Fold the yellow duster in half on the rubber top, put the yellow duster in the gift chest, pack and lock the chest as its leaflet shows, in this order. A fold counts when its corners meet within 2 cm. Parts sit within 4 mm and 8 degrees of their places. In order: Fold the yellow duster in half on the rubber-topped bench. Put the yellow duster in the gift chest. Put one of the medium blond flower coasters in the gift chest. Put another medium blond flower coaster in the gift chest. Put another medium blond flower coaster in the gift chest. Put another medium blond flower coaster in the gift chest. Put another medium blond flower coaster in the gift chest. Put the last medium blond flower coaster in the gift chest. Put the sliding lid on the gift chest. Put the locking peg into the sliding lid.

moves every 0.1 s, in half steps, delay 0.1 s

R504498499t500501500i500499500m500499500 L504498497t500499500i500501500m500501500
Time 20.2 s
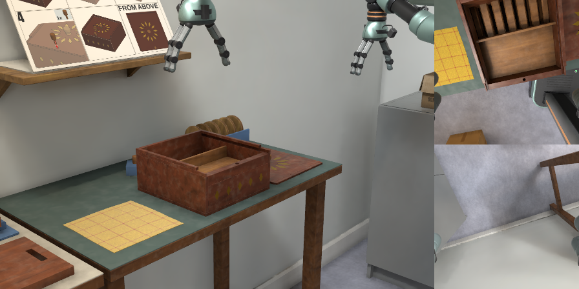C517 R627579705499600500413499451126t500425646i512574647m488574647e665546639 L492555584500600500586500551126t500575645i512426647m488426647e514493507

R502498500500500502500t500509500i500491500m500491500 L508498509502510502500t500491500i500509500m500509500
R500498500t500512500i500488500m500488500 L513500526509524504500t500488500i500512500m500512500
R498496498503498504500t500511500i500489500m500489500 L520502539511534506500t500489500i500511500m500511500
R498494498505498505500t500508499i500490499m500490499 L520504543511538506500t500491500i500511500m500511500
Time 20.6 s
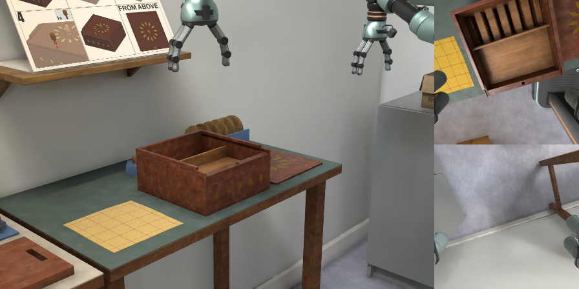C517 R626579705498600500413499451112t500435646i512564647m488564647e666546639 L493555588499600504591500541113t500566646i512436647m488436647e514499509

R498494498505498507500t500507500i500489500m500489500 L520504543511538506500t500493500i500511500m500511500
R496494501505498507500t500506500i500489500m500489500 L518504543512540508500t500494500i500511500m500511500
R494492501505498505500t500506500i500488500m500488500 L520504543512540510500t500494500i500511500m500511500
R494492499505498505500t500507500i500489500m500489500 L520504541510538510500t500494500i500511500m500511500
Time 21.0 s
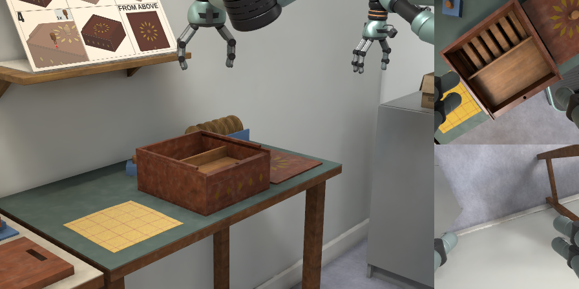C517 R624577705494600505414497449089t500444646i512550647m488550647e666548638 L497556599496599514599503510090t500556646i512449647m488449647e519516516

R495494497505496505500t500507500i500489500m500489500 L518502541510536510500t500493500i500511500m500511500
R496494499505496505500t500508500i500488500m500488500 L518502541508536511500t500492500i500511500m500511500
R494492499505498505500t500509500i500488500m500488500 L520502541508538511500t500491500i500512500m500512500
R494492499503498506500t500509500i500488500m500488500 L522502539506538511500t500491500i500512500m500512500
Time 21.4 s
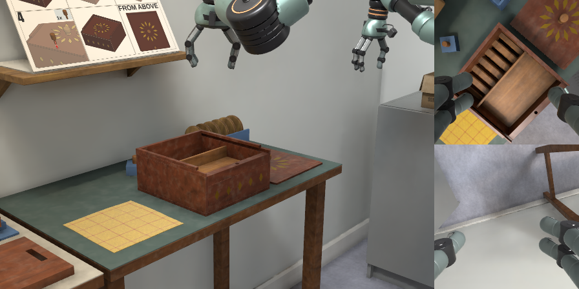C517 R623576705490599508415496448067t500452646i512537647m488537647e666548636 L500557608494598521598510483068t500548646i512462647m488462647e523527523

R494492499503498506500t500509500i500489500m500489500 L520500539506538511500t500491500i500512500m500512500
R494490501505498505500t500509500i500495500m500495500 L520500539506538511500t500491500i500506500m500506500
R494490499505498505500t500512500i500496500m500496500 L521500537504536511500t500489500i500505500m500505500
R494490499505498505500t500512500 L521500535502536512500t500488500
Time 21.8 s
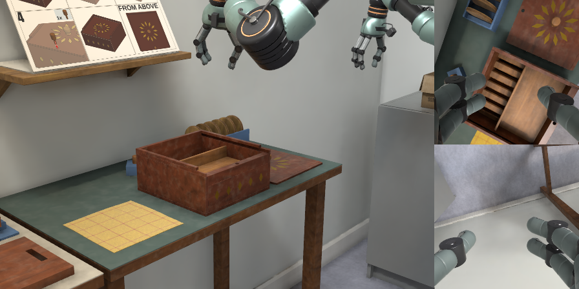C517 R621575706487599510416494446049t500462646i512528647m488528647e666549636 L503558616493596526590518461049t500538646i512472647m488472647e527534530

R494490499505498505500t500504499i500495499m500495499 L523500534502538512500t500496499i500505499m500505499
R494490499503498506500t500513496i500488497m500488497 L522500532502536512500t500486496i500512497m500512497
R491492498503498504500t500505499i500496499m500496499 L522498532500536512500t500494499i500503499m500503499
R492490500503498504500t500514497i500492498m500492498 L522496530500536512500t500498500i500497500m500497500
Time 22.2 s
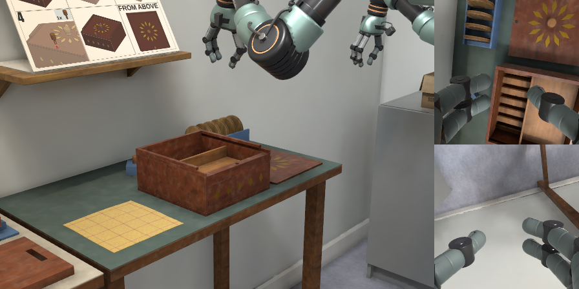C517 R619573706483598513417493445027t500476644i512519645m488519645e665549635 L508558624492595530573526436027t500524644i512481645m488481645e535542541

R492490500503496504500t500497502i500507502m500507502 L522498532500538510500
R492490500505496503500 L522498530498536511500i500495501m500495501
R491490498505498503500 L524496530498536513500
R491490498503498504500i500503500m500503500 L524498528500536512500
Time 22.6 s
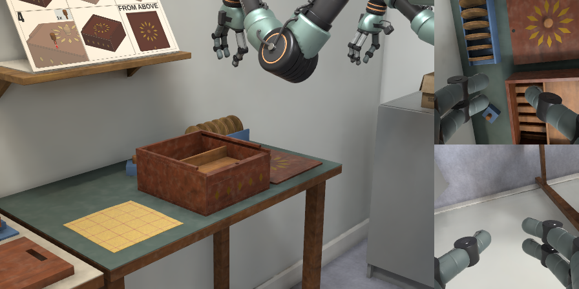C517 R616571706481597515418493443032t500475645i512524647m488524647e664549634 L512558630493595531554530421035t500527645i512474646m488474646e540545549

R491488498503498504500 L522498530500536512500
R489488498503498504500 L520498529500536512500
R489486498503498504500 L522496528500536512500
R489486498503498504500 L522496528498536513500
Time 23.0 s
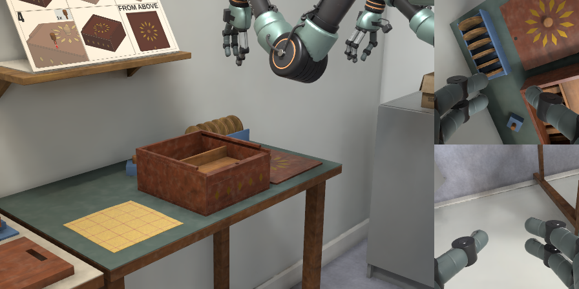C517 R614569706478596517419492441035t500473646i512526646m488526646e663548633 L516558637493594533525534409036t500527645i512474646m488474646e548548559

R489486498503498504500 L522496528498536513500
R489488498503498504500 L524496528498536513500
R489486498502496502500 L522496528500536512500
R489486498502496502500 L522496528500536512500
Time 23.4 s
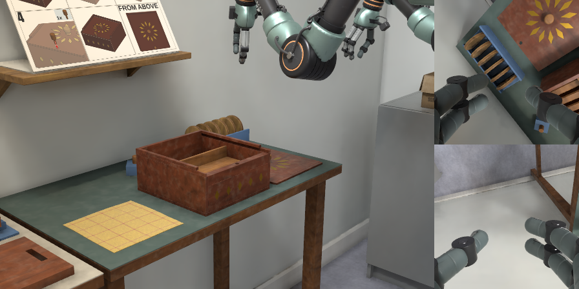C517 R611567706476595518421491440036t500473646i512526646m488526646e661548633 L520558644494594534498534406036t500527645i512474646m488474646e554549567

R489486498502498502500 L521496526498536513500
R489486496503498504500 L521496526498536513500
R489484496503498504500 L522496528500536512500
R489486496502498502500 L521496526500534512500
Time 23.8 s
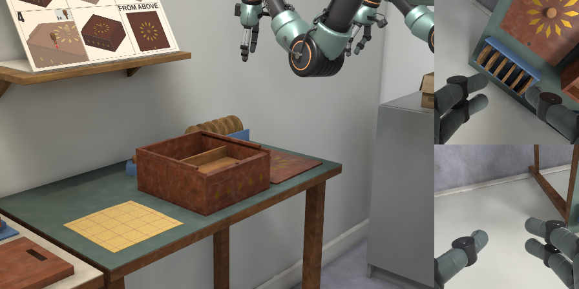C517 R608564705474594519422491438036t500473646i512526646m488526646e659547633 L524557650494594535471532410036t500527645i512474646m488474646e560548573

R489484496502498502500 L523494524498536513500
R487484496502498502500 L521494525499536515500
R487482496502498502500 L521494525501534514500
R487484496502498502500 L521496525500534512500
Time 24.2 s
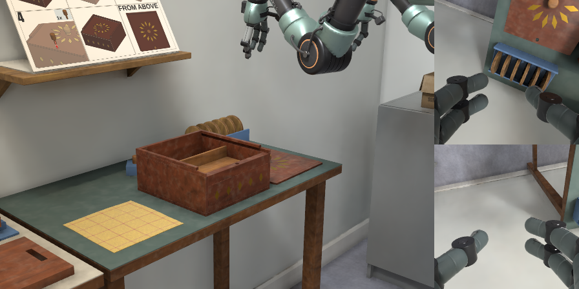C517 R605561705473594520423491437036t500473646i512526646m488526646e656546632 L529557656494593535446527420036t500527645i512474646m488474646e565547579

R487482496502498502500 L523496522498536513500
R485482497502498502500 L523494524499536515500
R485482497502498502500 L521494523499534515500
R485482497502496502500 L523492522498534513500
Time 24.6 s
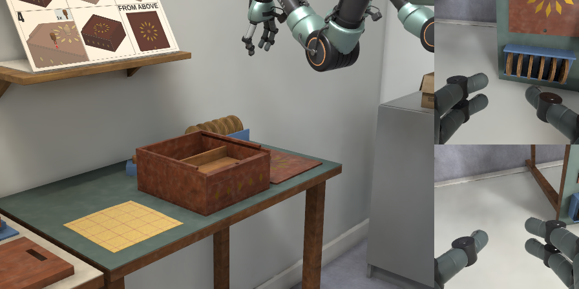C517 R602558705471593521424491436036t500473646i512526646m488526646e653545632 L533556661494593536425520437036t500527645i512474646m488474646e571546584

R487482496 L522492520498534513500
R487484496502498502500 L523492522498536513500
R491488498 L520492521499536515500
R494490499 L520492521501536514500
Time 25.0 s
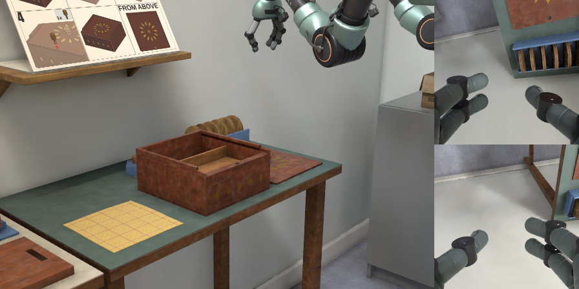C517 R599555704470593522425492434036t500473646i512526646m488526646e650543632 L537555666495593536410511458036t500527645i512474646m488474646e575544588

R498492498 L517494513500526510500
L509496504
hold
hold
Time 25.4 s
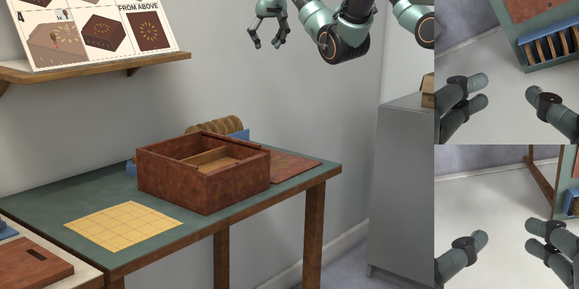C517 R599554705470593522425492434036t500473646i512526646m488526646e649543632 L539554668495593536405507469036t500527645i512474646m488474646e577543590

hold
hold
R501498496
R503496495 L501496496
hold
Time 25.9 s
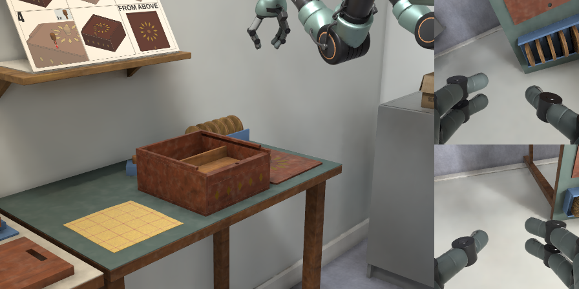C517 R599554704470593522425492434036t500473646i512526646m488526646e649543632 L539554668495593536405507469036t500527645i512474646m488474646e577543590

hold
hold
B499502501
B498507502
B496514504
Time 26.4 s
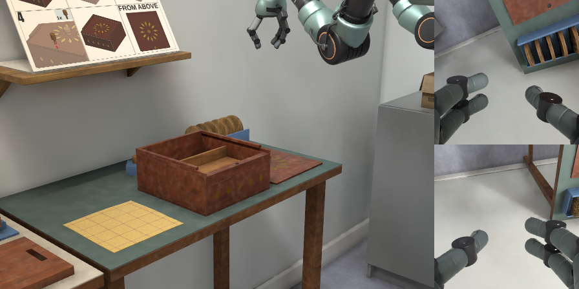C517 R598554704470593522425491434036t500473646i512526646m488526646e648543631 L538554667495593536405507468036t500527645i512474646m488474646e576543589

L499498494 B493522506
B490529508
B488535509
B486542511
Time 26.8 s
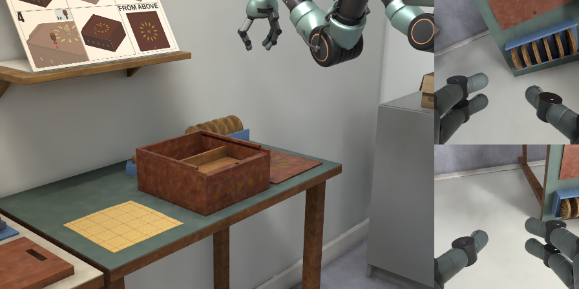C517 R587554694469593521427491433036t500473646i512526646m488526646e639543622 L528554656494593536406507466036t500527645i512474646m488474646e568543578

B484548513
B482553515
R497498496 B481558516
B480561517
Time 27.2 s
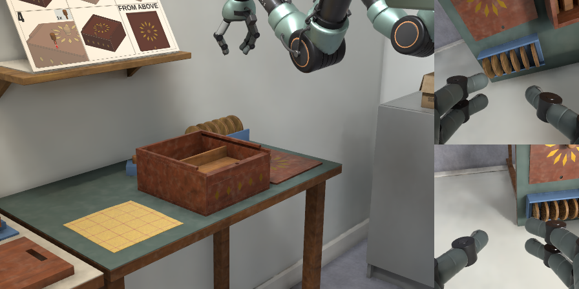C517 R570554677469593520429491430036t500473646i512526646m488526646e627543610 L512554637493593536407507463036t500527645i512474646m488474646e557543564

B479564518
B477567519
B477569519
B476570520
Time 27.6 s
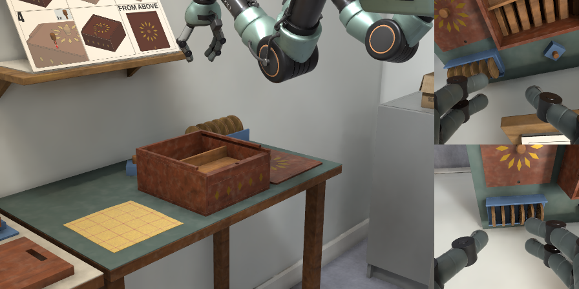C517 R544554651468593519433492426036t500473646i512526646m488526646e605543587 L489554608491593535409507458036t500527645i512474646m488474646e538543538

B475572521
B476569520
B477570519
B477569519
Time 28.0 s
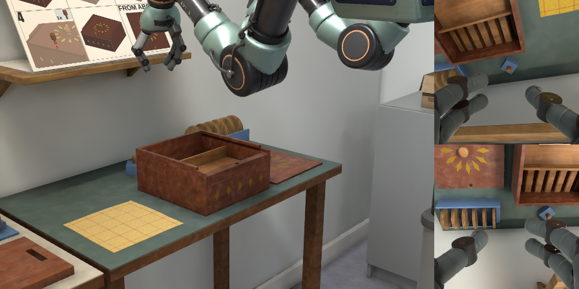C517 R516554617467593517438492422036t500473646i512526646m488526646e578543555 L463554570489593535412507452036t500527645i512474646m488474646e515543500

B478566518
B479562517
B481558516
B482553515
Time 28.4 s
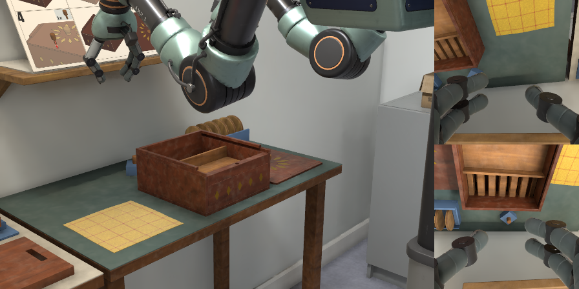C517 R495554589466593515442492419036t500473646i512526646m488526646e560543530 L445554539487593534415507448036t500527645i512474646m488474646e500543473

B484548514
B485543512
B488536510
B490530509
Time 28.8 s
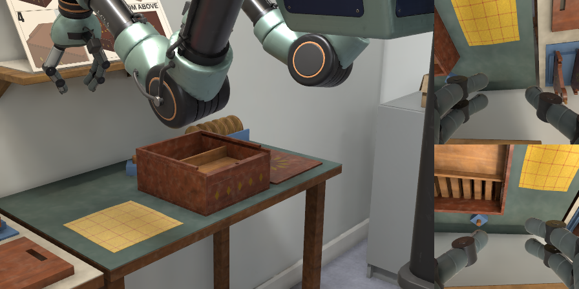C517 R481554568466593514445492417036t500473646i512526646m488526646e549543513 L433554518486593534417507445036t500527645i512474646m488474646e490543453

B493524507
B495515504
B498508502
hold
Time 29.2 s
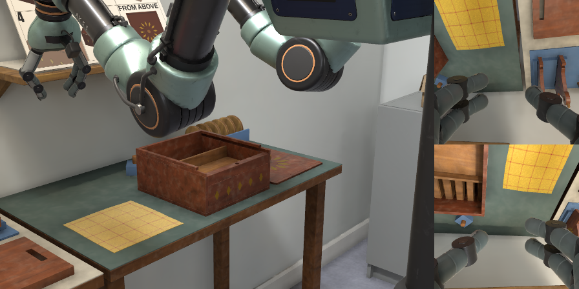C517 R476554560465593513446492416036t500473646i512526646m488526646e544543506 L428554509485593534418507444036t500527645i512474646m488474646e487543445

hold
hold
hold
R501496494500498500500
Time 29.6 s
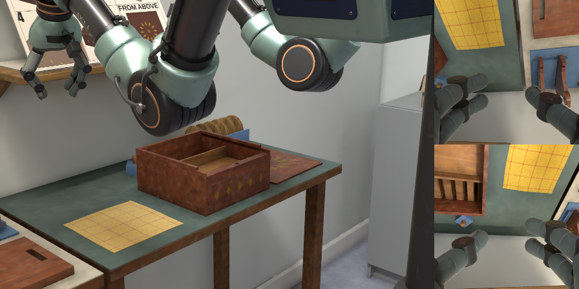C517 R476554562465593513446491416036t500473646i512526646m488526646e544543506 L429554510485593533418507444036t500527645i512474646m488474646e487543445

hold
R502498498
hold
hold
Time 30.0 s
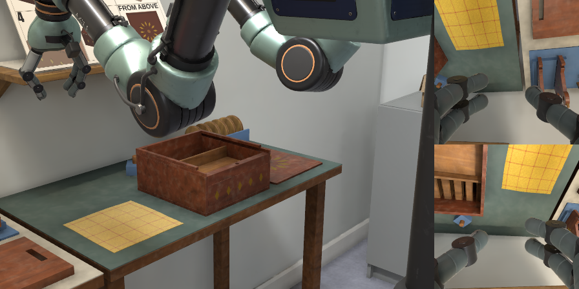C517 R476554561465593513447491416036t500473646i512526646m488526646e544543506 L428554509485593533418507444036t500527645i512474646m488474646e487543445

R502500500 L502500500
R502508498e498510502 L502508498e498510500
R501522496e498524502 L502522498e498524500
R502536498e498536502 L502536498e496538501
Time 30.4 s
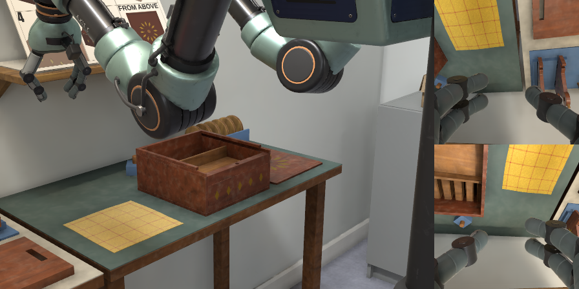C517 R476556561465593513447491416036t500473646i512526646m488526646e544545506 L429556509485593533418507444036t500527645i512474646m488474646e487545445

R502544500e500544502 L502546498e498544498
R502554500e504548501 L502554498e499548496
R502552498e504546499 L502552500e500546498
R502540498e500542502 L502540500e498540500
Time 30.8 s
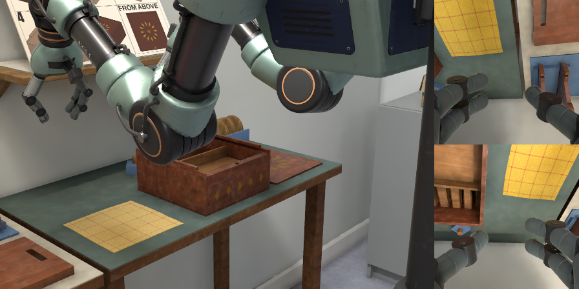C517 R476567561465593513447491416036t500473646i512526646m488526646e545555505 L428567509485593533418507444036t500527645i512474646m488474646e487555444

R502538498e498540502 L502536498e496540503
R502540498e499542504 L502538498e496542501
R502542498e498542502 L502542498e498542500
R502542498e500542502 L502542500e498542500
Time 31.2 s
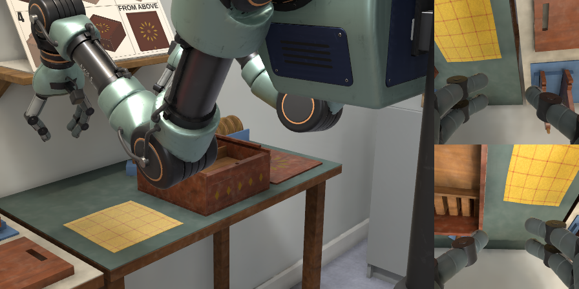C517 R476576561465593513447491416036t500473646i512526646m488526646e545564505 L429576509485593533418507444036t500527645i512474646m488474646e487564444

R502540500e500540502 L502540500e498540500
R502540500e499540504 L502538498e498540500
R502538498e499540504 L502538498e496540501
R502538498e498540502 L502540498e496542501
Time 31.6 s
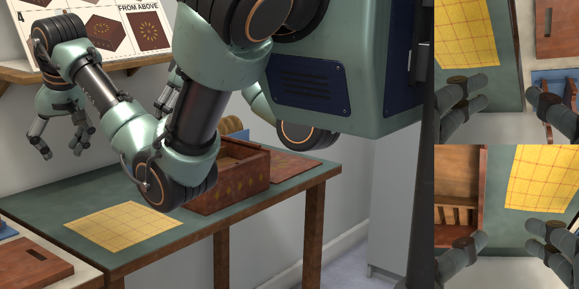C517 R476585561465593513447491416036t500473646i512526646m488526646e545573505 L429585509485593533418507444036t500527645i512474646m488474646e487573444

R502540498e498542502 L502540500e498542500
R502542500e499542504 L502542498e498542500
R502534500e497538505 L502534500e496538503
R502522498e495534507 L502524498e493534505
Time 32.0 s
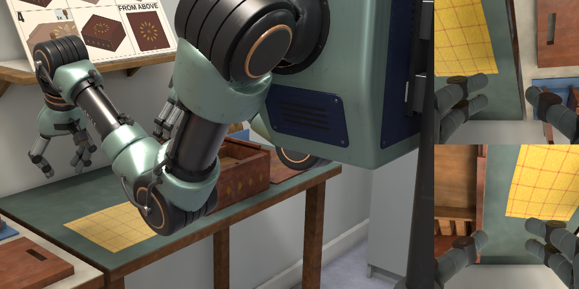C517 R476593561465593513447491416036t500473646i512526646m488526646e545581506 L429594509485593533418507444036t500527645i512474646m488474646e487582444

R502510498 L502510500
hold
hold
hold
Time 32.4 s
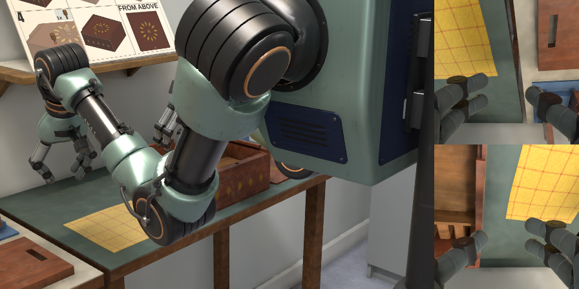C517 R476595561465593513447491416036t500473646i512526646m488526646e544584506 L429595510485593533418507444036t500527645i512474646m488474646e487584445

hold
R495502497500492498500 L502502502498508500500
R489502496499484496500 L503506507496516499500
R480506494497476494500 L503510514494524499500
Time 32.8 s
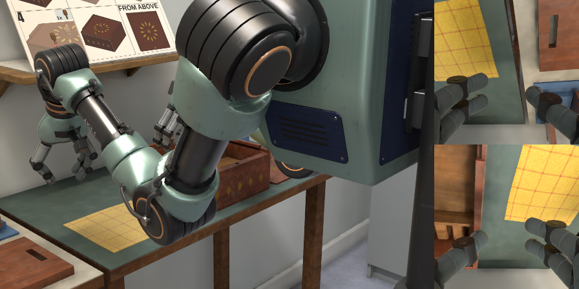C517 R475595561466593511451492413036t500473646i512526646m488526646e544583507 L429596510487594533415506448036t500527645i512474646m488474646e486583445

R476510492497470494500 L503512516494530499500
R476514490499468494500 L505516517494532501500
R478514490499468494500 L505518517494532501500
R480514490499468494500 L508518519494532501500
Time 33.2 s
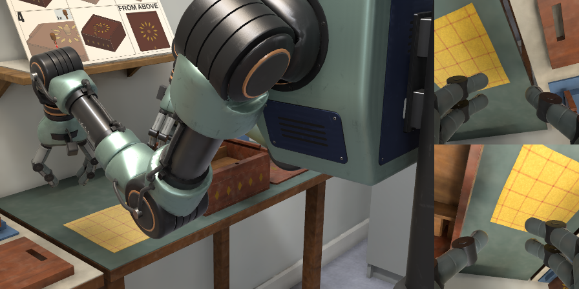C517 R470598559469595502471492405036t500473646i512526646m488526646e541580510 L430600514494595530405504468036t500527645i512474646m488474646e483581447

R482516491501466494500 L508520519492534501500
R482520491501466494500 L510522519492534501500
R484520491501468496500 L510522519494532503500
R484520491501468496500 L510522519496532503500
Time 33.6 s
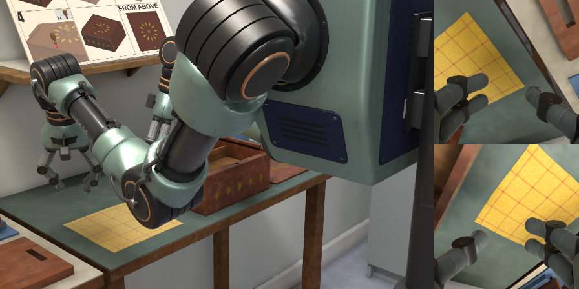C517 R466602557473596496492493401036t500473646i512526646m488526646e539577511 L431604518500597526401503488036t500527645i512474646m488474646e482579449

R486522492503468495500 L509522517496532501500
R488524492503468495500 L509524515494532501500
R489526494503468495500 L509526517494532503500
R489530494505468495500 L510528519494532503500
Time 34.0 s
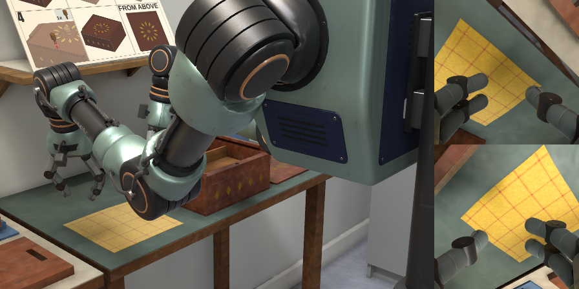C517 R463607555478597491515495401036t500473646i512526646m488526646e536575512 L433609522504597522401502512036t500527645i512474646m488474646e481577451

R491532494507468495500 L511530516494534503500
R491534494507466493500 L511530516494534503500
R491534494507468493500 L511532516493532505500
R493538493507468493500 L511534516493532505500
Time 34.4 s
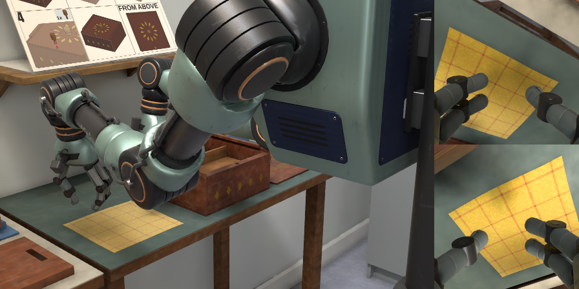C517 R461616554486599491540497408036t500473646i512526646m488526646e533572513 L435617526507599515407500538036t500527645i512474646m488474646e480573455

R493540493507468493500 L513536516493532505500
R495538493506468491500 L513534516493530503500
R497534494507472493500 L511530514493528503500
R497526496505480495500 L508522509494520503500
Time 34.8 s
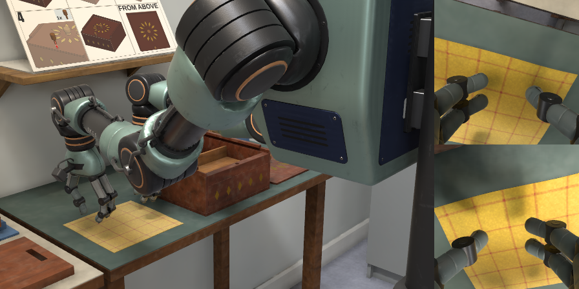C517 R459624553494600493560498420036t500473646i512526646m488526646e531568513 L437624529507599508418501557036t500527645i512474646m488474646e479568459

R499518496505486495500 L507516505496514503500
R502506498
R504500497 L504500499
hold
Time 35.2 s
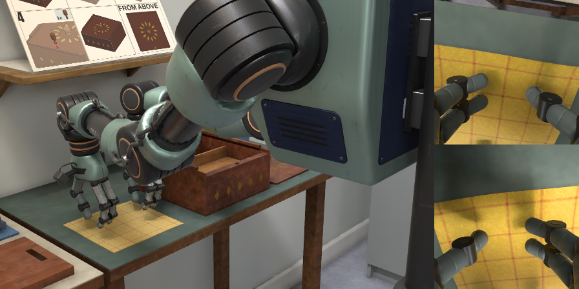C517 R459627553497600495565498424036t500473646i512526646m488526646e530567513 L438627530506600506422501562036t500527645i512474646m488474646e479566460

R502498498
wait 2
R502500498 L502500498
R504504497500498500500 L502504498500502502500
R504508497502498500500 L500510498498502502500
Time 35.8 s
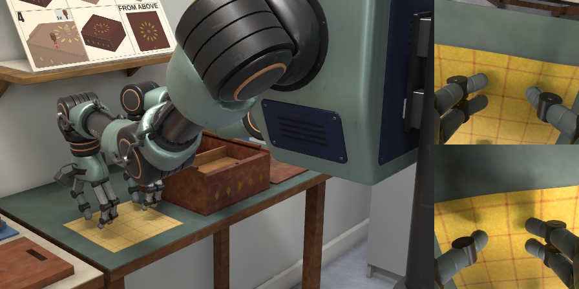C517 R459628552497600495565498424036t500473646i512526646m488526646e530567513 L438628530506600506422501562036t500527645i512474646m488474646e479567460

R504512497502498498500 L501512496498502502500
R502512498502498498500 L501510496498502502500
R502512498 L503514495498502502500
R504514497502498500500 L502512498498502502500
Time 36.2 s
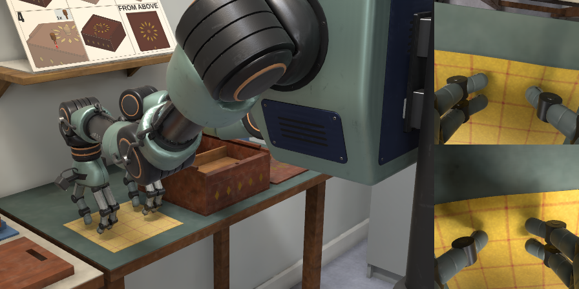C517 R459631552498600496566498425036t500473646i512526646m488526646e529567513 L438631530504600505423500564036t500527645i512474646m488474646e479566460

R504514497502498500500 L502512498498502502500
R503512495502498498500 L502510498498502502500
R503508495502498498500 L504510497498502502500
R504506497502498500500 L504506497
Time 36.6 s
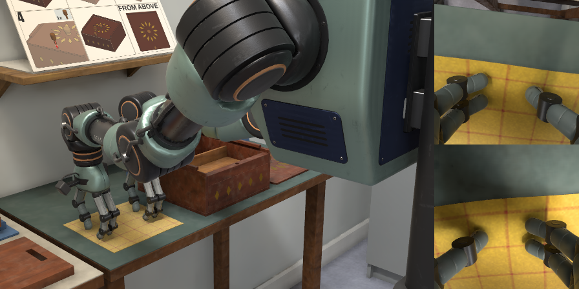C517 R459633552499600498567499426036t500473645i512526646m488526646e529566513 L438633530503600503424500565036t500527645i512474646m488474646e479565461

R504508497 L502506498
hold
Li500499501
hold
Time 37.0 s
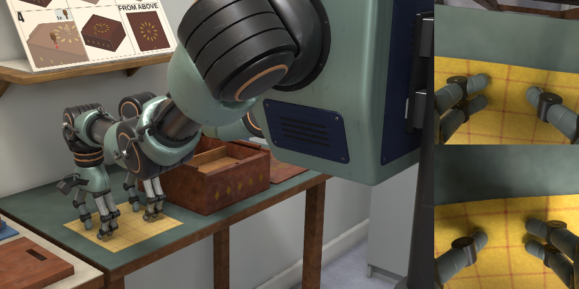C517 R459633552499600498567499426036t500473645i512526646m488526646e529566513 L438633530503600503424500565036t500527645i512474646m488474646e478565461

R504508497i500500501
L502506498498500500500t500500501
R504506497499500496500m500501501 L502506498496500501500
R504506497497500496500 L502506498494500501500i500499502
Ri500501501
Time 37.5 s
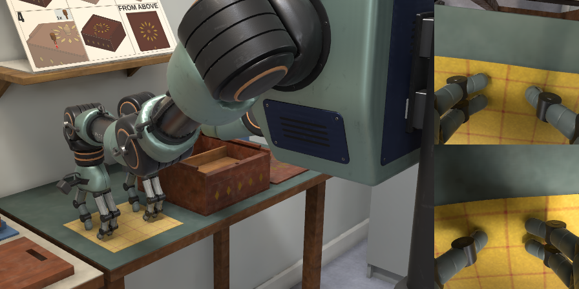C517 R459633552500600498567498426036t500473645i512526647m488526647e528565514 L438633530502600501424501565036t500526645i512474647m488474646e478563462

L501506496
Rm500501500
hold
R504506497t500504500i500496500m500496500 Lt500496500i500505500m500504500
Rt500505500i500495500m500495500 Lt500495500i500506499m500505500
Rm500495500 Li500507499
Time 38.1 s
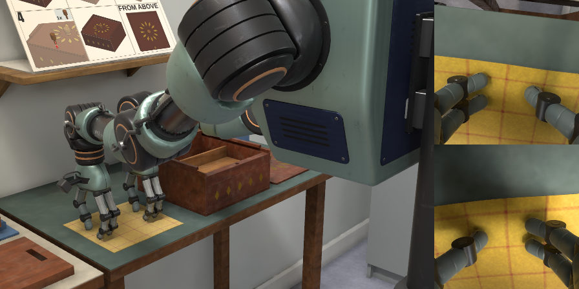C517 R459633552500600498567498426035t500473645i512526647m488526647e528565514 L438633530502600500424501565035t500526646i512474647m488474646e477562463

Rt500501500i500494500m500494500 Lt500499499i500502499m500505500
Ri500494500m500494500 Lm500505500
Rm500494500
Ri500498500m500494500 Lm500505500
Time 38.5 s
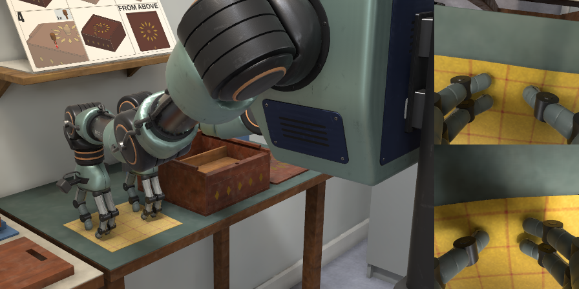C517 R459633552500600498567498426030t500473646i512523647m488518647e528565514 L437633530501600500424501565029t500525645i512477646m488481647e477562463

Ri500499499m500494500 Lt500501500m500505500
R504508497500500498500m500494500 Lm500505500
Rm500494500 Lm500501499
Rt500501500m500494500 Lt500496500i500502500m500503499
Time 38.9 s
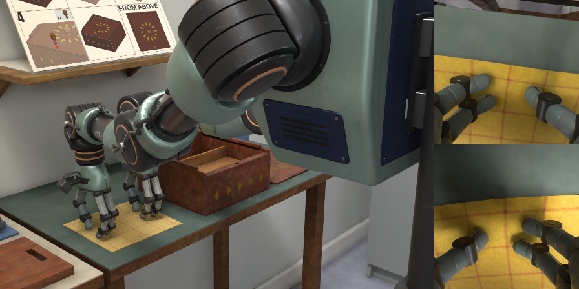C517 R459633552501600498567498426027t500473646i512522647m488513647e528565514 L438633530502600500424501565030t500527645i512477646m488482647e477562463

Rt500502499i500499500m500497499 Lt500493498i500505499m500505498
Rt500506498i500496499m500495498 Lt500492498i500506499m500506498
Rt500509498i500494499m500493497 Lt500492498
Rt500509498i500494498m500492497 Li500506499m500503499
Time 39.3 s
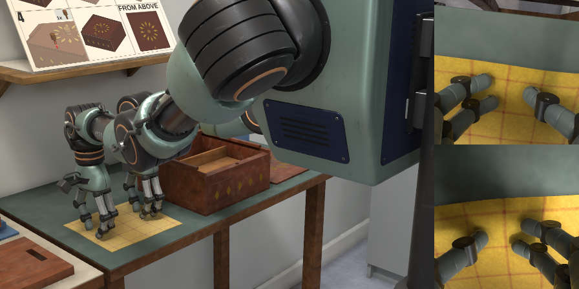C517 R459633552501600497567497426024t500475645i512520646m488512647e528565514 L438633530502600500424501565022t500521644i512478646m488487645e477562463

Lt500497500i500506499m500503500
Rt500505499i500496499m500494498 Lt500497500i500506499
Rt500505499 Lm500502500
Lt500497500i500507499m500502500
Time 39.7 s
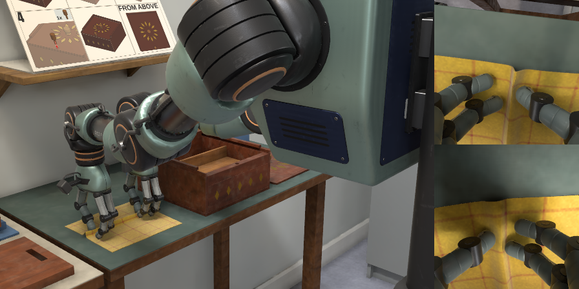C517 R459633552501600498567498426011t500481644i512515645m488504644e528565514 L438634530502600499424502565015t500517643i512479646m488490645e477562463

Ri500498500m500498500 Lm500502500
Rt500504499 Li500507499m500502500
Rm500498500 Lt500498499i500507499m500502499
Ri500499500 Lt500498499i500507499m500502499
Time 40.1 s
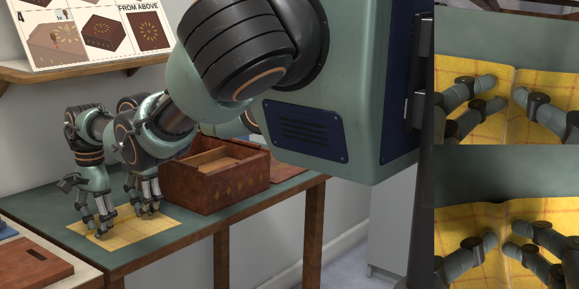C517 R459633552501600498567498426006t500484643i512512645m488502644e528565514 L438634530502600499424502565009t500514643i512482645m488493644e477562463

Rt500504500i500498500m500498500 Lm500502500
hold
Lt500499500
Rt500504499i500498500m500498500 Lt500498500i500506499m500502500
Rt500503499i500500501m500501500 Lt500492497i500511497m500506497
R505502495t500501500i500502501m500508501 L502500498t500491497i500512497m500507497
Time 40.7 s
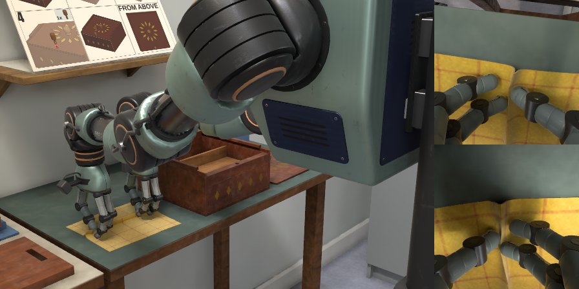C517 R459633552500600498567498426003t500485644i512510645m488500644e528565514 L438634530502600499424502565006t500512643i512484645m488495644e477562463

Rt500499502i500504502m500514502 Lt500494498i500509498m500505498
R505500495i500505501m500513502 Lt500499500i500502500m500502500
R505500495t500498502i500505502 Lt500501502i500498502m500501501
Lt500503502i500497502m500500501
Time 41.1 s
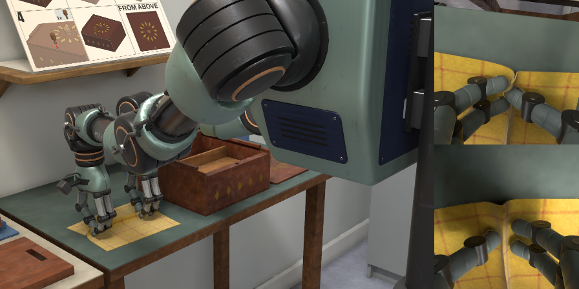C517 R459633552501600498567498426011t500485645i512513646m488512646e528565514 L438634530502600500424502565000t500509642i512493643m488496644e478563462

Rt500498501i500501500 L502498498t500503502i500497502m500499501
Lm500499501
Rt500501501i500498500m500498500 Lm500500501
Rt500504500i500496500m500496500 Lt500493497i500505498m500506498
R504504497 Lt500483491i500513494m500514493
Rt500505500i500495500m500495500 Lt500476486i500519491m500520489
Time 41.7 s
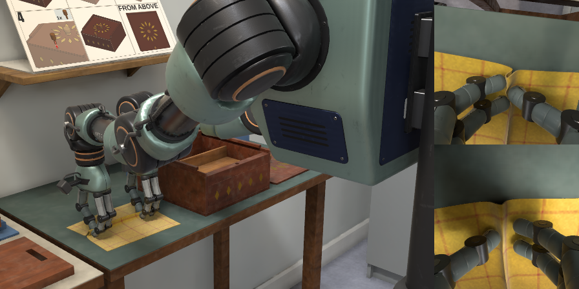C517 R459633552501600498567498426009t500486646i512513646m488512646e528565514 L438634530502600500424502565000t500509643i512493644m488497645e478563462

Rt500505500i500495500m500495500 Lm500520489
Rt500500499m500495500 Lt500478487m500520489
R507506493t500499500i500495500m500495500 L502500498i500515492
R507508493i500495500m500495500 Lm500520489
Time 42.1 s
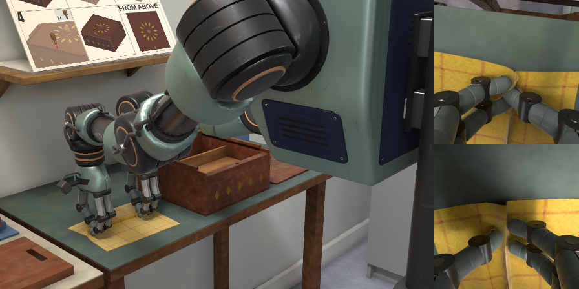C517 R459633553500600498567498426003t500487646i512508647m488507647e528565514 L438634530502600500424502565000t500507642i512496643m488498645e478563462

Ri500495500m500495500
Ri500494500m500495500
Rt500504499i500497499m500498499
Rt500516493i500488494m500489494
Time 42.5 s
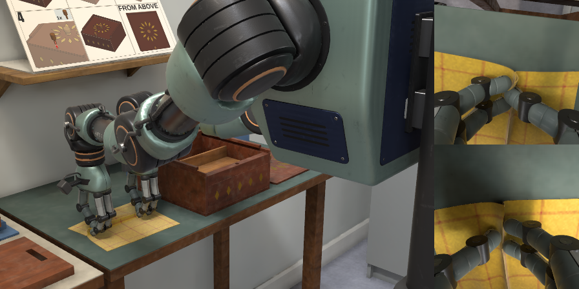C517 R459633552501600498567498426001t500486646i512505648m488502647e528565514 L438634530502600500424502565000t500507642i512496643m488498645e478562463

Rt500524488i500482490m500484491
R505504495t500517492i500491494m500492495 L502498498t500485491i500509495m500513493
R507500495t500500498i500508500m500509500 L502494498502500498500t500502499i500494500m500495499
R507496495t500487500i500522501m500523501 L501492496t500517503i500480503m500479502
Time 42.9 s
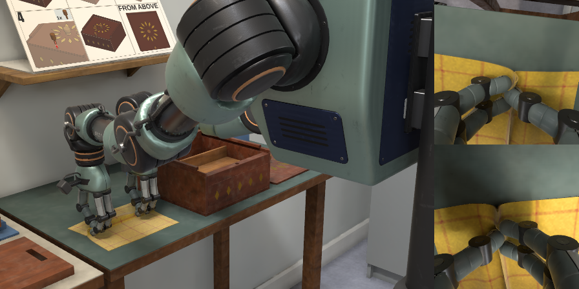C517 R459633552501600498567498426000t500489645i512502645m488500645e528565514 L438634530502600500424502565000t500507642i512496643m488498645e478563462

R505492495t500483501i500524502m500525502 L501490496t500521504i500477504m500476502
R505490495t500483502i500520502m500521502 L505490495t500520504i500480503m500478502
R507490495t500492501i500510501m500511501 L507490493t500510501i500491501m500490500
R507494495i500503500m500504500 L508494490t500503500m500497500
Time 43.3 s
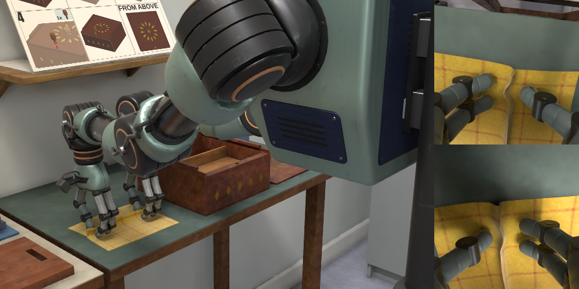C517 R459632552501600497567497426030t500475645i512523647m488522647e529566513 L438632530503600500424502565031t500525645i512476646m488477646e478564462

R507496495 L507496493
hold
L504498497t500499500
hold
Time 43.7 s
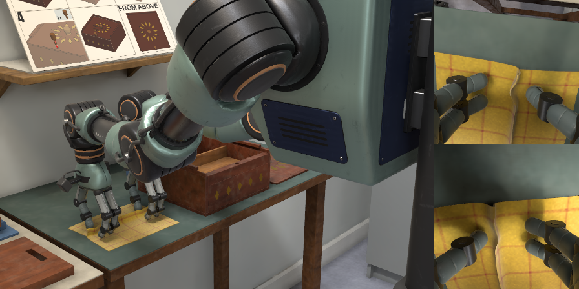C517 R460632551501600497567497426036t500472646i512526647m488526647e529567512 L439632529503600500424502565037t500528645i512474647m488474646e480566461

L504498497
hold
R502498498 L502500498
R502500498 L502502498
R504502497 L502504498
R504504497 L504506497
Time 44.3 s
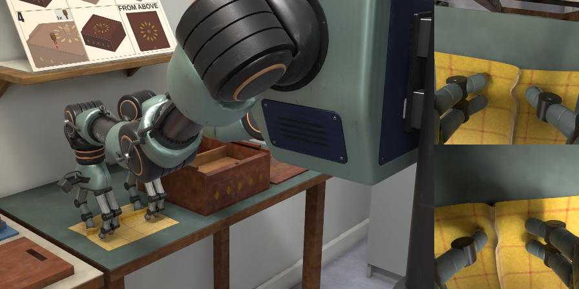C517 R460632551501600497567497426036t500472646i512526647m488526647e529567512 L439632529503600500424502565036t500527645i512474647m488474646e480566461

R504504497 L504504497
R504504497 L503504495
hold
L502504498498500500500
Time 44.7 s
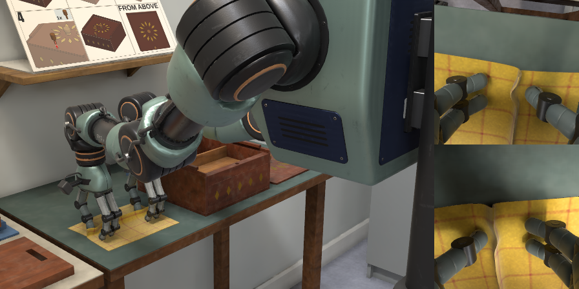C517 R461633551501600498567498426036t500473645i512526647m488526647e529568512 L439633529503600501424502565036t500527645i512474646m488474646e480566461

Rt500501500
hold
Rt500503500i500497500m500497500 L503502495t500499500i500502500m500502500
Rt500505500i500495500m500495500 Lt500496500i500505500m500504500
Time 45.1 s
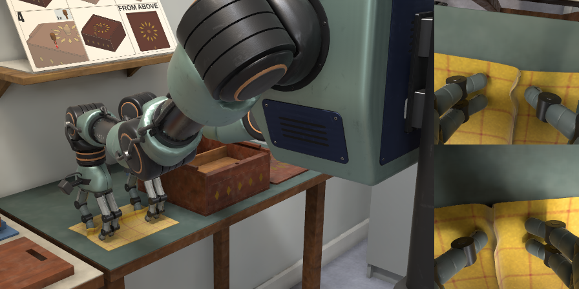C517 R461633551501600498567498426036t500473645i512526647m488526647e529568512 L439633529502600500424502565036t500526645i512473646m488474646e479565461

Lm500504500
R504504497t500505500i500494500m500495500 Li500505500m500504500
Rt500501500i500494500m500495500 L503504495t500498500i500505500m500504500
Ri500494500m500495500 Lt500501500i500505500m500504500
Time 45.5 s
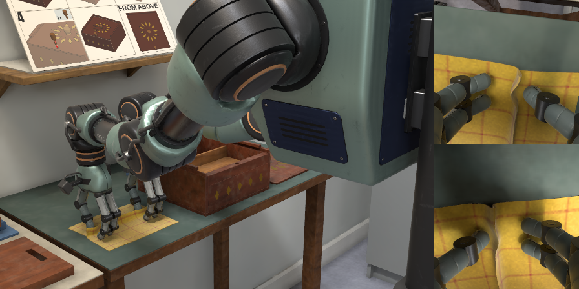C517 R460633551500600498567498426029t500475646i512521647m488521647e529567512 L439633529502600500424501565030t500525645i512478647m488478646e479565461

Ri500494500m500495500 Li500505500m500504500
Ri500493500m500495500 Li500505500m500504500
Ri500493499m500495500 L503504495i500505500m500504500
Ri500497499m500495500 Li500506500m500504500
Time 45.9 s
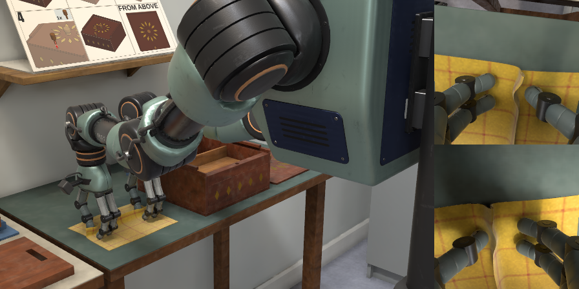C517 R461633551501600498567498426026t500473646i512518648m488515647e529567512 L439633529502600500424502565028t500527645i512481647m488483646e479565461

Ri500498499m500495500 Lm500504500
Rm500495500 Li500502499m500504500
Rm500495500 Lm500504500
Rm500495500 Lm500504500
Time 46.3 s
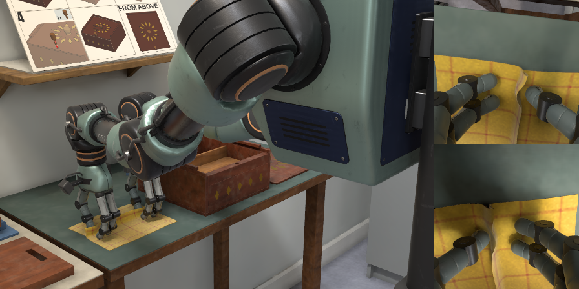C517 R460633551501600498567498426021t500474646i512516647m488510647e529567512 L439633529503600500424502565026t500527645i512483647m488487646e479565461

Rm500494500 Lm500504500
Rm500494500 L502502498500500500500m500504500
R504504497m500496500 L502500498m500505500
Rt500512496i500491497m500491495 Lm500505500
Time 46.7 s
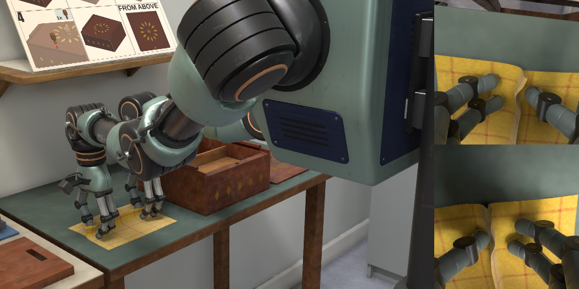C517 R461633551501600497567498426020t500474646i512516647m488507648e529567512 L439633529502600500424501565022t500527645i512484646m488491646e480565461

R502504500t500524491i500482493m500483491 Lm500505500
Rt500532485i500476489m500476486 Lm500505500
Ri500481491 Lt500501500m500505500
Ri500488494m500481490 Lt500495499i500504499m500504498
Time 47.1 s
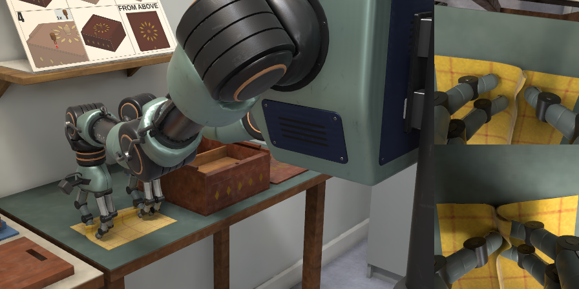C517 R461634551501600497567497426000t500488641i512500641m488499643e529567512 L439633529502600500424502565018t500526645i512484646m488497647e480566461

Rt500520489i500489495 Lt500483494i500513495m500511493
Lt500472488i500521491m500518488
Rt500521489m500480489 Lt500472486i500521490m500519488
Ri500489494 Lt500479490m500517491
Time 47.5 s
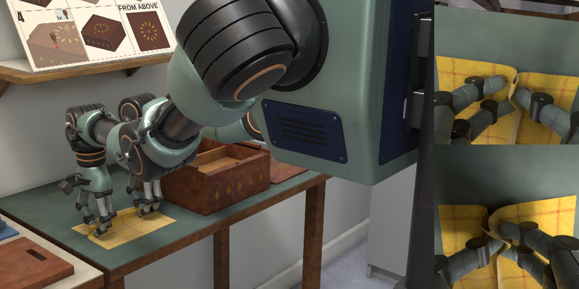C517 R461634551501600497567497426000t500488642i512500641m488498644e529568512 L439634529503600500424502565000t500515642i512494642m488503643e480566461

Li500509496m500518490
Rt500522488i500488494 Lt500480490
Rm500479488 Li500510496m500519489
Lt500480490m500520489
R504492497 L502492498
R504486497498500498500i500488493 L501486496500500498500t500479489i500510495
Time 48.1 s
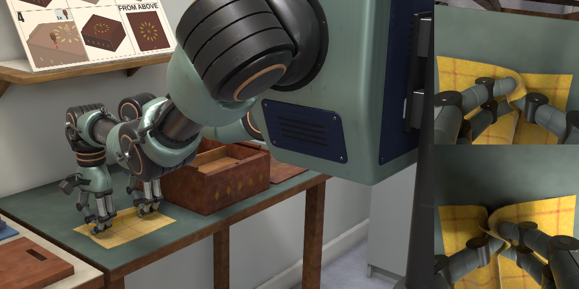C517 R461633551501600497567497426000t500488642i512499642m488498645e529568512 L439633529502600500424502565000t500513642i512501641m488503644e480565461

R502480498496500499500 L503480495499500496500i500511495
R502476498494500501500 L503476493499500496500t500478488
R504474497494500501500 L503474495499500496500
R503474495494500499500 L505474493499500494500i500511494
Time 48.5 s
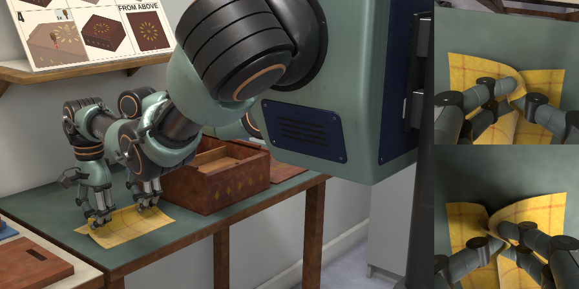C517 R461630551501600494567495426000t500488642i512499642m488498645e529567513 L439629529505600500424504565000t500513642i512501641m488503644e479565461

R503472495 L503472493499500494500
R503474495496500501500 L503474493499500496500
R503474493494500501500 L503474493499500496500
R503474495 L505474493499500496500
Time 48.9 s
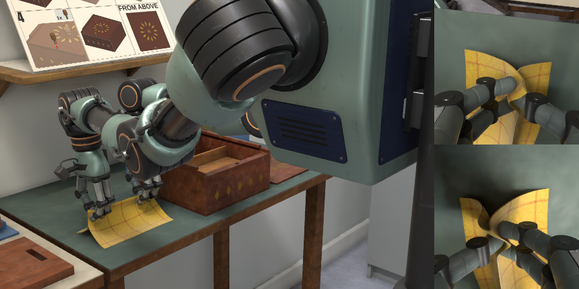C517 R461624550501600491567492426000t500488642i512499642m488498645e529566513 L440624528508600499424507565000t500513642i512501641m488503644e479565461

R503474493496500499500 L503474493499500496500
R502474491496500499500 L505476493501500494500
R502474491496500501500 L502474491
R504474491496500501500 L502474489499500496500
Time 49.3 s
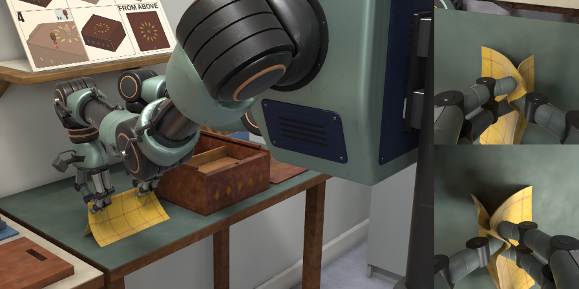C517 R461619549501599487567489426000t500488642i512499642m488498645e528565514 L440619527512599499424510565000t500513642i512501641m488503644e478565461

R504476491496500499500 L502474491499500496500
R505476493496500499500 L502474491499500496500
R505478493496500501500 L502478491499500496500
R503480493496500501500 L502480491
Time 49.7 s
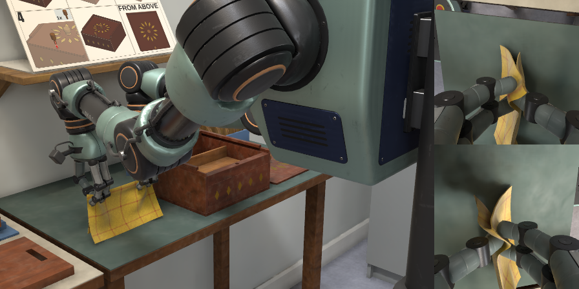C517 R461614547502599484567487427000t500488642i512499642m488498645e528565514 L440614525515599499425512565000t500513642i512501641m488503644e478565461

R503484493 L500482492502500498500
R503486493 L503488493
hold
hold
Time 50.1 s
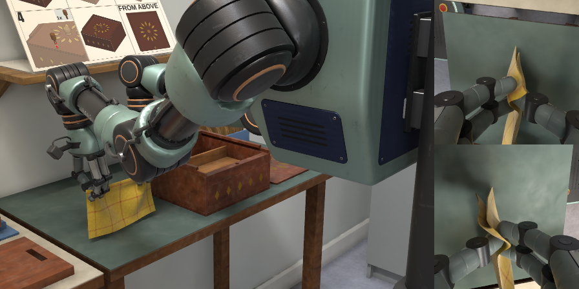C517 R461612546502599483567486427000t500488642i512499642m488498645e528565513 L440612524516599499425513565000t500513642i512501641m488503644e478565460

L502498498
R502498500
hold
hold
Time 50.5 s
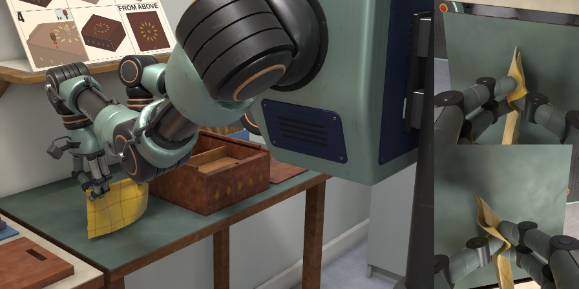C517 R461612546502599483567486427000t500488642i512499642m488498645e528565513 L440612524516599499425513565000t500513642i512501641m488503644e478565460

hold
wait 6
R498500502 L500500502500500502500
R497504505502500502500 L497504505503500504500
R493508507505500505500 L491508508503500506500
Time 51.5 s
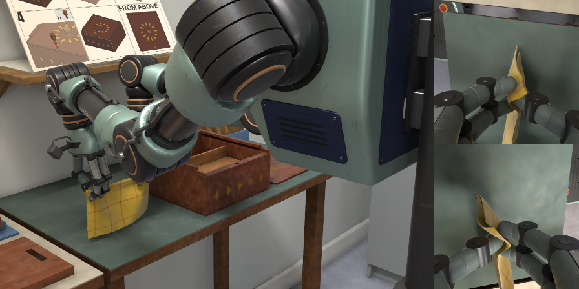C517 R461612547502599483567486427000t500488642i512499642m488498645e528564514 L440612525515599499425512565000t500513642i512501641m488503644e478565461

R489512508507500505500 L489512508503500506500
R488512510507500505500 L488512510505500507500
R490512510507500505500 L488512510505500507500
R490514510507500505500 L490514510505500507500
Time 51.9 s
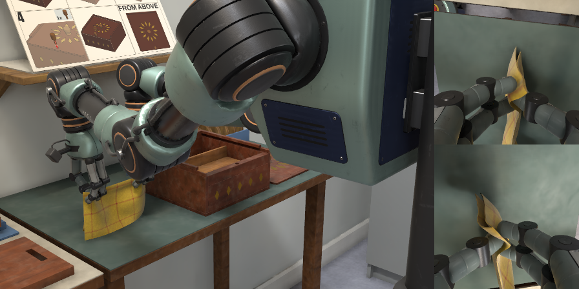C517 R458615549498599488567492426000t500488642i512499642m488498645e528564514 L437615527511599502424507565000t500513642i512501641m488503644e477565461

R490514510507500505500 L492512510505500507500
R492514510507500505500 L491514508505500507500
R492514510507500505500 L491514508503500507500
R491514508507500505500 L491516508503498506500
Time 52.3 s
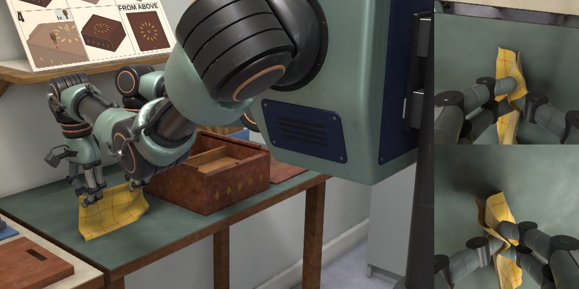C517 R456618551496600492567497426000t500488642i512499642m488498645e527564514 L435618529507600505424502565000t500513642i512501641m488503644e477565461

R492514510507500505500 L491516508505498505500
R491516508505500505500 L491516508505500507500
R491516508505500505500 L491516508505500507500
R493514507505500507500 L491514508505500507500
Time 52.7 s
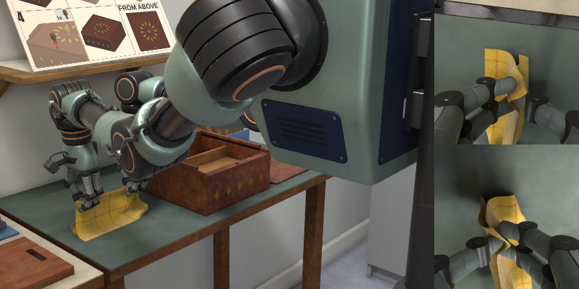C517 R453622554492600496567502426000t500488642i512499642m488498645e527563515 L432622532502600508424496565000t500512642i512501641m488503644e477565461

R493514507507500507500 L491514508505500505500
R493514507507500507500 L493514507505500505500
R491512508505500505500 L491512508505500507500
R491512508505500505500 L491512506505500507500
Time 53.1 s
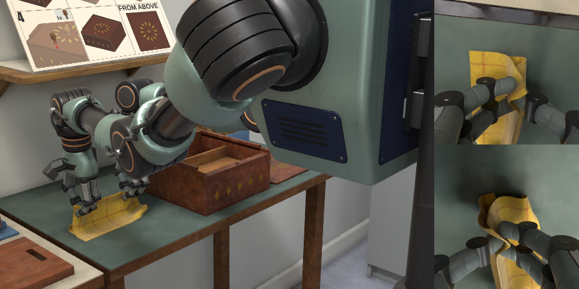C517 R451626556488599501567509426000t500489642i512499642m488498645e528564515 L430626534498599512424491565000t500512642i512501641m488503644e477564461

R492512510505500507500 L493512507507500507500
R493512507505500507500 L493514507507500507500
R495512507507500507500 L493512507505500507500
R495510507507500507500 L493508505505500505500
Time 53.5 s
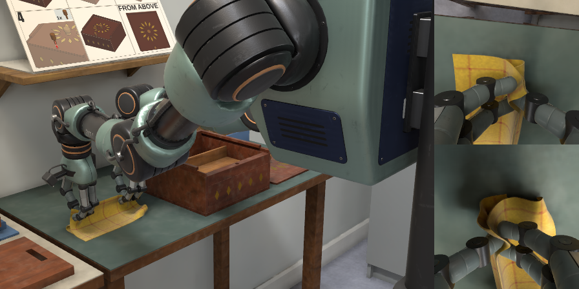C517 R449629558484599504567513427000t500489642i512499642m488498645e528564515 L428629536494599516425485564000t500512642i512501641m488503644e477565460

R495508505505500505500 L493506505505500505500
R497506505503500504500 L496506503505500503500
R498502502503500504500 L498504502
R500500500 L500500500502500502500
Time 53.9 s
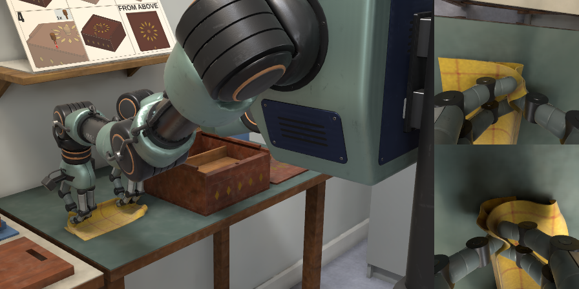C517 R447631560481598508566519427000t500489642i512499642m488498645e528564515 L426631538490598519425480564000t500512642i512501641m488503644e477565460

hold
hold
hold
hold
R504492499 L502492498
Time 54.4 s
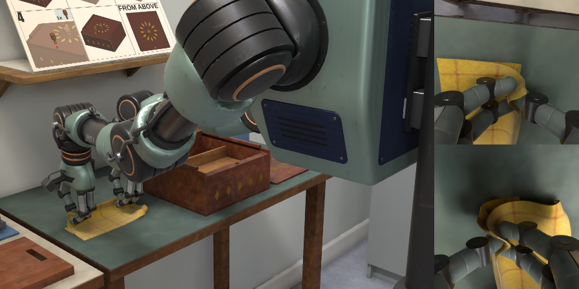C517 R447631560480598508566520427000t500489642i512499642m488498645e528564515 L426631538490597520426479563000t500512642i512501641m488503644e477565460

R504484499 L502484498
R502476498498500500500 L502476498500500498500
R502470498 L502470498
R502466500498500500500 L500466498502500498500
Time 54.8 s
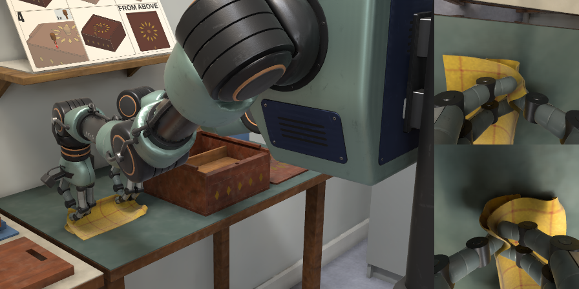C517 R447627560480598507566519427000t500489642i512499642m488498645e528564515 L426627538491598520425480563000t500512642i512501641m488503644e477565460

R504468499498500500500 L500468498
R502470500498500500500 L500470498502502498500
R502470500498500500500 L500470498
R502468500498500502500 L500468498502500498500
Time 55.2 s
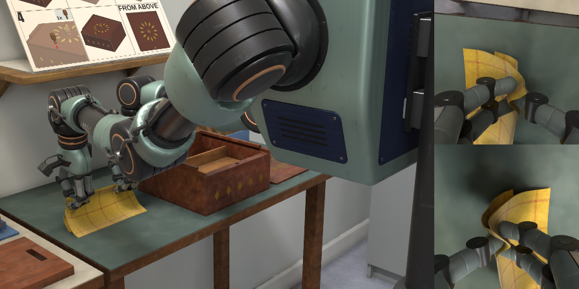C517 R447621560480598506566518427000t500489642i512499642m488498645e528564515 L426621538492598521426480564000t500512642i512501641m488503644e476565460

R502466500498500502500 L500468498
R502468500496498501500 L500468498
R502468500 L500470498500500498500
R502472502 L500470500502502498500
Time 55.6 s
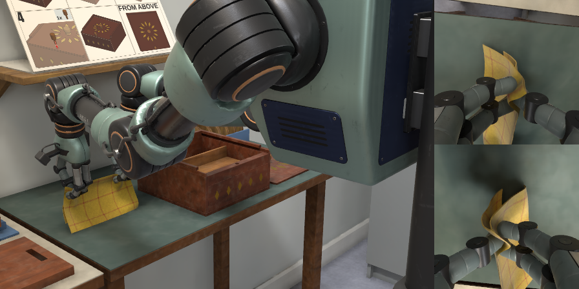C517 R447616560479598504566517427000t500489642i512499642m488498645e528564515 L425616538493597521425481564000t500512642i512501641m488503644e476564460

R500476500498500500500 L500474498
R500478500 L500480498
R502484500 L502484498
hold
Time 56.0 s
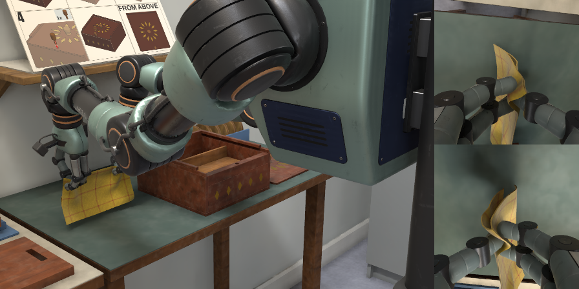C517 R446611561478598503566517427000t500489642i512499642m488498645e527562516 L425611539494597522426481564000t500512642i512501641m488503644e475563461

hold
L502498498500500498500
hold
hold
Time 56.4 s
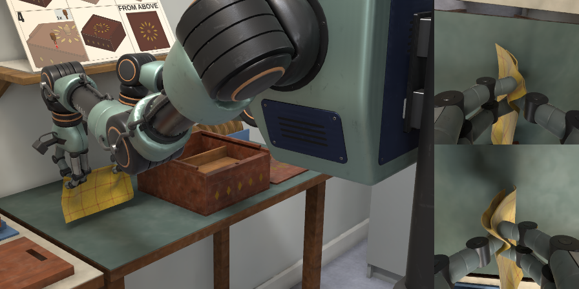C517 R446611561479598503566517427000t500489642i512499642m488498645e527562516 L425611539495597522425482564000t500512642i512501641m488503644e475563461

R504496497
R504496497500500502500 L502498498
hold
hold
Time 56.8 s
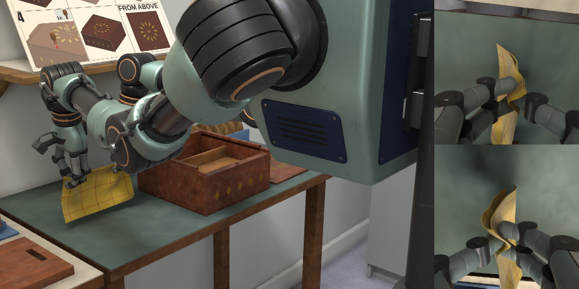C517 R447611561478597503566517427000t500489642i512499642m488498645e527562516 L425611539495597522425482564000t500512642i512501641m488503644e475562461

hold
hold
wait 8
R504500497500500498500 L503500495
R505502495497500496500 L507502495498500498500
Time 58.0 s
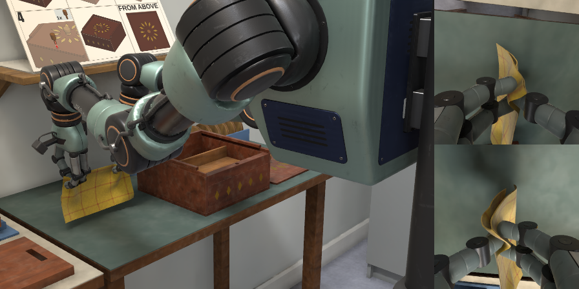C517 R447611561478598503566517427000t500489642i512499642m488498645e527562516 L425611538495597522425482564000t500512642i512501641m488503644e475563461

R509504492497500494500 L509504492495498497500
R511506492497500494500 L510504490493498495500
R510506490495500493500 L512508490493500495500
R512508488495500493500 L512508490493500495500
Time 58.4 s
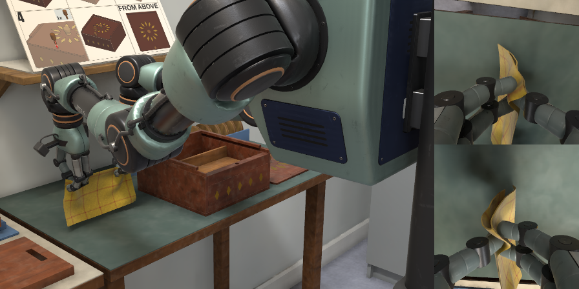C517 R448613559483598500567512427000t500489642i512499642m488498645e527561517 L427613537498598517425487564000t500512642i512501641m488503644e475562461

R512508488495502493500 L512508488493500495500
R514510487495500493500 L514510487493500495500
R514510487495500493500 L514510487495500495500
R516512487497500493500 L514510487495500493500
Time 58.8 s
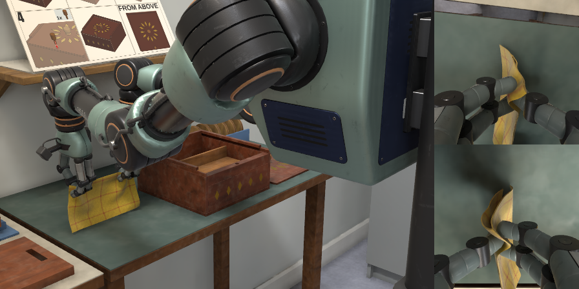C517 R450615557488599496567506426000t500489642i512499642m488498645e526560517 L429615535501599513424493565000t500512642i512501641m488503644e475562462

R515512485495500493500 L515512485493500493500
R515514485495500493500 L515514485493500495500
R516514487495500493500 L515514485493500495500
R517514484495500493500 L515514485493500495500
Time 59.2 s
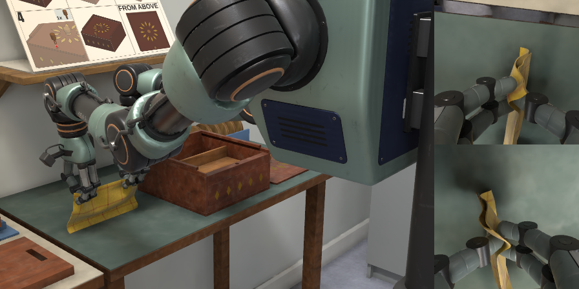C517 R453618554493599493567499426000t500489642i512499642m488498645e526561517 L432618532506600508424499565000t500512642i512501641m488503644e475562461

R517514484497500494500 L515514485493500495500
R517514484497500494500 L515516483495500495500
R513512485497500494500 L515514485495500495500
R514514487495500495500 L513514485495500497500
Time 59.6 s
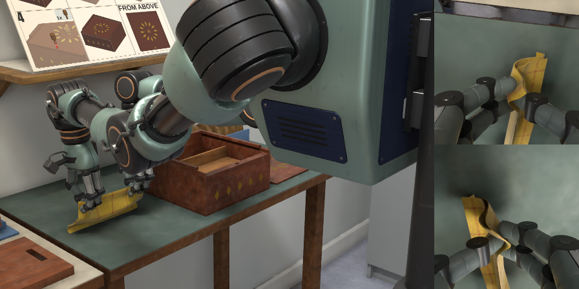C517 R456622551497599490567494426000t500489642i512499642m488498645e527562516 L435622529509600504424505565000t500512642i512501641m488503644e475563461

R514516487495500495500 L514514487495500497500
R516516487497500494500 L514514487495500497500
R515514485497500494500 L516514487495500497500
R515514485497500494500 L513514485495500497500
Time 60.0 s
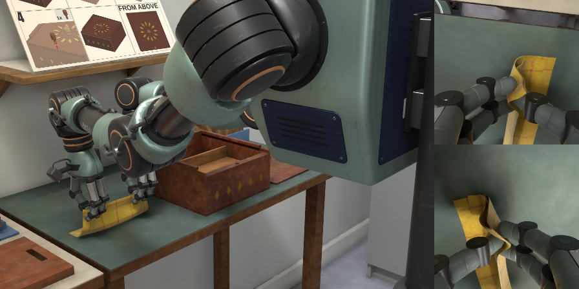C517 R458625549501599487567490426000t500489642i512499642m488498645e527563516 L437625527511599500424508565000t500512642i512501641m488503644e476564461

R514514487 L514514487495500497500
R512512490498500498500 L512512488
R511508492498500498500 L510510490498500498500
R509504492500500498500 L509506492
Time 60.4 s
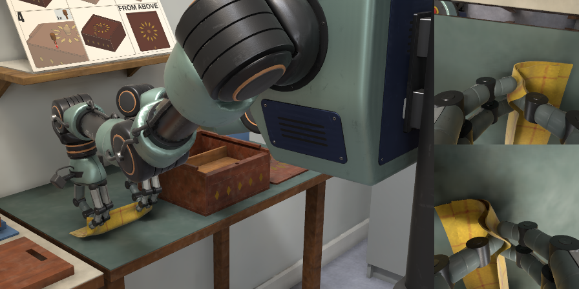C517 R461628547503599485567487427000t500489642i512499642m488498645e528565515 L440629525513599497424512564000t500512642i512501642m488503644e477566460

R505502495
hold
hold
hold
B496500500
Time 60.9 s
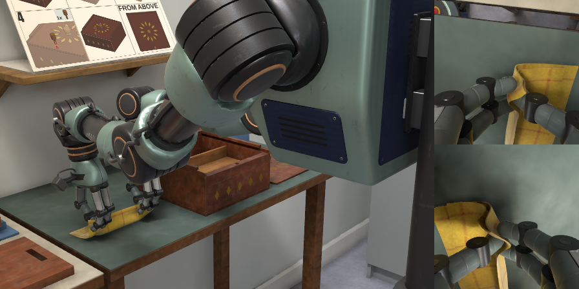C517 R461629546504599486566487426000t500489642i512499642m488498645e528565514 L440629524513599497424512564000t500512642i512501641m488503644e477566460

B484500500
B472500500
R509492492 B469500500
B478500500
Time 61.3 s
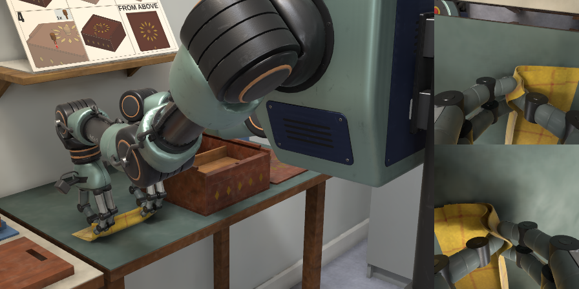C517 R466630542504599485566486426000t500489642i512499642m488498645e535566507 L445629520514599497424512564000t500512642i512501641m488503644e484567453

hold
hold
L489508508498500498500
hold
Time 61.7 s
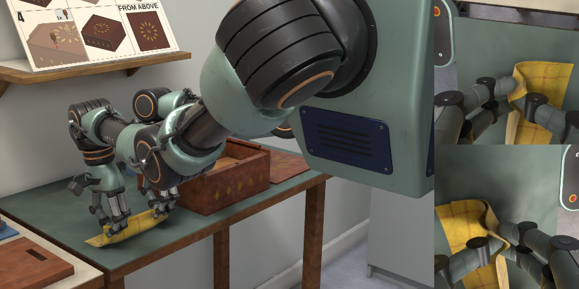C517 R469629539504599486566487426000t500489642i512499642m488498645e536564507 L448629517514599497424512564000t500512642i512501642m488503644e485565452

hold
hold
hold
hold
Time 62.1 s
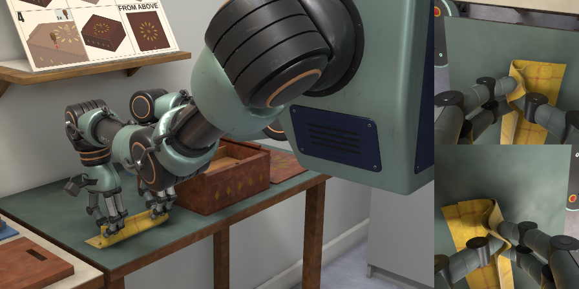C517 R470629538504599486566487426000t500489642i512499642m488498645e537565506 L449629517513599497424512564000t500512642i512501641m488503644e485566452

hold
hold
hold
hold
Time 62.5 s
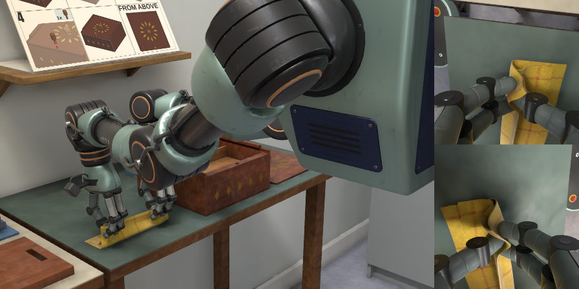C517 R469629539504599485566487426000t500489642i512499642m488498645e536565506 L448629517514599497424512564000t500512642i512501641m488503644e485565452

hold
hold
hold
hold
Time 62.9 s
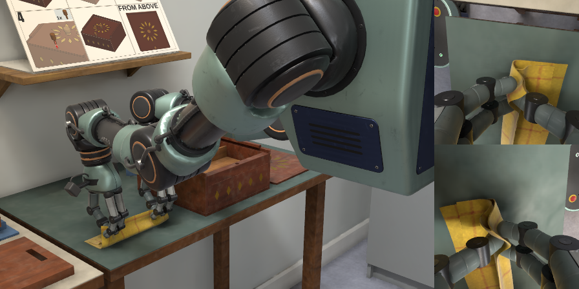C517 R469629539504599486566487426000t500489642i512499642m488498645e536565506 L448629517513599497424512564000t500512642i512501641m488503644e485566452

hold
hold
R505500495 L505500495500500498500
R507502495498500498500 L507500493
R509502492495500497500 L506502491497500496500
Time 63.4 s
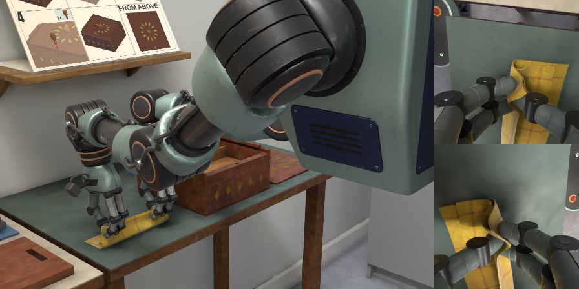C517 R470629538504599485566486426000t500489642i512499642m488498645e537565506 L449629517514599497425513564000t500512642i512501641m488503644e485566452

R511502492495500495500 L508504490495500495500
R512504490493500495500 L508504490495500493500
R512504490493500495500 L510504488497500494500
R512504490493500495500 L510504488497500494500
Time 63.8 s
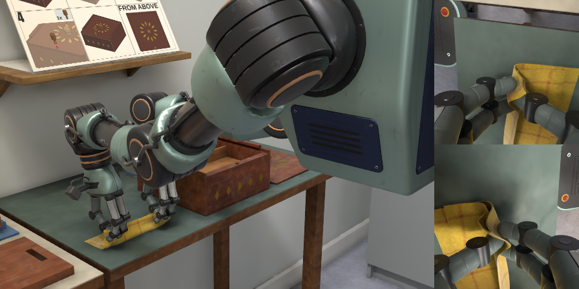C517 R472631537508598480566480427000t500489642i512499642m488498645e536564507 L450630515518598493425518564000t500512642i512501642m488503644e484565452

R513504491495500497500 L510504488497500494500
R511502492495500497500 L508502490497500494500
R509502494 L506502491
hold
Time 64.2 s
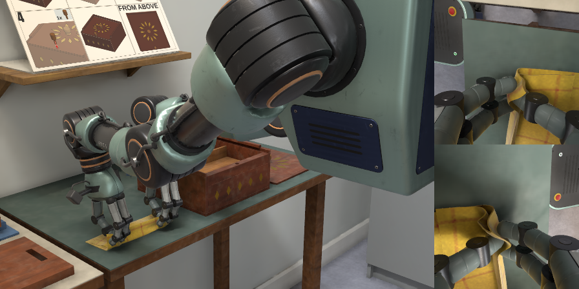C517 R473632535510597477565476428000t500489642i512499642m488498645e536564508 L452632513522597492426522563000t500512642i512501642m488503644e484565452

hold
hold
hold
hold
R504496499
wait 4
R507496495500502498500t500522488 L505496495498500498500
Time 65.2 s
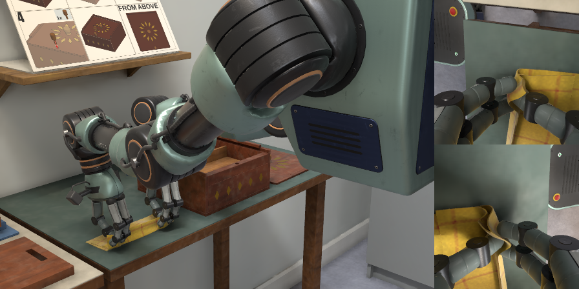C517 R473632535510597477565476428000t500489642i512499642m488498645e537564508 L452632513522597491426522564000t500512642i512501642m488503644e484565452

R509496492497502496500t500514493i500496497m500490493 L509496492t500486493i500502498m500509494
R512494490497500496500t500498500i500513503m500511500 L510494490497500496500t500501500i500486503m500488500
R514492489495500497500t500487503i500524505m500525502 L512494488497500494500t500512503i500475505m500478502
R514492487495500497500t500484504i500526505m500526502 L513492485495500495500t500515504i500474505m500474502
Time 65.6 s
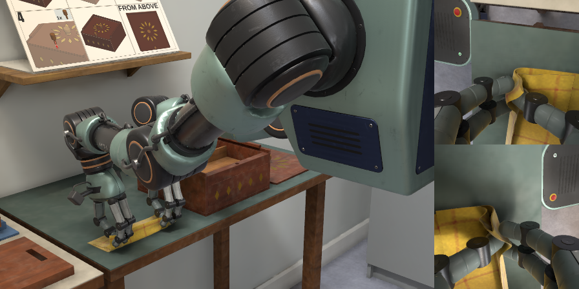C517 R475631534512596475564473428003t500487642i512508644m488506645e537565507 L453631511524596489427526563003t500513642i512491644m488495644e484565452

R514494487495500495500m500521502 L514494487i500482503m500477502
R512494488i500508500m500510500 L512494490497500496500t500506501i500492501m500488501
R508494490t500498500i500502500m500503500 L509496492i500498500
R505496495500500498500 L505496495498500498500
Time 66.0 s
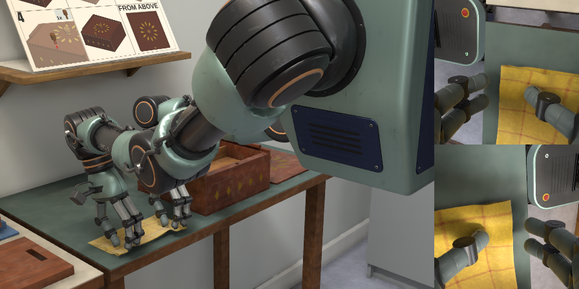C517 R477630532514595473564470429035t500473646i512525647m488525647e538567506 L455630510527596487427529562035t500526645i512475647m488475647e485567451

R504498497
hold
Lm500501500
hold
R500494500500500502500 L502494498502500502500
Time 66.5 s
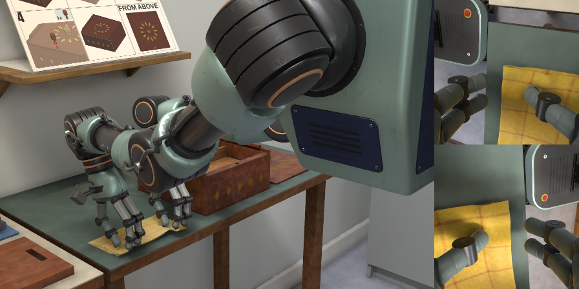C517 R477630532515595473563469429034t500474645i512525647m488525647e537566507 L456630510527595486427529562034t500526645i512475647m488475647e485566451

R498492502503498504500 L498492500503500504500
R497492505505498505500 L495492505503500506500
R493492505507500505500 L493490507505500507500
R491494508509500504500 L491492508505500507500
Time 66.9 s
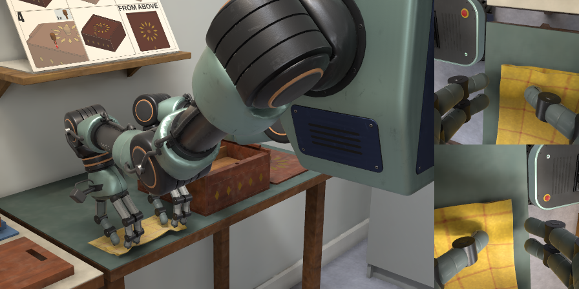C517 R476629533513596475565473429034t500474645i512525647m488525647e538567506 L454629511524596488427526563034t500526645i512475647m488475647e486567451

R489494508509500506500 L492496510506500509500
R489496508507500507500 L490496512506500509500
R490498510507500505500 L490498510506500509500
R488502512509498504500 L488500512504502509500
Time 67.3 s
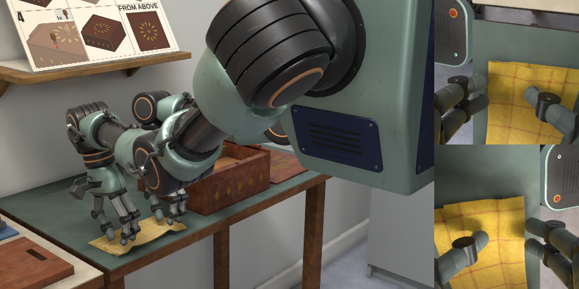C517 R474629535510597480565479427034t500474645i512525647m488525647e537567505 L452629513519598492425520564034t500526645i512475647m488475647e486567451

R488504510509498506500 L488504512504502509500
R491506508507500505500 L491506508505500507500
R497508505505502503500 L496510501
R500508502 L500510498502500502500
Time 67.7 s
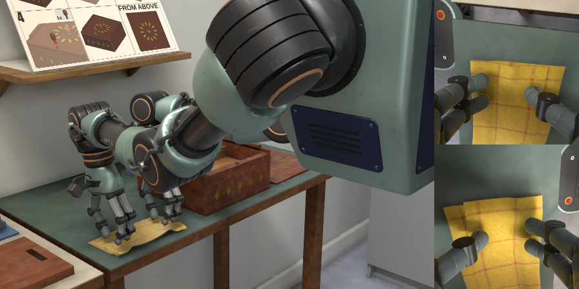C517 R471630538506599486566485427034t500474645i512525647m488525647e537566505 L449630516513599495425513564034t500526645i512475647m488475647e486567452

R502508500500500502500 L500508498
R502504500
hold
hold
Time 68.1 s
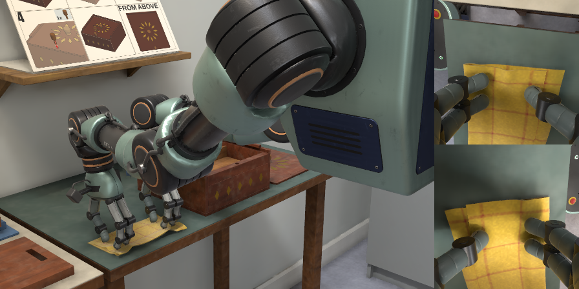C517 R471632538505599486566486426034t500474645i512525647m488525647e537566506 L449632516513599496425512565034t500526645i512475647m488475647e486567452

R502500498 L502498500
R500500500502500502500 L500500500500500502500
R498500502 L498500502
R498500502 L498500502502500502500
R496500503500500502500 L496498503
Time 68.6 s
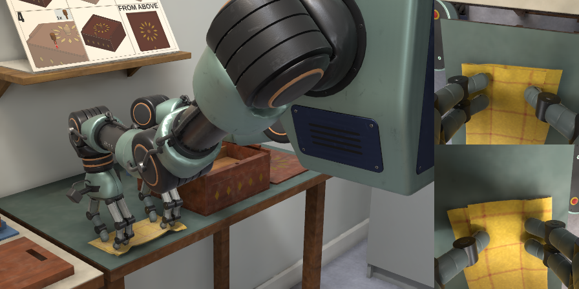C517 R470632538505599487566488426033t500475645i512525647m488525647e537566506 L449632516512599496425512565034t500526645i512475647m488475647e486566452

R496500503502500502500 L496500503502500502500
R497500505 L496500503
R497500505502500502500t500497501 L496498503500500502500
R499500504 L496498503
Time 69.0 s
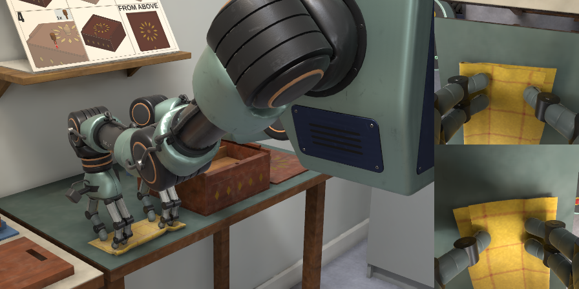C517 R469632539504599488567489426032t500476645i512525647m488525647e536565506 L448632517511599497425510565033t500525645i512475647m488475647e485566452

R500500502t500496502 L496498503502500502500t500502501
R500500502
R500500502 L500500500
Rt500494501 L500500500
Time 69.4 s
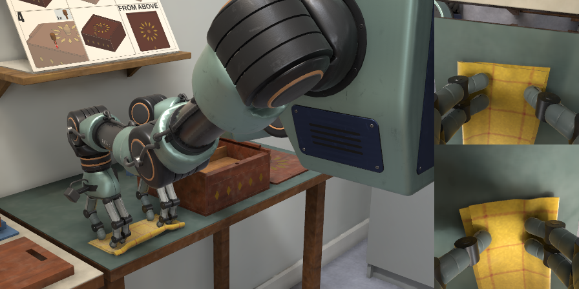C517 R468632540503599489567490426032t500476645i512525647m488525647e536563507 L447632518510599498424509565034t500526645i512475647m488475647e485565453

Rt500494501
hold
Rt500494501 Lt500502501
R502500500 L502498498
R502494500500500502500t500494501 L502492498t500503501
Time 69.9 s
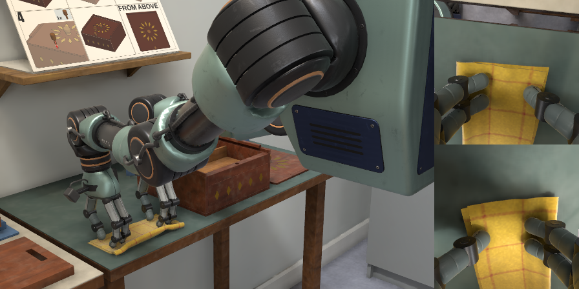C517 R468632540503599489567490426033t500474645i512525647m488525647e536563508 L446632518510599498424509565033t500525646i512475647m488475647e484564453

R502486500 L502486498
R502478498 L502478500500500502500
R504470497502500500500t500501500 L504470499t500499499
R504468501502500502500t500503500 L504468501502500502500
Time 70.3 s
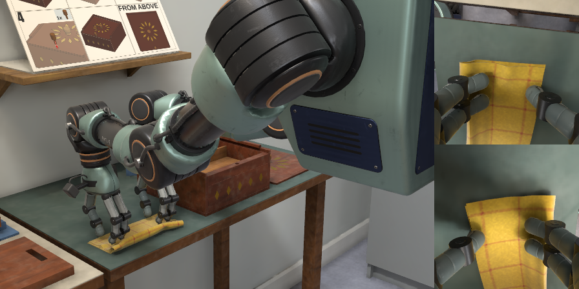C517 R468629541502599490567491426038t500470646i512525647m488525647e536565506 L446629518509600498424508565036t500528646i512475647m488475647e486565453

R501468504503500504500t500504499 L501470504505500503500
R497470507503500506500 L495472507507500503500
R494474509503500507500 L494474509507500503500
R495480507503500506500 L493478507505500503500
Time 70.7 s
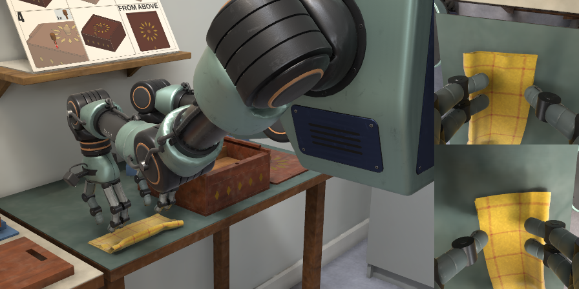C517 R467623542499600491567494426035t500473645i512525647m488525647e537566505 L446624520508600502424504565034t500526645i512475647m488475647e487566453

R497484507503500504500 L497484505505500503500
hold
hold
R502498498
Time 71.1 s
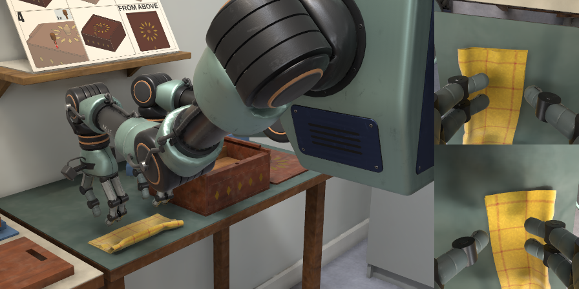C517 R466621544497600493567497426034t500474645i512525647m488525647e537566505 L445621521506600504424502565034t500526645i512475647m488475647e487566453

hold
B499500500
B491500500
B478500500
L505494495 B469500500
R510490490500500502500 B472500500
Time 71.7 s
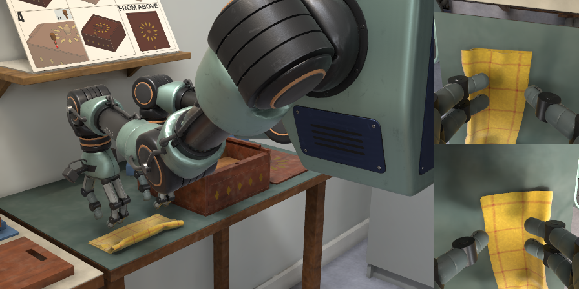C517 R468622542497600492567496426034t500474645i512525647m488525647e539566503 L446622519506600504424502565034t500526645i512475647m488475647e490566450

hold
hold
hold
hold
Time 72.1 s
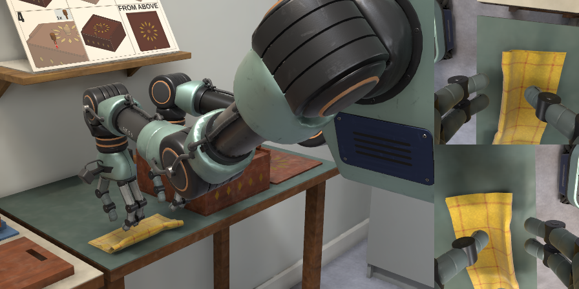C517 R476620534496600493567498426034t500474645i512525647m488525647e545566498 L454620512505600505424501565034t500526645i512475647m488475647e495566445

hold
hold
hold
hold
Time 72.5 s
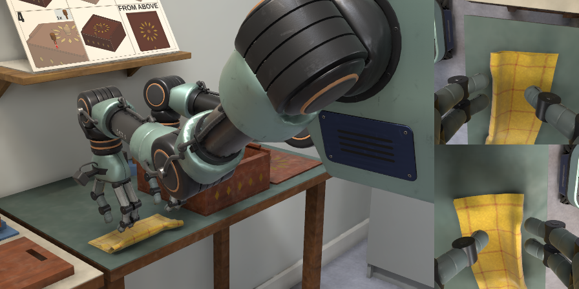C517 R474621536497600493567497426034t500474645i512525647m488525647e545566498 L452621514506600505424502565034t500526645i512475647m488475647e495566445

hold
hold
Lt500499500i500497500m500497500
Lt500489500i500492500m500492500
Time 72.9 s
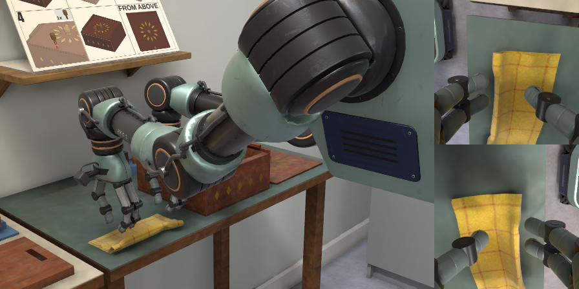C517 R474621536497600492567497426034t500474645i512525647m488525647e545566498 L452622514506600504424502565034t500526645i512475647m488475647e494566445

Li500493500
hold
hold
Lt500499500
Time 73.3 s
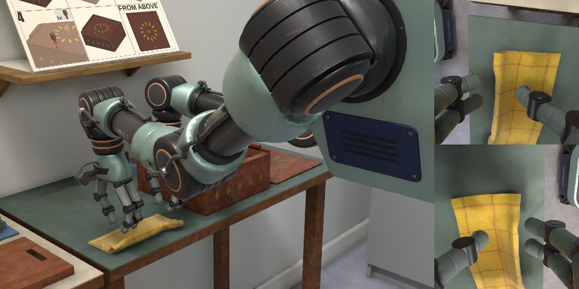C517 R474621536497600493567497426034t500474645i512525647m488525647e545566498 L452621514506600504424502565031t500517645i512468647m488468647e495566445

hold
hold
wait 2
Rt500511500i500507500m500508500
hold
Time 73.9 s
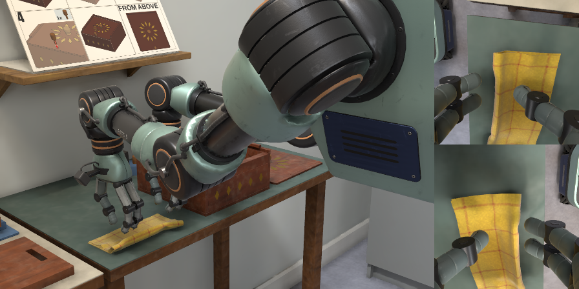C517 R474621536497600493567497426034t500474645i512525647m488525647e545566498 L452621514506600504424502565031t500516645i512468647m488467647e494566445

Ri500507500
Rm500503500
hold
hold
hold
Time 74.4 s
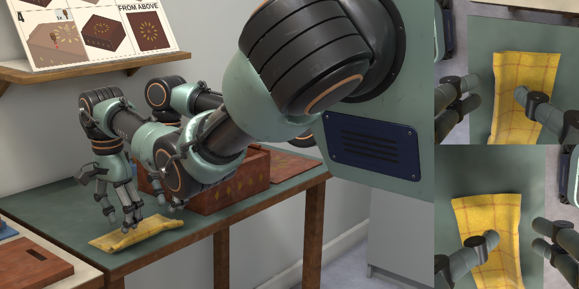C517 R474621536497600493567497426031t500484645i512533647m488533647e545566498 L452621514506600504424502565031t500516645i512468647m488467647e494566445

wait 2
R502502498 L504502497
R502508498 L504508497
R504512497502500500500 L504514497500500502500
R502516498 L502516498
R501518496502500502500 L504516497500500502500
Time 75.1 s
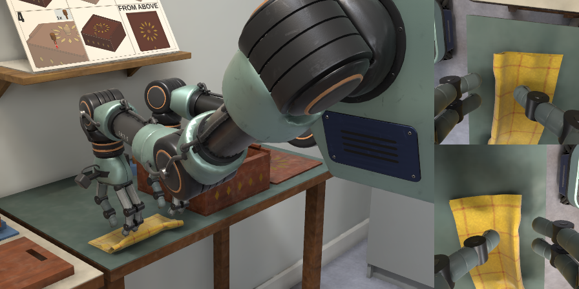C517 R474623536497600493567497426031t500484645i512533647m488533647e545566498 L453624514505600504424501565031t500516645i512468647m488467647e495567445

R502518498502500500500 L502516498498500502500
R504518497504500499500 L502516498
R504516497 L502516498500500502500
R503518495 L504518497501500504500
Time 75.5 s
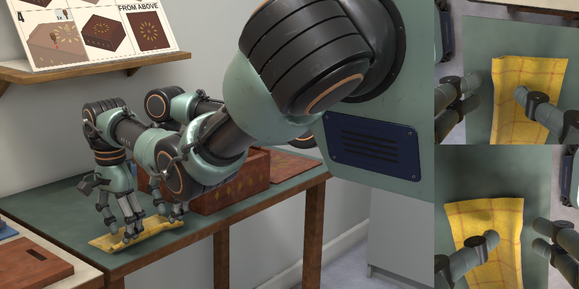C517 R474627536497600495567498426031t500484645i512533647m488533647e545567498 L453627514504600504424501565031t500516645i512468647m488467647e495567445

R502516498502500502500 L504518497
R504516499 L504516499
R504514497502498500500 L502512498500500502500
R502510498 L504510497
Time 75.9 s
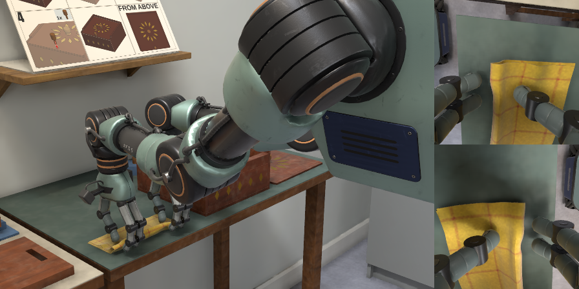C517 R474631536497600496567499426031t500484645i512533647m488533647e545568497 L453631514503600504424500565031t500516645i512468647m488467647e495567445

R502506498502500500500 L504506497
hold
hold
L502500498
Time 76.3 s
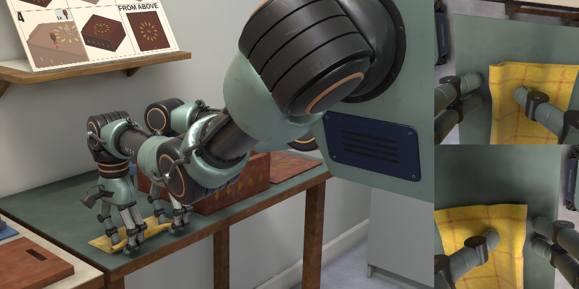C517 R474633535497600497567500426031t500485645i512533647m488533647e545567497 L453633514502600504424499565031t500516645i512467647m488467647e496568444

hold
Li500510500m500510500
Li500512501m500515499
Lm500519496
Lm500518495
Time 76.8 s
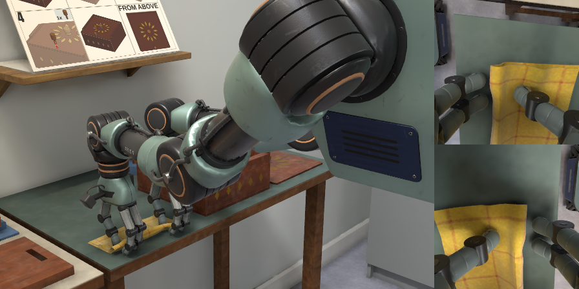C517 R474633535497600497567500426031t500485645i512533647m488533647e545567497 L453633513502600504424499565024t500516645i512473647m488477646e496568444

Li500506500m500517495
Lm500515496
Lm500513496
Ri500501500 L500502500500500502500
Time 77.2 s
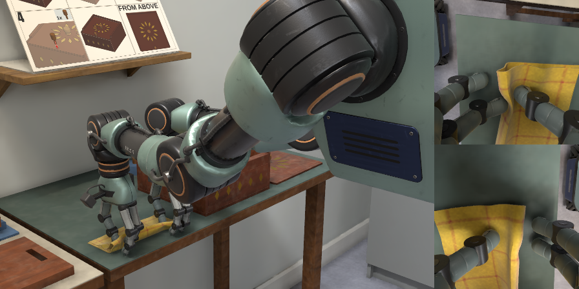C517 R474633535497600497567500426031t500485645i512532647m488533647e545567497 L453633513502600503424500565013t500516645i512474648m488498640e496567445

Ri500502500
hold
Ri500502501
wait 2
Ri500487501m500487501
Ri500480496m500481497
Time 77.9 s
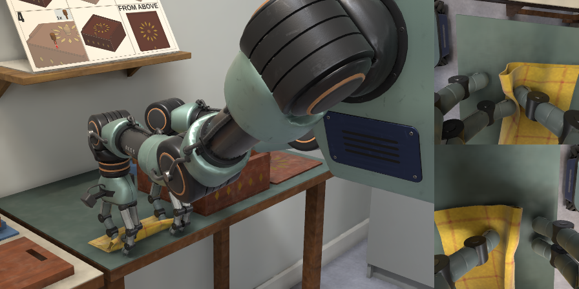C517 R474633535497600497567500426030t500485645i512532647m488531647e545567497 L453633513502600503424500565010t500516645i512474648m488502639e496567445

Rm500481496
Rm500481494
R500500500m500484495
Rm500485496
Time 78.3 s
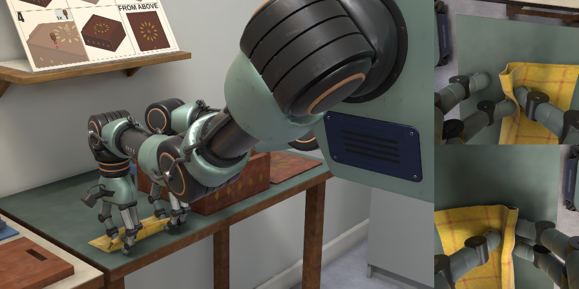C517 R474633535497600497567500426008t500486645i512514643m488508642e545567497 L453633513502600503424500565010t500516645i512475648m488502639e496567445

Rm500489497
hold
hold
hold
R500498500500500498500t500503501i500503504m500508507 L498500502498500500500t500496500i500508498m500490508
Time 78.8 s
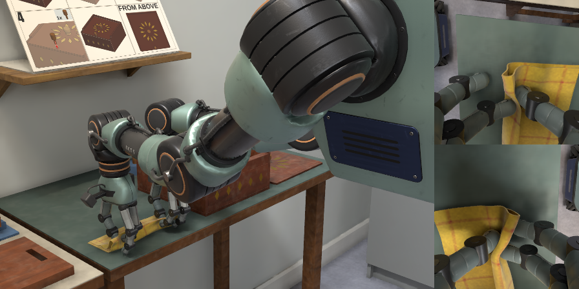C517 R474633535497600497567500426004t500485645i512513643m488499640e545567497 L453633513502600503424500565010t500516645i512475648m488502639e496567445

R498496500501500496500i500502504m500507507 L496498503496500501500t500495500i500509498m500491508
R498496500501500496500t500504500m500505505 L496496503i500508499m500493507
R502496498500500498500t500505500i500497501m500498502 Lt500495500i500506500m500501502
Rt500505500i500495500m500495500 Lt500495500i500505500m500504500
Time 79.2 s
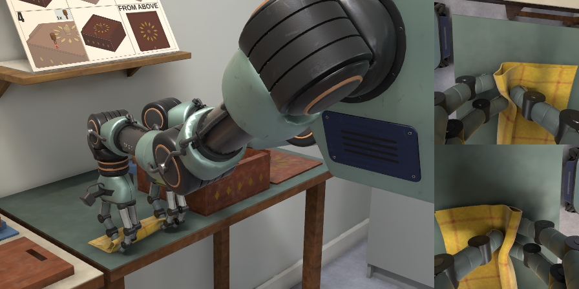C517 R474633536500600498567498426004t500489645i512516647m488506646e544565498 L452633514502600501424501565006t500511645i512483647m488494647e494565446

Ri500494500 Lt500495500i500505500m500506500
Rt500505500i500494500m500496500 Lt500495500i500506500
Rt500506499i500494499m500496499 Lt500494500i500505500
Rt500507499i500494500 Lt500493499i500506500
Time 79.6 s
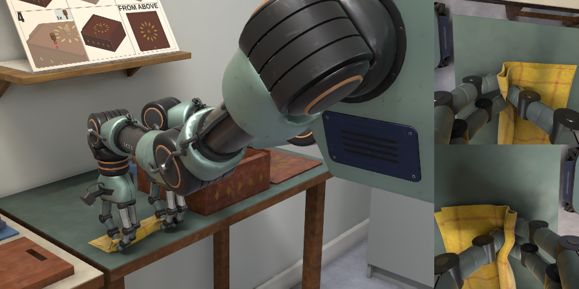C517 R474633536499600497567498426000t500491646i512510647m488504648e544565498 L453633514502600501424501565000t500508646i512488647m488496648e494565446

Rt500501499i500494500 Lt500498499i500506500
Ri500495500 Li500506500
Ri500494499 Li500507499
Rt500512495i500493497m500490496 Lt500496498i500505499
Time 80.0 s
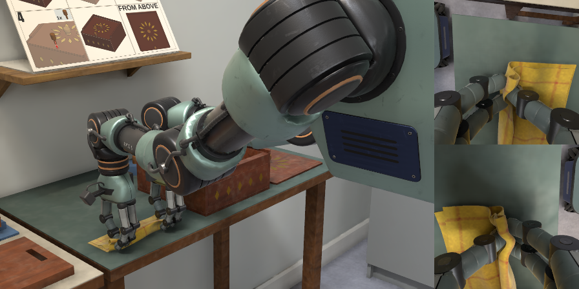C517 R474633536499600497567498426000t500491647i512505647m488504648e544565498 L453633514502600501424501565000t500508647i512494648m488496649e494565446

R502500500t500521490i500488493m500484492 Lt500487494i500507496m500511495
Rt500527485i500483490m500479489 Lt500479489i500513493m500517491
Rm500479488 Lt500473484i500518489m500522487
Li500518490m500521488
Lt500474485
hold
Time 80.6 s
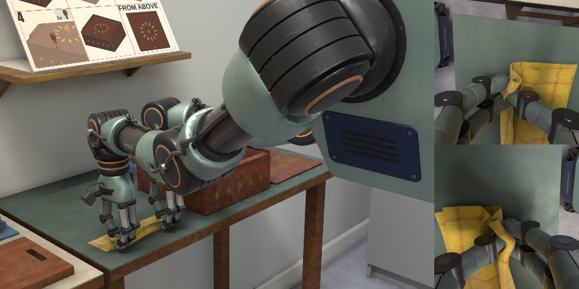C517 R474633536499600497567498426000t500493646i512504647m488503648e544565498 L453633514502600501424501565000t500507646i512496646m488497648e494565446

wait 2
R504490499 L502490498500500498500
R502482500498500500500 L502482498
R502472500496500499500 L502472498500500498500
R502464500 L502466498499500496500
R502460498496500501500 L502462498501500496500
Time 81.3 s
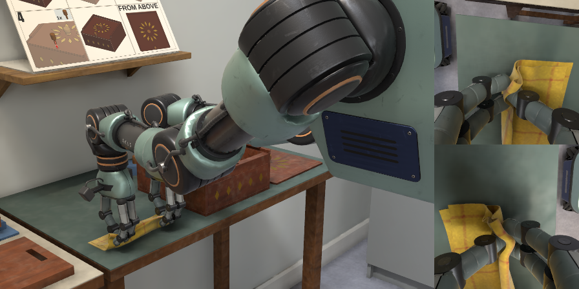C517 R474629536500600495567496426000t500493646i512504647m488503648e544564499 L453629514503600501424502565000t500507646i512496646m488497648e494564446

R502460498 L501462496501500496500
R504462499496500503500 L503464495501500496500
R504464497496500503500 L501462496504500497500
R504464497494500503500 L501462496504500497500
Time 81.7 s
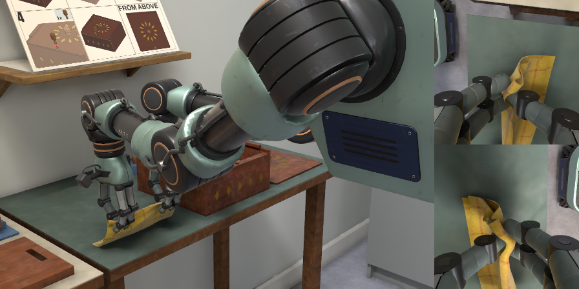C517 R474621536498600493567496426000t500493646i512504647m488503648e544565498 L453621514506600502424504565000t500507646i512496646m488497648e494564446

R504464497494500503500 L503464495503500495500
R506462497497500505500 L503462495505500495500
R507464495497500505500 L503464493505500495500
R507464495495500505500 L505464493505500495500
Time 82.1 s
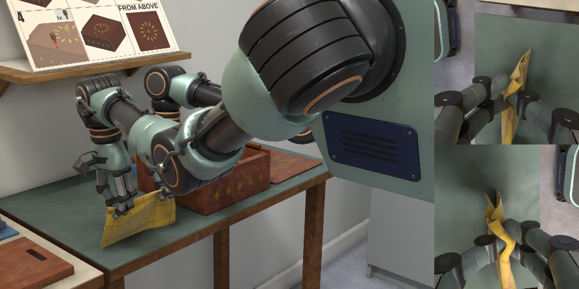C517 R474614536496599490567495426000t500493646i512504647m488503648e544566498 L453614514509599505424504565000t500507646i512496646m488497648e494565445

R507464497493500505500 L507462495505500495500
R507464497493500505500 L507464493505500495500
R507464495495500505500 L507464493505500495500
R507466495495500505500 L505466493505500495500
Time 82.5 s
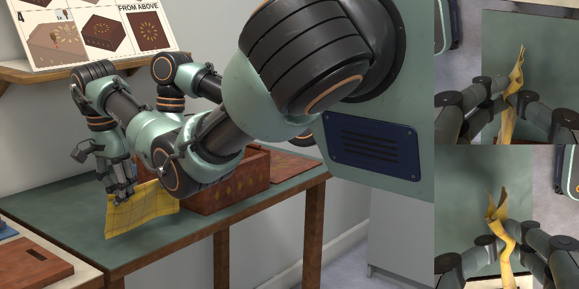C517 R475607535492599485568495426000t500493646i512504647m488503648e545566499 L454607513513599509424504565000t500507646i512496646m488497648e494566445

R507470495495500505500 L505470493505500493500
R507476495494502503500 L505476495505500495500
R506484497496502503500 L506482497504500497500
R504492497498500502500 L504490497
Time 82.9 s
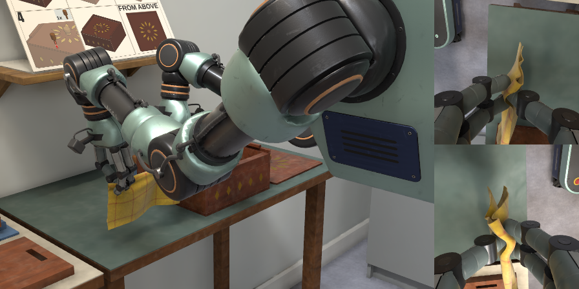C517 R476601534489598482567494426000t500493646i512504647m488503648e546567500 L455601512516598513424504565000t500507646i512496646m488497648e493566444

hold
R502498498
hold
hold
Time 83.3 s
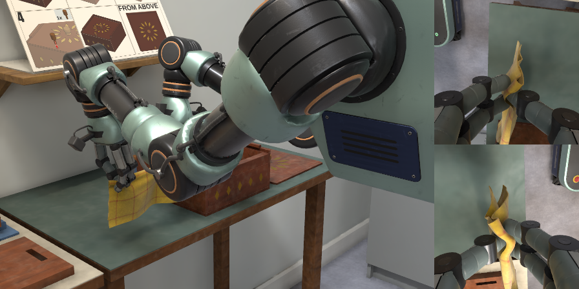C517 R476601534488598482567494426000t500493646i512504647m488503648e546567500 L455601512516598513424504565000t500507646i512496646m488497648e493566444

hold
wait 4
B498498500
B492489500
B483477500
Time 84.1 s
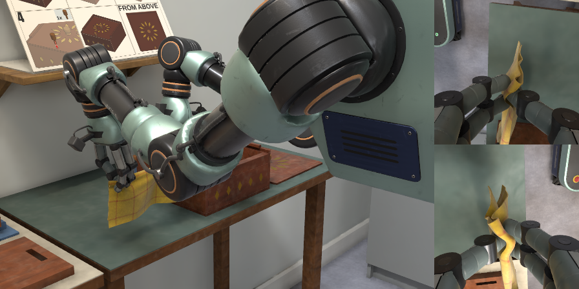C517 R476601534488598482567494426000t500493646i512504647m488503648e548567500 L455601512517598513424504565000t500507646i512496646m488497648e495566444

L510496500500500500500 B477468500
B477469500
B483477500
B493489500
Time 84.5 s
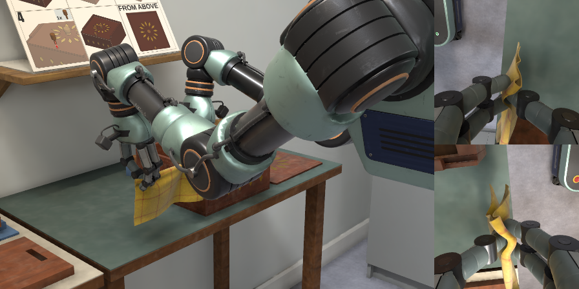C517 R493600537487598482567495426000t500493646i512504647m488503648e563567503 L472600515516598513424504565000t500507646i512496646m488497648e509566447

B499490500
B501480500
B501464500
L520490506 B501451500
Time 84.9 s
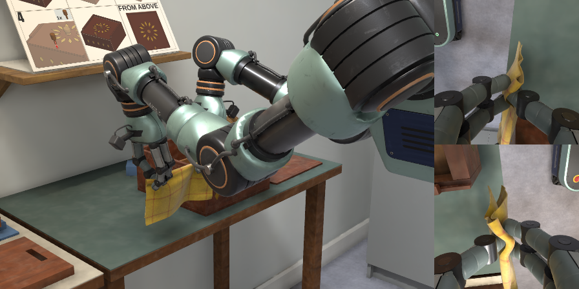C517 R494601540489598482567494426000t500493646i512504647m488503648e568566509 L473602518518597513424505565000t500507646i512496646m488497648e515566453

B500442500
B499435500
B499436500
B500439501
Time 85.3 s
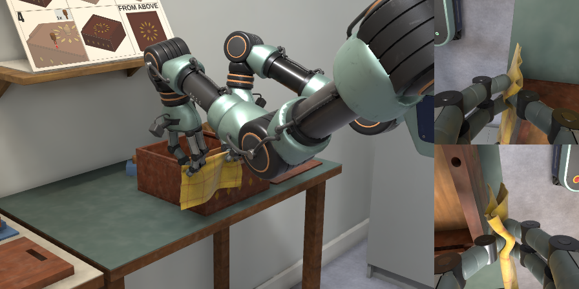C517 R512601557488598482567495426000t500493646i512504647m488503648e581567522 L491600535517598513424504565000t500507646i512496646m488497648e528566467

B501447501
B500454500
B500466500
B500479500
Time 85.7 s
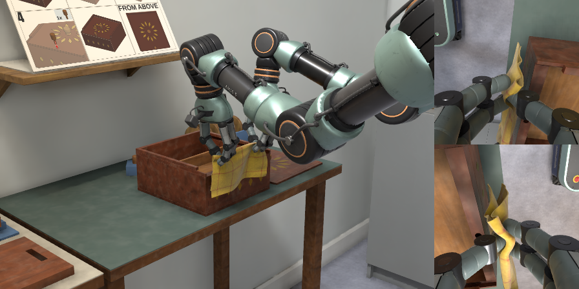C517 R527601573488598481567494426000t500493646i512504647m488503648e597567539 L506601551517598513424505565000t500507646i512496646m488497648e544566483

hold
hold
hold
hold
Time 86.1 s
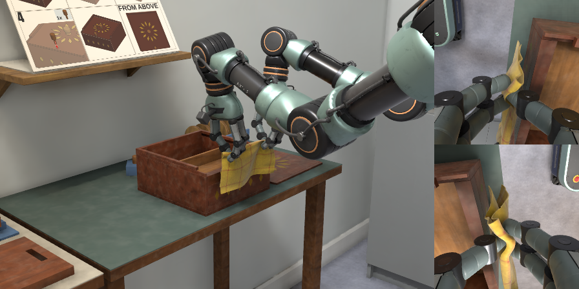C517 R530601576488598482567494426000t500493646i512504647m488503648e600567542 L509601554517598513424504565000t500507646i512496646m488497648e547566487

hold
hold
hold
hold
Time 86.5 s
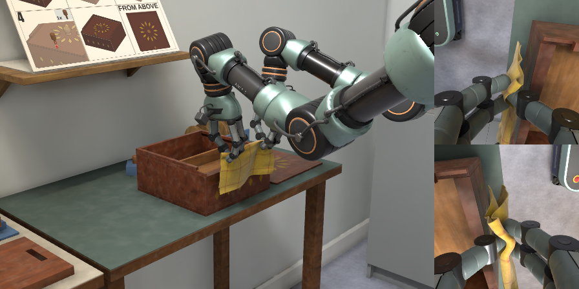C517 R531601577488598482567494426000t500493646i512504647m488503648e600567543 L510601555517598513424504565000t500507646i512496646m488497648e547566487

hold
hold
hold
hold
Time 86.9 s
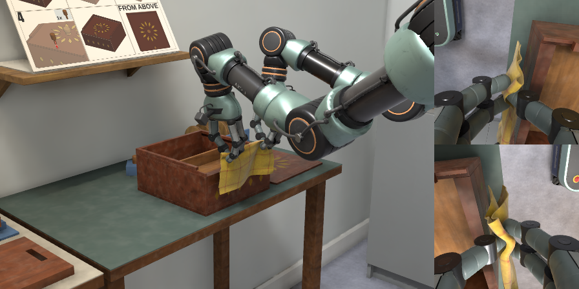C517 R531601577488598482567494426000t500493646i512504647m488503648e601567543 L509601555517598513424504565000t500507646i512496646m488497648e547566487

hold
hold
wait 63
B501500500
B508499500
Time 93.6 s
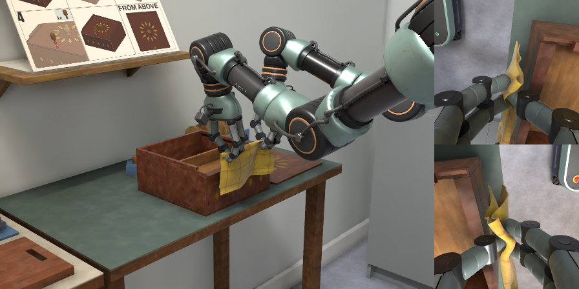C517 R531601577488598482567494426000t500493646i512504647m488503648e600567543 L510601555517598513424504565000t500507646i512496646m488497647e547566487

B521498499
B533498499
B538498499
B533498500
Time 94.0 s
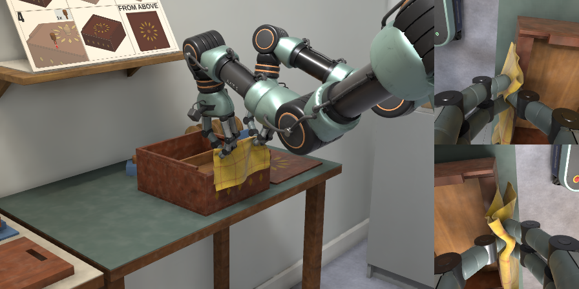C517 R523601586488598482567494426000t500493646i512504647m488503648e593566552 L502601564517598513424505565000t500507646i512496646m488497647e539566496

B521498500
hold
hold
hold
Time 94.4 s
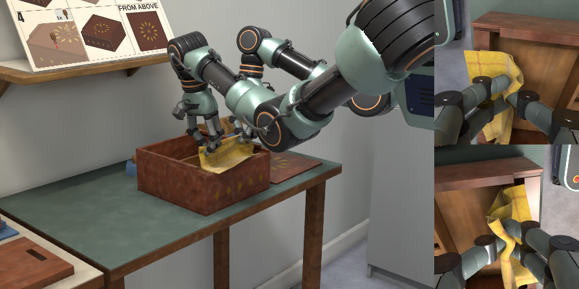C517 R520601589488598482567495426000t500493646i512504647m488503648e589567555 L499600567517598513424504565000t500507646i512496646m488497647e537567500

hold
hold
hold
hold
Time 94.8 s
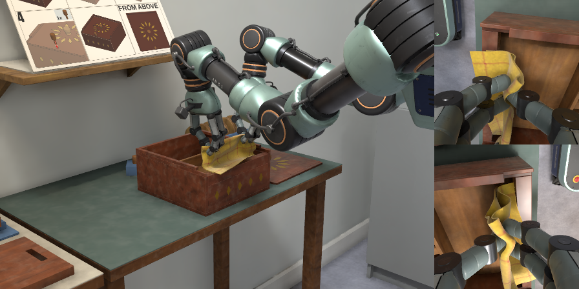C517 R519601590488598482567494426000t500493646i512504647m488503648e589567555 L498601568517598513424505565000t500507646i512496646m488497647e536566500

hold
hold
hold
hold
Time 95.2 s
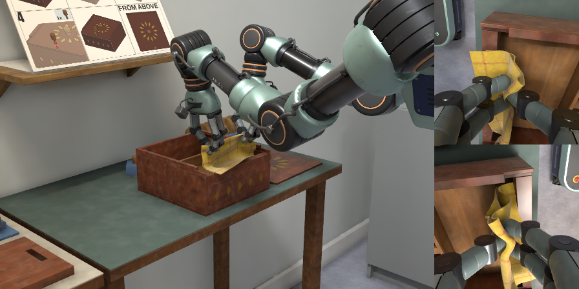C517 R520601589488598482567495426000t500493646i512504647m488503648e589567555 L499600567517598513424504565000t500507646i512496646m488497647e536566500

hold
hold
hold
hold
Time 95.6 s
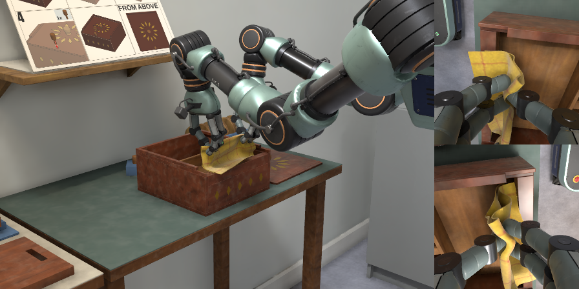C517 R520601589488598482567494426000t500493646i512504647m488503648e589567555 L498601567517598513424504565000t500507646i512496646m488497647e536566500

R500502500502500500500 L500502500500500502500
R494508503504500501500 L496508503501500504500
R491512506506500501500 L493514505501500506500
R491516508508500500500 L489516508501500508500
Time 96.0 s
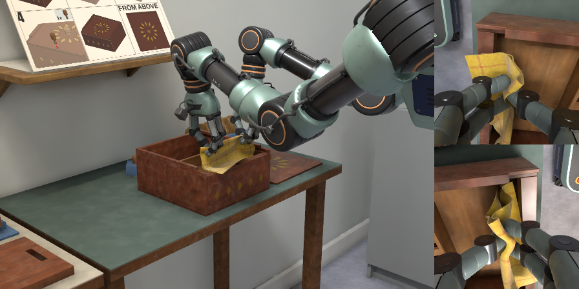C517 R518603590488598484567496426000t500493646i512504647m488503648e589566555 L497602568515598513424503565000t500507646i512496646m488497647e536566500

R489516508509500502500 L490518510502500510500
R489516508509500502500 L490516510502500510500
R489516508509500502500 L490516510502500510500
R490514510511500502500 L490514510502500510500
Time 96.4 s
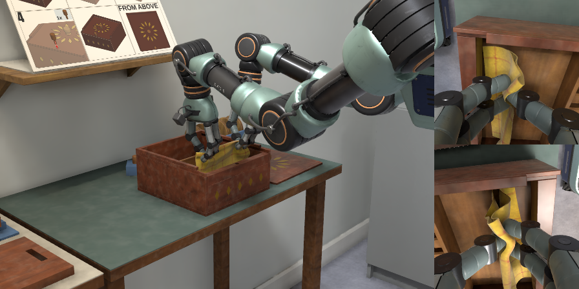C517 R516607593487599490567502426000t500493646i512504647m488503648e589566554 L495606571508599514424497565000t500507646i512496646m488497647e537566500

R490514510511500502500 L490514510502498510500
R489512508509500502500 L490514510502498510500
R491512508509500502500 L490514510502500510500
R491514508509502504500 L492514510504500509500
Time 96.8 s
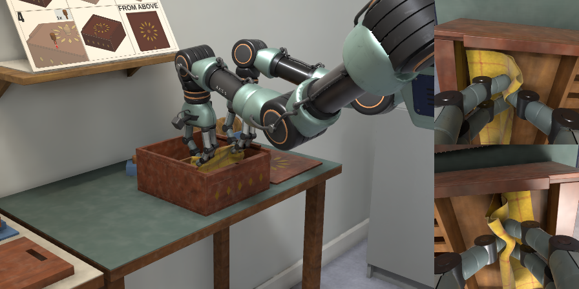C517 R513610595485599497567507426000t500493646i512504647m488503648e588566554 L492610573502599515424491565000t500507646i512496646m488497647e538566501

R491516508509502504500 L492514510504500509500
R491516508509500504500 L491516508503500507500
R490514510509500502500 L490516510503500507500
R490516510509500502500 L489516508504498509500
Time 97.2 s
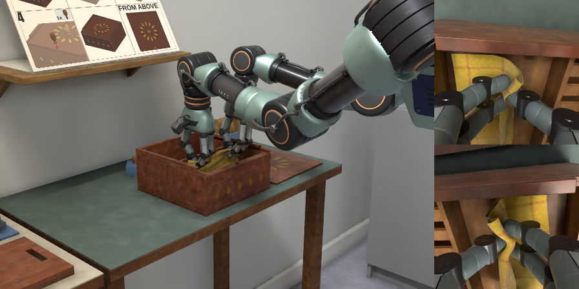C517 R511614597483599503567513427000t500493646i512504647m488503648e588566553 L489614576496598518425485565000t500507646i512496646m488497647e538566501

R492514510509500504500 L491514508504498509500
R495512505507500505500 L493512505503500507500
R497508505505502503500 L495508505503500506500
R496504503 L496506503
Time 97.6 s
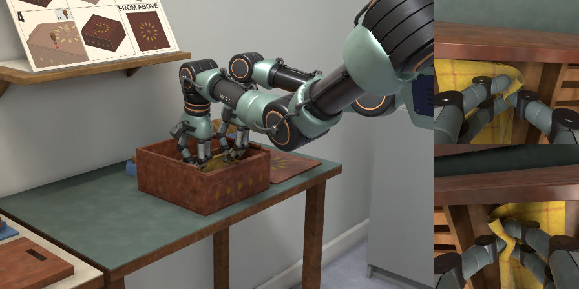C517 R509617599481598507566518427000t500493646i512504647m488503648e588567552 L487617578491598520426480564000t500507646i512496646m488497648e539567501

R500500502502500502500 L498502500500500502500
R502498500 L500498498
hold
hold
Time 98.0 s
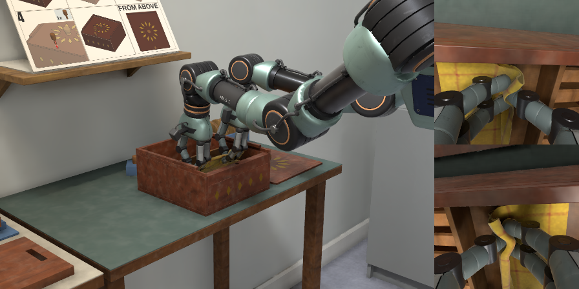C517 R508617599480598508566520427000t500493646i512504647m488503648e588567552 L487617578490598520426479564000t500507646i512496646m488497648e539566501

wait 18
R500498500i500484491m500480489 L500496500t500475485i500516491m500520489
R498496502500500502500t500515491i500492494m500489493 L498496502502500502500t500484491i500509495m500511493
R497494505499500504500t500499497i500505498m500504497 L496494503504500501500t500501497i500495499m500495498
R497496505t500488500i500513500m500514499 L498496500504500499500t500511499i500487500m500486499
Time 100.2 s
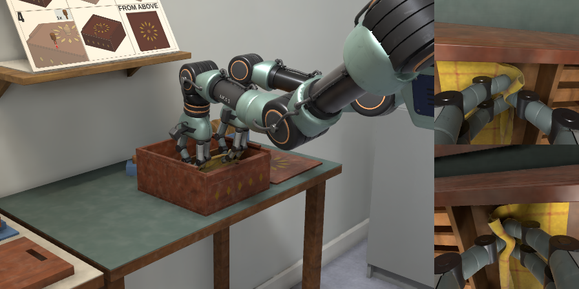C517 R508617600479597508566520427000t500494646i512505646m488504647e588566553 L486617579490597521426478564000t500507646i512495646m488497647e538566501

R498496502500500502500t500486501i500514501m500515500 L498496500t500513500i500486501m500484500
Ri500512502m500514501 Lt500513501i500488501m500486500
Rt500495500i500505500m500506500 Lt500505501i500495501m500494501
Ri500501500m500501500 Lt500501500m500499500
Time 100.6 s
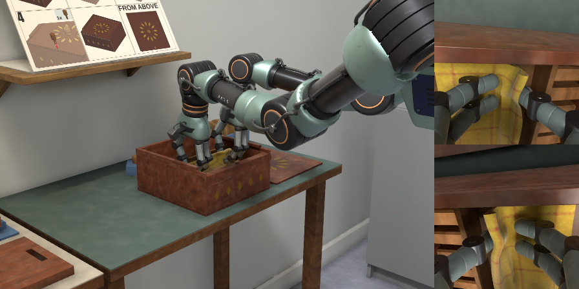C517 R507617601478597508565521427018t500482646i512517646m488517647e588566553 L486617579490597522426478563018t500518645i512483646m488483646e538566501

hold
hold
R502498498
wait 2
R500490500 L500490500
R498482502498498502500 L498480500502502500500
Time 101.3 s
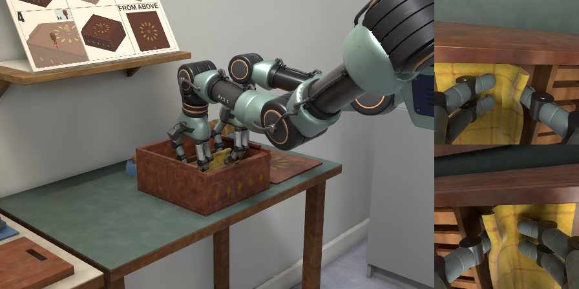C517 R507616601478597508565521427021t500481645i512518646m488518647e588566553 L486616579490597522426478563021t500520645i512482647m488482647e538566501

R499472504497498505500 L494472501504502497500
R501466506497500505500 L494468499506500497500
R503462504496500503500 L493462497505500495500
R505464503494500503500 L497464494503500495500
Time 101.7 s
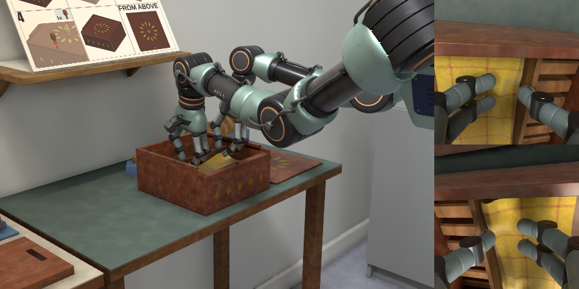C517 R506611602475597506565521427021t500481645i512518646m488518647e588565555 L485611580492597525426477563021t500520645i512482647m488482647e536565501

R507464503494502503500 L497464493503498495500
R511464504494504503500 L498466488503496495500
R515464503494506503500 L497464486503494493500
R517466503493508503500 L499466484503492493500
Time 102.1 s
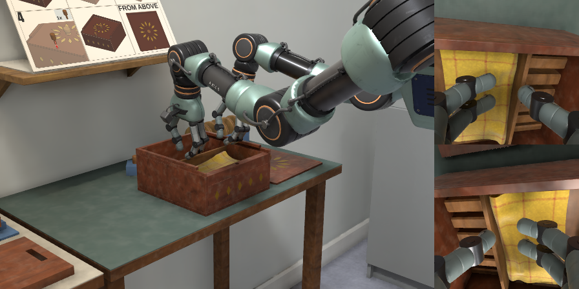C517 R508603603473596502563519425021t500481645i512518646m488518647e589564557 L483603578496596527423479561021t500520645i512482647m488482647e534564500

R516470501492510501500 L499468484503490493500
R515472501494508501500 L501472484501492494500
R512478500496506501500 L502478487501494496500
R510484498496504501500 L502484489501494496500
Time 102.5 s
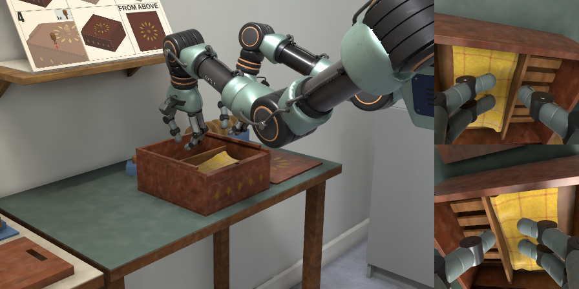C517 R511597603472596500558517421021t500481645i512518646m488518647e589565558 L483598575498596528419482556021t500520645i512482647m488482647e533565499

R508492499
R504496499500502500500
hold
R502498498
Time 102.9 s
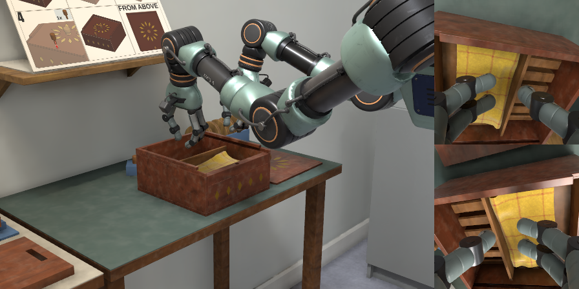C517 R511597603472596499557516419021t500481645i512518646m488518647e590565558 L483597574499596528418483554021t500520645i512482647m488482647e533565499

L501496496
R503502495500498500500 L497494482500494500500
R503510493500496498500 L489494463502488500500
R500516490500496498500 L481494445504482499500
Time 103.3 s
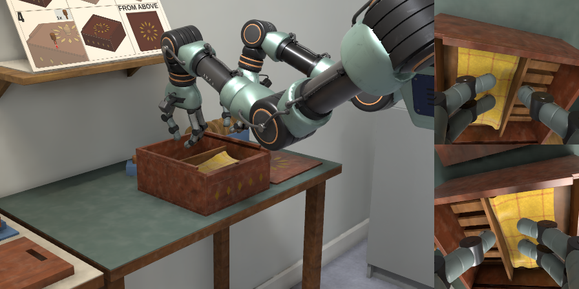C517 R512598603473596499558516420021t500481645i512518646m488518647e590565558 L482596571497596529416483551021t500520645i512482647m488482647e533567497

R498518490502496498500 L479494433506478499500
R500520490501494496500 L478496425506476499500
R500520490501494496500 L480496424506476499500
R500518490502496498500 L484496426506476499500
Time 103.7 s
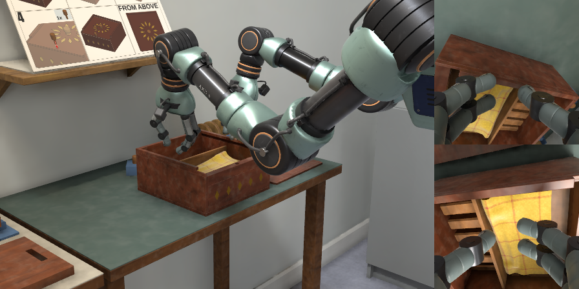C517 R511602601475597498561514422021t500481645i512518646m488518647e589565557 L478596558494595532409481537021t500520645i512482647m488482647e532574490

R502520491502496498500 L488498425506474499500
R503518493504496497500 L492500426506476497500
R501518494504496497500 L494502424506476497500
R501518494 L496504425506476497500
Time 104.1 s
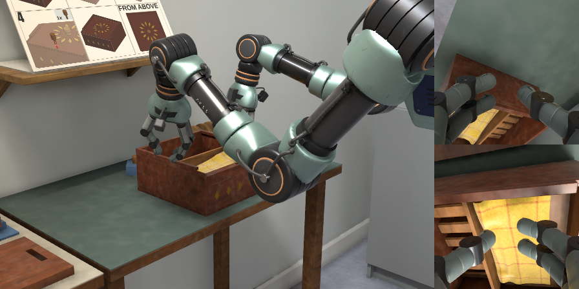C517 R511606600477597499564515424021t500481645i512518646m488518647e589566556 L475596543489593535404481520021t500520645i512482647m488482647e531582478

R503518495504498497500 L498506423506476499500
R503516495504498497500 L500508425506478499500
R503516495504496499500 L502510424506478497500
R503516495504498499500 L503510422507476497500
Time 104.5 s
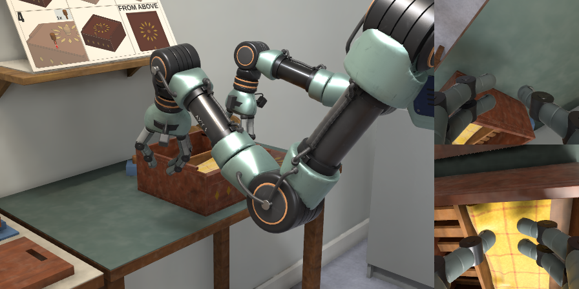C517 R511611599479598501566515426021t500481645i512518646m488518647e589567554 L474598525483592536402482500021t500520645i512482647m488482647e529589456

R501516496504498497500 L507512421508476499500
R502514498 L510514423506478499500
R502512500502500498500 L512518422506478499500
R504514499 L516520422508478499500
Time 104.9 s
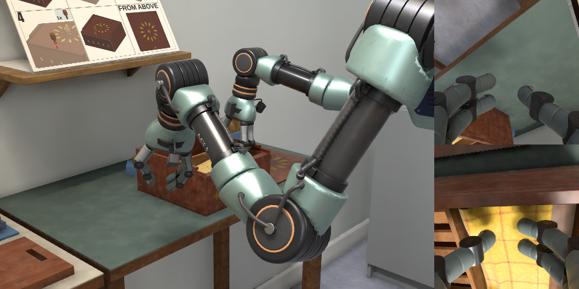C517 R511614599481598503567515427021t500481645i512518646m488518647e589567554 L475601509478590538403483482021t500520645i512482647m488482647e528589431

R502512500504500499500 L517520419508478499500
R504510499 L518520425507480497500
R504506497502500500500 L519518437506482497500
R504506501 L517514452504486499500
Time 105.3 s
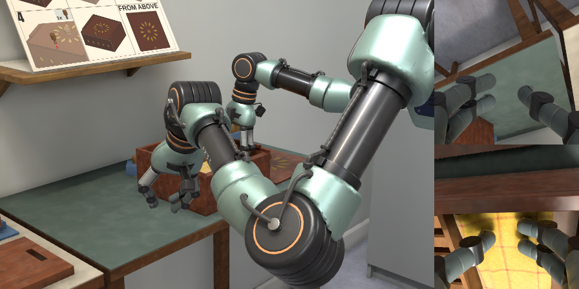C517 R511617598481598504567516427021t500481645i512518646m488518647e589568553 L478606493473588538407486467021t500520645i512482647m488482647e525575401

R502504502 L514508467504490499500
L509502484
hold
L502498500
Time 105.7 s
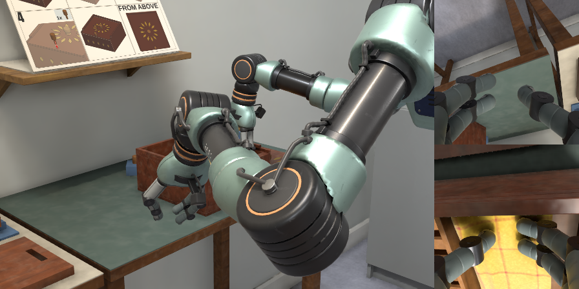C517 R511617599481598504567516427020t500481645i512518646m488518647e589568553 L480607489472588539408487463021t500520645i512482647m488482647e522565392

hold
Ri500501501
R500502500
R498502502500502500500
R496502503
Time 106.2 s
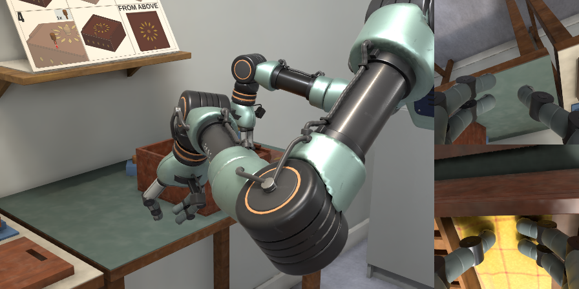C517 R511617599482598505566516427020t500481645i512517646m488518647e589567553 L480607489472588539408487463021t500520645i512482647m488482647e522565392

R497504505502500500500
R497504507i500502501
R497502507
R497502507
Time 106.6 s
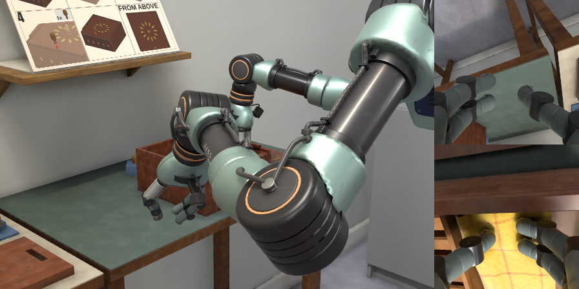C517 R510617600482598505566516427020t500481645i512517646m488518647e588565555 L480607489472588539408487463021t500520645i512482647m488482647e522565392

hold
R500502502
Ri500502501 L502498500
hold
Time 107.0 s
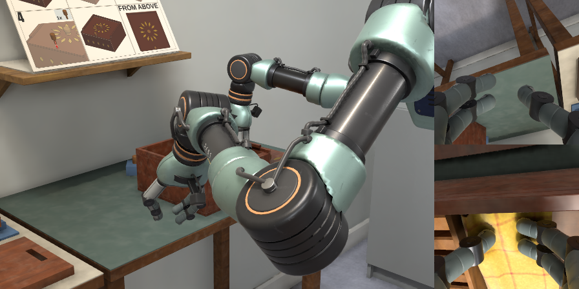C517 R509617600482598506566516427020t500481645i512517646m488518647e588564555 L480607489472588539408487463021t500520645i512482647m488482647e522565392

hold
R504486501498502502500i500503502
R504468501497504505500
R504454501497508507500i500501500
R504450499497512507500i500499499
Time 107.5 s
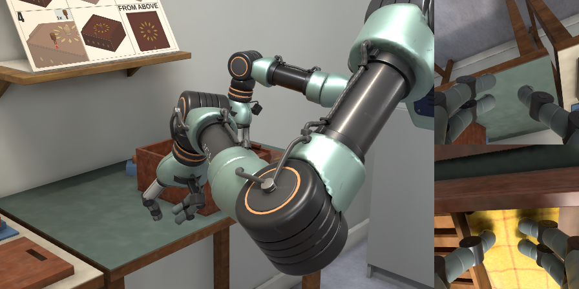C517 R509613601480598505564517425022t500481645i512520648m488518647e588565555 L480607489472588539408487463021t500520645i512482647m488482647e522565392

R504450499499516504500i500498499
R502452502499518504500
R503454504499520504500
R503458506497522505500
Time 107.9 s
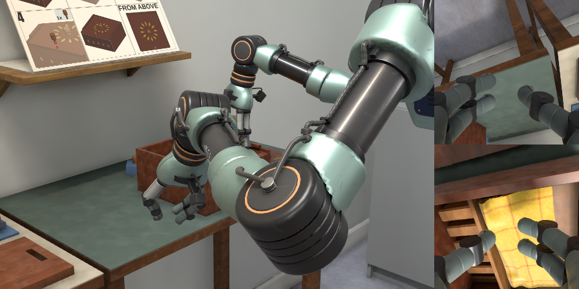C517 R509605601478597506556518419021t500481645i512519647m488518647e588565554 L480607489472588539408487463021t500520645i512482647m488482647e522564391

R503464507495524505500
R504470509495526505500
R502478510494526503500
R501484508494524503500
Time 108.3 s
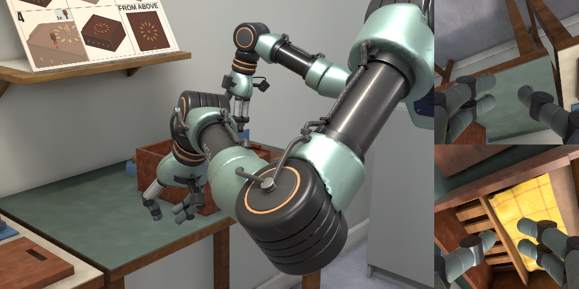C517 R509597603475597507538517409021t500481645i512518647m488518647e587563556 L480607489472588539408487463021t500520645i512482647m488482647e522565392

R501492506496520503500
R503496504498514502500
R502498502498508500500
R504498501
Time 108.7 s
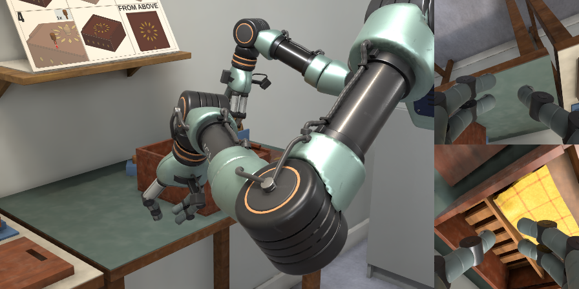C517 R508595604475596508527515405021t500481645i512518647m488518647e587563556 L480607489472588539408487463021t500520645i512482647m488482647e522565392

hold
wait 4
R504498501
hold
hold
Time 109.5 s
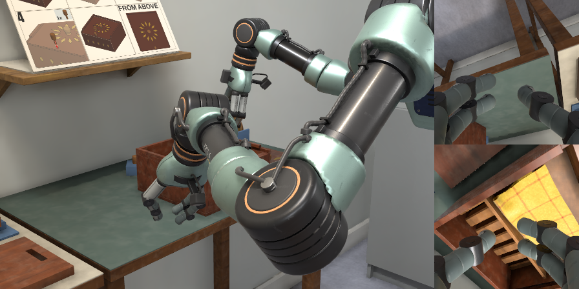C517 R509595604475597508525514404021t500481645i512518647m488518647e587562556 L480607489472588539408487463021t500520645i512482647m488482647e522565391

hold
R507498507498508500500
R510498512496518501500
R516498519494526499500
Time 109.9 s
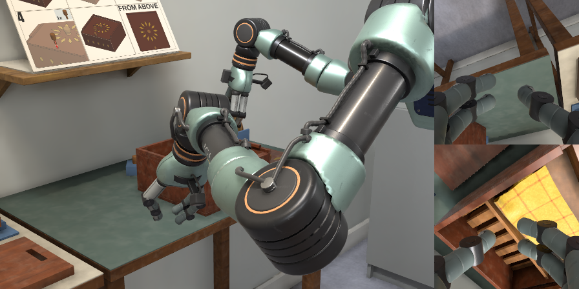C517 R509595606476597508520513403021t500481645i512518647m488518647e587562557 L480607489472588539408487463021t500520645i512482647m488482647e522565392

R519498525494532499500
R519496527494536499500
R521498526494538499500
R521498526494538499500
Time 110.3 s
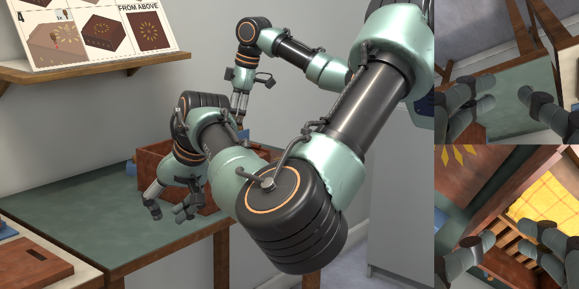C517 R513595611479597509495508400021t500481645i512518647m488518647e588561561 L480607489472588539408487463021t500520645i512482647m488482647e522565392

R521498526494538501500
R519498527494536501500
R520498529494536501500
R520498529494536499500
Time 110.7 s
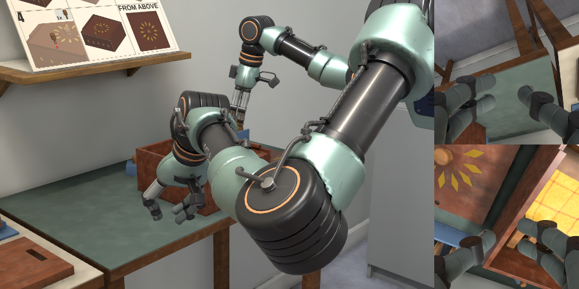C517 R517595617481598510468504405021t500481645i512518647m488518647e589560565 L480607489472588539408487463021t500520645i512482647m488482647e522564391

R522498528494538499500
R519498527496538501500
R519498527496536501500
R519498525496534501500
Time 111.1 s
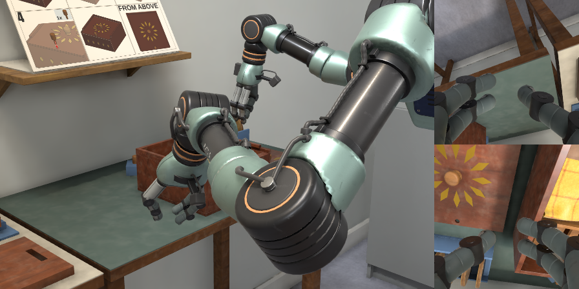C517 R520596623484598511447501415021t500481645i512518647m488518647e590558567 L480607489472588539408487463021t500520645i512482647m488482647e522564391

R519498523496530501500
R513498516498522500500
R510496512498516500500
hold
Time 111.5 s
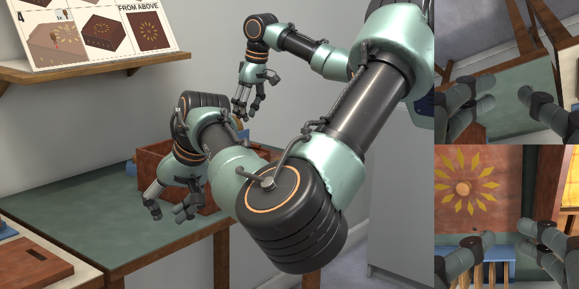C517 R523596627486598512431499427021t500481645i512518647m488518647e591556570 L480607489472588539408487463021t500520645i512482647m488482647e522564391

hold
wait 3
R504500499 L502494500
Re500490500 L502488500e503496504
Re500482500 L504480499e503488504
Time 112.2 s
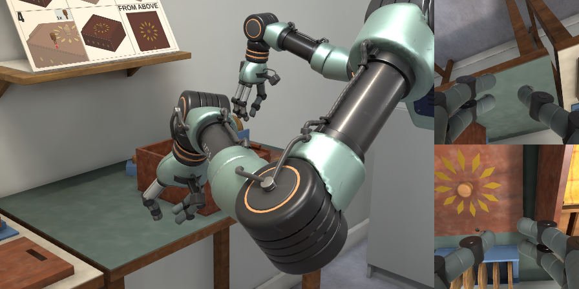C517 R523596628486598512430499429021t500481645i512518647m488518647e591556571 L480607489472588539408487463021t500520645i512482647m488482647e522564391

Re502478500 L504474497e503482504
Re502476500 L504470497e503478504
Re502470500 L502464500e503474504
R502500500e502466500 L502460500e503470504
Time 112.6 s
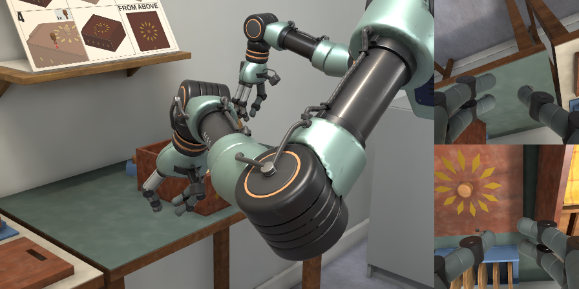C517 R523596628486598512430499429021t500481645i512518647m488518647e592552570 L480602489472588539408487463021t500520645i512482647m488482647e522559391

Re502464500 L502458500e503466504
Re502462500 L504456497e503462504
Re502460500 L504454497e503462504
Re502458500 L504454497e503464504
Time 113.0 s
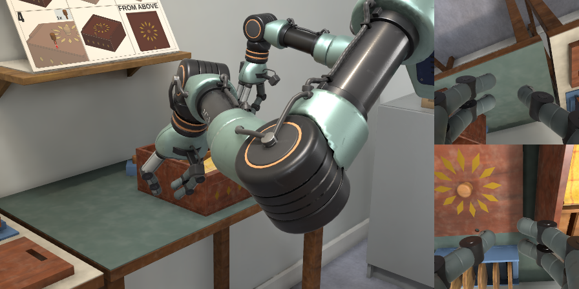C517 R523596628486598512430499429021t500481645i512518647m488518647e593544570 L480592489472588539408487463021t500520645i512482647m488482647e522549391

Re500458502 L504456499e503466504
Re500460502 L502460500e503468504
R504498499e498464502 L502464500e501472504
R504496499e498466502 L502468500e501476504
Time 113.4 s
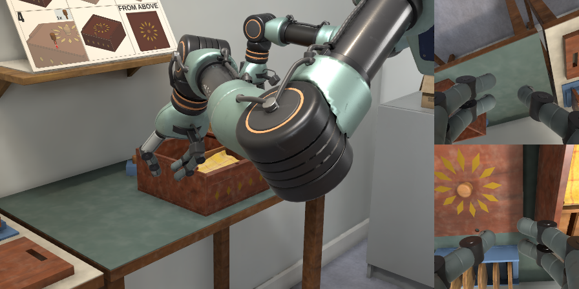C517 R523596628486598512430499429021t500481645i512518647m488518647e593536570 L480584489472588539408487463021t500520645i512482647m488482647e522541392

Re498472502 L504474497e501482504
L504480497e501488504
R504496499 L504488499e501496504
Le501502504
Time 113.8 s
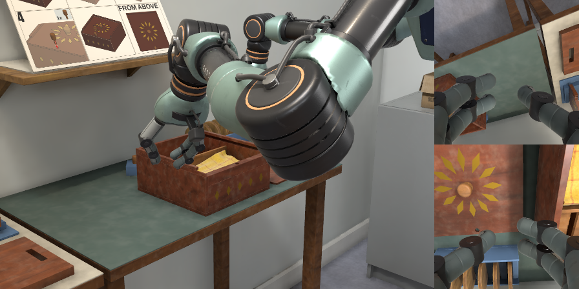C517 R523596628486598512430499429021t500481645i512518647m488518647e593532570 L480580489472588539408487463021t500520645i512482647m488482647e522537391

L502496500
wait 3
R506498499
R510498500500502500500 B501500502
R515498501 B502499504
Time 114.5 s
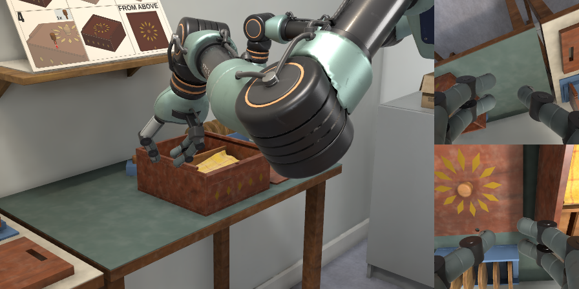C517 R523596628486598512430499429021t500481645i512518647m488518647e593533570 L480579489472588539408487463021t500520645i512482647m488482647e522537391

R518498501500502500500 B503499506
R523498502500502500500 B504499507
R527498505500504500500 B504499508
R531498504500504500500 B505498510
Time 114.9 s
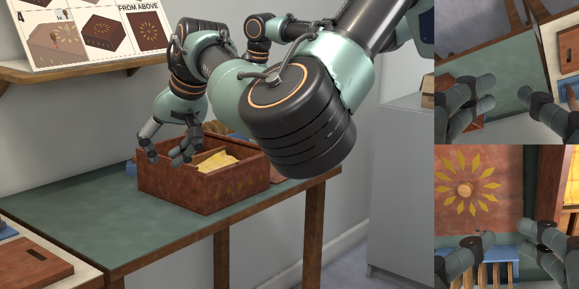C517 R523595628486598512430499429021t500481645i512518647m488518647e593537570 L479579488471588538409487461021t500520645i512482647m488482647e523537391

R535498503500506500500 B506498512
R539498503500506500500 B507497514
R542500506500506500500 B507497515
R546500507500506500500 B508497516
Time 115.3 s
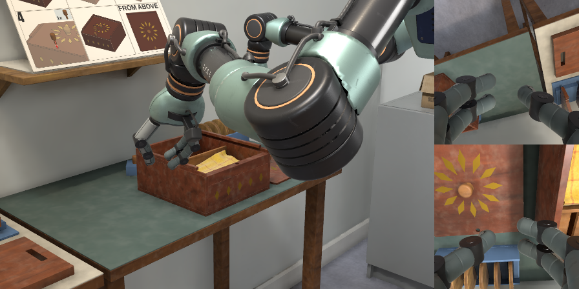C517 R523595628486598512430499429021t500481645i512518647m488518647e594544571 L477579485470588537410487458021t500520645i512482647m488482647e525537390

R550498507500508500500 B508497517
R552498504500508500500 B509497519
R554498506500508500500 B510497520
R556498508500508500500 B511497521
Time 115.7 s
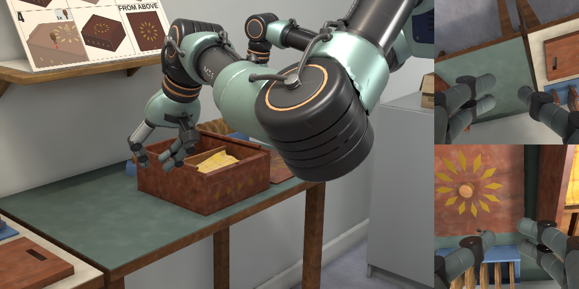C517 R524596628486598512429499429021t500481645i512518647m488518647e594549572 L475579482468588536412487454021t500520645i512482647m488482647e527537389

R559498509500508500500 B511496521
R561500509498508500500 B511496522
R567498508500510498500 B511496523
R567498508500510500500 B511496524
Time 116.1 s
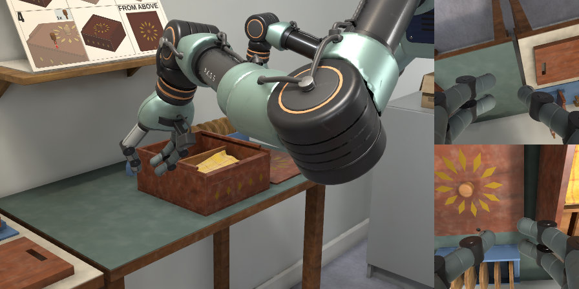C517 R523596628486598512430499429021t500481645i512518647m488518647e595555575 L472580477466588534415487448021t500520645i512482647m488482647e530537387

R569498507500510500500 B512496525
R567498510500510500500 B512496525
R567500510500510498500 B513496525
R569500509498510500500 B513495526
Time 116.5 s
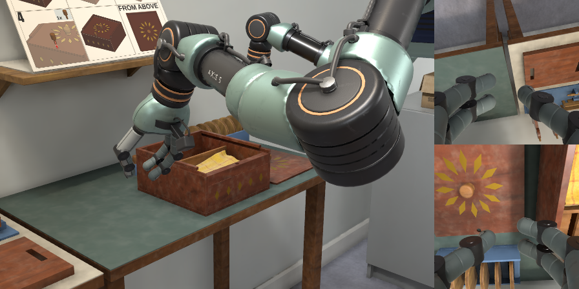C517 R524595628486598512429499429021t500481645i512518647m488518647e598561581 L470579470463588531420487442021t500520645i512482647m488482647e535537385

R569500509498510500500 B513496526
R569498509500510500500 B512496525
R571498507500510500500 B512496525
R571498507500510500500 B512495526
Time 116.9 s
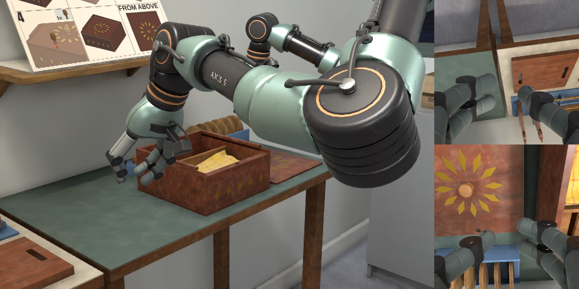C517 R524595628486598512429499429021t500481645i512518647m488518647e601563589 L468579464461588528424487436021t500520645i512482647m488482647e539537384

R569498507500510500500 B512496525
R565498510500510498500 B512496524
R561500509498510498500 B512496523
R560500507498510500500 B512496523
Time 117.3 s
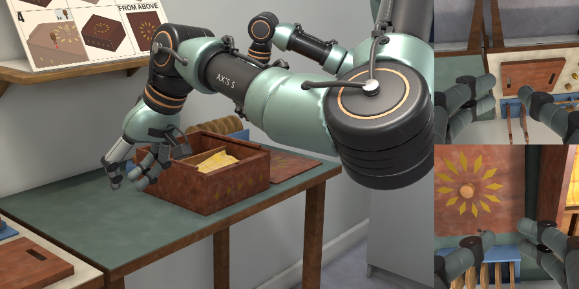C517 R524595628486598512429499429021t500481645i512518647m488518647e605561600 L467579458459588525429487431021t500520645i512482647m488482647e543537383

R560498507500508500500 B511496523
R556498508500508500500 B510497521
R556498508500508500500 B510497520
R554498506500508500500 B510497519
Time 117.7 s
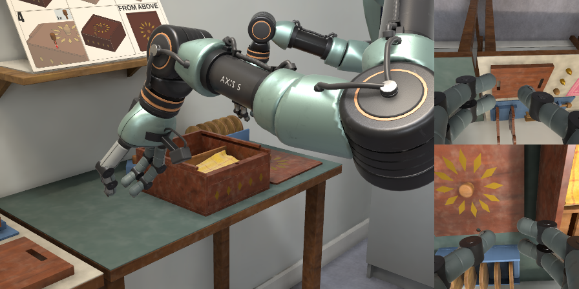C517 R524595628486598512429499429021t500481645i512518647m488518647e609556609 L466579453458588523433487427021t500520645i512482647m488482647e546537383

R546498506500506500500 B508497518
R546498506498506500500 B508497517
R544498506498506500500 B507497515
R540498505500506500500 B507497514
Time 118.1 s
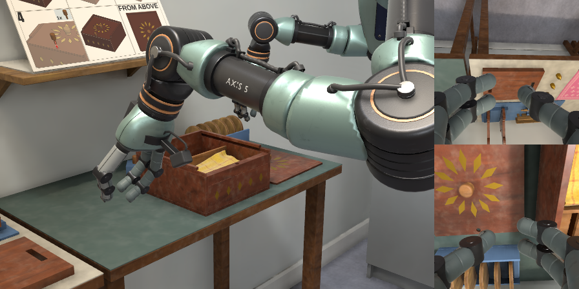C517 R524595628486598512430499429021t500481645i512518647m488518647e611545621 L465579448457588521437487423021t500520645i512482647m488482647e549537383

R533498504500506500500 B506498513
R529498505 B506498511
R525498503500504500500 B505498509
R523498502 B504499508
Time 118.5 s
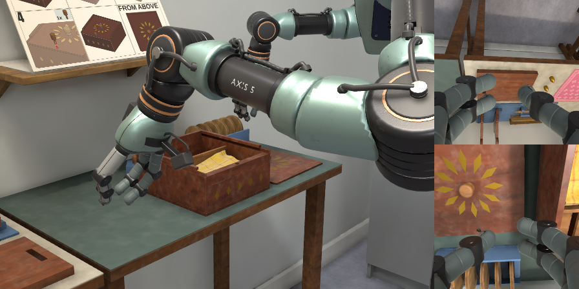C517 R524595628486598512430499429021t500480645i512518647m488518647e610528633 L465579445456588519440487421021t500520645i512482647m488482647e551538383

R518498501498502500500 B503499506
R514498499 B502499504
R508498500 B501499503
hold
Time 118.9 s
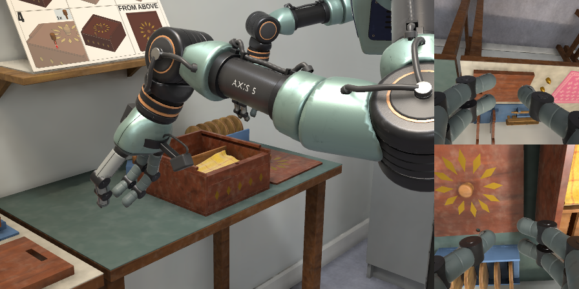C517 R523595628486598512430499429021t500480645i512518647m488518647e607519638 L465579443456588518441487420021t500520645i512482647m488482647e552538383

hold
R500498502
R490498512
R476498525
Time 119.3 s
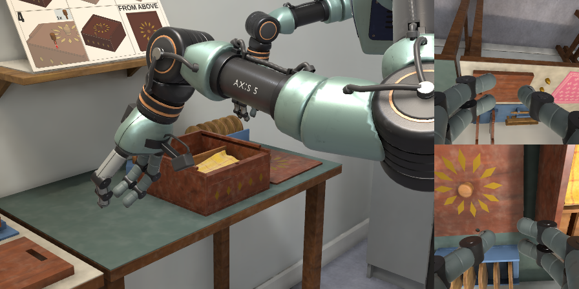C517 R523596628486598511430498429021t500480645i512518647m488518647e607518638 L465579443456588518442487420021t500520645i512482647m488482647e552538383

R460500538
R450502548
R445504551
R446504549
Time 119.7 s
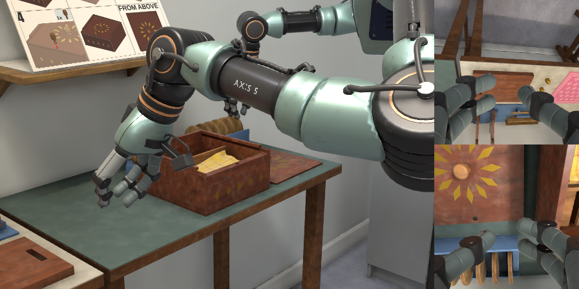C517 R516596636486598511430498429021t500480645i512518647m488518647e603533632 L465579443456588518442487420021t500520645i512482647m488482647e552538383

R448504549
R450504548502502500500
R452506546
R454508545
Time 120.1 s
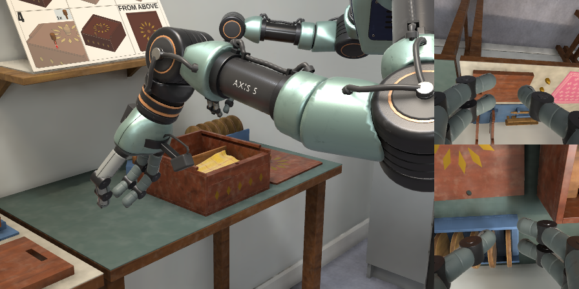C517 R503597647487599511429498429021t500480645i512518647m488518647e587547624 L465579443456588518442487420021t500520645i512482647m488482647e552538383

R454516545502500500500
R455524543500500498500
R459532540
R464532535500500498500
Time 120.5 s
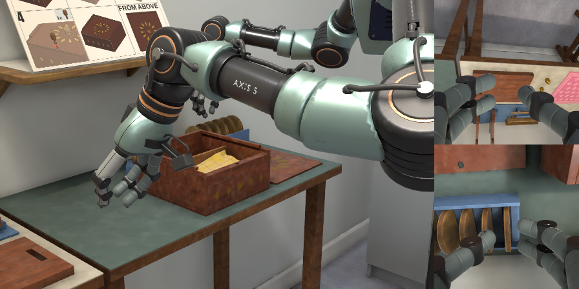C517 R493602656488599510430499429021t500481645i512518647m488518647e572549619 L465579443456588518442487420021t500520645i512482647m488482647e552537383

R472528526500500498500
R483518517
R494508509
hold
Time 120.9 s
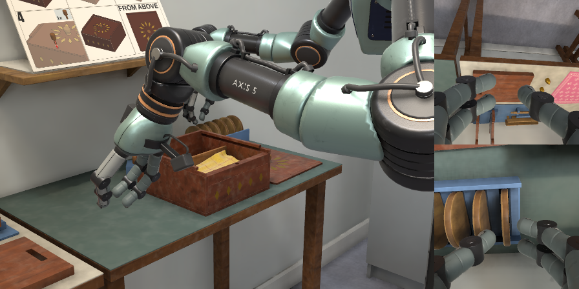C517 R487607662490599509430499429021t500480645i512518647m488518647e564548617 L465579443456588518442487420021t500520645i512482647m488482647e552537382

R502498500
hold
hold
hold
R502498498
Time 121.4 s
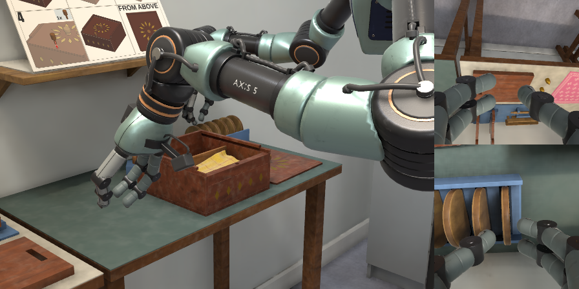C517 R487607662489599510429499429021t500481645i512518647m488518647e564548617 L465579443456588518442487420021t500520645i512482647m488482647e552537382

R501498496
hold
hold
hold
R502502500t500502499i500497499m500498499
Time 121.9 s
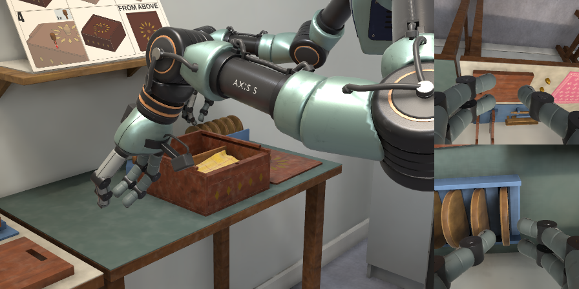C517 R487608661489599510429499429021t500481645i512518647m488518647e564549617 L465579443456588518442487420021t500520645i512482647m488482647e552537382

R500506500t500509497i500492497m500493498
R500510502t500503499i500497499m500498499
R500512502t500510497i500492498m500492498
R502514502t500498502i500502501m500501501
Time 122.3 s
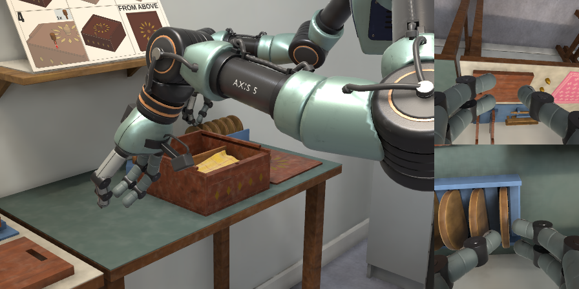C517 R487609662489599510429499429011t500486643i512513645m488514645e563549616 L465579443456588518442487420021t500520645i512482647m488482647e552537382

R500516502t500504499i500497499m500497499
R501516504t500495503i500504502m500503502
R500514502
R500510502t500496502
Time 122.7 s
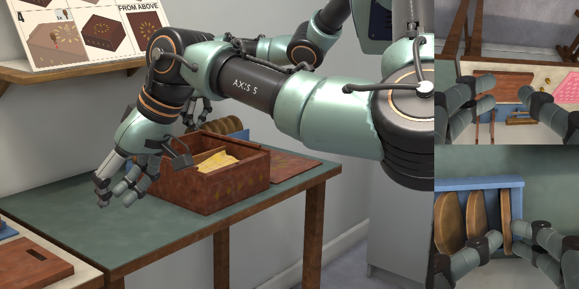C517 R487613662489599510429499429011t500485645i512514646m488514646e561549615 L465579443456588518442487420021t500520645i512482647m488482647e552537382

R502506500
R502502500i500501500
hold
hold
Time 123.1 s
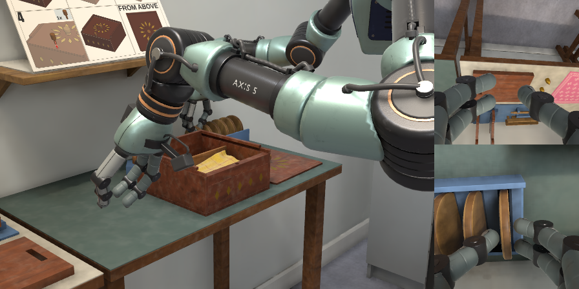C517 R486615662489599510429499429014t500484646i512515647m488515647e561549615 L465579443456588518442487420021t500520645i512482647m488482647e552537382

Rt500505500i500495500m500495500
hold
Rt500506500i500495500m500494500
Rt500506500i500494500m500494500
Rt500503499i500498499m500498499
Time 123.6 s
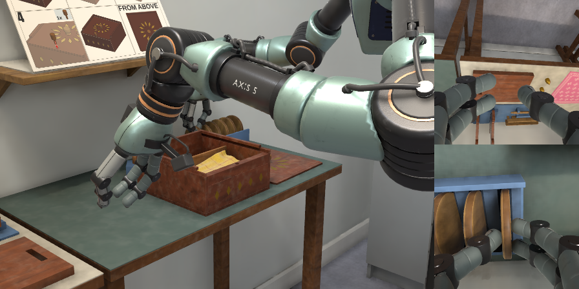C517 R486615662489599510429499429006t500488646i512512647m488511647e561549615 L465579443456588518442487420021t500520645i512482647m488482647e552537382

Rt500507496i500494497m500494497
Rt500512493i500491495m500491495
Rt500514493i500490495m500490495
R502498500i500490496m500490496
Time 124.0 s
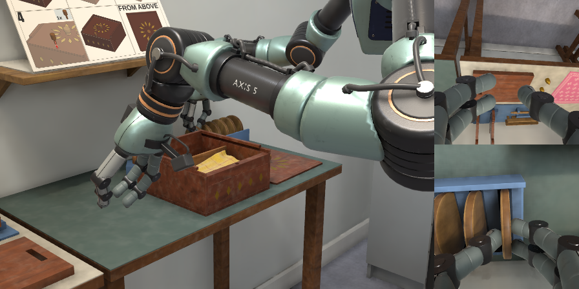C517 R486615662489599510429499429004t500489645i512510646m488510646e561549615 L465579443456588518442487420021t500520645i512482647m488482647e552537382

R502496500
R502490500
R502480500
R502472500
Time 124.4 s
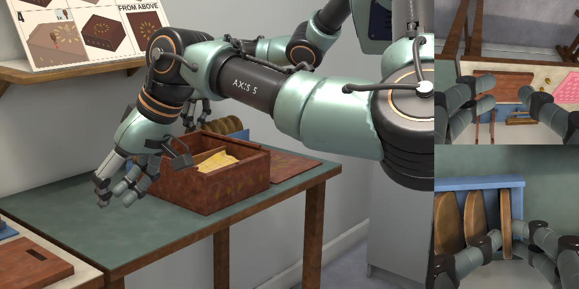C517 R486613662489599510429499429004t500489645i512510646m488510647e561549615 L465579443456588518442487420021t500520645i512482647m488482647e552537382

R502466500
R502464500
R502462500
R502462500
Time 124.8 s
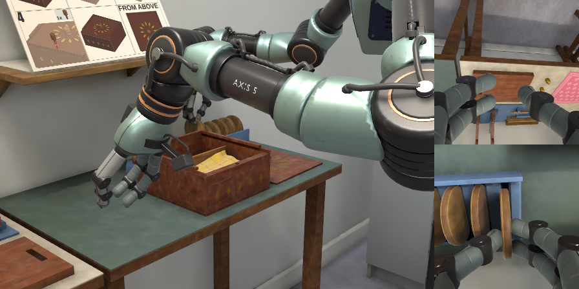C517 R486606662489599510429499429004t500489645i512510646m488510647e563548617 L465579443456588518442487420021t500520645i512482647m488482647e552537382

R502462500498500500500
R502470500
R502480500
R502488500
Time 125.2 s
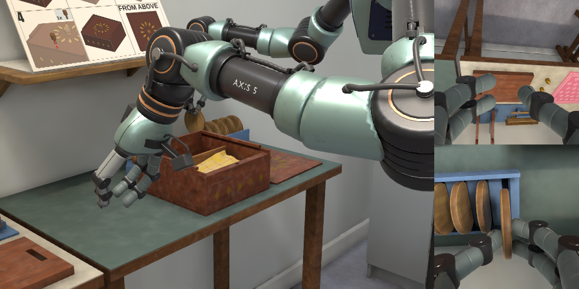C517 R486600663489599509429499429004t500489645i512510646m488510647e563546619 L465579443456588518442487420021t500520645i512482647m488482647e552537382

hold
hold
hold
R510490490
R519482480502500502500
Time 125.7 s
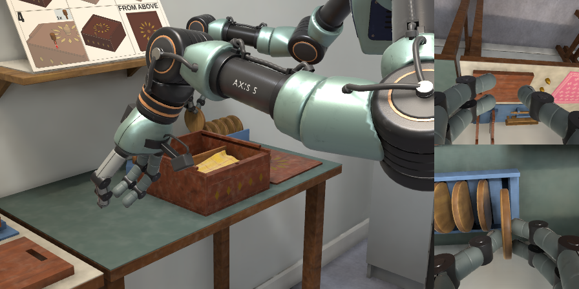C517 R486600662489599509429499429004t500489645i512510646m488510647e564546619 L465579443456588518442487420021t500520645i512482647m488482647e552537382

R529474472505500503500
R536470465503500504500
R540470462503500504500
R537472460503500504500
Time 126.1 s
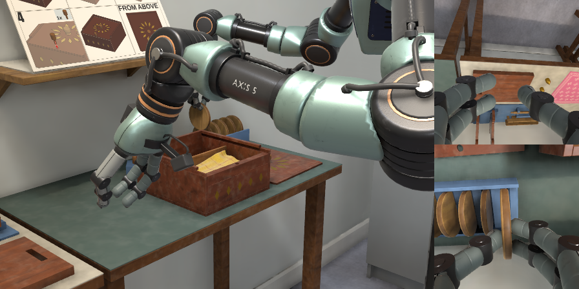C517 R492594656487598512429499429004t500489645i512510646m488510647e576547622 L465579443456588518442487420021t500520645i512482647m488482647e552537382

R535476459
R533478457500500502500
R530480454500500502500
R526480446503500504500
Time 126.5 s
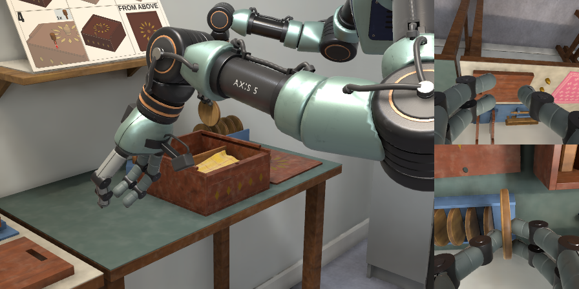C517 R498590649485598513430499429004t500489645i512510646m488510647e584545625 L465579443456588518442487420021t500520645i512482647m488482647e552537382

R520482443
R515484440500500502500
R508488444
R499492443
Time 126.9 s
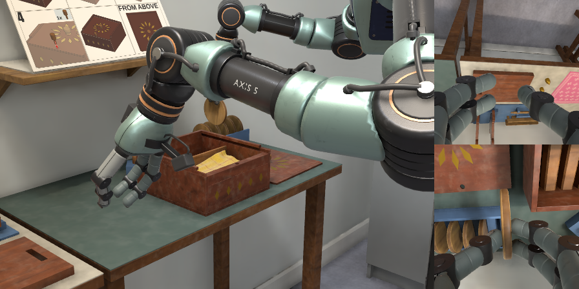C517 R503586636483597515429499429004t500489645i512510646m488510647e590546624 L465579443456588518442487420021t500520645i512482647m488482647e552538383

R487496441500500500500
R478500439
R475502446498500498500
R478506457497500496500
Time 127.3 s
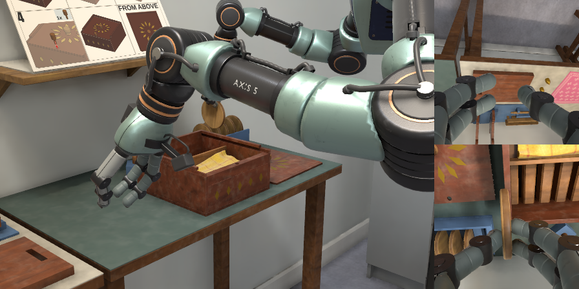C517 R499586624483597515430498429004t500489645i512510646m488510647e583557612 L465579443456588518442487420021t500520645i512482647m488482647e552538383

R485518474495500495500
R491530487495500493500
R497534496495500493500
R500528500495500495500
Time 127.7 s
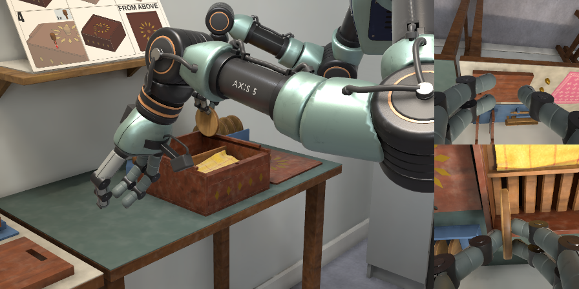C517 R496590619487598512429499429004t500489645i512510646m488510647e578561606 L465579443456588518442487420021t500520645i512482647m488482647e552537383

R500514502
hold
hold
hold
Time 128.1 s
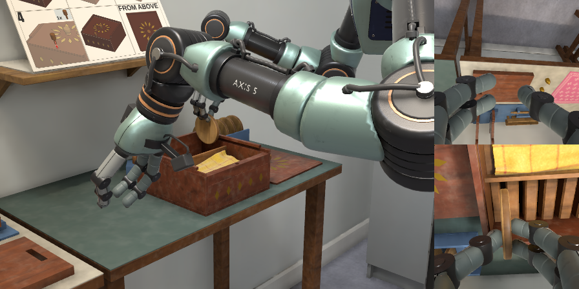C517 R496594619489599510429499429004t500489645i512510646m488510647e577561604 L465579443456588518442487420021t500520645i512482647m488482647e552537382

R502506502
R502514502500500498500
R500522502499500496500t500512495m500489495
R498524502499500496500
R499528504499500496500
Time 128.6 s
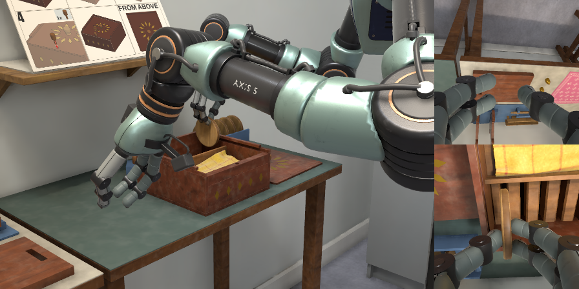C517 R496598619491599509429500429004t500489645i512510646m488510646e576562602 L465579443456588518442487420021t500520645i512482647m488482647e552537383

R501528504
R502522502500502498500
R502516502
hold
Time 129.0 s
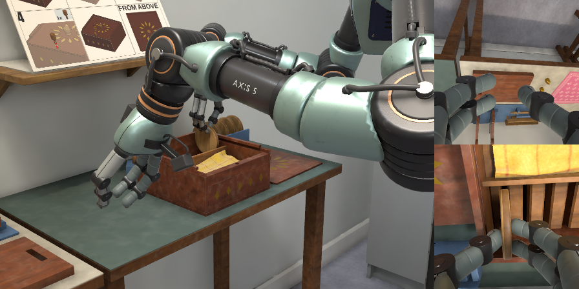C517 R495603620493599509429501430004t500489645i512510646m488510646e576563601 L465579443456588518442487420021t500520645i512482647m488482647e552537382

hold
hold
R502502500
R504506499
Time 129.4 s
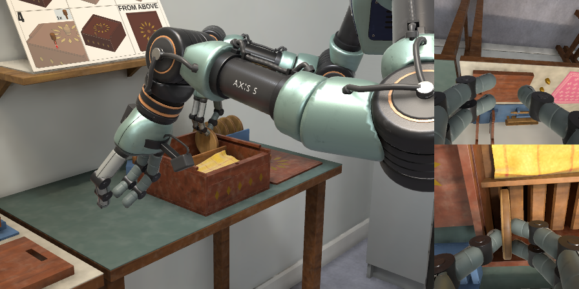C517 R495604620493599509429501430004t500489645i512510646m488510646e576563601 L465579443456588518442487420021t500520645i512482647m488482647e552537382

R504512501
R502514502
R502516502
R502514500
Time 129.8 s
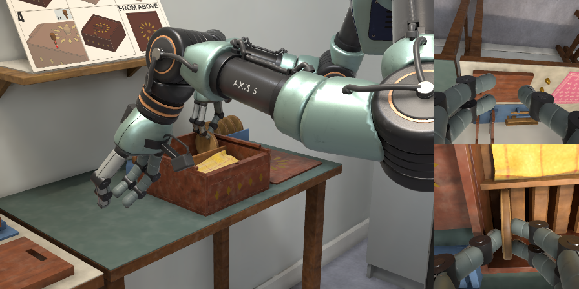C517 R496607620493599509429501430004t500489645i512510646m488510646e577564600 L465579443456588518442487420021t500520645i512482647m488482647e552537382

R502512500
R502508500
hold
hold
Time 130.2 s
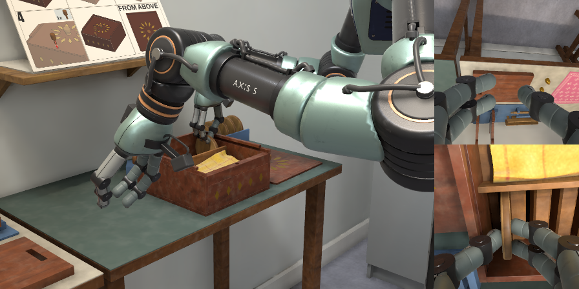C517 R496609620493599509429501430004t500489645i512510646m488510646e577564599 L465579443456588518442487420021t500520645i512482647m488482647e552537382

hold
Rt500501500i500504499m500504499
Rt500501500
Rt500501500i500504499m500504499
Ri500505500m500505500
Rm500505501
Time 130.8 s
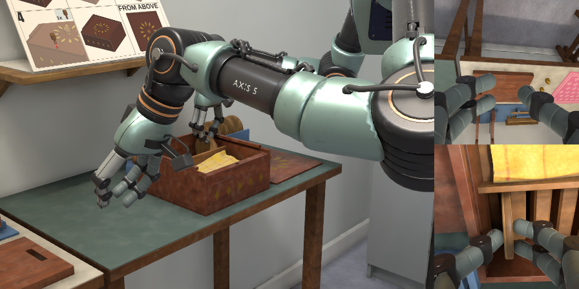C517 R496609620493599509429501430008t500489646i512514645m488514646e577564599 L465579443456588518442487420021t500520645i512482647m488482647e552537382

Rt500500499i500501501m500501501
hold
Rt500499500
hold
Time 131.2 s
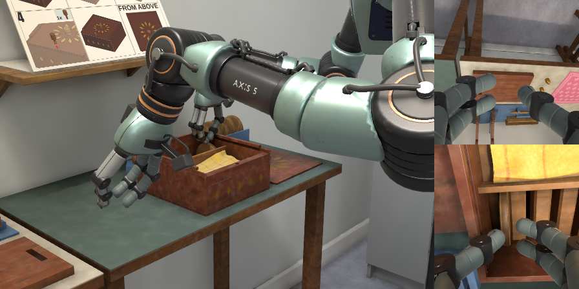C517 R496609620493599509429501430010t500489645i512516646m488516647e577564599 L465579443456588518442487420021t500520645i512482647m488482647e552537382

hold
R502476502501498504500t500494500
R503456504501498508500
R505450505503498507500
R509460513503500507500
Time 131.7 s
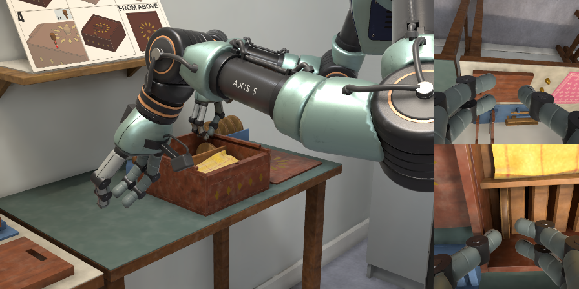C517 R496604620490599510429500429015t500484645i512516646m488516646e579563602 L465579443456588518442487420021t500520645i512482647m488482647e552537382

R513472536503500506500
R518482564503500504500
R521490588
R521496598500500502500
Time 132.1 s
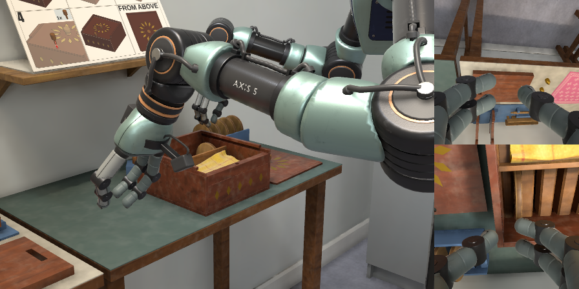C517 R498598629486598512430499429016t500483645i512516646m488516646e584556614 L465579443456588518442487420021t500520645i512482647m488482647e552537382

R514496597
R505496589
R490500587500500500500
R478508590498500498500
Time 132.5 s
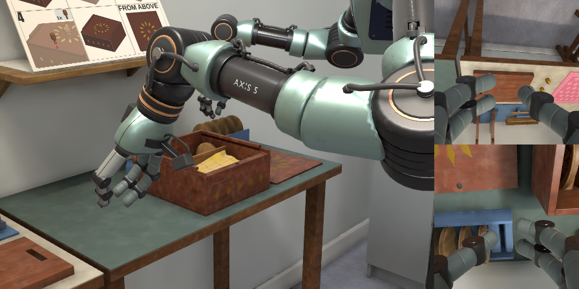C517 R500598650486598512430499429016t500483645i512516646m488516646e584547623 L465579443456588518442487420021t500520645i512482647m488482647e552537383

R471518583497500496500
R469524573497500496500
R476530554499500496500
R485532529500500498500
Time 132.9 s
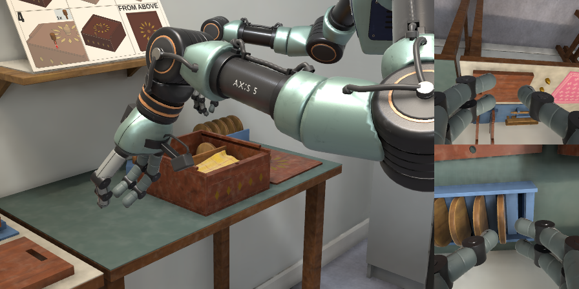C517 R494603666488599509429498429016t500483645i512516646m488516646e569545622 L465579443456588518442487420021t500520645i512482647m488482647e552537383

R494532509
R500526502
R502516498
hold
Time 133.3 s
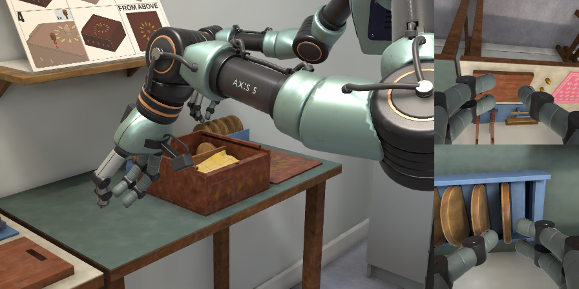C517 R492609669489599509429498429016t500483645i512516646m488516646e566546620 L465579443456588518442487420021t500520645i512482647m488482647e552537382

R500500500
hold
R502498500
hold
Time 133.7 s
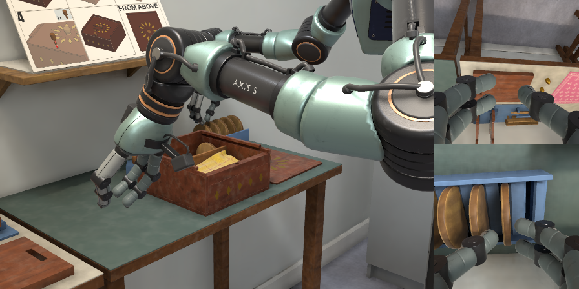C517 R492610669489599509429499429016t500483645i512516646m488516646e566546620 L465579443456588518442487420021t500520645i512482647m488482647e552537382

R504502499
R502508500
R502516500
R502520500
R504518499
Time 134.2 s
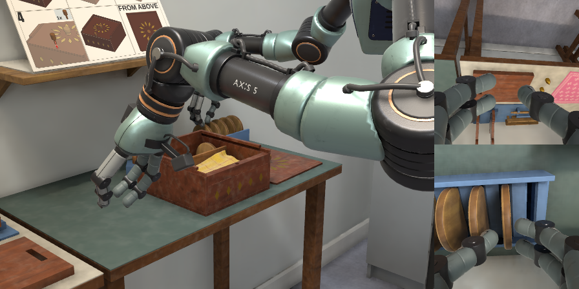C517 R492612669489599509429499429016t500483645i512516646m488516646e565547619 L465579443456588518442487420021t500520645i512482647m488482647e552537382

R504512497
hold
hold
hold
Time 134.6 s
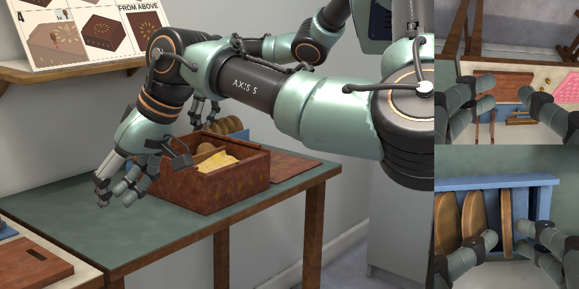C517 R492615669489599509429499429016t500483645i512516646m488516646e565547619 L465579443456588518442487420021t500520645i512482647m488482647e552537382

Rt500503500i500496500m500496500
Rt500504500i500495500m500495500
hold
Rt500504500i500495500m500495500
Rt500504500i500495500m500495500
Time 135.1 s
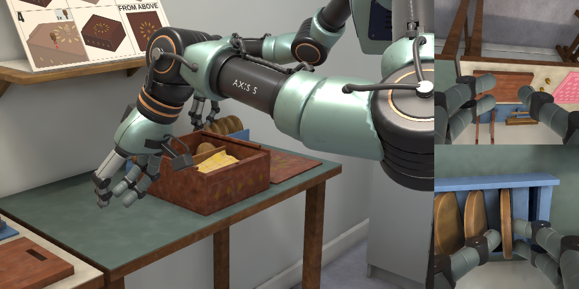C517 R492615669489599509429499429008t500486645i512512647m488512647e565547619 L465579443456588518442487420021t500520645i512482647m488482647e552537382

R502498500t500499500i500495500m500495500
Rt500503499i500498499m500498499
Rt500508496i500495497m500495497
Rt500514494i500493496m500493496
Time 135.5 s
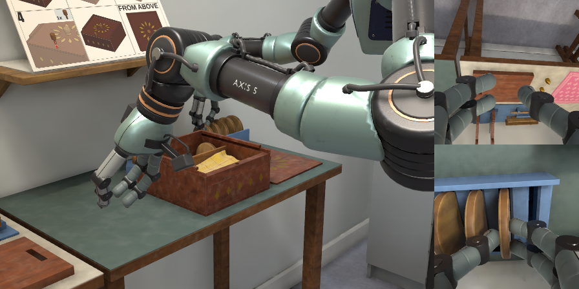C517 R492615669489599509429499429006t500486646i512509647m488509647e565547619 L465579443456588518442487420021t500520645i512482647m488482647e552537382

Ri500492496m500492496
Ri500491496m500491496
hold
Rt500512495
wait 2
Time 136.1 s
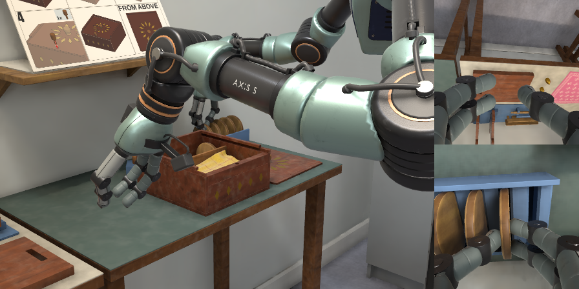C517 R492615669489599509429499429004t500488645i512510646m488510646e565547619 L465579443456588518442487420021t500520645i512482647m488482647e552537382

R502486500
R502474500
R502462500
R502454498
R502450498
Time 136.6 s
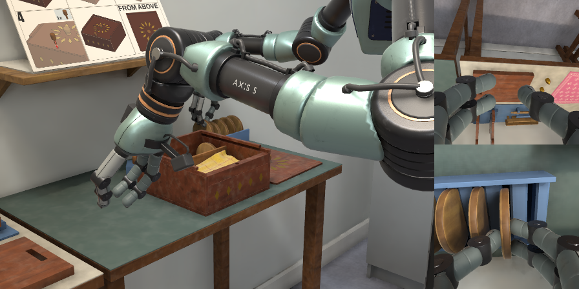C517 R492609669489599509429499429004t500488645i512510646m488510646e567546621 L465579443456588518442487420021t500520645i512482647m488482647e552537382

R502452500
R502462500
R502472500
R504484499
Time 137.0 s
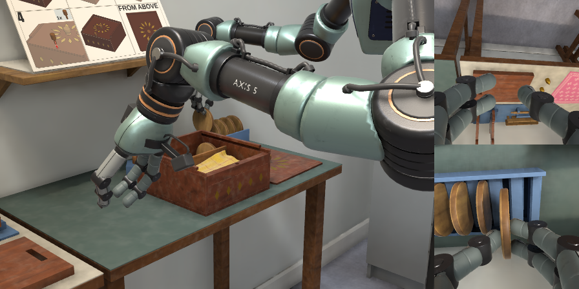C517 R492601669489599509429499429004t500488645i512510646m488510646e568544622 L465579443456588518442487420021t500520645i512482647m488482647e552537382

hold
hold
hold
R503492485
R507484470502500502500
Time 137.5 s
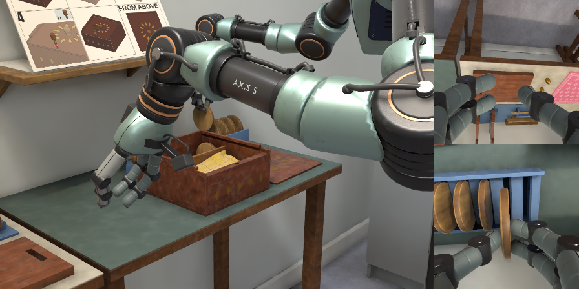C517 R493600669489599509429499429004t500488645i512510646m488510646e569544623 L465579443456588518442487420021t500520645i512482647m488482647e552537382

R512478455503500504500
R515474448503500504500
R515474442503500504500
R517476440503500504500
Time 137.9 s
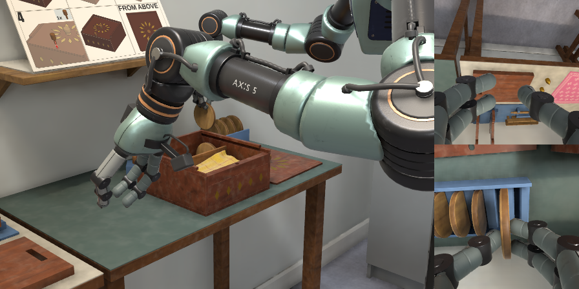C517 R494595660487598511429499429004t500488645i512510646m488510646e577546624 L465579443456588518442487420021t500520645i512482647m488482647e552537382

R519476441
R519476441502500502500
R525476438502500502500
R529474438503500504500
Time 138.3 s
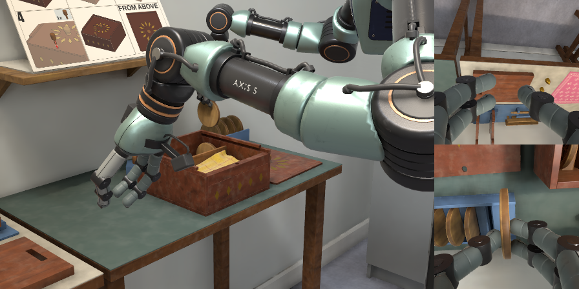C517 R498591647485598514429499429004t500488645i512510646m488510646e585546624 L465579443456588518442487420021t500520645i512482647m488482647e552537383

R531476437
R525480440500500502500
R512486447
R499492449
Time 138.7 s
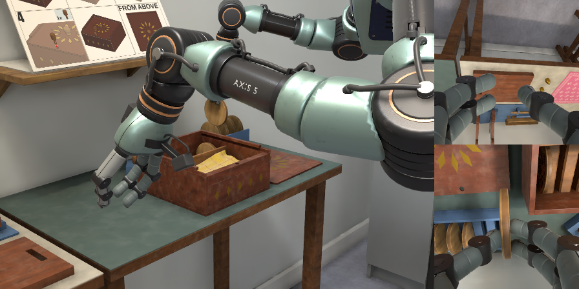C517 R503586635483597516429499429004t500488645i512510646m488510646e591546624 L465579443456588518442487420021t500520645i512482647m488482647e552538383

R482498446
R468502439
R459504436
R458508441
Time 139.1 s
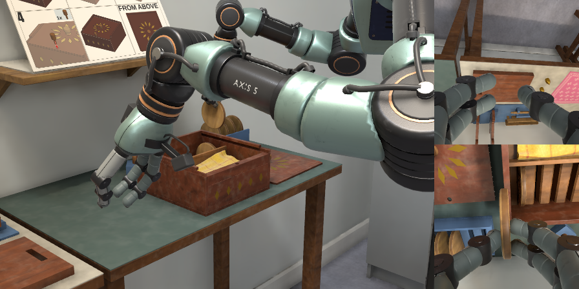C517 R499586623483597515429499429004t500488645i512510646m488510646e581558610 L465579443456588518442487420021t500520645i512482647m488482647e552538383

R466510451498500498500
R475516466497500496500
R483536485497500493500
R488554500493502487500
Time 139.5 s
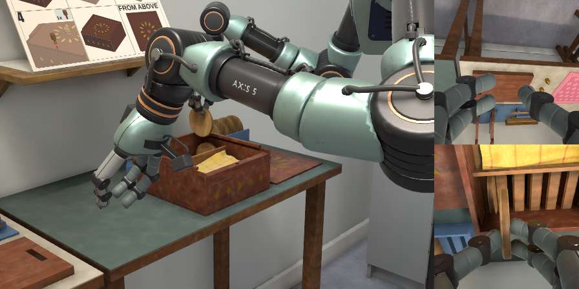C517 R492590614485598513429499429004t500488645i512510646m488510646e572564597 L465579443456588518442487420021t500520645i512482647m488482647e552537382

R493558505494502489500
R495550505495500493500
R500538502
R502524500498500498500
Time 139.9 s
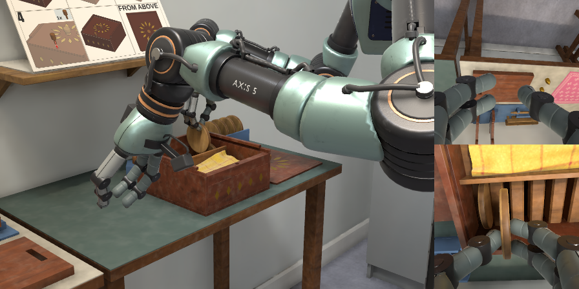C517 R490602614493599509429502430004t500488645i512510646m488510646e569565594 L465579443456588518442487420021t500520645i512482647m488482647e552537382

R502512500
hold
hold
hold
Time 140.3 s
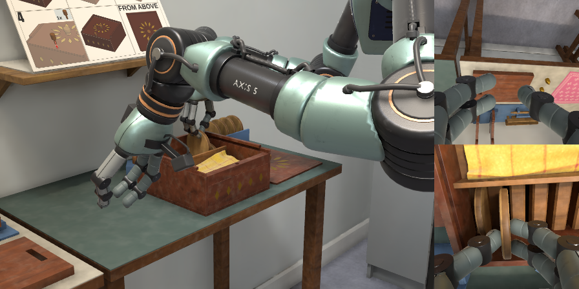C517 R490604614493599509429501430004t500488645i512510646m488510646e569565594 L465579443456588518442487420021t500520645i512482647m488482647e552537382

R502500500
R502502500
R502506500
R500510500
R500516500
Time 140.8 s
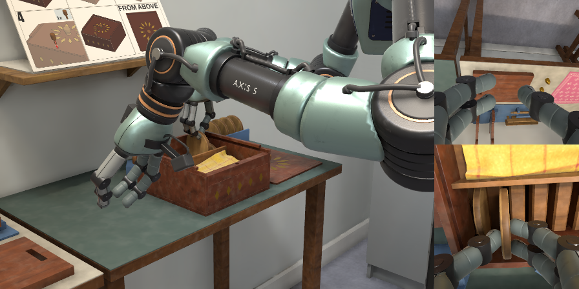C517 R489605614493599509429501430004t500488645i512510646m488510646e569565593 L465579443456588518442487420021t500520645i512482647m488482647e552537382

R502520500
R504526499
R502530502
R502526502
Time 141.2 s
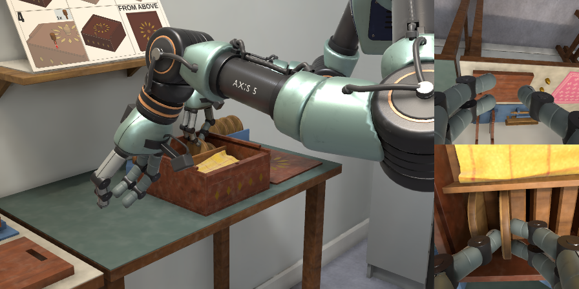C517 R489611614494599509429502430004t500488645i512510646m488510646e570566592 L465579443456588518442487420021t500520645i512482647m488482647e552537382

R502518500
R502508500
R502502500
hold
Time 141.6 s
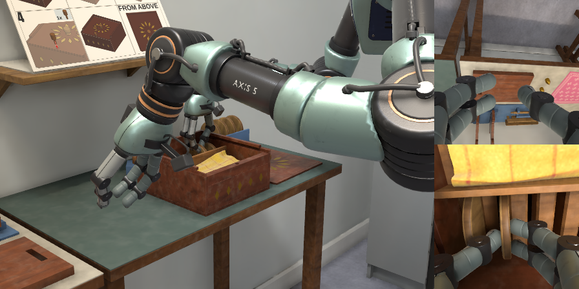C517 R489614614493599509429501430004t500488645i512510646m488510646e570566591 L465579443456588518442487420021t500520645i512482647m488482647e552537382

hold
Rt500509496i500493497m500493497
Rt500503499i500498499m500498499
Rt500499500i500501500m500501500
Rt500498500i500502500m500502500
Rt500497500i500503500m500503500
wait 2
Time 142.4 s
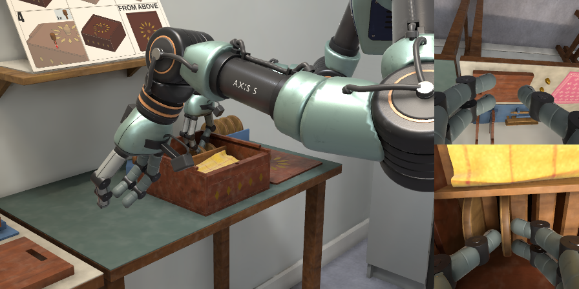C517 R489614614493599509429501430010t500485645i512513646m488513646e570566591 L465579443456588518442487420021t500520645i512482647m488482647e552537382

Ri500502500m500502500
hold
hold
R502476502500500502500t500499500i500501500m500501500
R504450501501498506500i500501500m500501500
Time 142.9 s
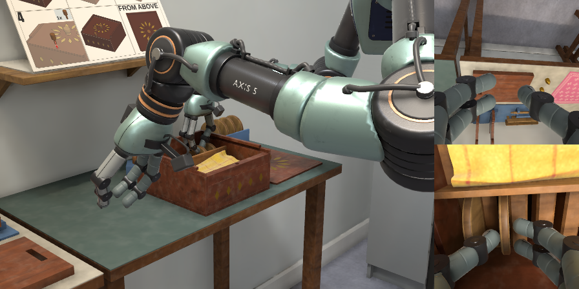C517 R489612614493599509429501430013t500485645i512515646m488515647e571566591 L465579443456588518442487420021t500520645i512482647m488482647e552537382

R504434501501498508500
R507434503503498507500
R520444519505500507500
R538462540505500507500
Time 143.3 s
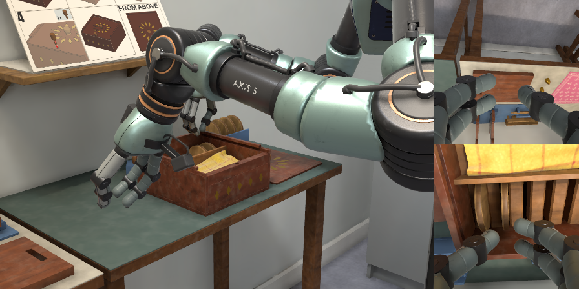C517 R491599616487599512430499429014t500484645i512515646m488515647e574565597 L465579443456588518442487420021t500520645i512482647m488482647e552537382

R554478557505500505500
R560486568503500504500
R548494572
R531500576
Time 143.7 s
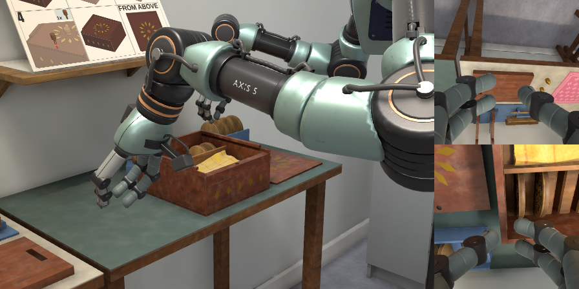C517 R501596629484598514430499429014t500484645i512515646m488515647e588555615 L465579443456588518442487420021t500520645i512482647m488482647e552537382

R514506583
R503506589498500498500
R498504588
R498506588498500498500
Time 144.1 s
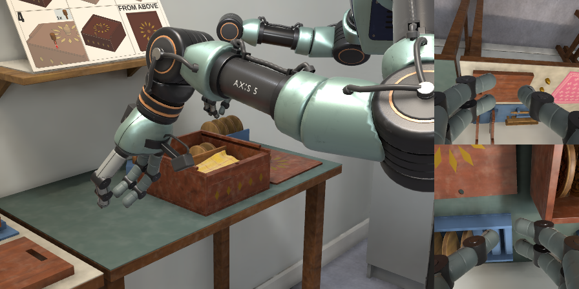C517 R503598647485598513430499429014t500484645i512515646m488515647e589546624 L465579443456588518442487420021t500520645i512482647m488482647e552538383

R497510592497500496500
R494512595497500496500
R489516590497500496500
R485520582
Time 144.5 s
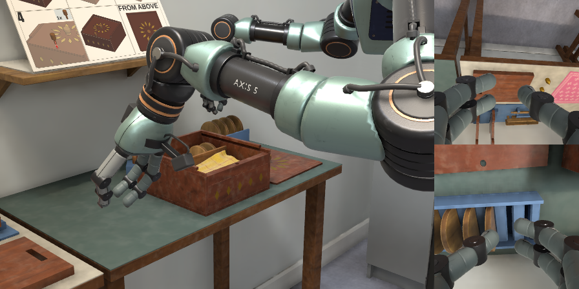C517 R501601666488599510430498429014t500484645i512515646m488515647e580543626 L465579443456588518442487420021t500520645i512482647m488482647e552537383

R486524556500500498500
R491528530
R496530511
R500528502
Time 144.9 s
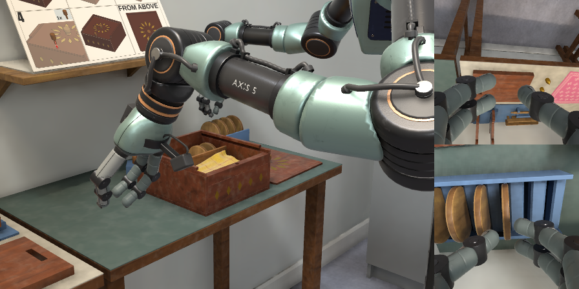C517 R498607675489599509430498429014t500484645i512515646m488515647e571543624 L465579443456588518442487420021t500520645i512482647m488482647e552537382

R502518500
hold
hold
hold
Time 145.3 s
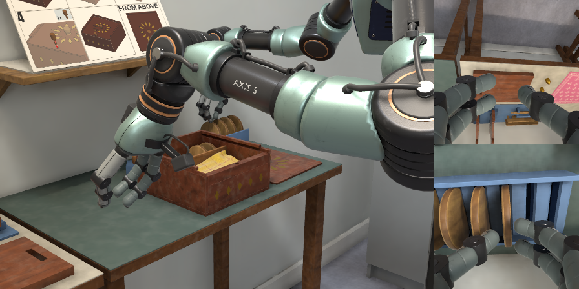C517 R498609675489599509430499429014t500484645i512515646m488515647e570544624 L465579443456588518442487420021t500520645i512482647m488482647e552537382

R502504498
R502510498
R502518498
R500520500
R502518500
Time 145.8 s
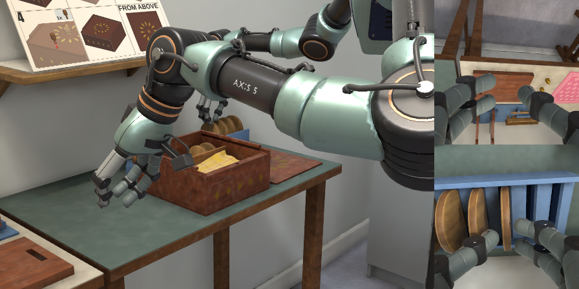C517 R498612675489599509430499429014t500484645i512515646m488515647e569545622 L465579443456588518442487420021t500520645i512482647m488482647e552537382

R500512498
hold
hold
R502496500500500500500
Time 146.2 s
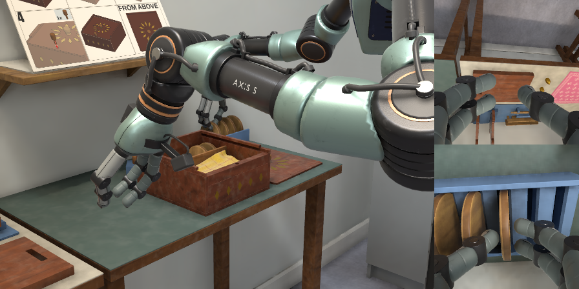C517 R498615675489599509430499429014t500484645i512515646m488515647e568545622 L465579443456588518442487420021t500520645i512482647m488482647e552537382

hold
Rt500504500i500496500m500496500
Ri500495500m500495500
Rt500504500
Rt500504500i500495500m500495500
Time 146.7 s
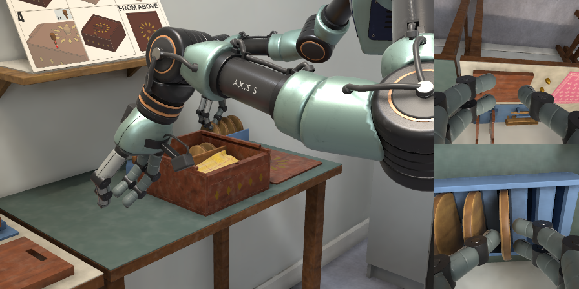C517 R498615675489599509430499429010t500486645i512513647m488513647e568545622 L465579443456588518442487420021t500520645i512482647m488482647e552537382

Rt500499500i500495500m500495500
Rt500502499i500498499m500498499
Rt500508496i500495497m500495497
Rt500514494i500493496m500493496
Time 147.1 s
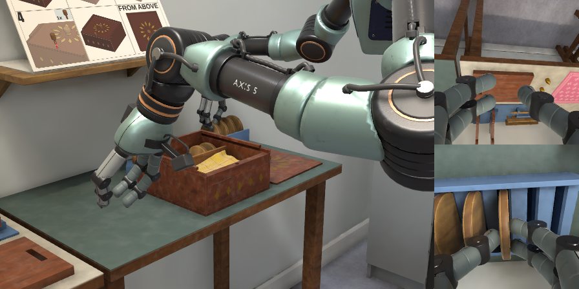C517 R498615675489599509430499429007t500486646i512510647m488510647e568545622 L465579443456588518442487420021t500520645i512482647m488482647e552537382

Rt500514494i500492496m500492496
Rt500512495
Rm500491496
hold
hold
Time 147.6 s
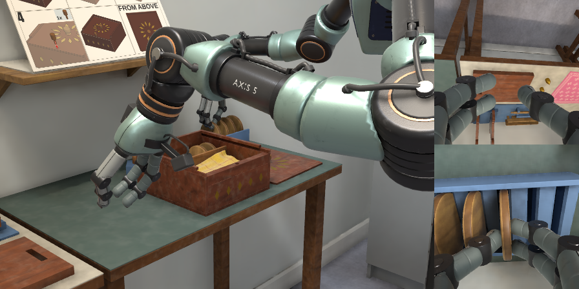C517 R498615675489599509430499429004t500489645i512510646m488510646e568545622 L465579443456588518442487420021t500520645i512482647m488482647e552537382

R504488499
R504476499
R502462500
R500454498
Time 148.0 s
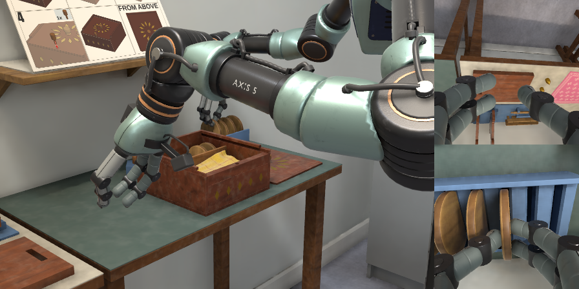C517 R498612675489599509430499429004t500489645i512510646m488510646e569545622 L465579443456588518442487420021t500520645i512482647m488482647e552537382

R502450500
R502452500
R502462500
R502472500
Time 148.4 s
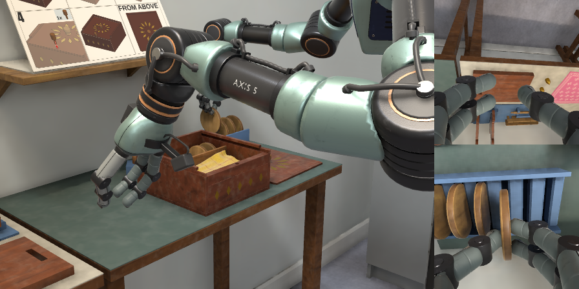C517 R498602675489599509430499429004t500489645i512510646m488510646e572542626 L465579443456588518442487420021t500520645i512482647m488482647e552537382

R502484500
hold
hold
hold
R505492485
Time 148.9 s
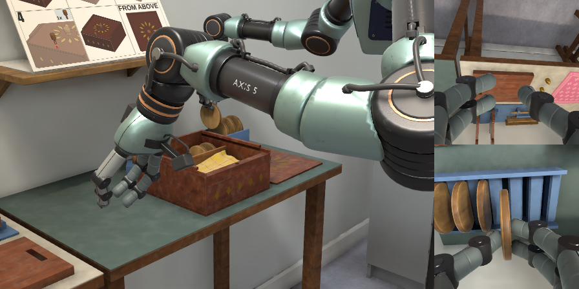C517 R498600675489599509430499429004t500489645i512510646m488510646e572542626 L465579443456588518442487420021t500520645i512482647m488482647e552537382

R507484470502500502500
R510476457503500504500
R510472447503500504500
R511474439503500504500
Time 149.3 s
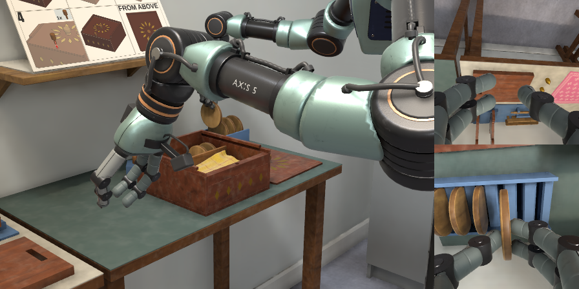C517 R499597668488599511430499429004t500489645i512510646m488510646e580542627 L465579443456588518442487420021t500520645i512482647m488482647e552537382

R509476439
R509476439500500502500
R511476441502500502500
R514478436503500504500
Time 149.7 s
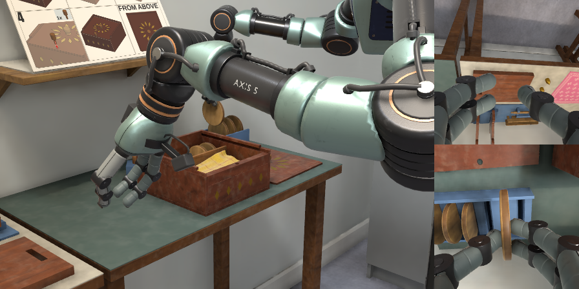C517 R501592656486598513430499429004t500489645i512510646m488510646e587542628 L465579443456588518442487420021t500520645i512482647m488482647e552537383

R516478436
R518478433500500502500
R516478434500500502500
R510482435500500502500
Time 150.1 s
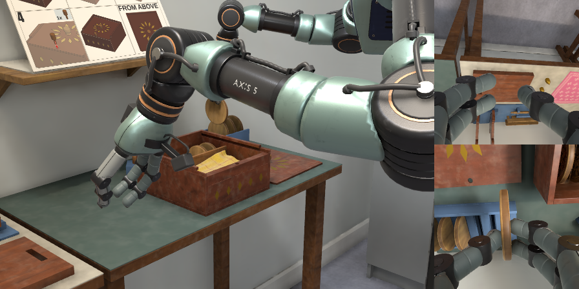C517 R504588642484598515429499429004t500489645i512510646m488510646e593541628 L465579443456588518442487420021t500520645i512482647m488482647e552537383

R503486440500500502500
R492494445
R480496449
R467500445
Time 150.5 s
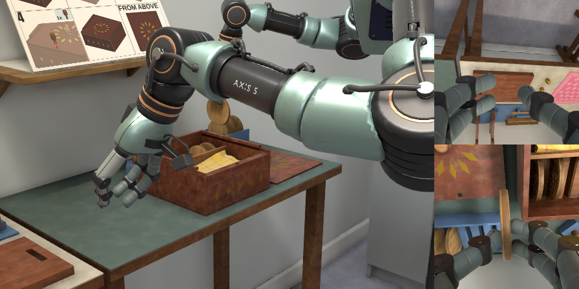C517 R504586632483597515429499429004t500489645i512510646m488510646e592546624 L465579443456588518442487420021t500520645i512482647m488482647e552538383

R460500440
R456502439
R454502438
R456506441500500498500
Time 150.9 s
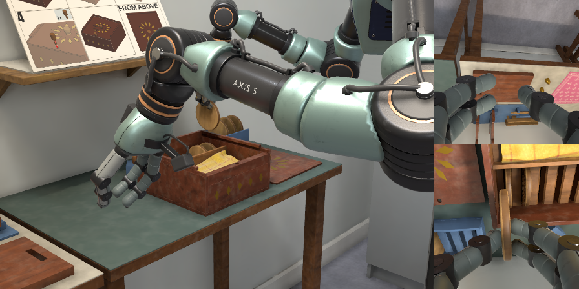C517 R494586618483597515430498429004t500489645i512510646m488510646e576562602 L465579443456588518442487420021t500520645i512482647m488482647e552538383

R462508448
R473510462500500498500
R479514475498500498500
R484534489495500495500
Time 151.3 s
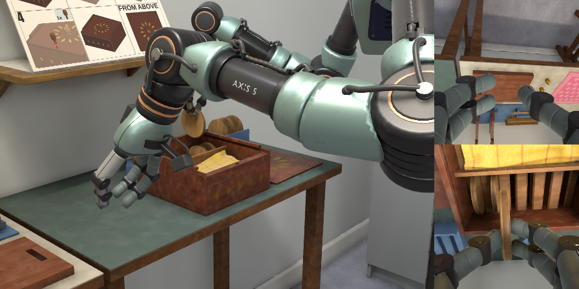C517 R487588608485598514429499429004t500489645i512510646m488510646e566566589 L465579443456588518442487420021t500520645i512482647m488482647e552537382

R485552499490502492500
R493556505490502492500
R497550505493500493500
R501538504
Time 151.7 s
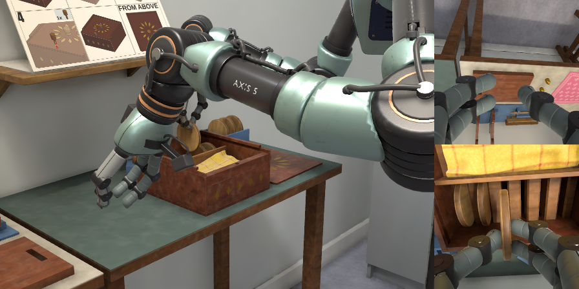C517 R484597608490599509429499430004t500489645i512510646m488510646e564566588 L465579443456588518442487420021t500520645i512482647m488482647e552537382

R502524502498500498500
R502512502
hold
hold
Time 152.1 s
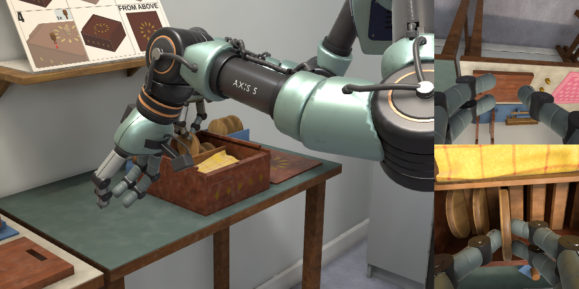C517 R484604608492599507429499430004t500489645i512510646m488510646e564566588 L465579443456588518442487420021t500520645i512482647m488482647e552537382

hold
hold
hold
R504498501
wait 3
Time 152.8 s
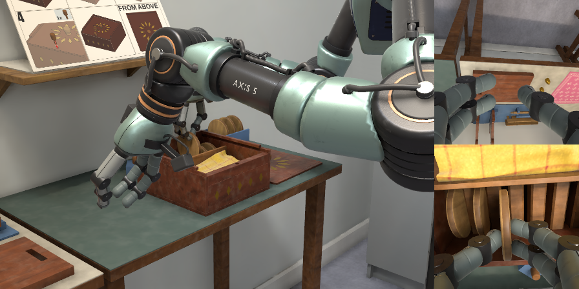C517 R484604608492599507429499430004t500489645i512510646m488510646e564566588 L465579443456588518442487420021t500520645i512482647m488482647e552537382

R502500500
R502504500
R502508500
R502512500
R502518500
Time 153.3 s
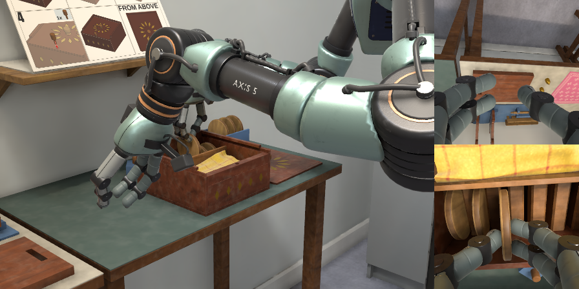C517 R484605608492599507429499430004t500489645i512510646m488510646e565566588 L465579443456588518442487420021t500520645i512482647m488482647e552537382

R502524500
R502528500
R502530500
R502526500
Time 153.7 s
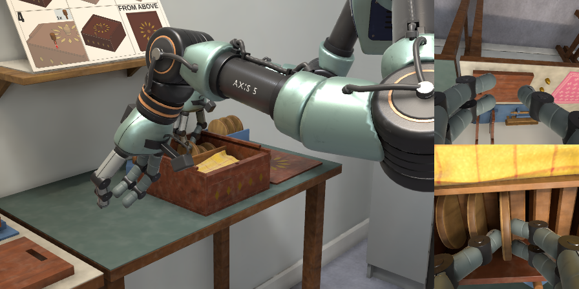C517 R484611608492599507429499430004t500489645i512510646m488510646e565566586 L465579443456588518442487420021t500520645i512482647m488482647e552537382

R502518502
R502506502
hold
hold
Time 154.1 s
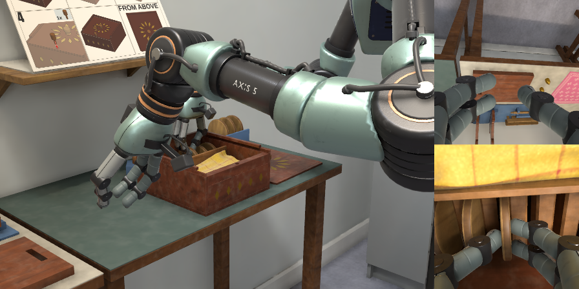C517 R484614608492599507429499430004t500489645i512510646m488510646e566567586 L465579443456588518442487420021t500520645i512482647m488482647e552537382

Rt500509497i500493498m500494498
Rt500503499i500498499m500498499
Rt500499500i500501500m500501500
Rt500498500i500502500m500502500
Rt500497500i500502500m500502500
hold
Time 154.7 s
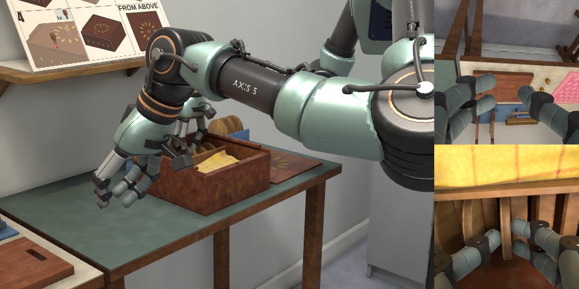C517 R484614608492599507429499430009t500486645i512512646m488512646e566567586 L465579443456588518442487420021t500520645i512482647m488482647e552537382

hold
Ri500502500m500502500
hold
Rt500499500i500502500m500502500
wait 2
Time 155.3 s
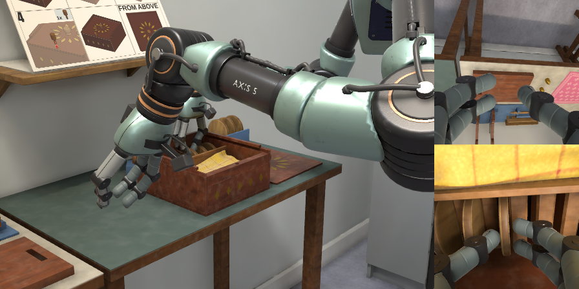C517 R484614608492599507429499430013t500484645i512515646m488515646e566567586 L465579443456588518442487420021t500520645i512482647m488482647e552537382

hold
R502476500502500502500t500499500i500501500m500501500
R502452500503498504500
R502434500505498505500
R505432503505500505500
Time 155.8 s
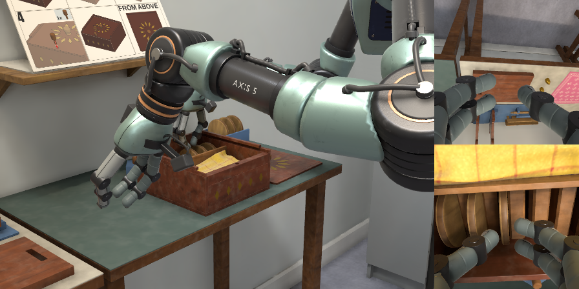C517 R484606608490599509430499429015t500483645i512515646m488515647e566567586 L465579443456588518442487420021t500520645i512482647m488482647e552537382

R515446513505500505500
R528466527505500505500
R550480548505500505500
R566486567
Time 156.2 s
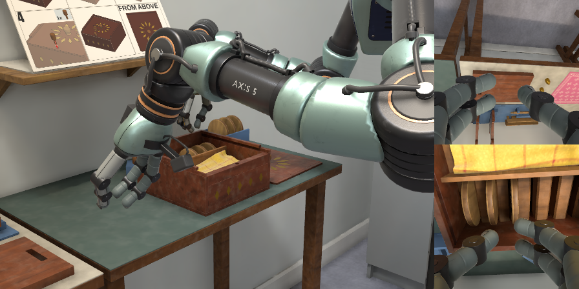C517 R489597613486598513429499429015t500483645i512516647m488516647e572566594 L465580443456588518442487420021t500520645i512482647m488482647e552537382

R571490574502500502500
R565492573500500502500
R554496569
R544498571
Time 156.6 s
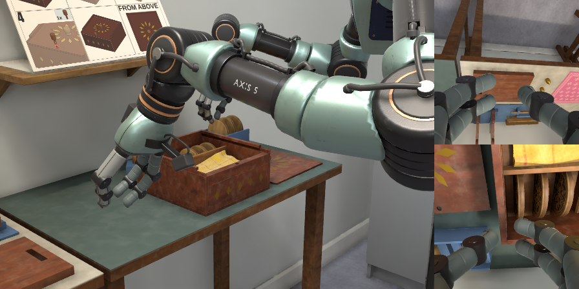C517 R501596626484598514429499429015t500483645i512516646m488516647e585559610 L465579443456588518442487420021t500520645i512482647m488482647e552537382

R533502575
R526502581
R518504584
R514504585498500498500
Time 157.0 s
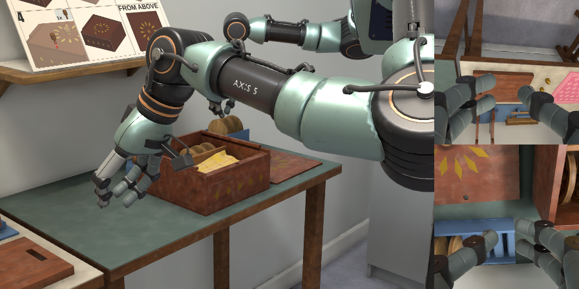C517 R507597645485598514429499429015t500483645i512516646m488516647e595542628 L465579443456588518442487420021t500520645i512482647m488482647e552538383

R509504582
R506506584500500498500
R498510588499500496500
R491514591497500496500
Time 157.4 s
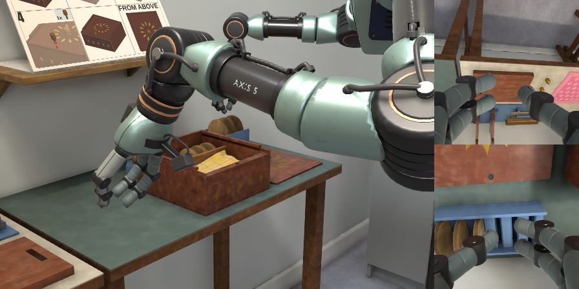C517 R508598661486598512429499429015t500483645i512516646m488516647e594538631 L465579443456588518442487420021t500520645i512482647m488482647e552538383

R487518590497500496500
R485524580497500496500
R488528553
R491530530
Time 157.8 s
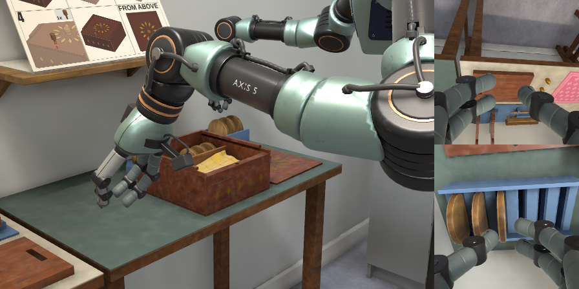C517 R505603678489599509429498429015t500483645i512516646m488516647e580540629 L465579443456588518442487420021t500520645i512482647m488482647e552538383

R496530513502500500500
R499526504
R500516500
R500504498
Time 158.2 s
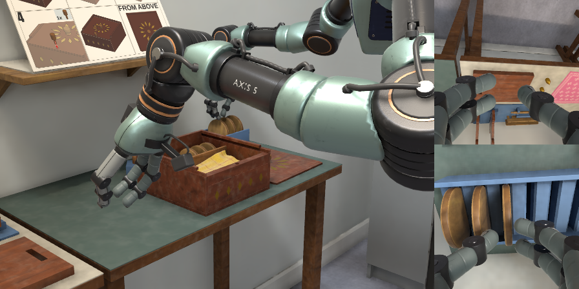C517 R504610681489599509429499429015t500483645i512516646m488516647e573542626 L465579443456588518442487420021t500520645i512482647m488482647e552537382

hold
hold
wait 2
R502502500
R502510500
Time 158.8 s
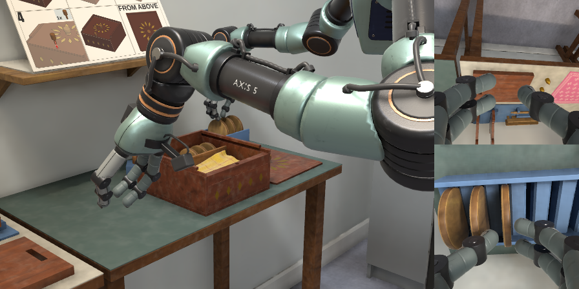C517 R504610681489599509429499429015t500483645i512516646m488516647e573542626 L465579443456588518442487420021t500520645i512482647m488482647e552537382

R502516500
R502520498
R502518498
R502512498
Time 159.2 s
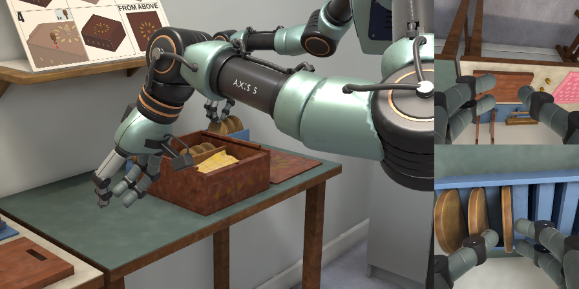C517 R504614681489599509429499429015t500483645i512516646m488516647e571543625 L465579443456588518442487420021t500520645i512482647m488482647e552537382

hold
hold
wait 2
Rt500504500i500496500m500496500
Rt500505500i500495500m500495500
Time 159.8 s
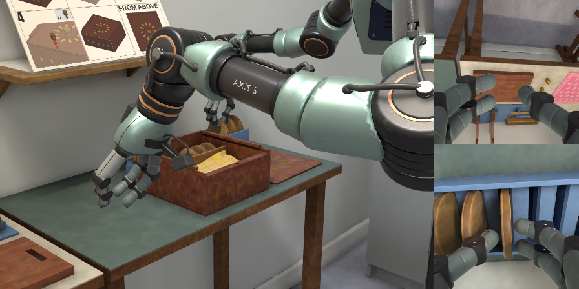C517 R504615681489599509429499429015t500483645i512516646m488516647e571543625 L465579443456588518442487420021t500520645i512482647m488482647e552537382

hold
Rt500505500i500495500m500495500
Rt500500501i500495500m500495500
Rt500502499i500498499m500498499
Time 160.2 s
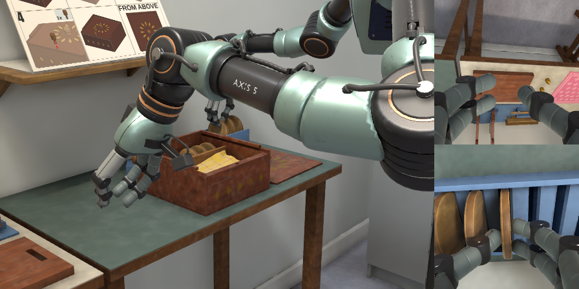C517 R504615681489599509429499429006t500488646i512511647m488511647e571543625 L465579443456588518442487420021t500520645i512482647m488482647e552537382

Rt500507496i500495497m500495497
Rt500513493i500493496m500493496
R502498500t500514494i500491496m500491496
Rt500512495
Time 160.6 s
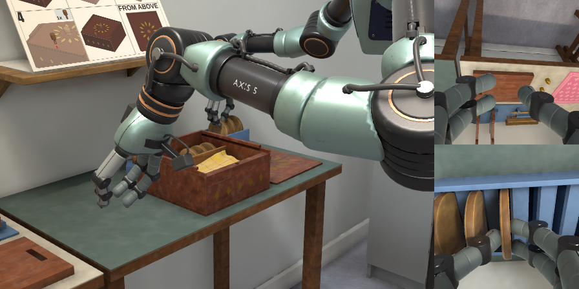C517 R504615681489599509429499429004t500489645i512510646m488510646e571543625 L465579443456588518442487420021t500520645i512482647m488482647e552537382

hold
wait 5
R502486498
R502474498
R504462497
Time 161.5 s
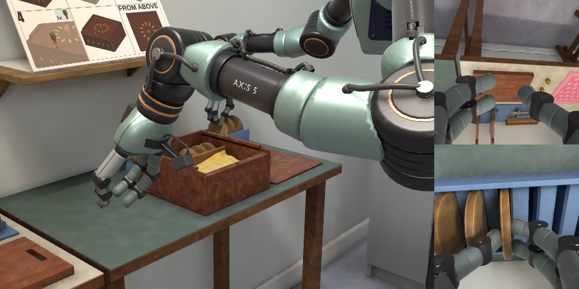C517 R504614681489599509429499429004t500489645i512510646m488510646e571543625 L465579443456588518442487420021t500520645i512482647m488482647e552537382

R504454497
R502452500
R502452500
R502462498
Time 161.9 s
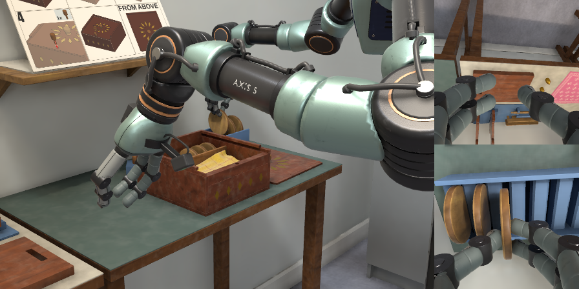C517 R504604681489599509429499429004t500489645i512510646m488510646e575540628 L465579443456588518442487420021t500520645i512482647m488482647e552537382

R502474498
R502486498
hold
hold
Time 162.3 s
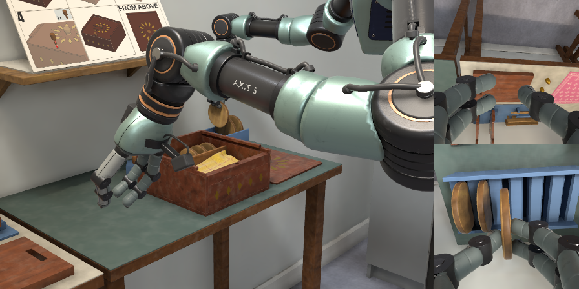C517 R504600681489599509429499429004t500489645i512510646m488510646e576539629 L465579443456588518442487420021t500520645i512482647m488482647e552537382

hold
R506492487
R509484472502500502500
R512476457503500504500
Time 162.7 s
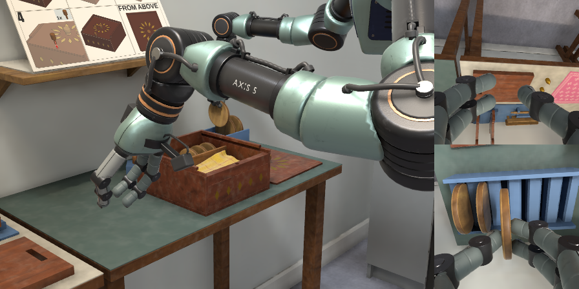C517 R505599679489599510429499429004t500489645i512510646m488510646e579539630 L465579443456588518442487420021t500520645i512482647m488482647e552537382

R512472445503500504500
R513472441503500504500
R510474437503498504500
R506478438
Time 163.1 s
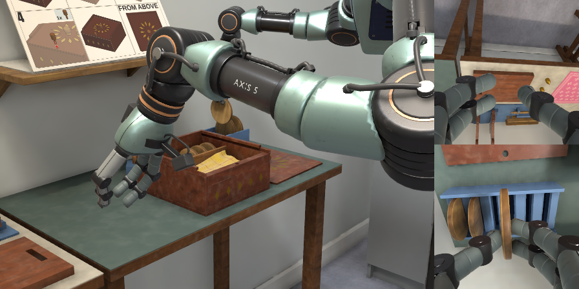C517 R507593667486598513430499429004t500489645i512510646m488510646e590536632 L465579443456588518442487420021t500520645i512482647m488482647e552537382

R505480438500500502500
R504480436
R504480436500500502500
R502480435500500502500
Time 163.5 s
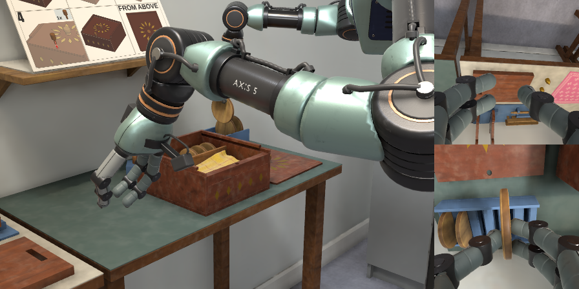C517 R507590654485598514430499429004t500489645i512510646m488510646e595533633 L465579443456588518442487420021t500520645i512482647m488482647e552538383

R500482435500500502500
R497484433500500502500
R494484434
R488486437500500502500
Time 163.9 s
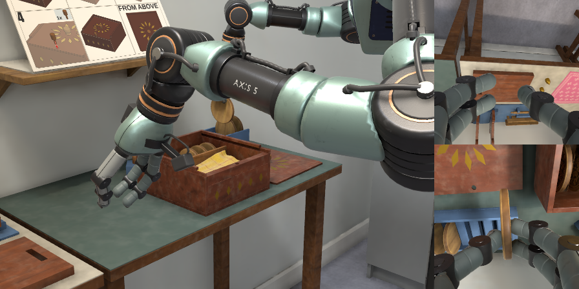C517 R507586640484598514430499429004t500489645i512510646m488510646e595537631 L465579443456588518442487420021t500520645i512482647m488482647e552538383

R484490440
R481496443502500502500
R475498446
R471498446
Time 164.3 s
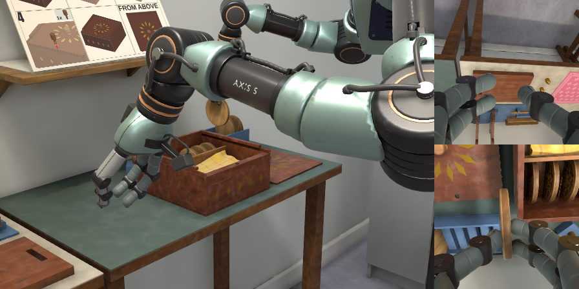C517 R503586629483597515430499429004t500489645i512510646m488510646e591547624 L465579443456588518442487420021t500520645i512482647m488482647e552538383

R467500445
R463500446502500502500
R462500448
R462500448
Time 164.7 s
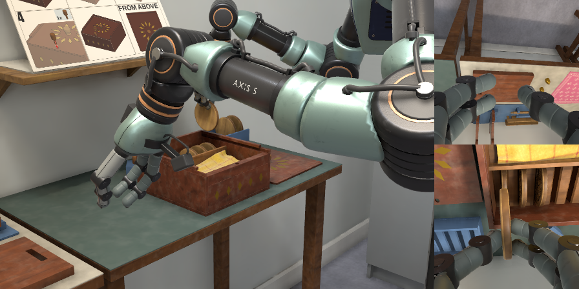C517 R494586617482597516430499429004t500489645i512510646m488510646e577562603 L465579443456588518442487420021t500520645i512482647m488482647e552538383

R457502447500500500500
R453504446
R451506446498500498500
R459508455497500496500
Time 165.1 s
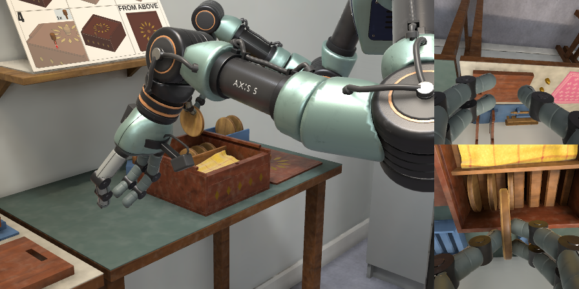C517 R486587607482597516430499429004t500489645i512510646m488510646e568566589 L465579443456588518442487420021t500520645i512482647m488482647e552537383

R468514469495500495500
R479534488493500493500
R486552501490500492500
R493558505490502492500
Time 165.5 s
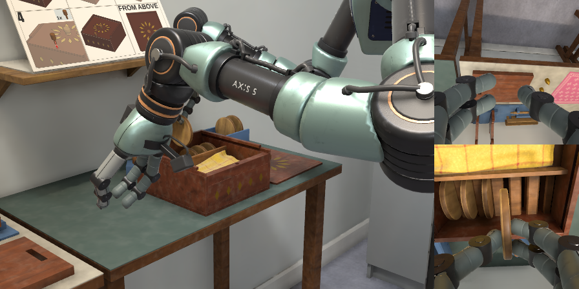C517 R479594601488599511430499429004t500489645i512510646m488510646e558566580 L465579443456588518442487420021t500520645i512482647m488482647e552537382

R497554507493502493500
R499540504495500497500
R500526502
R502510502500500500500
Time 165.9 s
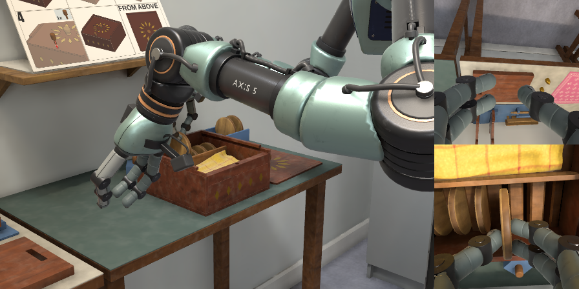C517 R478603602492599507429499429004t500489645i512510646m488510646e558565581 L465579443456588518442487420021t500520645i512482647m488482647e552537382

R504502501
hold
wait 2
R502500500
R502504500
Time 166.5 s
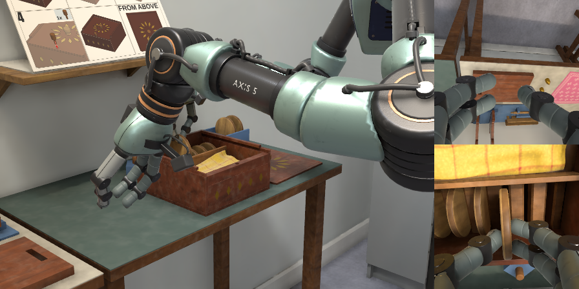C517 R478604602492599507429499430004t500489645i512510646m488510646e558565581 L465579443456588518442487420021t500520645i512482647m488482647e552537382

R502508500
R502512500
R502518500
R502524500
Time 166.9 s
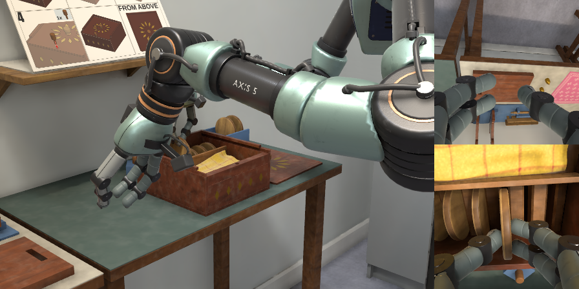C517 R478607602492599507429499430004t500489645i512510646m488510646e559566580 L465579443456588518442487420021t500520645i512482647m488482647e552537382

R502526502
R502528502
R502526502
R502518500
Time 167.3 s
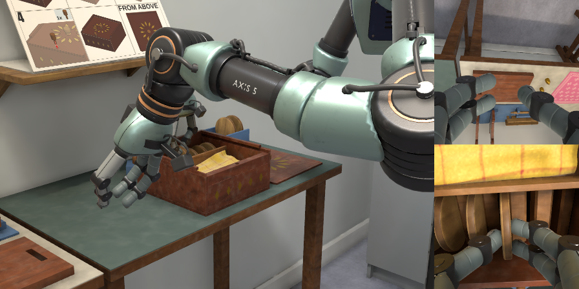C517 R478613602492599507429499430004t500489645i512510646m488510646e560566580 L465579443456588518442487420021t500520645i512482647m488482647e552537382

R502508502
hold
R502498502
hold
Rt500508496i500493497m500493497
Rt500503499i500498499m500498499
Rt500499500i500501500m500501500
Rt500498500i500502500m500502500
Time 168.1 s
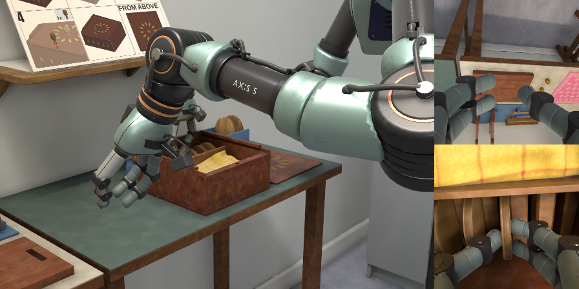C517 R478614602492599507429499430005t500488645i512511646m488511646e560566580 L465579443456588518442487420021t500520645i512482647m488482647e552537382

Rt500497500i500503500m500503500
hold
hold
Rt500499500
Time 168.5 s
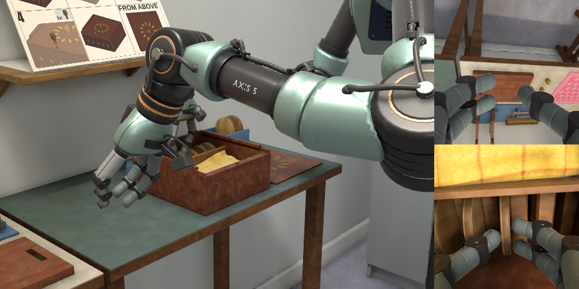C517 R478614602492599507429499430011t500485645i512514646m488514646e560566580 L465579443456588518442487420021t500520645i512482647m488482647e552537382

Rt500499500i500501500m500501500
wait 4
R502500502
hold
hold
hold
R502476502500500502500t500499500i500501500m500501500
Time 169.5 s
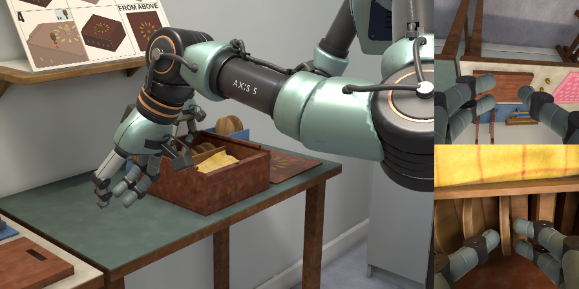C517 R478614602492599507429499430013t500484645i512515646m488515646e560566580 L465579443456588518442487420021t500520645i512482647m488482647e552537382

R502452502503498504500
R502436502505498505500
R505434503505500505500
R512448510505500505500
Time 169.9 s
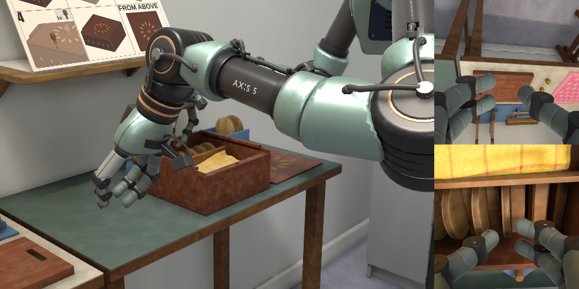C517 R478604602489599510430499429015t500484645i512515646m488515646e560566580 L465579443456588518442487420021t500520645i512482647m488482647e552537382

R522468520
R540482539503500504500
R554486557503500504500
R566488569503500504500
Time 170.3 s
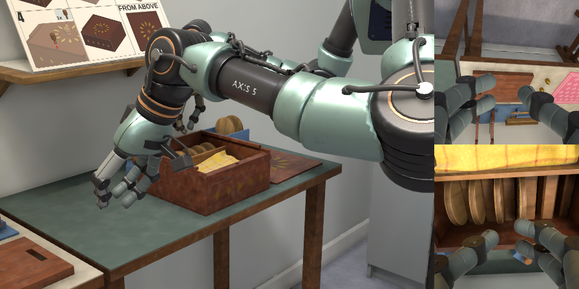C517 R485597610486598513430499429015t500484645i512515646m488516646e568566589 L465580443456588518442487420021t500520645i512482647m488482647e552537382

R571492574
R573494576502500502500
R568494570
R559496566
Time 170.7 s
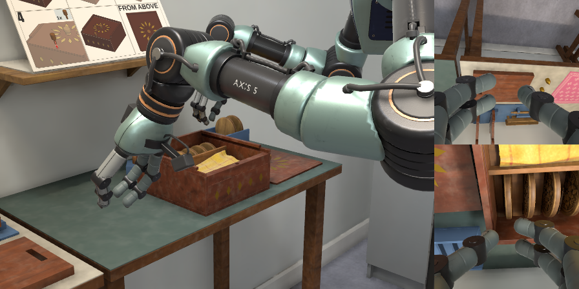C517 R499596625484598514430499429015t500484645i512515646m488516646e586559610 L465579443456588518442487420021t500520645i512482647m488482647e552537382

R549498566
R542502571
R539502576498500500500
R533502577
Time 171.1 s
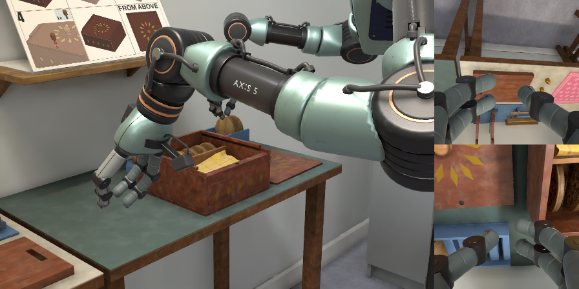C517 R508597640484598514430499429015t500484645i512515646m488516646e597542627 L465579443456588518442487420021t500520645i512482647m488482647e552538383

R529502580
R525504579500500498500
R519504578
R513502577498500498500
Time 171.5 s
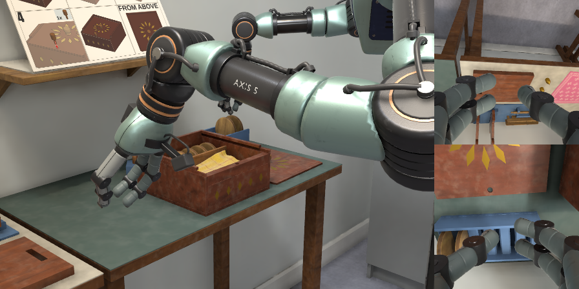C517 R513598656485598513430499429015t500484645i512515646m488516646e600531634 L465579443456588518442487420021t500520645i512482647m488482647e552538383

R509504580
R502508585498500498500
R493512593497500496500
R486516588497500496500
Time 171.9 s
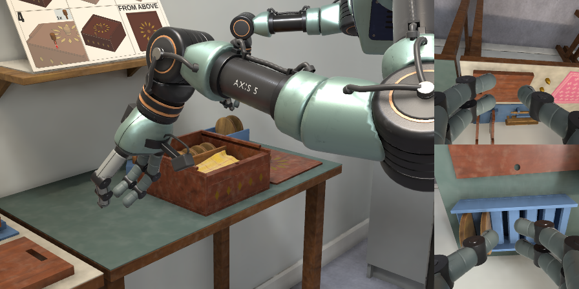C517 R514600675487599510430498429015t500484645i512515646m488516646e593533634 L465579443456588518442487420021t500520645i512482647m488482647e552538383

R484522576499500496500
R485526552499500496500
R489530529
R496530511
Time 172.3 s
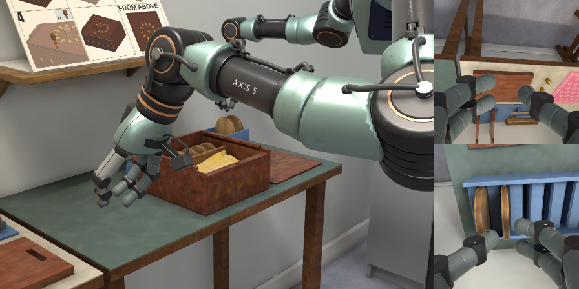C517 R510605687489599508430498429015t500484645i512515646m488516646e577538630 L465579443456588518442487420021t500520645i512482647m488482647e552537383

R500528502
R502516500
hold
hold
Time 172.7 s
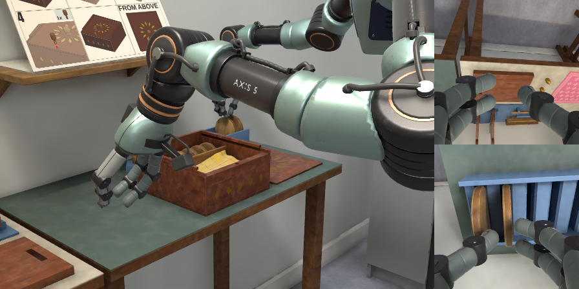C517 R510609688489599509430499429015t500484645i512515646m488516646e575539629 L465579443456588518442487420021t500520645i512482647m488482647e552537382

hold
hold
R502498498
hold
R502498498
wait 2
R502502498
R502508498
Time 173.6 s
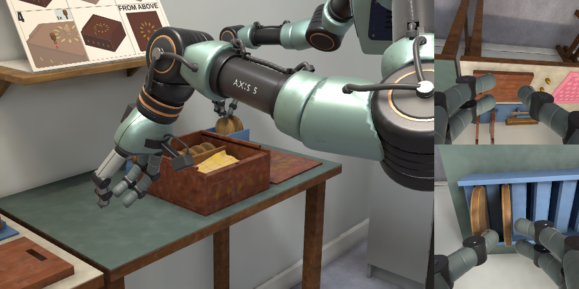C517 R510610687489599509430499429015t500484645i512515646m488516646e575539629 L465579443456588518442487420021t500520645i512482647m488482647e552537382

R502516498
R504520499
R502516500
R502512500
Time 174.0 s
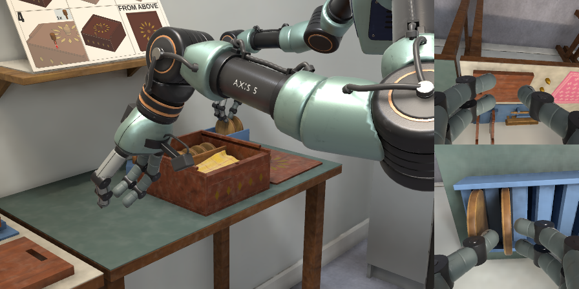C517 R510614687489599509430499429015t500484645i512515646m488516646e573540627 L465579443456588518442487420021t500520645i512482647m488482647e552537382

hold
hold
hold
Rt500504500i500495500m500495500
hold
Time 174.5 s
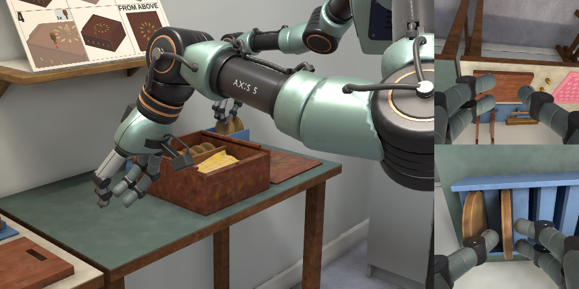C517 R510615687489599509430499429015t500484645i512515646m488516646e573541627 L465579443456588518442487420021t500520645i512482647m488482647e552537382

Rt500504500
Rt500504500i500495500m500495500
Rt500499500i500495500m500495500
Rt500502499i500499499m500499499
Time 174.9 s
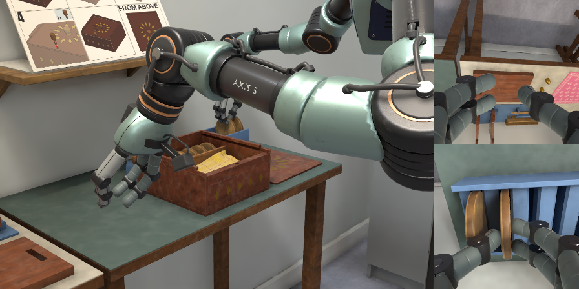C517 R510615687489599509430499429006t500487646i512510647m488510647e573541627 L465579443456588518442487420021t500520645i512482647m488482647e552537382

Rt500507497i500496498m500496498
Rt500513494i500494496m500494496
Rt500514494i500492496m500492496
Ri500491496m500491496
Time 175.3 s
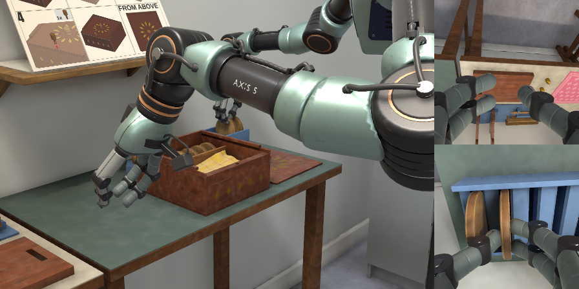C517 R510615687489599509430499429004t500488645i512510646m488510646e573541627 L465579443456588518442487420021t500520645i512482647m488482647e552537382

hold
Rt500511495
hold
R502492500
R502482500
R502468500
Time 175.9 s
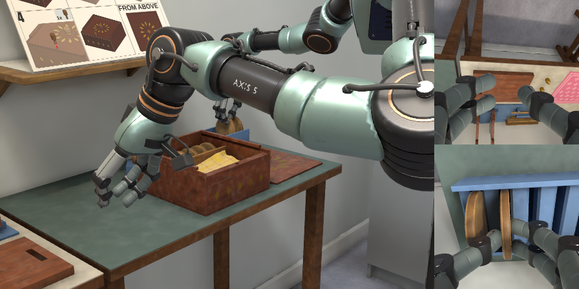C517 R510614687489599509430499429004t500489645i512510646m488510646e574540628 L465579443456588518442487420021t500520645i512482647m488482647e552537382

R502458498
R502452500
R504450499
R504456499
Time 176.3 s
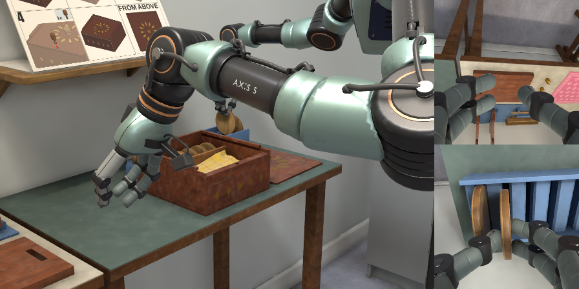C517 R510606687489599509430499429004t500489645i512510646m488510646e577538630 L465579443456588518442487420021t500520645i512482647m488482647e552537382

R502466498
R502478498
hold
hold
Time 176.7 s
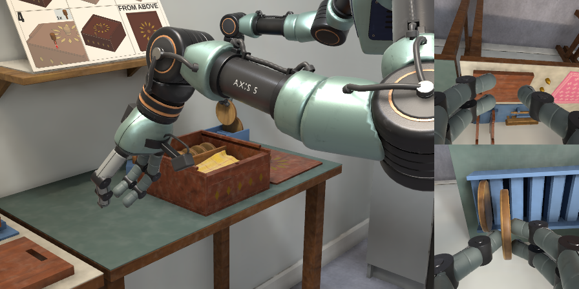C517 R510600687489599509430499429004t500489645i512510646m488510646e579536631 L465579443456588518442487420021t500520645i512482647m488482647e552537382

hold
R506490487
R511482471502500502500
R514474455503500504500
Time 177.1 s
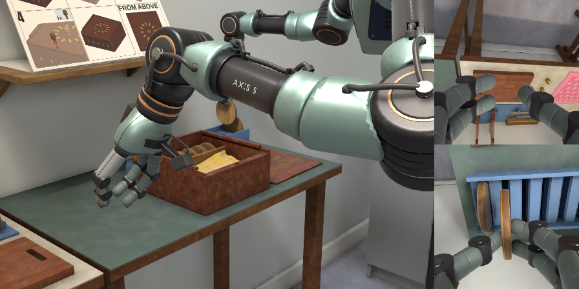C517 R511599686489599509430499429004t500489645i512510646m488510646e580536632 L465579443456588518442487420021t500520645i512482647m488482647e552537382

R513472442503500504500
R512472437503500504500
R508474435503500504500
R505478438501500504500
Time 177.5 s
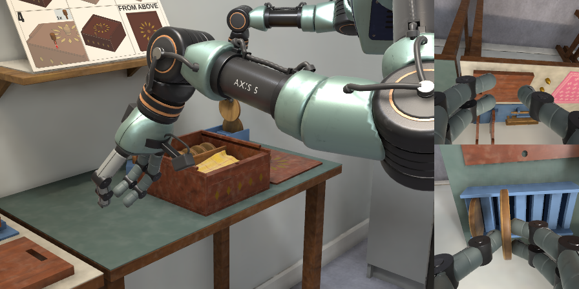C517 R513593673486598513430500429004t500489645i512510646m488510646e595529636 L465579443456588518442487420021t500520645i512482647m488482647e552537383

R500480437
R498482437500500502500
R496482436
R494482436500500502500
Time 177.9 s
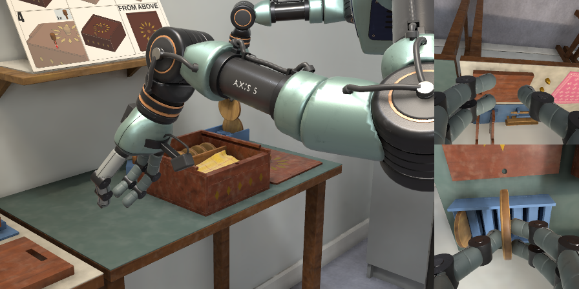C517 R512590660485598514429499429004t500489645i512510646m488510646e599523638 L465579443456588518442487420021t500520645i512482647m488482647e552538383

R492482434
R490484435500500502500
R485486434
R483488434
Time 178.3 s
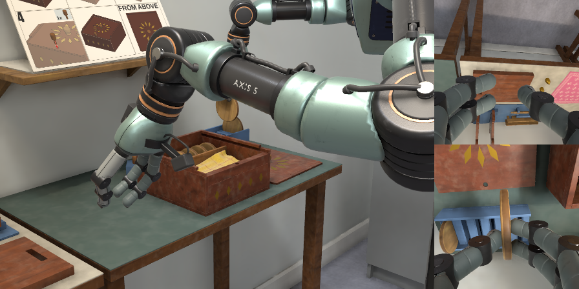C517 R510587646484598514429499429004t500489645i512510646m488510646e599528636 L465579443456588518442487420021t500520645i512482647m488482647e552538383

R479490435500500502500
R478492437502500502500
R477494441
R473496442
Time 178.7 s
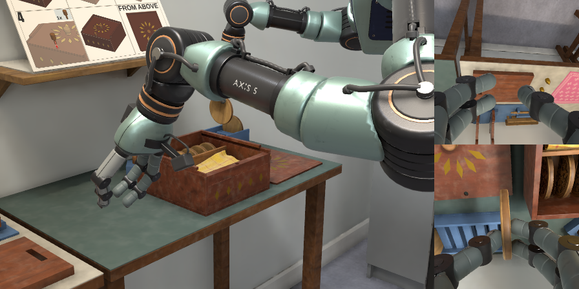C517 R506586635483597515429499429004t500489645i512510646m488510646e595539629 L465579443456588518442487420021t500520645i512482647m488482647e552538383

R471498442
R466498441502500502500
R464498442
R465500446
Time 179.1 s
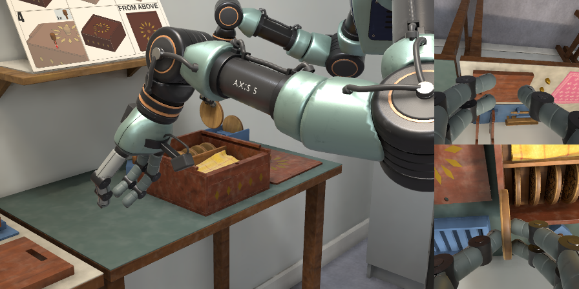C517 R498585621482597516429499429004t500489645i512510646m488510646e582558610 L465579443456588518442487420021t500520645i512482647m488482647e552538383

R464502448500500502500
R460502449
R456502449
R451502446
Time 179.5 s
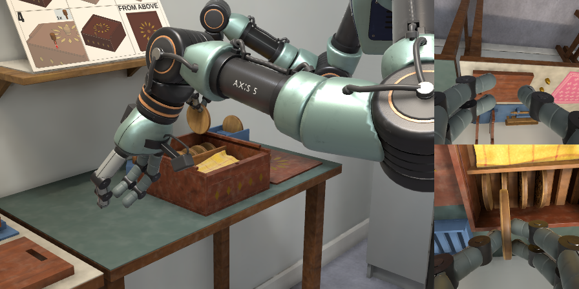C517 R489586610482597516429498429004t500489645i512510646m488510646e570566593 L465579443456588518442487420021t500520645i512482647m488482647e552537383

R448502443500500498500
R449502445
R454504450500500498500
R464508462498500498500
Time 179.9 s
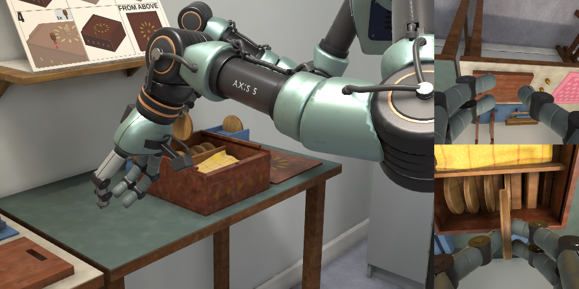C517 R479587600483597515429499429004t500489645i512510646m488510646e560566579 L465579443456588518442487420021t500520645i512482647m488482647e552537383

R475512474495500497500
R482532489493500493500
R485552499492500489500
R491560506492500491500
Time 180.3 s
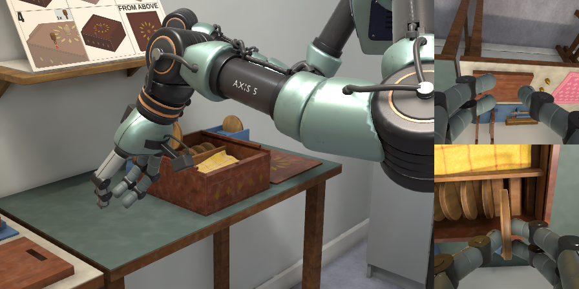C517 R473594595489599511429500429004t500489645i512510646m488510646e553564573 L465579443456588518442487420021t500520645i512482647m488482647e552537382

R497552505493500493500
R503540504
R502526502498500498500
R504514501
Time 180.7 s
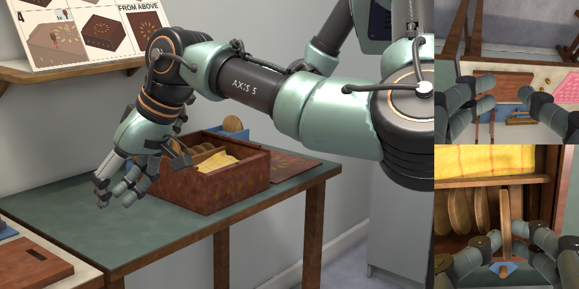C517 R472603595493599508429500429004t500489645i512510646m488510646e553564574 L465579443456588518442487420021t500520645i512482647m488482647e552537382

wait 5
R502498502
hold
hold
R500500502
R501504504
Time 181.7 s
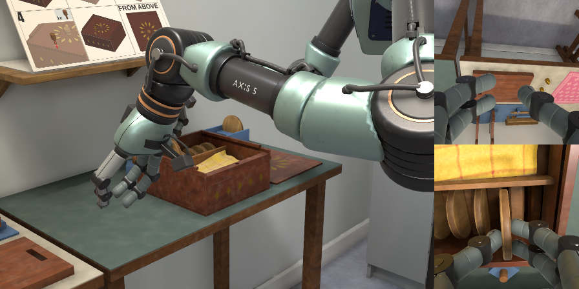C517 R472604595493599508429500429004t500489645i512510646m488510646e553564574 L465579443456588518442487420021t500520645i512482647m488482647e552537382

R503508504
R504512501
R502518502
R502522502
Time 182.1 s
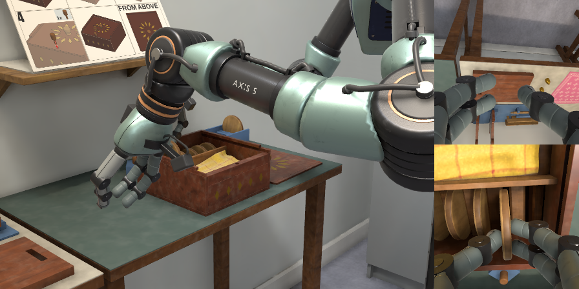C517 R472606596493599508429500429004t500489645i512510646m488510646e553564575 L465579443456588518442487420021t500520645i512482647m488482647e552537382

R502528502
R502530500
R502524500
R502518502
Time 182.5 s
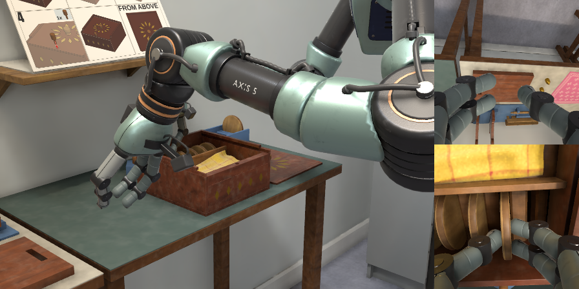C517 R472612596493599508429500429004t500489645i512510646m488510646e554565574 L465579443456588518442487420021t500520645i512482647m488482647e552537382

R502510502
hold
hold
hold
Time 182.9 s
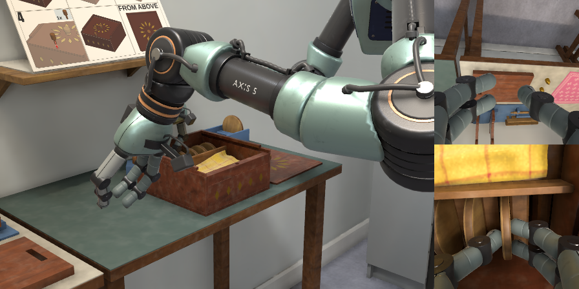C517 R472614596493599508429500429005t500488645i512510646m488510646e554565574 L465579443456588518442487420021t500520645i512482647m488482647e552537382

Rt500505498i500495498m500495498
Rt500501500i500499500m500499500
Rt500498500i500502500m500502500
Rt500498500i500503500m500503500
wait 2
Rt500499500i500501500m500501500
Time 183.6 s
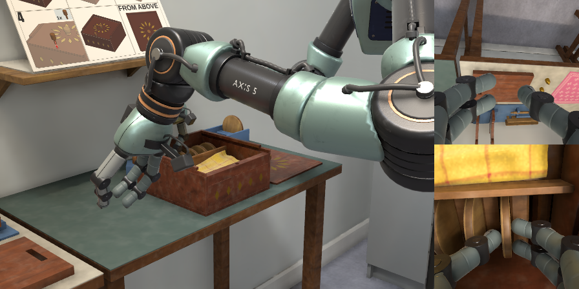C517 R472614596493599508429500429010t500486645i512513646m488513646e554565574 L465579443456588518442487420021t500520645i512482647m488482647e552537382

Rt500499500i500501500m500502500
Rt500498500i500502500
hold
hold
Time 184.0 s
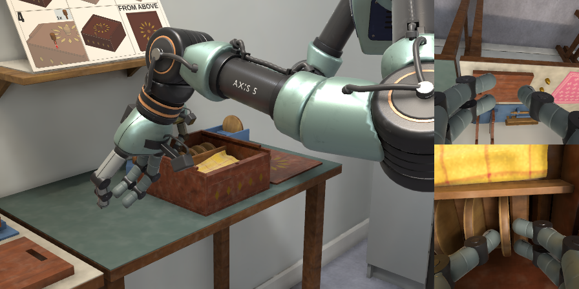C517 R472614596493599508429500429013t500485645i512514646m488515646e554565574 L465579443456588518442487420021t500520645i512482647m488482647e552537382

R502476502500500502500t500499500
R502450502503500506500
R502434502503500506500
R504434499503500506500
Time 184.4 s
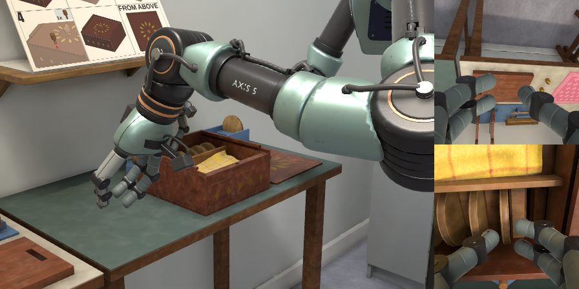C517 R472606596490599509429499429014t500484645i512515646m488515646e555565574 L465579443456588518442487420021t500520645i512482647m488482647e552537382

R509450506505500505500
R519472517505500503500
R533484534503500504500
R546486550503500504500
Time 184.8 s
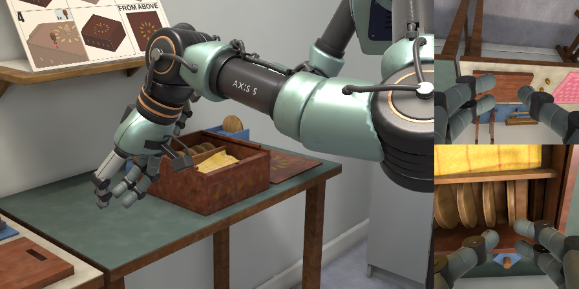C517 R475599599486598512429499429014t500484645i512515646m488515646e558566576 L465580443456588518442487420021t500520645i512482647m488482647e552537382

R561488564m500501500
R566490571502500502500
R571492576
R573494576500500502500
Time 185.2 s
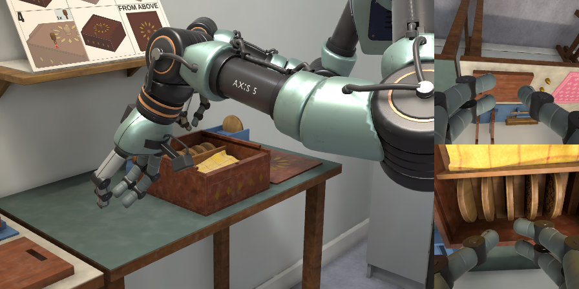C517 R488597613485598514429499429014t500484645i512515646m488516646e571566593 L465579443456588518442487420021t500520645i512482647m488482647e552537382

R571496574500500502500
R564498569
R557500566
R555500565
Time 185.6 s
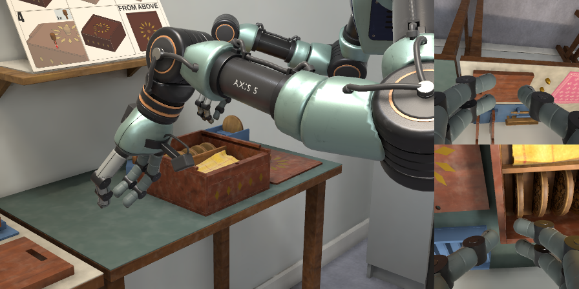C517 R500596626484598514430499429015t500484645i512515646m488516646e585559610 L465579443456588518442487420021t500520645i512482647m488482647e552537382

R551500566
R548500572
R543500575
R541502576
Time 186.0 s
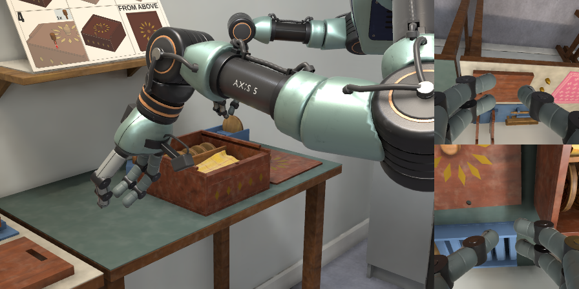C517 R511597643484598514430499429015t500484645i512515646m488516646e600537630 L465579443456588518442487420021t500520645i512482647m488482647e552537383

R537500576500500498500
R533500575
R526500574
R524502573498500500500
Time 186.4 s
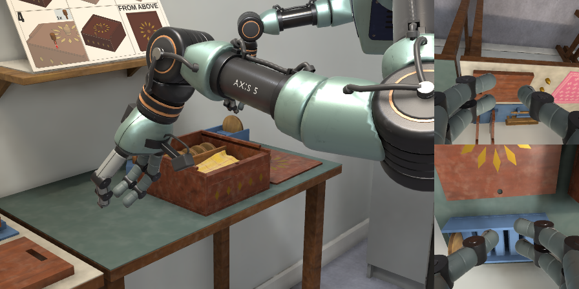C517 R517597657485598514429499429015t500484645i512515646m488516646e603523637 L465579443456588518442487420021t500520645i512482647m488482647e552538383

R518502574
R513504577500500498500
R502508583497500496500
R493512591497500496500
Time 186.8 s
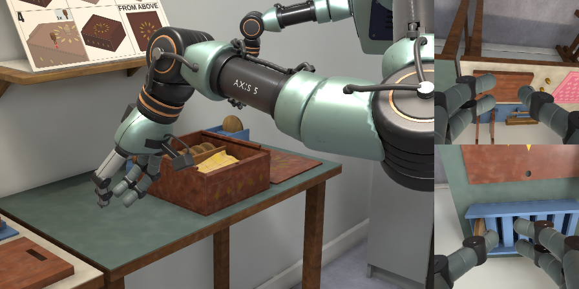C517 R520599676486598512429499429015t500484645i512515646m488516646e600524638 L465579443456588518442487420021t500520645i512482647m488482647e552538383

R487516590497500496500
R484520578499500496500
R485526552499500496500
R489530529
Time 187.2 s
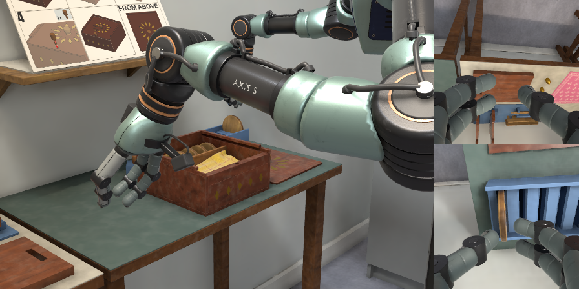C517 R517603691488599509429498429015t500484645i512515646m488516646e587533634 L465579443456588518442487420021t500520645i512482647m488482647e552538383

R494530511
R499528504
R502516500502500500500
hold
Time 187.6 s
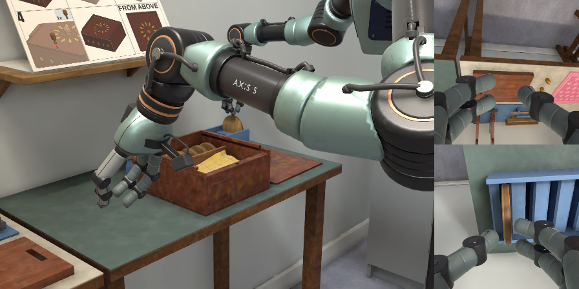C517 R516609693489599509430498429015t500484645i512515646m488516646e577536631 L465579443456588518442487420021t500520645i512482647m488482647e552537382

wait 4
R502496498
hold
hold
hold
R502504500
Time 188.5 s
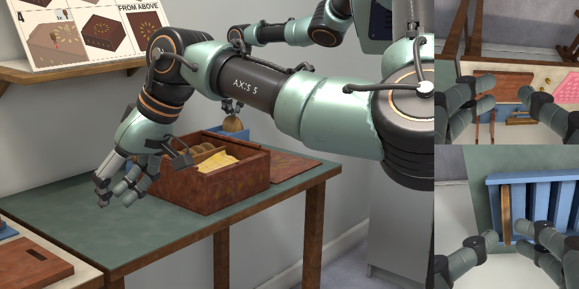C517 R516609693489599509430499429015t500484645i512515646m488516646e577537631 L465579443456588518442487420021t500520645i512482647m488482647e552537382

R502510500
R502516498
R502518498
R502516498
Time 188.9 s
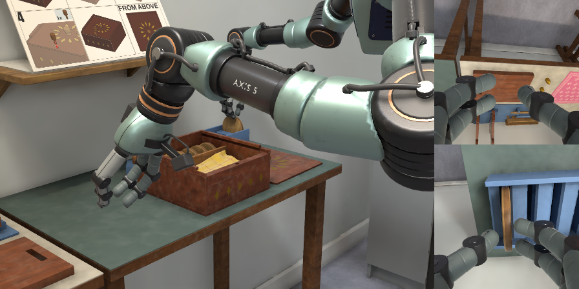C517 R516612693489599509429499429015t500484645i512515646m488516646e575537630 L465579443456588518442487420021t500520645i512482647m488482647e552537382

R502510500
R502504500
R502500500
hold
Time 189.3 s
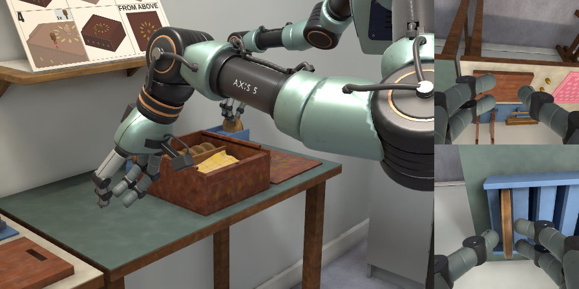C517 R516614694489599509430499429015t500484645i512515646m488516646e574538629 L465579443456588518442487420021t500520645i512482647m488482647e552537382

hold
Rt500503500i500497500m500497500
Rt500504500i500496500m500496500
hold
Rt500504500i500496500m500496500
Rt500504500i500496500m500496500
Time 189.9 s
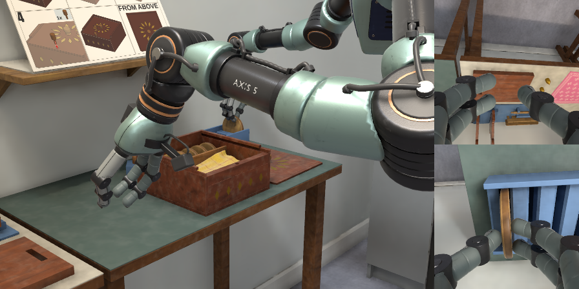C517 R516614694489599509430499429007t500487645i512511646m488512646e574538629 L465579443456588518442487420021t500520645i512482647m488482647e552537382

Rt500499500i500499500m500496500
Rt500502499i500498499m500498499
Rt500507497i500495498m500495498
Rt500513494i500492496m500493496
Rt500513494i500491496
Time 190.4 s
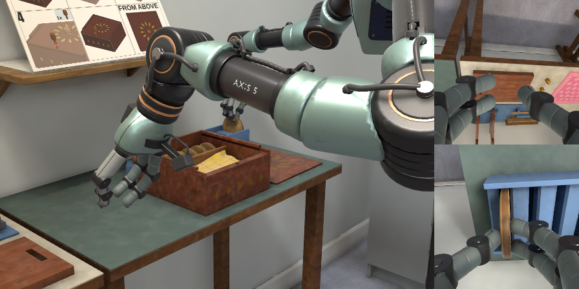C517 R516614694489599509430499429005t500488645i512511646m488510646e574538629 L465579443456588518442487420021t500520645i512482647m488482647e552537382

Rm500491496
hold
hold
R502486498
R502474498
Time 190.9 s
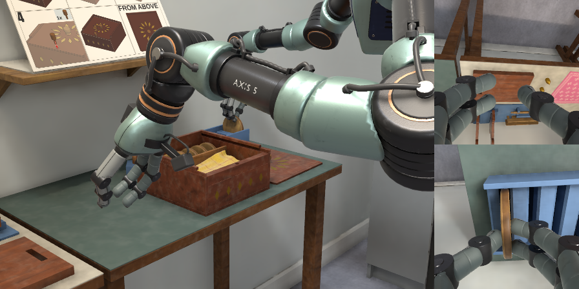C517 R516614693489599509430499429004t500489645i512510646m488510646e574538629 L465579443456588518442487420021t500520645i512482647m488482647e552537382

R504462499
R504456499
R502450500
R502452500
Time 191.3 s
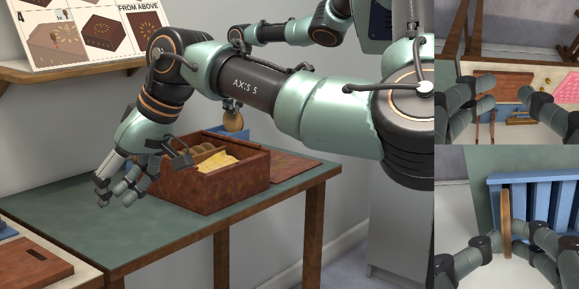C517 R516608694489599509429499429004t500489645i512510646m488510646e578536631 L465579443456588518442487420021t500520645i512482647m488482647e552537382

R502458498
R502470498
R502484498
hold
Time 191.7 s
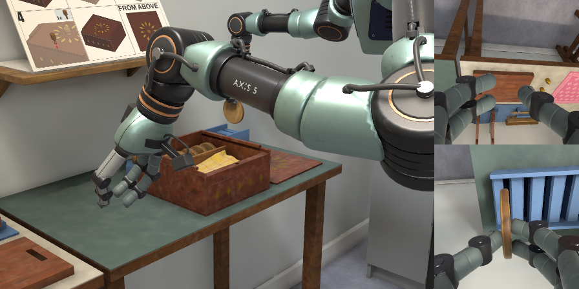C517 R516600694489599509430499429004t500489645i512510646m488510646e581533633 L465579443456588518442487420021t500520645i512482647m488482647e552537383

hold
hold
R506492487
R509484472502500502500
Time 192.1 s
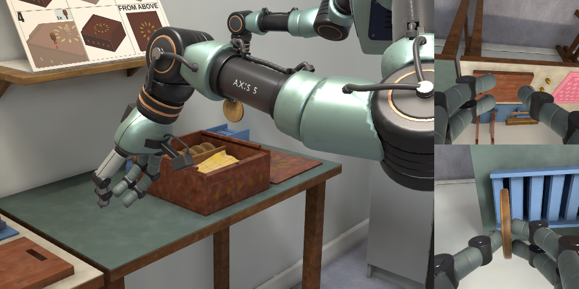C517 R516599693489599509429499429004t500489645i512510646m488510646e581533633 L465579443456588518442487420021t500520645i512482647m488482647e552537383

R514474455503500504500
R517470442503500506500
R514472436503500504500
R510474433503500504500
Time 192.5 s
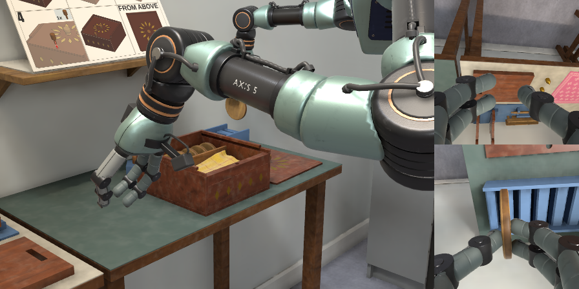C517 R519594682487598512429499429004t500489645i512510646m488510646e596525638 L465579443456588518442487420021t500520645i512482647m488482647e552537382

R502478436
R499482439
R494484438498500502500
R492484436
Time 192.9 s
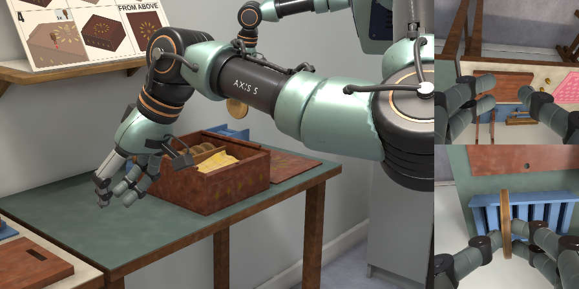C517 R518591671486598513429499429004t500489645i512510646m488510646e601514641 L465579443456588518442487420021t500520645i512482647m488482647e552538383

R488484435500498502500
R486484438
R484484436500500502500
R480486437
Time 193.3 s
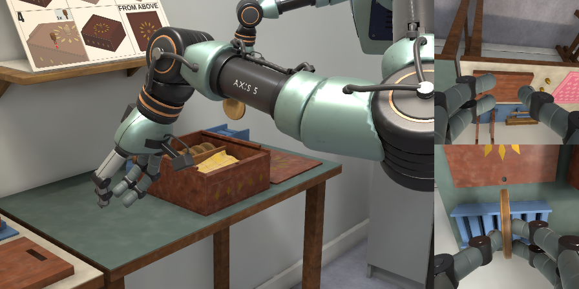C517 R515588656484598514430499429004t500489645i512510646m488510646e601511642 L465579443456588518442487420021t500520645i512482647m488482647e552538383

R477488435
R476490435500500502500
R476492435
R474494436
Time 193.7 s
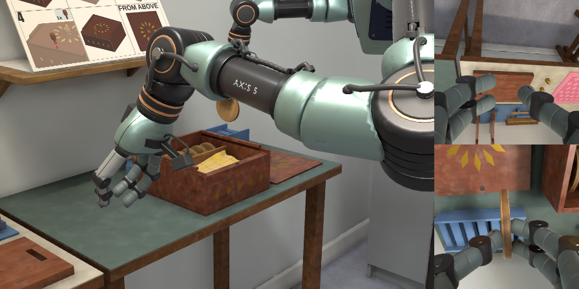C517 R510586644483598514430498429004t500489645i512510646m488510646e600524638 L465579443456588518442487420021t500520645i512482647m488482647e552538383

R472496440502500500500
R470496440
R470496440502500502500
R470498440
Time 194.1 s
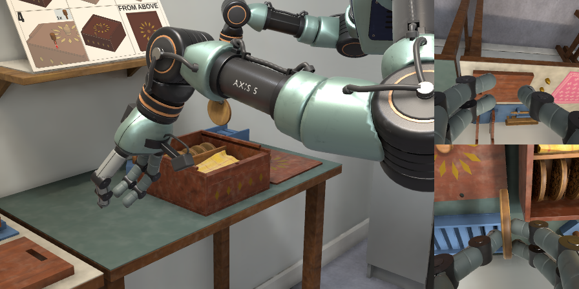C517 R503585630483597515430499429004t500489645i512510646m488510646e590548623 L465579443456588518442487420021t500520645i512482647m488482647e552538383

R469500445
R467500443502500502500
R465500446
R463500444
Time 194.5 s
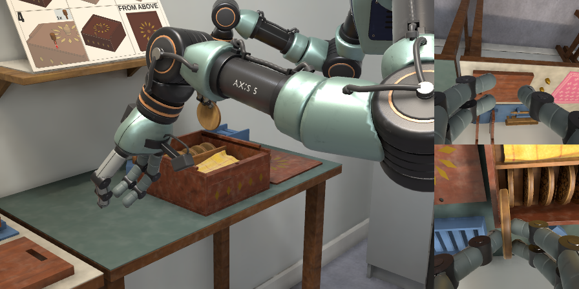C517 R496586619482597516430499429004t500489645i512510646m488510646e579561606 L465579443456588518442487420021t500520645i512482647m488482647e552538383

R459500447
R456500449
R451500448
R447500445
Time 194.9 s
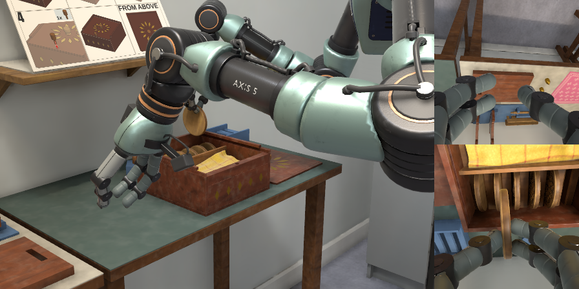C517 R486586608482597516430499429004t500489645i512510646m488510646e566566588 L465579443456588518442487420021t500520645i512482647m488482647e552538383

R446502441
R448502443498500500500
R451504448
R457504455498500498500
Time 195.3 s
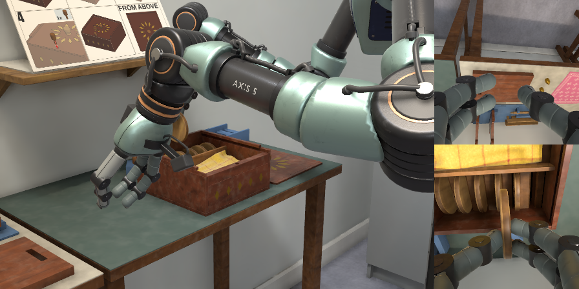C517 R475587596483597515430498429004t500489645i512510646m488510646e555565572 L465579443456588518442487420021t500520645i512482647m488482647e552537382

R467506464
R477510474498500498500
R484530489491500496500
R488550500486500492500t500511496i500490496
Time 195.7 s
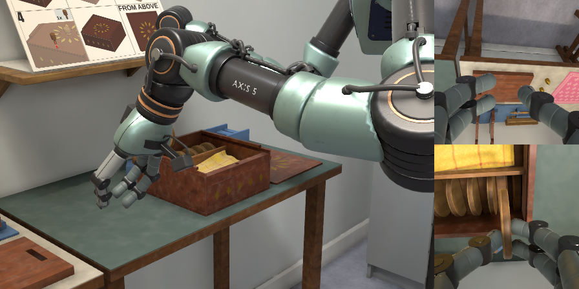C517 R469591589485598512430498429004t500489645i512510646m488510646e550563567 L465579443456588518442487420021t500520645i512482647m488482647e552537382

R491556506487500494500
R495552505491500496500
R501538504495500497500
R502524502
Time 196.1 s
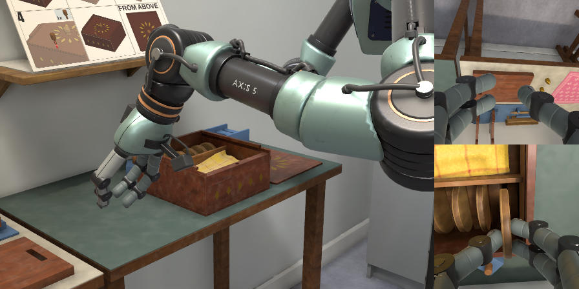C517 R467602590490599506429497429004t500489645i512510646m488510646e549563571 L465579443456588518442487420021t500520645i512482647m488482647e552537382

R502512500498500500500
hold
hold
hold
hold
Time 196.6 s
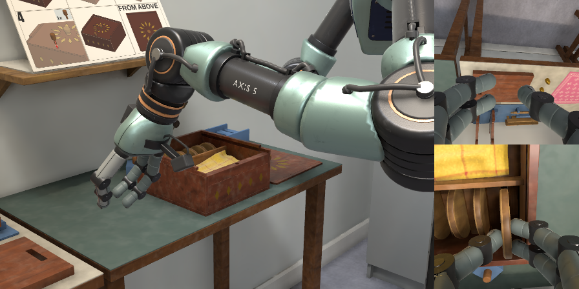C517 R467603590490599505429496429004t500489645i512510646m488510646e549563571 L465579443456588518442487420021t500520645i512482647m488482647e552537382

hold
R503500504
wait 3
R504500501
R504502501
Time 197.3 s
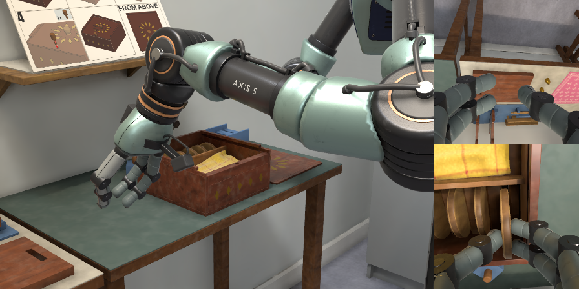C517 R467604590490599505429496429004t500489645i512510646m488510646e549563571 L465579443456588518442487420021t500520645i512482647m488482647e552537382

R502506502
R502510500
R502510500
R502510500
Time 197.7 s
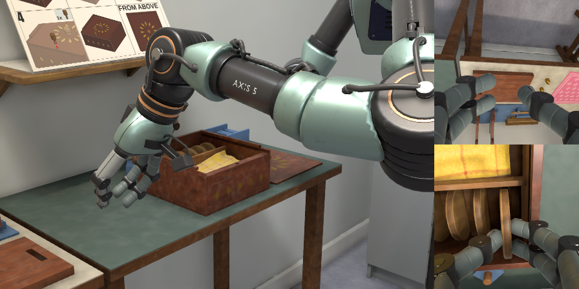C517 R467606590490599505429496429004t500489645i512510646m488510646e550563571 L465579443456588518442487420021t500520645i512482647m488482647e552537382

R500510502
R502510502
R502506502
R502504502
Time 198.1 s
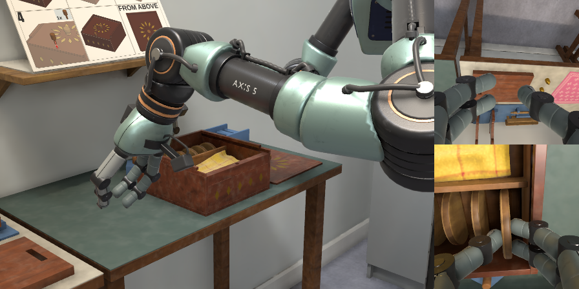C517 R467608590490599505429496429004t500489645i512510646m488510646e550563571 L465579443456588518442487420021t500520645i512482647m488482647e552537382

hold
hold
Rt500494500i500499500m500499500
Rt500496499i500500501m500499500
Rt500496498i500501500
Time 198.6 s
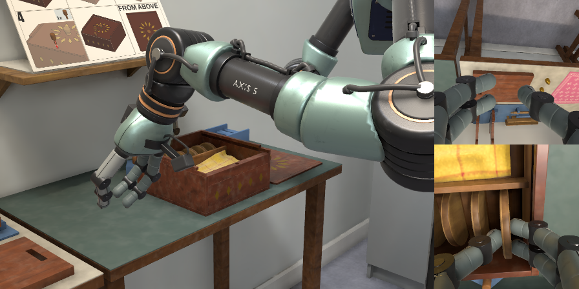C517 R467608590490599505429496429006t500486645i512510646m488510646e550563571 L465579443456588518442487420021t500520645i512482647m488482647e552537382

Rt500495499i500501500m500501500
R502500502t500494499m500501500
Rt500496500
Rt500500501
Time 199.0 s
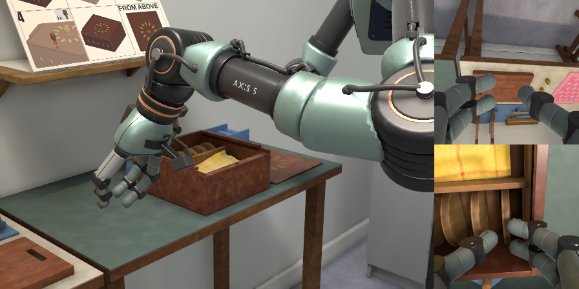C517 R467608590490599505429496429012t500480644i512509646m488511646e550563571 L465579443456588518442487420021t500520645i512482647m488482647e552537382

Rt500502501
hold
Rt500502501
hold
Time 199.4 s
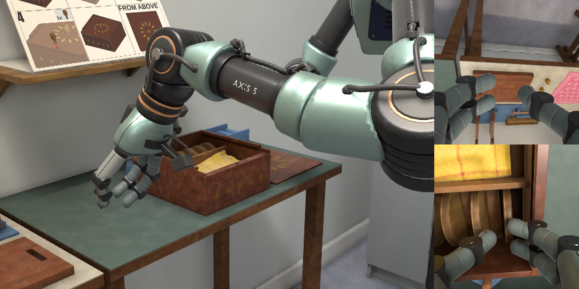C517 R467608590490599505429496429010t500482646i512509646m488511646e550563571 L465579443456588518442487420021t500520645i512482647m488482647e552537382

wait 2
R502490500e498490498 L502490502e500494502
R502476500e498476498 L502476502e500480502
R502460502e496462499 L502460500e498464502
R502450502t500499500e496454501 L504448499e495452497
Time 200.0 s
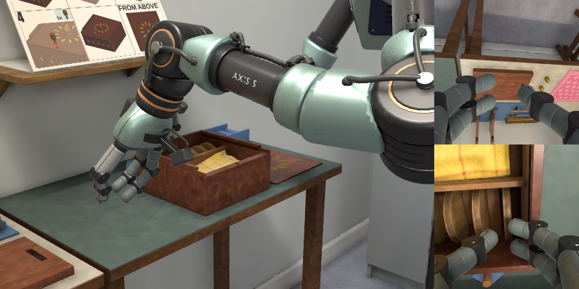C517 R467604590490599505429496429011t500483646i512510646m488511646e550559571 L465575443456588518442487420021t500520645i512482647m488482647e552533382

R502444502e494454501 L504442501e493446495
R502446502e496454499 L504446501e496452499
R502456502t500499500e498456500 L502456502e501464504
R502458502e498454500 L502456500e501462504
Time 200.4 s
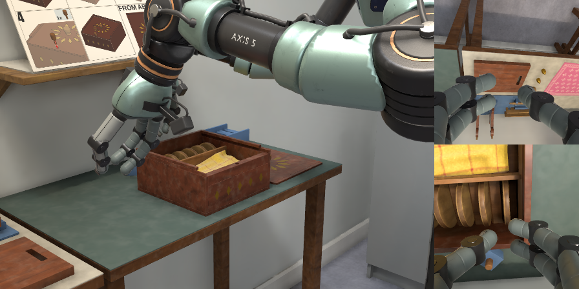C517 R467594590490599505429496429011t500482646i512510646m488511646e550552571 L465566443456588518442487420021t500520645i512482647m488482647e551524381

R502458502e498454500 L502456500e501460504
R502454502e498454500 L504454501e500458502
R504454501e498456498 L504454501e500460502
R502462502e498456498 L504462501e503470507
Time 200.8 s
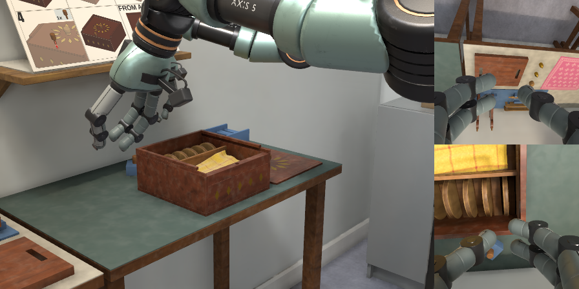C517 R467585590490599505429496429012t500481646i512510646m488511646e550543571 L465556443456588518442487420021t500520645i512482647m488482647e551515381

R502478502e500464498 L502476500e506484511
hold
L502496502
hold
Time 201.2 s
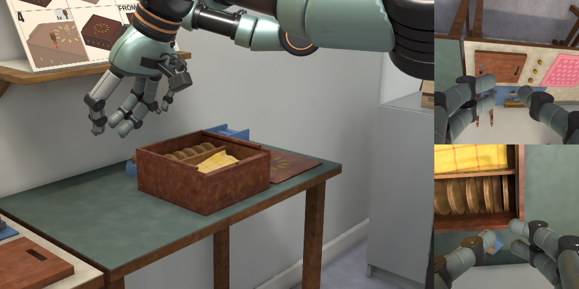C517 R467582590490599505429496429012t500481646i512510646m488511646e550536571 L465553443456588518442487420021t500520645i512482647m488482647e552511383

hold
hold
B501504500
B502515500
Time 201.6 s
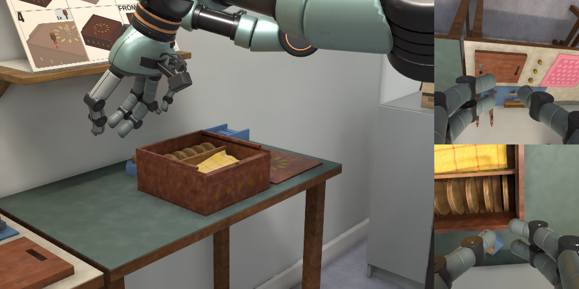C517 R467582590490599505429496429012t500481646i512510646m488511646e550536571 L465552443456588518442487420021t500520645i512482647m488482647e552511382

B503531500
B504543500
B505546500
B505540500
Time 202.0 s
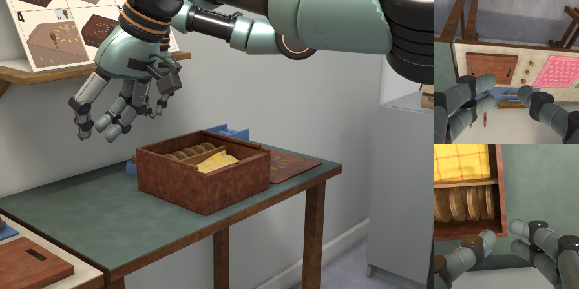C517 R462582575490599505429496429012t500481646i512510646m488511646e545536556 L460552428456588518442487420021t500520645i512482647m488482647e547510367

B503526500
hold
hold
hold
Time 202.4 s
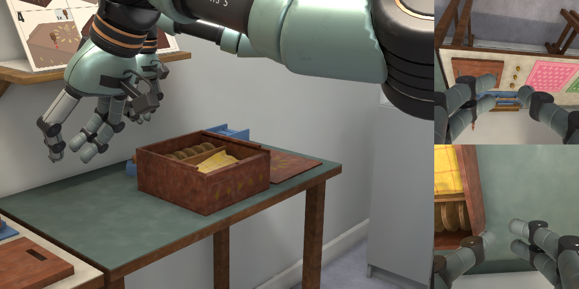C517 R459581567490599506429497429012t500481646i512510646m488511646e543536550 L457553419456588519442488420021t500520645i512482647m488482647e545511361

R505498503
hold
hold
hold
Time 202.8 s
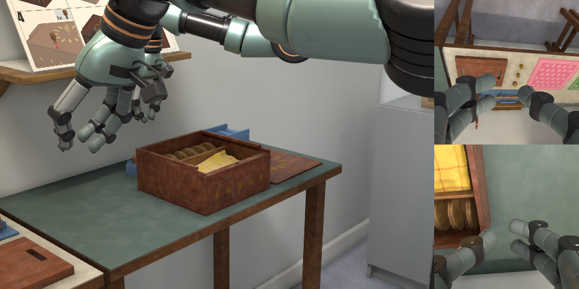C517 R460581569490599505429496429012t500481646i512510646m488511646e543536550 L458552422456588518442487420021t500520645i512482647m488482647e545511362

hold
hold
hold
R520500508498516500500i500508501m500507501
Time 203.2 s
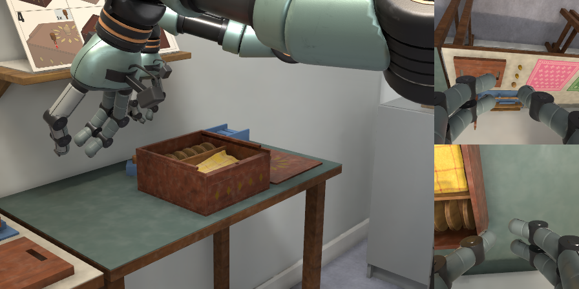C517 R460581569490599505429496429012t500481646i512510646m488511646e543536550 L458552422456588518442487420021t500520645i512482647m488482647e545511361

R535500512496530501500t500491500i500516501m500516501
R546502516496538499500t500486500i500521501m500520501
R546502520496538499500i500516500m500516500 L504498497
R547504522496538499500
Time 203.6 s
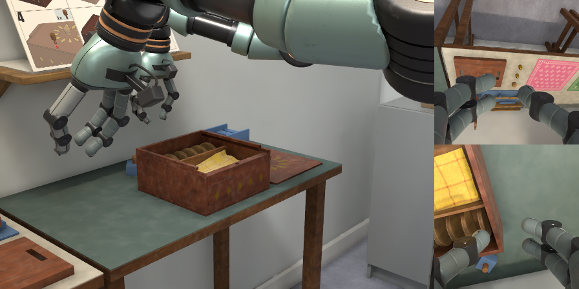C517 R468582572491600505415495448041t500470646i512528647m488528647e550539553 L458552421456588518442487420021t500520645i512482647m488482647e545510361

R545504524496538499500
R545504522496538499500
R543504522498538498500
R543504522498538500500
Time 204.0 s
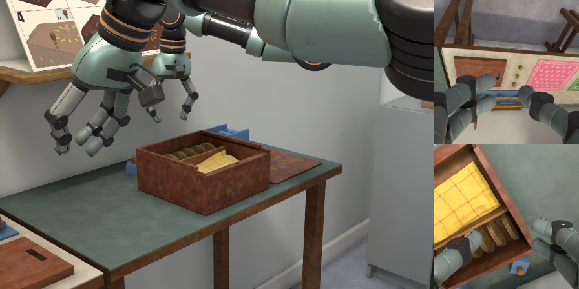C517 R477583577493600504404494474047t500467646i512532647m488532647e557541558 L458552422456588518442487420021t500520645i512482647m488482647e545510361

R543504524498538500500
R544504526496538499500
R542504527496538499500
R540504527498538498500
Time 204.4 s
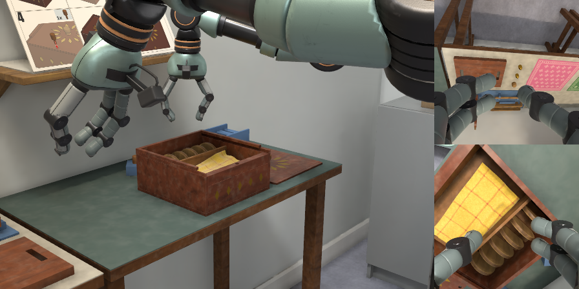C517 R486584582494600504400494502047t500467646i512532647m488532647e565541564 L458552422456588518442487420021t500520645i512482647m488482647e545510361

R540506527498538500500
R538506529498538500500
R539506531498538500500
R539506531498538498500
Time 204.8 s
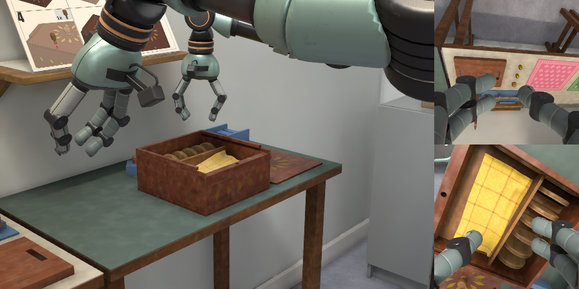C517 R493586587495600504404495526047t500467646i512532647m488532647e571541570 L458552422456588518442487420021t500520645i512482647m488482647e545510361

R537506532498538498500
R537506534498538500500
R535506534498538500500
R537506536498540500500
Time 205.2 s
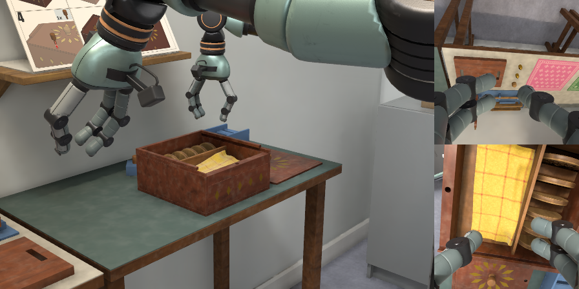C517 R501587595497600504416496554047t500467646i512532647m488532647e581537580 L458552422456588518442487420021t500520645i512482647m488482647e545510361

R536506538498540500500
R536506540498538500500
R538508540498538500500
R538508542498538500500
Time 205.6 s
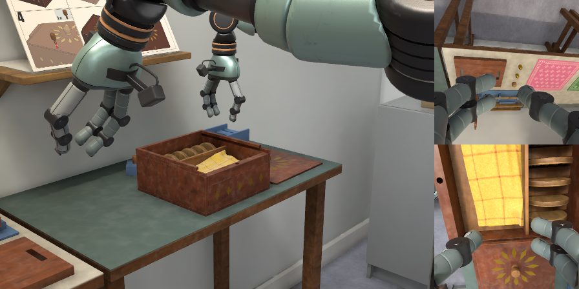C517 R509589603498600503435496576047t500467646i512532647m488532647e588531590 L458552422456588518442487420021t500520645i512482647m488482647e545510361

R538508540498538500500
R538510542498540500500
R538510540498540500500
R536510542498538498500
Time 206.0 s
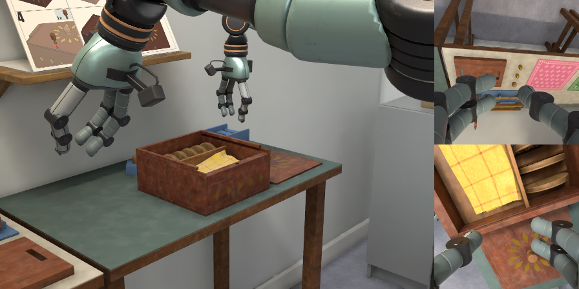C517 R517591611499600502459498591047t500467646i512532647m488532647e595523598 L458552422456588518442487420021t500520645i512482647m488482647e545510361

R536510542500538498500
R534510540500538500500
R534510538500538500500
R533512536500540500500
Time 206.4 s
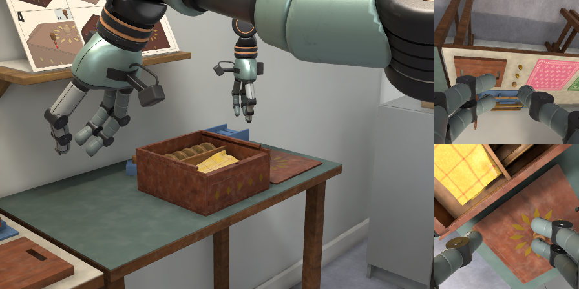C517 R524594620500600502486498599047t500467646i512532647m488532647e599516603 L458552422456588518442487420021t500520645i512482647m488482647e545511361

R531512535500540500500
R526512532500538500500
R524514530500538500500
R524516528500538500500
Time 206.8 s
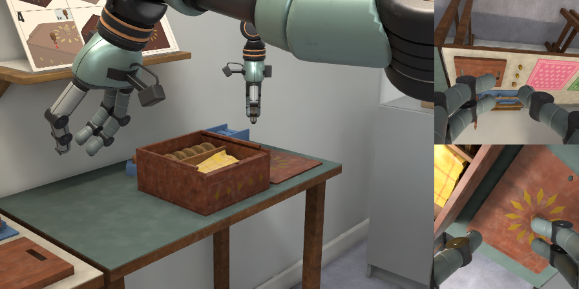C517 R529597626501600501514499599047t500467646i512532647m488532647e600512606 L458552422456588518442487420021t500520645i512482647m488482647e545511361

R523516526500538500500
R523518524500538500500
R521522523500538500500
R518528521500538500500
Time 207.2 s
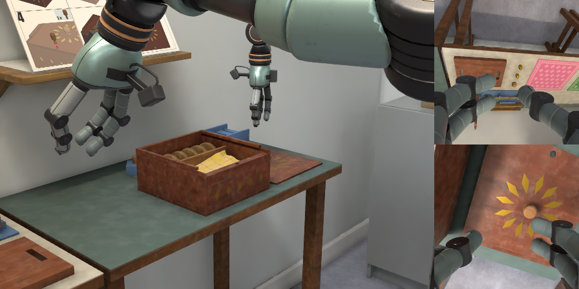C517 R533601632501600500541499591047t500467646i512532647m488532647e601511606 L458552422456588518442487420021t500520645i512482647m488482647e545511361

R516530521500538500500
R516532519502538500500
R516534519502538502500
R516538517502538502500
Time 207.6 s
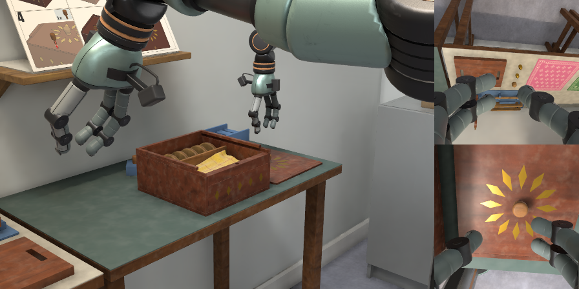C517 R536609636501600500565499576047t500467646i512532647m488532647e599515604 L458552422456588518442487420021t500520645i512482647m488482647e545511361

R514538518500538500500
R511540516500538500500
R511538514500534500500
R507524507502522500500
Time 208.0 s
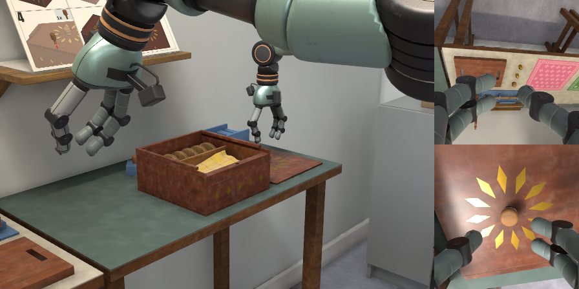C517 R538616639501600500581499558047t500467646i512532647m488532647e596519601 L458552422456588518442487420021t500520645i512482647m488482647e545511361

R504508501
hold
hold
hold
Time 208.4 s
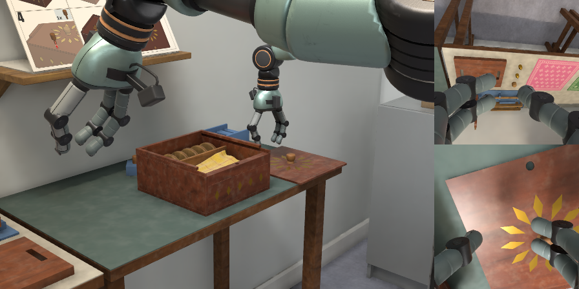C517 R539618639501600500585499553048t500467646i512532647m488532647e595521599 L458552422456588518442487420021t500520645i512482647m488482647e545511361

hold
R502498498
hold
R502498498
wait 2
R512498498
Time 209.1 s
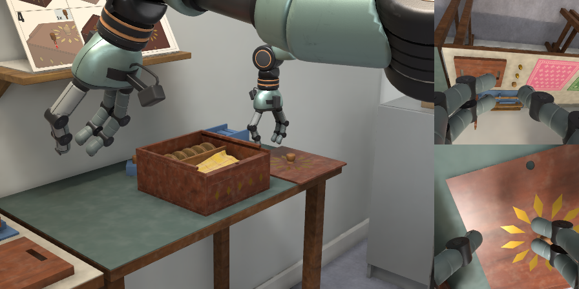C517 R539618639502600501585498553048t500467646i512532647m488532647e595521599 L458552422456588518442487420021t500520645i512482647m488482647e545511361

R524500497500502500500
R538502499500504500500
R542504498498506500500
R543506500500506500500
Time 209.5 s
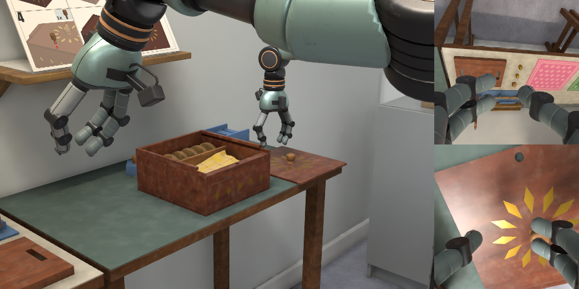C517 R545619639502600500586498551048t500467646i512532647m488532647e600519601 L458552422456588518442487420021t500520645i512482647m488482647e545511361

R538508499500506502500
R536512497
R532514498500502500500
R528520499500502500500
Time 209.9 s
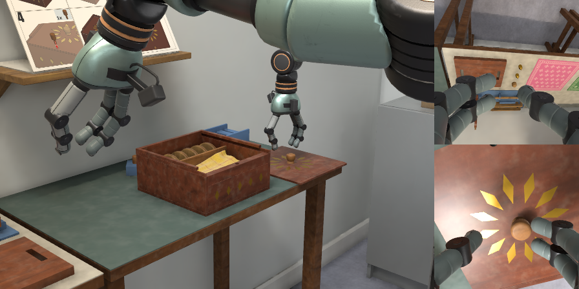C517 R552621639501600500587499548048t500467646i512532647m488532647e603517601 L458552422456588518442487420021t500520645i512482647m488482647e545511362

R524524499500502500500
R516526499500502500500
R506524499
R502518498
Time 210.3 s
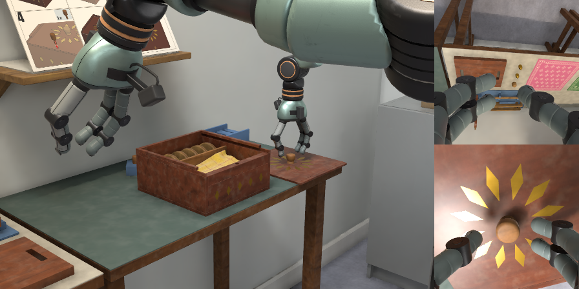C517 R556627639501600500588499547048t500467646i512532647m488532647e603519599 L458552422456588518442487420021t500520645i512482647m488482647e545511362

R500512498
hold
R502500500
hold
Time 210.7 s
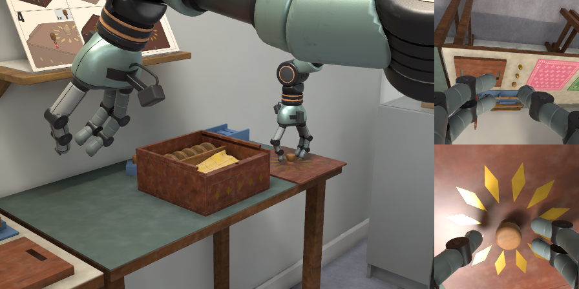C517 R555629639501600500588499547048t500467646i512532647m488532647e601521597 L458552422456588518442487420021t500520645i512482647m488482647e545511362

hold
R502500500t500505500i500496500m500495500
R502502500i500495500
Rt500505500i500495500m500495500
Rt500505500i500495500m500495500
Rt500505500i500495500m500494500
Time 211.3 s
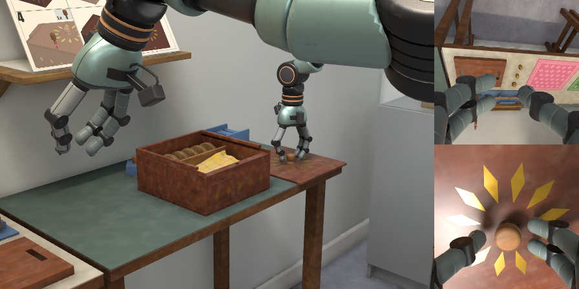C517 R555629639501600500588499547039t500472646i512528647m488528647e601522597 L458552422456588518442487420021t500520645i512482647m488482647e545511362

Rt500505500i500495500
Rt500505500i500495500m500494500
Rt500505500i500495500m500494500
Rt500505500i500495500m500494500
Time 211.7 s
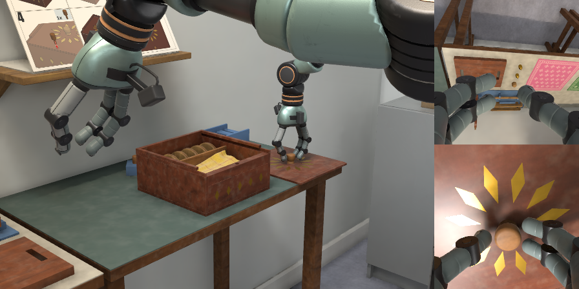C517 R555629639501600500588499547026t500478646i512522647m488521647e601522597 L458552422456588518442487420021t500520645i512482647m488482647e545511362

Rt500505500i500495500m500494500
Rt500505500i500495500m500494500
Rt500501500i500495500m500494500
Rt500508497i500494498m500494498
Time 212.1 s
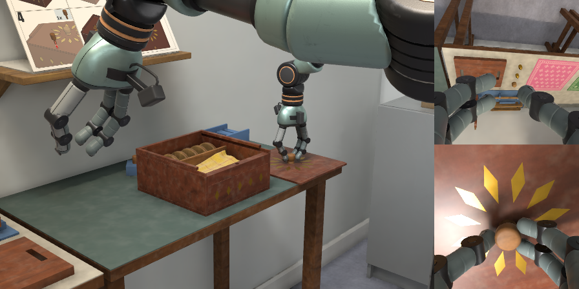C517 R556629639501600500588499547018t500482646i512517647m488516648e601522597 L458552422456588518442487420021t500520645i512482647m488482647e545511362

R502490500t500520491i500486494m500486494
R500482498t500530483i500478489m500479489
R500472500t500530483i500477489m500479489
R502464500t500530483i500475488m500478489
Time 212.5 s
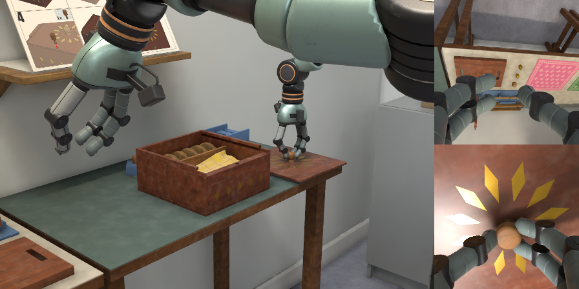C517 R555627639501600500588499547013t500485645i512516647m488513646e603519599 L458552422456588518442487420021t500520645i512482647m488482647e545511362

R502458500t500529484
R502460500
R502468500
R502478498
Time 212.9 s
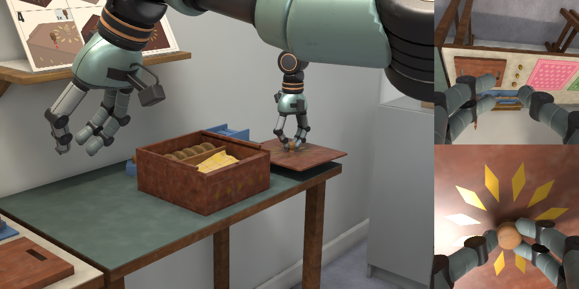C517 R556619639501600500588499547013t500485645i512516646m488513646e607513603 L458552422456588518442487420021t500520645i512482647m488482647e545511362

R502486498
hold
hold
hold
R498482500500494500500
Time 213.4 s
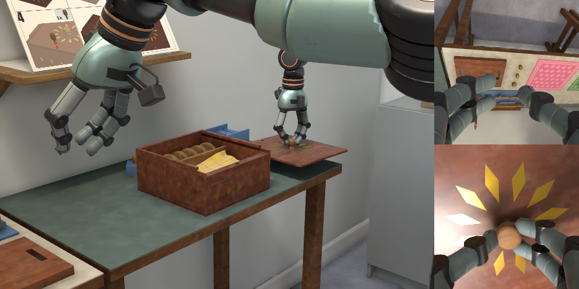C517 R555618639501600500588499547013t500485645i512516646m488513646e607511604 L458552422456588518442487420021t500520645i512482647m488482647e545511362

R493468503500486500500
R489452506500480500500
R487446505500474500500
R486446503500470500500
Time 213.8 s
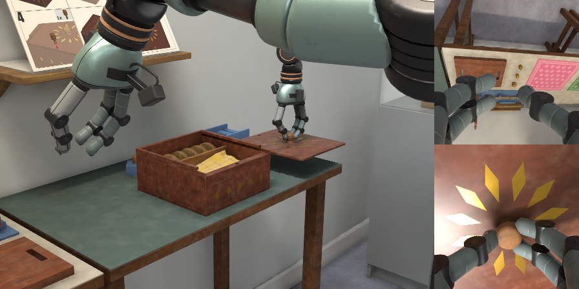C517 R554611640501600500583499556013t500485645i512516646m488513646e608504609 L458552422456588518442487420021t500520645i512482647m488482647e545511362

R487450496500468500500
R488456490500468500500
R487462484500468500500
R481468477500466500500
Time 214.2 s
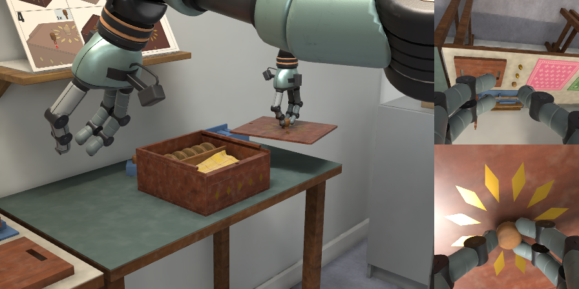C517 R551602639501600501567498574013t500485645i512516647m488513646e607493614 L458552422456588518442487420021t500520645i512482647m488482647e545511362

R476468468500464500500
R471474465498466500500
R473478464498470500500
R478484470500476500500
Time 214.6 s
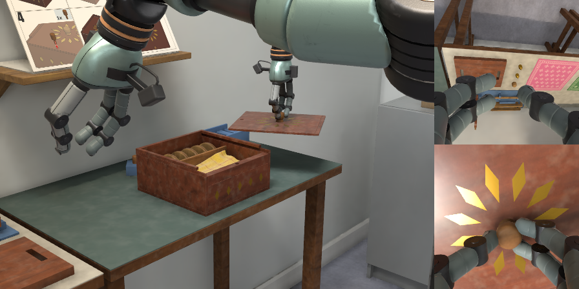C517 R545597633501600501547499588013t500485645i512516647m488513646e605489616 L458552422456588518442487420021t500520645i512482647m488482647e545511362

R485490476500482502500
R493494487
R499496494
R502496498500500500500i500474488
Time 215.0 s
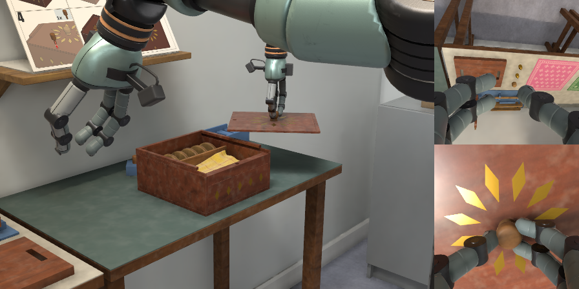C517 R542595629501600501537499593013t500485645i512516647m488513646e605490616 L458552422456588518442487420021t500520645i512482647m488482647e545511361

hold
hold
hold
R502498498
hold
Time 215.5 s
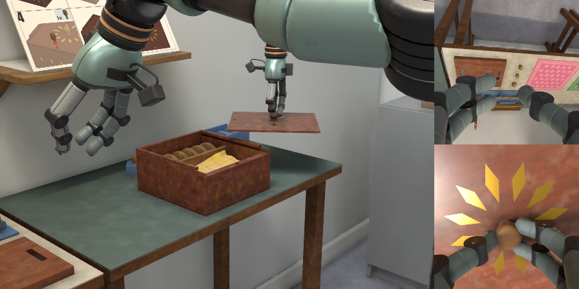C517 R542595629501600501537499593013t500485645i512516647m488513646e605490616 L458552422456588518442487420021t500520645i512482647m488482647e545511361

hold
hold
R500496488502492500500
R498496478502482500500
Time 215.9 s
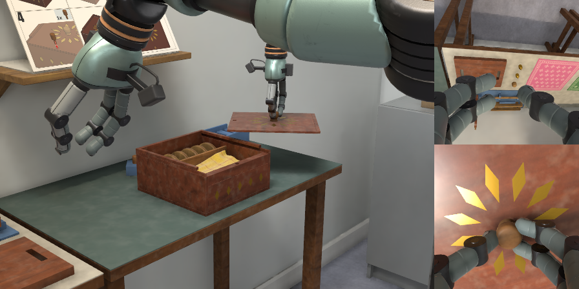C517 R542596629501600501536499593013t500485645i512516647m488513646e605491616 L458552422456588518442487420021t500520645i512482647m488482647e545511361

R494496467502472502500
R492496459502468502500
R491498453502464502500
R493498452502464502500
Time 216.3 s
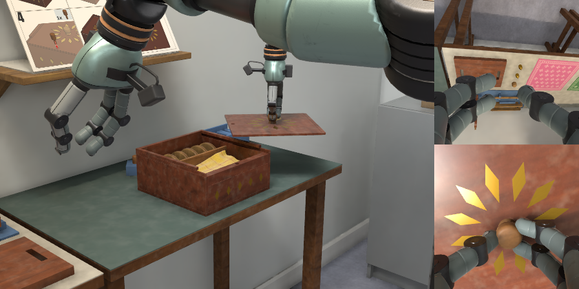C517 R541595622500600502518498598013t500485645i512516647m488513646e606492615 L458552422456588518442487420021t500520645i512482647m488482647e545511361

R493496454502462502500t500528485i500474487
R495496454502462500500
R495496454502464500500
R496496456500464500500
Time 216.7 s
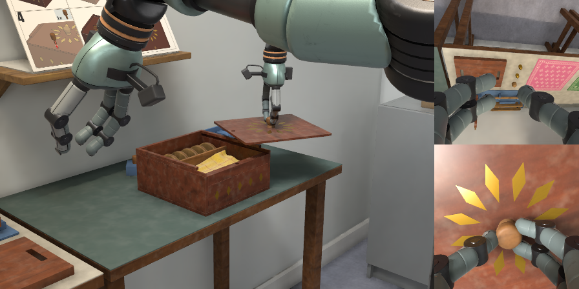C517 R539596612499600504487496599013t500485645i512516646m488513646e609499611 L458552422456588518442487420021t500520645i512482647m488482647e545511361

R496496456500464500500
R498496456502464500500
R499498451500464500500
R501498453500464500500
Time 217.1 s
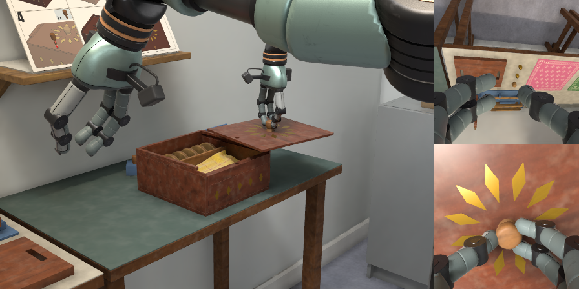C517 R538595603498600504462495592013t500485645i512516646m488513646e612506606 L458552422456588518442487420021t500520645i512482647m488482647e545511362

R501498451500462500500
R502496449500462500500
R503496451500464500500
R503498451500464500500
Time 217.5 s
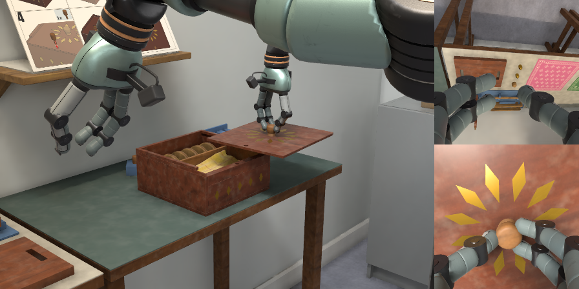C517 R538595593497600504438495578013t500485645i512516646m488513646e615513598 L458552422456588518442487420021t500520645i512482647m488482647e545511362

R503498453498464500500
R505498452498462500500
R505498452500462500500
R506498454500464500500
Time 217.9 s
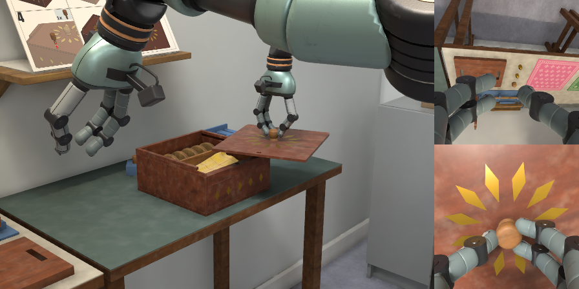C517 R538596584496600502420496559013t500485645i512516646m488513646e617521589 L458552422456588518442487420021t500520645i512482647m488482647e545511362

R504498455500464500500
R506498458500464500500
R504498458500464500500i500473486m500479490
R506498458500462500500
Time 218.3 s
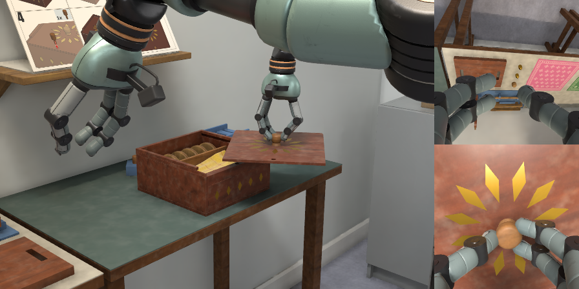C517 R539596575496600501407496536012t500485645i512516646m488513646e619527577 L458552422456588518442487420021t500520645i512482647m488482647e545511362

R507498460500462500500
R509500460500460500500
R509500460500460500500
R507498462500460500500
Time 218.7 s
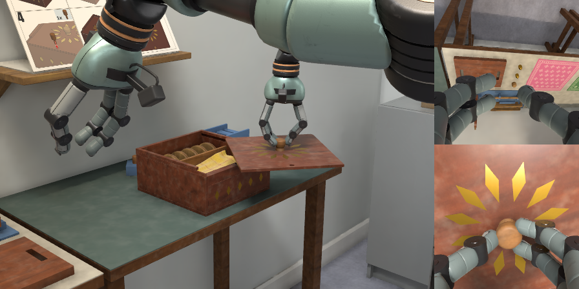C517 R540596566496600500400496508012t500485645i512516646m488513646e621532564 L458552422456588518442487420021t500520645i512482647m488482647e545511362

R507498462498462500500
R507500464498464500500
R508502468500464500500
R507500470500466500500
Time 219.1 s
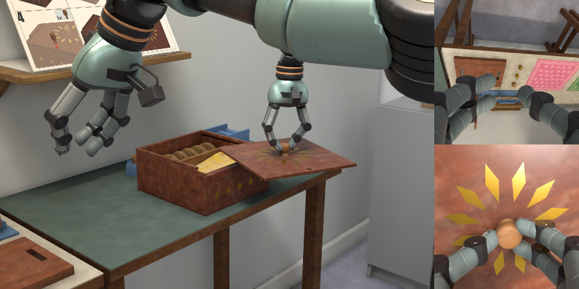C517 R541597559496600498402496482012t500485645i512516646m488513646e622534552 L458552422456588518442487420021t500520645i512482647m488482647e545511362

R505500473500468500500
R501500475500472500500
R500504478500474500500
R498506480500476500500
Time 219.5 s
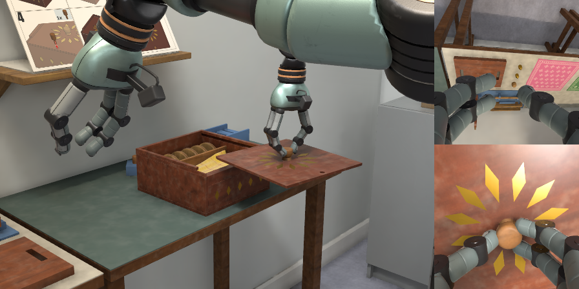C517 R541597553497600498408496461012t500485645i512516646m488513646e621535541 L458552421456588518442487420021t500520645i512482647m488482647e545511362

R499506484500480500500
R500508488500484500500
R499510494500490502500
R500510500
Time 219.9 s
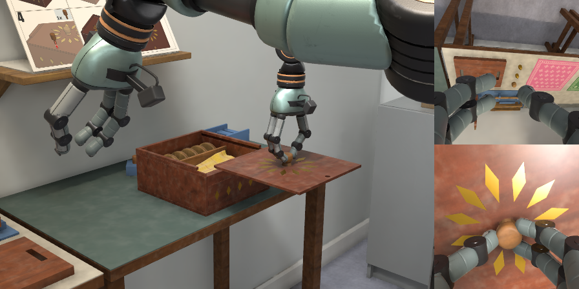C517 R540600550497600497413496450012t500485645i512516646m488513646e620535535 L458552421456588518442487420021t500520645i512482647m488482647e545511362

R502510502
R502512502
R500512502
R498510502
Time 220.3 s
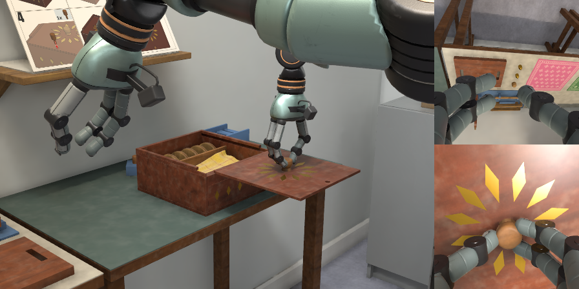C517 R540602550496600497413495450012t500485645i512516646m488513646e619535535 L458552422456588518442487420021t500520645i512482647m488482647e545511362

R500506502
R502504502
hold
hold
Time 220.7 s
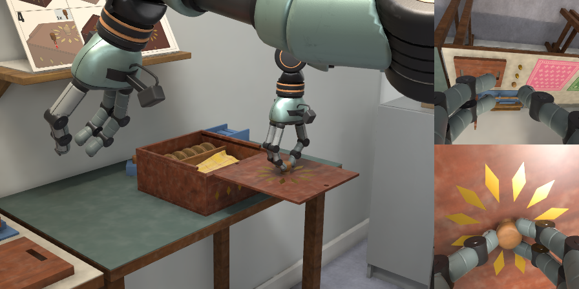C517 R540604551496600497413495450012t500485645i512516646m488513646e619536536 L458552421456588518442487420021t500520645i512482647m488482647e545511362

hold
hold
hold
R501498504
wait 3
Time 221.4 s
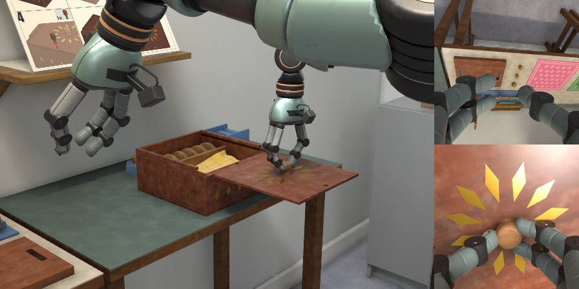C517 R540604551496600497413495450012t500485645i512516646m488513646e619536536 L458552421456588518442487420021t500520645i512482647m488482647e545511362

R500498502
R497498505
R492500510498498498500
R490500514
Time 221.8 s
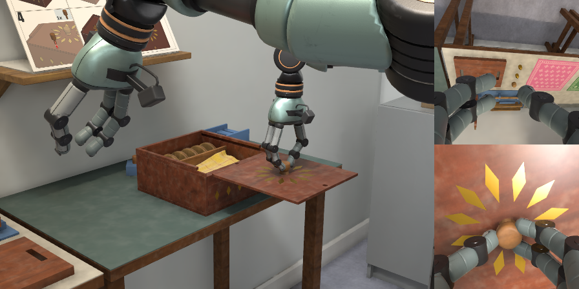C517 R539604552497600497414496450012t500485645i512516646m488513646e618536538 L458552421456588518442487420021t500520645i512482647m488482647e545511362

R488498514
R487498515
R487498515t500527486i500472485
R487498515
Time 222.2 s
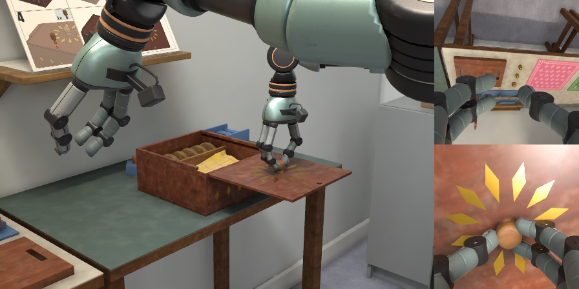C517 R535604555497600496414495449012t500485645i512516646m488513646e615538543 L458552422456588518442487420021t500520645i512482647m488482647e545511362

R488498514
R488498514
R492498512
R496498509
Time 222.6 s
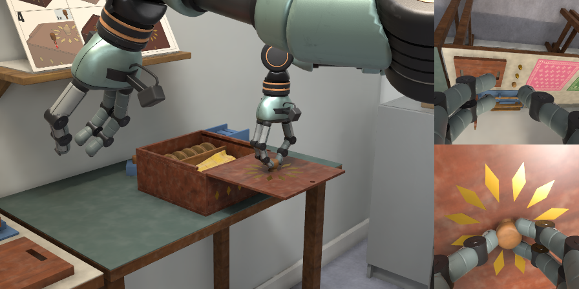C517 R533605557497600496414496449012t500485645i512516646m488513646e613539546 L458552422456588518442487420021t500520645i512482647m488482647e545511362

hold
hold
R502498500
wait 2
R498498502
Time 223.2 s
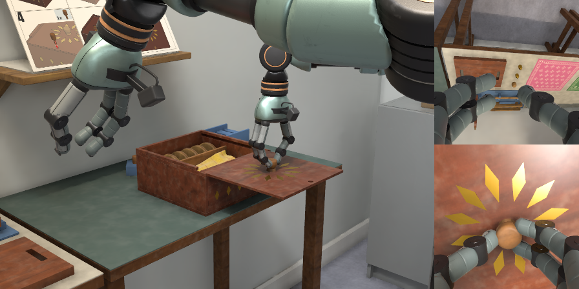C517 R532605558497600496414496449012t500485645i512516646m488513646e612539547 L458552421456588518442487420021t500520645i512482647m488482647e545511362

R495498505
R492498510
R488496512
R487496517
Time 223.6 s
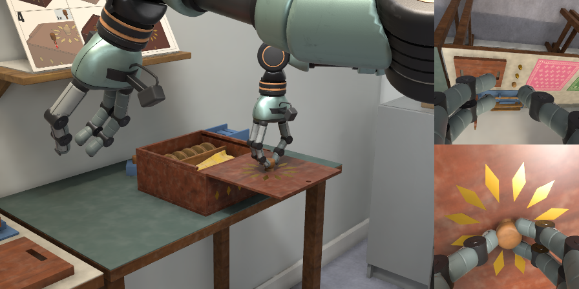C517 R531605559497600496414496449012t500485645i512516646m488513646e610540549 L458552421456588518442487420021t500520645i512482647m488482647e545511362

R485496517
R483498517
R481498520
R480496522502500502500
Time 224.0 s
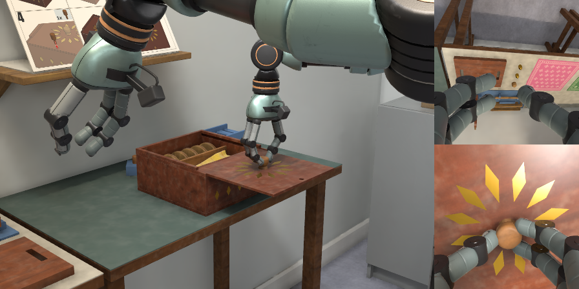C517 R527605563497600496414496449012t500485645i512516646m488513646e607541553 L458552422456588518442487420021t500520645i512482647m488482647e545511362

R478496525
R476498525
R477498527
R478498525
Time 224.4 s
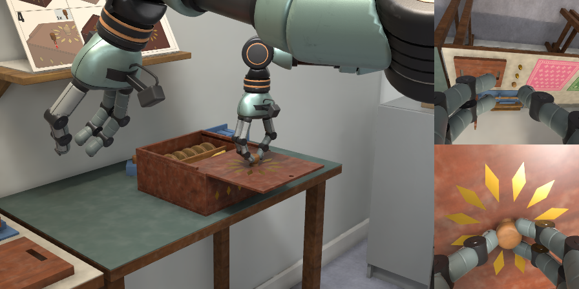C517 R522605568497600497414496449012t500485645i512516646m488513646e602542558 L458552422456588518442487420021t500520645i512482647m488482647e545511362

R478496523
R483496517
R488496512
hold
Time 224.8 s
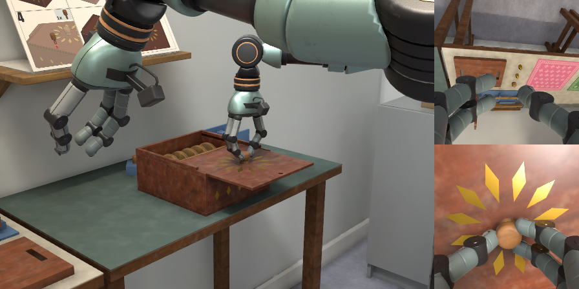C517 R517605572497600497414496449012t500485645i512516646m488513646e598542561 L458552422456588518442487420021t500520645i512482647m488482647e545511361

R501496504
hold
hold
R495498505
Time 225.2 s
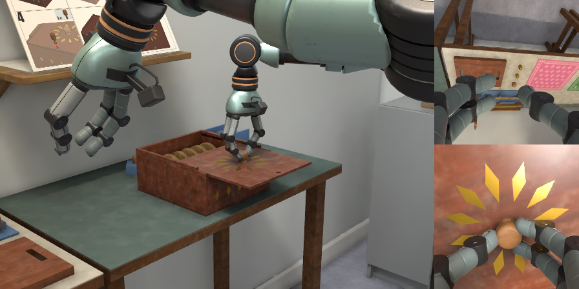C517 R517605573497600497414496449012t500485645i512516646m488513646e598542562 L458552422456588518442487420021t500520645i512482647m488482647e545511361

R488498512
R479496520
R476496525
R473496528
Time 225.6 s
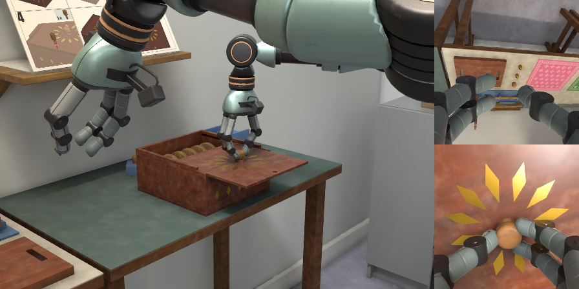C517 R514605575497600497414496449012t500485645i512516646m488512646e595542563 L458552422456588518442487420021t500520645i512482647m488482647e545511362

R473496530
R473496530
R473496528
R473498528
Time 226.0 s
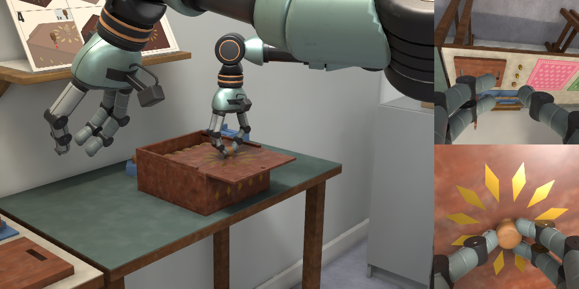C517 R507605581497600497414496449012t500485645i512516646m488512646e587542568 L458552422456588518442487420021t500520645i512482647m488482647e545510361

R473498528
R473496530
R475496527
R476496525
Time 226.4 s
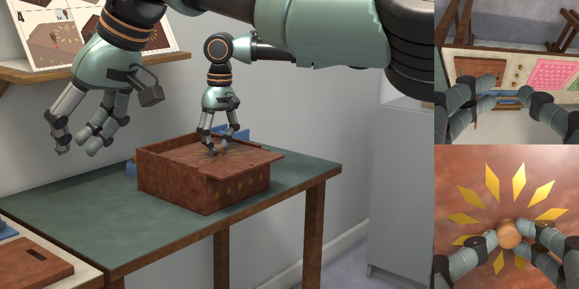C517 R501605587497600497414496449012t500485645i512516646m488512646e580541571 L458552422456588518442487420021t500520645i512482647m488482647e545510361

R479496520
R485496517
R490496512
hold
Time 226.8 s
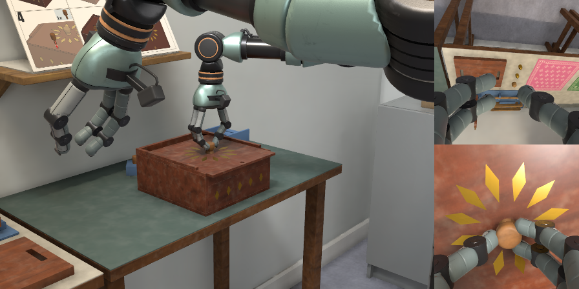C517 R497605592497600497414496449012t500485645i512516646m488512646e576540573 L458552422456588518442487420021t500520645i512482647m488482647e545510361

R500496502
hold
hold
R500498502
R498498502
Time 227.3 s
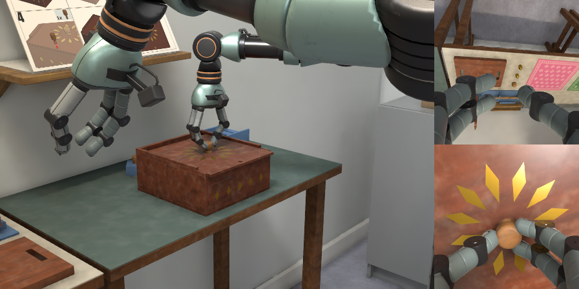C517 R496605592497600497414496449012t500485645i512516646m488512646e575540573 L458552422456588518442487420021t500520645i512482647m488482647e545510361

R497496505
R495496505
R495496507
R495498505
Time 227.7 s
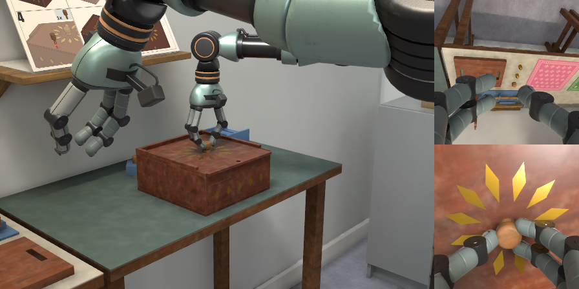C517 R495605593497600497414496449012t500485645i512516646m488512646e574540573 L458552422456588518442487420021t500520645i512482647m488482647e545510361

R497496505
R498496502
R500496502
hold
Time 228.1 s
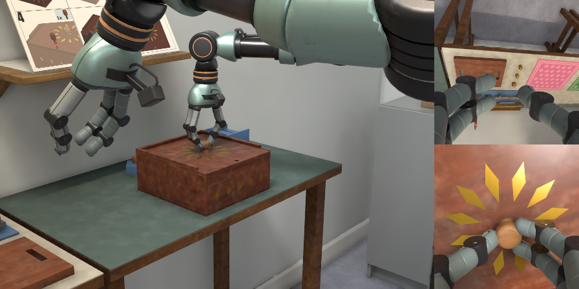C517 R494605594497600497414496449012t500485645i512516646m488512646e573539574 L458552422456588518442487420021t500520645i512482647m488482647e545510361

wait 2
R500498502t500514494i500485493m500490496
Rt500501500i500499500m500499500
Rt500499500i500501500m500502500
Rt500498500i500503500m500503500
Rt500497500i500503500m500504500
Rt500492500i500508500m500510500
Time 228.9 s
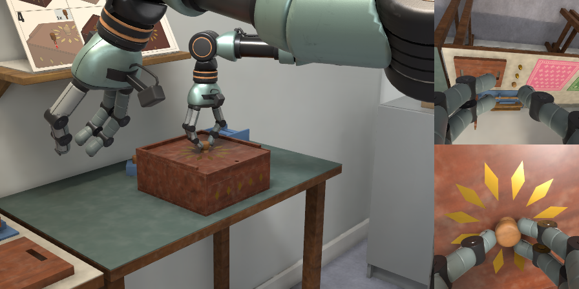C517 R494605594496600497414496449019t500481645i512519646m488515646e573539574 L458552422456588518442487420021t500520645i512482647m488482647e545510361

Rt500490500i500510500m500511500
Rt500493500i500507500
Ri500503500m500506500
Rt500499500
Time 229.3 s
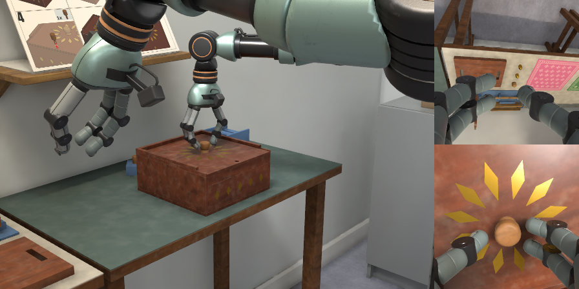C517 R494605594496600497414496449037t500472646i512527647m488526646e573539574 L458552422456588518442487420021t500520645i512482647m488482647e545510361

hold
hold
R504494499
R504484499
R502472502
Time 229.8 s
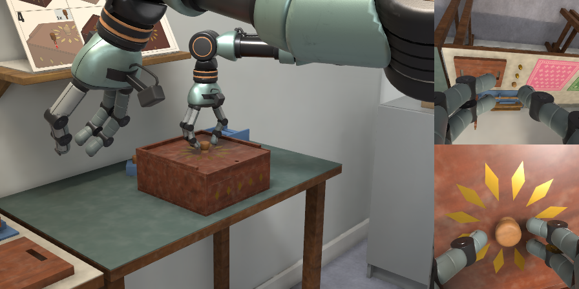C517 R494603594496600497414496449038t500472646i512527647m488527646e573539574 L458552422456588518442487420021t500520645i512482647m488482647e545510361

R502466502
R502468500
R502480498498502500500
R500488500
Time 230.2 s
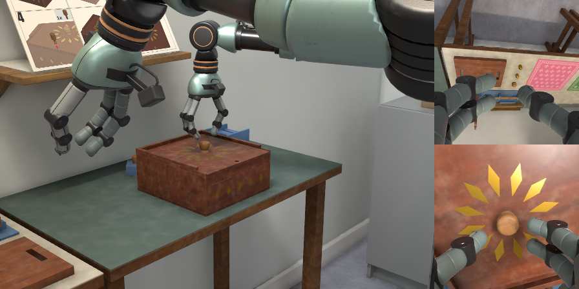C517 R494598594496600497414495450038t500472646i512527647m488527646e574538576 L458552422456588518442487420021t500520645i512482647m488482647e545510361

R498492500496504501500
R496492501494506503500
R496494503494508503500
R496494503493510503500
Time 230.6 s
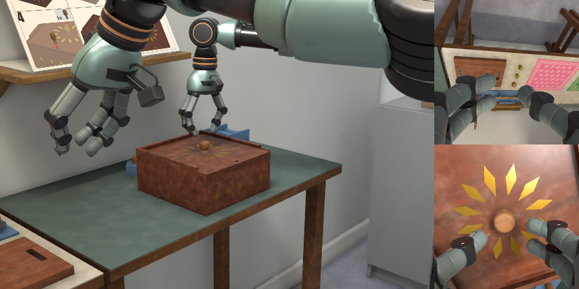C517 R493597594495600495412493453038t500472646i512527647m488527646e574538577 L458552422456588518442487420021t500520645i512482647m488482647e545510361

R496494501491512504500
R494494501489514506500
R493496503487514507500
R491498504485516507500
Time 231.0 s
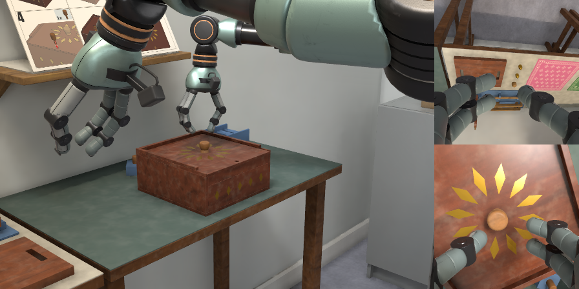C517 R492596594491599488409487462038t500472646i512527647m488527646e574537580 L458552422456588518442487420021t500520645i512482647m488482647e545510361

R489496504483520507500
R488496502483522509500
R488496502481522510500
R488498502480524510500
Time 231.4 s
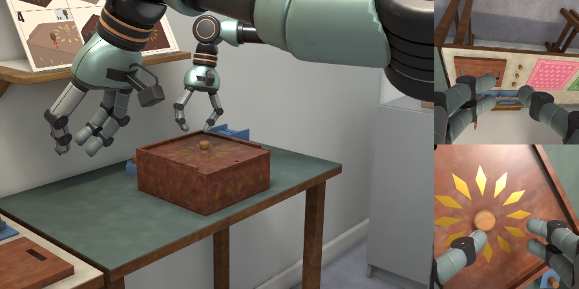C517 R489595595483596479405478477038t500472646i512527647m488527646e575535584 L458552422456588518442487420021t500520645i512482647m488482647e545510361

R487498505480526510500
R485498505478528510500
R482498503476528513500
R482498503476528513500
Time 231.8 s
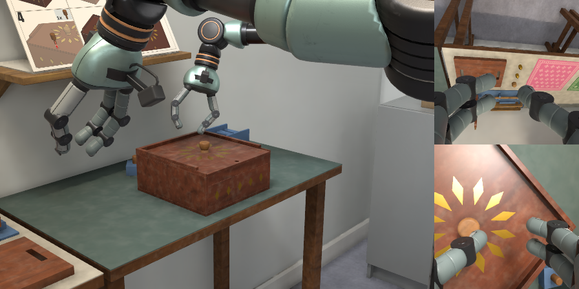C517 R485595595470589467405469503038t500472646i512527647m488527646e577532588 L458552422456588518442487420021t500520645i512482647m488482647e545510361

R486500503478528512500
R488500502481524510500
R492500501485518507500
R496498501491512504500
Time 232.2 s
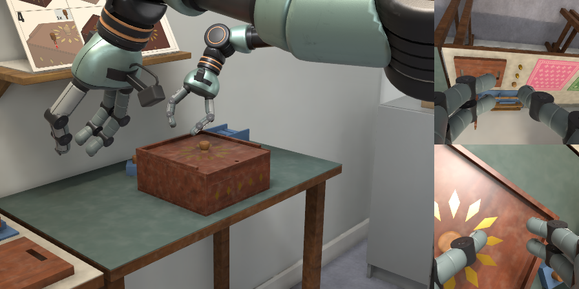C517 R482595595458582461409464523038t500472646i512527647m488527646e578531589 L458552422456588518442487420021t500520645i512482647m488482647e545510361

hold
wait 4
R502498498
hold
R502498498
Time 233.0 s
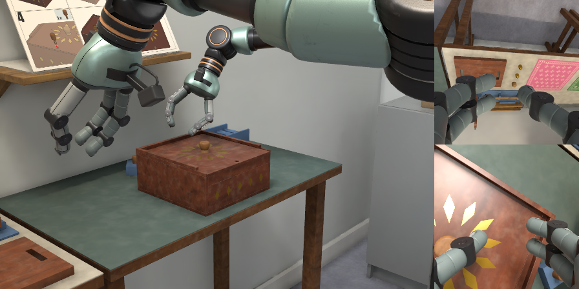C517 R481595595456581461410464526038t500472646i512527647m488527646e579531589 L458552422456588518442487420021t500520645i512482647m488482647e545510361

hold
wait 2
B498493500
B495481500
B491467500
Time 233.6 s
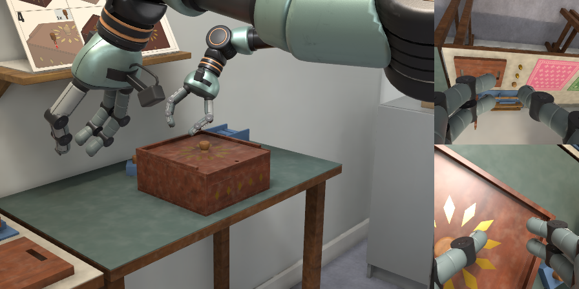C517 R482595596456581461410464526038t500472646i512527647m488527646e580531592 L458553422456588518442487420021t500520645i512482647m488482647e547510364

B487455500
R509502515498500502500 B485446500
B484441500
B483438500
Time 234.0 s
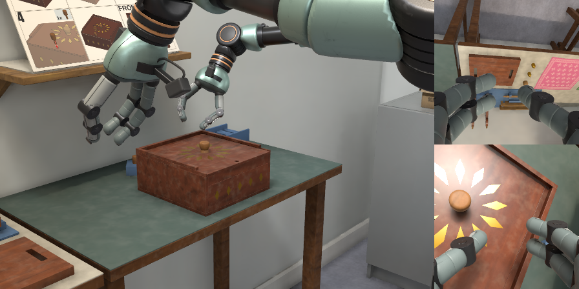C517 R491595615456581461411464526038t500472646i512527647m488527646e591531612 L468552441456588518442487420021t500520645i512482647m488482647e557511384

B483442500
B485446499
B487454499
B490464500
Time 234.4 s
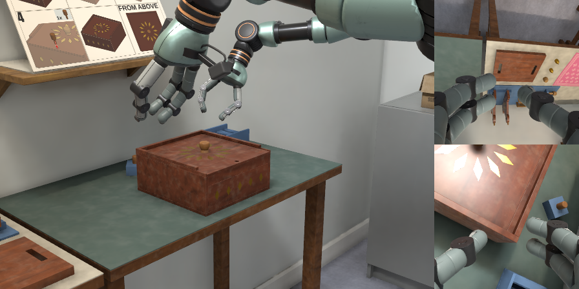C517 R502595635456580461411464526038t500472646i512527647m488527646e600531628 L478552462456588518442487420021t500520645i512482647m488482647e565510401

B494478500
B498492500
hold
hold
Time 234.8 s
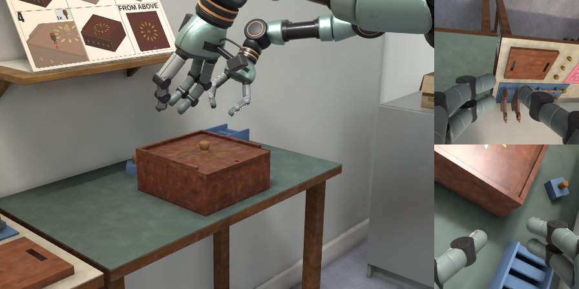C517 R507596645456580460411464526038t500472646i512527647m488527646e605531638 L483552472455588518442486420021t500520645i512482647m488482647e570510410

hold
hold
hold
R505500505
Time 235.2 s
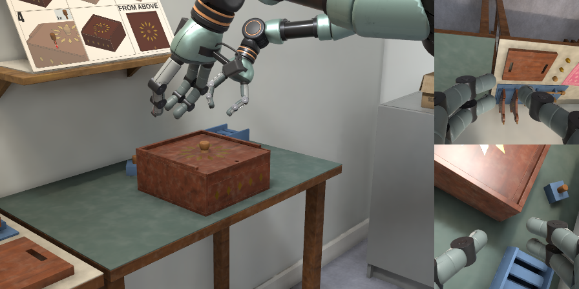C517 R506595643456581461411464526038t500472646i512527647m488527646e604531638 L482553470456588518442487420021t500520645i512482647m488482647e570510410

hold
hold
hold
hold
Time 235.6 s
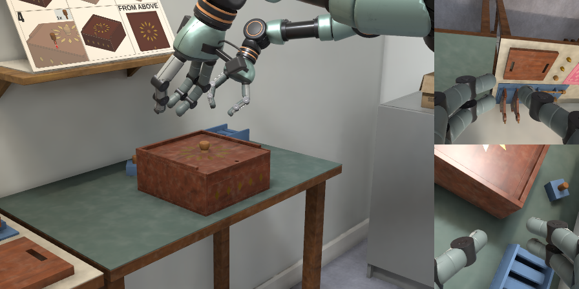C517 R507595644456581461411464526038t500472646i512527647m488527646e605531638 L483552471456588518442487420021t500520645i512482647m488482647e570511410

hold
L504502501
Re503506504 L504506501e500512502
Re503510506 L502512500e498516500
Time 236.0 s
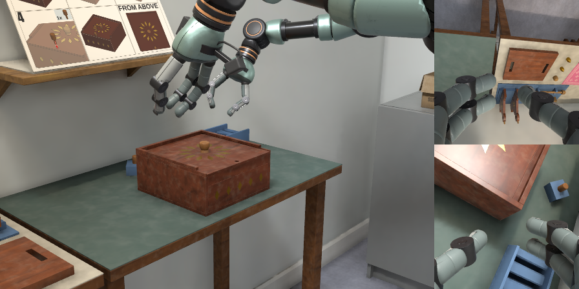C517 R506595644456581461411464526038t500472646i512527647m488527646e605532638 L483553471456588518442487420021t500520645i512482647m488482647e571511410

R502496500e506514509 L502514498e498518500
Re506514509 L502518498e498522500
Re506518511 L502522500e500526500
Re506520511 L502526500e500530502
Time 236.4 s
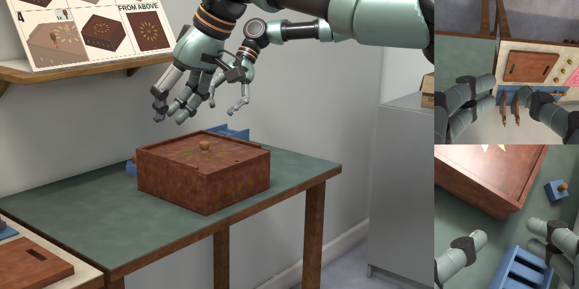C517 R506595644456581461411464526038t500472646i512527647m488527646e606535640 L483557470456588518442487420021t500520645i512482647m488482647e570516410

Re507520513 L504528499e500532502
Re507524515 L504532499e500538502
Re507526517 L502534500e498540500
Re508526519 L502538500e498542500
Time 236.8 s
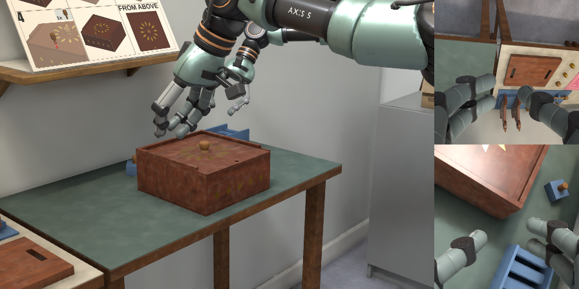C517 R507595644456581461411464526038t500472646i512527647m488527646e608540643 L483564471456588518442487420021t500520645i512482647m488482647e570523410

Re506526519 L502540500e500544500
Re506526519 L502542500e500546502
Re504524520 L502544500e500548502
Re504524520 L504544499e501548504
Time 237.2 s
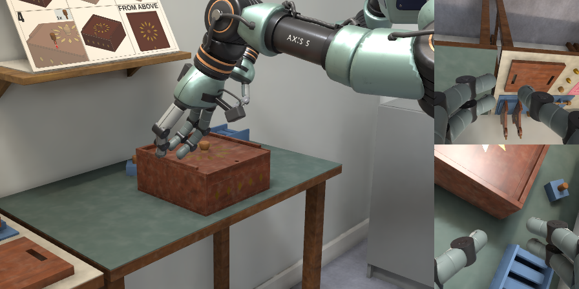C517 R506595644456581461411464526038t500472646i512527647m488527646e609545647 L483573471456588518442487420021t500520645i512482647m488482647e570532410

Re504522520 L504546499e503550504
Re504522520 L502544500e503548504
Re502522520 L502546498e501550504
Re502520520 L502544498e501548504
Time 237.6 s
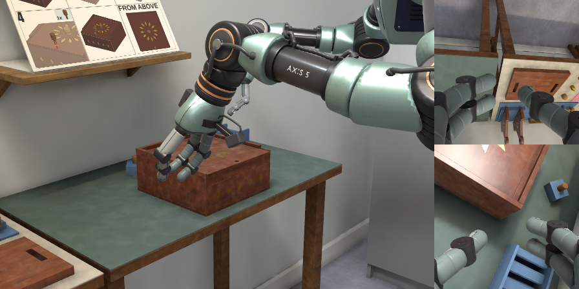C517 R507595644456581461411464526038t500472646i512527647m488527646e610549652 L483583471456588518442487420021t500520645i512482647m488482647e571542411

Re502520520 L502542500e501548504
Re500520520 L502542500e500546502
Re500520520 L502540500e498546500
Re499518518 L502538500e498542498
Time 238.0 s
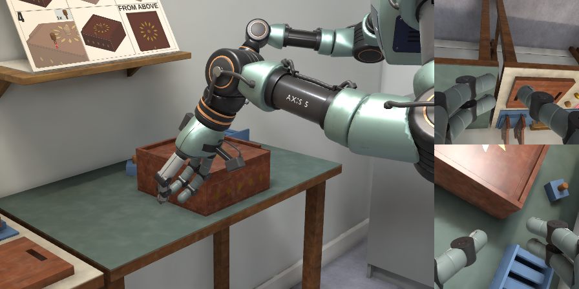C517 R507595644456581461411464526038t500472646i512527647m488527646e611553656 L483592471456588518442487420021t500520645i512482647m488482647e571551411

Re499518518 L502536500e498540498
Re499518516 L502534500e495536497
Re499516515 L502530498e495534497
Re498514513 L502528498e498530498
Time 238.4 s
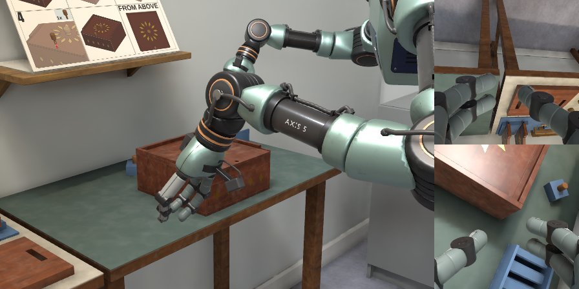C517 R506595644456581461411464526038t500472646i512527647m488527646e611556660 L483600471456588518442487420021t500520645i512482647m488482647e570559410

Re498512509 L502524500e500526500
R502500500e499512506 L504522499e500526502
Re499510504 L504516499e500520502
L502512500e500516502
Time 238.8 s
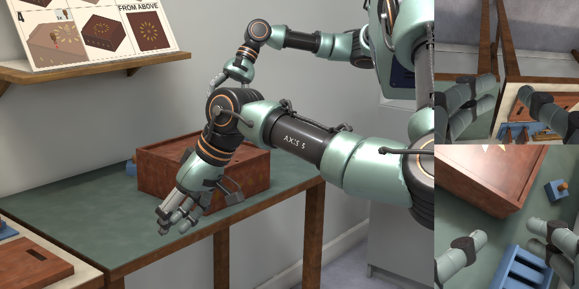C517 R506595644456581461411464526038t500472646i512527647m488527646e611558662 L483605471456588518442487420021t500520645i512482647m488482647e570563410

L502508500e500512502
L502504498
hold
hold
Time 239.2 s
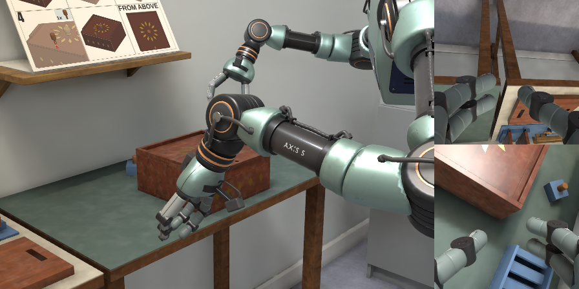C517 R506595644456581461411464526038t500472646i512527647m488527646e611559662 L483606471456588518442487420021t500520645i512482647m488482647e570564410

L502500500
hold
hold
R490502500496506503500t500502500i500499500m500499500
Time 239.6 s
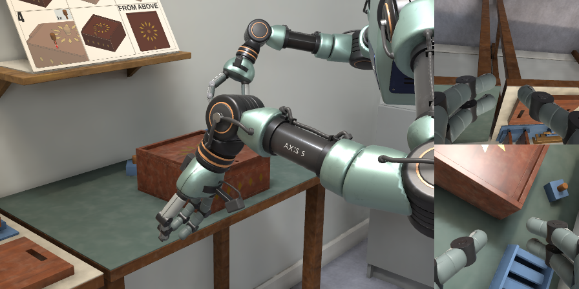C517 R506595644456581461411464526038t500472646i512527647m488527646e611559662 L483607471456588518442487420021t500520645i512482647m488482647e570565410

R476506501491510504500t500508498i500494499m500495499
R459508500487516507500t500503500i500498500m500499500
R449510500483520507500t500508498i500493499m500494499
R447512498483522509500t500497501i500501501m500500501
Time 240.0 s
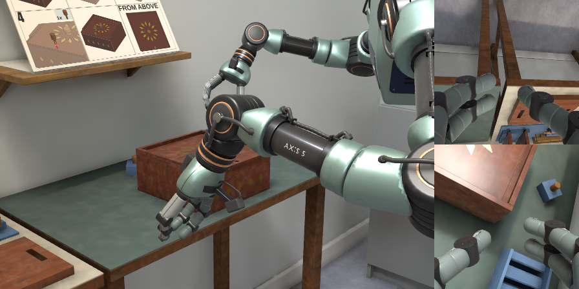C517 R500597644450576459414463536030t500477645i512524646m488525646e606566657 L483607471456588518442487420021t500520645i512482647m488482647e570565410

R444512496483520509500
R444512494485520509500m500502501
R448514492485518507500i500502500
R449516489487518507500
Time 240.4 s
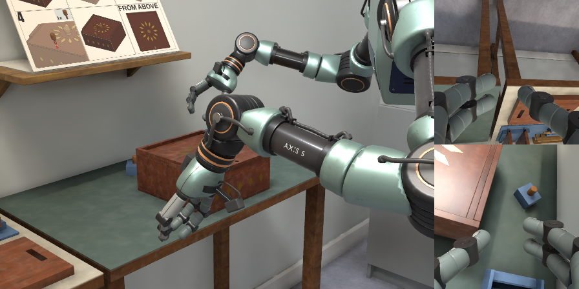C517 R489599644441569458422464551032t500475645i512524647m488524647e600573652 L483607471456588518442487420021t500520645i512482647m488482647e570565410

R449516489487516507500
R451516487489516506500
R450516485489516506500
R450518483489516506500
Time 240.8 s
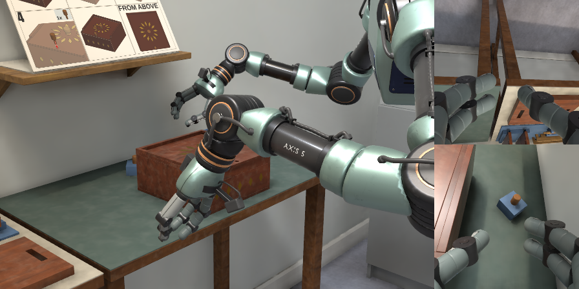C517 R478603641433562459430466563033t500474646i512525647m488525647e592579644 L483607471456588518442487420021t500520645i512482647m488482647e570565410

R448520483489514506500
R450520483489514506500
R454522480491512506500
R457526478493510503500
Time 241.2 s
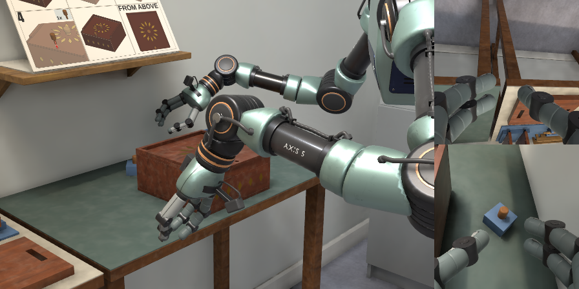C517 R467607638427556461438469572034t500474646i512525647m488525647e584583636 L483607471456588518442487420021t500520645i512482647m488482647e570565410

R459528477496506503500
R463530475
R469532475500502500500
R473532475
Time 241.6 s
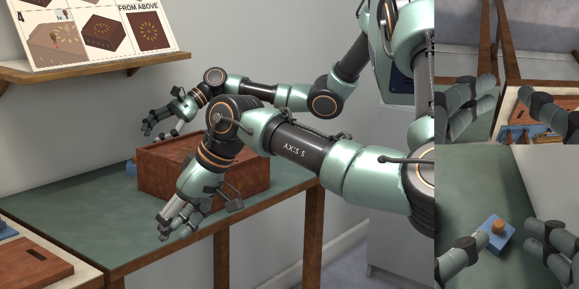C517 R457614632424553463442471576034t500474646i512525647m488525647e575585626 L483607471456588518442487420021t500520645i512482647m488482647e570565410

R477530478
R484524483
R492518489
R497508496
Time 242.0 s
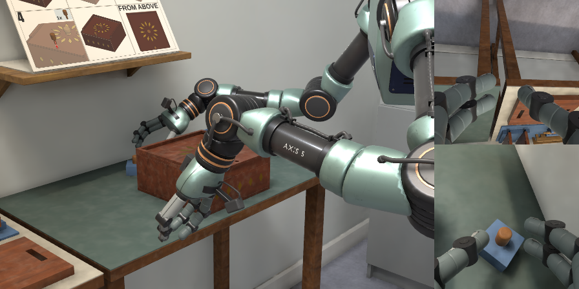C517 R452620628424553463443471577034t500474646i512525647m488525647e571585623 L483607471456588518442487420021t500520645i512482647m488482647e570565410

hold
hold
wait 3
R503498504
hold
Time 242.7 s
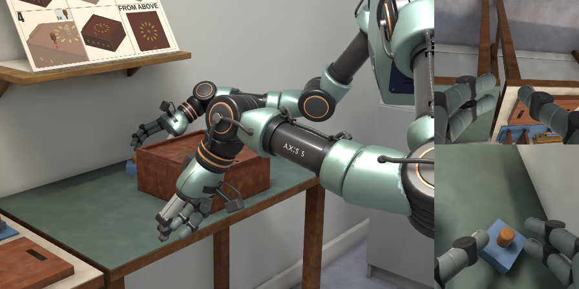C517 R451621628424553463443471577034t500474646i512525647m488525647e571585622 L483607471456588518442487420021t500520645i512482647m488482647e570565410

hold
hold
R500500498t500502499i500498499m500498499
R495504497t500508498i500494499m500494499
R493508495t500503499i500497499m500497499
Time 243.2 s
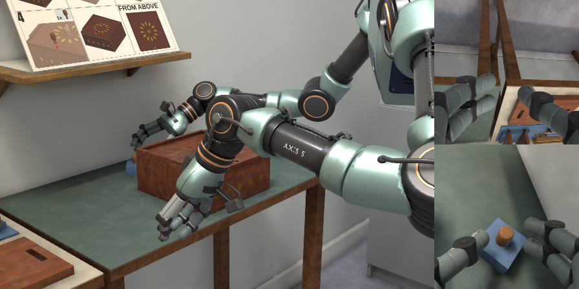C517 R451622628424553463443471577030t500476645i512524646m488523646e570585622 L483607471456588518442487420021t500520645i512482647m488482647e570565410

R491512496t500508498i500493499m500494499
R491512494t500497502i500501501m500501501
R491510494t500497501m500502501
R493508495i500503501
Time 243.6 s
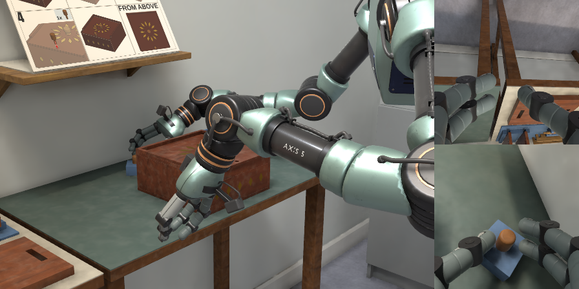C517 R449625626424553463443471577025t500478645i512521646m488521646e567584621 L483607471456588518442487420021t500520645i512482647m488482647e570565410

R495506497
hold
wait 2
Rt500508501m500493500
hold
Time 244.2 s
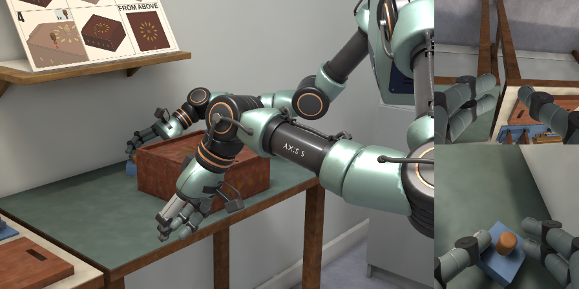C517 R448626626424553463443471577029t500476645i512522647m488522647e566583620 L483607471456588518442487420021t500520645i512482647m488482647e570565410

Rt500509500m500493500
Rt500511498m500492499
Rt500511498m500492499
Rt500512497m500491498
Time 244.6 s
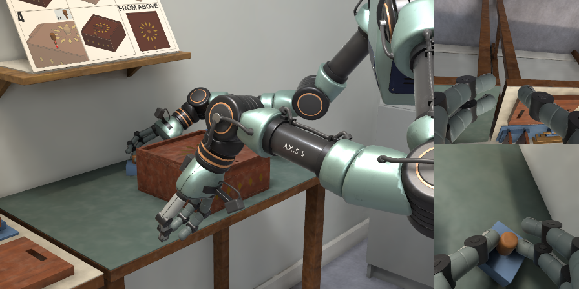C517 R448626626424553463443471577015t500487646i512522647m488516647e566583620 L483607471456588518442487420021t500520645i512482647m488482647e570565410

Rt500512497
Rt500513496
Rt500514495
Rt500516493
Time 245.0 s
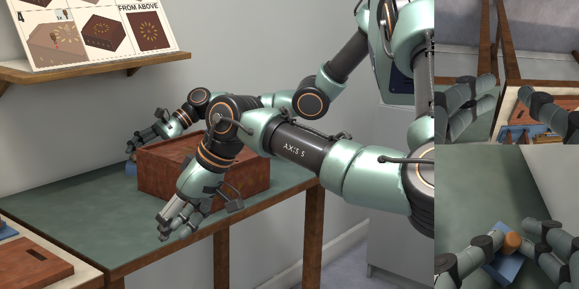C517 R448626626424553463443471577012t500491646i512522647m488518649e566583620 L483607471456588518442487420021t500520645i512482647m488482647e570565410

Rt500516491
hold
hold
hold
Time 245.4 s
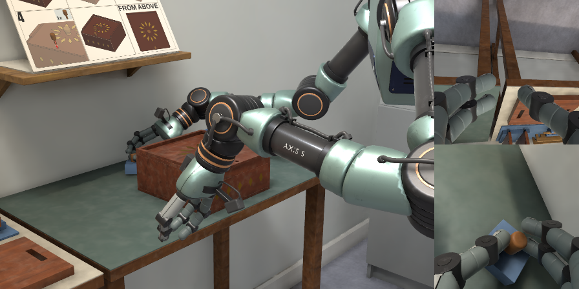C517 R448626626424553463443471577009t500496643i512522647m488523650e566583620 L483607471456588518442487420021t500520645i512482647m488482647e570565410

hold
Rt500496502m500494499
Rt500489503m500499500
Rt500489502
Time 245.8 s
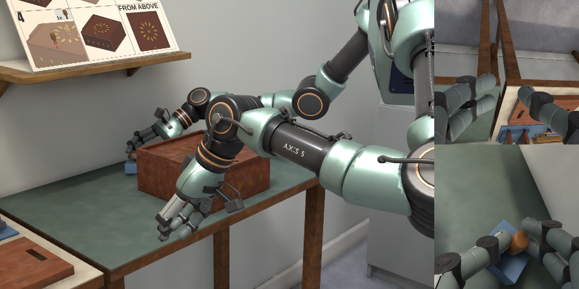C517 R448626626424553463443471577011t500495644i512522647m488523650e566583620 L483607471456588518442487420021t500520645i512482647m488482647e570565410

Rt500491501m500501500
Rt500491501m500501500
Rt500496500
Rt500499500
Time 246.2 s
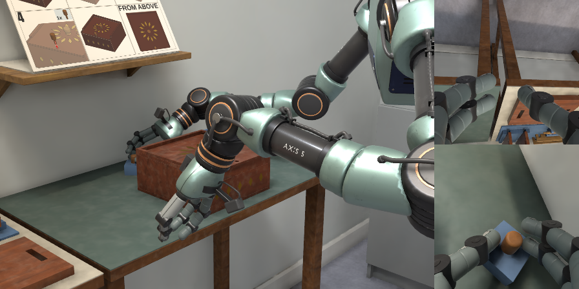C517 R448626626424553463443471577023t500483646i512522647m488523650e566583620 L483607471456588518442487420021t500520645i512482647m488482647e570565410

Rt500502500
hold
hold
Rt500501500
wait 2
R498498502
R497498505
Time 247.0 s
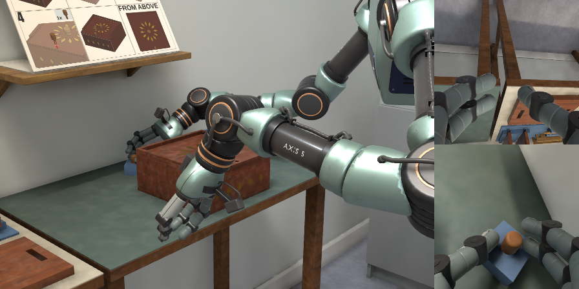C517 R448626626424554463443471577021t500484646i512522647m488523650e566583620 L483607471456588518442487420021t500520645i512482647m488482647e570565410

R497498505
R499500504
hold
R500498502
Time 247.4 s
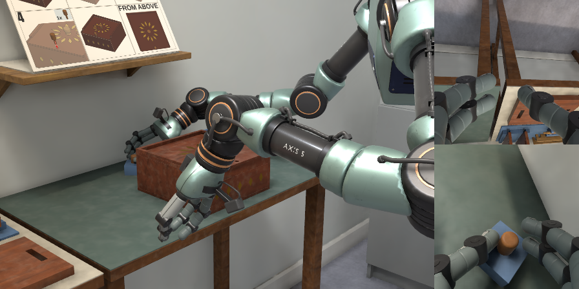C517 R447626627424553463443471577021t500484646i512522647m488523650e565582620 L483607471456588518442487420021t500520645i512482647m488482647e570565410

hold
hold
hold
Rt500502500m500494497
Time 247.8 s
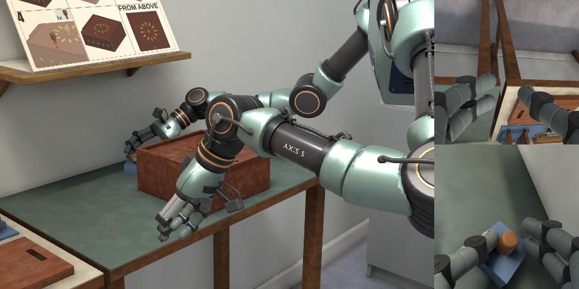C517 R446626627424553463443471577021t500484646i512522647m488523650e564582621 L483607471456588518442487420021t500520645i512482647m488482647e570565410

Rm500487497
hold
Rt500502500m500491499
Rt500502499m500490498
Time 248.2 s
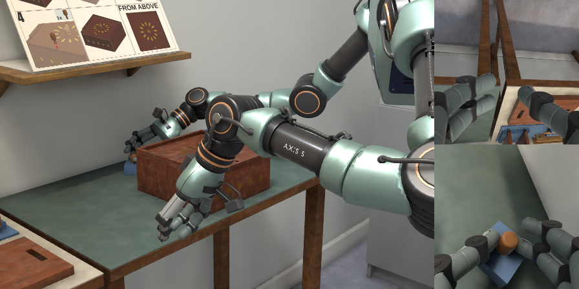C517 R446626627424553463443471577016t500485646i512522647m488514648e564582621 L483607471456588518442487420021t500520645i512482647m488482647e570565410

Rt500504498m500489497
Rt500505497m500487496
Rt500507496m500486494
Rt500508496m500486494
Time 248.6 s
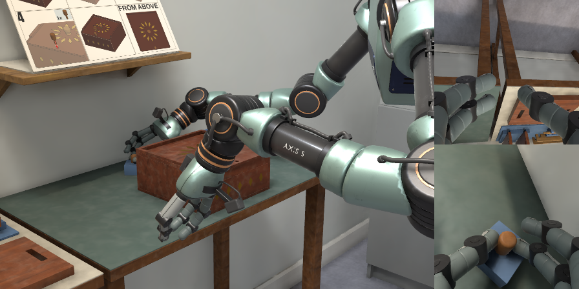C517 R446626627424553463443471577016t500484646i512522647m488512648e564582621 L483607471456588518442487420021t500520645i512482647m488482647e570565410

Rt500510496m500486494
hold
hold
R504494499502500502500
R504490497505500503500
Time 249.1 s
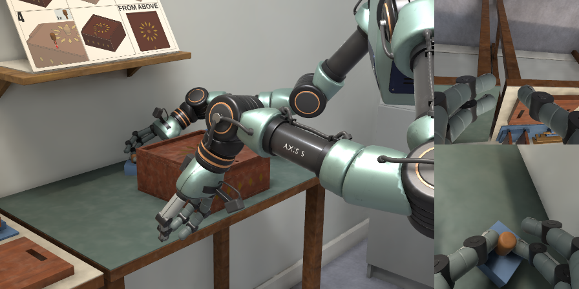C517 R446626627424553464443471577015t500484645i512522647m488511647e565582620 L483607471456588518442487420021t500520645i512482647m488482647e570565410

R504484497507500505500
R502480498507500505500
R502478500505500503500
R502480500
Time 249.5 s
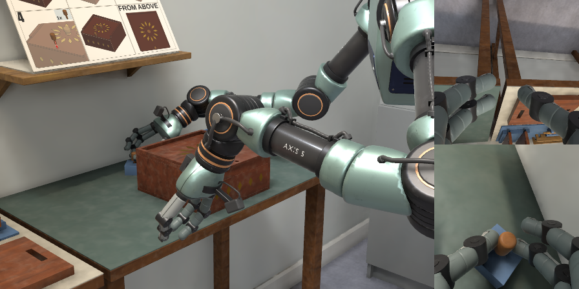C517 R447623627422553466444465575015t500484645i512522647m488511647e567584620 L483607471456588518442487420021t500520645i512482647m488482647e570565410

R502480502
R502478502
R502482502
R502486500
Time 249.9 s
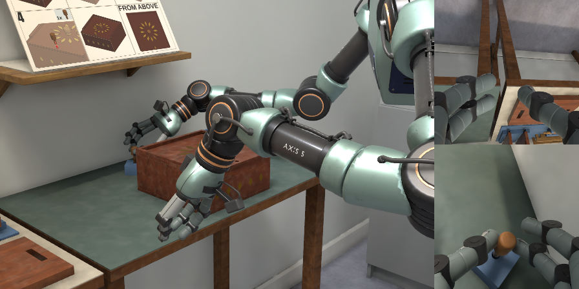C517 R447619627422553466444465575015t500484645i512522647m488511647e567584620 L483607471456588518442487420021t500520645i512482647m488482647e570565410

hold
hold
hold
R514490508502500502500
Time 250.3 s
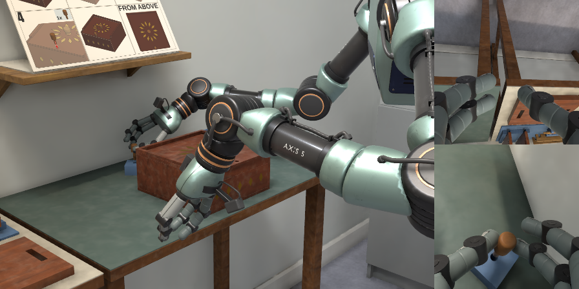C517 R447618627422553466444465575015t500484645i512522647m488511647e567584621 L483607471456588518442487420021t500520645i512482647m488482647e570565410

R525484516
R537478523503500504500
R544472528503500504500
R550468529503500504500
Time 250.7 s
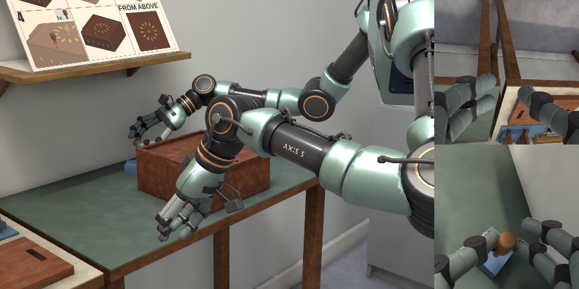C517 R451615629422553467444464575015t500484645i512522647m488511647e572585623 L483607471456588518442487420021t500520645i512482647m488482647e570565410

R552466525
R553466522
R553464521498502500500
R554464516498504500500
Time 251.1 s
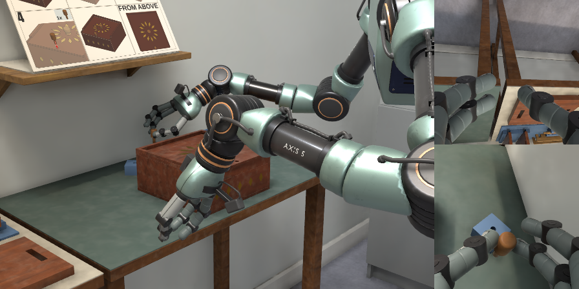C517 R462608635421552468445462574015t500484645i512522647m488511647e586586632 L483607471456588518442487420021t500520645i512482647m488482647e570565410

R555464512500504500500
R552468508
R553470502
R556472495
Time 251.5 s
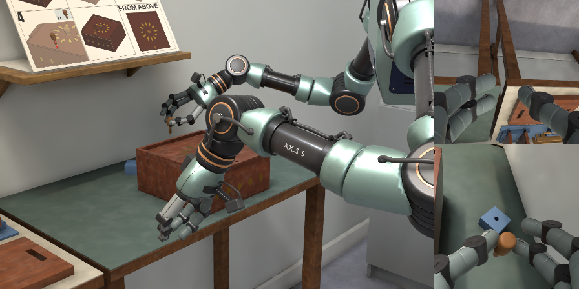C517 R473601638420552470447462576015t500484645i512522647m488511647e598583641 L483607471456588518442487420021t500520645i512482647m488482647e570565410

R559474491
R562476484
R561480476
R555486469
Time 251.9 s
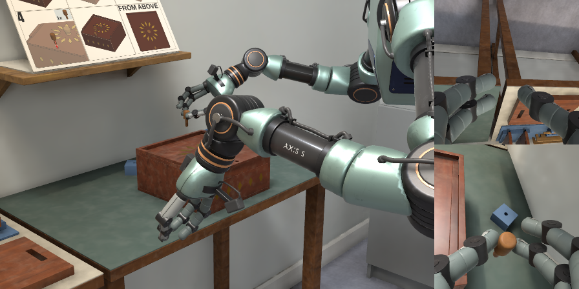C517 R486596635420552470447462576015t500484645i512522647m488511647e613575650 L483607471456588518442487420021t500520645i512482647m488482647e570565410

R548490462
R543492457500494500500
R542492451500488500500
R540494452498484500500
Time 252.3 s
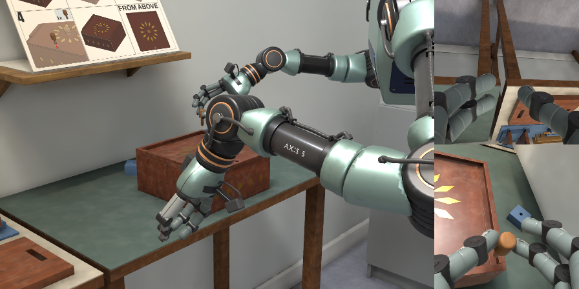C517 R495594627421552468445462574015t500484645i512522647m488511647e621567655 L483607471456588518442487420021t500520645i512482647m488482647e570565410

R539494450498480500500
R539496450500478500500
R537496446500476500500
R535496447500476500500
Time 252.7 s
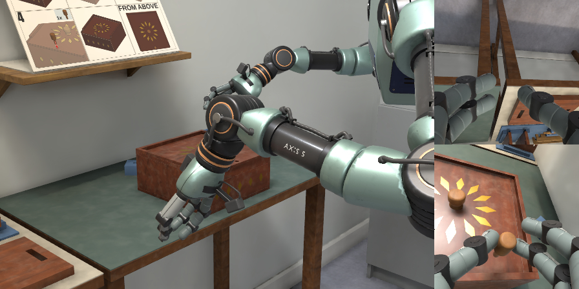C517 R503594616426552457435462566015t500484645i512522647m488511647e624563657 L483607471456588518442487420021t500520645i512482647m488482647e570565410

R533496447500476500500
R531498447500478500500
R526500446500478500500
R522500445500480500500
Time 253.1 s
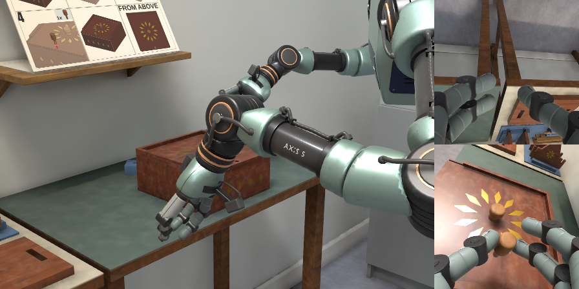C517 R509593606433552447426462556015t500484645i512523647m488511647e625565656 L483607471456588518442487420021t500520645i512482647m488482647e570565410

R518500444500480500500
R515502440500478500500
R513504439500478500500
R508504437500478500500
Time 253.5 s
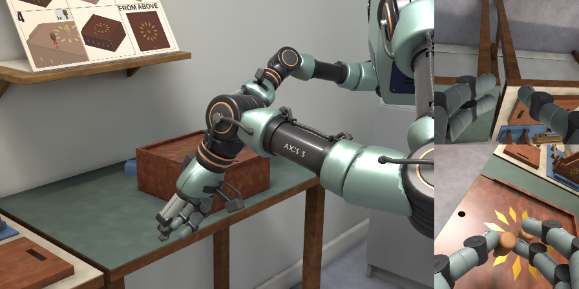C517 R513594593443552436418462543015t500484645i512523647m488511647e622581641 L483607471456588518442487420021t500520645i512482647m488482647e570565410

R506504438500478500500
R503506440500478500500
R502506447500480498500
R500504459500486498500
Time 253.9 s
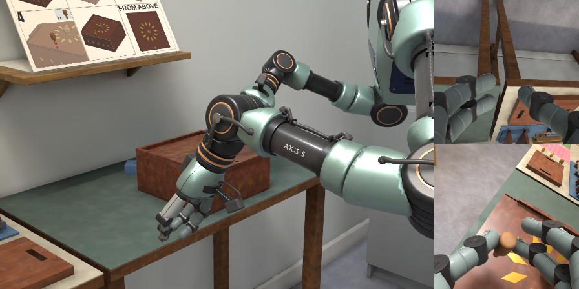C517 R514596580453552428413461530015t500484645i512523647m488511647e615594621 L483607470456588518442487420021t500520645i512482647m488482647e570565410

R501502471500490500500
R504500487
R504498497500498500500
hold
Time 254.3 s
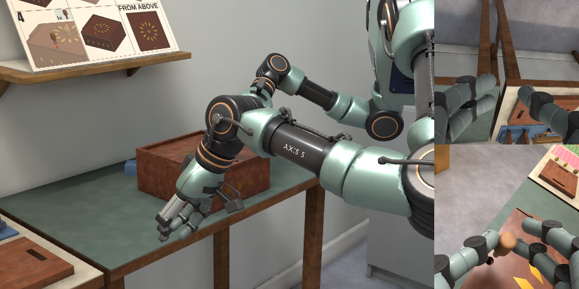C517 R514596574458552426411462524015t500484645i512523647m488511647e612596615 L483607470456588518442487420021t500520645i512482647m488482647e570565410

hold
R502502502
R502506502
R504510501
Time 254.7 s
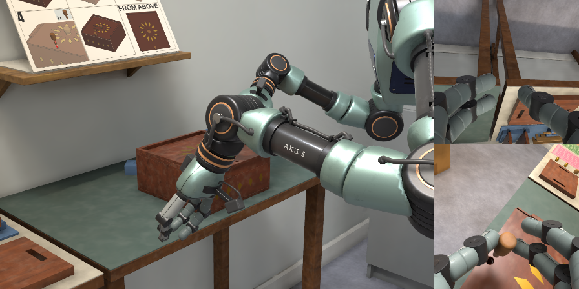C517 R514597574458552426411462524015t500484645i512523647m488511647e612596615 L483607470456588518442487420021t500520645i512482647m488482647e570565410

R504510501
R504512501
R502512502
R502510502
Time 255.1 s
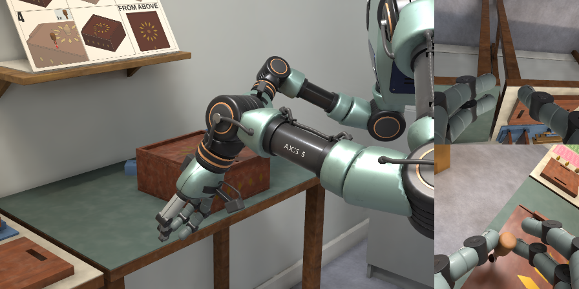C517 R515599575458552426411462524015t500484645i512523647m488511647e613596614 L483607470456588518442487420021t500520645i512482647m488482647e570565410

R502506502
hold
R502500500
hold
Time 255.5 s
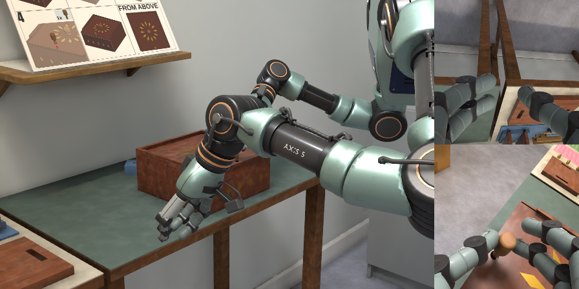C517 R515601575458552426411462524015t500484645i512523647m488511647e614597614 L483607470456588518442487420021t500520645i512482647m488482647e570565410

hold
R502500502
R502504502
R502506502
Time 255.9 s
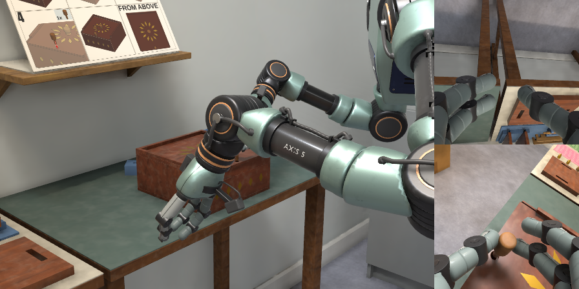C517 R515601575458552426411462524015t500484645i512523647m488511647e614597614 L483607470456588518442487420021t500520645i512482647m488482647e570565410

R502508502
R502508502
R502510500
R502508500
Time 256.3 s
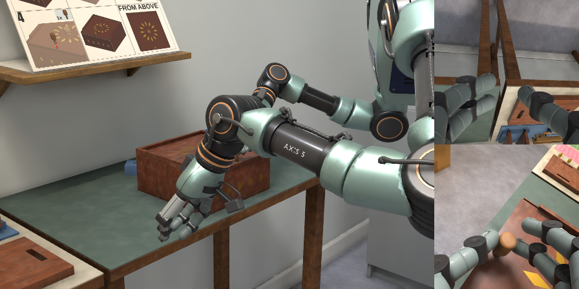C517 R515603575458552426411462524015t500484645i512523647m488511647e614597613 L483607470456588518442487420021t500520645i512482647m488482647e570565410

R502508500
R502506502
R502504502
R502502502
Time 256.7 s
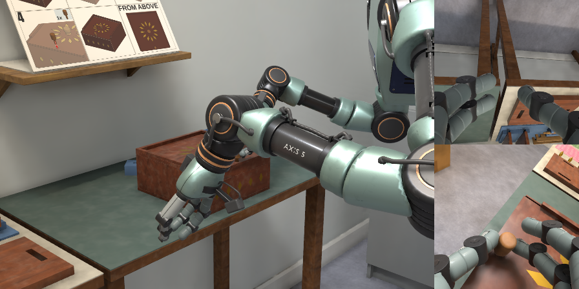C517 R515605575458552426411462524015t500484645i512523647m488511647e615597612 L483607470456588518442487420021t500520645i512482647m488482647e570565410

hold
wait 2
R502500502
R502502502
R502504502
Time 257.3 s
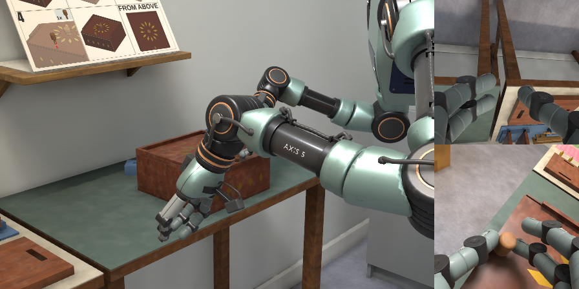C517 R515605575458552426411462524015t500484645i512523647m488511647e615597612 L483607470456588518442487420021t500520645i512482647m488482647e570565410

R502506500
R502508500
R502506502
R502504502
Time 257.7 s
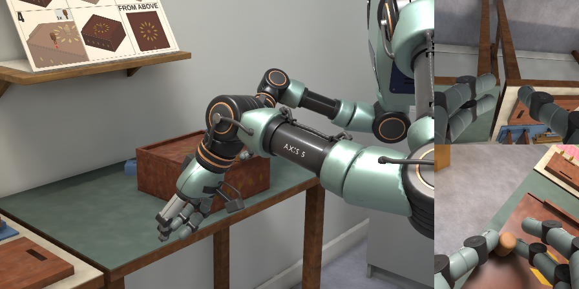C517 R515607575458552426411462524015t500484645i512523647m488511647e616597612 L483607470456588518442487420021t500520645i512482647m488482647e570565410

R502502502
hold
hold
R500504500
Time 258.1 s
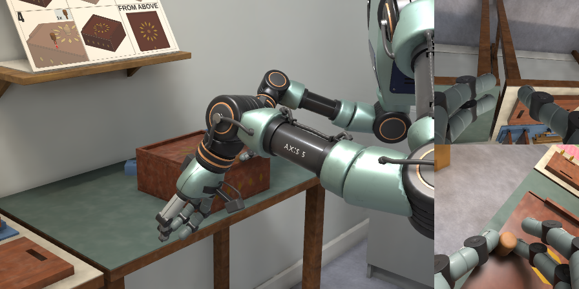C517 R515607575458552426411462524015t500485645i512523647m488512647e616597611 L483607470456588518442487420021t500520645i512482647m488482647e570565410

hold
R502506502
R502508502t500502501m500496499
Rm500495498
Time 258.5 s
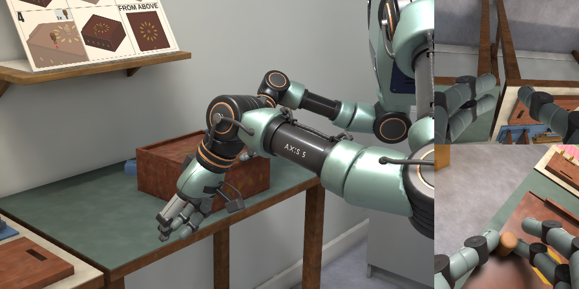C517 R515608575458552426411462524015t500485645i512523647m488512648e616597611 L483607470456588518442487420021t500520645i512482647m488482647e570565411

Rt500503502m500492496
Rt500505500m500490495
Rt500506499m500487495
R500502502t500507497m500486494
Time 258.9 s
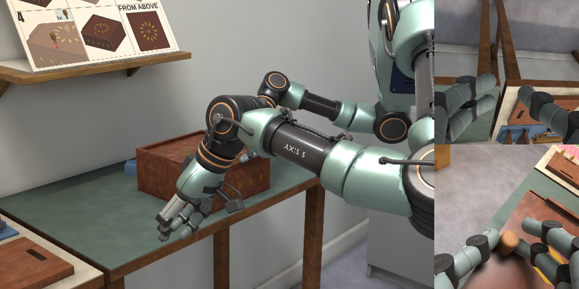C517 R515608575458552425411462524015t500485647i512523647m488513647e616597611 L483607470456588518442487420021t500520645i512482647m488482647e570565411

R500500502
R500498502
R500494502
R502490502
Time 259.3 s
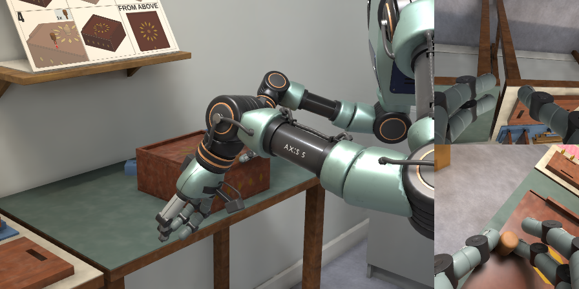C517 R514608575458552426411462524015t500484647i512523647m488512647e615597611 L483607470456588518442487420021t500520645i512482647m488482647e570565410

R502490502
R502490500
hold
hold
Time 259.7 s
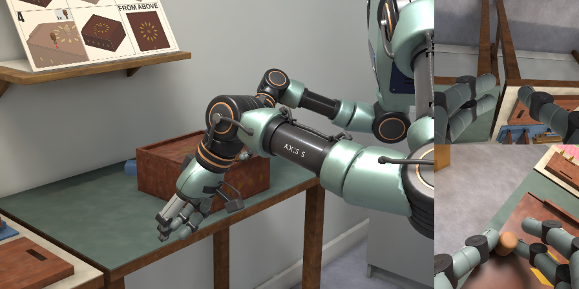C517 R514606575458552426411462524015t500484647i512523647m488512647e615597611 L483607470456588518442487420021t500520645i512482647m488482647e570565410

hold
Rt500503497m500508500
Rt500504496m500506499
Rt500505495m500506499
Rt500505496m500507499
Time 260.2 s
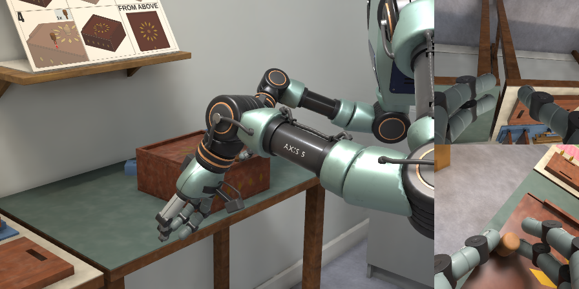C517 R514606575458552426411462524016t500486645i512523647m488516647e615597611 L483607470456588518442487420021t500520645i512482647m488482647e570565410

Rt500503498m500507499
Rt500500501m500505500
Rt500498504m500499501
Rt500500504m500496501
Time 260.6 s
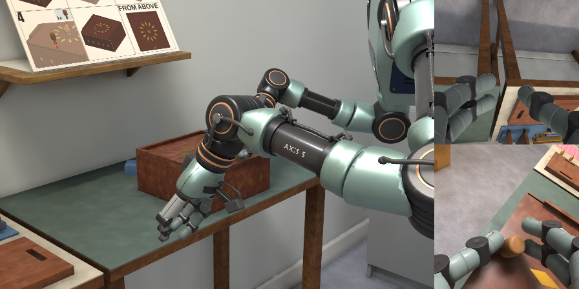C517 R515606575458552426411462524017t500488643i512523647m488523645e615597611 L483607470456588518442487420021t500520645i512482647m488482647e570565410

Rt500500504m500495501
Rt500499501
Rt500497500
Rt500497498m500497500
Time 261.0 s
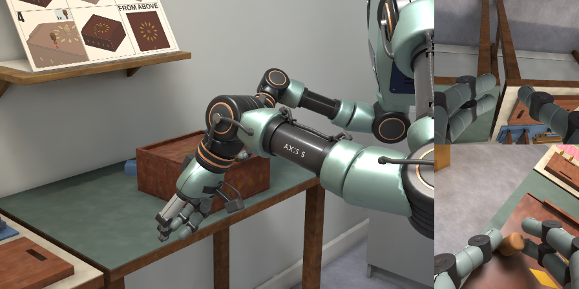C517 R514606575458552426411462524017t500487647i512523647m488520647e615597611 L483607470456588518442487420021t500520645i512482647m488482647e570565410

Rt500498498m500498500
Rt500500499m500499500
Rt500501500m500501500
Rt500496500
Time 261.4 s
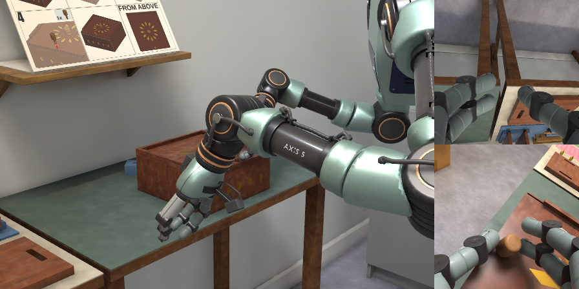C517 R514606575458552426411462524018t500484645i512523647m488518647e615597611 L483607470456588518442487420021t500520645i512482647m488482647e570565410

Rt500495500m500502500
Rt500495500
hold
hold
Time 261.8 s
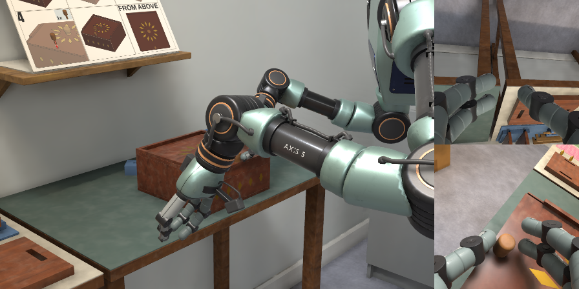C517 R514606575458552426411462524024t500480646i512523647m488519647e615597611 L483607470456588518442487420021t500520645i512482647m488482647e570565410

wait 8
Rt500506500m500485497
hold
hold
Rt500505499m500488497
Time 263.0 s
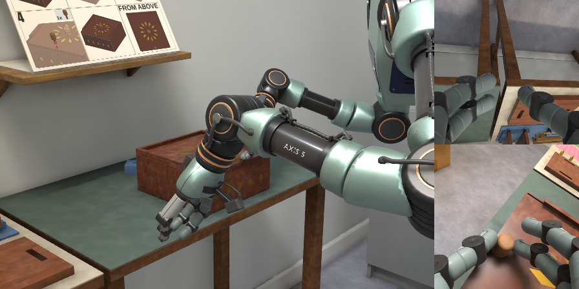C517 R514606575458552426411462524017t500482646i512523647m488511646e615597611 L483607470456588518442487420021t500520645i512482647m488482647e570565410

Rt500508498m500484495
Rt500512497m500483494
Rt500515496m500482492
Rt500518495m500480490
Rt500519493
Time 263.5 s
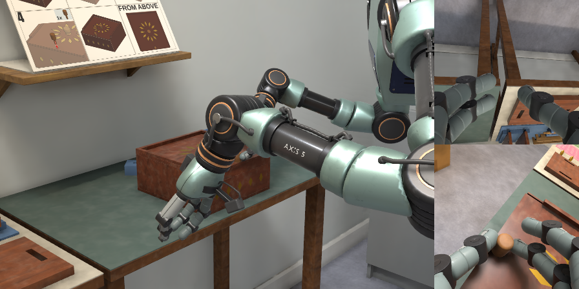C517 R515606575458552426411462524015t500484647i512523647m488510647e615597612 L483607470456588518442487420021t500520645i512482647m488482647e570565410

hold
hold
hold
R502494502
R502490502
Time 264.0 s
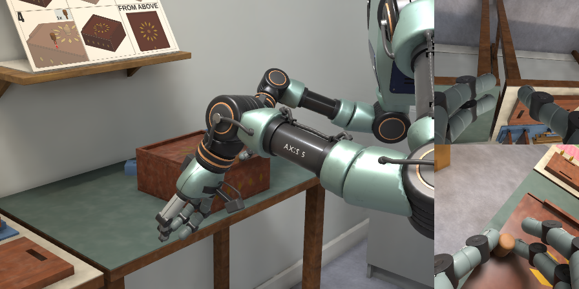C517 R515606575458552426411462524015t500485647i512523647m488511647e615597612 L483607470456588518442487420021t500520645i512482647m488482647e570565410

R502484502
R502480502
R502476500
R502476500
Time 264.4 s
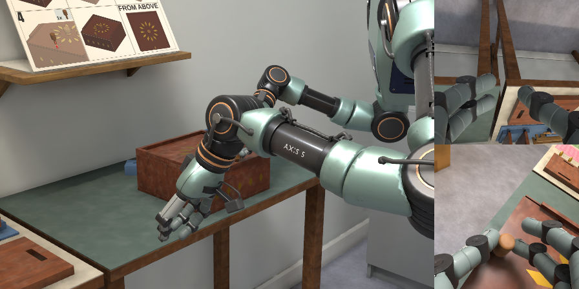C517 R515604575458552426411462524015t500485647i512523647m488511647e615597613 L483607470456588518442487420021t500520645i512482647m488482647e570565410

R502482502
R502488502
R502492500
hold
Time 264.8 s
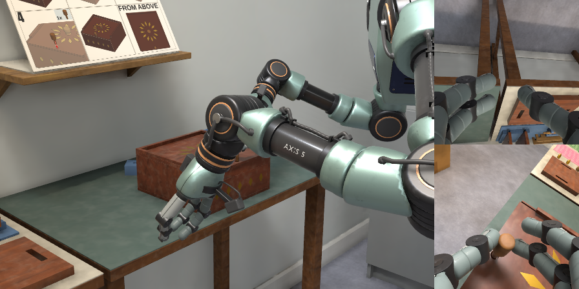C517 R515600575458552426411462524015t500485647i512523647m488511647e614596614 L483607470456588518442487420021t500520645i512482647m488482647e570565410

hold
hold
R502502502
R500506502
R500512500
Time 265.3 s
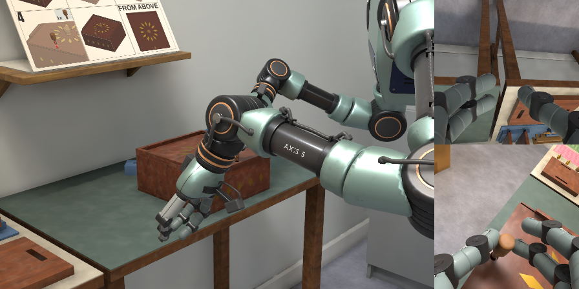C517 R515600575458552426411462524015t500485647i512523647m488511647e614596614 L483607470456588518442487420021t500520645i512482647m488482647e570565410

R502514500
R502516500
R502518502
R502516502
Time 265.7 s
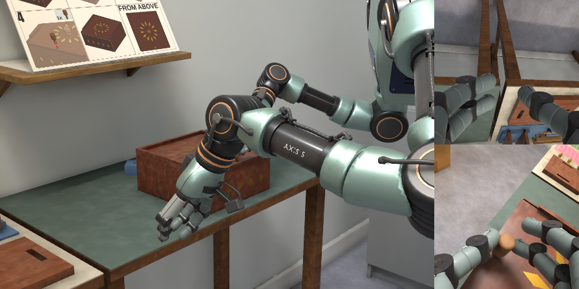C517 R514604575458552426411462524015t500485647i512523647m488511647e615597612 L483607470456588518442487420021t500520645i512482647m488482647e570565410

R502516502
R502516500
R502516500
R502512502
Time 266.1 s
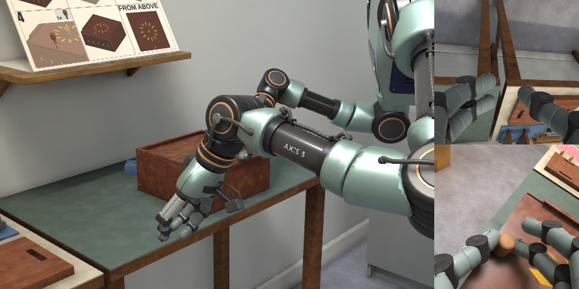C517 R514607574458551425411462524014t500486647i512523647m488512647e615597611 L483607470456588518442487420021t500520645i512482647m488482647e570565410

hold
Rt500499499
Rt500498498
Rt500498497
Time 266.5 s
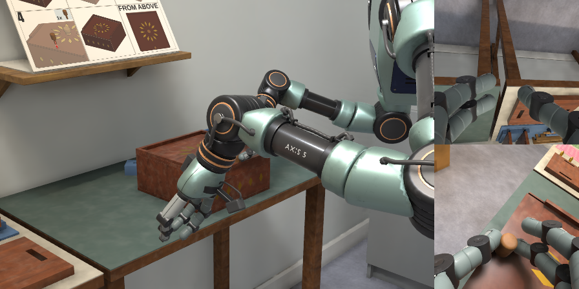C517 R514607574457551425411461524015t500485646i512523647m488511647e615597611 L483607470456588518442487420021t500520645i512482647m488482647e570565411

R502506502t500503496m500483492
Rt500509495m500488494
R507508503t500515495m500490495
hold
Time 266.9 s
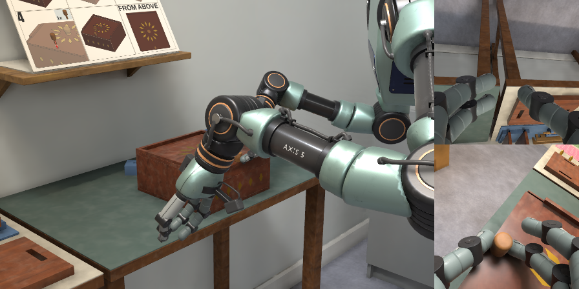C517 R514608574457551426411461524017t500480645i512523647m488507645e615597611 L483607470456588518442487420021t500520645i512482647m488482647e570565410

R505508503 L502498502
hold
Rt500511496
Rm500486494
hold
R503504504
R503502504
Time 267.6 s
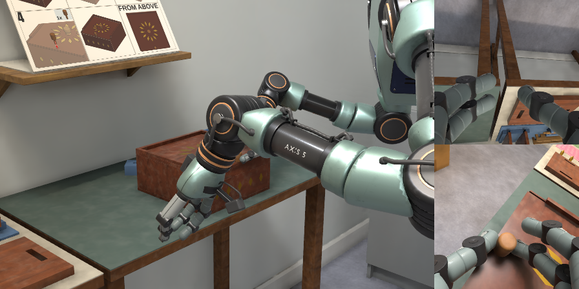C517 R514608574457551425411461524015t500484645i512523647m488510646e616597611 L483607470456588518442487420021t500520645i512482647m488482647e570565410

R503496504
R503492504
R503490504
R502490502m500487495
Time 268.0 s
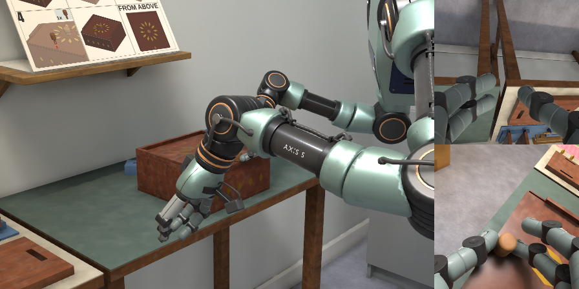C517 R514607574458552426411462524016t500484645i512523647m488510646e616597611 L483607470456588518442487420021t500520645i512482647m488482647e570565410

R502494502m500489495
Rm500490496
hold
Rm500490496
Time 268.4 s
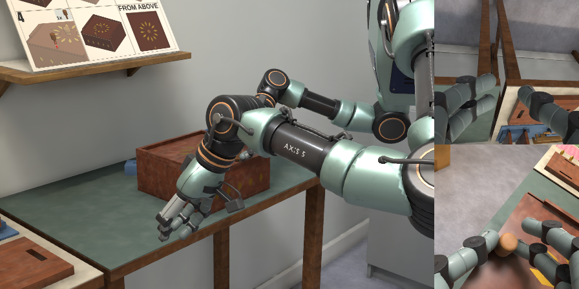C517 R514607575458552426411462524015t500484645i512523647m488511646e615597611 L483607470456588518442487420021t500520645i512482647m488482647e570565410

hold
hold
R502502502
R502504502
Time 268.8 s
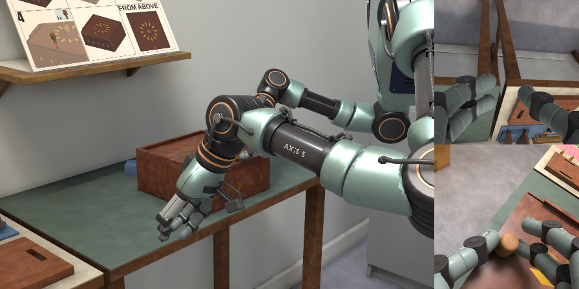C517 R514607575458552426411462524015t500485644i512523647m488512646e615597611 L483607470456588518442487420021t500520645i512482647m488482647e570565410

R502506502
R502506500
hold
R502502502
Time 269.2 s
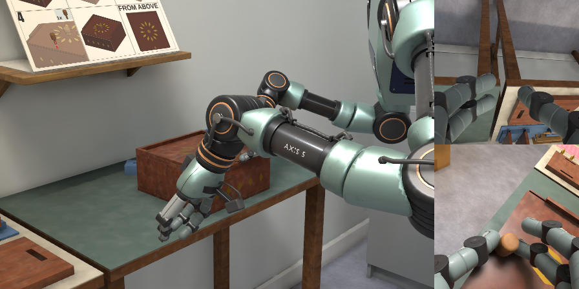C517 R514608575458552426411462524015t500485644i512523647m488512646e616597611 L483607470456588518442487420021t500520645i512482647m488482647e570565410

hold
hold
Rt500505498m500494498
Rt500499500m500499500
Rt500498500i500502500m500501500
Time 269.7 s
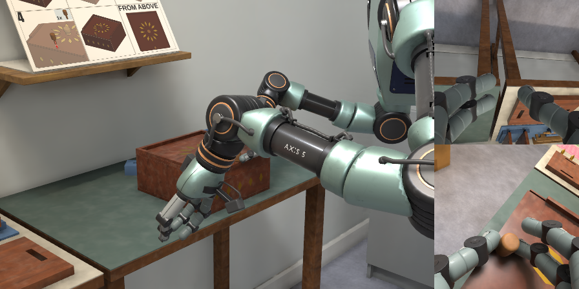C517 R515608575458552426411462524015t500485644i512523647m488513647e616597611 L483607470456588518442487420021t500520645i512482647m488482647e570565410

Rt500497500i500503500m500502500
Rt500496500i500505500m500504499
Rt500491501i500508500m500512500
Rt500485501i500508500m500515500
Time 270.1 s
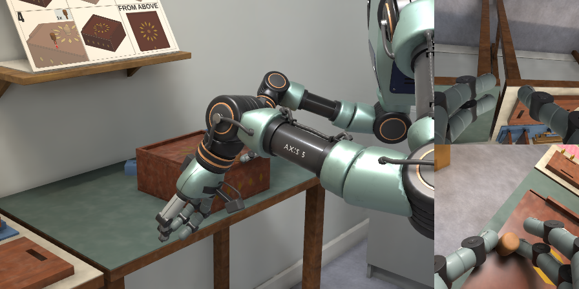C517 R514608575458552426411462524021t500482644i512526647m488515647e616597611 L483607470456588518442487420021t500520645i512482647m488482647e570565410

Rt500484501i500504500m500512500
Rt500490501i500499500
Rt500498500
Rt500502500
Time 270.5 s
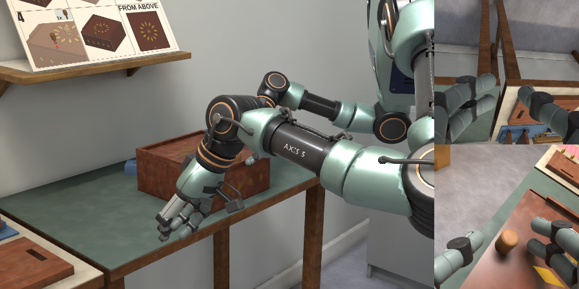C517 R515608575458552426411462524045t500467646i512530647m488529647e616597611 L483607470456588518442487420021t500520645i512482647m488482647e570565410

Rt500503500
R502494500
R502488502
R502480502
R503474504
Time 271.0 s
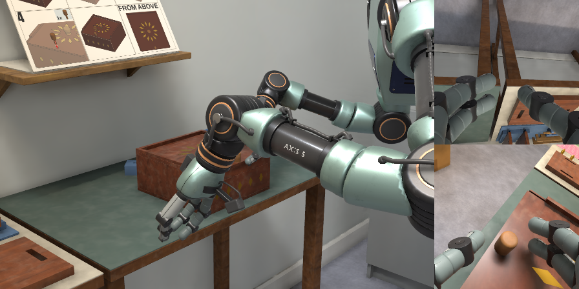C517 R515607575458552426411462524042t500470646i512529647m488529647e615597612 L483607470456588518442487420021t500520645i512482647m488482647e570565410

R505468505
R505464507
R506460511502500498500
R507458517504500497500
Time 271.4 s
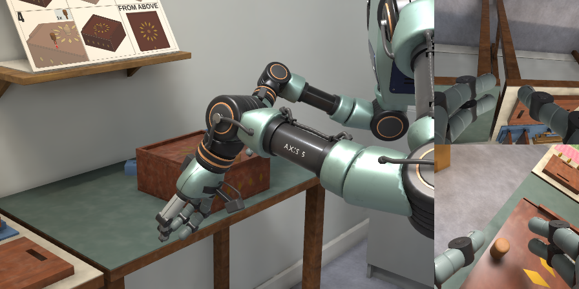C517 R515600576458552426411462524042t500470646i512529647m488529647e614595617 L483607470456588518442487420021t500520645i512482647m488482647e570565410

R510456522505500495500
R514456530507500493500
R515454538510500490500
R516452542512500490500
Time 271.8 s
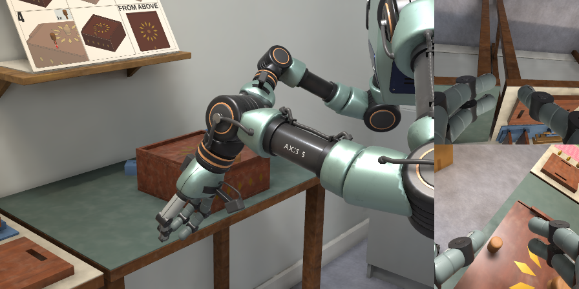C517 R517592581460557428409465523042t500470646i512529647m488529647e612590631 L483607470456588518442487420021t500520645i512482647m488482647e570565410

R518452543512500488500
R520454543512500488500
R517462537510500490500
R514470530509500492500
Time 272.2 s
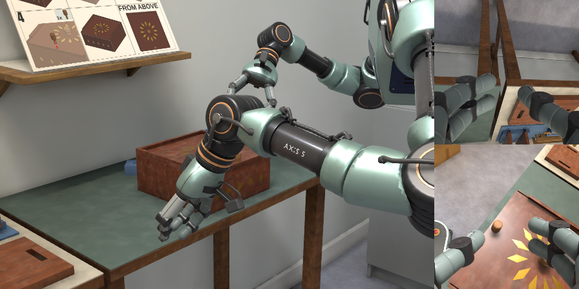C517 R521582590466567434406471520042t500470646i512529647m488529647e609576649 L483607471456588518442487420021t500520645i512482647m488482647e570565410

R507482517505500495500
R505490507
hold
hold
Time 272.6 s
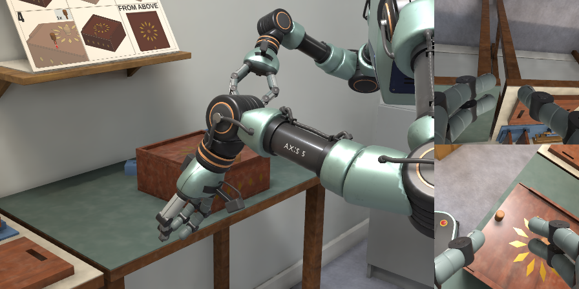C517 R522579594468570437405474519042t500470646i512529647m488529647e609572653 L483607471456588518442487420021t500520645i512482647m488482647e570565410

hold
hold
R502500500
hold
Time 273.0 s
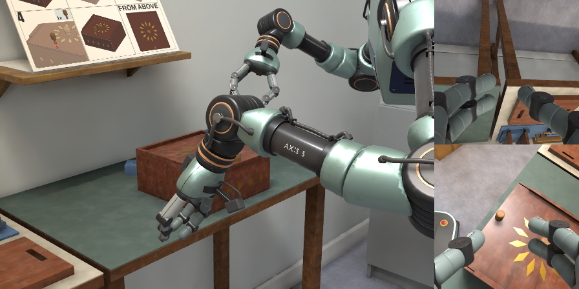C517 R522579594468570436405474519042t500470646i512529647m488529647e609572653 L483607471456588518442487420021t500520645i512482647m488482647e570565410

R502500500
hold
hold
hold
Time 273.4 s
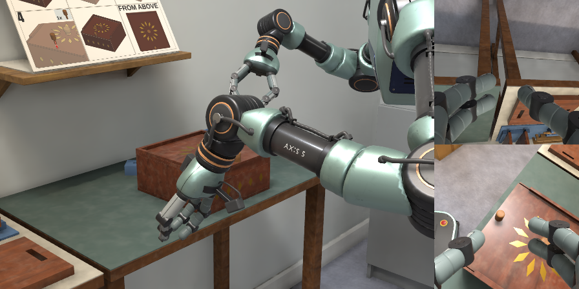C517 R522580594468570436405474519042t500470646i512529647m488529647e609572653 L483607471456588518442487420021t500520645i512482647m488482647e570565410

done
